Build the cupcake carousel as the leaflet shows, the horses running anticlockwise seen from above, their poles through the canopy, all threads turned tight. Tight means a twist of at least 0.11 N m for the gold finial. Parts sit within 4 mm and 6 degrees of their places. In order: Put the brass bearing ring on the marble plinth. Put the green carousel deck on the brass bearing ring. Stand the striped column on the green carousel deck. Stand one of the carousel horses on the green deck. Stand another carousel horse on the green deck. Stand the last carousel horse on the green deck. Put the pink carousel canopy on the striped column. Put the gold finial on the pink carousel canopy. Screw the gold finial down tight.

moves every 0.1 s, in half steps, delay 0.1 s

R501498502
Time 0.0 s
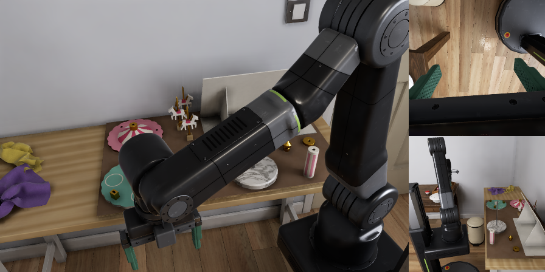C538 R476644345500600500594500535110e555545370

B501505500
B504516500
R498502501 B508531500
B512543501
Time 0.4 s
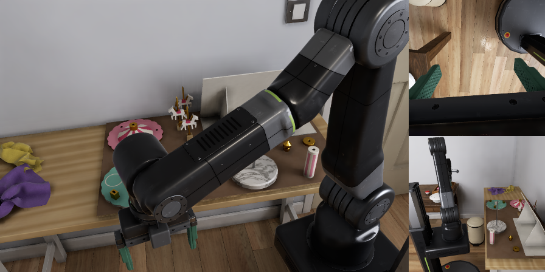C538 R470644344499600500594501534110e548545370

B514551501
B515554501
B514550500
B511541500
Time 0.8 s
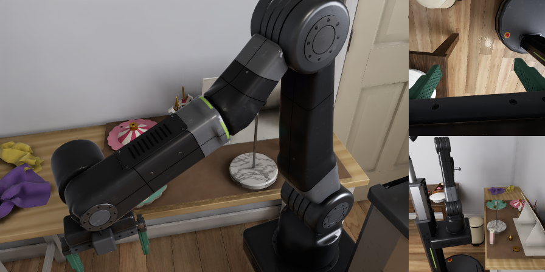C538 R445644342500600500594500535110e525545368

B507529500
B504514501
hold
hold
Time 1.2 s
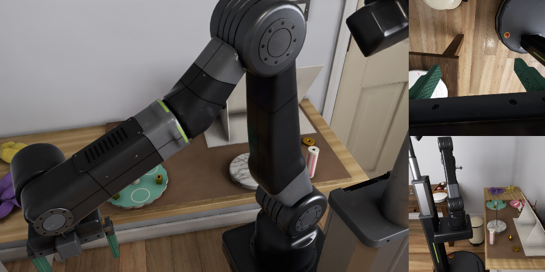C538 R438644341500600500594500535110e517545367

hold
hold
hold
hold
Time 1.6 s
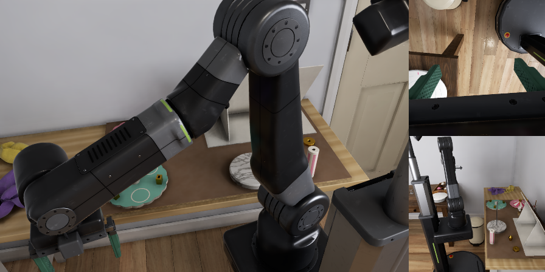C538 R438644341500600500594500535110e517545367

hold
R501496502
R501484502e499486498
R501468502e499468498
R501454502e500458500
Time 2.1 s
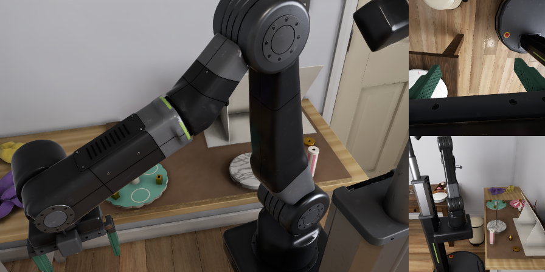C538 R438640341500600500594500535110e517542367

R502450503e503458501
R502450503e503458501
R501458502e499458498
R503474501e494462497
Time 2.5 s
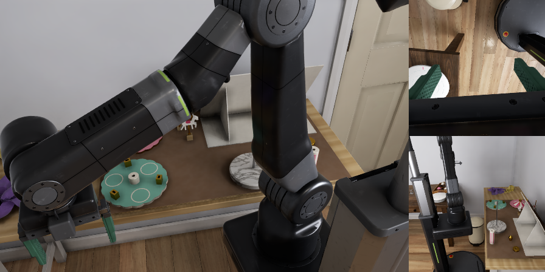C538 R438631341500600500594500535110e518535367

hold
hold
R501500502
hold
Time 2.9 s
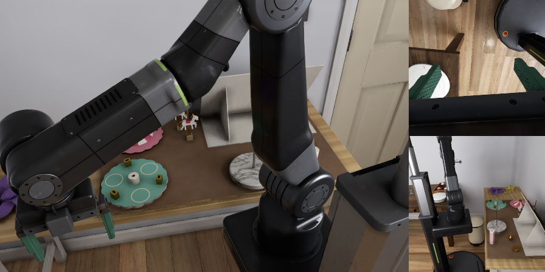C538 R438629341500600500594500535110e517530367

hold
R502498520500502500500
R502498540500506500500
R502500564500510500500
R500500581503514501500
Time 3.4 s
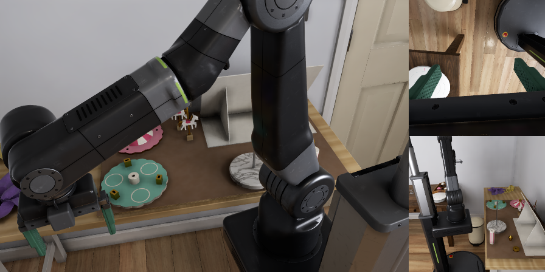C538 R438629346500600500595500532110e518529369

R500500592503516501500
R501500598503516501500
R501498603503516501500
R503498606503518501500
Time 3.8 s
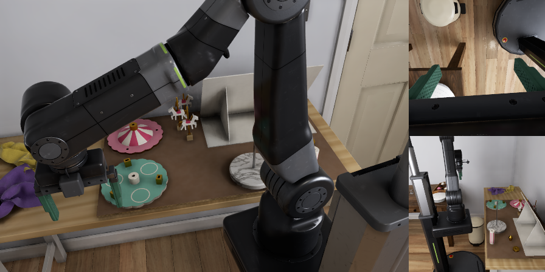C538 R438630366500600502598500521110e520529375

R504498608503518501500
R504500608504516500500
R503500606504516500500
R500500606503518501500
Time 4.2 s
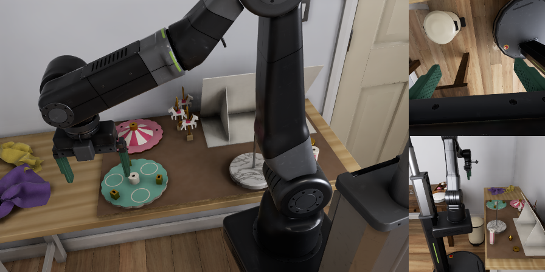C538 R438630390500600504600500508110e519529380

R500498608503518501500
R500498608503518501500
R501498607503518498500
R501498607503516498500
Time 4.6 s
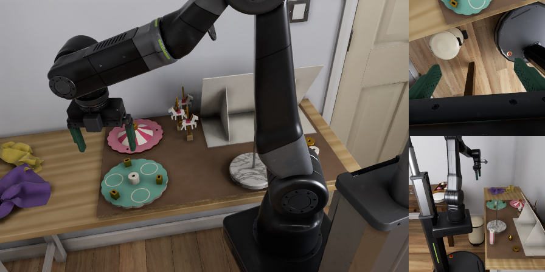C538 R437630410500600504600500496110e516529384

R501500607503516501500
R503502606503518501500
R503502597504516500500
R503504586504514500500
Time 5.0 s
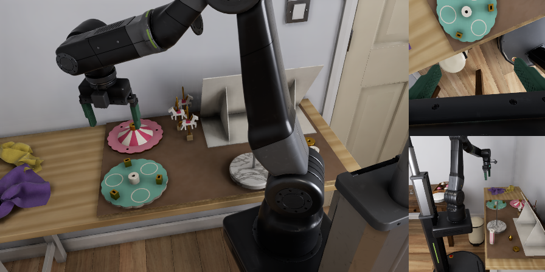C538 R437630433501600505599500483110e510532391

R504502567503510501500
R504498548503508501500
R503496526
hold
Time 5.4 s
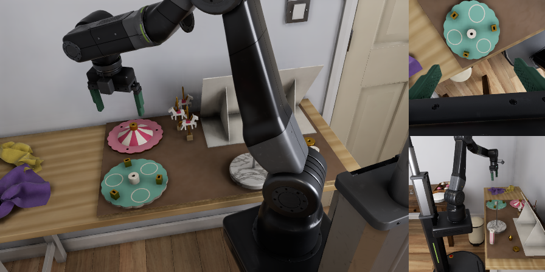C538 R437630449502600507597500474110e505534398

hold
hold
hold
hold
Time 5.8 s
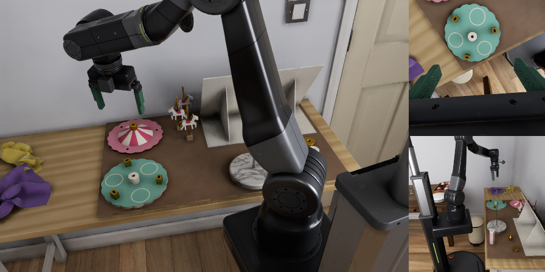C538 R437630449502600508597500474110e505534398

R506498499
hold
hold
hold
R510496506500506500500
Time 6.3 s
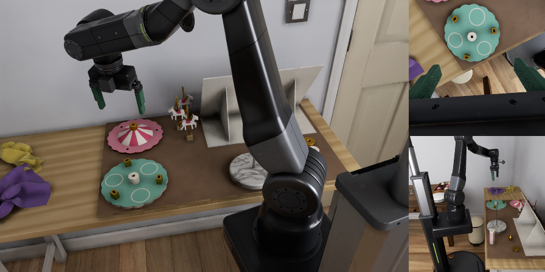C538 R438630449502600508597500474110e506534398

R518494515500512500500
R527494524502518499500
R534494531502524499500
R539494536502528499500
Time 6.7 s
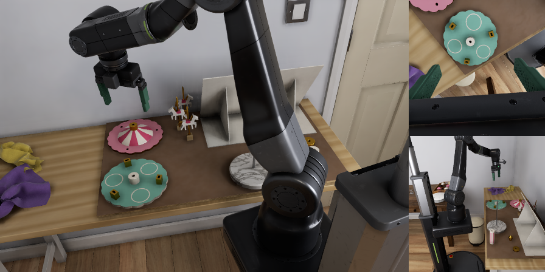C538 R441629453503600508593500464110e507533398

R541494539502532499500
R543494540502534499500
R543494540502532496500
R542494538502532496500
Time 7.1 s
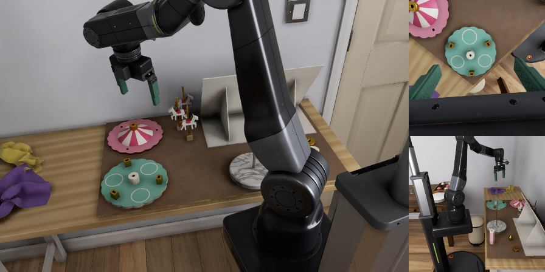C538 R450628462506600508582500443110e509533401

R541494539503532498500
R541492539503532498500
R542492538502532499500
R542492538502534499500
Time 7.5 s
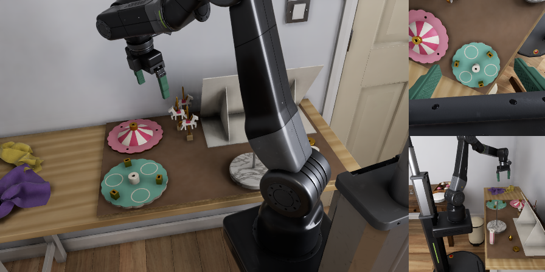C538 R459627472510599507564499423110e511533405

R542494541502534496500
R542494541502532496500
R541494539503530498500
R537494537502530499500
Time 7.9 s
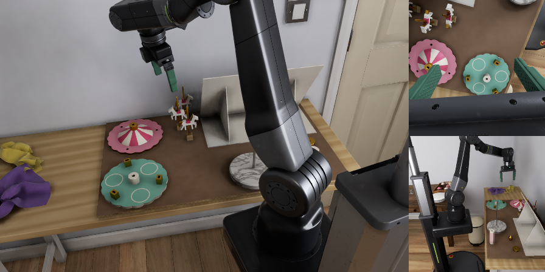C538 R468626481513599506543500410110e512534409

R532494532502526499500
R526496525502520499500
R520496514502514499500
R512496505502508499500
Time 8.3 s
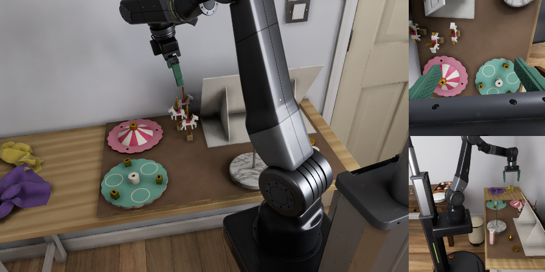C538 R473625487515599505528500404110e513535412

hold
hold
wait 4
R502500499
hold
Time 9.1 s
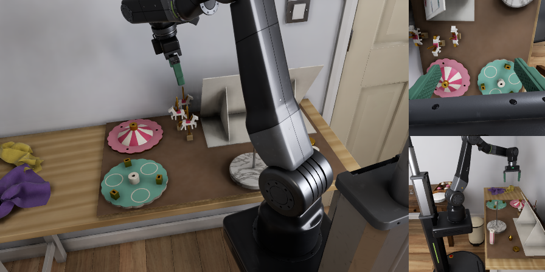C538 R474625487515599505526501404110e513535412

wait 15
R503498498
R511498503501506502500
R519498510501512502500
R533500518502520503500
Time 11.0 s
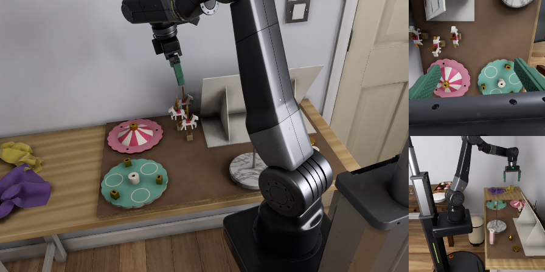C538 R474625488515599505525501403110e513535412

R542502525503526505500
R550504531503530505500
R554504534503532505500
R557504535506532506500
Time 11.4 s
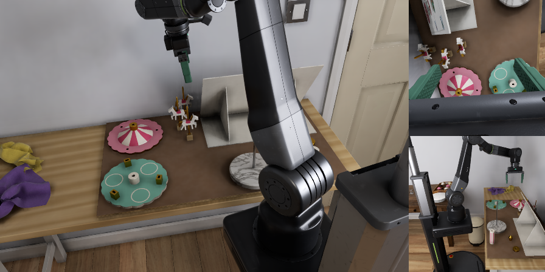C538 R482626493513599504506503400110e516535415

R556502533506534506500
R556502533504534507500
R554502534504534507500
R556504533506534506500
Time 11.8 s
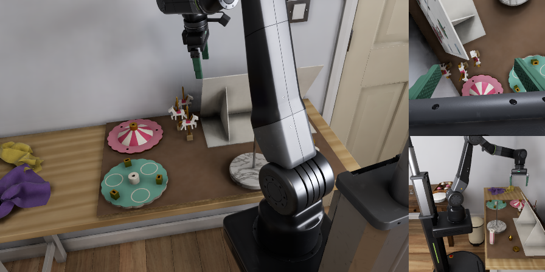C538 R496627502508600504478506403110e521535419

R557504535505534504500
R555504536505532504500
R551504538504532507500
R550504536504534507500
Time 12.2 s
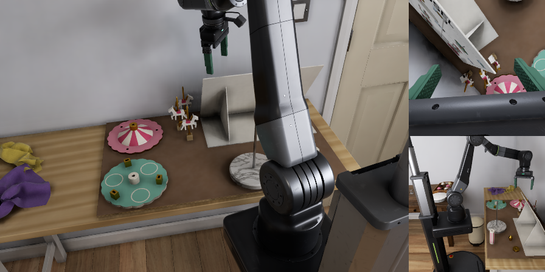C538 R507628510505600506454507412110e525536424

R553504532506534506500
R553504532506534506500
R553504532506534506500
R554504534503534505500
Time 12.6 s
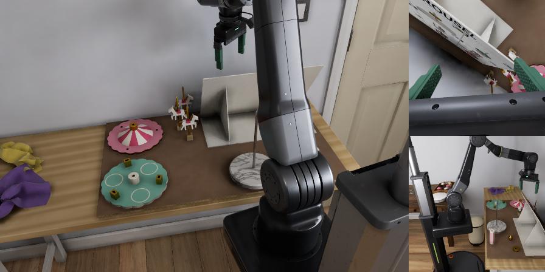C538 R519629519501600508432507427110e529538428

R555502536503534505500
R553502537506534506500
R552504535506532506500
R548502532505530504500
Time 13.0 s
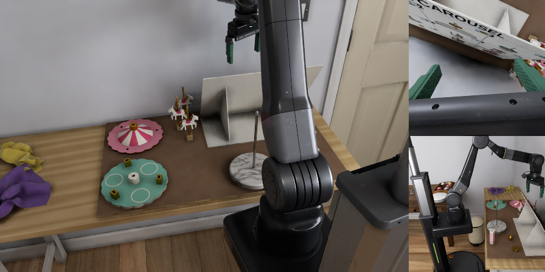C538 R530630527499599511415505447110e533540434

R545500527503528505500
R534500520502522503500
R524500514504514502500
R513498506503506501500
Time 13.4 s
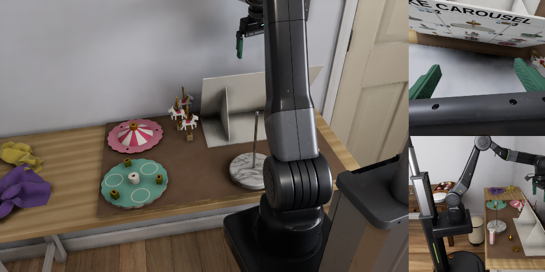C538 R539631532498599512407503463110e535542437

hold
hold
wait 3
R498498497
R495498496
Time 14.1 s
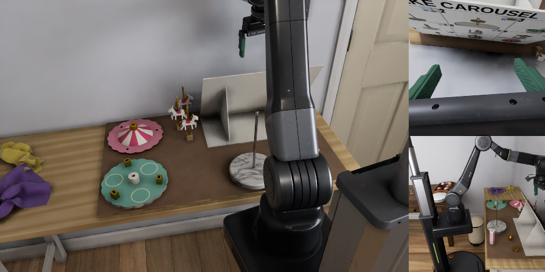C538 R540631533498599513406503465110e536542438

hold
hold
hold
R511500487502496503460
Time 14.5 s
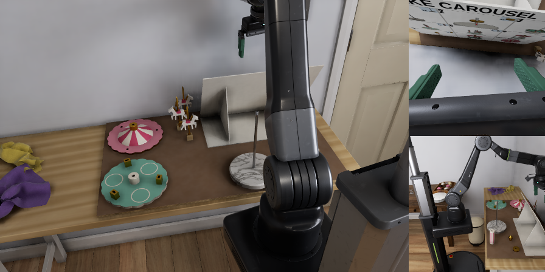C538 R540631533498599513406503465110e536542438

R526500476503490505500
R545498465505484509500
R557498458507480512500
R566498451509476516500
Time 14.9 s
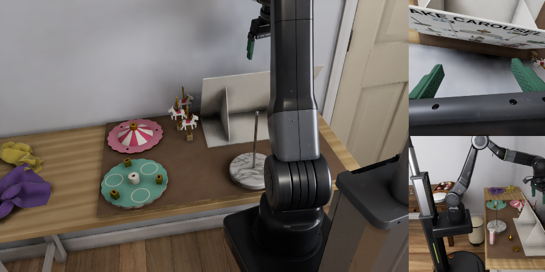C538 R549631527490598516411498455080e541538432

R567498448512472516500
R565496449511472515500
R565496452509472516500
R559498455509470516500
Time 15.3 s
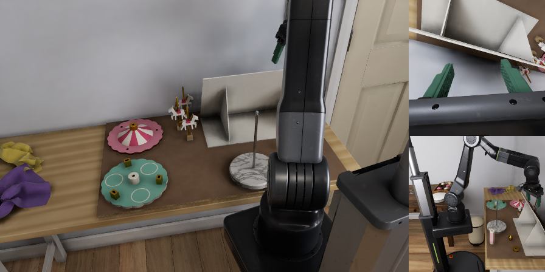C538 R563631516474595520423492437070e550535425

R558498456510470517500
R554498458510472517500
R553498463509472516500
R548498468509470516500
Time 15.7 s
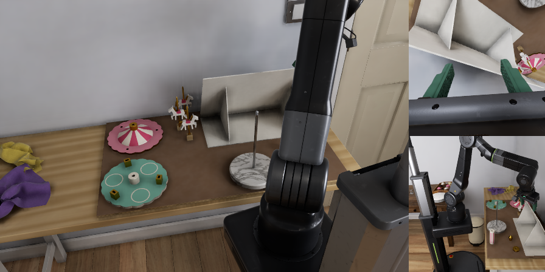C538 R576630508458589520439489421070e559536424

R546498472509470516500
R542498474509472516500
R540500477510472517500
R536512479510470517500
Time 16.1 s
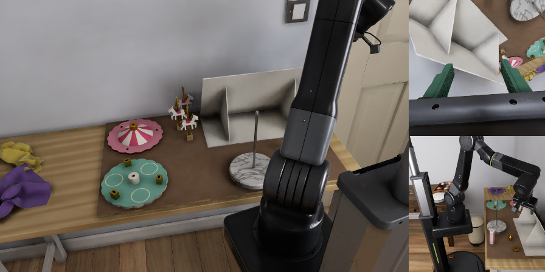C538 R584630503446582516457489410070e566538427

R536528482509470516500
R532544484509472516500
R531558485509472516500
R529570486509472516500
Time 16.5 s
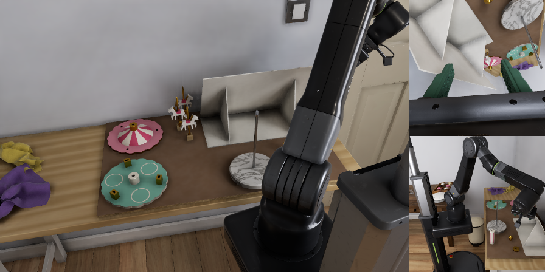C538 R593639499432573507482492402070e579548436

R528578489512472516500
R526578490511474515500
R523570492507476512500
R517554493506482510500
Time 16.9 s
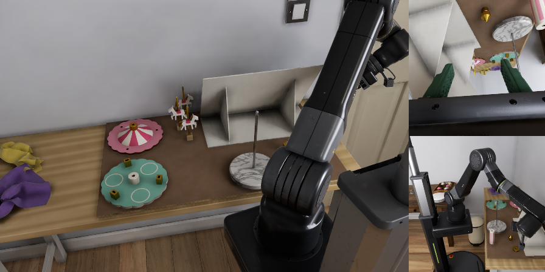C538 R600656498424564497502498400070e590562447

R509538495504488507500
R504520495502494503500
hold
hold
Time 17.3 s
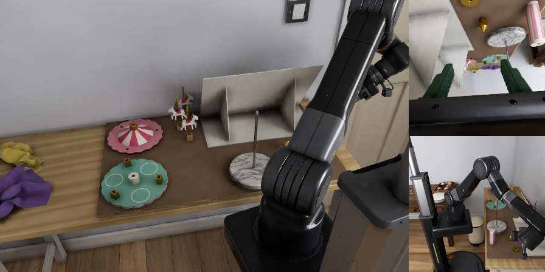C538 R601662497421561493508500400070e593567450

hold
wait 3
R490514499502500499492
R483534498
R474556499
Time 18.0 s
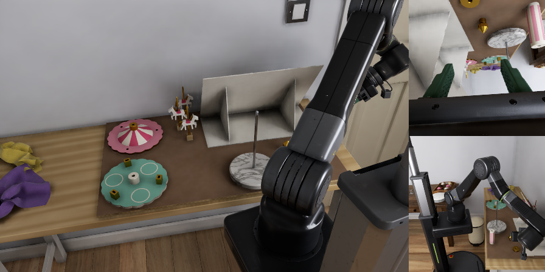C538 R600664497422562494508500400070e593568450

R468568500500498500500
R463576500
R465576499
R464576497
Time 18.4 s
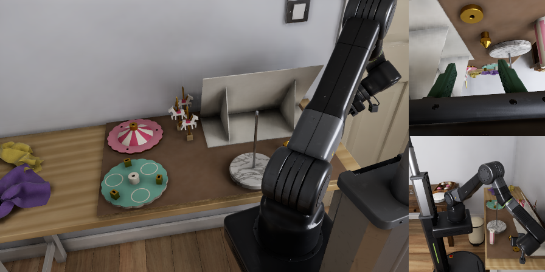C538 R593679497421561493509500400062e593574456

R465572499
R472556500
R480538497502500499500
R489520497
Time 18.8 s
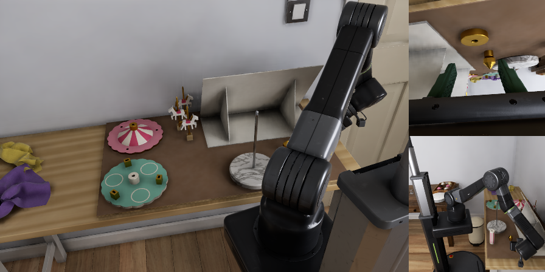C538 R586694497422562493509501400062e593583462

hold
hold
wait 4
R497500499
R497506499
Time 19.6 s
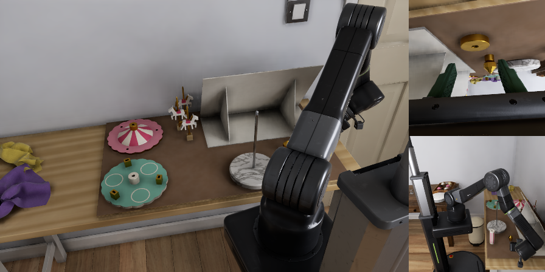C538 R586695497422562493509501400062e593583463

R499510498
R499510498
R499510498
R497510499
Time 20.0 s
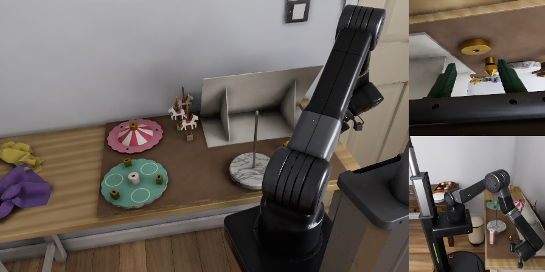C538 R586697498422562493509501400062e593584463

R499510498
R498510497
R498510497
R496508498
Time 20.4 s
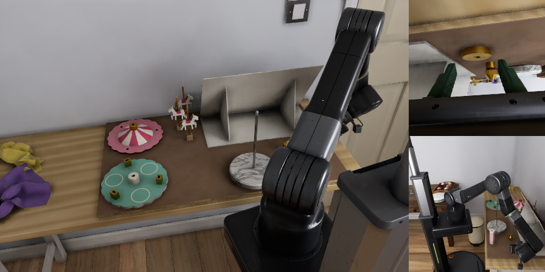C538 R586700498422562493509501400062e594586464

R497508499499502498500
R499508498
R499506498500500500500
hold
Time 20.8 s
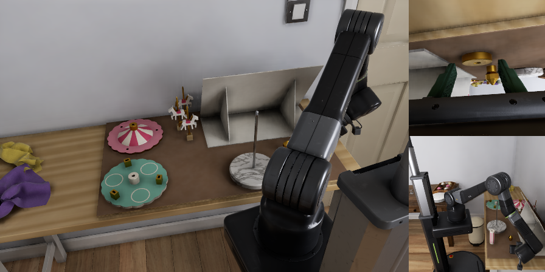C538 R585702498422562494508500400062e594588465

R499502498
R498502497
R498502497
R499502498
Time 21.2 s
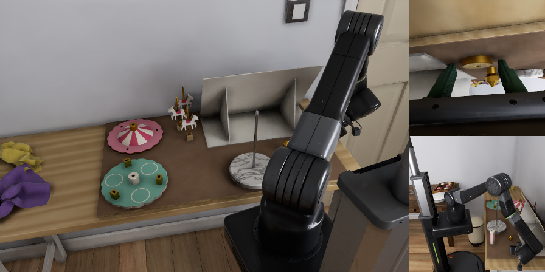C538 R585703498422562494508500400062e594589465

R501504497
R501504497
R499498498
hold
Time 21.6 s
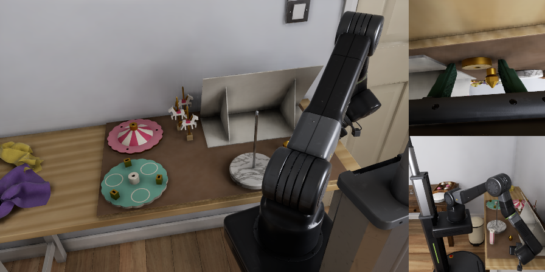C538 R585703498422562494509500400062e594589465

hold
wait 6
R499498498500500500460
R499498498500500500460
R499498498500500500460
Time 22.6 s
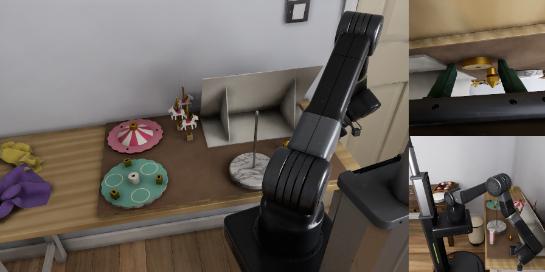C538 R585703498422562493508500400062e594589465

hold
R498498497502500499460
R499498498502500499490
R499498498500500500490
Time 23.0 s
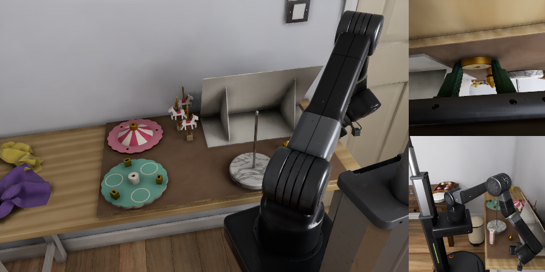C538 R585703498422562494508501400043e594589465

R499498498500500500490
hold
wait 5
R500482496
R499462494
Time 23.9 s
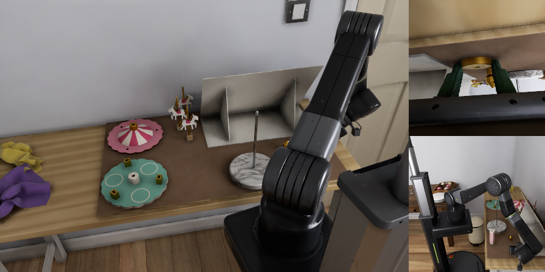C538 R585703498422562494508501400043e594589465

R500440496
R501426497
R500414496500498500500
R495406491500494500500
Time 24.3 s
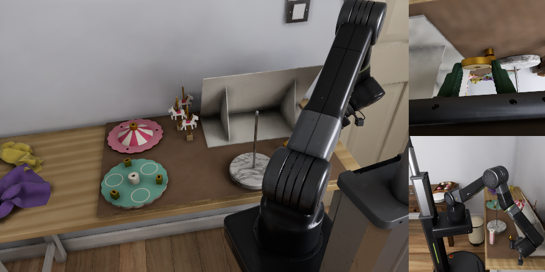C538 R585689497422562494508501400043e592580461

R488404486498490501500
R481408479498488501500
R472410475501486502500
R464412472501486502500
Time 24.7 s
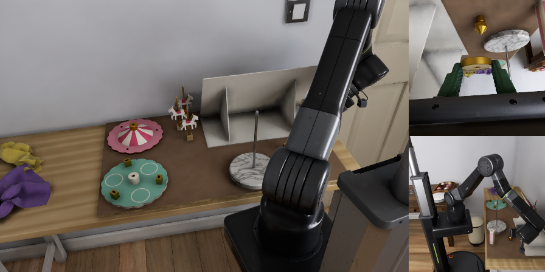C538 R582667493423562487517501401043e584563452

R455416466500486500500
R450422461500486500500
R442430459498482501500
R437436458498480501500
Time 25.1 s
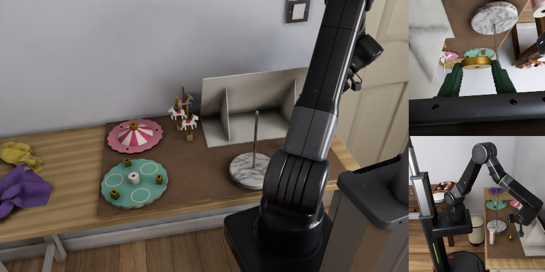C538 R571650486425563478528500404043e573551443

R430444455500478500500
R427454452501476502500
R424462451499476503500
R421466451498478501500
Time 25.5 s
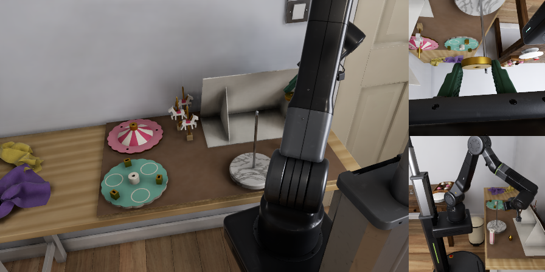C538 R558641477429562467542501409043e564544437

R425474453500480500500
R432482458500482500500
R450488469500486500500
R464490477500492500500
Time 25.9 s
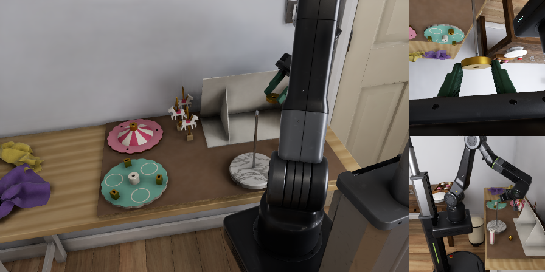C538 R541636467435562456556500417043e553537429

R481494488
R494498494
hold
hold
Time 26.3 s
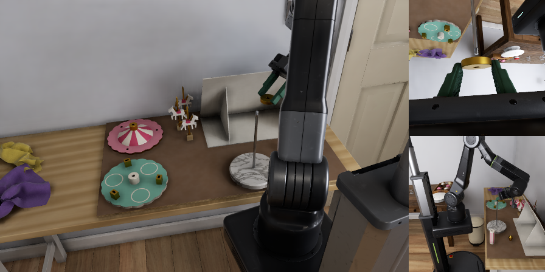C538 R539636466436562456557500418043e551536427

R499498498
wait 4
R494502494500498500500
R489504493
R481506488
R477508483
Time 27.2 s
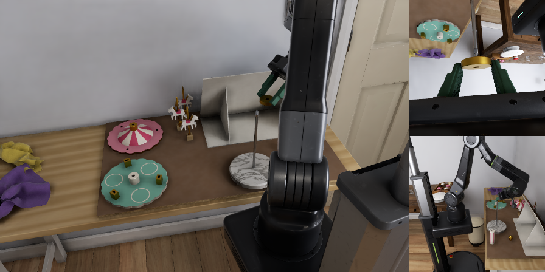C538 R538636465436562455558500418043e551536427

R476510482
R477508483
R480508486501500502500
R487506489
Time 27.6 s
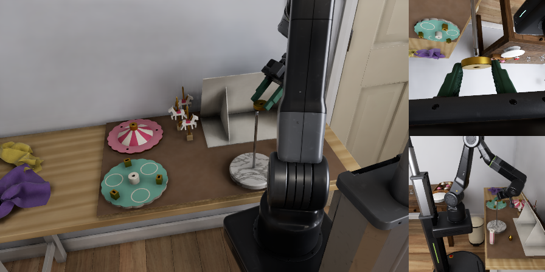C538 R532639462436562455558500418043e549536426

R492502493
hold
R499498498
hold
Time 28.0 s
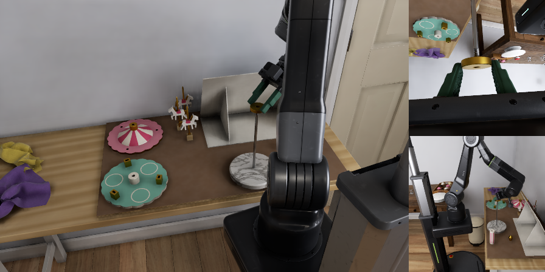C538 R531639461435562455557501418043e548536426

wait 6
R500502496
R500504496
R500504496
R498504497
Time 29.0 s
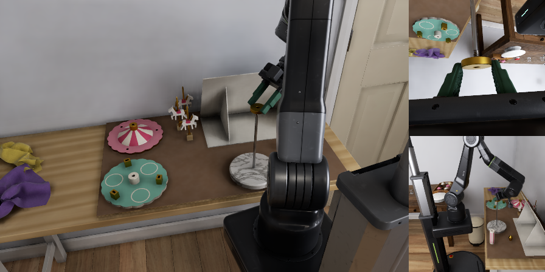C538 R531640460435562455557501418043e548536426

R498504497
R499504498
R502506499
R500508500
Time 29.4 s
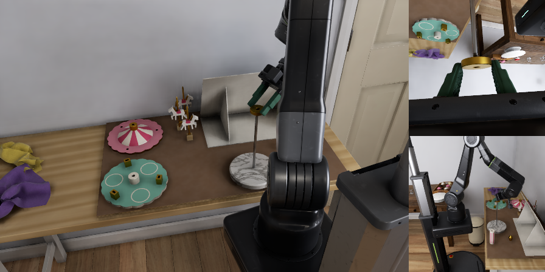C538 R531641460435562455558501418043e548536427

R499498498
hold
hold
hold
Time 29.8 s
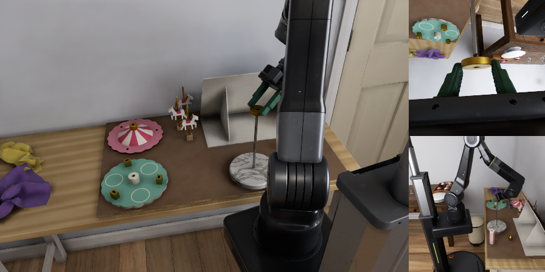C538 R531641460435562455558501418043e548536427

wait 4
R499498498
hold
R499500498
R499502498
R499502498
R499502498
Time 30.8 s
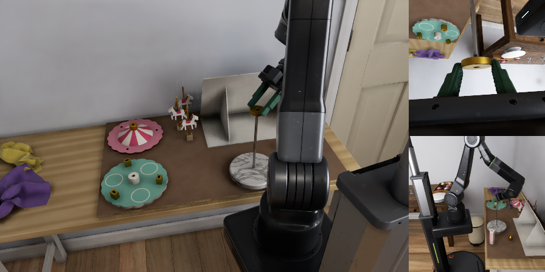C538 R531642460435562455558501418043e548536427

R499502498
R499504498
R499508498
R499508498
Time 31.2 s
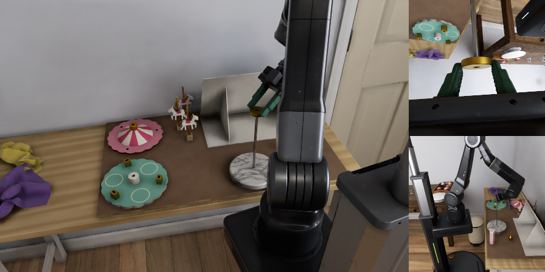C538 R531643460435562455557501418043e549537428

R499508498
R499506498
R501508497
R501508497
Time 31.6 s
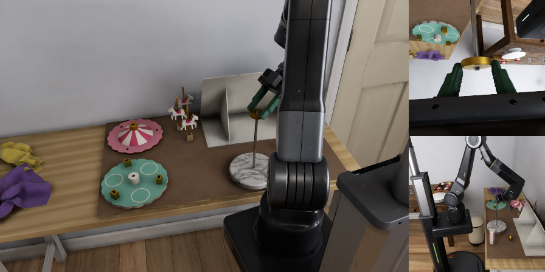C538 R531645460435562455558501418043e549537430

R498508497
R499508498
R501508497
R501506497
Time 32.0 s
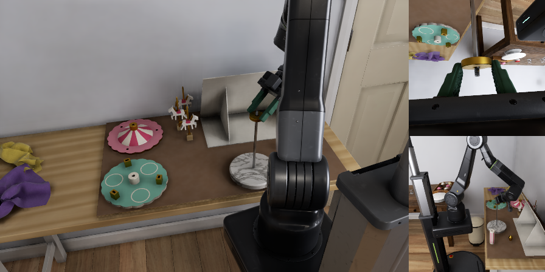C538 R531647460435562455558501418043e549538431

hold
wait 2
R499500498
R499504498
R499508498
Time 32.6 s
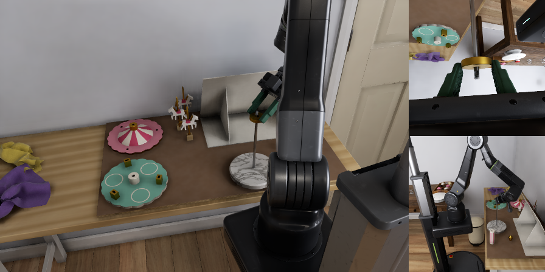C538 R531648460435562455558501418043e549539432

R499510498
R499512498
R499512498
R501510497
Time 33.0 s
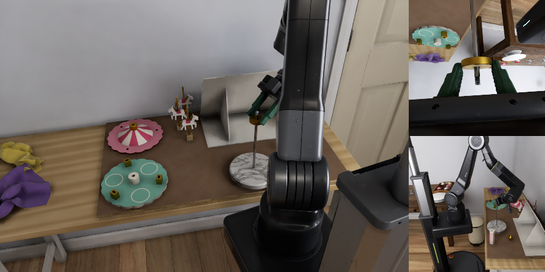C538 R531650460435562455557501418043e549540434

R501508497
R501510497
R501510497
R499510498
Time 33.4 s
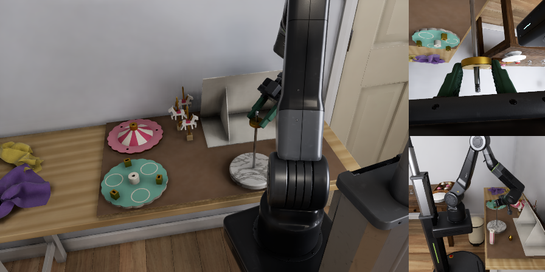C538 R531653460435562455558501418043e550541435

R499510498
R500510500
R500510500
R499510498
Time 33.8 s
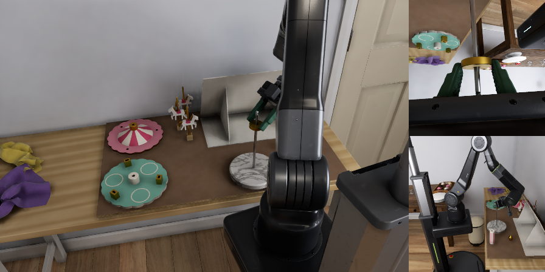C538 R531655460435562455558501418043e550542438

R499510498
R501510497
R501510497
R499510498
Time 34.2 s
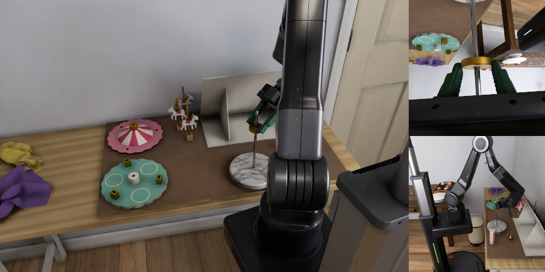C538 R531658460435562455558501418043e550543440

R499508498
R501508497
R501510497
R501510497
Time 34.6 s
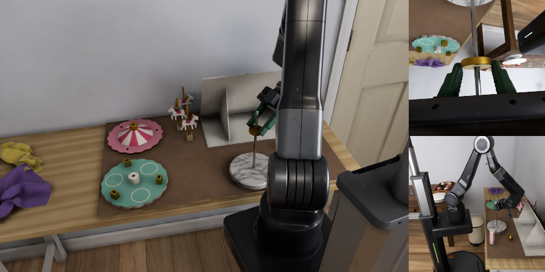C538 R531660460435562455558501418043e550544441

R501510497
R501510497
R501510497
R501510497
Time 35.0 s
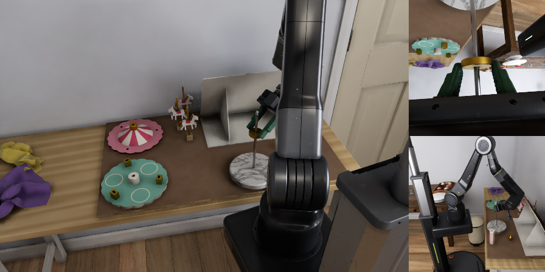C538 R531663460435562455557501418043e550546443

R499510498
R499510498
R499508498
R499508498
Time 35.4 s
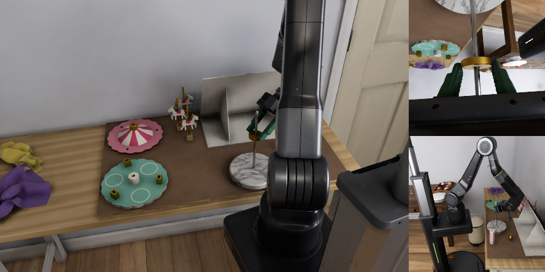C538 R531665460435562455557501418043e551547446

R499510498
R499510498
R501510497
R501510497
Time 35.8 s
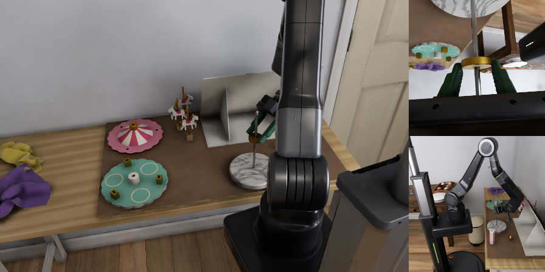C538 R531668460435562455558501418043e551549447

R499510498
R499508498
R499508498
R499510498
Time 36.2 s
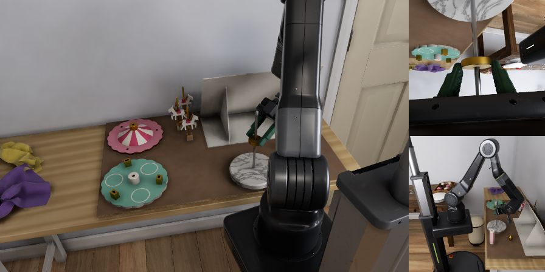C538 R531670460435562455558501418043e551550449

R499510498
R499510498
R501510497
R501510497
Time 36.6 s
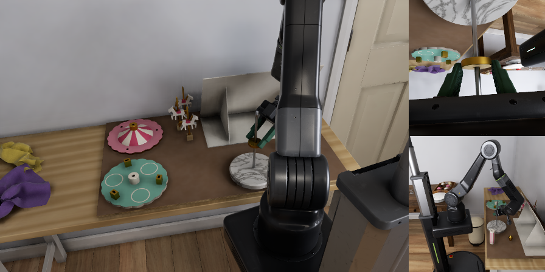C538 R531672460435562455558501418043e551552451

R499510498
R499510498
R499510498
R499508498
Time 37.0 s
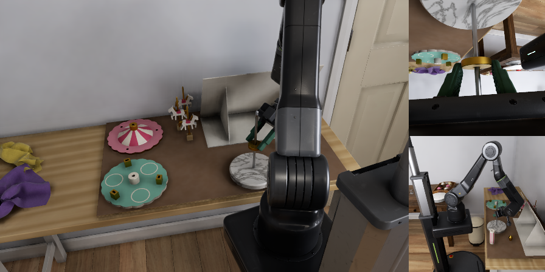C538 R531675460435562455558501418043e552554453

R500508496
R500510496
R499510498
R499510498
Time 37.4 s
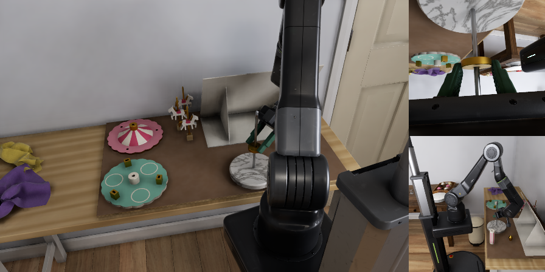C538 R531678460435562455557501418043e552555455

R499510498
R499510498
R499510498
R499510498
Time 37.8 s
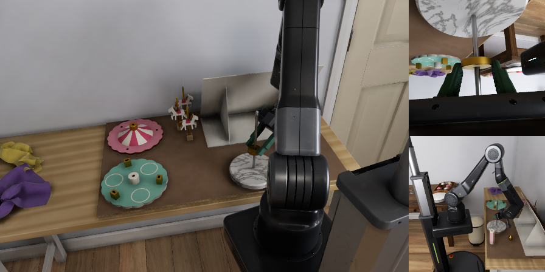C538 R531680460435562455558501418043e552557457

R499510498
R501510497
R501510497
R499510498
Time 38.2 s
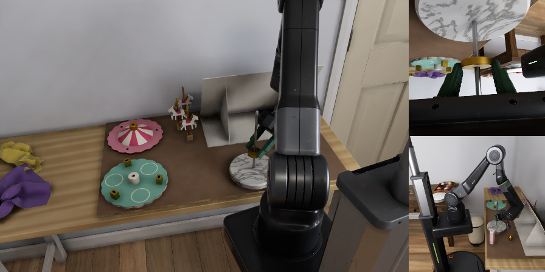C538 R531683460435562455558501418043e552559459

R499508498
R499508498
R501510497
R499510498
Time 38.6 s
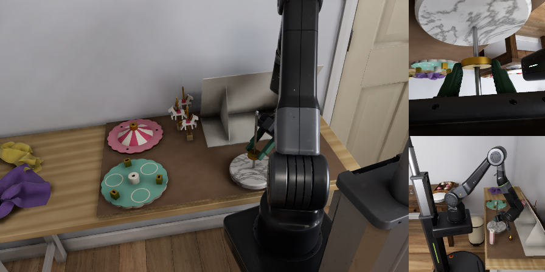C538 R531685460435562455558501418043e552561460

R499510498
R499510498
R501510497
R501510497
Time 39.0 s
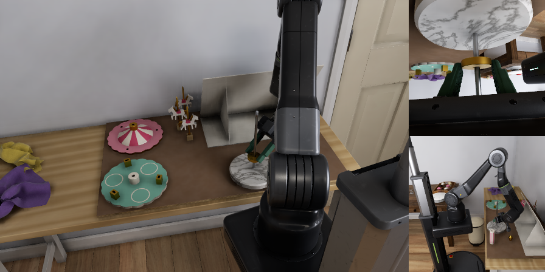C538 R531687460435562455558501418043e553563462

R501510497
R499510498
R499510498
R499508498
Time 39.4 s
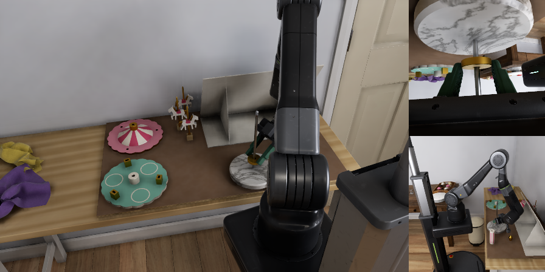C538 R531690460435562455557501418043e553565464

R499508498
R499510498
R501510497
R501510497
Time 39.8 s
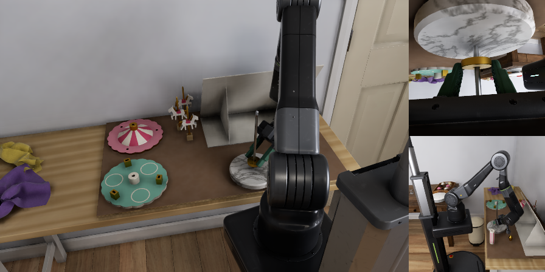C538 R531692460435562455558501418043e553567465

R499510498
R499510498
R499508498
R501504497
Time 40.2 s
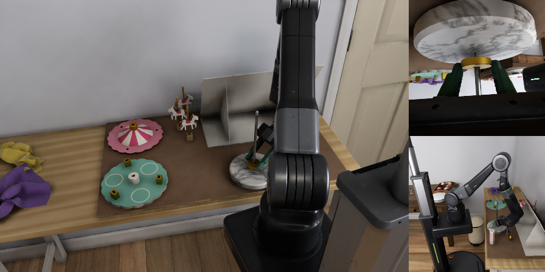C538 R531695460435562455557501418043e553569467

R499504498
R499504498
R499502498
R499502498
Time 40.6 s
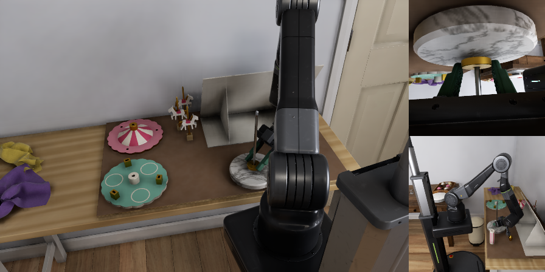C538 R531696460435562455557501418043e553570468

R499502498
R499504498
R499504498
R499502498
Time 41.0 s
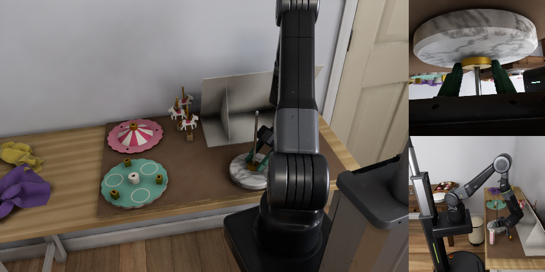C538 R531697460435562455558501418043e554571469

R501502497
R501504497
R499498498
hold
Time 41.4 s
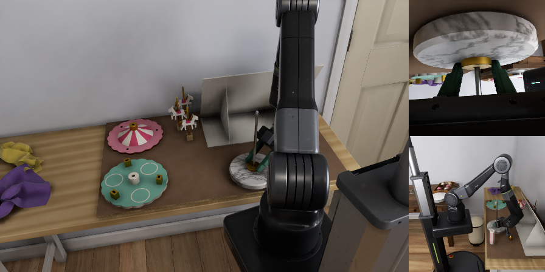C538 R531698460435561455557501418043e554571469

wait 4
R501500497500500500517
hold
hold
hold
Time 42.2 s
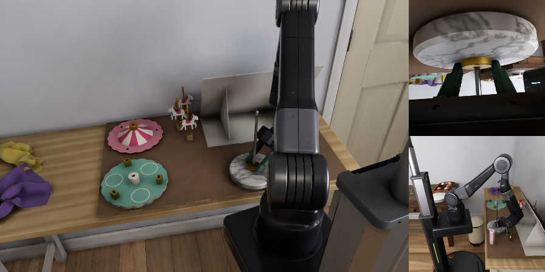C538 R531698460435562455557501418043e554571469

hold
R499498498
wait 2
R503482498
R508462498
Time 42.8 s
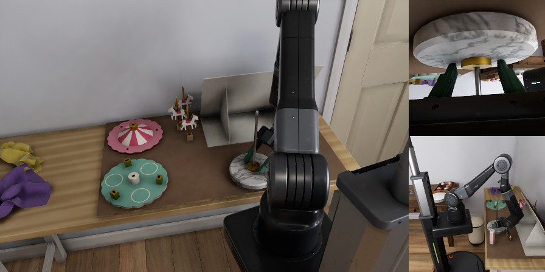C538 R531698460435562455558501418060e554571469

R510440497
R509422500
R506406499
R503398498
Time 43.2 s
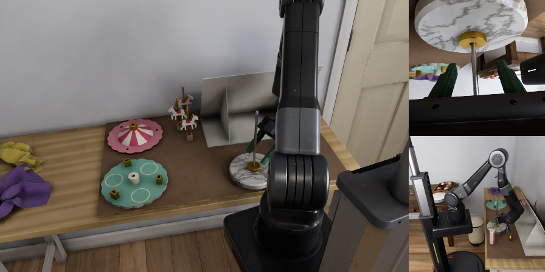C538 R533683461436562455557501418060e554557457

R501394497
R501392497
R501392497
R499392498
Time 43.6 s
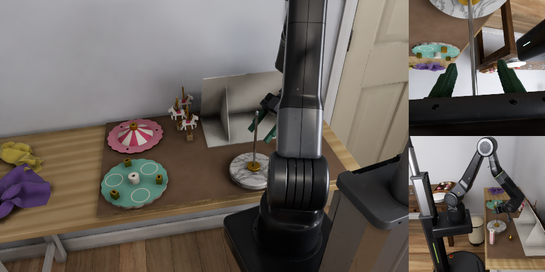C538 R534663460436562456557501418060e552546444

R492396498500498500500
R481400495500494500500
R455416493500492500500
R425432494500492500500
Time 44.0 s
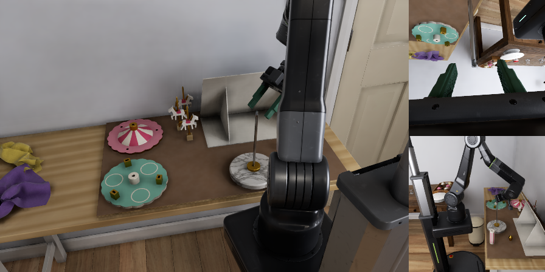C538 R532640460437563455559501419060e548536426

R406452493499492498500
R400468495502492499500
R398486494500492500500
R397500492500492500500
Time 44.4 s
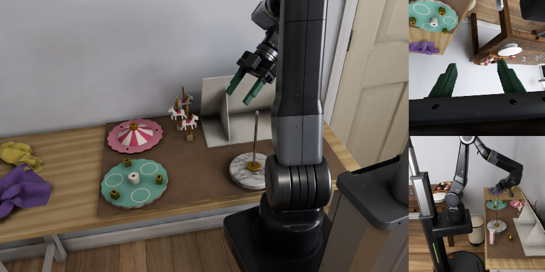C538 R511629459441564451564501424060e539532416

R396514490501494502500
R396522488501496502500
R398528487500496500500
R399528488500494500500
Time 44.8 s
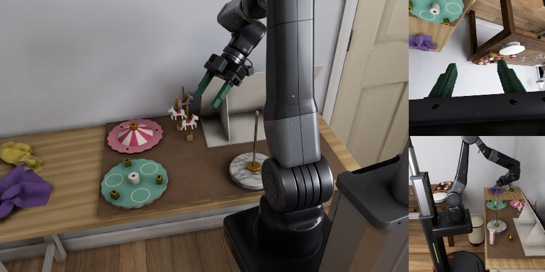C538 R489632456444564448568500427060e530533418

R402532489500494500500
R402536489503494501500
R403542486503494501500
R404548488500494500500
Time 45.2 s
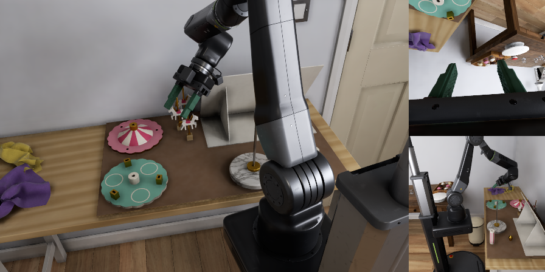C538 R470638454447565446572500430060e522536422

R408556492500496500500
R415564496501498502500
R428574495501498502500
R441586497
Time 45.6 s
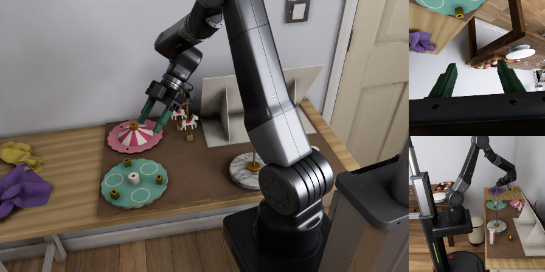C538 R448652452449565443574500433060e505546431

R451594498
R462596498
R470590501
R477580504
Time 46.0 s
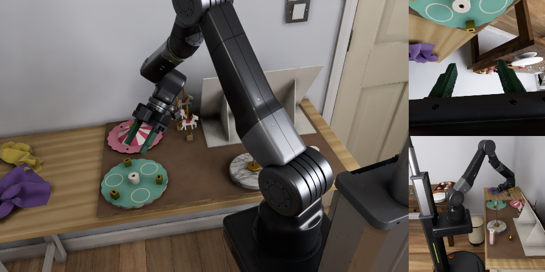C538 R439670452449565443575500434060e495555438

R484562504
R492544502
R498522501
hold
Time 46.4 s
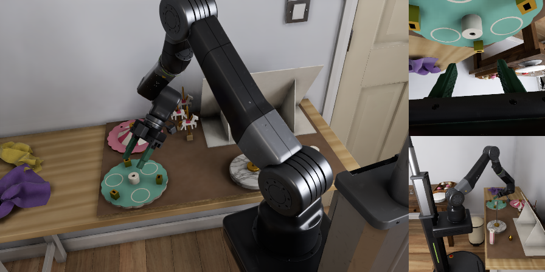C538 R434685452449565443575500434060e488566445

hold
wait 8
R503498498
R504498500
hold
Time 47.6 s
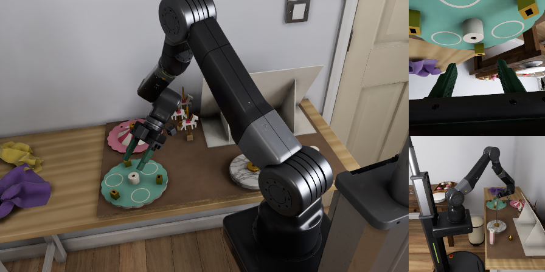C538 R434685453449565443575501433060e488566445

hold
hold
R501508497500500500492
R501520497
R498532497
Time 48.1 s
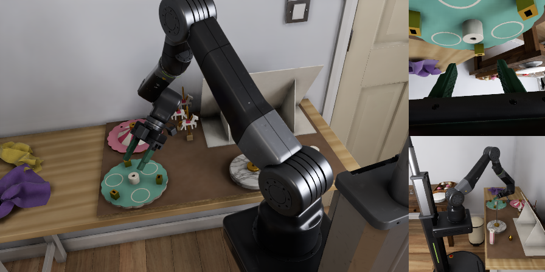C538 R435686453449565443575500433060e487567446

R497540495
R493546492500502500500
R495546491
R496536493
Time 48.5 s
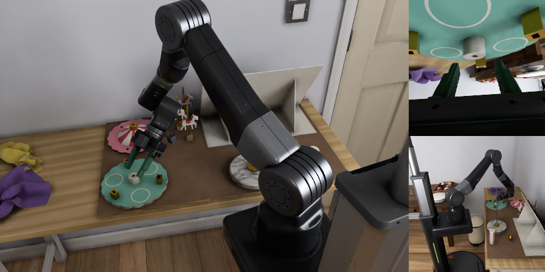C538 R433695452449565444574500433052e483574449

R498524497
R499512498
hold
hold
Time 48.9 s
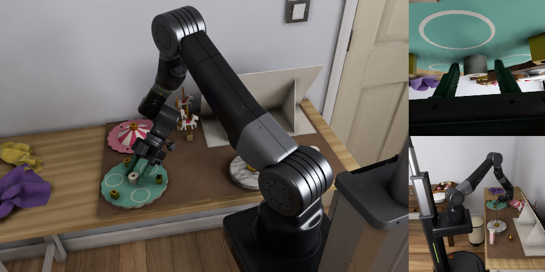C538 R432700451449565444574500433052e482577450

R502498499
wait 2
R502498499500500500460
R502498499500500500460
R502498499501500502460
hold
R502498499500500500460
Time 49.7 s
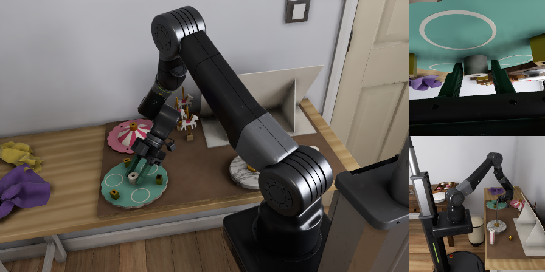C538 R432700451448565444574501433033e482577450

hold
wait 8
R503484501
R503468501
R504452500
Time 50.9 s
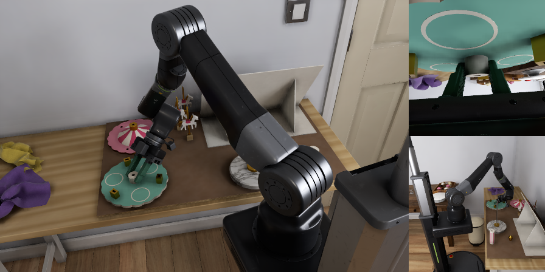C538 R432697452449565444574500433033e483575449

R508440498
R510428497
R511422499500502500500
R518422499
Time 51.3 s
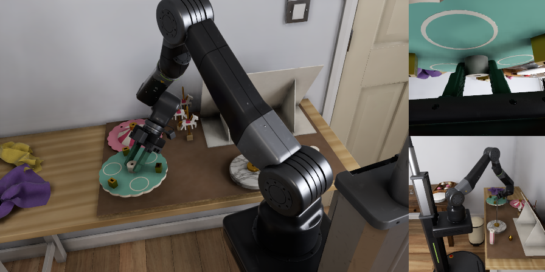C538 R433685451449565444574501433033e487567445

R527424499500502500500
R533426502500504500500
R540428502
R546432504499502503500
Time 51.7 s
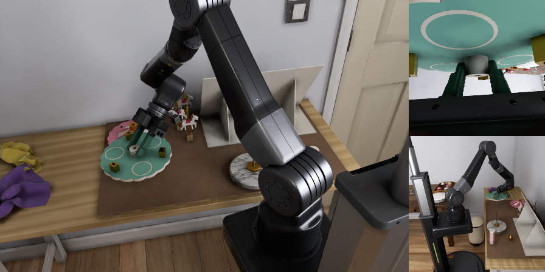C538 R439669452447565446572500431033e495555438

R548436503499502503500
R552438503500504500500
R555440503
R558442504500502500500
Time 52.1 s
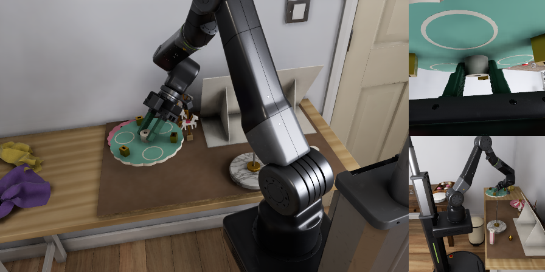C538 R451654453446565447570501429033e509544430

R558446504498504501500
R559448503498504501500
R562452504500504500500
R565456505500504500500
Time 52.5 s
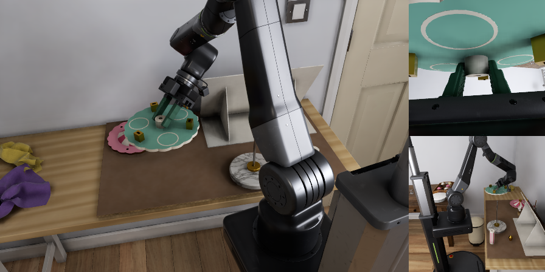C538 R464643454444565449568501427033e519537423

R568460503500504500500
R569462504500504500500
R569464504500504500500
R571468503500504500500
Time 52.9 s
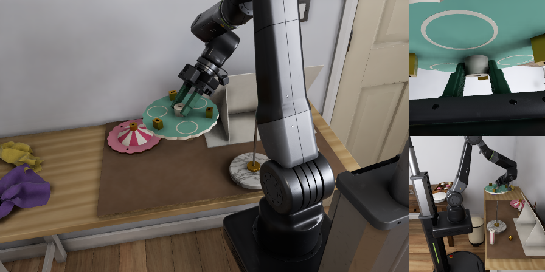C538 R479635455442565451565501424033e528533418

R573472502500504500500
R575480503500504500500
R576488505500504500500
R576496508500504500500
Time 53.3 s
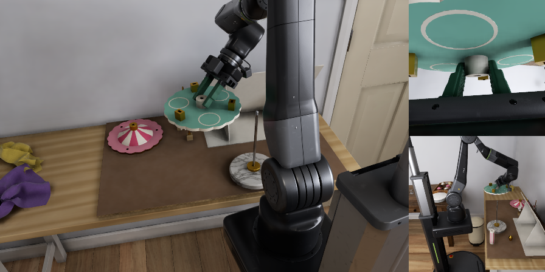C538 R493631456440565452563501422033e534531414

R577500507500504500500
R577504507500504500500
R577506507499504498500
R576508508500504500500
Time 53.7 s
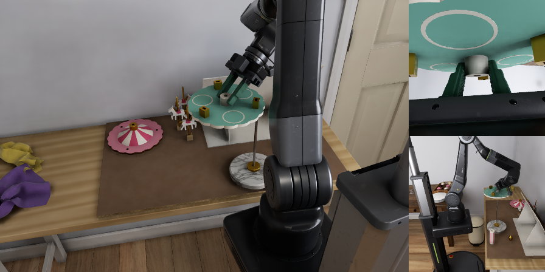C538 R512631459439565455560501420033e541531416

R576510505500504500500
R569512504
R560514505500502500500
R546514504500502500500
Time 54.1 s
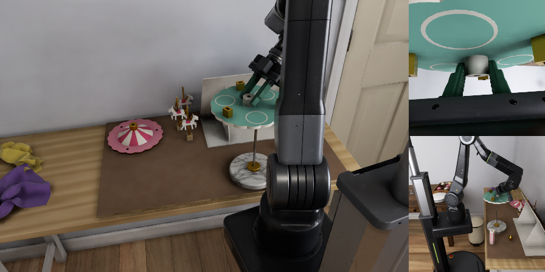C538 R527634460437565456558501418033e546533420

R532510503
R514504501
R503500498
hold
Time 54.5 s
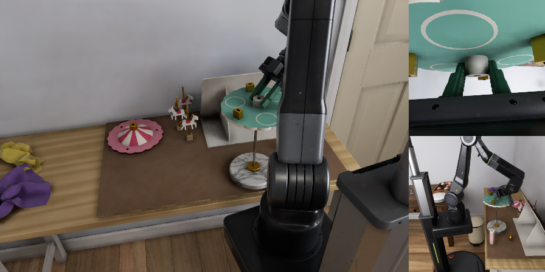C538 R532636461437565457557501418033e548534422

hold
hold
R499498498500502500500
hold
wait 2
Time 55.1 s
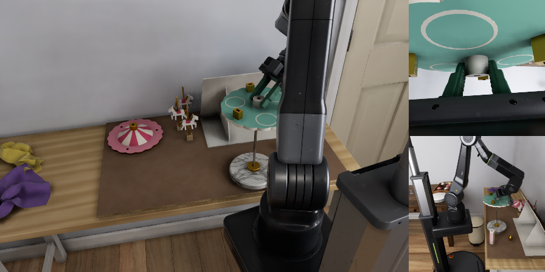C538 R531636461437565457557501418033e548534421

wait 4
R498498497
hold
hold
R499498498
hold
hold
R498500497
R496502498
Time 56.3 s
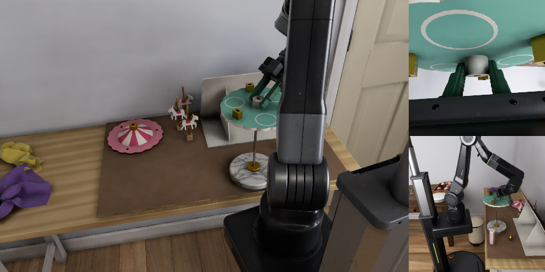C538 R531636461437565457557501418033e548534421

R496504498
R498504497
R501504497
R501504497
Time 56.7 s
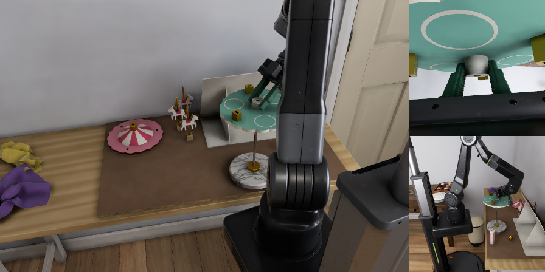C538 R531637460437565457557501418033e547534422

R501502497
R501502497
R500502500
hold
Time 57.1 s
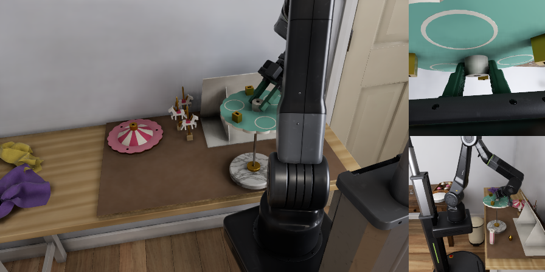C538 R531638460437565457557501418033e548534423

R499502498
hold
R499498498
hold
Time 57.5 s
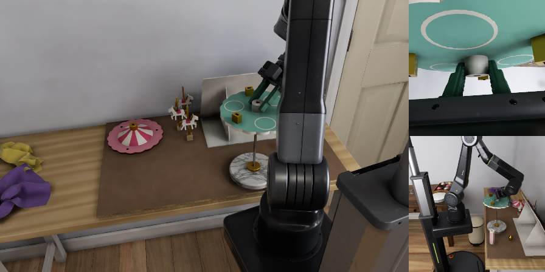C538 R531639460437565457557501418033e548534423

hold
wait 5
R500500500
R500502500
R500502500
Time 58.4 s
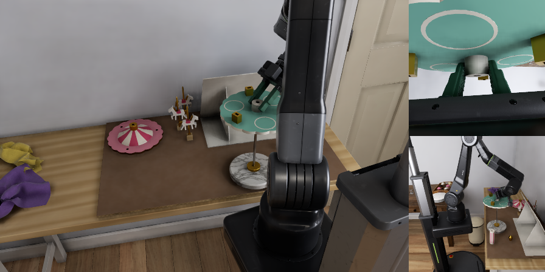C538 R531639460437565457557501418033e548534423

R501502497
R501502497
R500502500
hold
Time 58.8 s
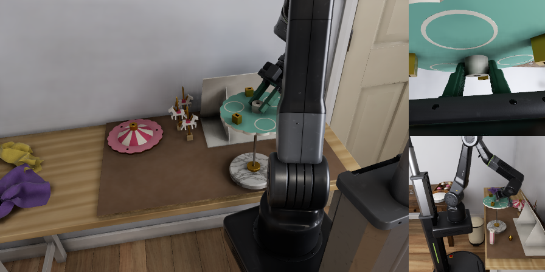C538 R531640460437565457557501418033e548535424

R499502498
hold
R502500499
R502500499
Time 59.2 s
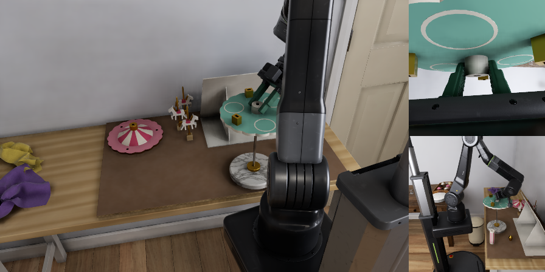C538 R531640460437565457557501418033e548535424

R499502498
R499502498
R499502498
hold
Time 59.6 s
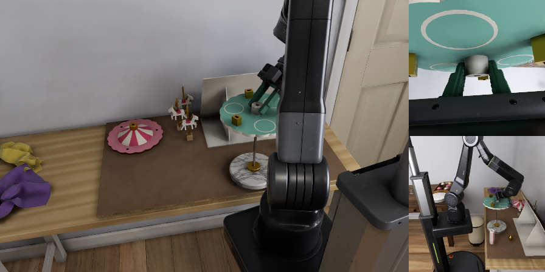C538 R531641460437565457557501418033e548535425

R502502499
hold
R500502500
hold
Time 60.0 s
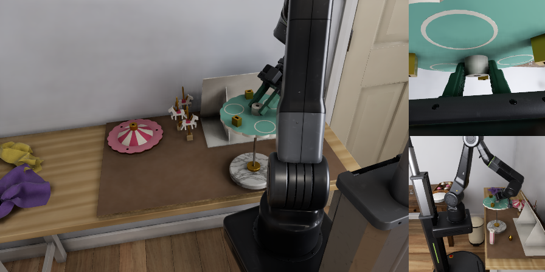C538 R531642460437564457557501418033e548535425

R500500500
hold
R500500500
R502502499
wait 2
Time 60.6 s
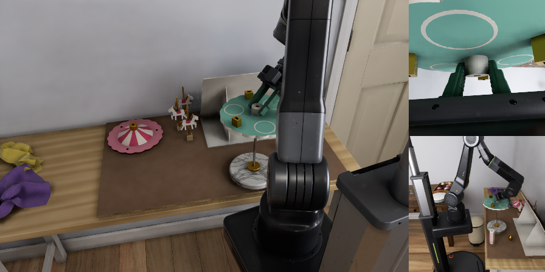C538 R531642460437565457557501418033e548536426

R500500500
hold
R500500500
hold
R500502500
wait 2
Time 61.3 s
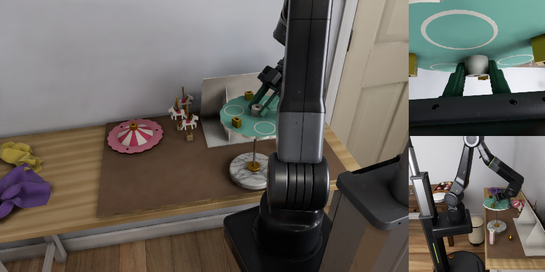C538 R531643460437565457557500418033e548536426

hold
R502500499
hold
R500500500
R500500500
R500502500
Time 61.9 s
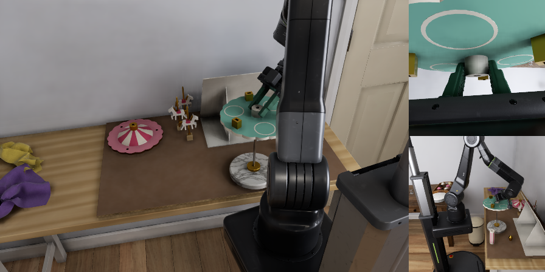C538 R531643460437565457557500418033e548536427

hold
hold
hold
R502500499
hold
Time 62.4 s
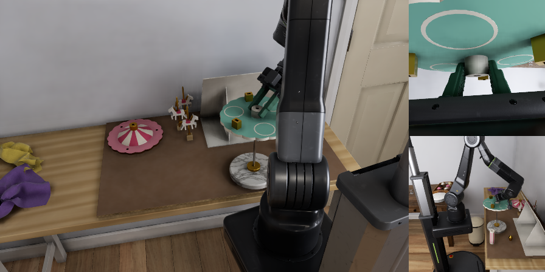C538 R531644460437565457557501418033e548536427

R500500500
R500500500
hold
R500500500
hold
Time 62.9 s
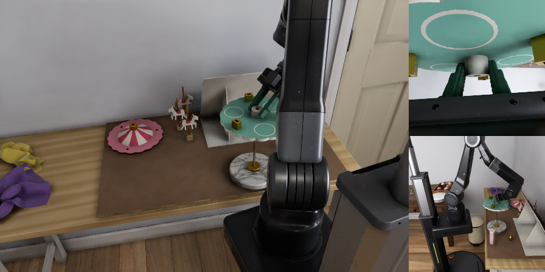C538 R531644460437565457557501418033e548536427

R500500500
R502500499
hold
R500500500
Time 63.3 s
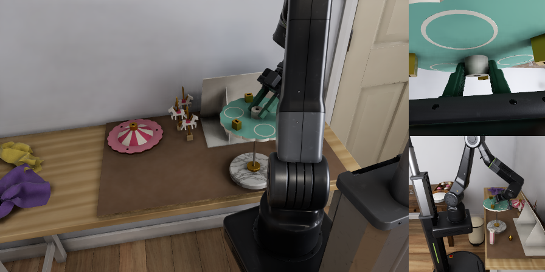C538 R531645460437565457557501418033e548536428

hold
R500500500
hold
R500500500
hold
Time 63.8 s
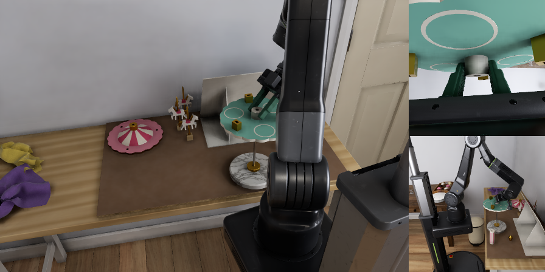C538 R531645460437565457557501418033e548537428

R502500499
hold
R500500500
R500500500
R500500500
hold
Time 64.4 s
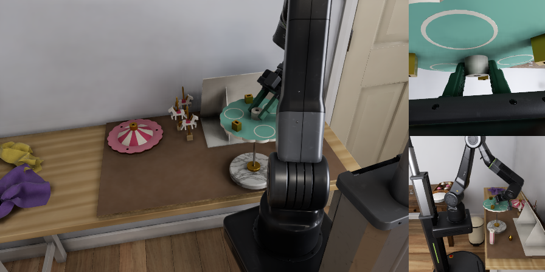C538 R531646460437565457557501418033e548537428

R500500500
R500502500
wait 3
R502500499
hold
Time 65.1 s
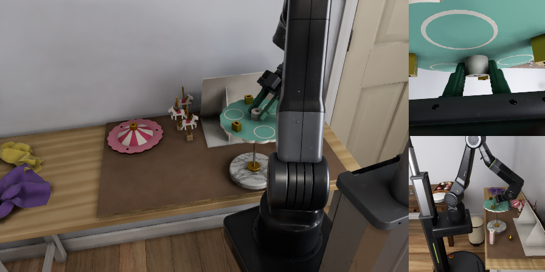C538 R531646460437565457557501418033e548537429

R500500500
R500500500
hold
R500500500
R500502500
hold
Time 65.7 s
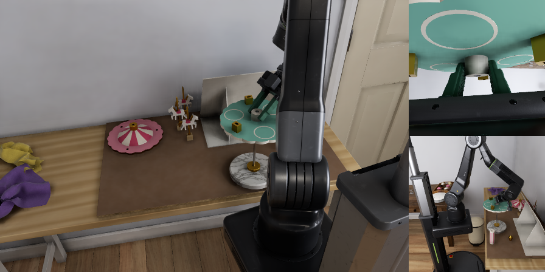C538 R531647460437565457557501418033e548537429

hold
hold
R502500499
hold
R500500500
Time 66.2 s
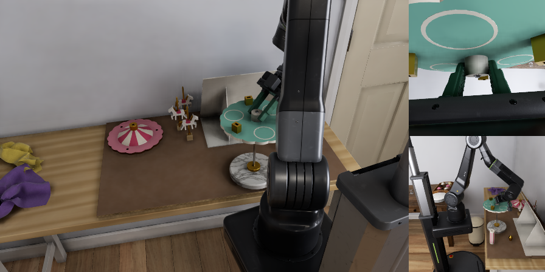C538 R531647460437565457557501418033e548537430

R500500500
hold
R500500500
hold
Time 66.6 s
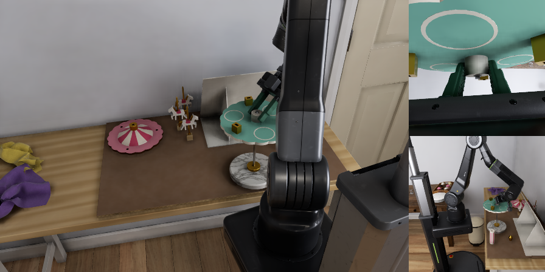C538 R531648460437565457557501418033e548538430

R500500500
R502500499
hold
R500500500
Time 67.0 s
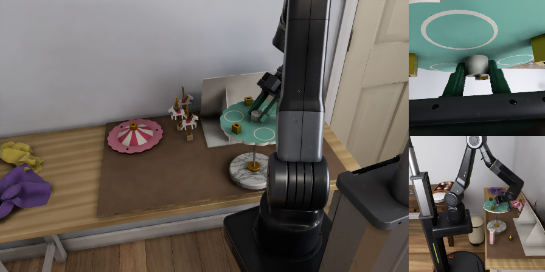C538 R531648460437565457557501418033e548538430

hold
R500500500
hold
R500500500
hold
R502500499
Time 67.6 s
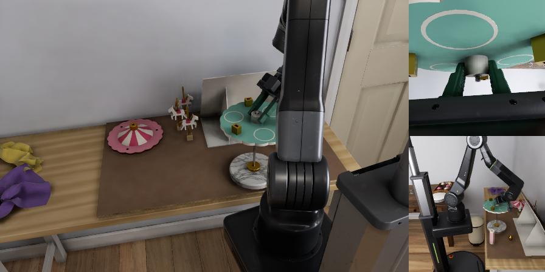C538 R531649460437565457557501418033e548538431

hold
R500500500
hold
R500500500
hold
R500500500
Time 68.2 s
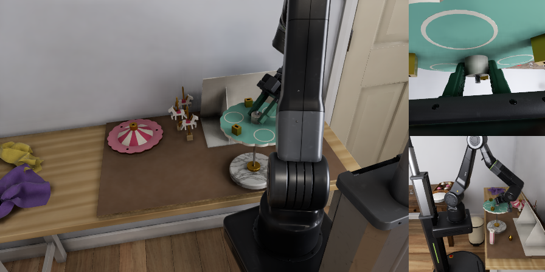C538 R531649460437565457557501418033e548538431

hold
R502500499
hold
R500500500
R500500500
hold
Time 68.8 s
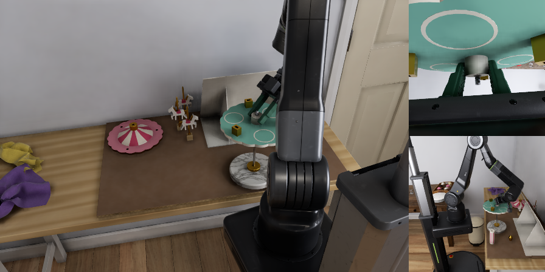C538 R531650460437565457557501418033e548538431

R500500500
hold
R500500500
R502500499
hold
R500500500
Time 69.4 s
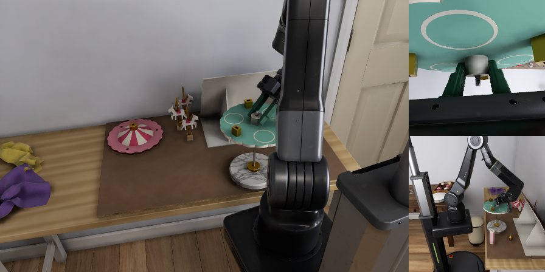C538 R531650460437565457557501418033e549539432

hold
R500500500
hold
R502500499
R502500499
R500500500
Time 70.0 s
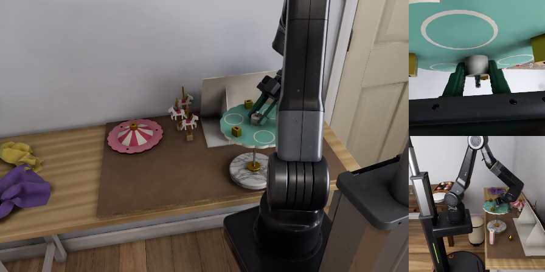C538 R531651460437565457557501418033e549539432

R499500498
hold
hold
hold
R501502497
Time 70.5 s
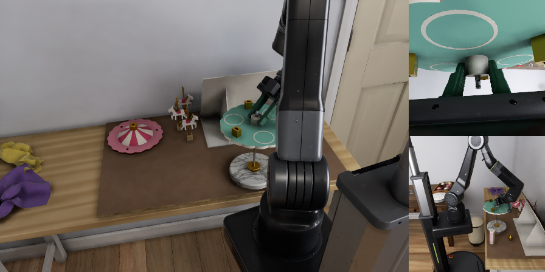C538 R531651460437565457557501418033e549539432

R501506497
R500508496
R498510497
R499510498
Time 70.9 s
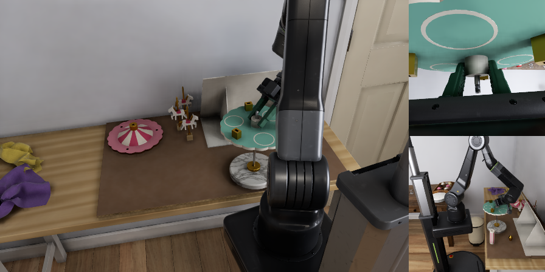C538 R531653460437565457557501418033e549539433

R499508498
R501508497
R501510497
R499510498
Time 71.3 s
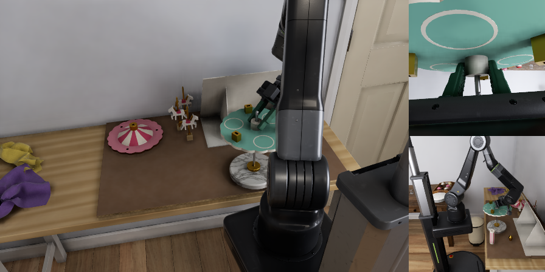C538 R531656460437565457557501418033e549541436

R499510498
R499510498
R499510498
R499508498
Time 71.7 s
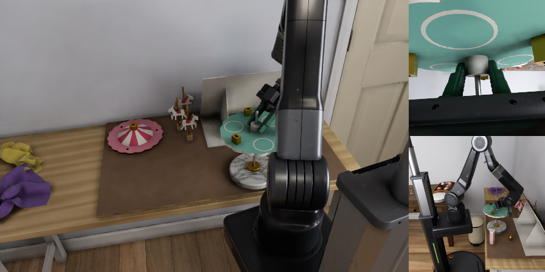C538 R531658460437565457557501418033e549542438

R498508497
R500510496
R501510497
R499510498
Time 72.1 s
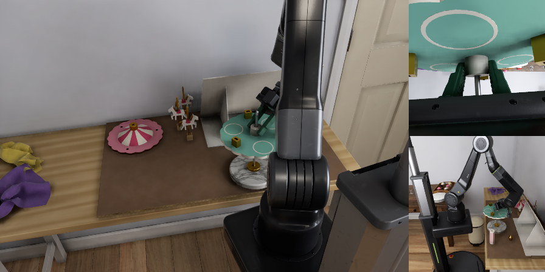C538 R531661460437565457557501418033e549543440

R499510498
R501508497
R501508497
R499508498
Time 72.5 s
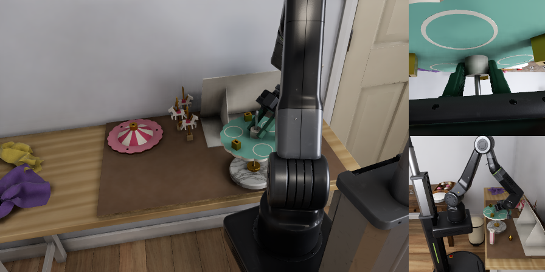C538 R531663460437565457557501418033e550544442

R499508498
R499508498
R501508497
R501510497
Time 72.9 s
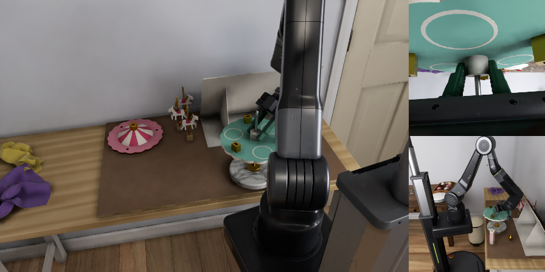C538 R531666460437565457557501418033e550546444

R501510497
R501508497
R502508499
R502508499
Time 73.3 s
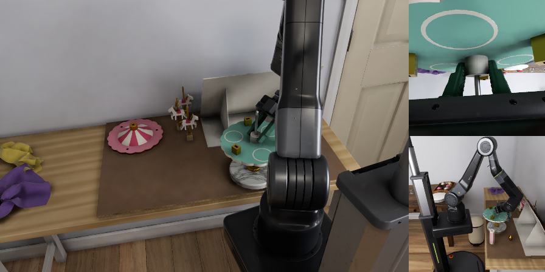C538 R531668460437565457557501418033e550547445

R501510497
R501510497
R501510497
R501508497
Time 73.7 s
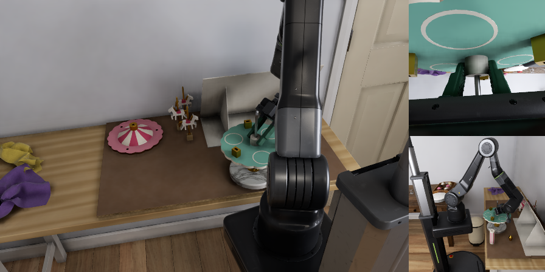C538 R531671460437565457557501418033e550549448

R501508497
R501508497
R501510497
R501510497
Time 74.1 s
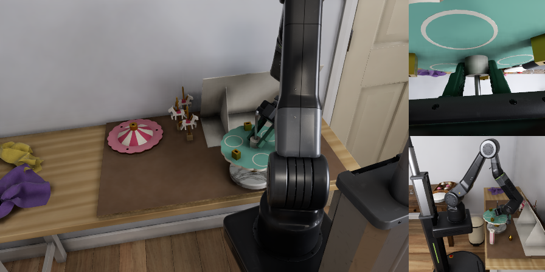C538 R531673460437565457557501418033e551550449

R501508497
R501508497
R501508497
R502510499
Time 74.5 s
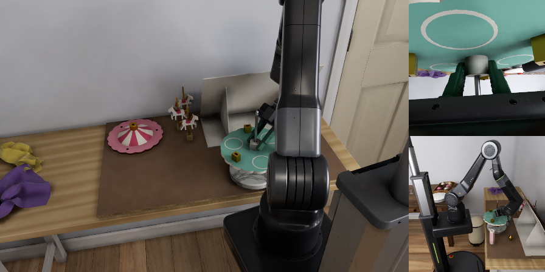C538 R531675460437565457557501418033e551552451

R502510499
R502510499
R501508497
R501508497
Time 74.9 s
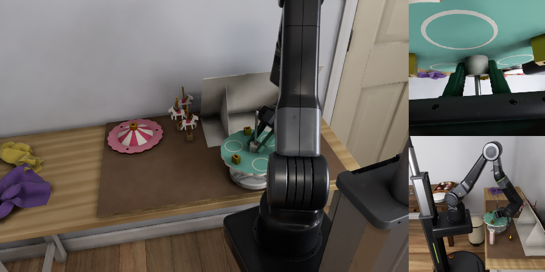C538 R531678460437565457557501418033e551554453

R501510497
R501510497
R501510497
R501508497
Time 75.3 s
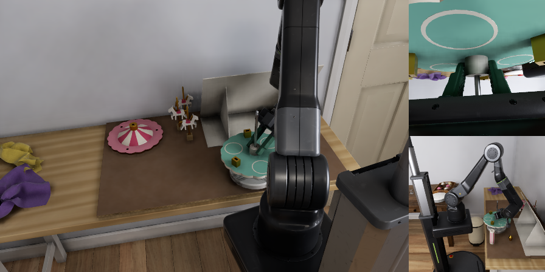C538 R531681460437565457557501418033e551556456

R501508497
R501510497
R501510497
R501510497
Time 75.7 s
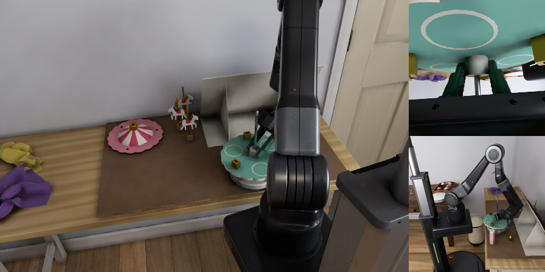C538 R531683460437565457557501418033e552558457

R501510497
R501510497
R501508497
R501508497
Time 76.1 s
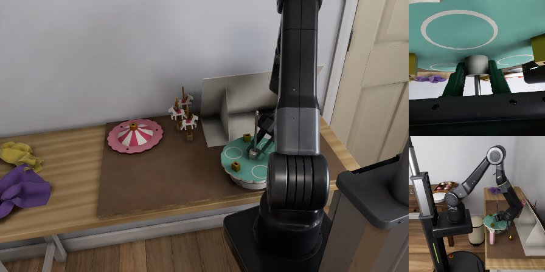C538 R531685460437565457557501418033e552559459

R501508497
R501510497
R501510497
R501510497
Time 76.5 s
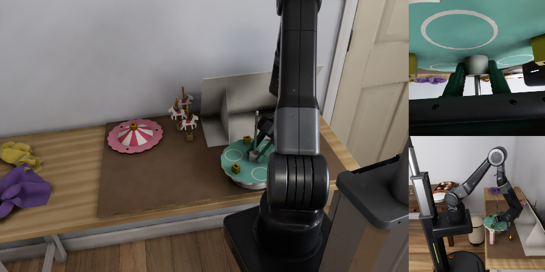C538 R531688460437565457557501418033e552561461

R499508498
R499508498
R499508498
R499506498
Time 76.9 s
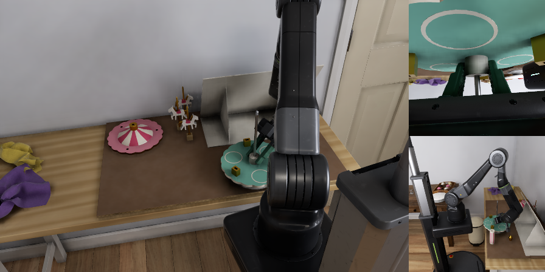C538 R531690460437565457557501418033e552563463

R499504498
R499502498
R499502498
R499504498
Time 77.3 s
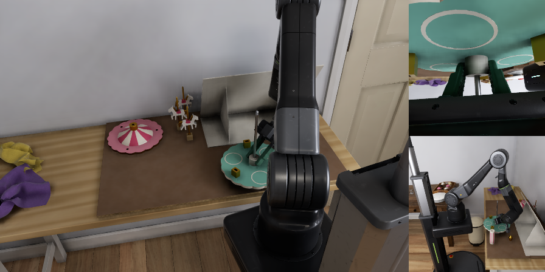C538 R531691460437565457557501418033e552564463

R501504497
R501502497
R499502498
R501504497
R499498498
hold
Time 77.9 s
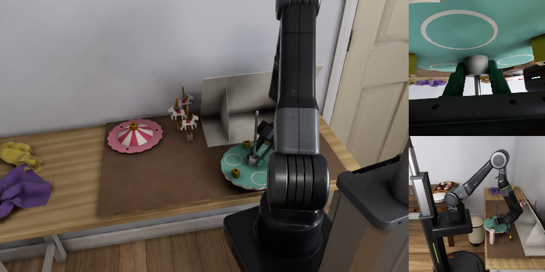C538 R531692460437565457557501418033e552565464

hold
R501498497
hold
hold
R501500497500500500527
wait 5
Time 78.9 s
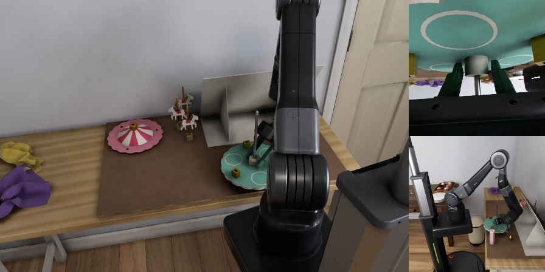C538 R531692460437565457557501418060e553565464

hold
hold
R499486498
R502472499
R504458500
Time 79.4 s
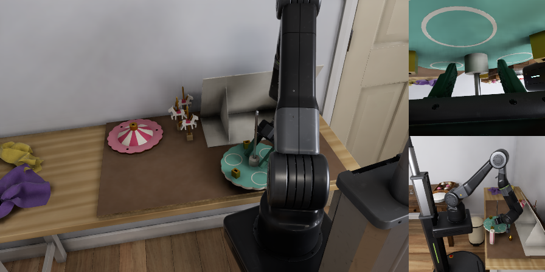C538 R531690460437565457557501418060e552563462

R508448502
R518440503
R529438506
R540442509
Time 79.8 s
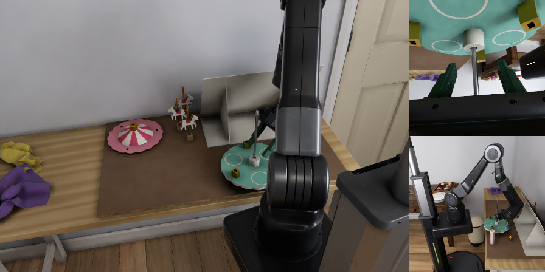C538 R535677462437565457556501417060e554554454

R549448509
R555456508
R562462504500500500500
R564470500500502500500
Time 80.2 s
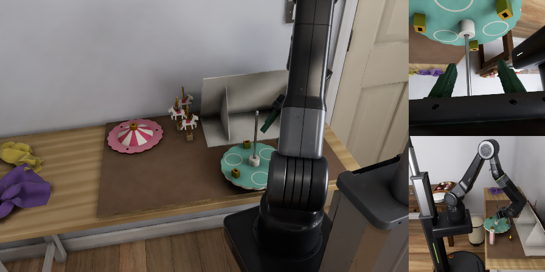C538 R546669464437565457556501417060e558551449

R565476493
R565482488500502500500
R566486486
R569496484
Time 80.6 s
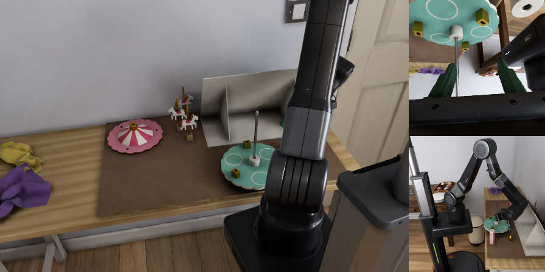C538 R562663462436565459555501416060e567549444

R566506483
R558518481
R548522479499500498500
R534520483
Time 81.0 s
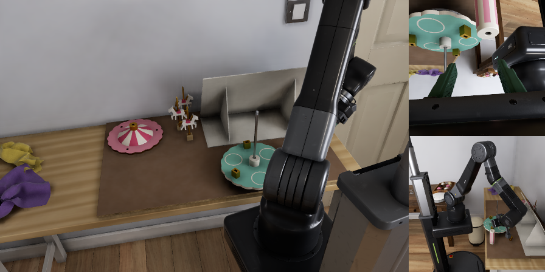C538 R575667459436565459555501416060e576553445

R523516487
R512508493
hold
hold
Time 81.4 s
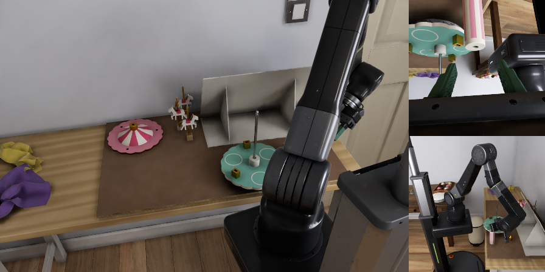C538 R579669457436565458555500416060e578554445

hold
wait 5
R495508496500500500494
R492516493
R487528494
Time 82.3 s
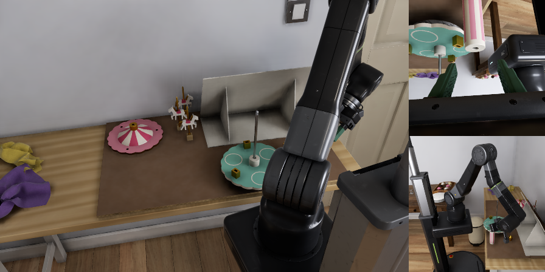C538 R578670457436565458555500416060e578555446

R486536492501502502500
R487540494
R490540494
R493542495
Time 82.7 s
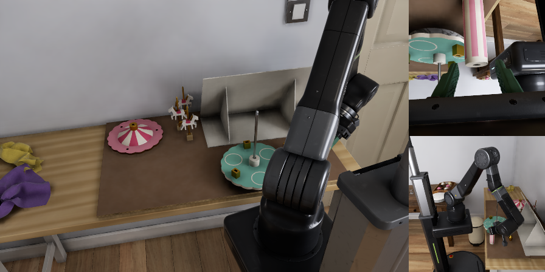C538 R576678456435564459554501416054e580559449

R495542496
R498534497
R499524498
R501512497
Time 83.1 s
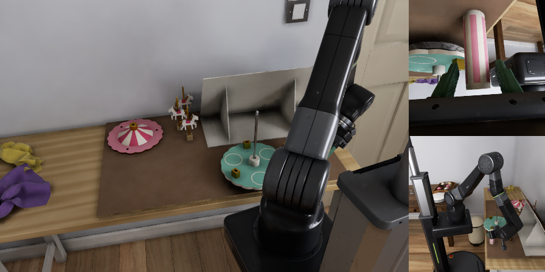C538 R575686455435564459554501416054e582564454

hold
hold
hold
R497498499502500499460
R497498499502500499460
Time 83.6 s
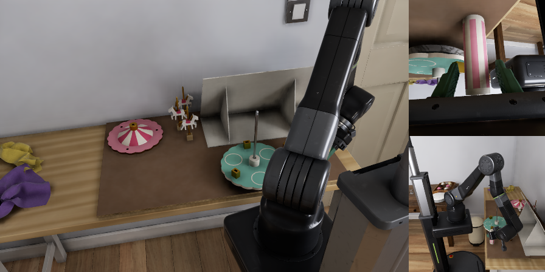C538 R576687455435564459554501416054e583565455

R499498498500500500460
R499500498500500500460
R499500498500500500490
R499500498500500500490
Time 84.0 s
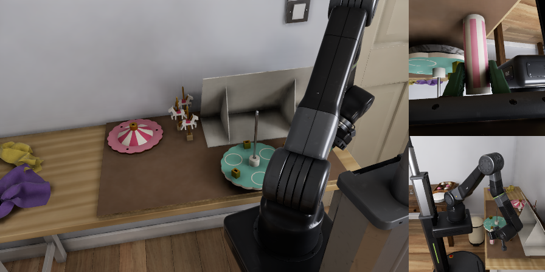C538 R575687455435565459554501416033e583565455

R499500498500500500490
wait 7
R499486498
R499470498
R498450497
R496436498
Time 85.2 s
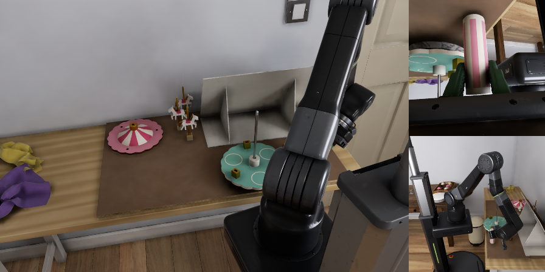C538 R576684456436565459554501416033e582563453

R497426499
R497420499
R493418499
R488418500
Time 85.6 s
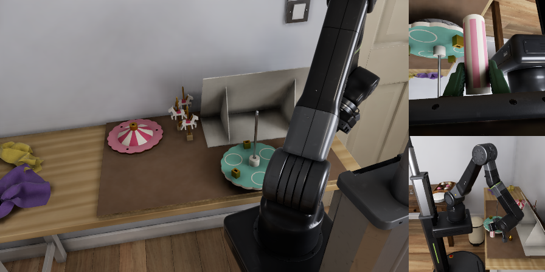C538 R575669456436565459554501416033e577553444

R482418501
R478418501
R470422501
R464424502
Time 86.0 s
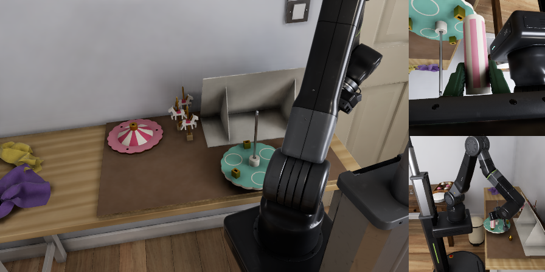C538 R572651456436565459554501416033e569543434

R461426504
R457428506
R448434506
R443440505
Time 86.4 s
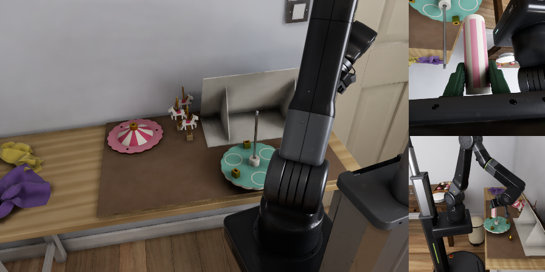C538 R564635457436565459554501416033e561536424

R435446503
R432454502
R427464500
R423476502
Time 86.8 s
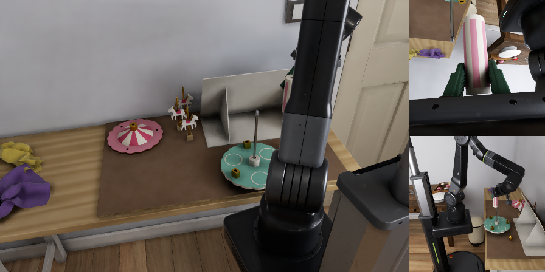C538 R548623458436565459554501416033e551531413

R427494505
R436508504
R449514504
R465514504
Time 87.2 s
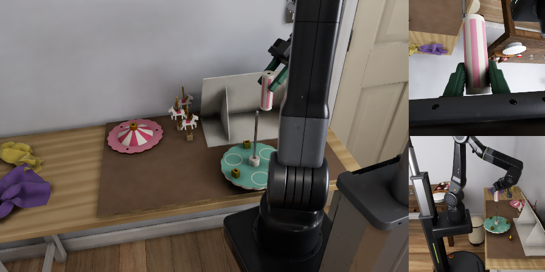C538 R535622459436565459554501416033e548530411

R482508501
hold
hold
hold
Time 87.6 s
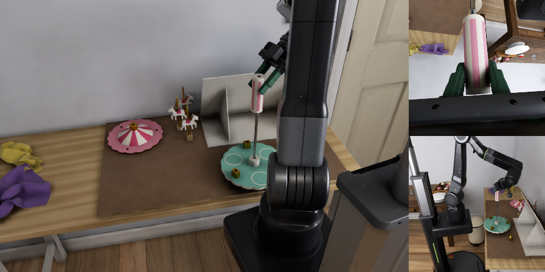C538 R530624460435565459554501416033e546530412

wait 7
R499500498
R499504498
R501506497
R501504497
R499502498
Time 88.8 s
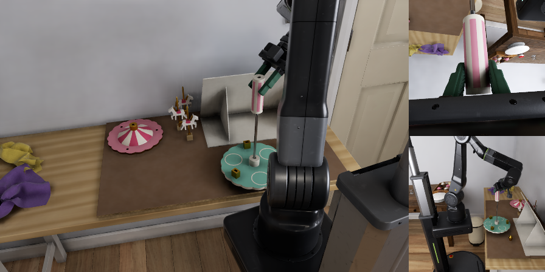C538 R530625459435565459554501416033e547530412

R499502498
R499502498
R499502498
R499504498
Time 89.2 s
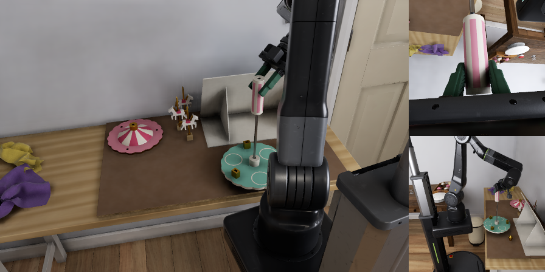C538 R530625460435565459554501416033e547530412

hold
R499498498
hold
hold
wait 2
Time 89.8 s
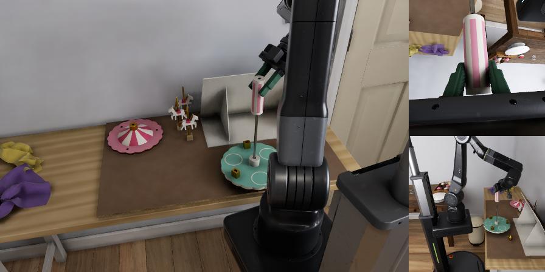C538 R530625460436565459554501416033e547531413

hold
hold
R499500498
R499502498
hold
R496502498
hold
R498502497
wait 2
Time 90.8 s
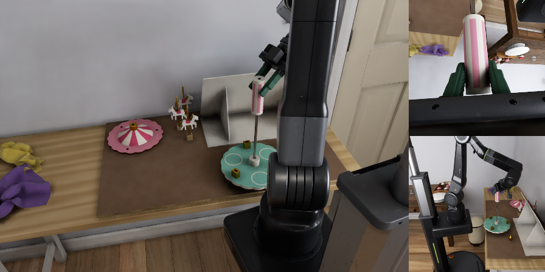C538 R530626460436565460554501416033e547531413

R496500498
hold
R497500499
R497502499
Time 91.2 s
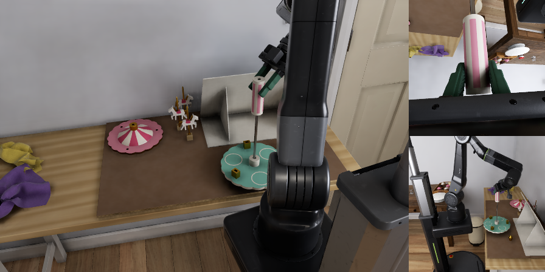C538 R530626460436565459554501416032e547531413

hold
R499502498
R499502498500500500500
R499504498
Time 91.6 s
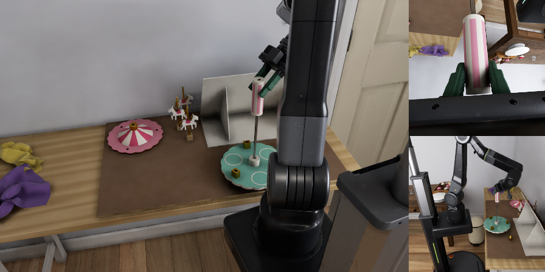C538 R530627460436565459554501416032e547531413

hold
R499502498
R499502498499500498500
hold
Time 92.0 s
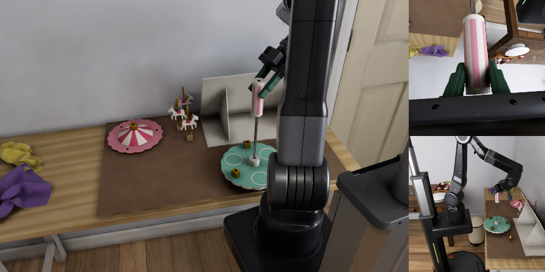C538 R530627460436565459554501416032e547531414

R499502498
hold
R501502497
hold
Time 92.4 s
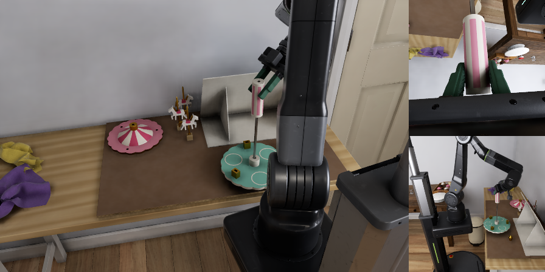C538 R530628460436565459554500416032e547531414

R499502498
R499502498
R499502498
R499502498
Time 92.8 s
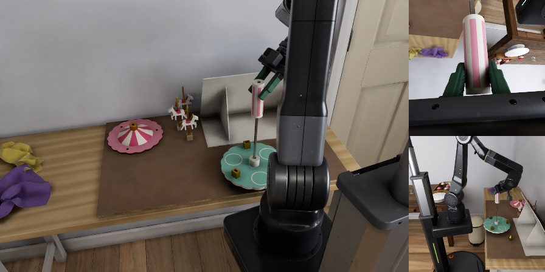C538 R530628460436565459554500416032e547531415

R499502498
hold
R499502498
hold
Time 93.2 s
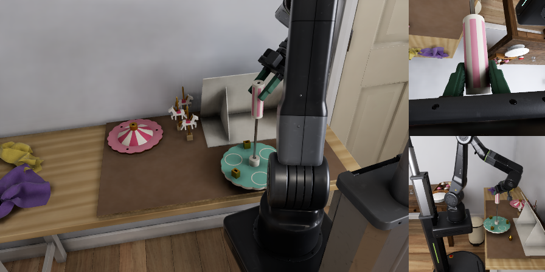C538 R530629460436565459554500416032e547531415

R499502498
hold
R499502498
hold
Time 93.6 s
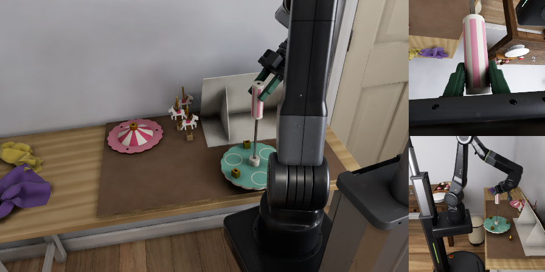C538 R530630460436565459554500416032e547531416

R501502497
R501502497
R499502498
R499502498
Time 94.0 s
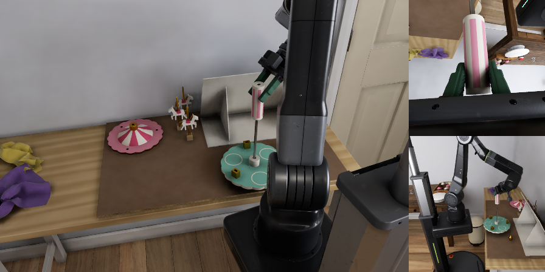C538 R530630460436565459554500416032e547532416

R499502498
hold
R499502498
hold
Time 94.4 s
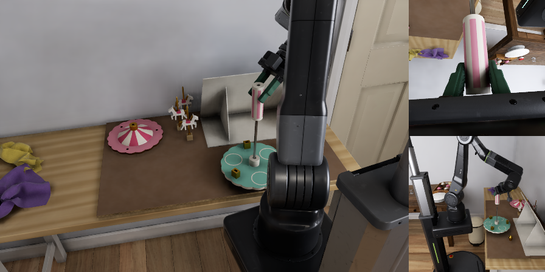C538 R530631460436565459554500416032e547532416

R499502498
hold
R499502498
hold
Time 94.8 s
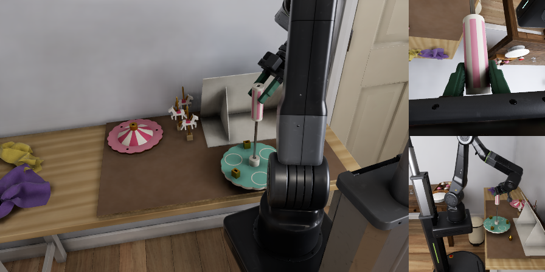C538 R530631460436565459554500416032e547532417

R501502497
R501502497
R499502498
R499502498
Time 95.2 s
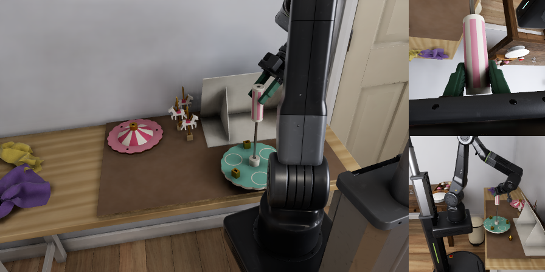C538 R530632460436565459554500416032e547532417

R499502498
R499502498
R499502498
hold
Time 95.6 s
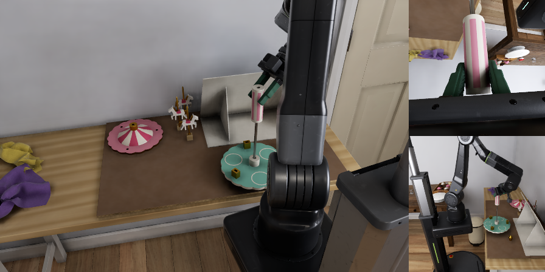C538 R530633460436565459554500416032e547532417

R499502498
hold
R499502498
hold
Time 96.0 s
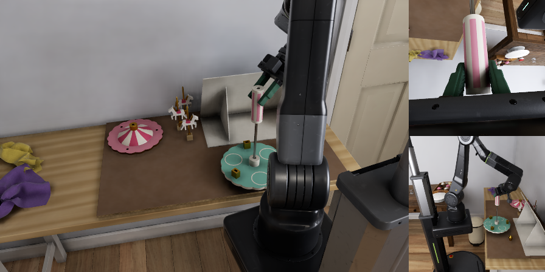C538 R530633460436565459554500416032e547532418

R499502498
hold
R499502498
hold
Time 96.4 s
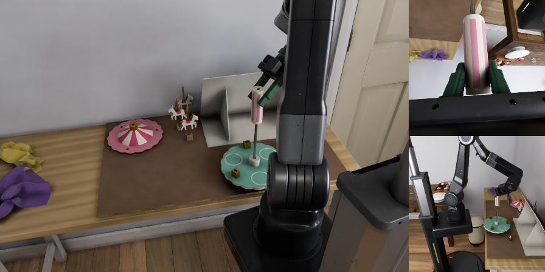C538 R530634460436565459554500416032e547533418

R499502498
hold
R501502497
hold
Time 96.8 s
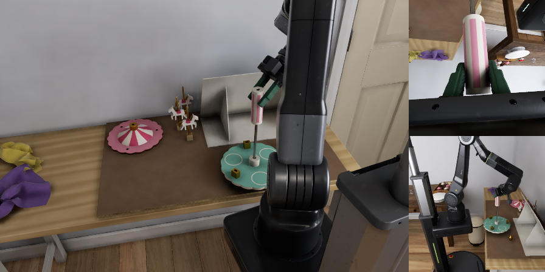C538 R530635460436565459554500416032e547533419

R499502498
hold
R499502498
R499502498
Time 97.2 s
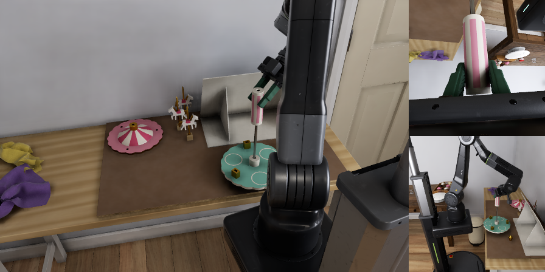C538 R530635460436565459554500416032e547533419

R499502498
R499502498
hold
R499502498
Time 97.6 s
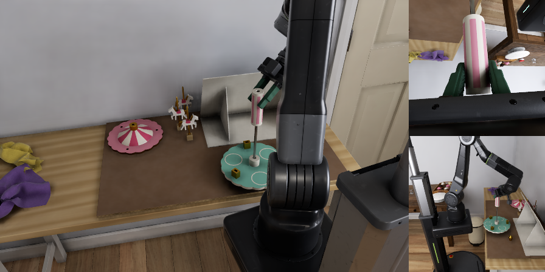C538 R530636460436565459554500416032e547533420

hold
R499502498
R498502497
R498502497
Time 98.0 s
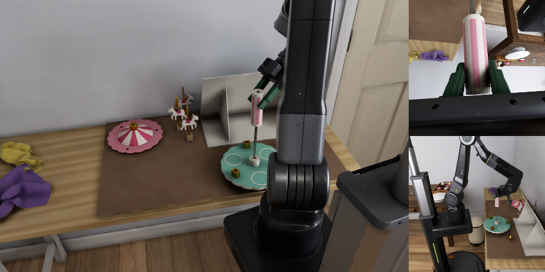C538 R530636460436565459554500416032e547533420

R499502498
R499502498
R499502498502500499500
hold
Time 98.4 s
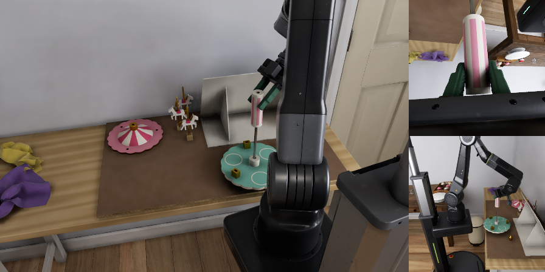C538 R530637460436565459554500416032e547533420

hold
R501500497
R501504497499500503500
R501506497
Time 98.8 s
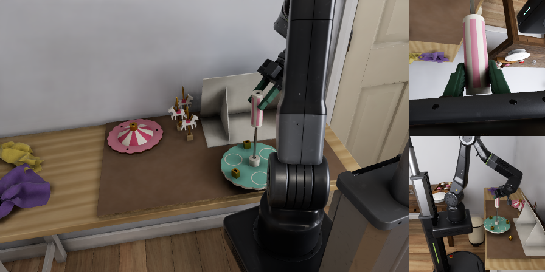C538 R530637460436565459554501416032e547533421

R499506498499500503500
R499504498
R499506498
R498510497
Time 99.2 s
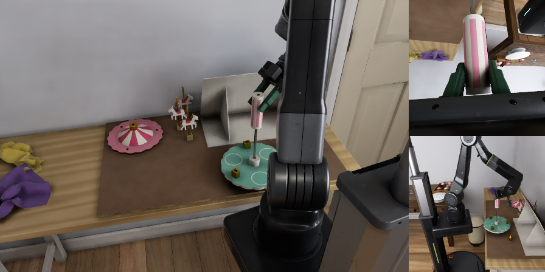C538 R530639460435565459554501416032e548534422

R498510497
R499510498
R499510498
R499510498
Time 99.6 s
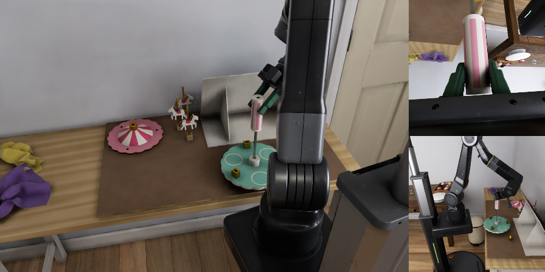C538 R530641460436565459554501416032e548535424

R499510498
R499510498
R499510498
R499510498
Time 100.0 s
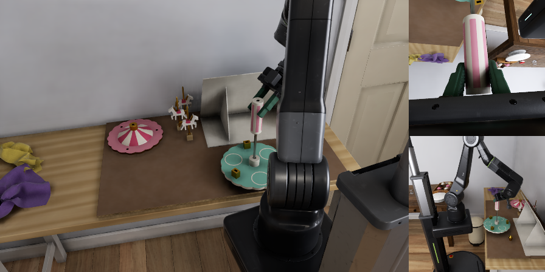C538 R530644460436565459554501416032e548536426

R498510497
R498510497
R498510497
R499510498
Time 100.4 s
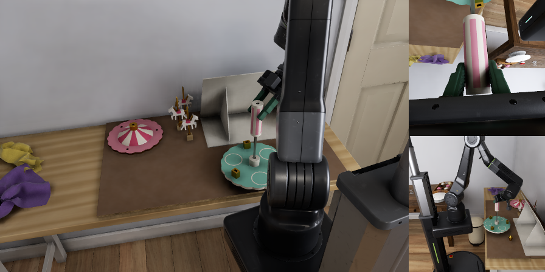C538 R530646460436565459554501416032e548536427

R499510498
R499512498
R499512498
R501510497
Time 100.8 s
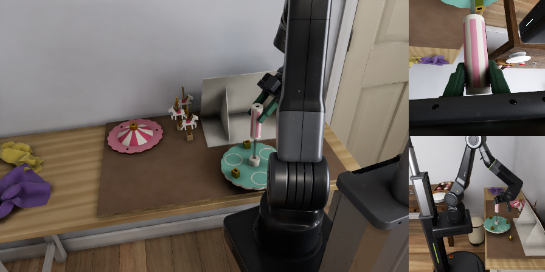C538 R530649460436565459554501416032e549537429

R501510497501500502500
R499510498
R499510498
R499510498
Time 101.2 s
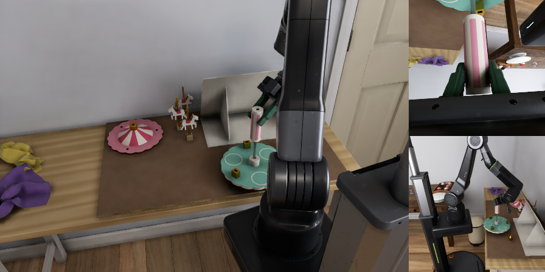C538 R530651460435564459554501416032e549539432

R499510498
R499510498
R499510498
R501510497
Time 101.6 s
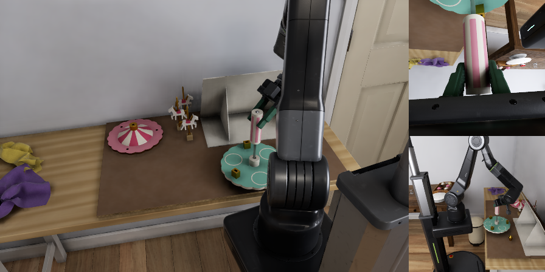C538 R530654460435564459554501416032e549539433

R501510497
R499510498
R500510496
R500510496
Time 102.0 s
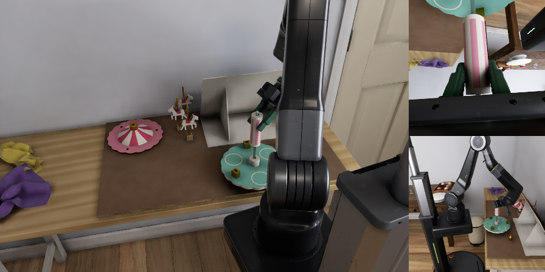C538 R530656460435564459554501416032e550541436

R499512498
R499512498
R499510498
R498510497
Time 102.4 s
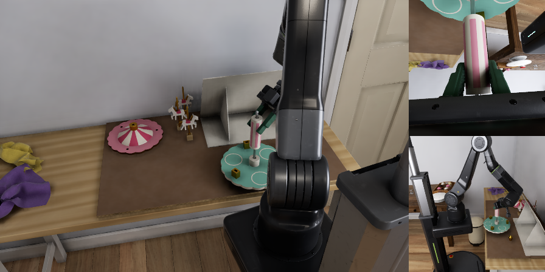C538 R530659460435564459554501416032e550542438

R499510498
R499510498
R499510498
R500510496
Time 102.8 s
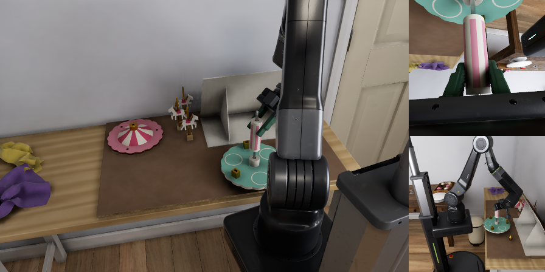C538 R530662460435564459554501416032e550544440

R500510496
R499510498
R499510498
R499510498
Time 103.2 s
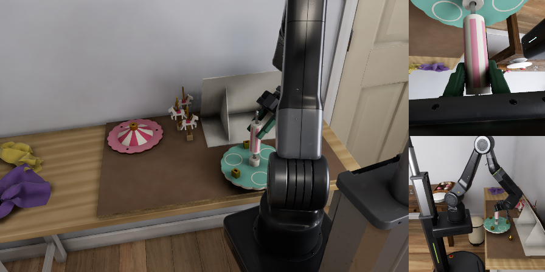C538 R530664460435564459554501416032e550545442

R500510496
R500510496
R498510497
R498510497
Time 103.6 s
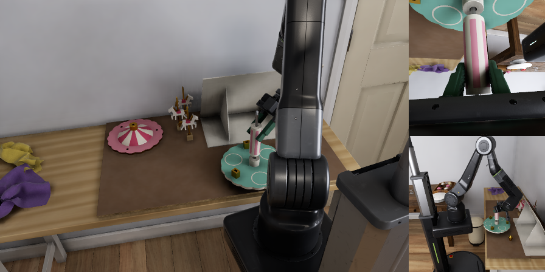C538 R530666460435564459554501416032e551546444

R498510497
R498510497
R498510497
R499508498
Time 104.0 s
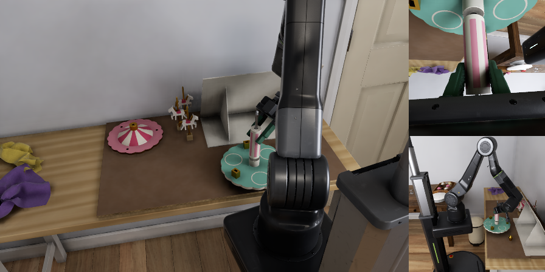C538 R530669460435564459554501416032e551548446

R499504498
R499504498
R499504498
R499504498
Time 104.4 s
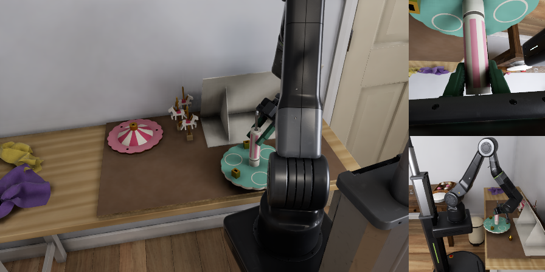C538 R530670460435564459554501416032e551549447

hold
R499502498
R499504498
R499504498
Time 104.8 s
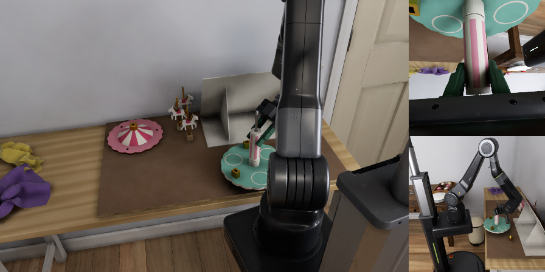C538 R530671460435564459554501416032e551549448

R499498498
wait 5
R498500497500500500519
hold
hold
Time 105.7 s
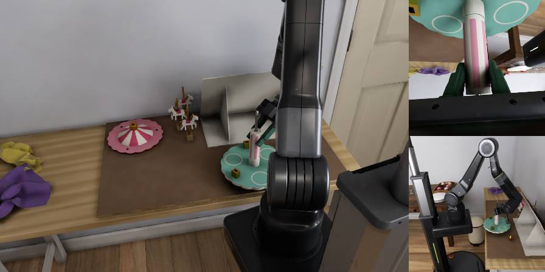C538 R530671460435564459554501416045e551549448

hold
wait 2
R504482500
R510462501
R512442505
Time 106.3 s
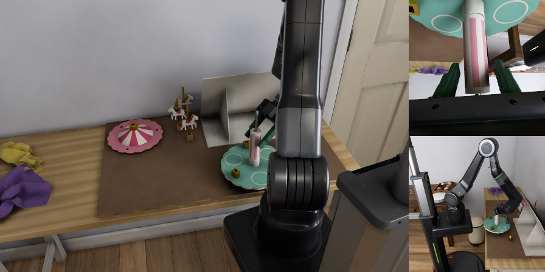C538 R531670460435564459554501416051e551548447

R511428507
R505412504502496499500
R497404499503494498500
R489402497505492497500
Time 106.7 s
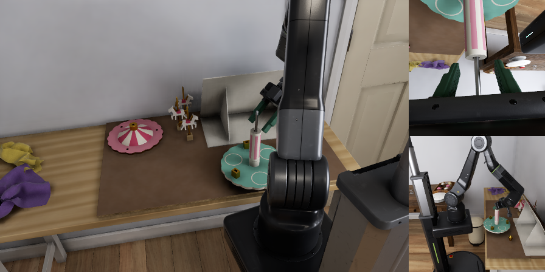C538 R533652462436565459556502417051e549538431

R485408497508490498500
R475424500511486496500
R464442505515480494500
R447462507517476493500
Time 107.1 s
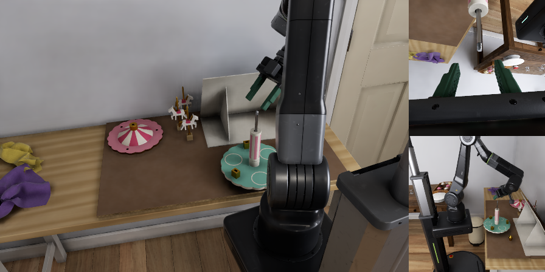C538 R529634462442570459563506422051e544532416

R433476511518474492500
R420484518520474491500
R415488521520476491500
R413490524519478494500
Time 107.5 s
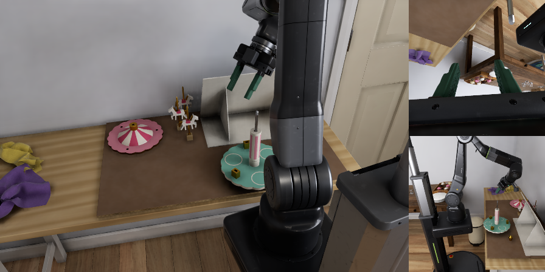C538 R513629465456580459577511438051e537530411

R412492527519478494500
R415494532518476492500
R418496538518476492500
R426498544521474493500
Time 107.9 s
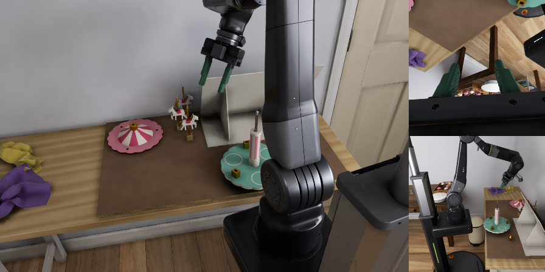C538 R494627471468588464588513454051e529532414

R435500548521474493500
R445504552521474493500
R449510557521474493500
R451514563520474491500
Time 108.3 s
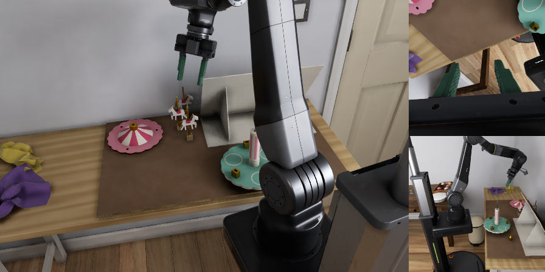C538 R482628481479593471595513472051e522534418

R451518567522474490500
R455522570523474492500
R458524568521474493500
R465528564521474493500
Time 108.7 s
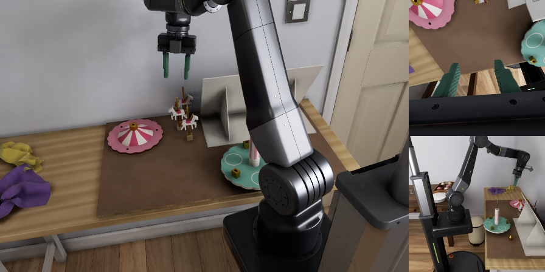C538 R470632497491598485600508496051e509543429

R473534561521476493500
R481540559518478492500
R487548558515482494500
R498562554510490497500
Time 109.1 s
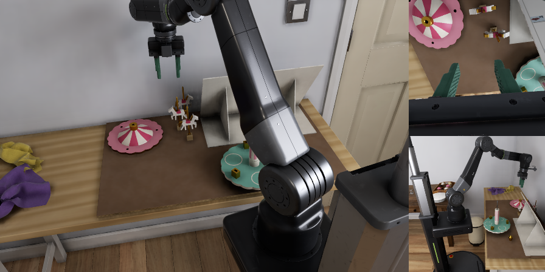C538 R463641511499600497599502515051e502551436

R510574550
R517576541
R518572531
R517554522
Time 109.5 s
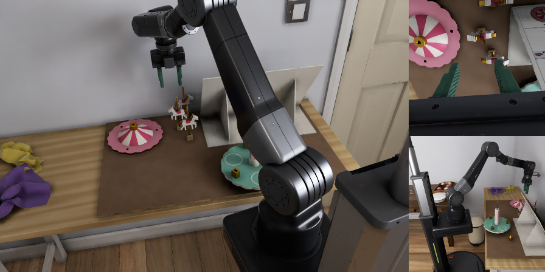C538 R465657521500600500598500518051e498560446

R513538515
R508518507
hold
hold
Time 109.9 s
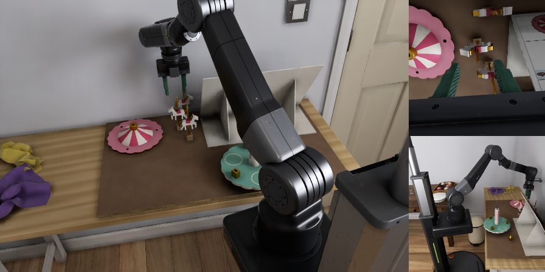C538 R467664524500600500598500517051e498562449

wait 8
R503498498
hold
hold
R502498499
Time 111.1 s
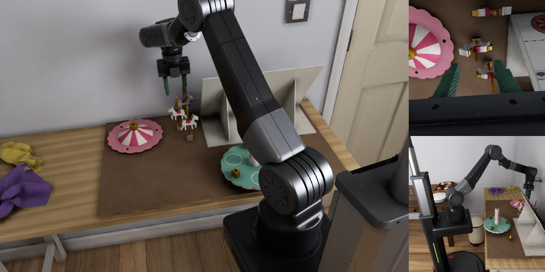C538 R467664524500600500598500517051e498562448

hold
R502500499500500500474
R502506499
R502514499
R502524499
R500532500
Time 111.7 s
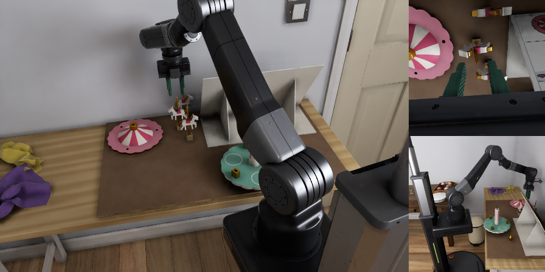C538 R467666524500600500598500517025e498564450

R502536499501500502500
R502534499
R502526499
R501518497
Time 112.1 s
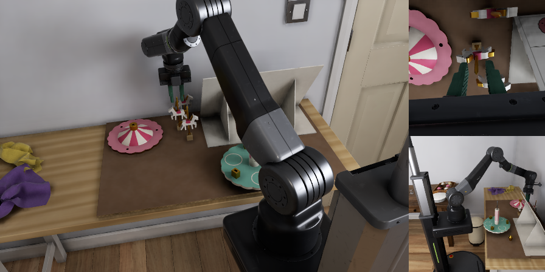C538 R467674525499600500598501517025e496567452

R501508497
hold
R502498499
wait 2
R502500499500500500474
R500502500
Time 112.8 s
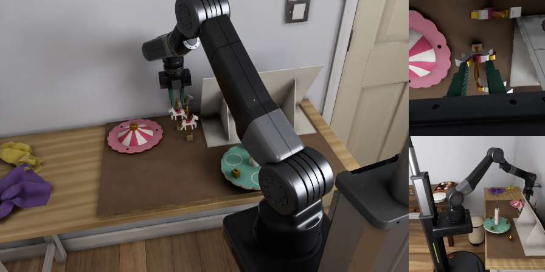C538 R467676524499600501598501517025e496567452

hold
R502500499
hold
hold
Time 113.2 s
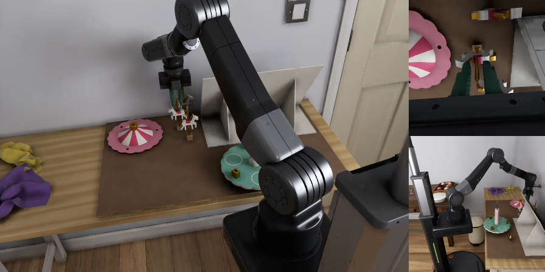C538 R467676525499600500598501517006e496567452

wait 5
R501496497
R501494497
R502490499
R502488499
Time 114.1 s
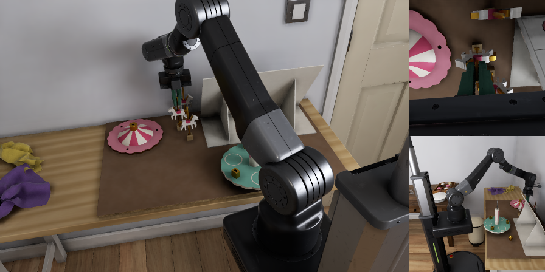C538 R467676525499600501598501517005e496567452

R502486499
R501486497
R501486497
R502486499
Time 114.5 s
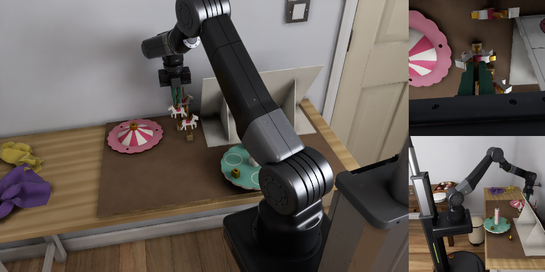C538 R467673525499600500598501517005e496566451

R502486499
R502488499
R501488497
R501486497
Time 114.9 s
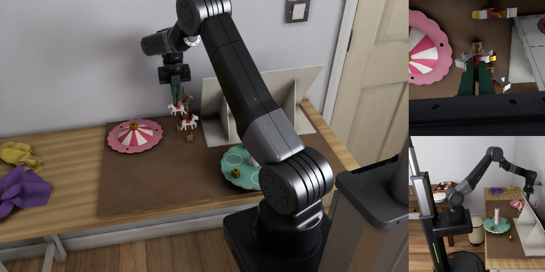C538 R467671525499600501598501517005e497565451

R501486497
R502486499
R502486499
R502488499
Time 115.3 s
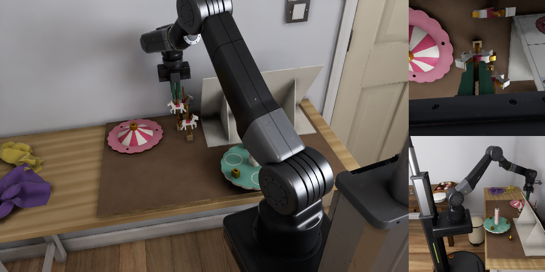C538 R467668525499600500598501517005e498564450

R502488499
R502490499
hold
hold
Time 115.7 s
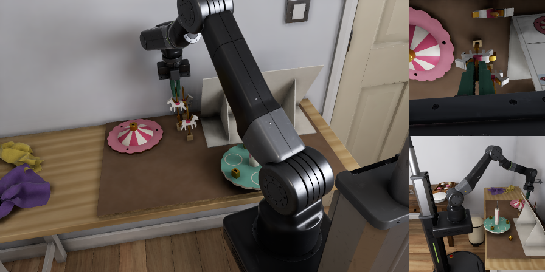C538 R467666525499600500598501517005e498563449

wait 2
R501482497
R502464496
R502444496
R503432494502498499500
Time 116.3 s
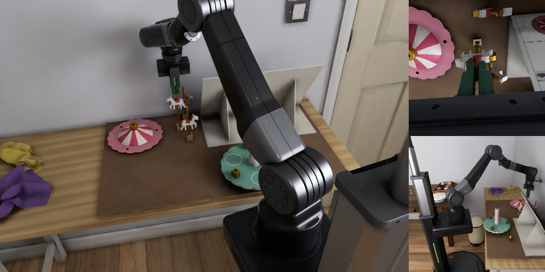C538 R467663524499600501598501517005e499562448

R504418491
R503412485500498500500
R501412474500498500500
R502420462502498499500
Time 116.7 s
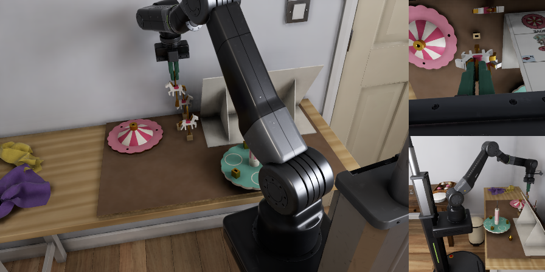C538 R467646523499600501598500519005e502555442

R500440440
R502460423
R509476414
R519488413
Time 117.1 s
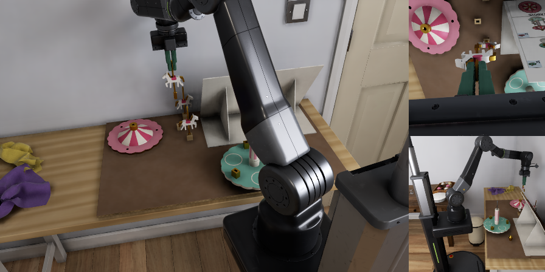C538 R467632508500600503598500520005e508543427

R535498416
R548502422
R560510431
R568516438
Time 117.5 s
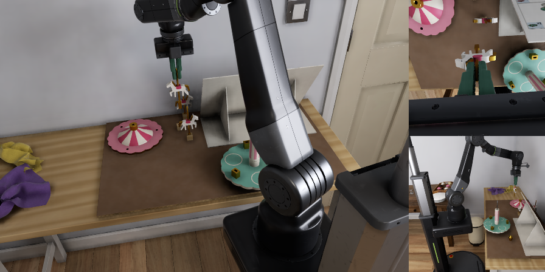C538 R474632493500600502598500520005e514536417

R576520447
R582522458
R585524472
R586526485
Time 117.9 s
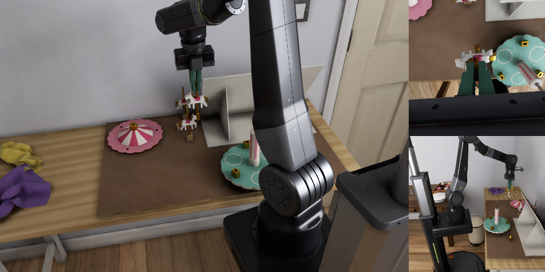C538 R492637481499600502598500520005e525531407

R586528493
R586528497
R585530500
R583532504
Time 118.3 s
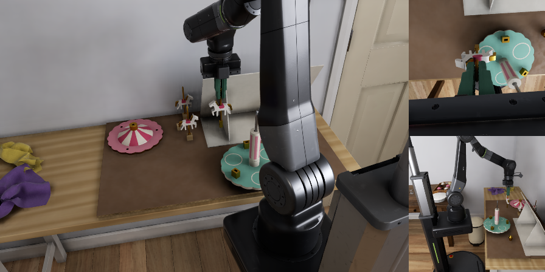C538 R511644480499600502598500520005e530530408

R574538504
R561540502
R545534502
R529522502
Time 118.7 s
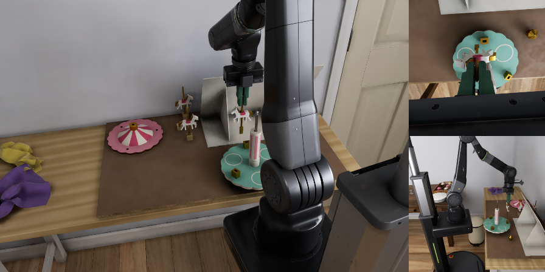C538 R526652481499600502598500520005e532531413

R514512501
hold
hold
R501498497
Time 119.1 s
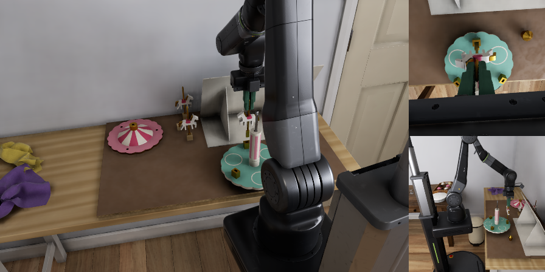C538 R529654481500600502598500520005e532532415

hold
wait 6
R499502498
R499506498
R499510498
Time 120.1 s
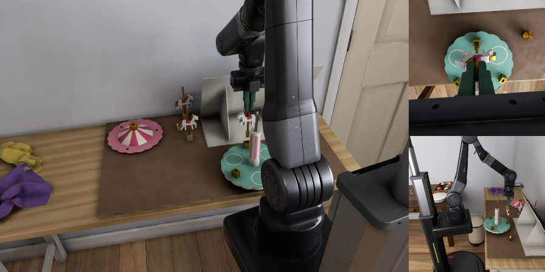C538 R529655481500600502598500520005e532532415

R499512498
R500514500501498502500
R500516500
R499512498
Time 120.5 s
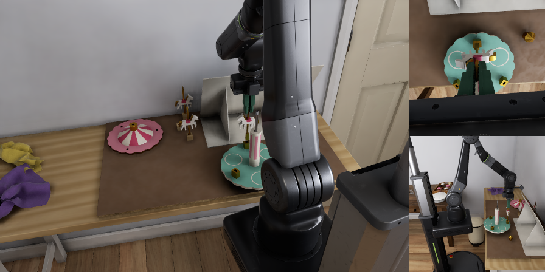C538 R528658482499600502598500520005e532532417

R497508499
hold
hold
hold
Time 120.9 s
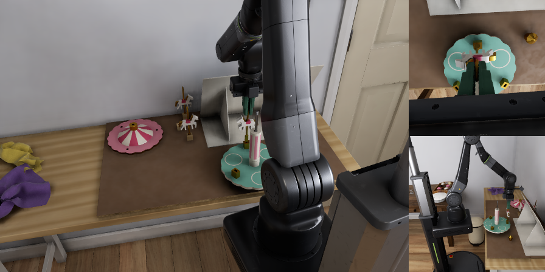C538 R528659482499600502598501520005e531533418

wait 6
R502498496
R504500495
R504500495
hold
hold
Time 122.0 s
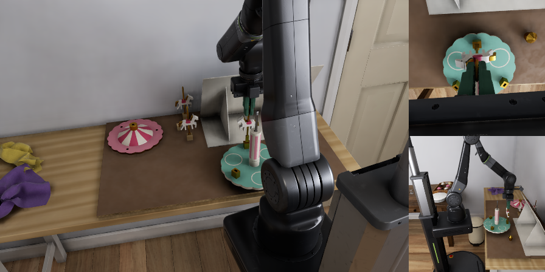C538 R529660481499600502598501520005e532533418

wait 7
R499500498
hold
R499502498
R502502499
R502502499
R502502499
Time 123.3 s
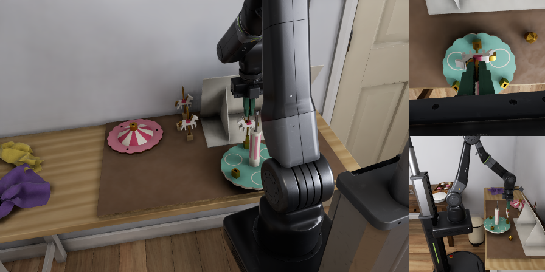C538 R529660481499600502598501520005e531533418

hold
R500502500497500499500
R499504498
R499506498
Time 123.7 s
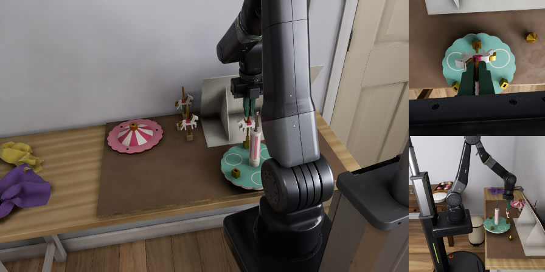C538 R529661482499600501598501520005e531534420

R501506497
R501508497
R501508497
R501508497
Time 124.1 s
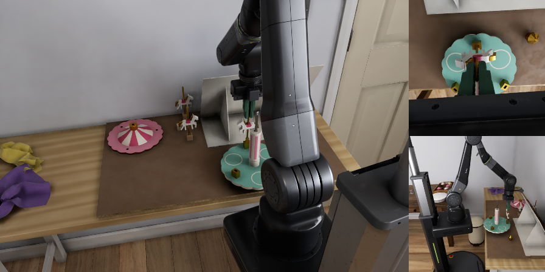C538 R529663481499600502598500520005e531534421

R501510497
R501510497
R499508498
R499504498
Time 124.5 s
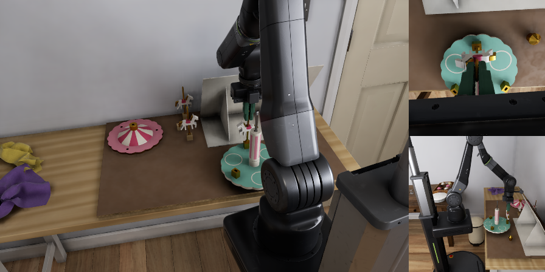C538 R529665481499600501598500520005e530535423

R501504497
R501504497
R501504497
R499504498
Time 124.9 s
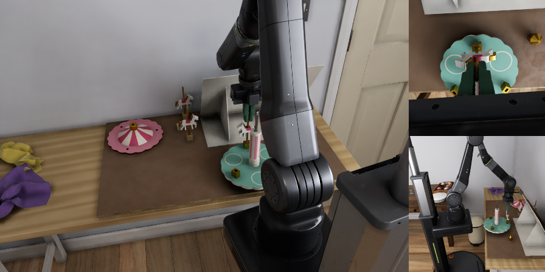C538 R529666481499600502598500520005e530535423

R499504498
R501506497
R501508497
R501498497
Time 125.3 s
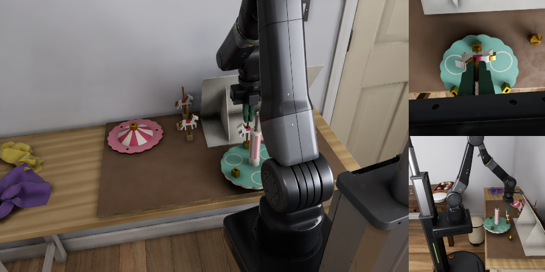C538 R529666482499600501598500520005e530536424

hold
hold
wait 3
R501500497500500500521
hold
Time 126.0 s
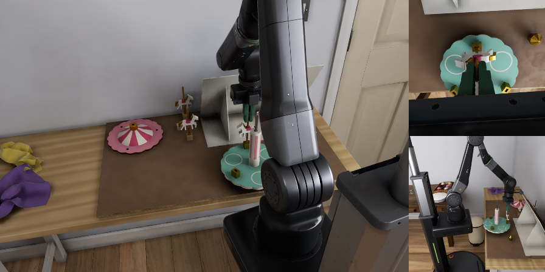C538 R529666481499600501598500520005e530535424

hold
R499500498
hold
hold
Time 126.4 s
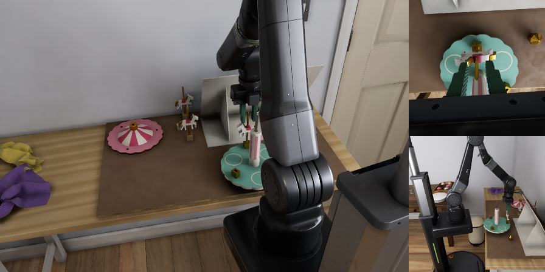C538 R529666481499600501598500520026e530535424

hold
hold
hold
hold
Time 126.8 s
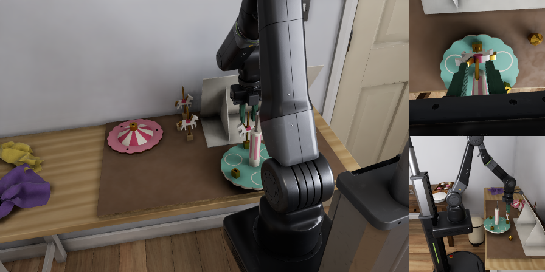C538 R528666481499600501598500520026e530535424

R501482497
R501462497
R500442496
R494432497
R468432495
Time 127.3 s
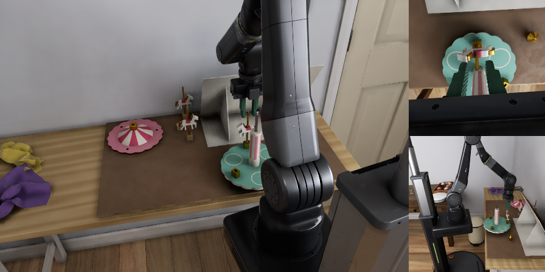C538 R528657481499600501598500520026e532532415

R437442494
R415458496
R405470499
R402480501501500502500
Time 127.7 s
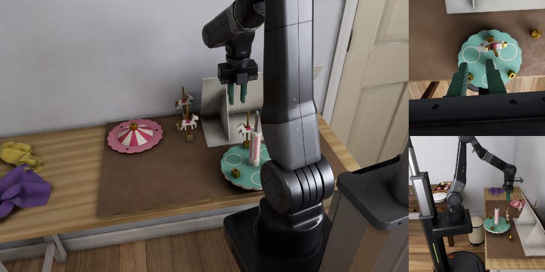C538 R516647480500600502598500520026e530530409

R402486505
R405492511504502502500
R407498518505502501500
R407502527506502503500
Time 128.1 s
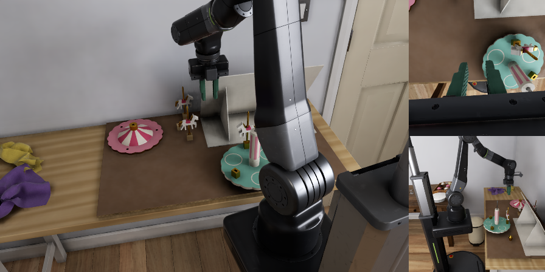C538 R495643481499600503598500520026e523532410

R409506534506502503500
R414506542506502503500
R421504552508502502500
R440506569511502503500
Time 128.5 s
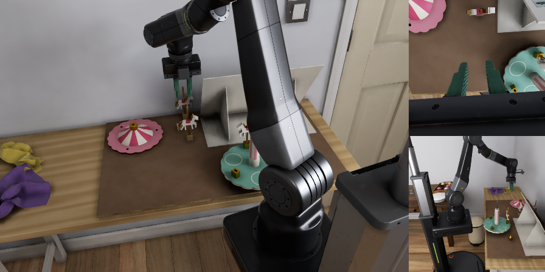C538 R473644490498600508598500518026e510538418

R460510583514500504500
R482516593515500503500
R495520597516500504500
R506528596516500504500
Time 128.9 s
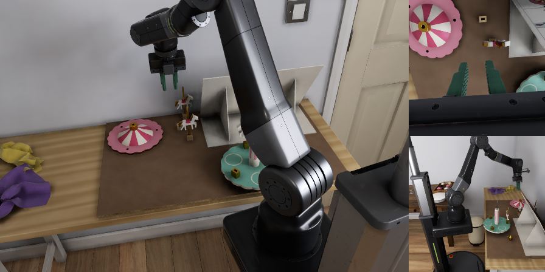C538 R465648509497598518598500517026e504545429

R512532594517500502500
R516536592514500501500
R518536589511500503500
R524536578
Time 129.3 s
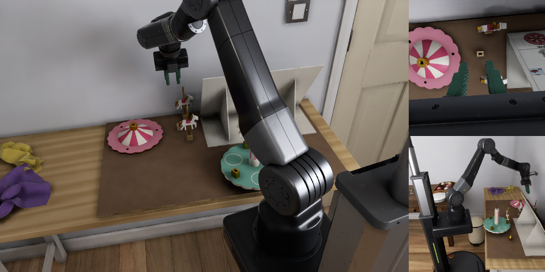C538 R466654527495596527598500517026e502552438

R528536565
R525530548
R519520533
R511508515
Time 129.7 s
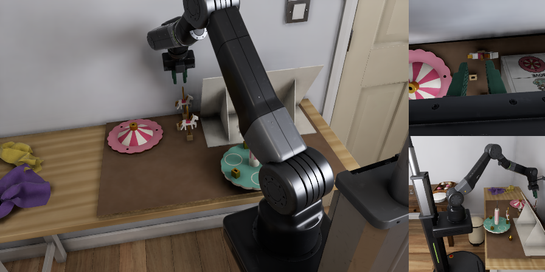C538 R470662541494596529598501517026e501561449

R504502502
hold
hold
R502498499
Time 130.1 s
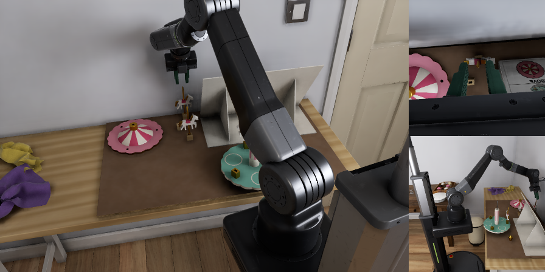C538 R471663544494595529598501517026e501562451

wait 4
R502506499
R502516499
R502528499
R502534499
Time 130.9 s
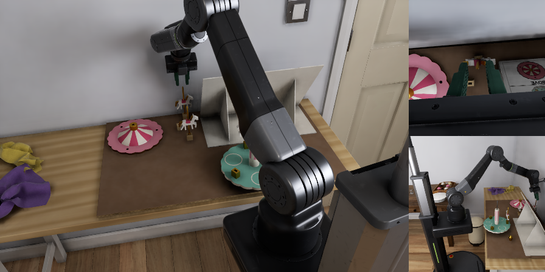C538 R471666544494595529598501517026e501563451

R502536499
R501534502
R501528502
R503518501
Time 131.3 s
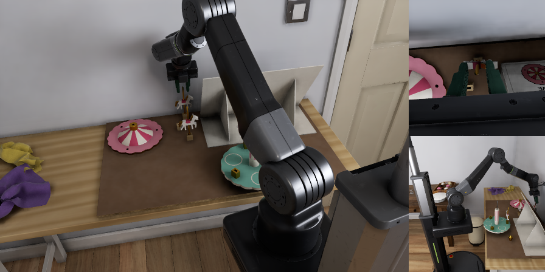C538 R471674544494596529598501517026e500567454

R503508498
hold
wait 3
R499498498500500500474
hold
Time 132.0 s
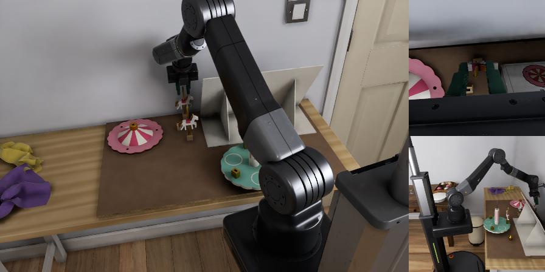C538 R472676544494595529598501517026e499568455

R502500499
hold
hold
hold
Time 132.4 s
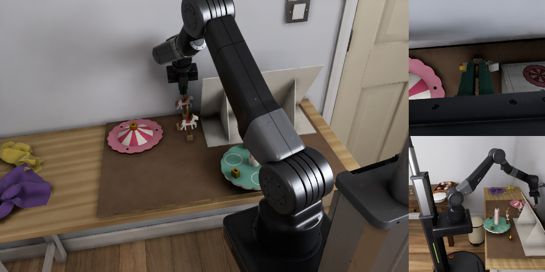C538 R472676544494596529598501517005e499568455

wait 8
R502498499
R502494499
R502490499
R502486499
R502486499
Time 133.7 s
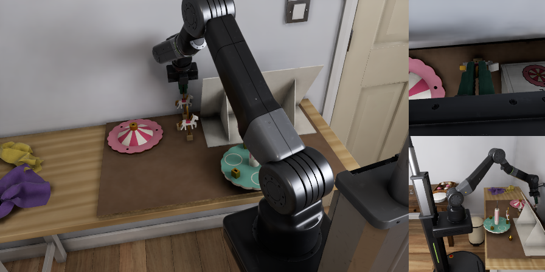C538 R472675544494596529598501517005e499568455

R502486499
R502486499
R502486499502500499500
R502486499
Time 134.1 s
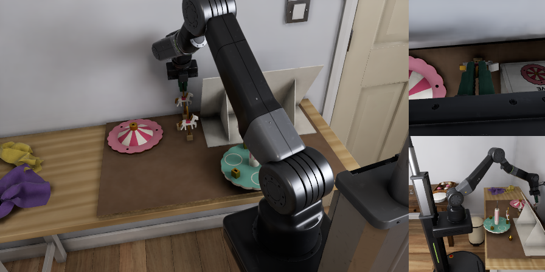C538 R472672544494596529598501517005e500567454

R502486499
R502486499
R500486500
R500488500
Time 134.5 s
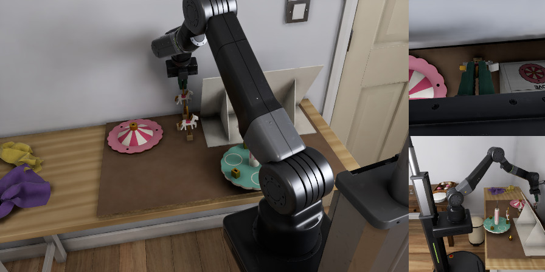C538 R472670545494595529598500517005e500566453

R501488497
R501488497
R501486497
R502486499
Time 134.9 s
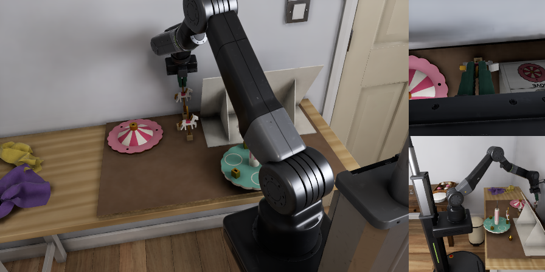C538 R471667544494595530598500517005e501564452

R502490499
hold
hold
R501498497
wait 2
R501482497
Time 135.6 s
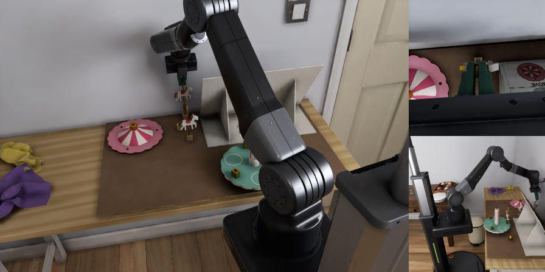C538 R471666544494595530598500517005e501564452

R501464497
R499444494
R496434489
R495422480
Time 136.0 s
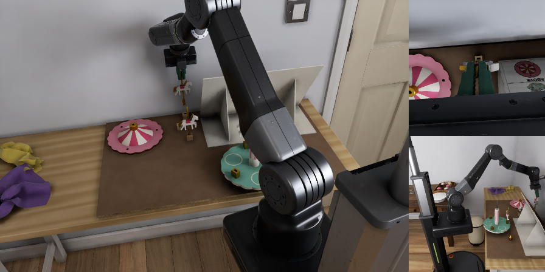C538 R471655543494595530598500517005e502559448

R495418471
R492422458500502500500
R488432447500506500500
R482446432500510500500
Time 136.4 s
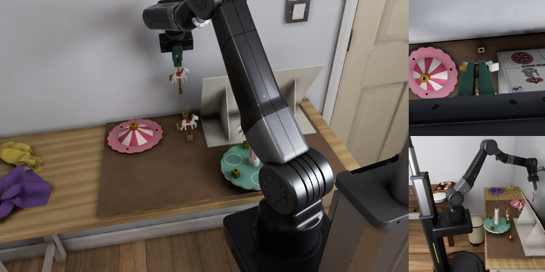C538 R469641537495595530599500516005e505553441

R480458421500512500500
R479468418500512500500
R483474418498512501500
R497484414498516501500
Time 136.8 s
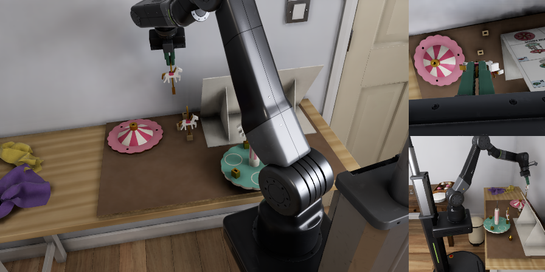C538 R465632520497595531600500508005e506544428

R514488411500520500500
R526494412500524500500
R534500414500528500500
R535506416499530498500
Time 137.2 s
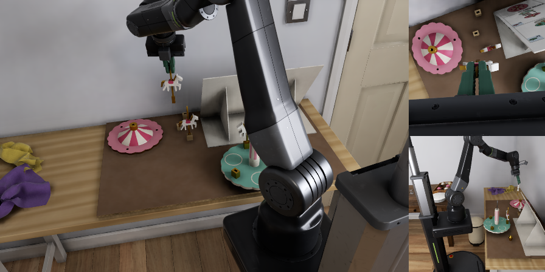C538 R469631499503595531599501488005e513535412

R532510415499530498500
R532512415500530500500
R532514415500530500500
R533514417498530501500
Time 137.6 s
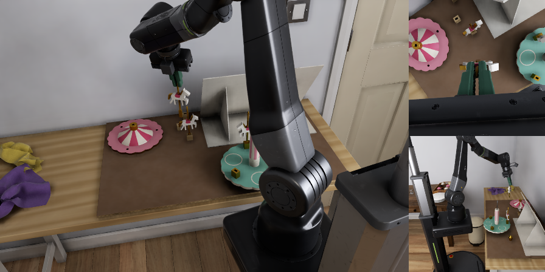C538 R476633481510595530594500466005e519531402

R536516417498530501500
R545516421500528500500
R552516426500526500500
R561514433500524500500
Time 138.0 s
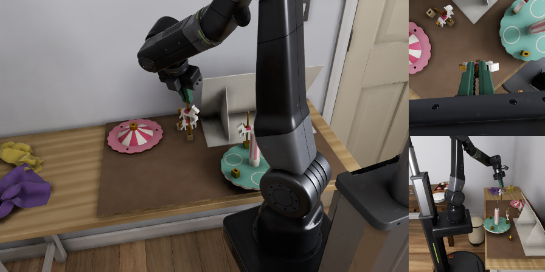C538 R483637466515595527586501449005e524529396

R567516439499522498500
R571520446497522499500
R573526451498524501500
R576530459500526500500
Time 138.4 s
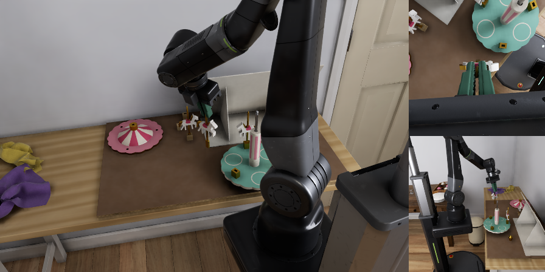C538 R500642452520595523574501433005e535526387

R573534467500524500500
R564542479499516498500
R552546491500508500500
R536542498
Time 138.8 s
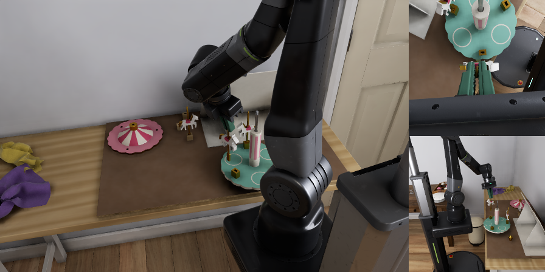C538 R513649447523595521566500425005e537526386

R523532501
R511518503
hold
hold
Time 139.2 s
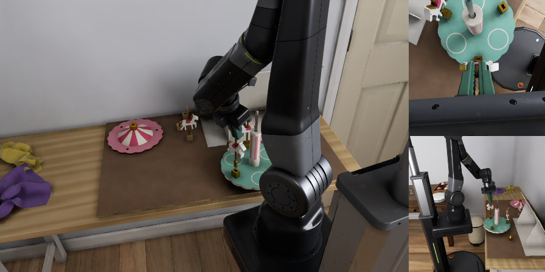C538 R517655447523595521565501424005e534527390

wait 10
R501500502
hold
R500500500
hold
R500500500
hold
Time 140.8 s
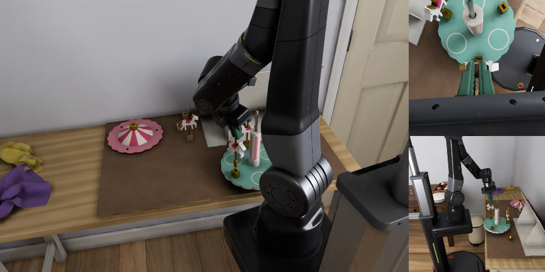C538 R517655448523595521565501424005e534527390

R500506500
R502512499
R502512499
R502510499
R502510499
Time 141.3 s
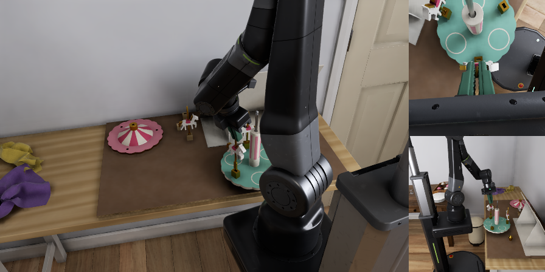C538 R517658448523595521565501424005e531527392

R500508500
hold
hold
hold
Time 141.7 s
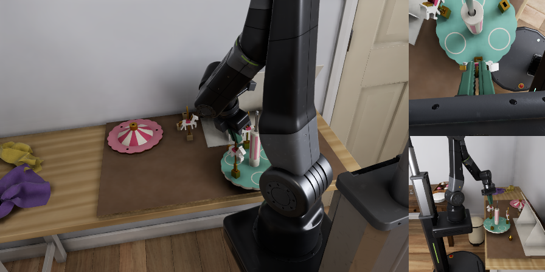C538 R517659448523595521565501424005e530527393

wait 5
R502500499
hold
R503502501
hold
R502504499
hold
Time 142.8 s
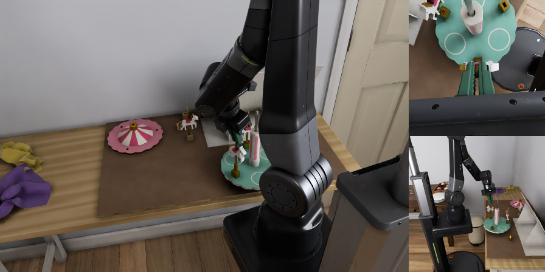C538 R517659448523595521565501424005e530527393

R500502500
R500502500
R498504501
R498506501
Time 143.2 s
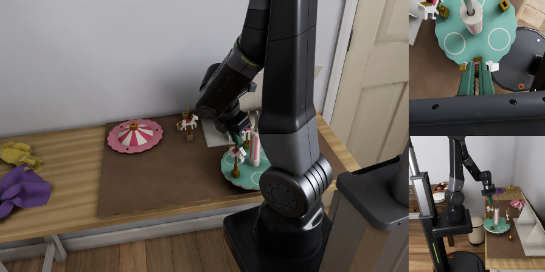C538 R517660448523595521565501424005e529527394

R500508500
R500510500
R502510499
R502508499
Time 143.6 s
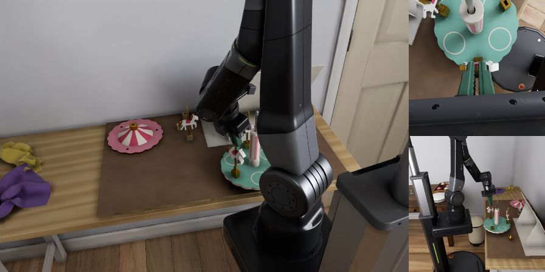C538 R517662448523595521565501424005e527528396

R501508497
R501508497
R500508500
R500508500
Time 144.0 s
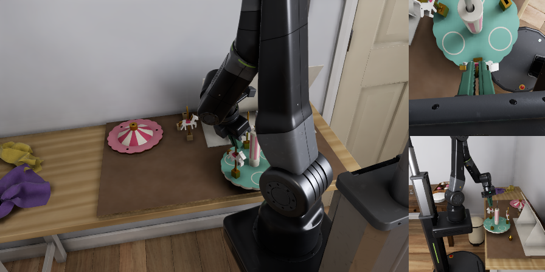C538 R517664447523595521565501424005e526528397

R500506500
R500504500
R500504500
R502504499
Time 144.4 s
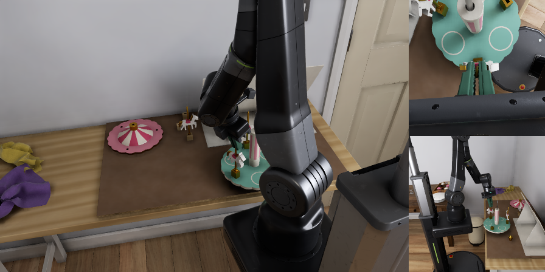C538 R517665448523595521565501424005e524529399

R502504499
R500506500
R500506500
R500506500
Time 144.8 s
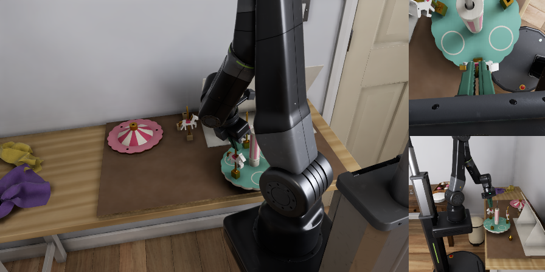C538 R517666448523595521565501424005e523529399

R500500500
hold
hold
R502500499
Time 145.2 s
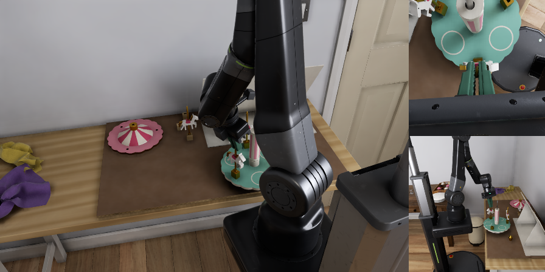C538 R517666448523595521565501424005e523529399

hold
hold
R500500500500500500521
hold
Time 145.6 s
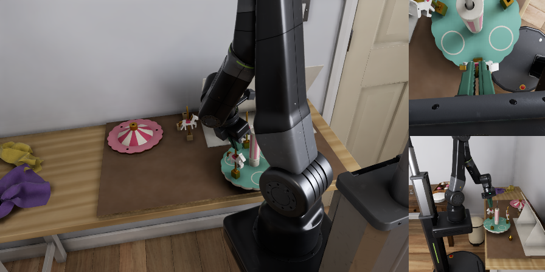C538 R517666448523595521565501424005e524529399

hold
hold
hold
R502500499
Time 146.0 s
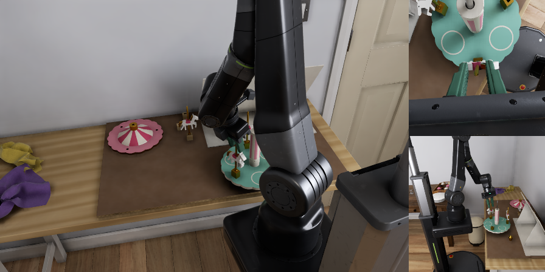C538 R517666448523595521565501424026e523529399

hold
hold
hold
hold
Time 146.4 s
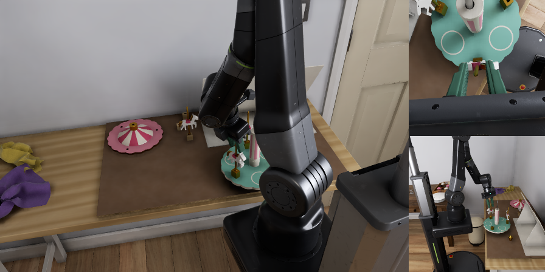C538 R517666448523595521565501424026e523529399

R502482499
R502462499
R498442497
R488434500
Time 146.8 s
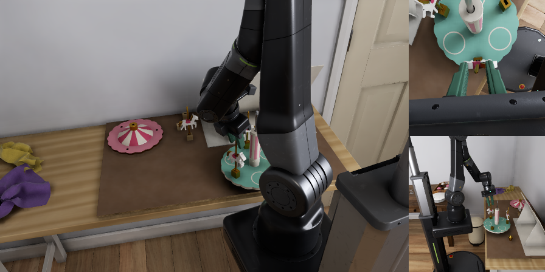C538 R517661447523595521565501424026e527528396

R459448517499502498500
R428470534499504498500
R414486547498506501500
R414492551498504501500
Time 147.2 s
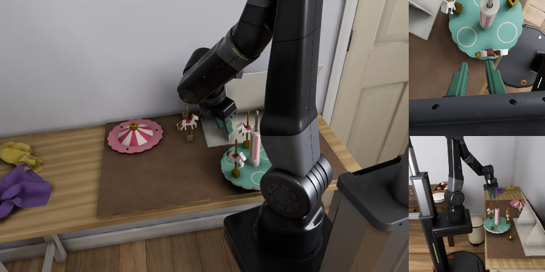C538 R506651452523595520564501423026e531527391

R419494555500502500500
R423496558500502500500
R431496565500504500500
R441498575501504502500
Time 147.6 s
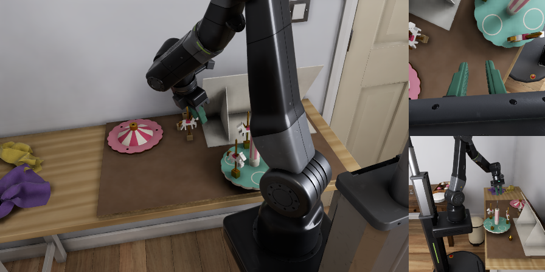C538 R488650464524595519562500421026e518531401

R454502584
R464504590
R469508591500500500500
R470512593
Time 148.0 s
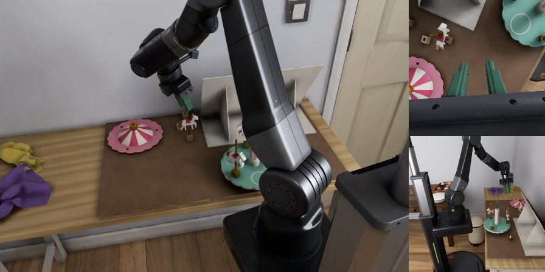C538 R477651485524595518561500420026e505539416

R472518592
R476526587
R494536570
R514544552
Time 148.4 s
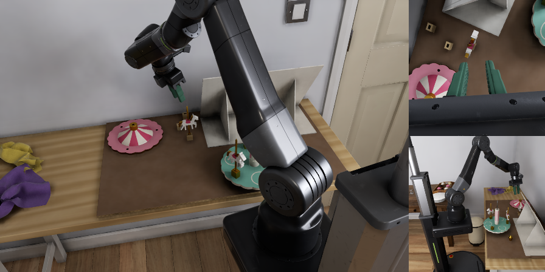C538 R472657504524595518560499420026e498548430

R523538533
R525530520
R516516507
R507504501
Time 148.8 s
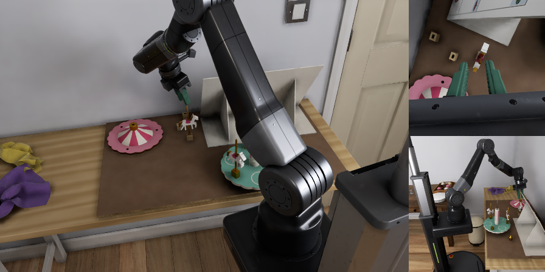C538 R476664509524595518561500420026e497552435

hold
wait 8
R503496498
hold
hold
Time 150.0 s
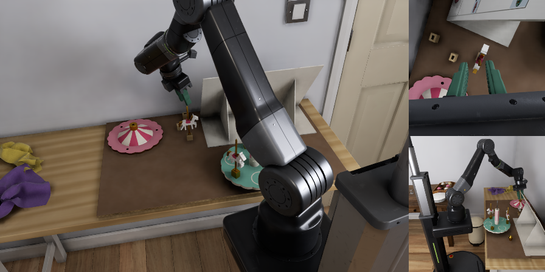C538 R476663509524595518561500420026e498552435

hold
R502502499
R503506498
R505510497
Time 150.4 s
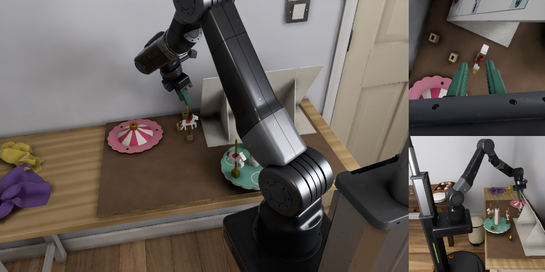C538 R476664509524595518561500420026e497552435

R503510498
R504510500
R504510500
R504510500
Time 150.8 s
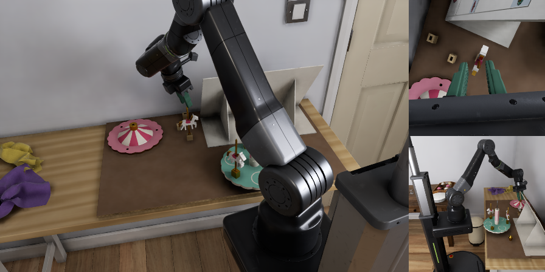C538 R477667509524595518561500420026e497553436

R503510498
R503510498
R503510498
R504510500
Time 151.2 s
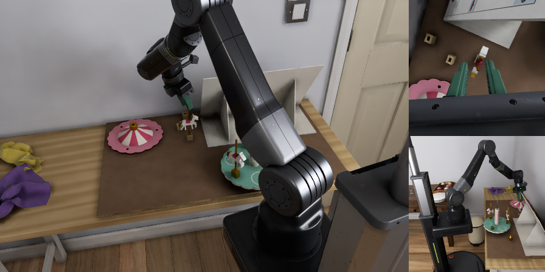C538 R477669509524595518561500420026e496554437

R504510500
R503510498
R503510498
R503510498
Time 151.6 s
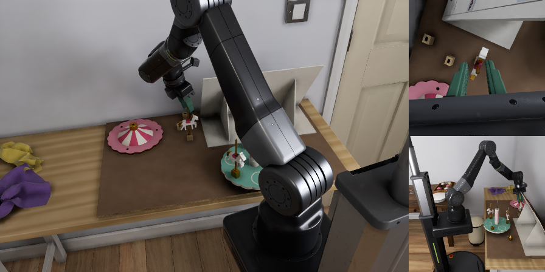C538 R478671509524595518561500420026e496555438

R504510500
R504510500
R503508498
R503508498
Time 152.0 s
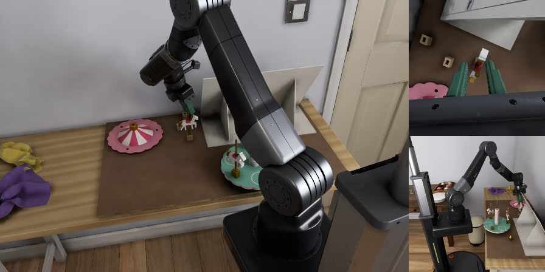C538 R479674510524595518561500420026e495556439

R503510498
R503508498
R503504498
hold
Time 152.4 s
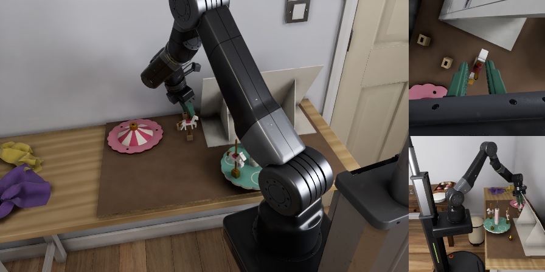C538 R479676509524595518561500420026e495557440

hold
hold
hold
R502498499500500500474
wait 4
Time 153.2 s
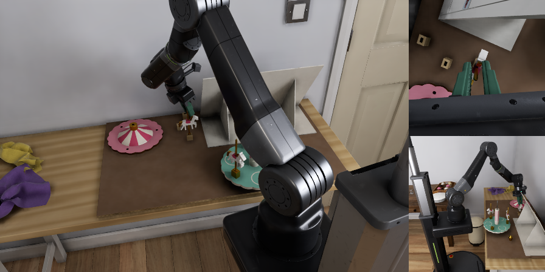C538 R479676510524595518561500420005e495557440

hold
hold
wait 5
R502494499
R502490499
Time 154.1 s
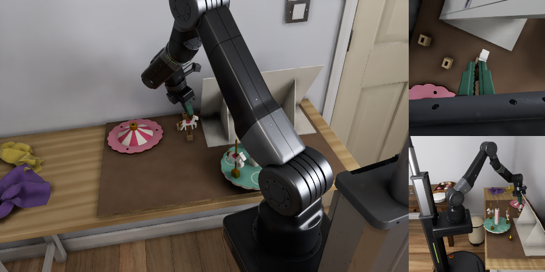C538 R479676510524595519561501420005e495557440

R502486499
R503486498
R502486496
R502486496
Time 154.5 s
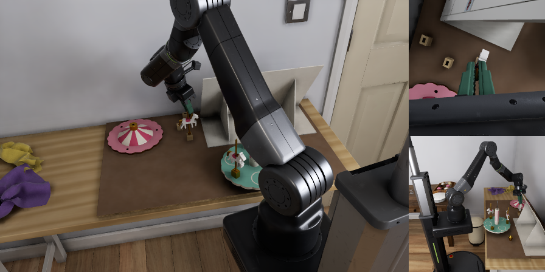C538 R479674510524595519561501420005e496555439

R501486497
R502486499
R502488499
R503488498
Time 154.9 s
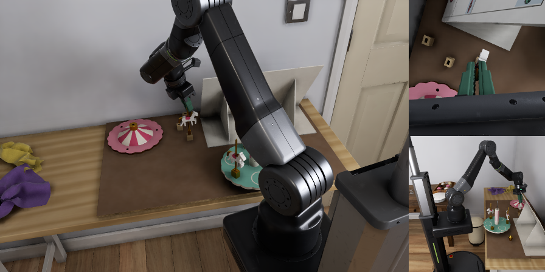C538 R479671510524595519561500420005e496555438

R502486496
R501486497
R500488500
R500492500
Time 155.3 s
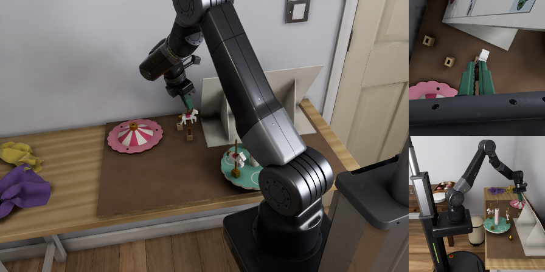C538 R479669509524595518561500420005e497553437

R502494499
hold
hold
hold
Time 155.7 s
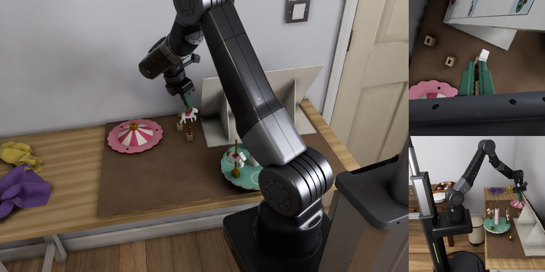C538 R479668510524595518561500420005e497553437

R492490493
R480478489
R469462481
R463450475
R470438467500496500500
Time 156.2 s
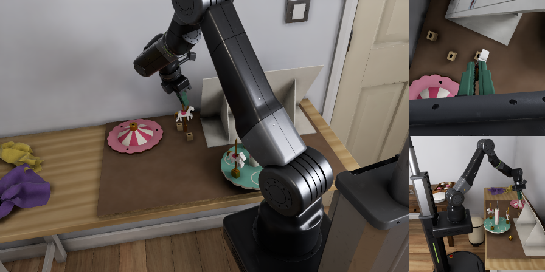C538 R475664507524595518561500420005e497552434

R482428457498494501500
R496428445499492503500
R506432437500492500500
R512438433500492500500
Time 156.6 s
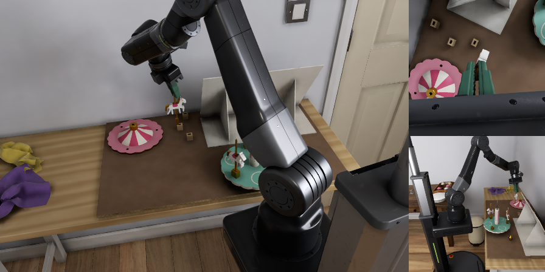C538 R470649498522596519564500423005e501544423

R517440433500492500500
R523444432500488500500
R529448430499482498500
R538452433499480498500
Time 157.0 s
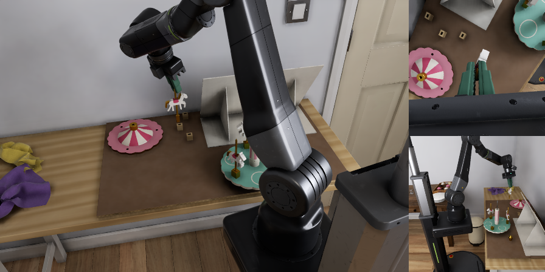C538 R473637484521595522570501428005e511535409

R544456436500478500500
R553458440500478500500
R560460443500480500500
R562464444500480500500
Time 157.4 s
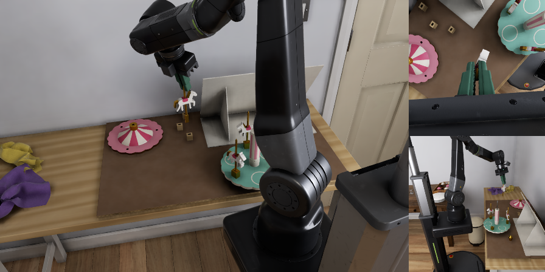C538 R484626468517595525581501442005e530527391

R563468445500478500500
R567474448499478498500
R572480449499478498500
R575488455500476500500
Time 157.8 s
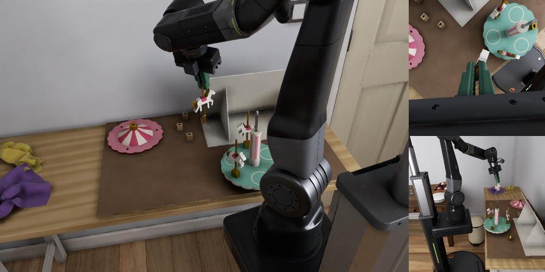C538 R498620457513595528590501456005e549526377

R579496462500472500500
R582502470499474498500
R561502481499482498500
R527502494
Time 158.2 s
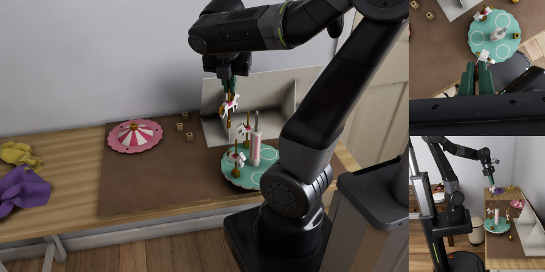C538 R514619450507595530596501473005e561529365

hold
R497500502500500500500
hold
R503500501
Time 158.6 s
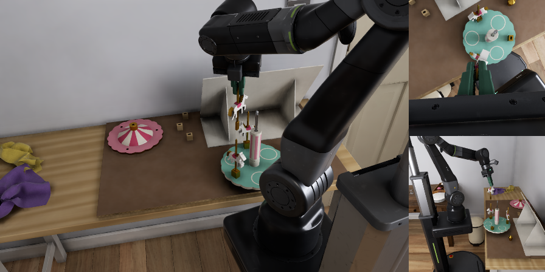C538 R517619449507595530597501476005e563529362

R511502503496498500500
R520502507491494500500
R534502511488488502500
R546504515485484502500
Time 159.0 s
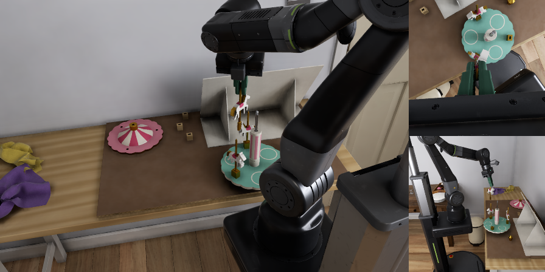C538 R520619449505596527598500479005e561529362

R556506517483482503500
R559506519485480502500
R564512519491480500500
R563520517497482499500
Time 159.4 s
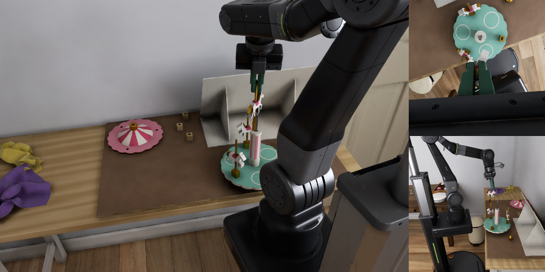C538 R531620453500599516600501492005e553528362

R562528513502482499500
R559536510503482498500
R547546506508484498500
R535556501513486499500
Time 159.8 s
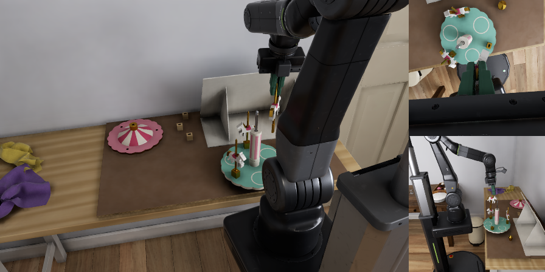C538 R544626456497599516600502506005e546527365

R525560495516490500500
R517564493516494500500
R510566494514496501500
R506566499513498502500
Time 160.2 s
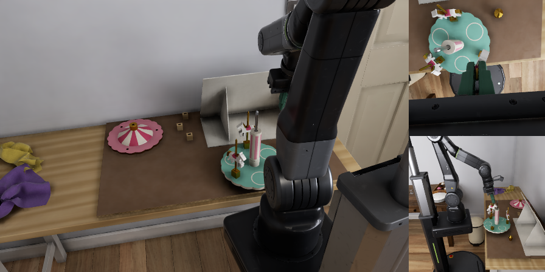C538 R551639456495597526599501514005e544527369

R503562501507498501500
R503556501
R502542499
R500530500
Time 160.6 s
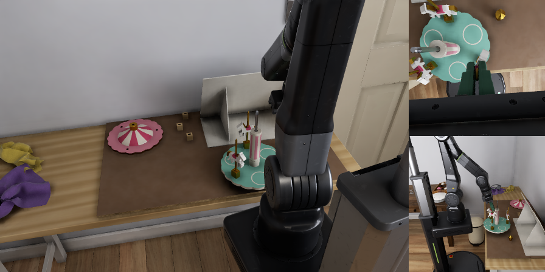C538 R552653455494595531599501516005e543526381

R499516498
hold
hold
hold
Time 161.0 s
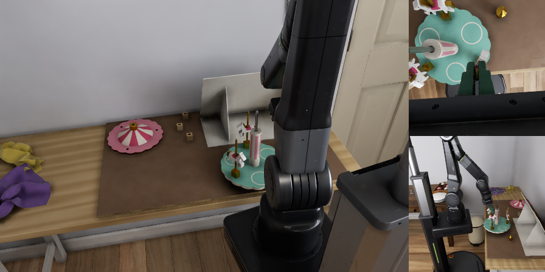C538 R552657455494595531599501515005e543526386

hold
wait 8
R497502502
hold
hold
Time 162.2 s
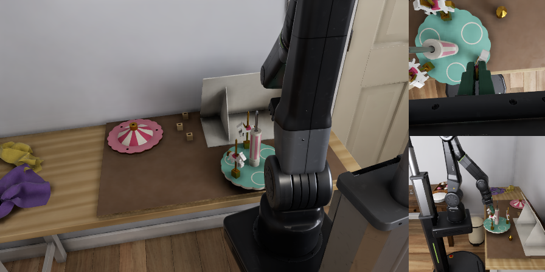C538 R551658456494595531599501515005e543526387

hold
R503502501
R504508500
R504510500
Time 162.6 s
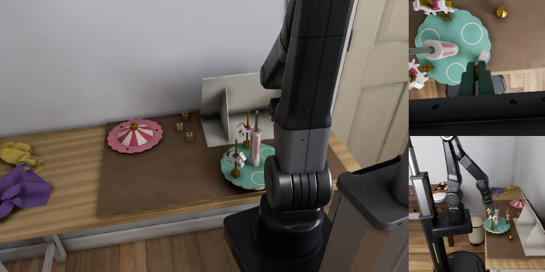C538 R552658456494595531599501515005e543526387

R504508500
hold
hold
hold
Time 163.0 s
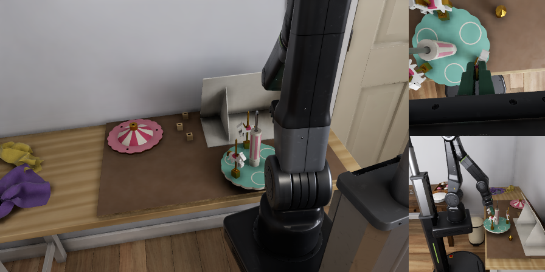C538 R552659456494595531599501515005e543526390

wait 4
R500502500
hold
R500502500
R499502498
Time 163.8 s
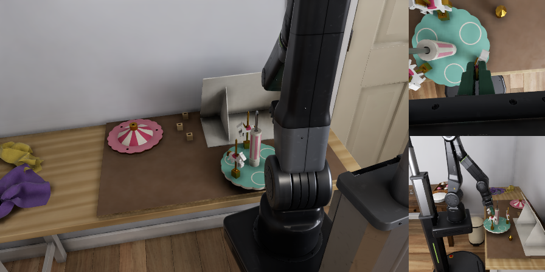C538 R552660456494595531599501515005e542526390

R499504498
hold
R500504500
R502504499
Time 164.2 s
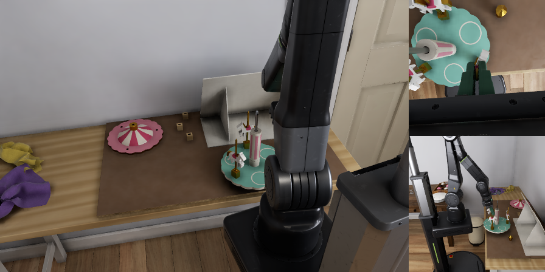C538 R552660456494595531599501515005e542526391

R500504500
R500502500
R500504500
R500506500
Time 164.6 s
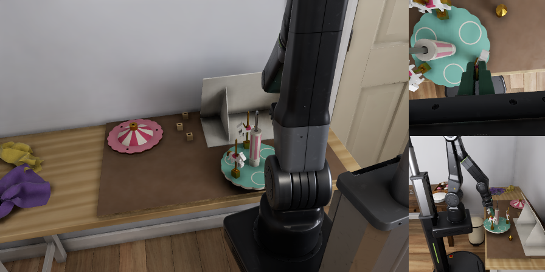C538 R553661456494595531599501516005e542526392

R500508500
R499510498
R499510498
R500508500
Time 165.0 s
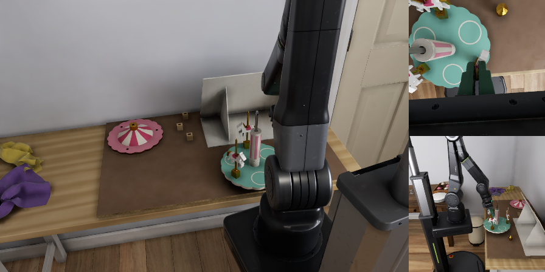C538 R552664456494595531599501515005e542527396

R500508500
R500510500
R499508498
R499504498
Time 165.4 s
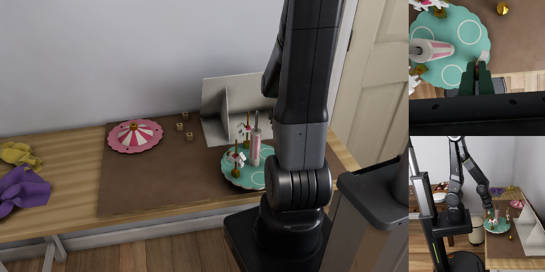C538 R552665456494595531599501515005e542527398

R499504498
R500504500
R500504500
R500506500
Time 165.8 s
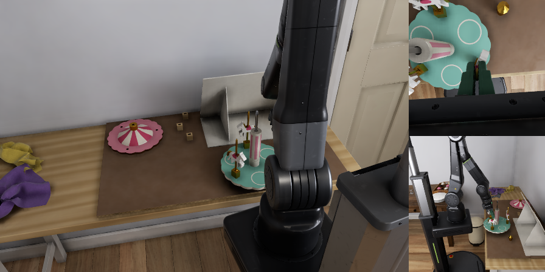C538 R552666456494595531599501516005e542527400

R499508498
R500508500
R500498500
hold
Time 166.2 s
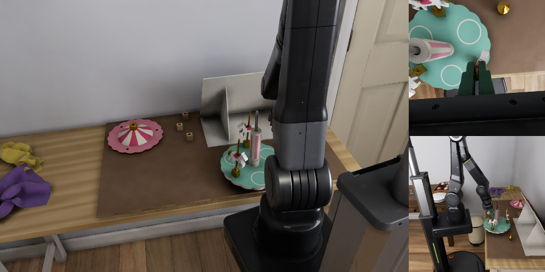C538 R552666456494595531599501516005e542528401

hold
hold
hold
hold
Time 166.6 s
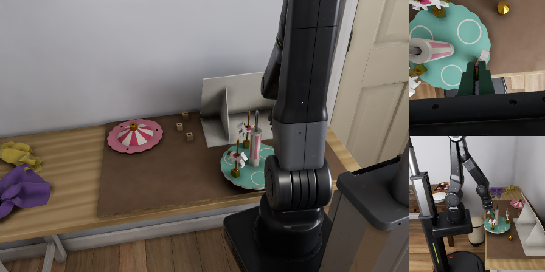C538 R552666456494595531599501515005e542528400

hold
hold
R499500498500500500540
R499500498500500500540
R500502500500500500540
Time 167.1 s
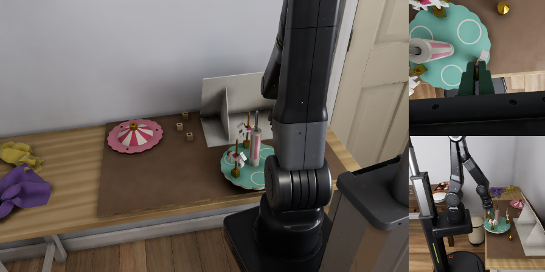C538 R552666456494595531599501515005e542527400

R500502500500500500540
R500500500500500500520
hold
hold
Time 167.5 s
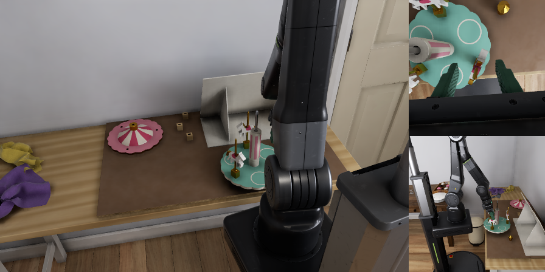C538 R552667456494595531599501515055e542528400

hold
hold
R500480500
R500460500
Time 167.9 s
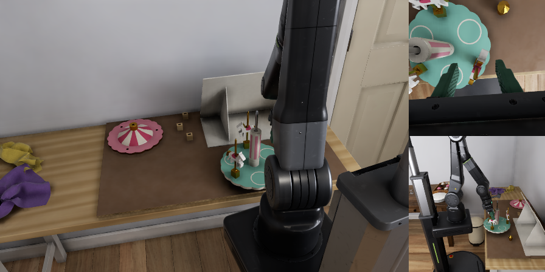C538 R552666456494595531599501515055e542527398

R500438500
R497424502
R489410501489498497500
R482404501479496496500
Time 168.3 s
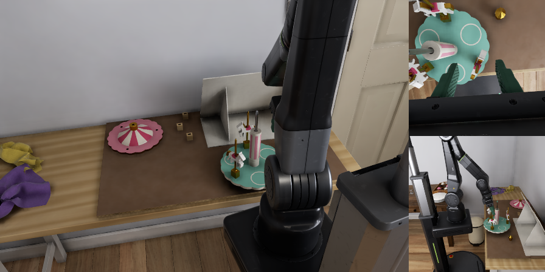C538 R552654456494595531599501515055e543526383

R472402507472494495500
R460408514469494495500
R454422517468494493500
R454436512467492494500
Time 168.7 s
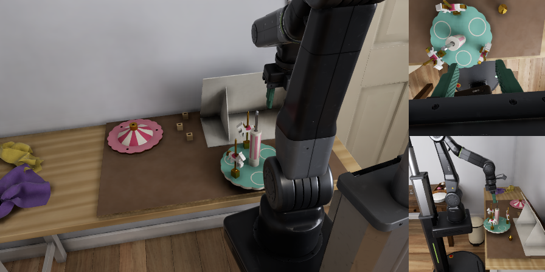C538 R545631458498599511598500519055e545526373

R454450512467492494500
R456462516469492495500
R462474515475494496500
R472484511483496498500
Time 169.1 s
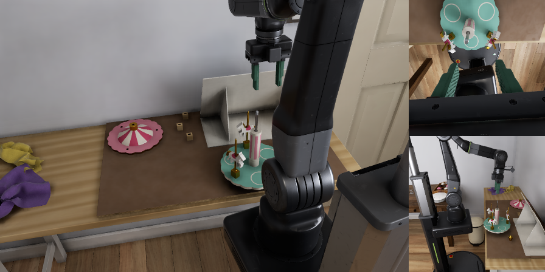C538 R536620461503599488597500525055e542526385

R485492506
R496498500497500499500
hold
hold
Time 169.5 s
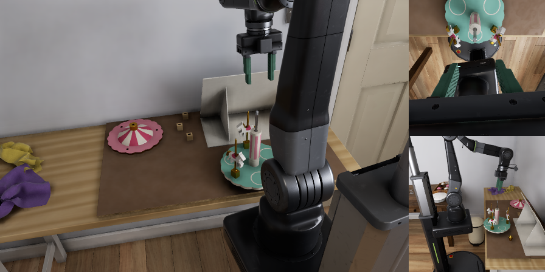C538 R533619462504598482597500526055e541526388

hold
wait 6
R483500503500498500500
R464500505503496501500
R441502506504494502500
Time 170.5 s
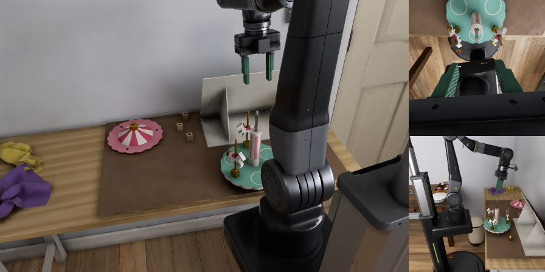C538 R530619462505598482596500527055e541526388

R426506508504492502500
R411510514505490501500
R402512519506490503500
R399516521506490503500
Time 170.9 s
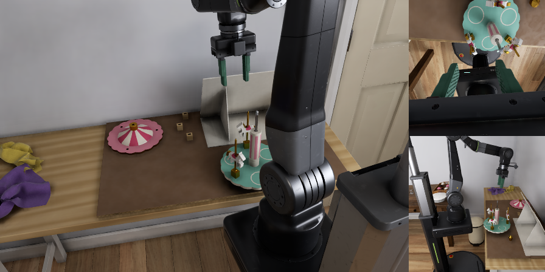C538 R511621465504599487594500534055e536527393

R401520520506488503500
R404524525507488505500
R407524530506488506500
R409526534506488503500
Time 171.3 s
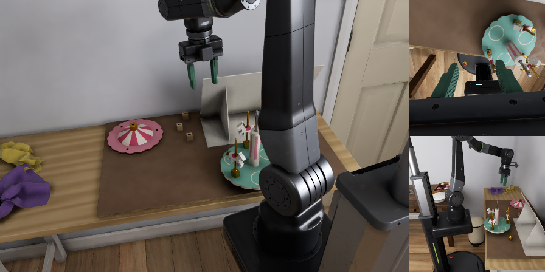C538 R492625469503600491591500541055e529528399

R411528537506488503500
R413530538505486504500
R415532544505484504500
R417536548504484502500
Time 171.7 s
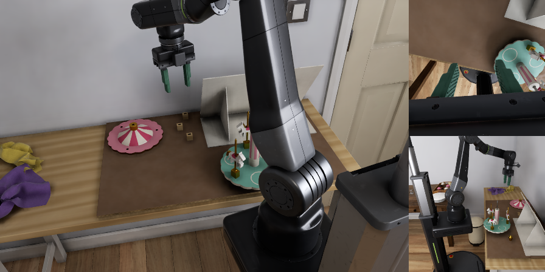C538 R472632477502600495586500550055e517533409

R420538550502484503500
R426540552502484503500
R432542550504484502500
R433546552504484502500
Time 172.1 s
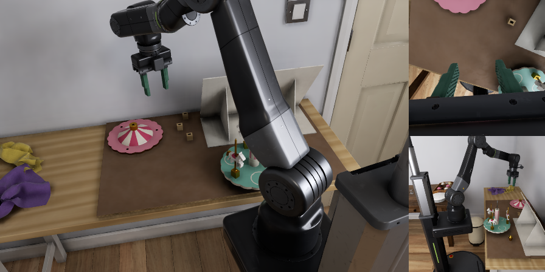C538 R455640488502600497580501560055e503541420

R433550552502484503500
R436556553502484503500
R440558553504484502500
R445560550504484502500
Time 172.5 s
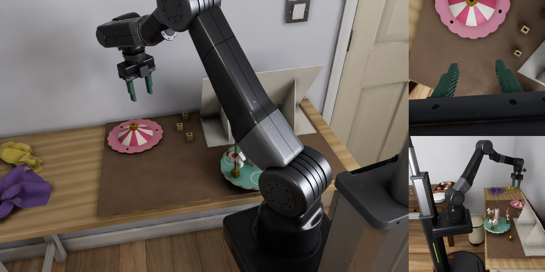C538 R438654501501600499571500571055e487558434

R448566546502484503500
R454574540502488503500
R463580535
R473578529
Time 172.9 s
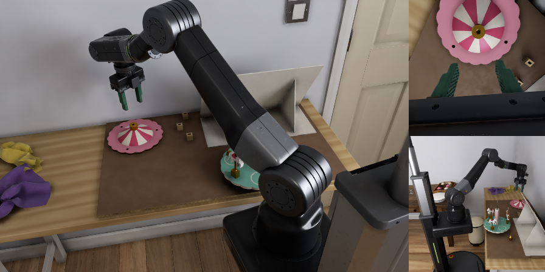C538 R428667510500600499565501576055e479570440

R482574524
R489558518
R494540513
R499518505
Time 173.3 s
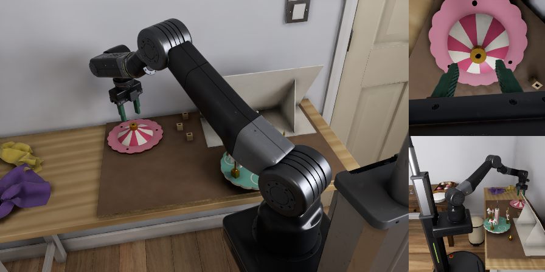C538 R424683515499600500565501576055e473585447

hold
hold
hold
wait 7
R505496497
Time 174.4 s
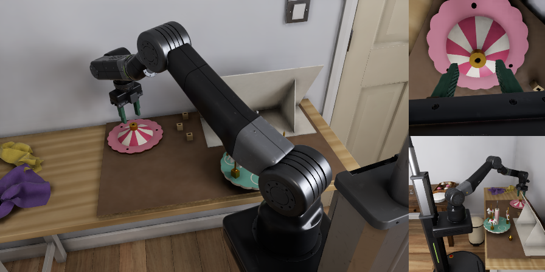C538 R424684515499600500565501576055e473585447

hold
hold
hold
R503506501500500500491
R503514501
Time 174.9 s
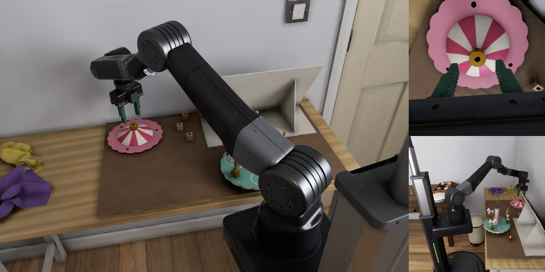C538 R424684515499600500565501576055e473584447

R503524501
R502528499
R502530499
R502530499
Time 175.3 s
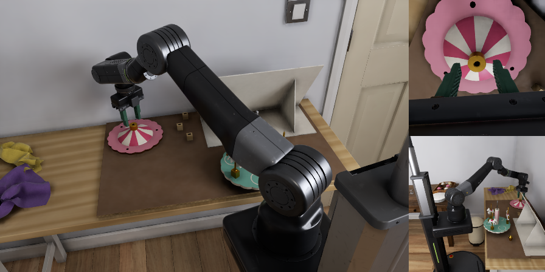C538 R424689515499600500565501576046e472588448

R503526501
R503518501
hold
R503502498
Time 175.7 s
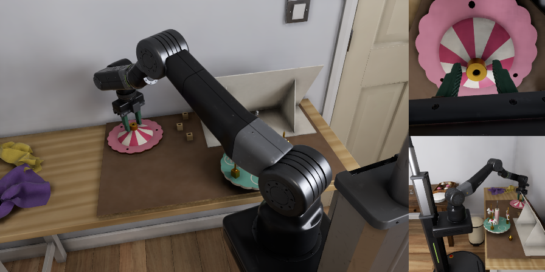C538 R424695515499600500565501576046e471591449

hold
R502498499
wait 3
R502498499500500500460
R502498499500500500460
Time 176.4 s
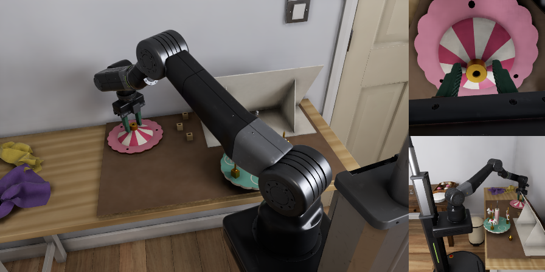C538 R424695515499600500565501576046e471591449

R503498498500500500460
R503498498500500500463
hold
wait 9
R502482499
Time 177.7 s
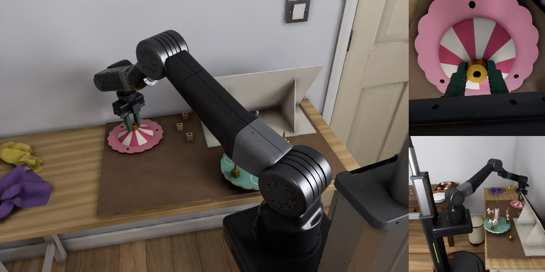C538 R424695515499600500565501576030e471591449

R502464496
R502444492
R505430488
R507418484500502500500
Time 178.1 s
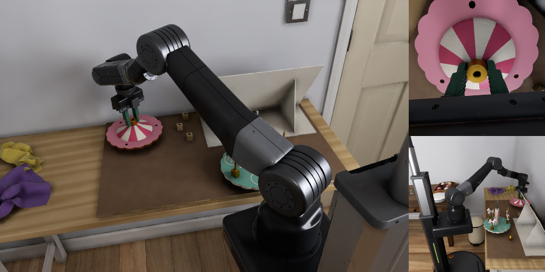C538 R424687514499600500565501576030e472587448

R509414479500506500500
R512414472500508500500
R514416464500508500500
R517418458500508500500
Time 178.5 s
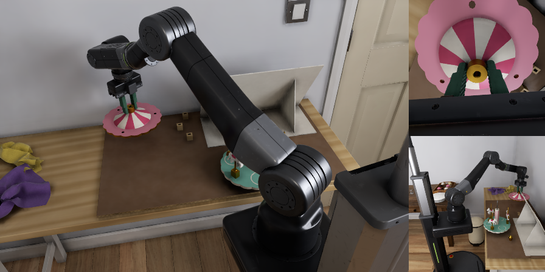C538 R426669509499600500568500573030e476575442

R520422454500508500500
R524426454500508500500
R527430450500510500500
R532434447500512500500
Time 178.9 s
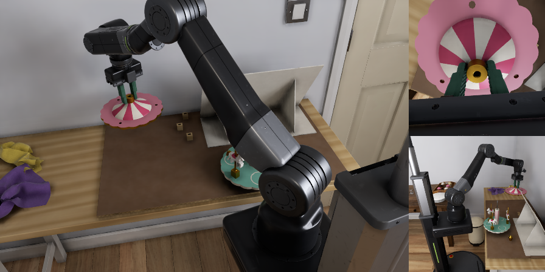C538 R431653500499600500573500569030e483561434

R538438446500512500500
R548444447500512500500
R556448449498514501500
R565452452498514501500
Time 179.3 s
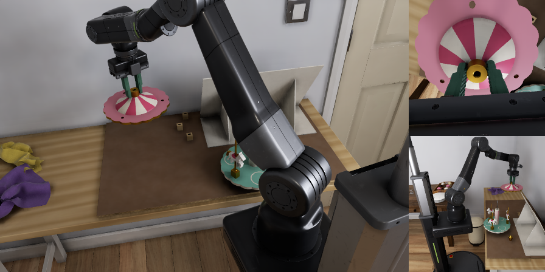C538 R439641488499600501579500562030e492548423

R568456454500512500500
R572460457499512498500
R573462458499512498500
R575466462500512500500
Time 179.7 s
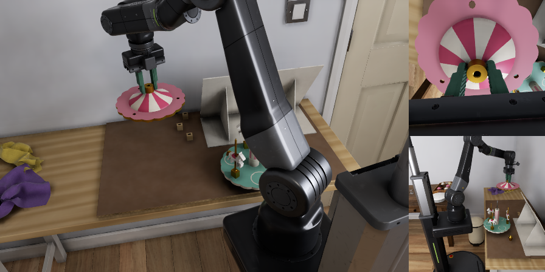C538 R456632478499600500585501553030e508536411

R578472463500514500500
R580480463500514500500
R582484467500514500500
R585488472499512498500
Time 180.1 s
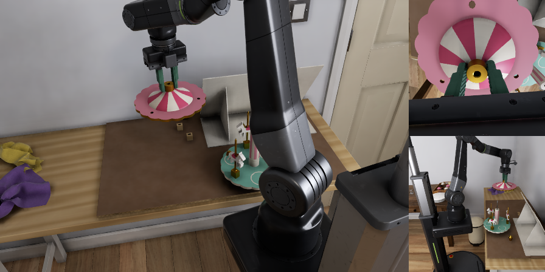C538 R471628471499600501589501545030e518531404

R587492476499512498500
R588494480500512500500
R589496482500512500500
R588496484500510500500
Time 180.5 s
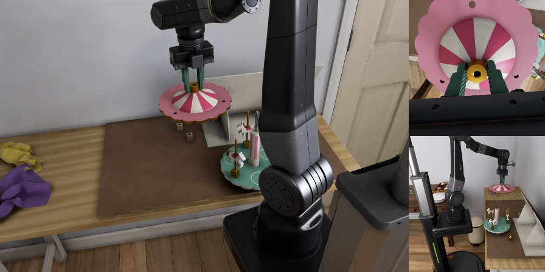C538 R492627466499600500594501535030e533527394

R588496489500510500500
R589496491499512498500
R587496492499512498500
R586498490502510499500
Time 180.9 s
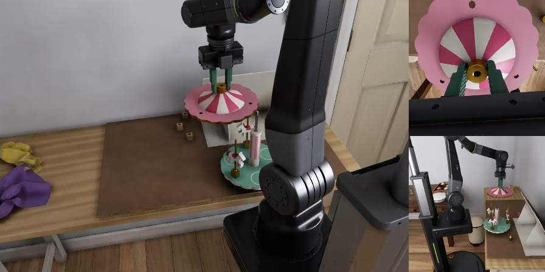C538 R511626464499600500596501527030e540526387

R585500488502510499500
R578510488499508498500
R567520492499508498500
R550520495
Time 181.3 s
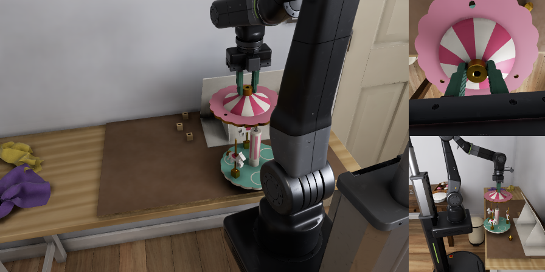C538 R526628461499600500598501522030e543526383

R534514495500504500500
R519508496
hold
hold
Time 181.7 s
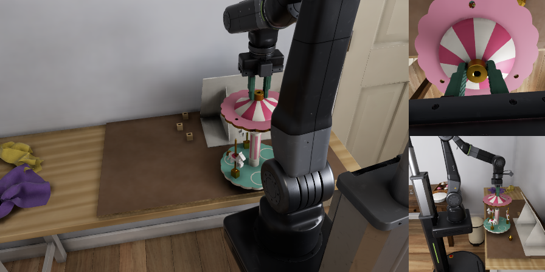C538 R533631461499600500598501519030e543526382

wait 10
R497500499
hold
hold
hold
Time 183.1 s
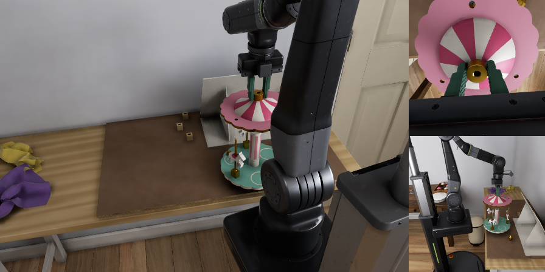C538 R532632461499600500598501519030e543526383

hold
R502500499
R502502499
R499502498
R499502498
hold
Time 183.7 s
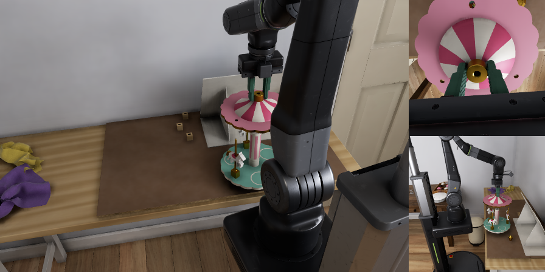C538 R532632461499600500598501519030e543526383

R502500499
R502500499
R502502499
R500502500
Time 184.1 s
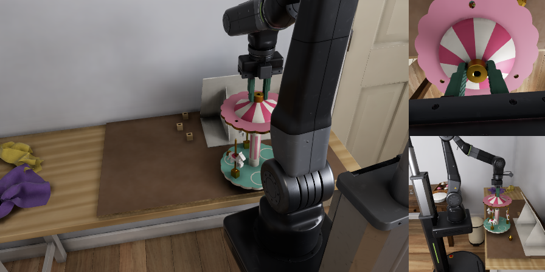C538 R532633461499600500598501519030e542526383

R500502500
R499502498
R499504498
R500496500
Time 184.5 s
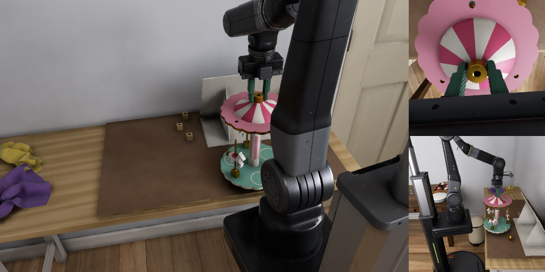C538 R532634461499600501598501519030e542526384

hold
hold
R501498497
hold
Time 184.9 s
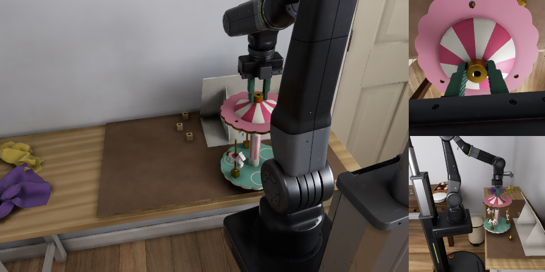C538 R532633461499600500598501519030e542526384

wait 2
R499500498
R499502498
R501504497
R501502497
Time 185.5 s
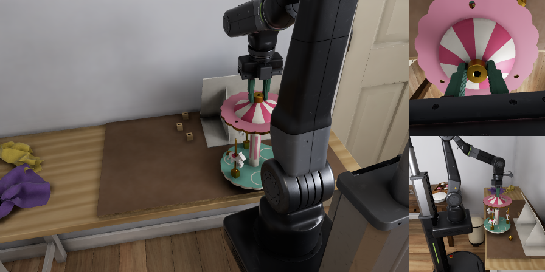C538 R532633461499600501598501519030e542526384

hold
R499500498
hold
R501502497
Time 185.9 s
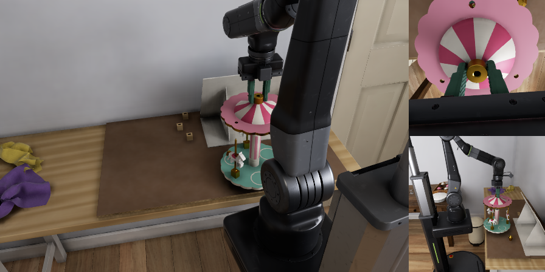C538 R532634461499600500598501519030e542526384

R501502497
R501502497
R499502498
hold
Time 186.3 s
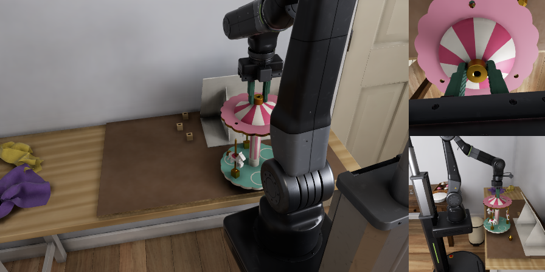C538 R532635461499600500598501519030e542526384

hold
R501500497
R501502497
hold
R501500497
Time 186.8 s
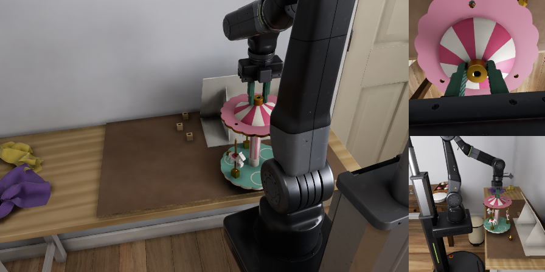C538 R532636461499600501598501519030e542526385

R501500497
R501502497
R499500498499500498500
R499500498
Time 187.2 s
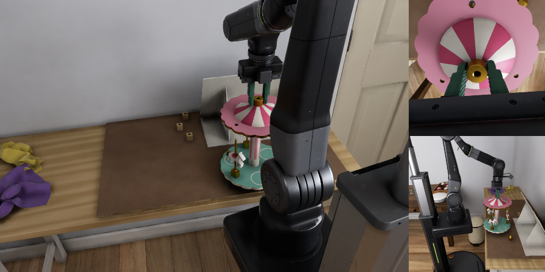C538 R532636461499600501598501519030e542526385

hold
R501500497
R501502497
hold
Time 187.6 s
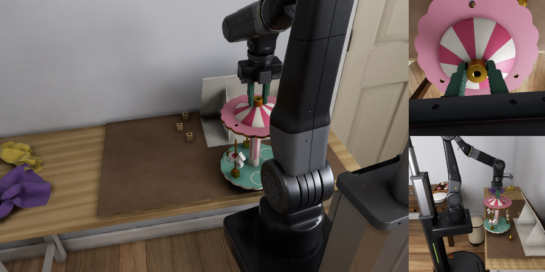C538 R532637461499600501598500519030e542526385

R501500497
R501500497
R501502497
hold
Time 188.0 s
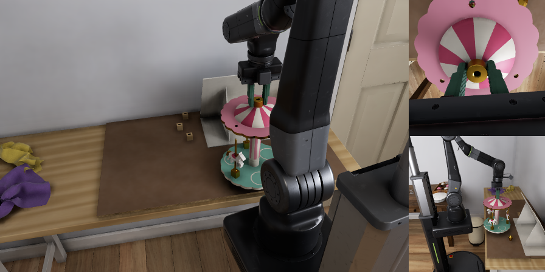C538 R532637461500600500598500519030e541526386

hold
R499500498
hold
R500500500
R502500499
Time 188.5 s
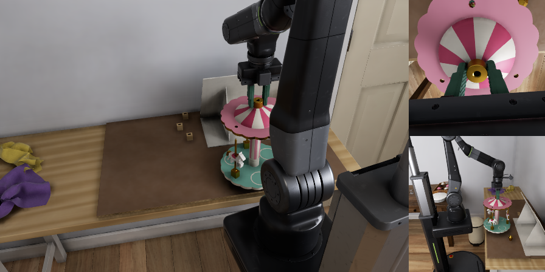C538 R532638461500600500598500519030e541526386

R501500497
R499502498
hold
R499502498
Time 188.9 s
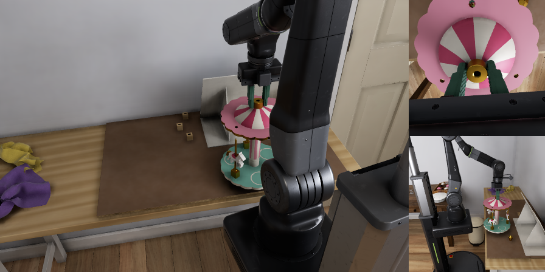C538 R532638461500600501598500519030e541526386

hold
R502502499
hold
R499502498
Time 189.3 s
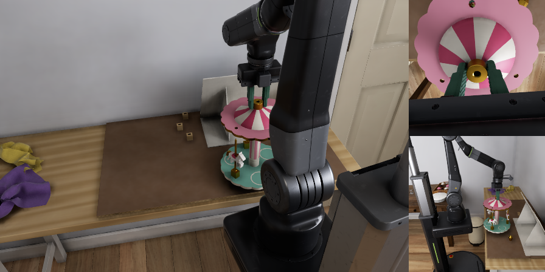C538 R532639461500600500598500519030e541526387

R499502498
R501502497
R501502497
R501502497
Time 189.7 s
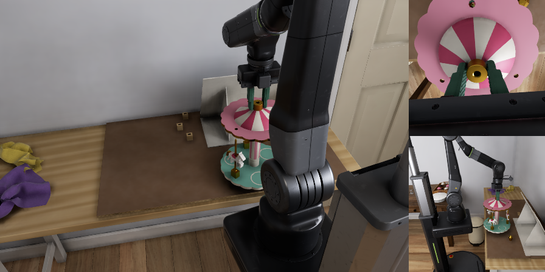C538 R532640461500600500598500519030e541526388

R499502498
hold
R501500497
R501500497
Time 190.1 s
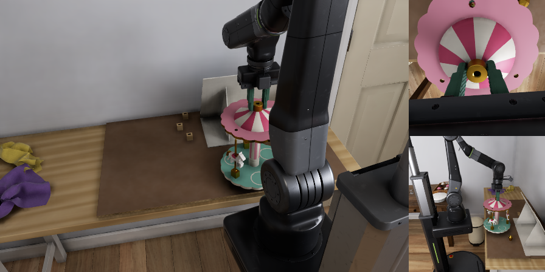C538 R532641461500600500598500519030e541526388

R501502497
hold
hold
R501500497
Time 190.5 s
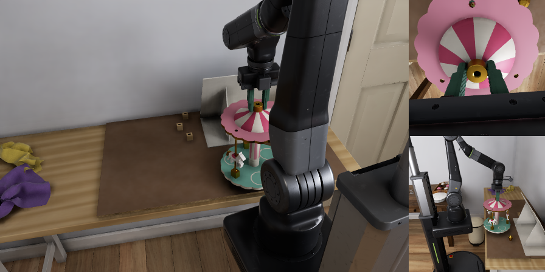C538 R532641461500600500598500519030e541526389

hold
R501500497
R501500497
hold
R499500498
R499502498
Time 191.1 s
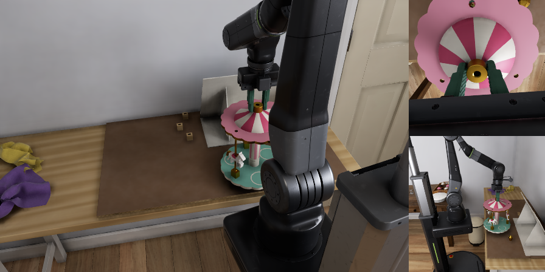C538 R532642461500600500598500519030e540526389

hold
hold
R501500497
hold
R501502497
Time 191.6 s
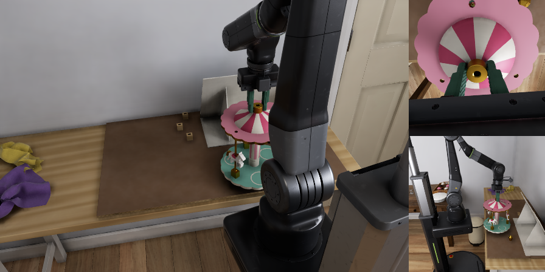C538 R532642461500600500598500519030e540526389

hold
hold
R501500497
hold
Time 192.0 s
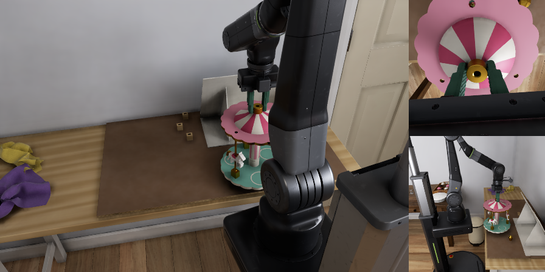C538 R532643461500600500598500519030e540526390

R501502497
hold
hold
hold
R499500498
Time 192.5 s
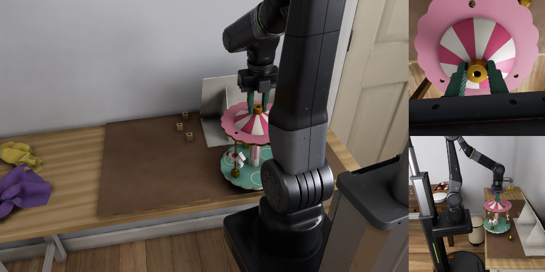C538 R532643461500600500598500519030e540526390

R499502498
hold
hold
R501500497
hold
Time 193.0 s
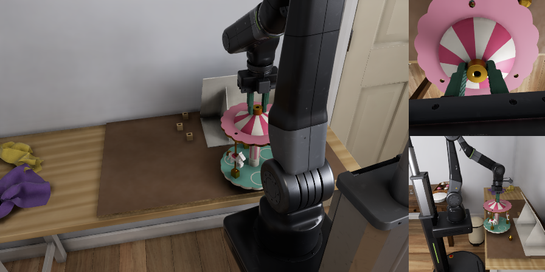C538 R532644461500600500598500519030e540526391

R501502497
hold
hold
R501500497
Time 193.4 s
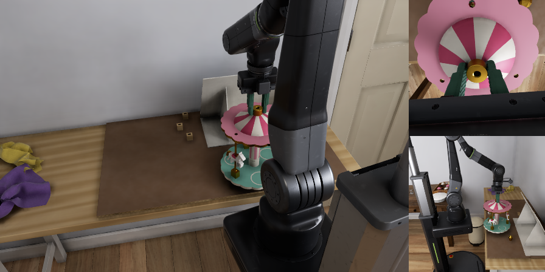C538 R532644461500600500598500519030e540526391

hold
R501500497
R501500497
R501502497
hold
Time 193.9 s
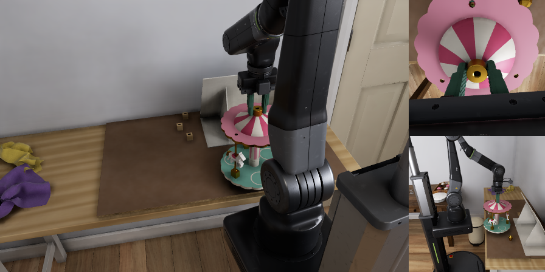C538 R532645461500600500598500519030e540526391

hold
hold
R501500497
hold
R501500497
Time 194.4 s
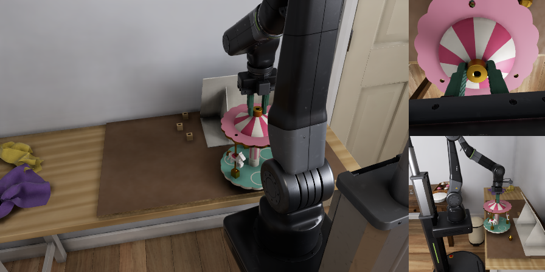C538 R532645461500600500598500519030e539526392

R501500497
R501502497
hold
hold
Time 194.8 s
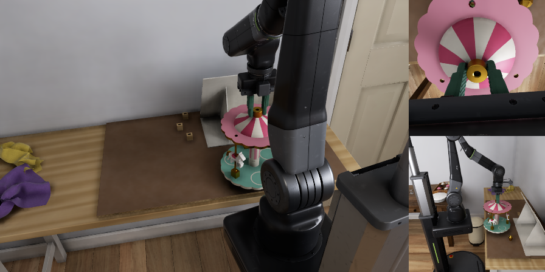C538 R532646461500600500598500519030e539526392

hold
R501500497
R501502497
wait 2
R501500497
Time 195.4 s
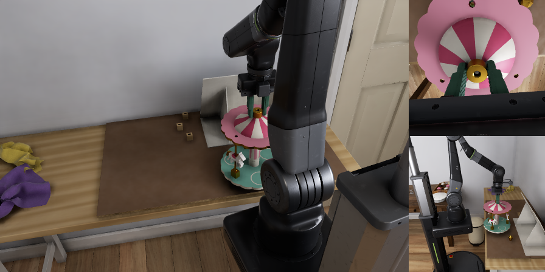C538 R532647461500600500598500519030e539527393

hold
R501500497
R501500497
R501502497
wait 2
R501500497
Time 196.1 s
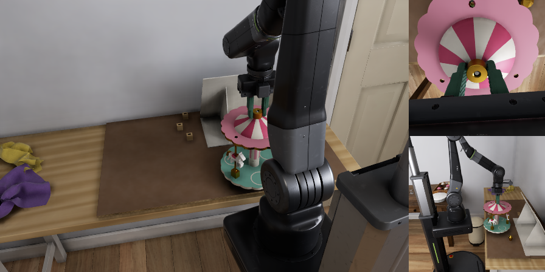C538 R532647461500600500598500519030e539527393

hold
R501500497
R501500497
R501502497
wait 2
R501500497
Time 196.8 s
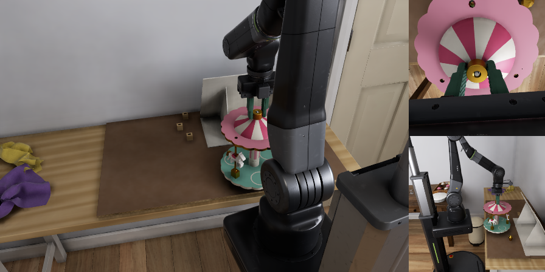C538 R532648461500600500598500519030e539527394

hold
R501500497
R501500497
hold
hold
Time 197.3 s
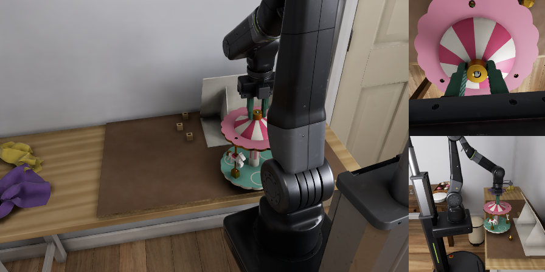C538 R532648461500600500598500519030e539527394

hold
R499500498
hold
R499502498
R499502498
R499502498
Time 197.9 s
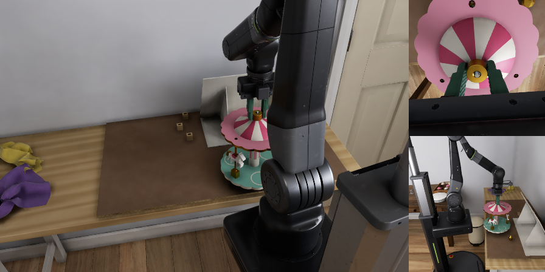C538 R532649461500600500598500519030e538527395

R501502497
R501502497
R499502498
R499504498
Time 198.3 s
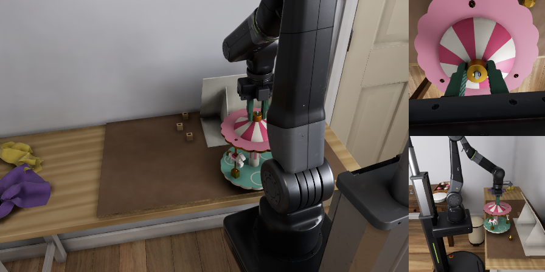C538 R532650461500600500598500519030e538527396

hold
R499502498
R501502497
R501504497
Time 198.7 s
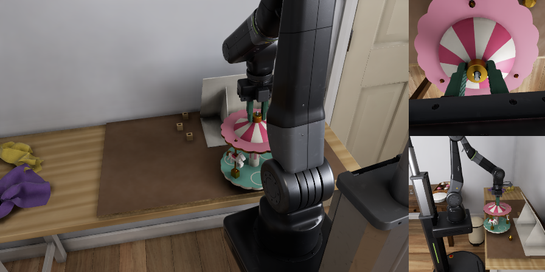C538 R532651461500600500598500519030e538527396

R501504497
R499498498
hold
R501498497
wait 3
R501500497500500500518
hold
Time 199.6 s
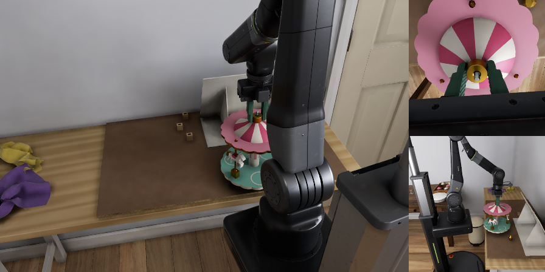C538 R532651461500600500598500519030e538527396

hold
hold
R500498500
hold
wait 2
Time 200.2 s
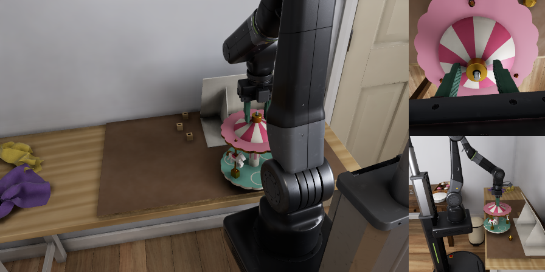C538 R532651461500600500598500519048e538527396

R500482500
R500462500
R500442500
R499432498500498500500
R500448500500486500500
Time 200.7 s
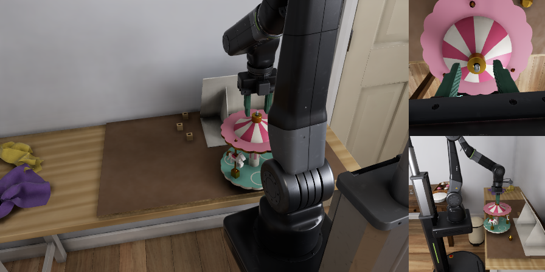C538 R532641461499600500598500519048e541526388

R505474504500474500500
R510490510500466500500
R516494512500464500500
R522494515500464500500
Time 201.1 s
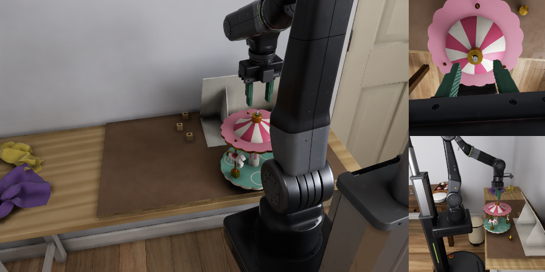C538 R534636462499600500592501539048e541526386

R526494517500466500500
R528494521500466500500
R532496523500464500500
R533496525500464500500
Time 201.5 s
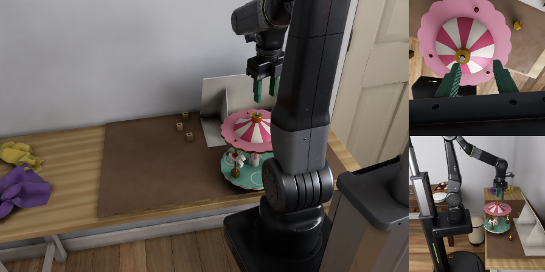C538 R539635466499600500581501559048e541526389

R534498527500466500500
R536498528502466499500
R536498528502464499500
R536498528500464500500
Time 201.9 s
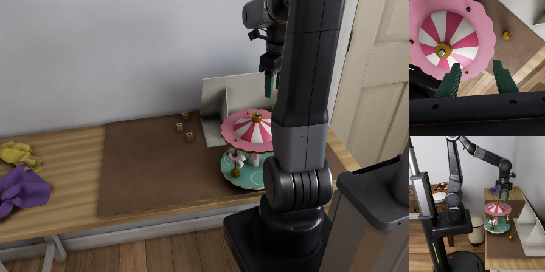C538 R546634472499600500562501578048e541527394

R534498527500466500500
R532498523502466499500
R529498518501464497500
R526500517499464498500
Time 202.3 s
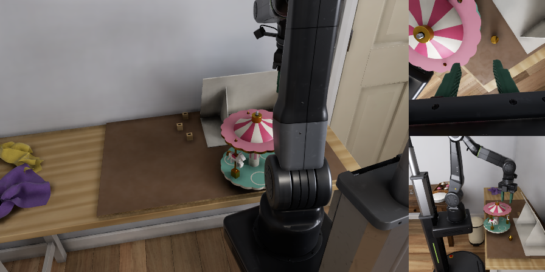C538 R554634478498600500540501592048e542528400

R523502519500466500500
R523504519502466499500
R524506521502466499500
R524512521500464500500
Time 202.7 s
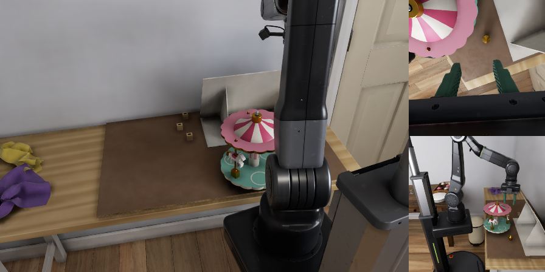C538 R560634482499600499514501599048e543528405

R523516519500464500500
R522518518500466500500
R521520516500466500500
R518524515500466500500
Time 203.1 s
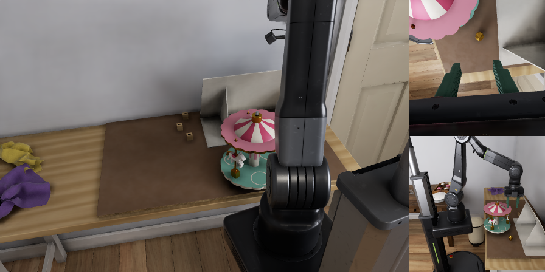C538 R565638487499600499487501599048e544530412

R514528513502464499500
R512532509502464499500
R510536506500468500500
R505554501500476500500
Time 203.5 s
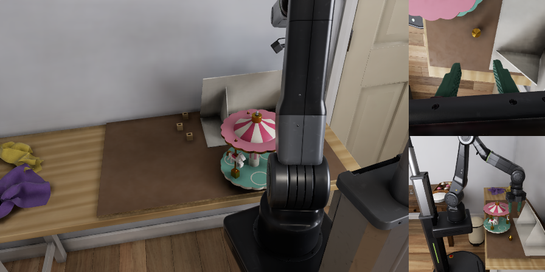C538 R568645491500600499458501591048e546533420

R499576498502486499500
R496592498
R496598498
R495600496500500500500
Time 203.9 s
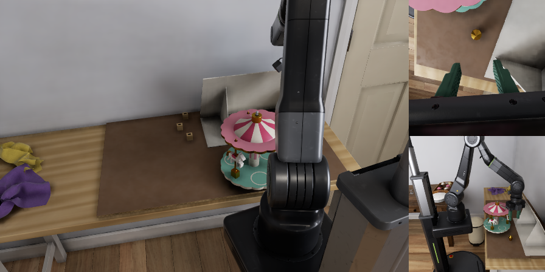C538 R568662491500600499450501587048e547539432

R494598494
R491590492
R490578490
R490558490
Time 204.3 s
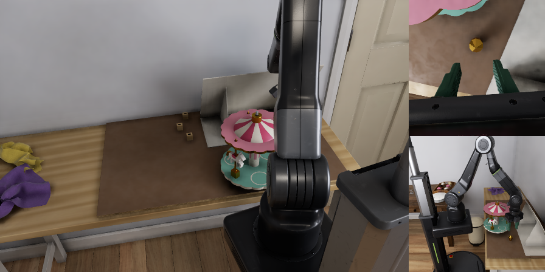C538 R567683490500600498450501586048e547548446

R491540492
R493518495
hold
R499498498
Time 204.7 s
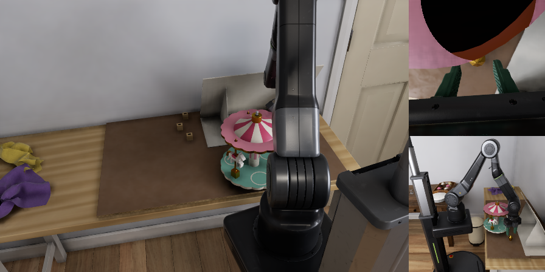C538 R566691489500600499450501586048e547551450

hold
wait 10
R500500496500500500494
R500504496
R501508497500502500500
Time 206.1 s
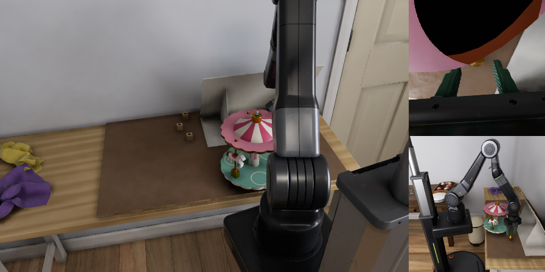C538 R566691489500600499450501586048e547551450

R501510497500502500504
R499510498
R498510497
R498510497502502499500
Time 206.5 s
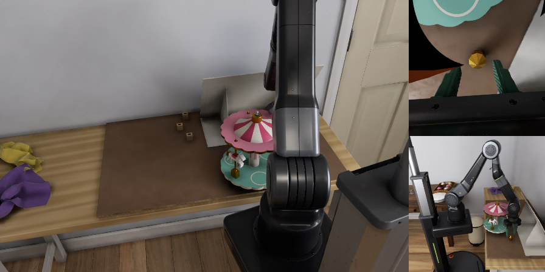C538 R566693489500600498451501587048e547552452

R499510498
R499510498500502500500
R501510497
R501508497501502502500
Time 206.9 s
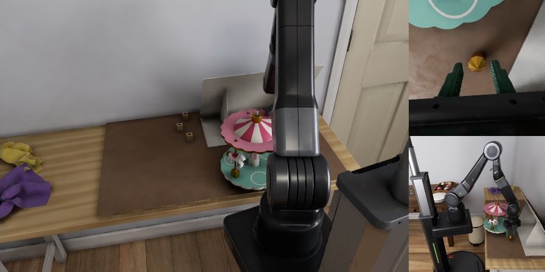C538 R565696489500600499452501588042e547554454

R500508496
R498510497500502500500
R499510498
R499510498
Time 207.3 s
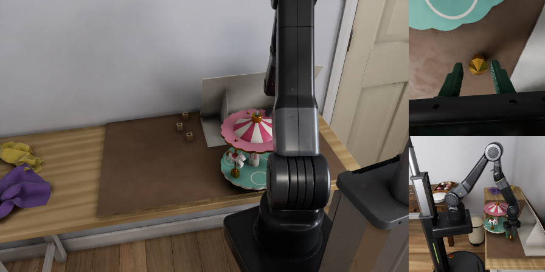C538 R566698488499600499453501588042e547555455

R501510497500502500500
R501510497
R501510497502502499500
R499508498
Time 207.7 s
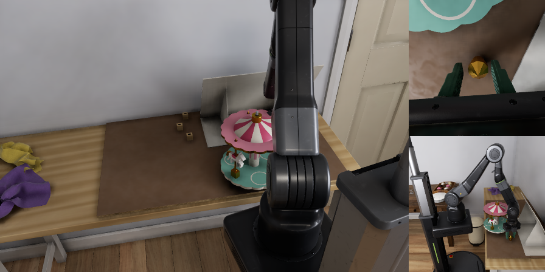C538 R566701488499600499454501589042e547558458

R498504497
hold
hold
hold
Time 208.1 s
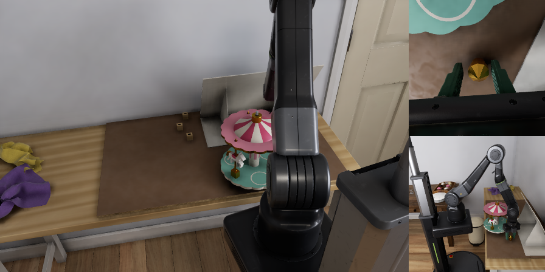C538 R566702488500600499454501589042e547558458

hold
hold
hold
R498500501
R498500504
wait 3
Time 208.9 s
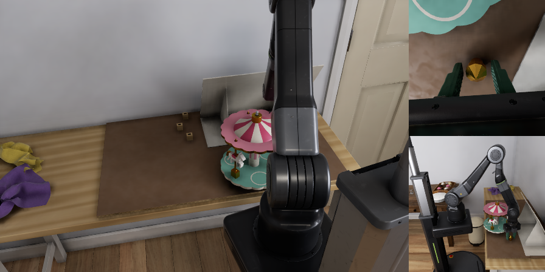C538 R565702489500600499454501589042e547558459

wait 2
R499498498500500500460
R499498498500500500460
R499498498500500500460
hold
R499498498500500500490
R498498497500500500490
R498500497500500500490
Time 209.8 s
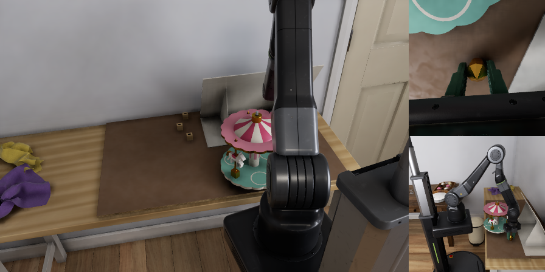C538 R565702489500600499454501589029e547558459

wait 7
R502484499
R505466501
R506446503
R506432506
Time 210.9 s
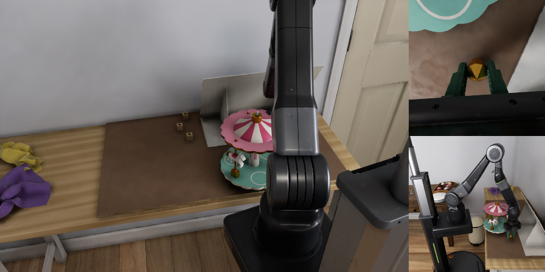C538 R566699489500600499454501589029e547556456

R507420505
R508412502
R507408501
R504408500
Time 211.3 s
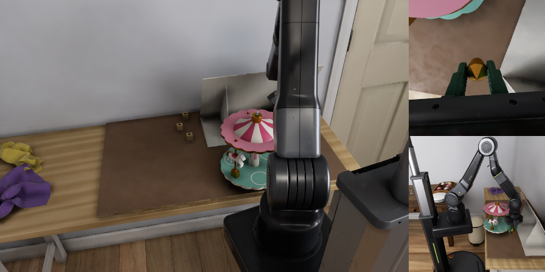C538 R568680491500600499454501589029e547544441

R503408498
R502406496
R498406492500502500500
R493408488500504500500
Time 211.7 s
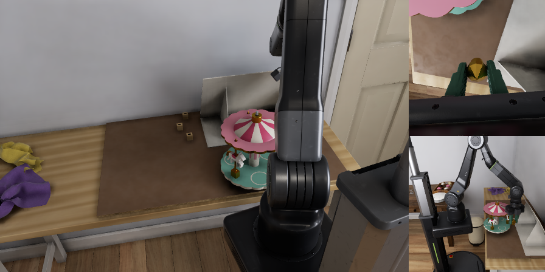C538 R568662491500600499454501589029e547537430

R482410485500504500500
R473416481500504500500
R460428470498506501500
R449442460498508501500
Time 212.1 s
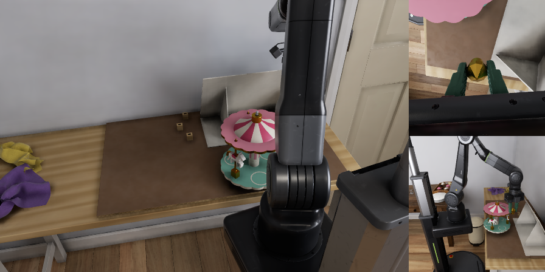C538 R564641487500600500458500591029e544530411

R440462451500508500500
R433478446500506500500
R429486444500506500500
R431492443500506500500
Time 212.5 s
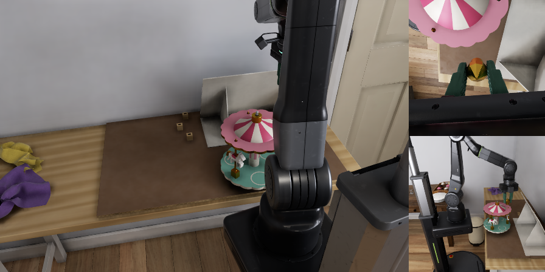C538 R553634478500600499462501593029e542527399

R438502443501506502500
R448510449
R459514461
R471514473498500501500
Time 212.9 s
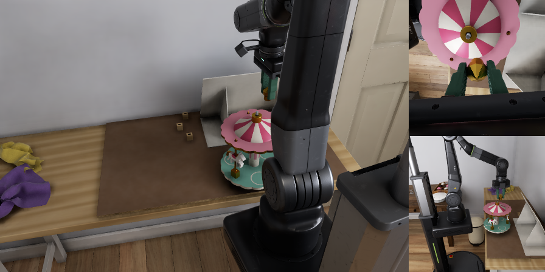C538 R539634466500600500466500594029e542526387

R486508487
R495502496
hold
hold
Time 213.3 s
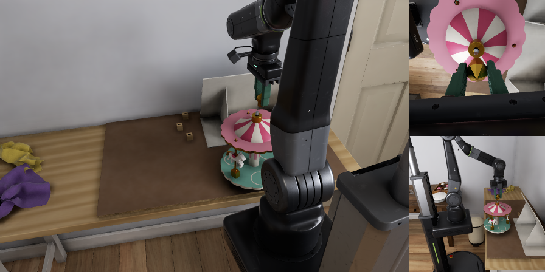C538 R535636462500600499466500594029e542526386

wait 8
R500500500
hold
R501500502
hold
hold
hold
R496500498
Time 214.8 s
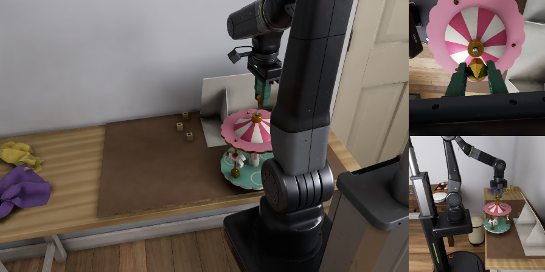C538 R536636463500600499466500594029e542526386

R494502494
R492502493
R490502494
R490506494
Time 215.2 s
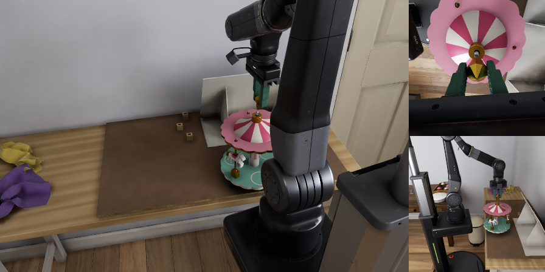C538 R534636462500600500466500594029e542526386

R490508494
R494510497
R496512498
R499510498
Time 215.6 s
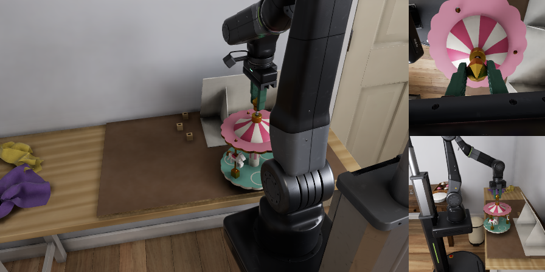C538 R532638461500600499466500594029e541526386

R499506498
hold
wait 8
R500500500
R501500502
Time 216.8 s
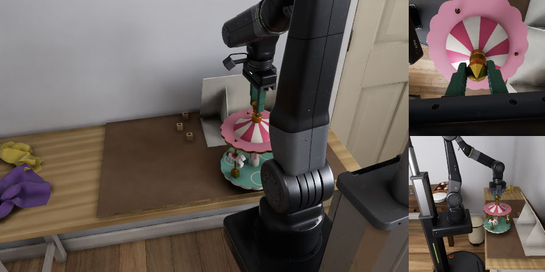C538 R532640461500600499466500594029e541526387

R501502502
R501502502
hold
R502502499
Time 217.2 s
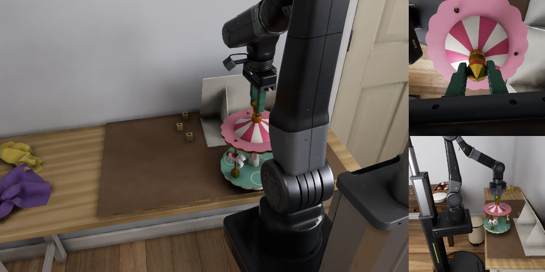C538 R532640461500600499466501594029e541526388

hold
R500502500
hold
R500502500
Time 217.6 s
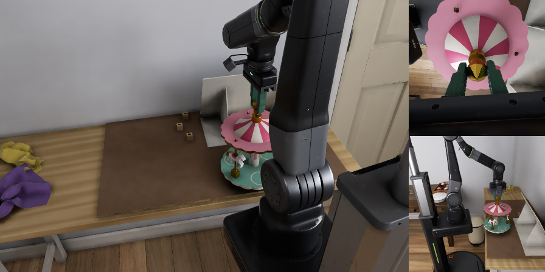C538 R533641461500600499466500594029e541526388

R499502498
R499502498
R499502498
hold
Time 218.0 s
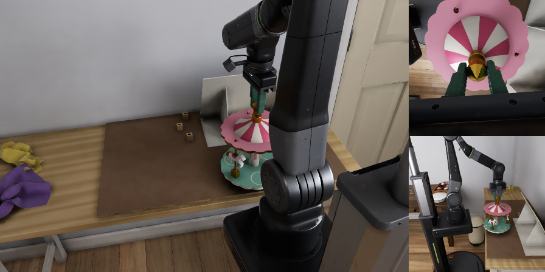C538 R532641461500600499466500594029e540526389

R500502500
hold
R500502500
R499498498
hold
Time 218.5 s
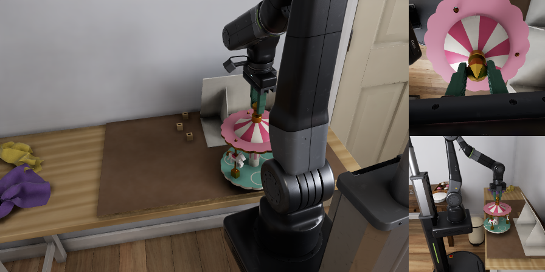C538 R533642461500600499466500594029e540526389

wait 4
R497500499
R497502499
hold
R498504501
hold
hold
R497502499
hold
R497502499500516500500
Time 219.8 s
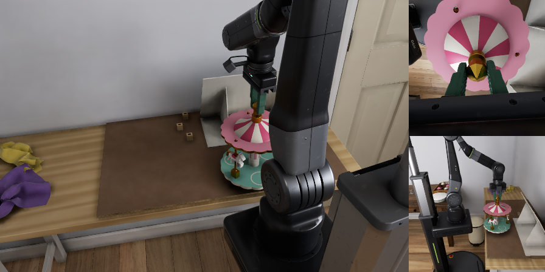C538 R533642461500600499466500594029e540526389

R497502499500546500500
R499502498500568500500
R499502498500574500500
R499502498500576500500
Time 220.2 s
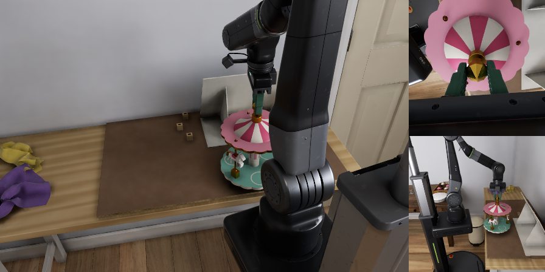C538 R533642461499600500508500600029e540526389

R499502498500576500500
R499502498500574500500
R499502498500574500500
R499502498500576500500
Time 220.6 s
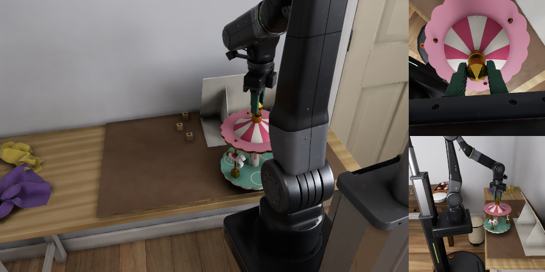C538 R532642461499600500560500580029e540526389

R499502498500576500500
R499502498500576500500
R499502498500576500500
R497504499500574500500
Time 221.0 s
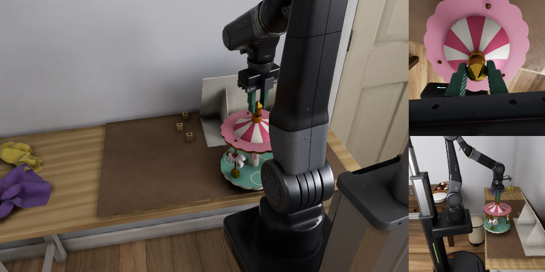C538 R532642461499600500591500542029e540526389

R497502499500574500500
R497502499500576500500
R496502498500576500500
R496502498500576500500
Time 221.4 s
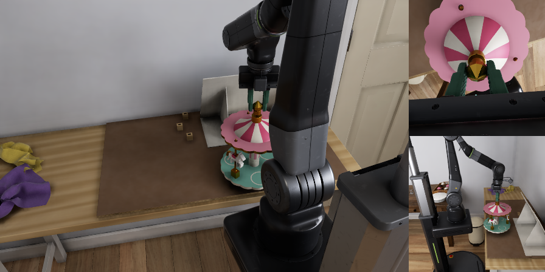C538 R532642461500600501599500488029e540526389

R496502498500574500500
R497502499500574500500
R497502499500576500500
R496502498500576500500
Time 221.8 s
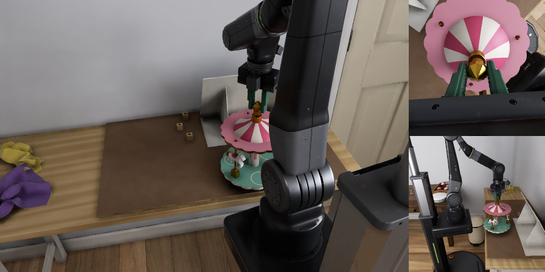C538 R532642461500600501578500437029e540526389

R496502498500576500500
R497504499501576502500
R497502499501574502500
R497502499500574500500
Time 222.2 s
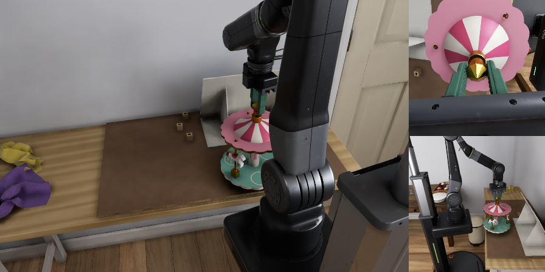C538 R532642461500600501532501405029e540526389

R496502500500576500500
R496502500501576502500
R496502500501574502500
R496502500500574500500
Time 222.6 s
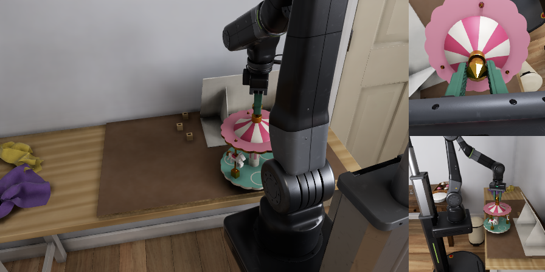C538 R532642461501600500471501404029e540526389

R496502500500576500500
R496502500501560502500
R496502500501528502500
hold
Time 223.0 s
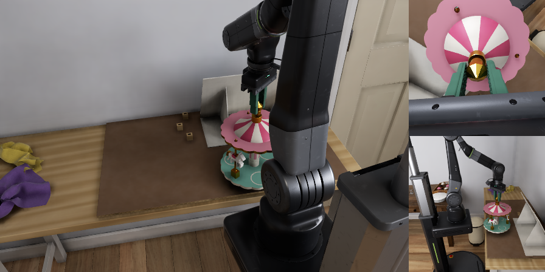C538 R532642461501600500436501423029e540526389

R496502500500502500500
hold
hold
R497502499
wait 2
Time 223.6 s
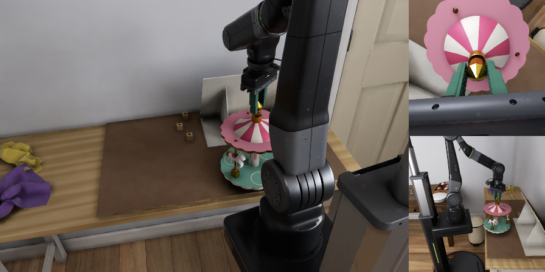C538 R532642461501600500435501424029e540526389

hold
hold
hold
hold
hold
hold
hold
hold
R498502501500500500505
hold
hold
R497502499
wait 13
R500500500500500500516
hold
hold
hold
hold
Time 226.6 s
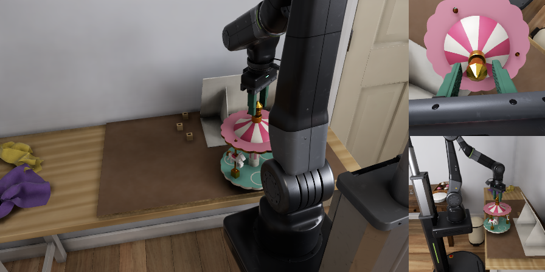C538 R532642461501600500435501424045e540526389

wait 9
R499500498500486500500
R499500498500462500500
R500498500500444500500
R500498500500438500500
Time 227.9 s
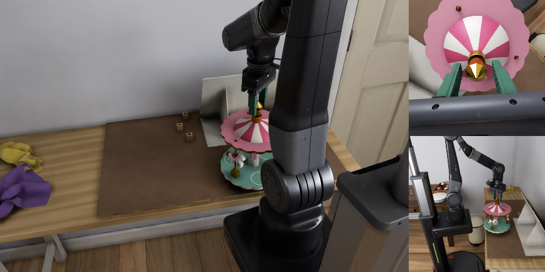C538 R532642461501600500450501413045e540526389

R500500500500438500500
R499500498500440500500
R502500499500440500500
R502500499500438500500
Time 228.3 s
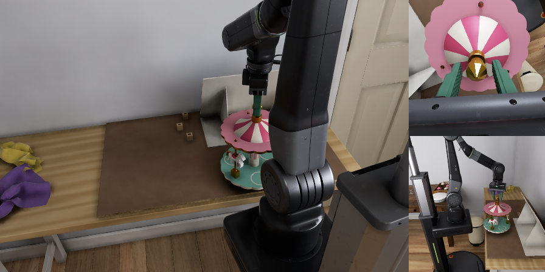C538 R532642461501600501494501400045e540526389

R500500500500438500500
R500500500500438500500
R500500500500440500500
R500500500500440500500
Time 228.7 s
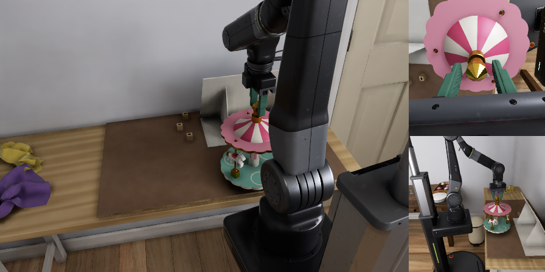C538 R532642461501600501535501406045e540526389

R500498500500438500500
R502498499500438500500
R501500497500440500500
R499500498500440500500
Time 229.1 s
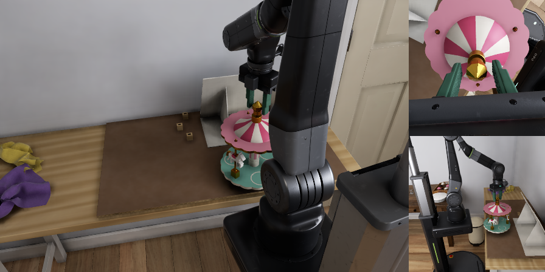C538 R532642461500600501577501436045e540526389

R500500500500438500500
R500500500500438500500
R500500500500440500500
R500500500500440500500
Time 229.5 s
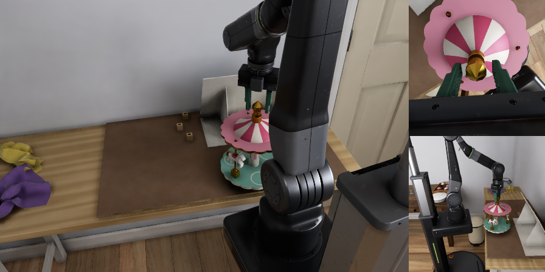C538 R532642461500600501597501477045e540526389

R500500500500438500500
R500498500500438500500
R500498500500440500500
R500500500500440500500
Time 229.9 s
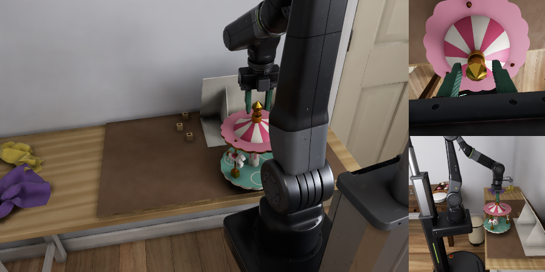C538 R532642461499600501598501518045e540526389

R499500498500438500500
R499500498500438500500
R499500498500438500500
R500500500500452500500
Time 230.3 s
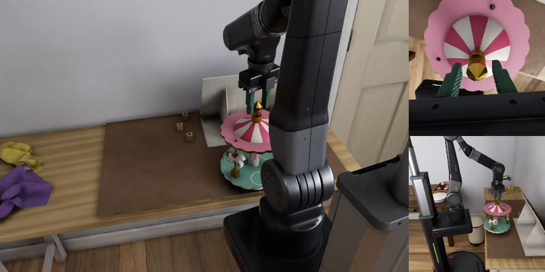C538 R532642461499600500576501565045e540526389

hold
R502500499
R501500497502500499500
hold
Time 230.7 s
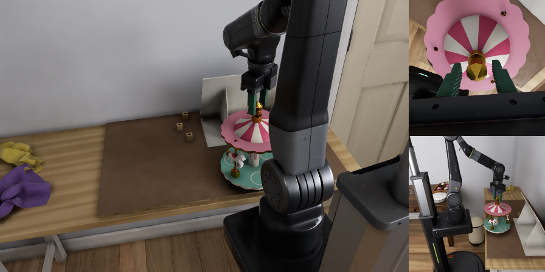C538 R533642461499600500565501576045e540526389

R500498500500500500500
hold
R500500500
hold
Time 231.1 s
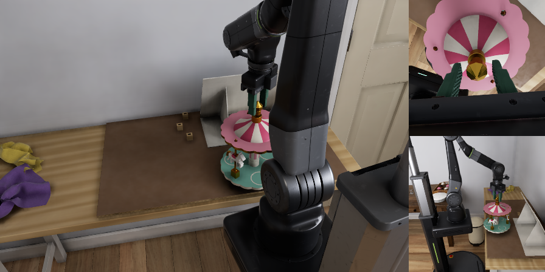C538 R533642461499600500565500576045e540526389

hold
hold
R500500500500500500496
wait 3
R499498498500500500496
hold
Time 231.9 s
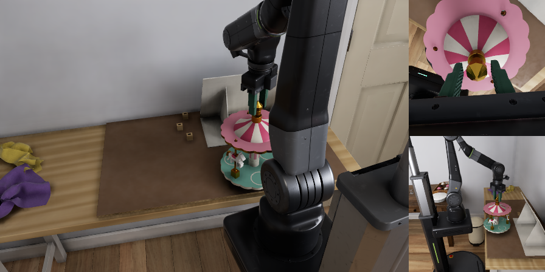C538 R533642461499600500565500576041e540526389

R500500500500500500496
hold
R502500499500500500496
hold
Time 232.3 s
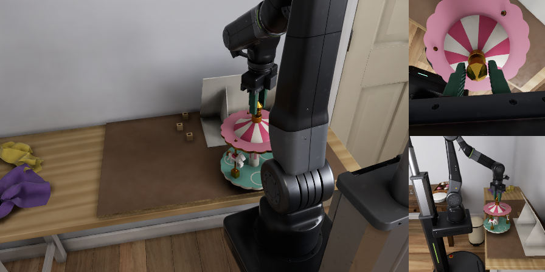C538 R533642461499600500565500576033e540526389

R501500497500500500496
hold
R499500498500500500496
hold
hold
hold
hold
hold
R500498500
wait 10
R500498500500506500500
R500498500500520500500
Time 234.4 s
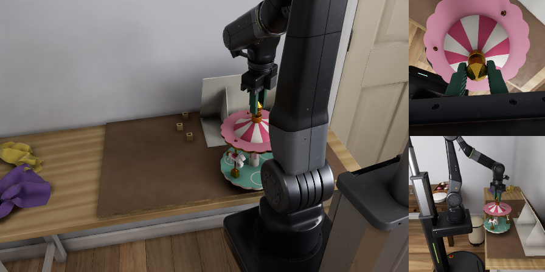C538 R533642461499600500566501575029e540526389

R500498500500528500500
R500498500500530500500
R500498500500532500500
R500498500500532500500
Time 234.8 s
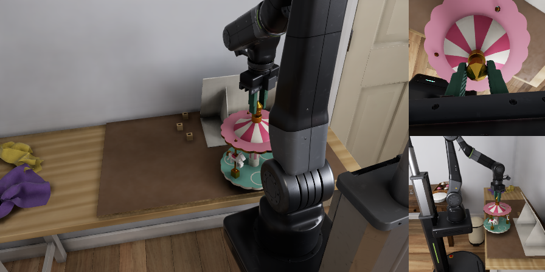C538 R533642461499600500580501561029e540526389

R500498500500530500500
R500498500500530500500
R502498499500530500500
R502498499500530500500
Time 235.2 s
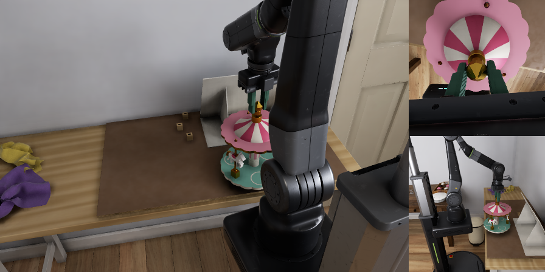C538 R532642461499600500590501543029e540526389

R500498500500530500500
R500498500500530500500
R502498499500532500500
R502498499500532500500
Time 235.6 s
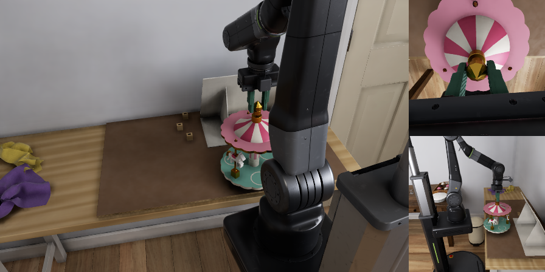C538 R532642461499600501598501518029e540526389

R502498499500530500500
R500498500500530500500
R500498500500530500500
R500498500500530500500
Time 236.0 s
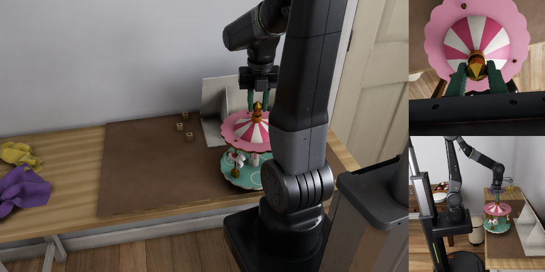C538 R532642461500600501600500495029e540526389

R500498500500524500500
hold
hold
hold
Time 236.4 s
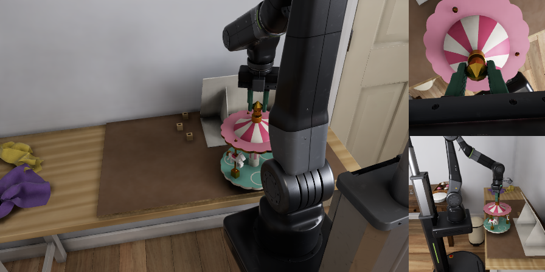C538 R532642461500600501598500482029e540526389

R500498500500518500500
R500498500500546500500
R500498500500566500500
R500500500500574500500
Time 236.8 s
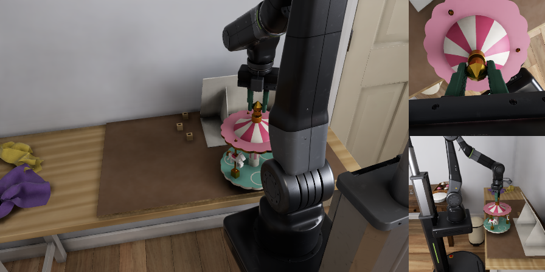C538 R532642461500600501592500460029e540526389

R500500500500574500500
R500498500500574500500
R500498500500574500500
R500500500500574500500
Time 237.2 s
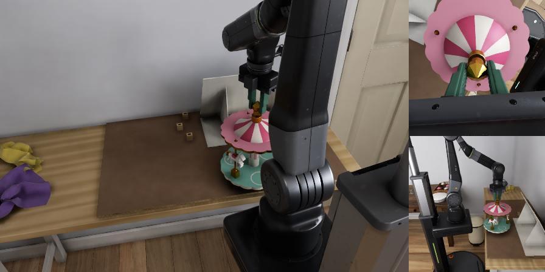C538 R532642461500600501556500417029e540526389

R500500500500574500500
R500498500500574500500
R500498500500572500500
R500498500500572500500
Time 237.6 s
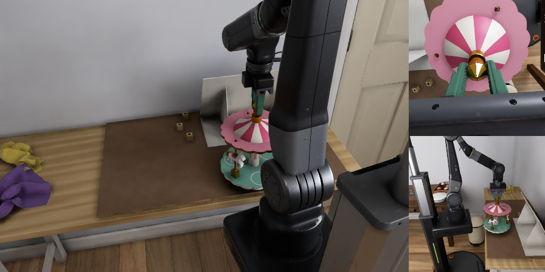C538 R532642461501600500511500401029e540526389

R500498500500574500500
R502500499500574500500
R502500499500574500500
R500498500500558500500
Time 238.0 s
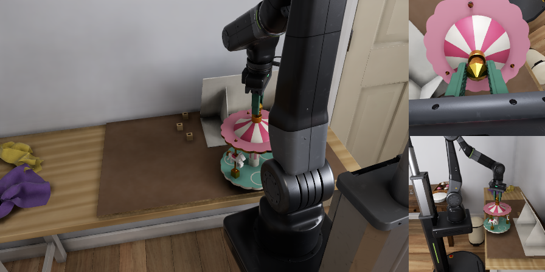C538 R532642461501600500457500410029e540526389

R500498500500528500500
hold
hold
R500500500500500500516
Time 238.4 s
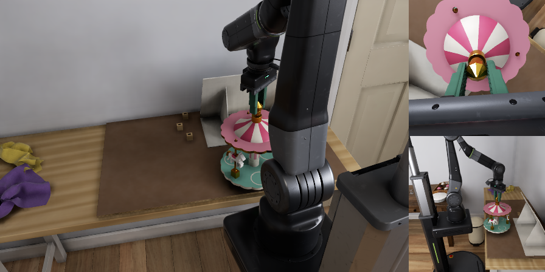C538 R532642461501600500435500424029e540526390

hold
hold
hold
hold
hold
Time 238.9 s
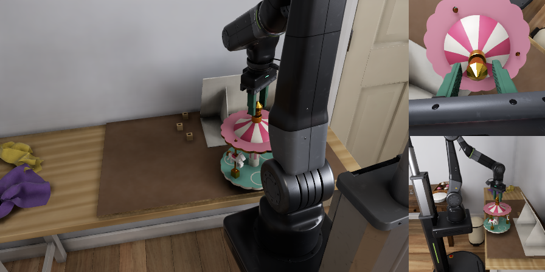C538 R532642462501600500435500424045e540526390

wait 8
R499500498500486500500
R501500497500462500500
R502498499500444500500
R500498500500438500500
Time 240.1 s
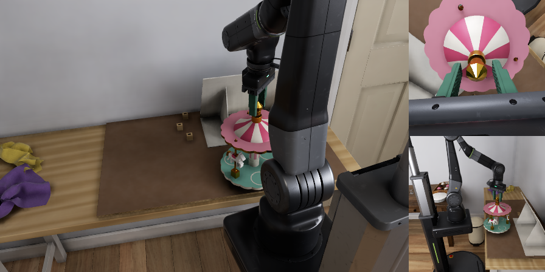C538 R532642461501600500450500413045e540526389

R500500500500438500500
R500500500500440500500
R500500500500440500500
R500500500500438500500
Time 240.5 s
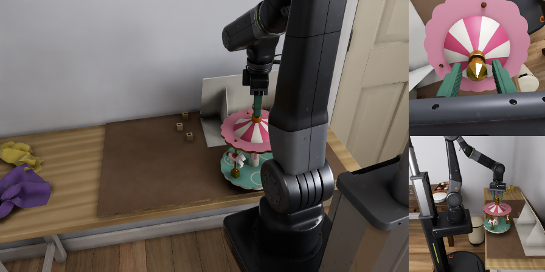C538 R532642461501600500500500400045e540526389

R499500498500438500500
R499498498500440500500
R502498499500440500500
R502500499500438500500
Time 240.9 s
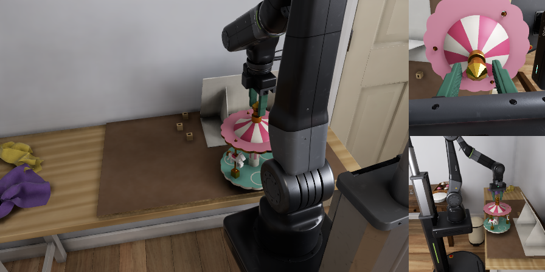C538 R532642461501600501540500408045e540526389

R500500500500438500500
R500500500500438500500
R500500500500440500500
R500500500500440500500
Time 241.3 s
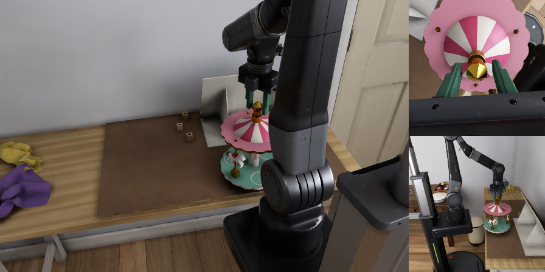C538 R532642461500600501580500440045e540526389

R500498500500438500500
R500498500500438500500
R500500500500440500500
R500500500500440500500
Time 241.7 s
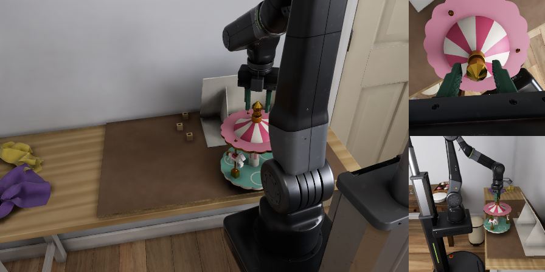C538 R532642461500600501597500477045e540526389

R500500500500438500500
R499500498500438500500
R499500498500440500500
R499498498500440500500
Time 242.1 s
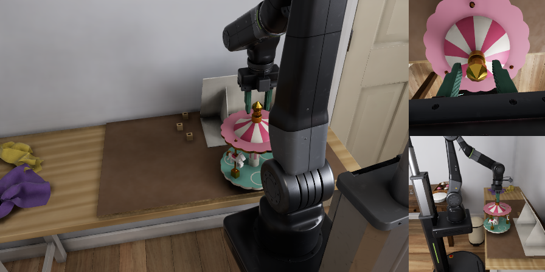C538 R532642461499600501596501529045e540526389

R500498500500438500500
R500500500500438500500
R502500499500438500500
R502500499500452500500
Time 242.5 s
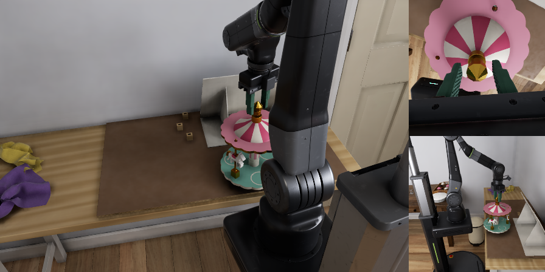C538 R532642461499600500576501565045e540526389

hold
hold
R500500500502500499500
hold
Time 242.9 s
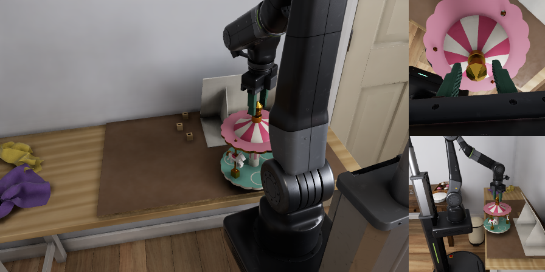C538 R533642461499600500565500576045e540526389

R499498498500500500500
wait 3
R500500500500500500496
hold
hold
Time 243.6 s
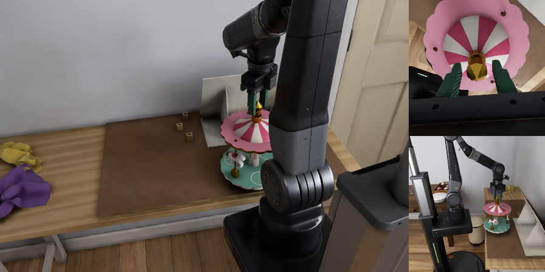C538 R533642461499600501565500576045e540526389

hold
R500500500500500500496
hold
R499500498500500500496
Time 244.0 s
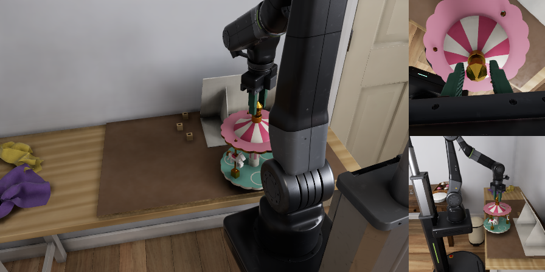C538 R533642461499600501565500576037e540526389

hold
R500500500500500500496
hold
R500500500500500500496
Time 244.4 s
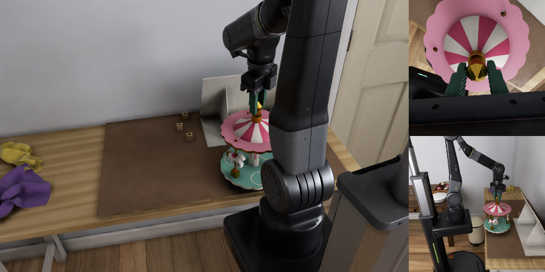C538 R532642461499600500565500576029e540526389

hold
R500500500500500500496
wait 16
R500500500500518500500
R500500500500550500500
R500500500500572500500
R500500500500578500500
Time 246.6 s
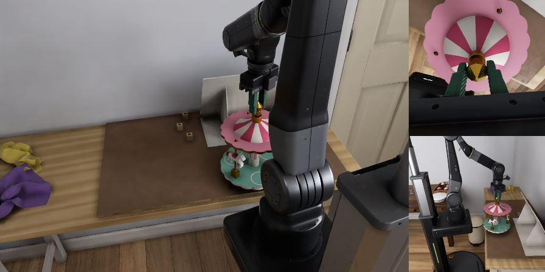C538 R532642461499600501577500563029e540526389

R500500500500578500500
R500500500500580500500
R500500500500580500500
R500500500500578500500
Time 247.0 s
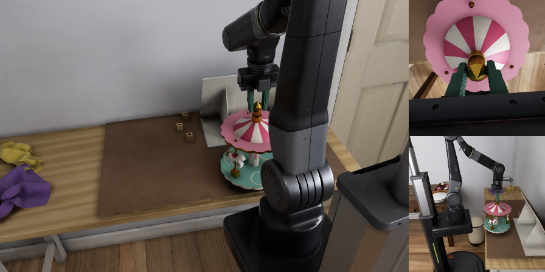C538 R532642461500600501600500509029e540526389

R500500500500578500500
R500500500500580500500
R500500500500580500500
R500500500500578500500
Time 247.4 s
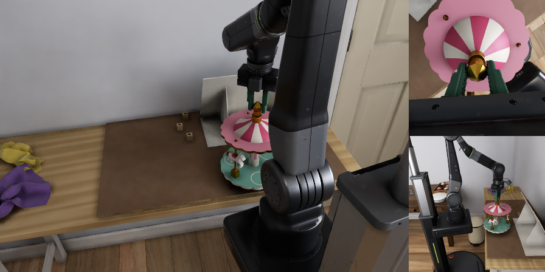C538 R532642461500600501583500445029e540526389

R500500500500578500500
R500500500500580500500
R500500500500580500500
R500500500500580500500
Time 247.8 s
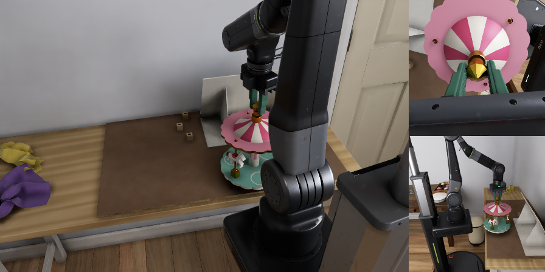C538 R532642461501600500545500411029e540526390

R500500500500578500500
R500500500500578500500
R500500500500580500500
R500500500500580500500
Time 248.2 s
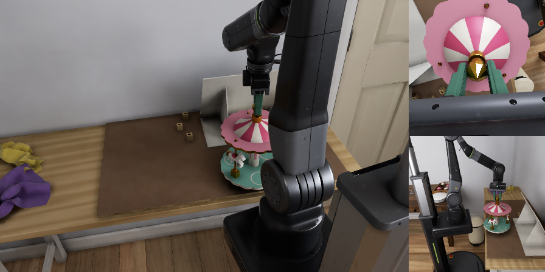C538 R532642461501600500487500401029e540526390

R500500500500578500500
R500500500500562500500
R500500500500530500500
hold
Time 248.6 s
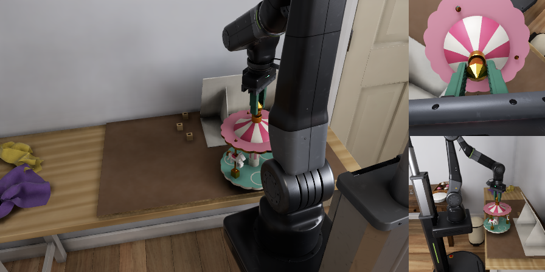C538 R532642461501600499437500422029e540526390

hold
R500500500500500500516
hold
hold
hold
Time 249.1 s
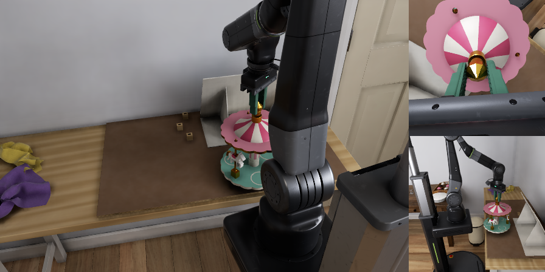C538 R532642461501600500435500424039e540526390

hold
hold
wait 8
R500500500500486500500
R500500500500462500500
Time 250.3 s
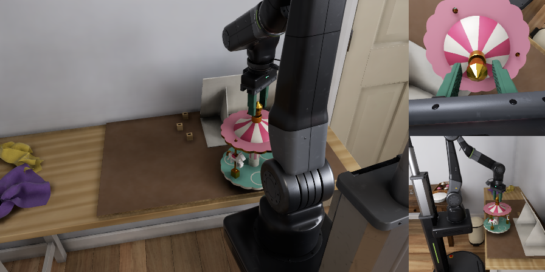C538 R532642461501600499436500424045e540526390

R499498498500444500500
R499498498500438500500
R502500499500438500500
R502500499500440500500
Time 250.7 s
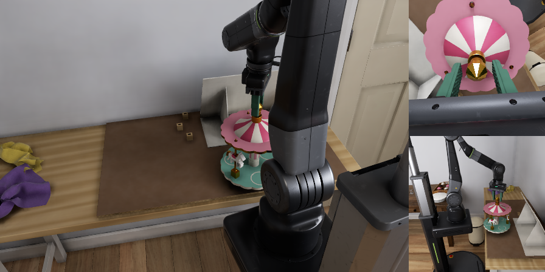C538 R532642461501600500477500403045e540526390

R500500500500440500500
R500500500500438500500
R500500500500438500500
R500500500500440500500
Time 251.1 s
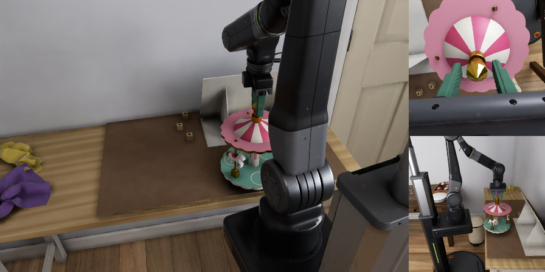C538 R532642461501600500523500403045e540526390

R500498500500440500500
R500498500500438500500
R500500500500438500500
R499500498500438500500
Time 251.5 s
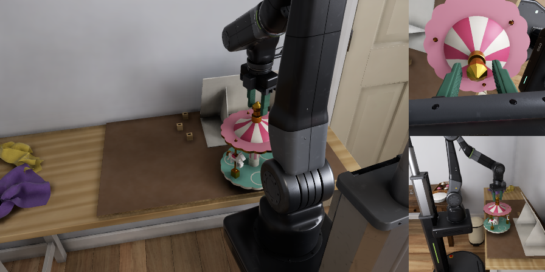C538 R532642461501600501565500424045e540526389

R499500498500440500500
R500500500500440500500
R500500500500438500500
R500500500500438500500
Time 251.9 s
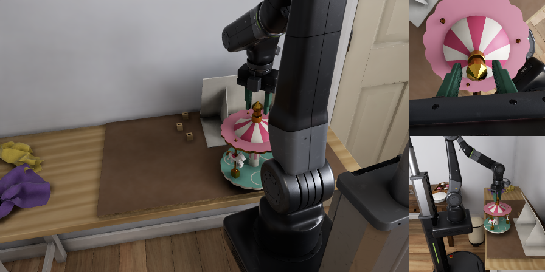C538 R532642461500600501589500455045e540526389

R500498500500440500500
R500498500500440500500
R500500500500438500500
R500500500500438500500
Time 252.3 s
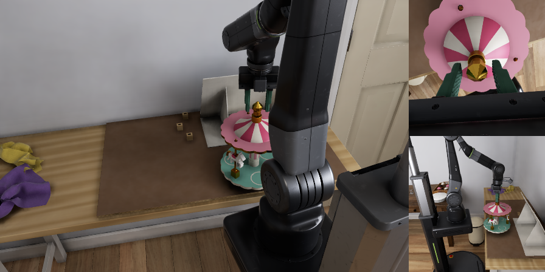C538 R532642461500600501600500506045e540526389

R499500498500440500500
R501500497500440500500
R502500499500438500500
R500498500500438500500
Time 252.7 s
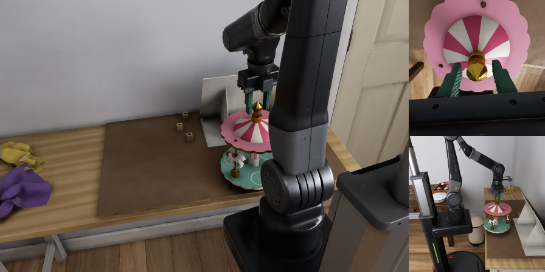C538 R533642461499600501589500545045e540526389

R500498500500440500500
R500500500500454500500
R500500500500476500500
hold
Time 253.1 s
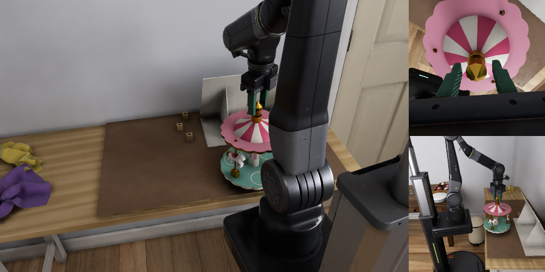C538 R533642461499600500565500576045e540526389

R499500498
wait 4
R500500500500500500496
hold
hold
hold
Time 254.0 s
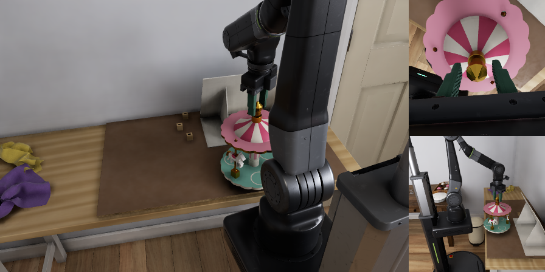C538 R532642461499600500565500576044e540526389

R499498498500500500496
hold
R500500500502500499496
hold
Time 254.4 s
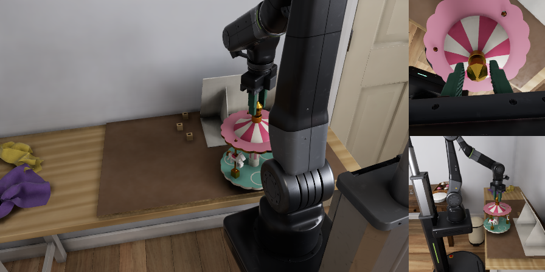C538 R532642461499600501565500576033e540526389

R502500499500500500496
hold
R499498498500500500496
hold
R499498498500500500496
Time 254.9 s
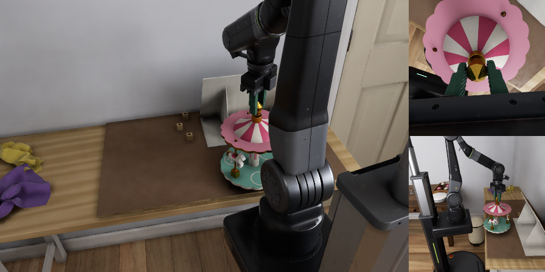C538 R532642461499600501565500576029e540526389

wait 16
R500498500500518500500
R500498500500550500500
R500498500500572500500
R502498499500578500500
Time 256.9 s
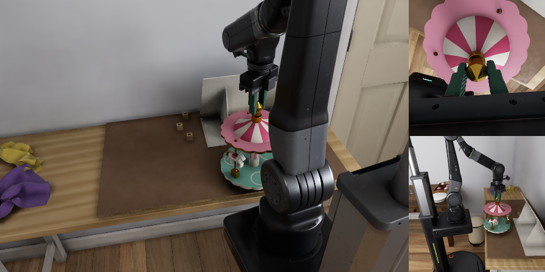C538 R532642461500600501582500558029e540526389

R502498499500580500500
R500498500500580500500
R500498500500578500500
R500498500500578500500
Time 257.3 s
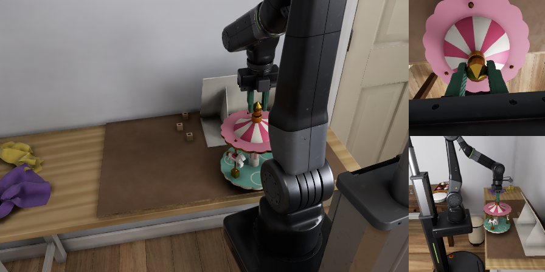C538 R532642461500600501600500502029e540526389

R502498499500580500500
R502498499500580500500
R502498499500580500500
R499498498500578500500
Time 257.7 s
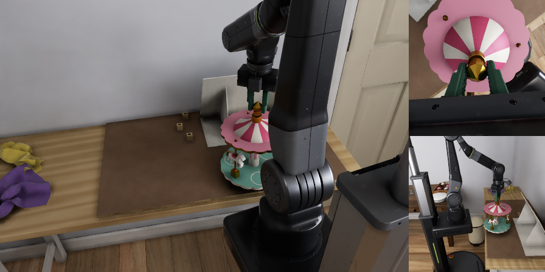C538 R532642461501600501587500451029e540526390

R499498498500578500500
R499498498500580500500
R502498499500580500500
R502498499500578500500
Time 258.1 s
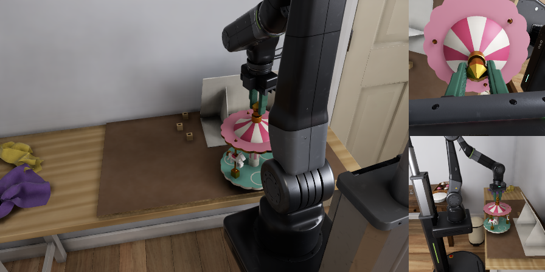C538 R532642461501600500545500411029e540526390

R499498498500578500500
R499498498502580499500
R499498498500580500500
R499498498500580500500
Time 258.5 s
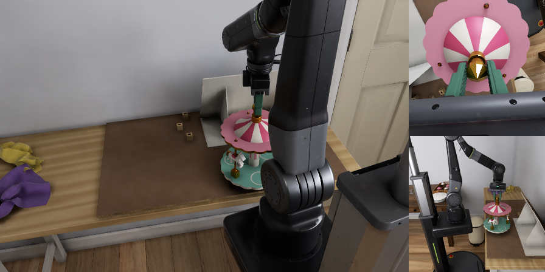C538 R532643461501600500487500401029e540526390

R499500498500578500500
R500498500500560500500
R500498500500530500500
hold
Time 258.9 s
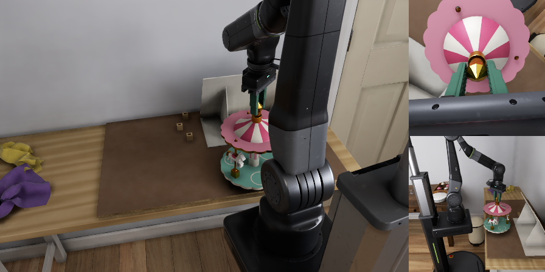C538 R532643461501600499437500422029e540526390

hold
R500500500500500500516
hold
hold
hold
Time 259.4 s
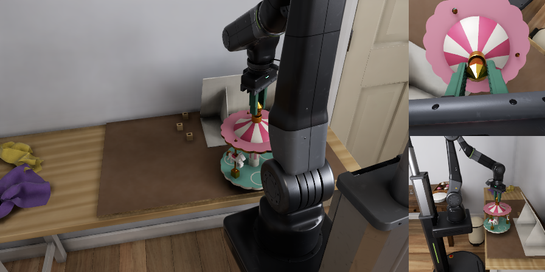C538 R532643461501600499435500424043e540526390

hold
hold
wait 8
R499500498500486500500
R499500498500462500500
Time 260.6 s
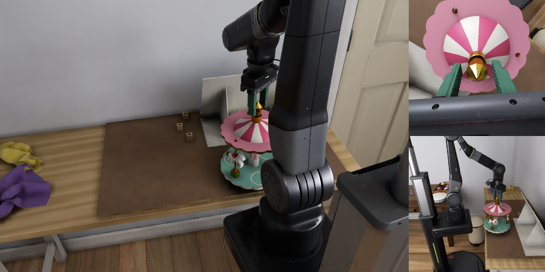C538 R532643461501600499438500422045e540526390

R500498500500444500500
R500498500500438500500
R502500499500438500500
R502500499500440500500
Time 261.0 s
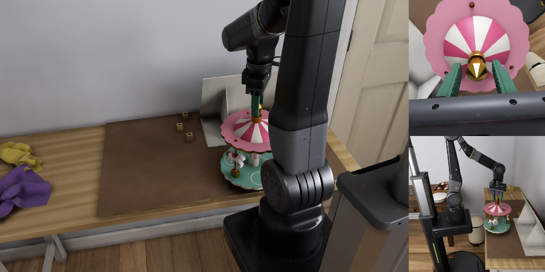C538 R532643461501600499477500403045e540526390

R500500500500440500500
R499500498500438500500
R499500498500438500500
R500498500500438500500
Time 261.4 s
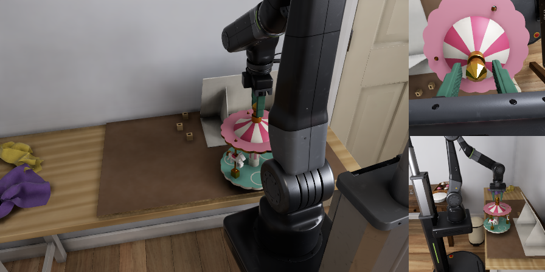C538 R532643461501600500523500403045e540526390

R500498500500440500500
R500500500500440500500
R500500500500438500500
R501500502500438500500
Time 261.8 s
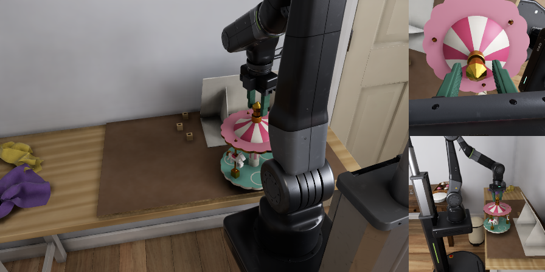C538 R532643461501600501564500424045e540526390

R501498502500440500500
R500500500500440500500
R499500498500438500500
R499500498500438500500
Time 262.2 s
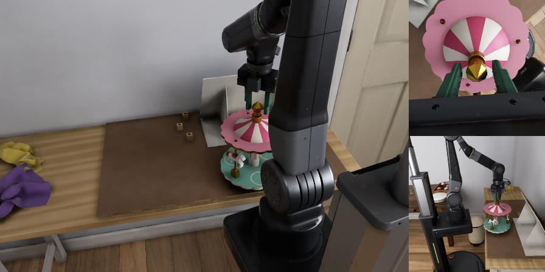C538 R532643461501600501592500461045e540526389

R500498500500440500500
R500498500500440500500
R500500500500438500500
R500500500500438500500
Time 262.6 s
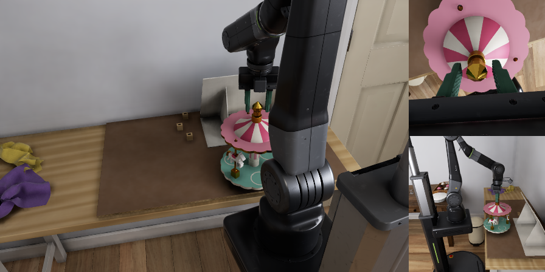C538 R532643461500600501600500506045e540526389

R500500500500440500500
R499500498500440500500
R499500498500438500500
R500498500500438500500
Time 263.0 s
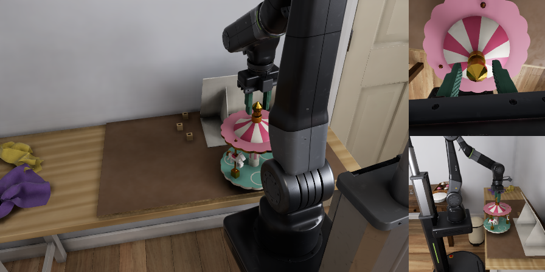C538 R532643461499600501587500550045e540526389

R500498500500440500500
R500500500500454500500
R502500499500476500500
hold
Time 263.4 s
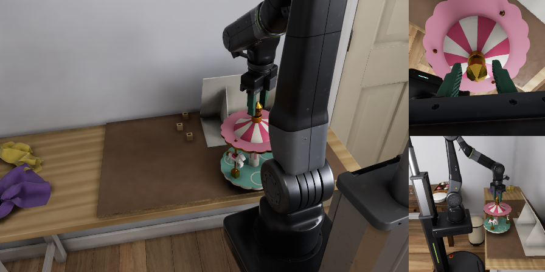C538 R533643461499600501565500576045e540526389

hold
hold
hold
R499500498
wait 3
R500500500500500500496
hold
hold
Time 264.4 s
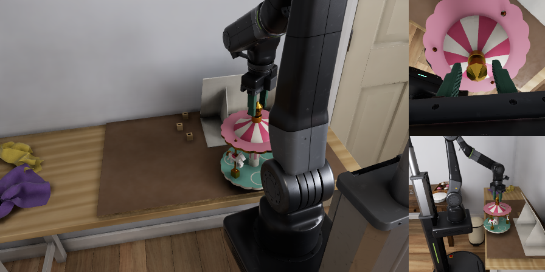C538 R533643461499600501565500576045e540526389

R500498500500500500496
hold
R500500500500500500496
hold
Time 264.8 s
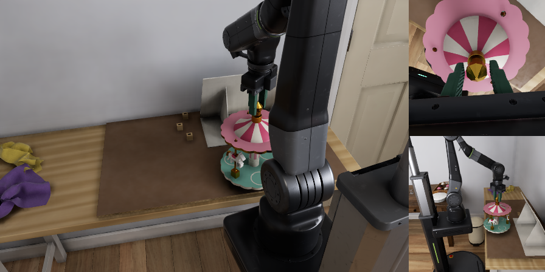C538 R533642461499600501565500576037e540526389

R499500498500500500496
hold
R500500500500500500496
hold
R500500500502500499496
hold
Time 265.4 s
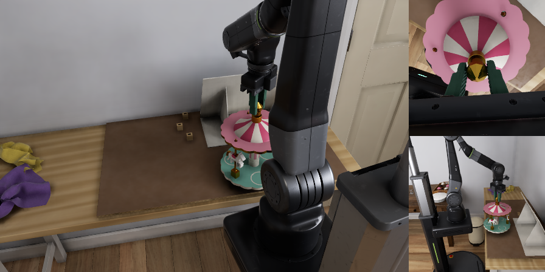C538 R532643461499600501565500576029e540526389

hold
hold
R500500500500500500500
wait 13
R500500500500518500500
R500500500500550500500
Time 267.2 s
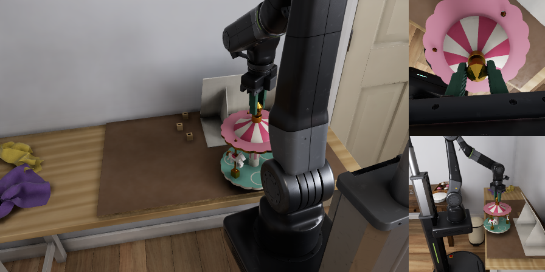C538 R532643461499600501566500575029e540526389

R502500499500572500500
R502500499500578500500
R502500499500580500500
R500500500500580500500
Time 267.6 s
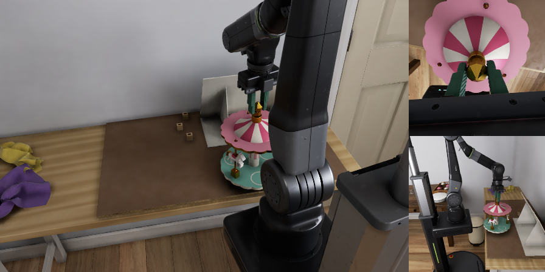C538 R532643461500600501592500538029e540526389

R500500500500578500500
R500500500500578500500
R500500500500580500500
R500500500500580500500
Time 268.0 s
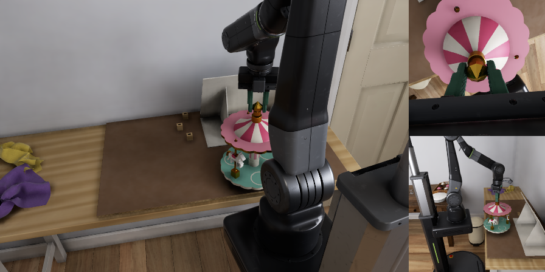C538 R532643461501600501598500480029e540526390

R500500500500578500500
R500500500500578500500
R500500500500580500500
R500500500500580500500
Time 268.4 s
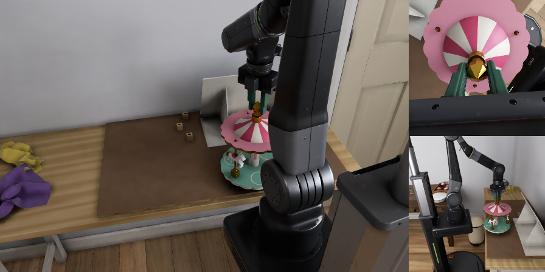C538 R532643461501600500564500423029e540526390

R500500500500580500500
R500500500500578500500
R500500500500578500500
R500500500500580500500
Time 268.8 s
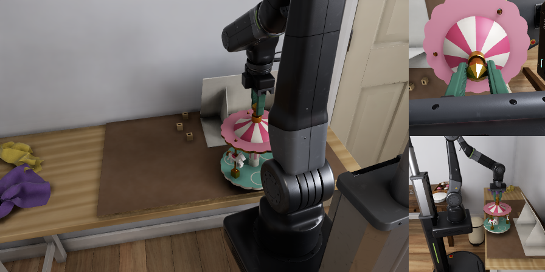C538 R532643461501600500517500401029e540526390

R500500500500580500500
R500500500502578499500
R500500500502578499500
R500500500500562500500
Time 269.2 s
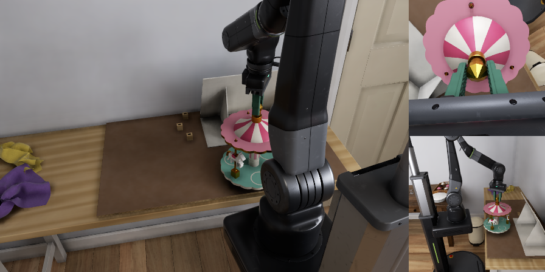C538 R532643461501600499458500409029e540526390

R500500500500530500500
hold
hold
R500500500500500500516
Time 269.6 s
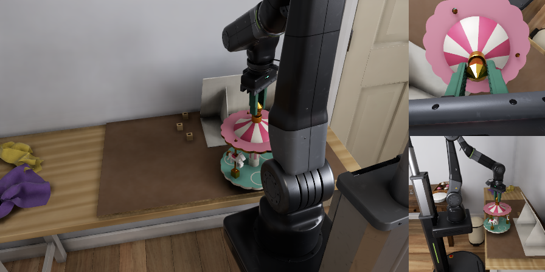C538 R532643461501600499435500424029e540526390

hold
hold
hold
hold
hold
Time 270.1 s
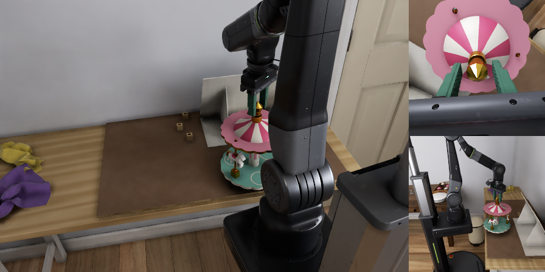C538 R532643461501600499435500424045e540526390

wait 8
R500500500500486500500
R500500500500462500500
R499498498500444500500
R501498497500438500500
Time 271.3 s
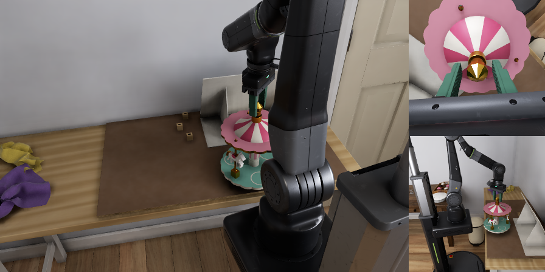C538 R532643461501600499455500411045e540526390

R502500499500438500500
R500500500500440500500
R500500500500440500500
R500500500500438500500
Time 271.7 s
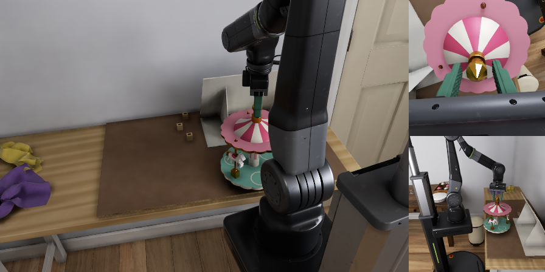C538 R532643461502600500494500400045e540526390

R500500500500438500500
R500500500500438500500
R500498500500440500500
R500498500500440500500
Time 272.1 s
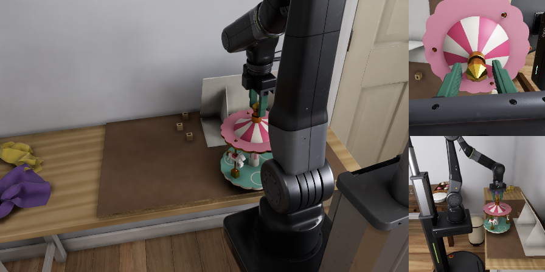C538 R532643461502600500545500411045e540526390

R500500500500438500500
R500500500500438500500
R500500500500440500500
R500500500500440500500
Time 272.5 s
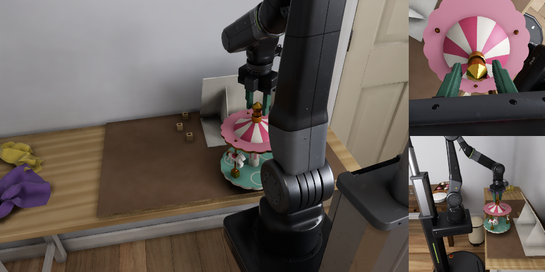C538 R532643461501600501577500436045e540526390

R499500498500438500500
R499498498500438500500
R500498500500440500500
R500500500500440500500
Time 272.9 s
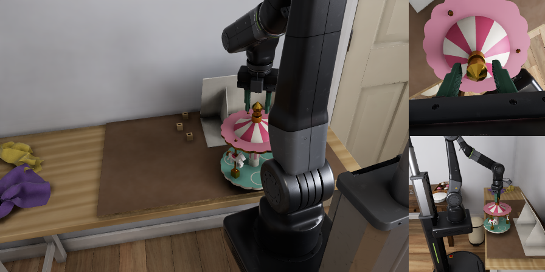C538 R532643461501600501597500477045e540526389

R500500500500438500500
R502500499500438500500
R502500499500440500500
R500500500500440500500
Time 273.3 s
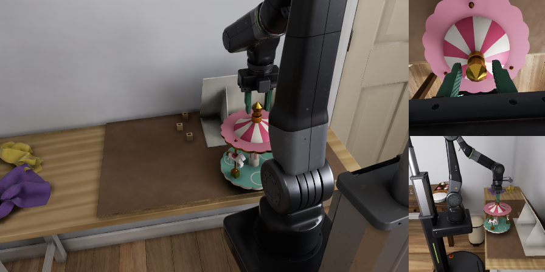C538 R533643461500600502596500529045e540526389

R499498498500438500500
R499498498500438500500
R499500498500438500500
R500500500500454500500
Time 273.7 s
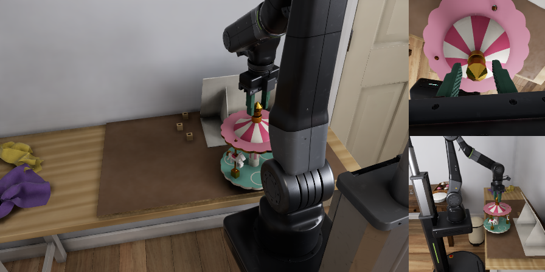C538 R533643461499600501576500565045e540526389

R500500500500478500500
hold
hold
hold
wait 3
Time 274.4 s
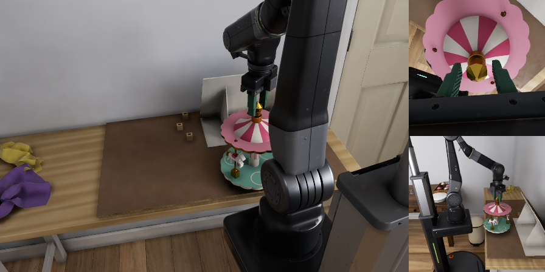C538 R533643461499600501565500576045e540526389

R500500500500500500496
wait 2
R502498499500500500496
R501498497500500500496
R499500498500500500496
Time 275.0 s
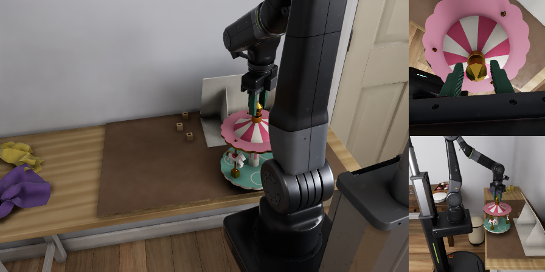C538 R533643461499600501565500576037e540526389

R500500500500500500496
R500500500500500500496
R500500500500500500496
R500500500500500500496
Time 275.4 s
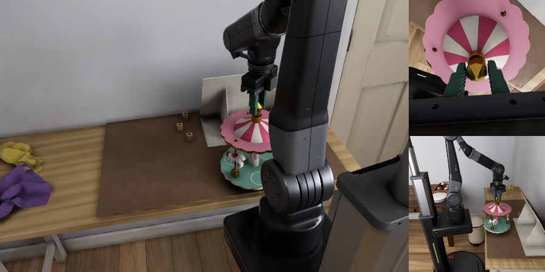C538 R533643461499600501565500576030e540526389

R500500500500500500496
hold
R500500500502500499496
hold
R500500500500500500500
hold
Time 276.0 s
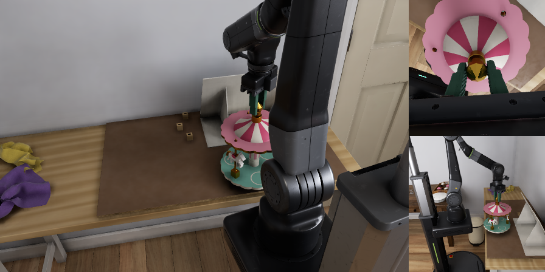C538 R533643461499600501565500576029e540526389

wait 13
R500500500500518500500
R500500500500550500500
R500500500500572500500
R500500500500578500500
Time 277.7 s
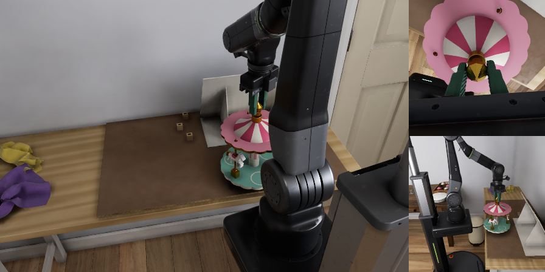C538 R533643461499600501577500563029e540526389

R500500500500578500500
R500500500500580500500
R500500500500580500500
R500500500500578500500
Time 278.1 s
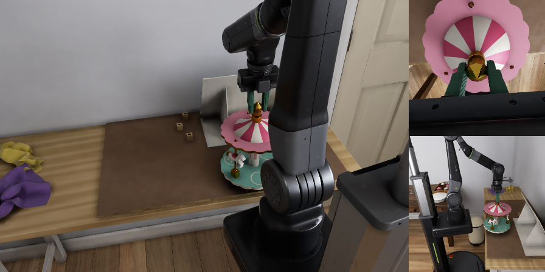C538 R532643461500600501600500501029e540526389

R500500500500578500500
R500500500500580500500
R500500500500580500500
R500500500500578500500
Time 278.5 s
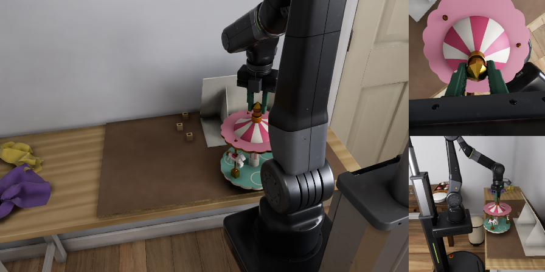C538 R532643461501600501587500451029e540526390

R500500500500578500500
R500500500500580500500
R500500500500580500500
R500500500500578500500
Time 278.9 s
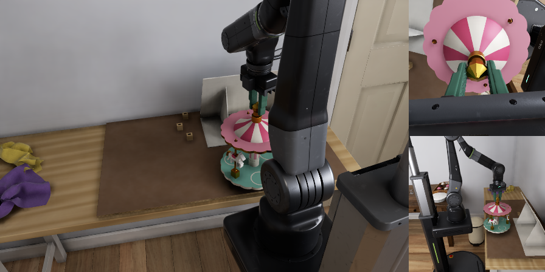C538 R532643461501600500545500411029e540526390

R500500500500578500500
R500500500500580500500
R500500500500580500500
R500500500500580500500
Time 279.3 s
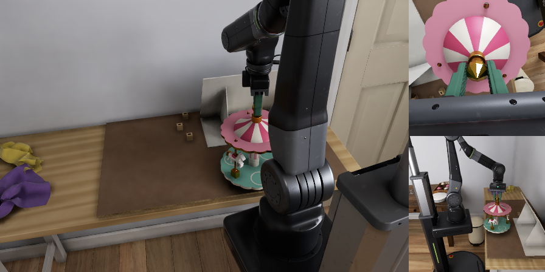C538 R532643461501600499479500402029e540526391

R500500500500580500500
R500500500500560500500
R500500500500528500500
hold
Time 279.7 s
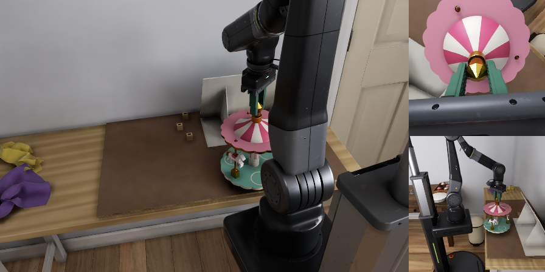C538 R532643461501600499437500422029e540526391

hold
R500500500500500500516
hold
hold
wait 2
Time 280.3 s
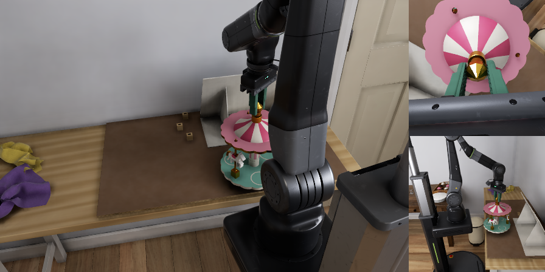C538 R532643461501600499435500424044e540526391

hold
hold
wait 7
R500500500500486500500
R499500498500462500500
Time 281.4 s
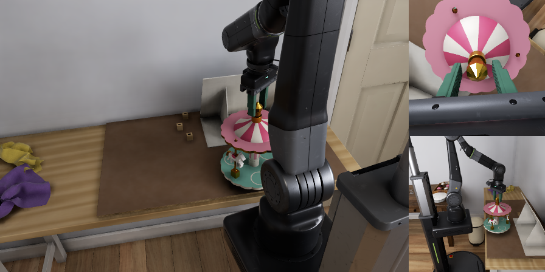C538 R532643462501600499436500423045e540526391

R501498497500444500500
R502498499500438500500
R500500500500438500500
R500500500500440500500
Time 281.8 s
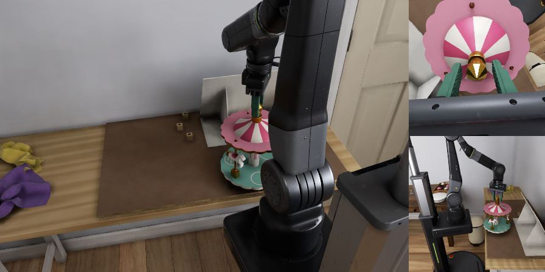C538 R532643461501600499472500404045e540526390

R500500500500440500500
R500500500500438500500
R500500500500438500500
R502500499500440500500
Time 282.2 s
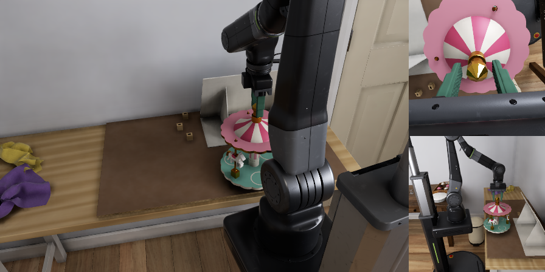C538 R532643461502600500518500402045e540526390

R502498499500440500500
R500498500500438500500
R500500500500438500500
R500500500500438500500
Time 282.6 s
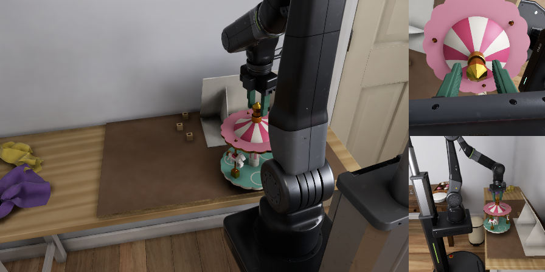C538 R532643461502600501560500420045e540526390

R500500500500440500500
R499500498500440500500
R499500498500438500500
R500498500500438500500
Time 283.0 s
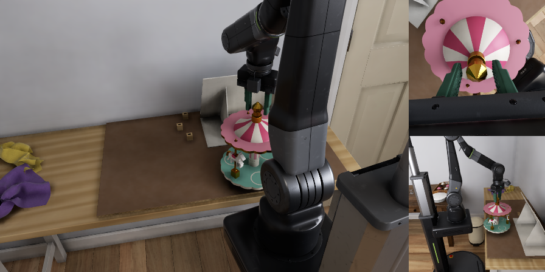C538 R532643461501600501592500461045e540526390

R500498500500440500500
R499500498500440500500
R501500497500438500500
R500500500500438500500
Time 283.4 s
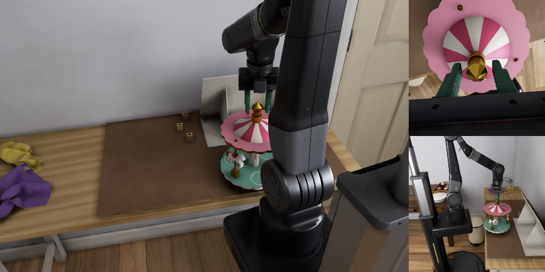C538 R532643461500600502600500506045e540526389

R500500500500440500500
R500500500500440500500
R500498500500438500500
R500498500500438500500
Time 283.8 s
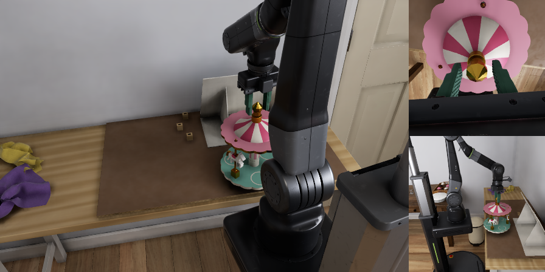C538 R532643461499600501586500550045e540526389

R500500500500440500500
R500500500500454500500
R499500498500476500500
R499500498
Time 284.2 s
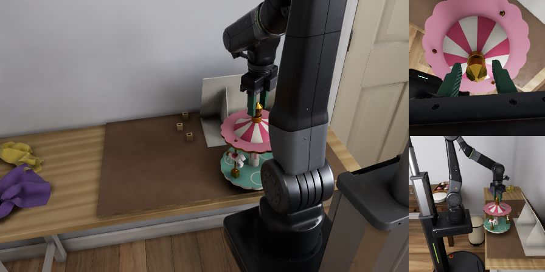C538 R533643461499600501565500576045e540526389

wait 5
R500500500500500500496
hold
hold
hold
R500498500502500499496
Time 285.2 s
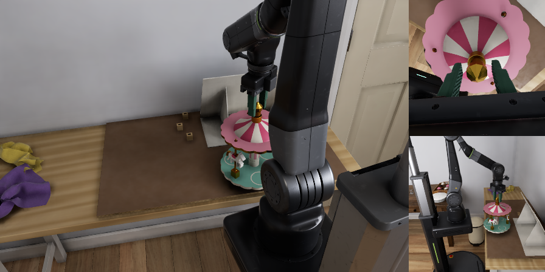C538 R532643461499600501565500576041e540526390

hold
R501500497500500500496
hold
R500500500500500500496
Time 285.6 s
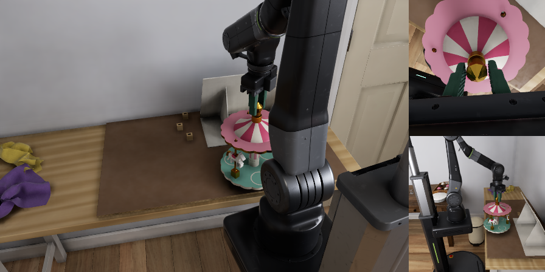C538 R532643461499600502565499576033e540526389

hold
R500500500500500500496
hold
R500500500500500500496
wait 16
R500500500500518500500
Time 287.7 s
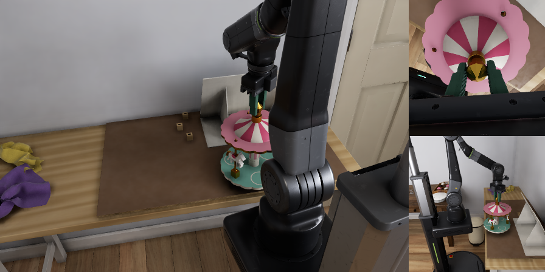C538 R533643461499600501565499576029e540526389

R500500500500550500500
R500500500500572500500
R500500500500578500500
R500500500500580500500
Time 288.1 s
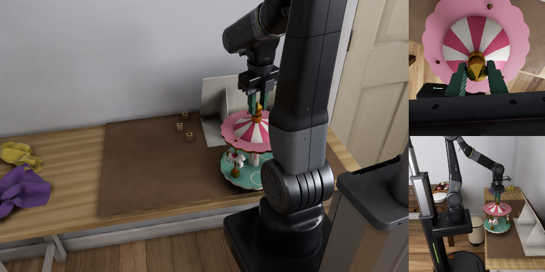C538 R532643461500600502592499538029e540526389

R500500500500580500500
R500500500500578500500
R500500500500578500500
R500500500500580500500
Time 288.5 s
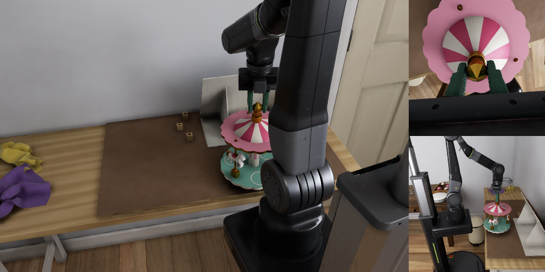C538 R532643461501600501598499480029e540526390

R500500500500580500500
R500498500500578500500
R500498500500578500500
R500498500500580500500
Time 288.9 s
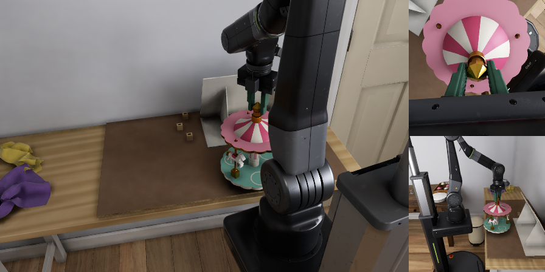C538 R532643461502600500570499428029e540526390

R500498500500580500500
R500498500500580500500
R500498500500578500500
R500498500500578500500
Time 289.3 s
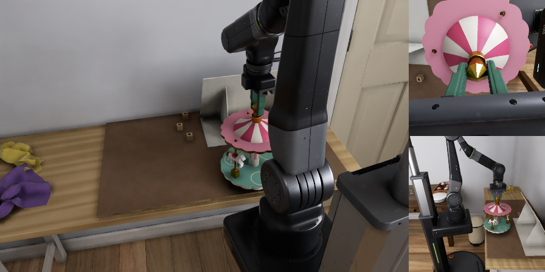C538 R532643461502600500524499403029e540526391

R499498498500580500500
R499498498502580499500
R499498498500578500500
R499500498500578500500
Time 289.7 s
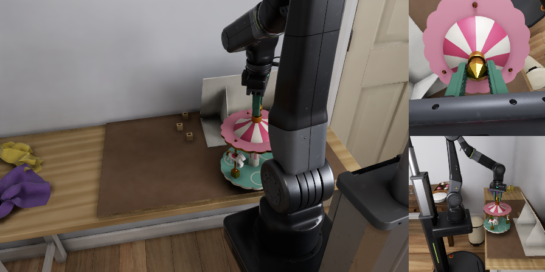C538 R532643461502600499465500406029e540526391

R499500498500562500500
R500498500500530500500
hold
hold
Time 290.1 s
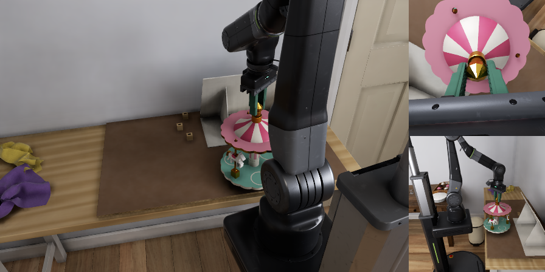C538 R532643461501600498435500424029e540526391

R499498498500500500516
hold
hold
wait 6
R500500500
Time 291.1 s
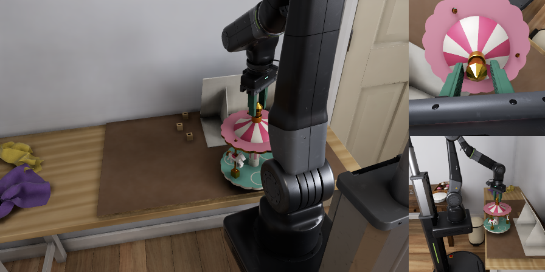C538 R532643461501600499435500424045e540526391

hold
hold
hold
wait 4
R502500499503500501500
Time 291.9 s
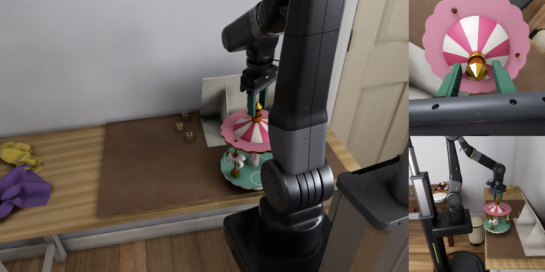C538 R532643461501600498435500424045e540526391

R502500496
R502498496503500501500
hold
R500500500
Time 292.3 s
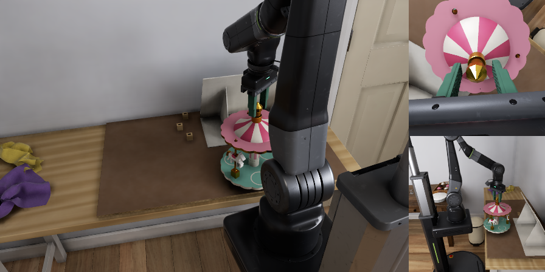C538 R532643461501600500435501424045e540526389

hold
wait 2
R500500500500500500496
hold
hold
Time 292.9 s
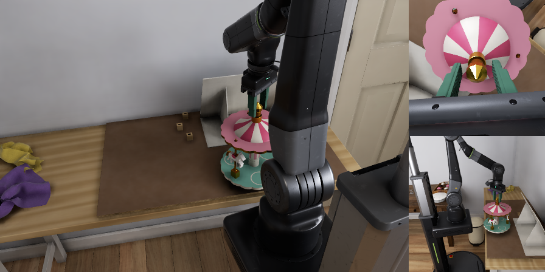C538 R532643461501600500435501424045e540526390

R500498500500500500496
hold
R500500500500500500496
hold
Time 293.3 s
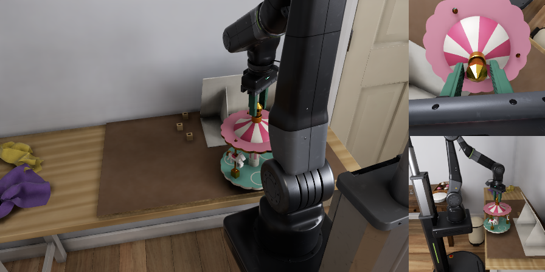C538 R532643461501600500435501424034e540526390

R501500497500500500496
hold
R500498500500500500496
hold
R500500500500500500496
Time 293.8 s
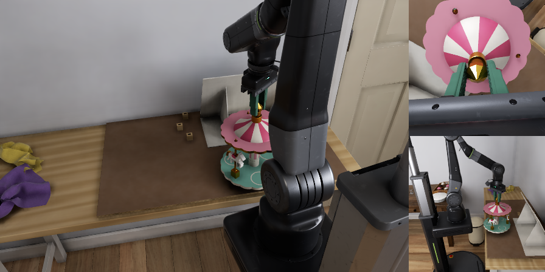C538 R532643461501600500435500424029e540526390

hold
hold
R500498500500500500505
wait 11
R500500500500500500516
hold
hold
hold
hold
hold
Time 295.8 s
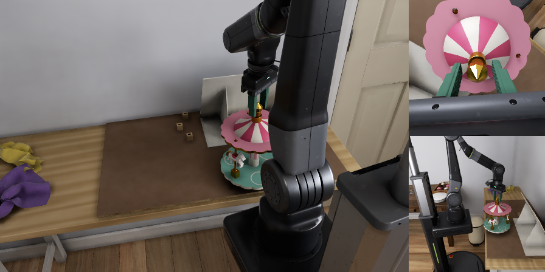C538 R532643461501600500435500424045e540526390

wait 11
R499500498500486500500
R499500498500462500500
R502498499500444500500
R502498499500438500500
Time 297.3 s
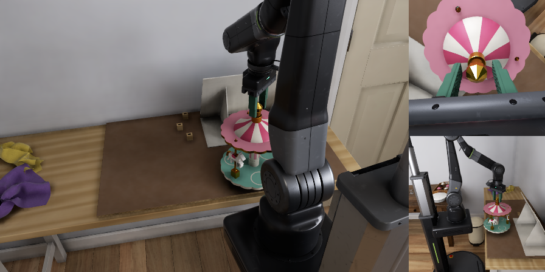C538 R532643461501600500445500416045e540526390

R500500500500438500500
R498500501500440500500
R500500500500440500500
R501500497500438500500
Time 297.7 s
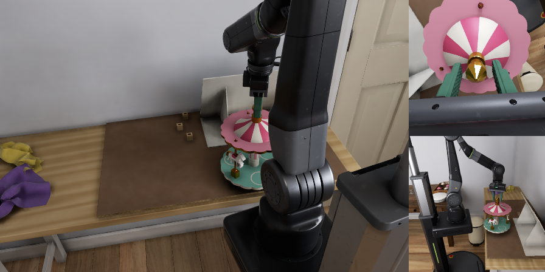C538 R532643461501600500489500401045e540526390

R501500497500438500500
R500498500500440500500
R500498500500440500500
R500500500500438500500
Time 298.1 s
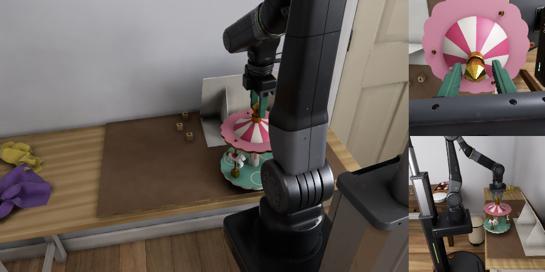C538 R532643461500600501540500408045e540526390

R500500500500438500500
R500500500500440500500
R500500500500440500500
R500500500500438500500
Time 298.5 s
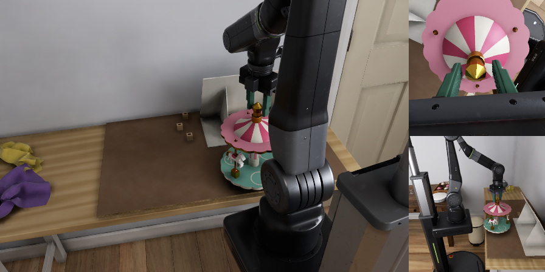C538 R532643461500600501573500432045e540526390

R499500498499438498500
R501500497499438498500
R502500499500438500500
R500498500500440500500
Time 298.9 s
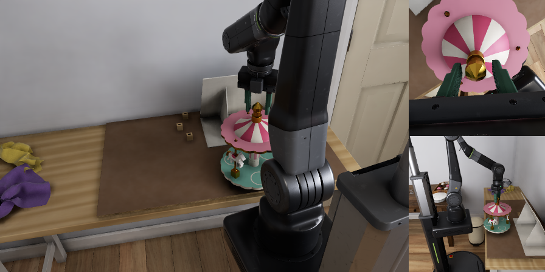C538 R533643460500600500598500478045e540526390

R500498500500440500500
R500500500500438500500
R500500500500438500500
R500500500500440500500
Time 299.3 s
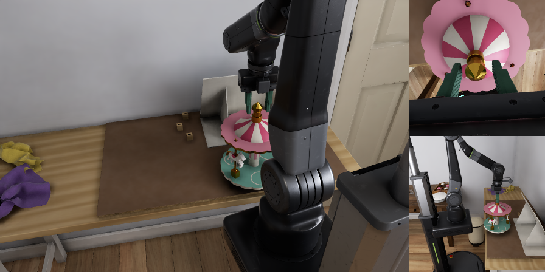C538 R533643461500600501597500524045e540526390

R500500500500440500500
R499500498500438500500
R499498498500438500500
R500498500500454500500
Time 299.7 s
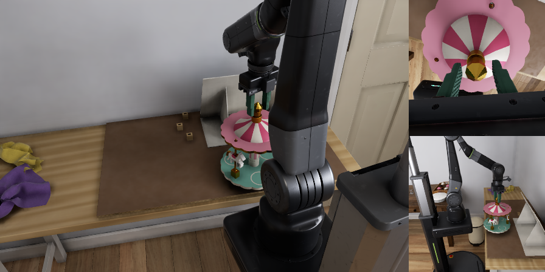C538 R533643461500600500576500565045e540526390

R500500500500478500500
hold
hold
hold
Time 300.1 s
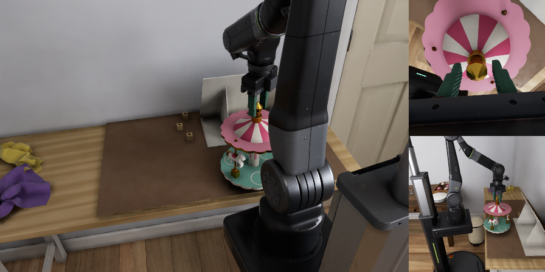C538 R533643461500600500565500576045e540526390

R502500499
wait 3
R500498500500500500496
hold
hold
R499500498500500500496
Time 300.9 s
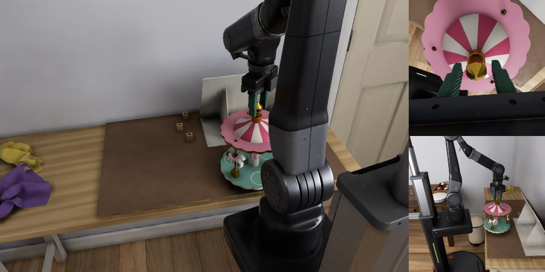C538 R533643461500600500565500576041e540526390

R499500498500500500496
R500500500500500500496
R500500500500500500496
R500500500500500500496
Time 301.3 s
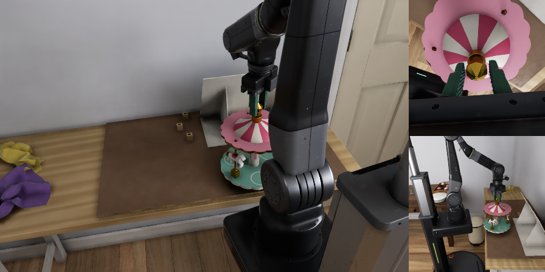C538 R533643461500600500565500576033e540526390

R502500499500500500496
R502500499500500500496
R502500499500500500496
hold
R500498500500500500496
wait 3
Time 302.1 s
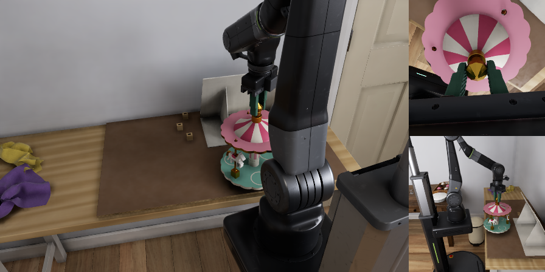C538 R533643461500600500565500576029e540526390

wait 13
R502500499500506500500
R502500499500520500500
R502500499500528500500
R500498500500530500500
R500498500500532500500
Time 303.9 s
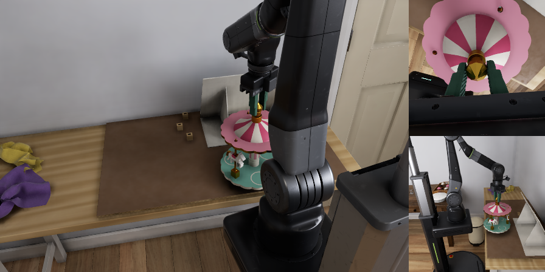C538 R533643461500600500576500565029e540526390

R500498500500532500500
R500498500500530500500
R502498499500530500500
R502498499500532500500
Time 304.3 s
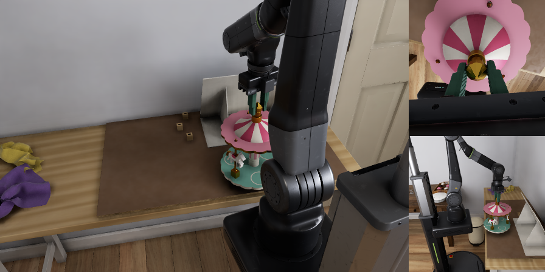C538 R533643460500600500587500548029e540526390

R502498499500532500500
R500498500500530500500
R500498500500530500500
R500498500500530500500
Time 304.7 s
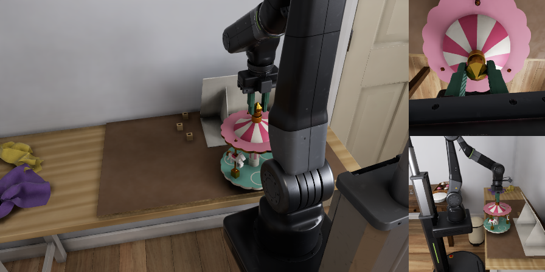C538 R532643460500600500596500527029e540526390

R500498500500530500500
R502498499500530500500
R502498499500530500500
R500498500500532500500
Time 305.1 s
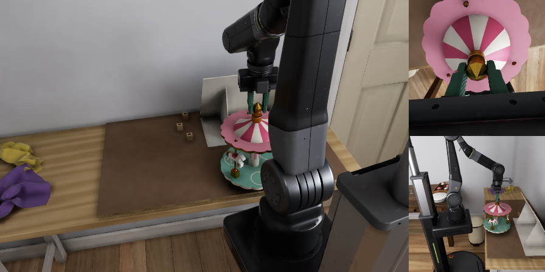C538 R532643460500600500600500504029e540526390

R500498500500532500500
R500498500500524500500
hold
hold
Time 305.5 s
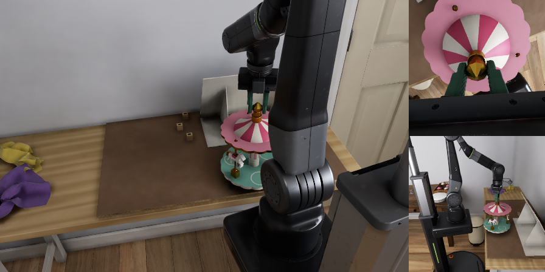C538 R532643460500600500598500482029e540526390

hold
R500498500500516500500
R500500500500546500500
R500500500500566500500
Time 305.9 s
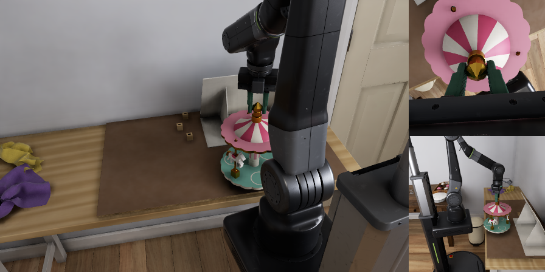C538 R532643460500600500596500472029e540526390

R500500500500574500500
R500500500500574500500
R500500500500574500500
R500500500500574500500
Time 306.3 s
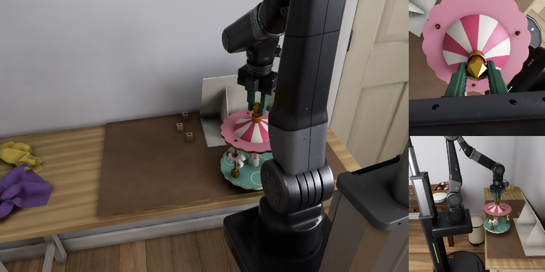C538 R532643461500600500567500426029e540526390

R500500500500574500500
R500500500500574500500
R500498500500564500500
R500498500500544500500
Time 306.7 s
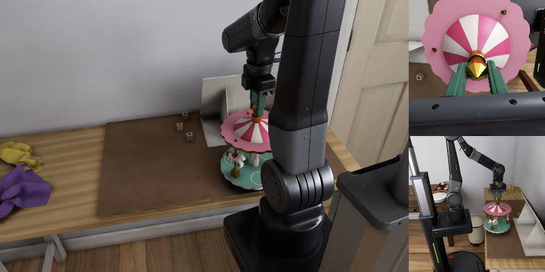C538 R532643461500600500519500402029e540526390

R500500500500478500500
hold
hold
hold
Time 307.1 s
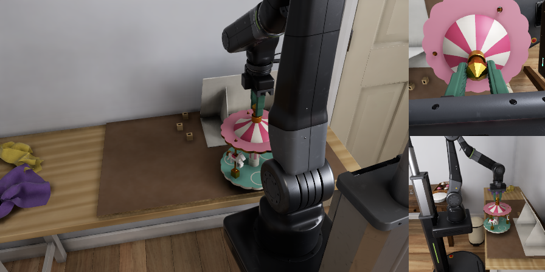C538 R532643461500600500523500403029e540526390

hold
R500500500500500500516
hold
hold
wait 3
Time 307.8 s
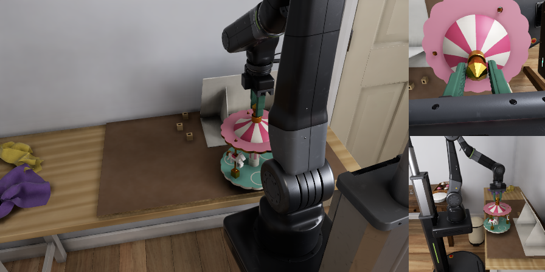C538 R532643461500600500523500403043e540526390

hold
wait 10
R500500500500486500500
R502500499500462500500
R502498499500444500500
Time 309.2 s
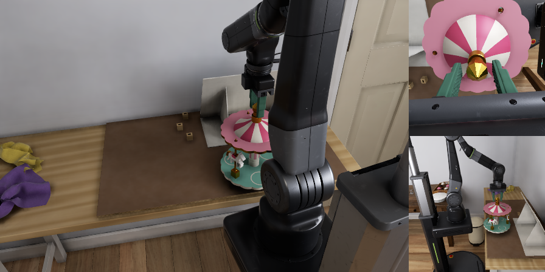C538 R532643461500600500531500405045e540526391

R502498499500438500500
R500500500500438500500
R500500500500440500500
R502500499500440500500
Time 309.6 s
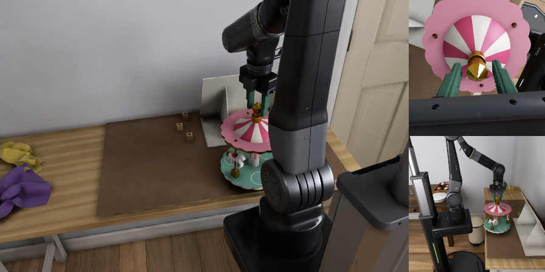C538 R532643461500600500570500429045e540526391

R502500499500438500500
R500500500500438500500
R500500500500454500500
R502498499500478500500
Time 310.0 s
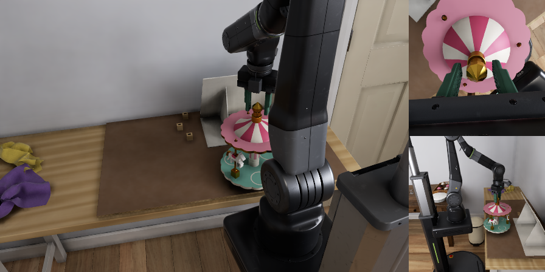C538 R532643461500600500593500462045e540526390

hold
R499500498
hold
hold
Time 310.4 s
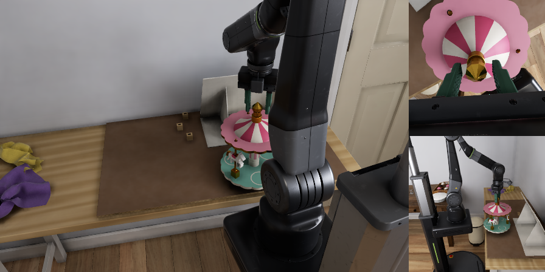C538 R532643461500600500596500472045e540526390

hold
hold
R500500500500500500496
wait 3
R499498498500500500496
hold
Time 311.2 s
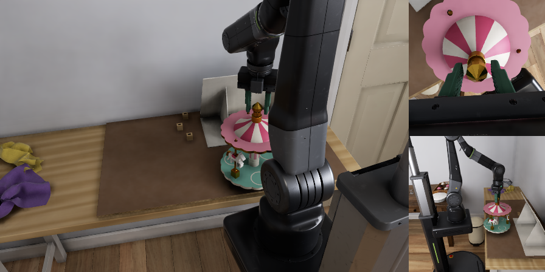C538 R532643461500600500596500472041e540526390

R502500499500500500496
hold
R500500500500500500496
hold
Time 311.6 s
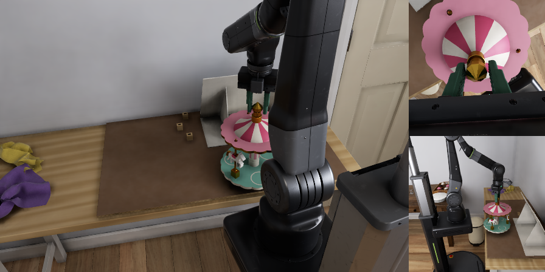C538 R532643461500600500596500472034e540526390

R500498500500500500496
hold
R500500500500500500496
hold
R500500500500500500505
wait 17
R500500500500504500500
R500500500500514500500
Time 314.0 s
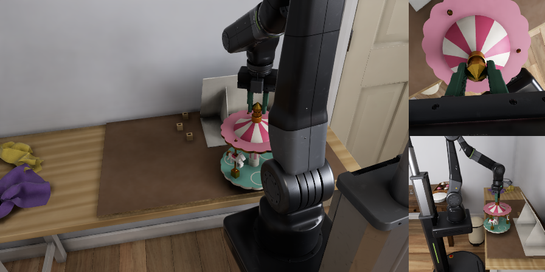C538 R532643461500600500596500472029e540526391

R502500499500520500500
R500500500500498500500
hold
hold
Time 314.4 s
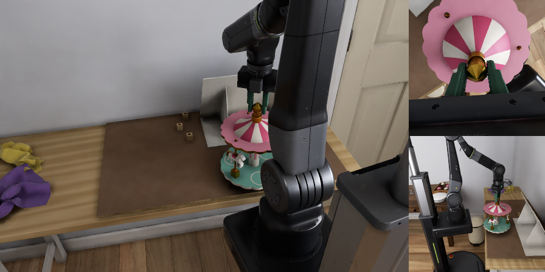C538 R532643461500600500595500468029e540526391

hold
hold
R500500500500498500516
hold
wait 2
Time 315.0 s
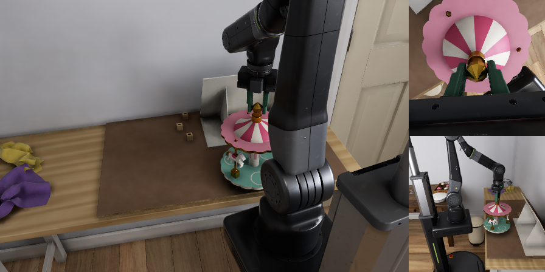C538 R532643461500600500595500468045e540526391

hold
hold
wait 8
R500500500500512500491
R500500500500524500500
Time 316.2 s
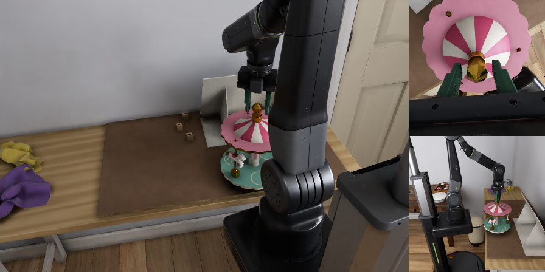C538 R532643461500600500595500468045e540526391

R500500500500528500500
R500498500500526500500
R499498498500516500500
hold
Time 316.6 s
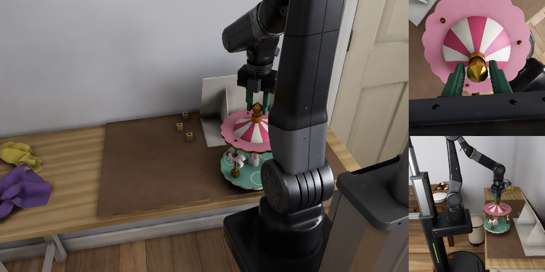C538 R532643461500600500587500450036e540526391

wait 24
R500500500500500500464
hold
hold
hold
R500500500
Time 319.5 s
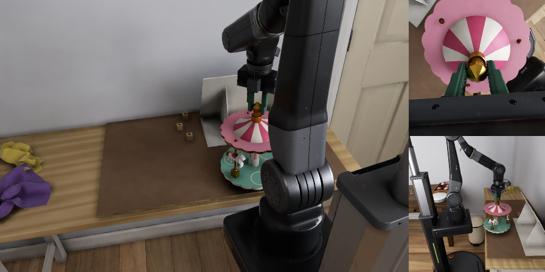C538 R532643461500600500586500450029e540526391

hold
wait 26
R500500500502502499500
hold
R500500500500504500500
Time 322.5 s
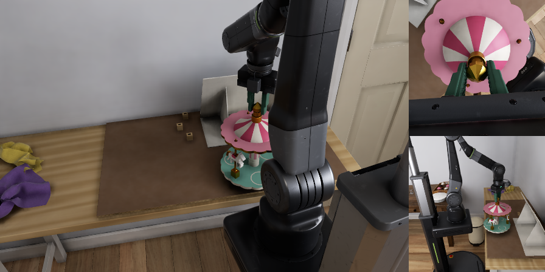C538 R532643461500600500586500449029e540526391

R500500500500500500500
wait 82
R500500500500500500500
hold
hold
R499500498500502500500
hold
R500500500500500500500
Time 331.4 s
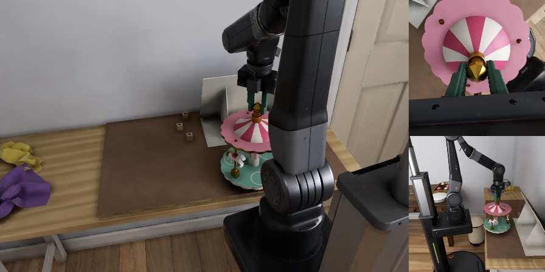C538 R532643461500600500586500449029e540526391

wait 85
R500500500500502500500
hold
hold
hold
hold
hold
hold
hold
hold
hold
hold
hold
hold
hold
hold
hold
hold
hold
hold
hold
hold
hold
hold
hold
hold
R500500500500500500531
hold
hold
hold
hold
hold
hold
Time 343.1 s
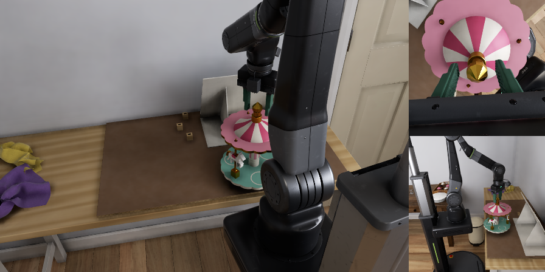C538 R532643461500600500586500448060e540526391

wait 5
R500496500
R500482500
R500464500
R499444498
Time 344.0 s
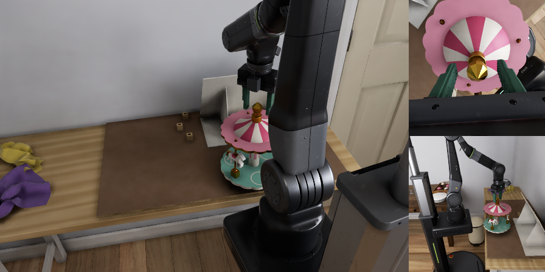C538 R532642461500600500586500448060e540526390

R496430498
R490420494
R480416489
R459428480
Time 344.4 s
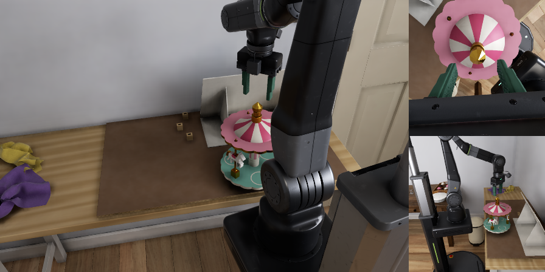C538 R531627461500600501586500448060e543526380

R438446471
R424460467
R420470465
R416476462
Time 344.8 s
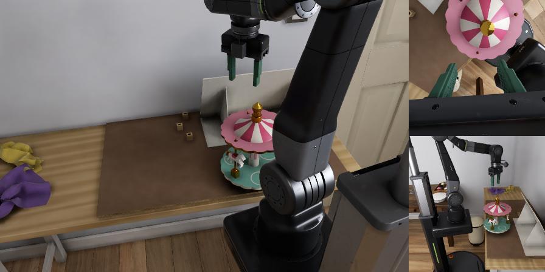C538 R519615455501600501586500448060e548526373

R415482461
R420488460
R429492464
R447496475
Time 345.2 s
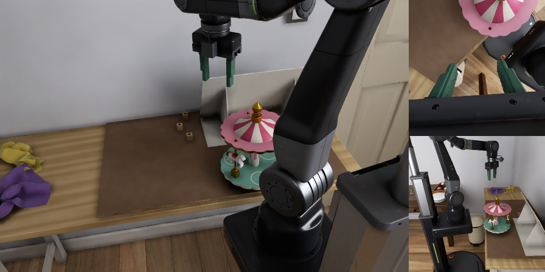C538 R500610446501600501586500448060e551526374

R463500484
R482502492
hold
hold
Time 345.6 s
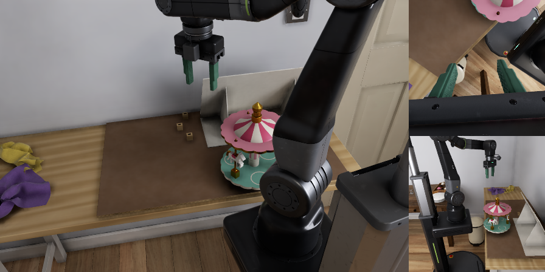C538 R493610442501600501586500448060e551526375

hold
hold
hold
hold
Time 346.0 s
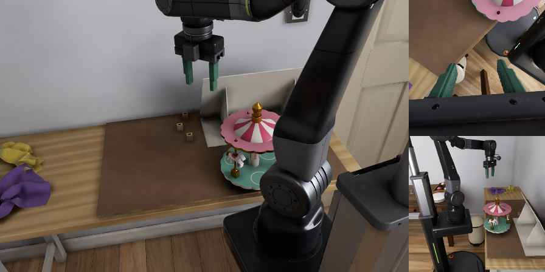C538 R493610442500600500586500448060e551526375

hold
hold
hold
hold
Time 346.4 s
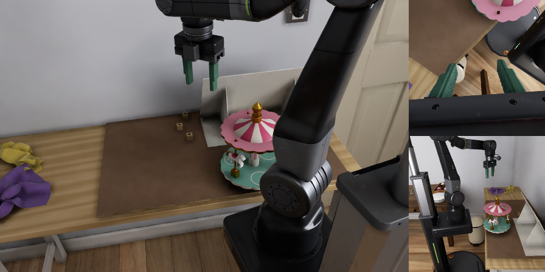C538 R493610442500600500586500448060e551526375

done
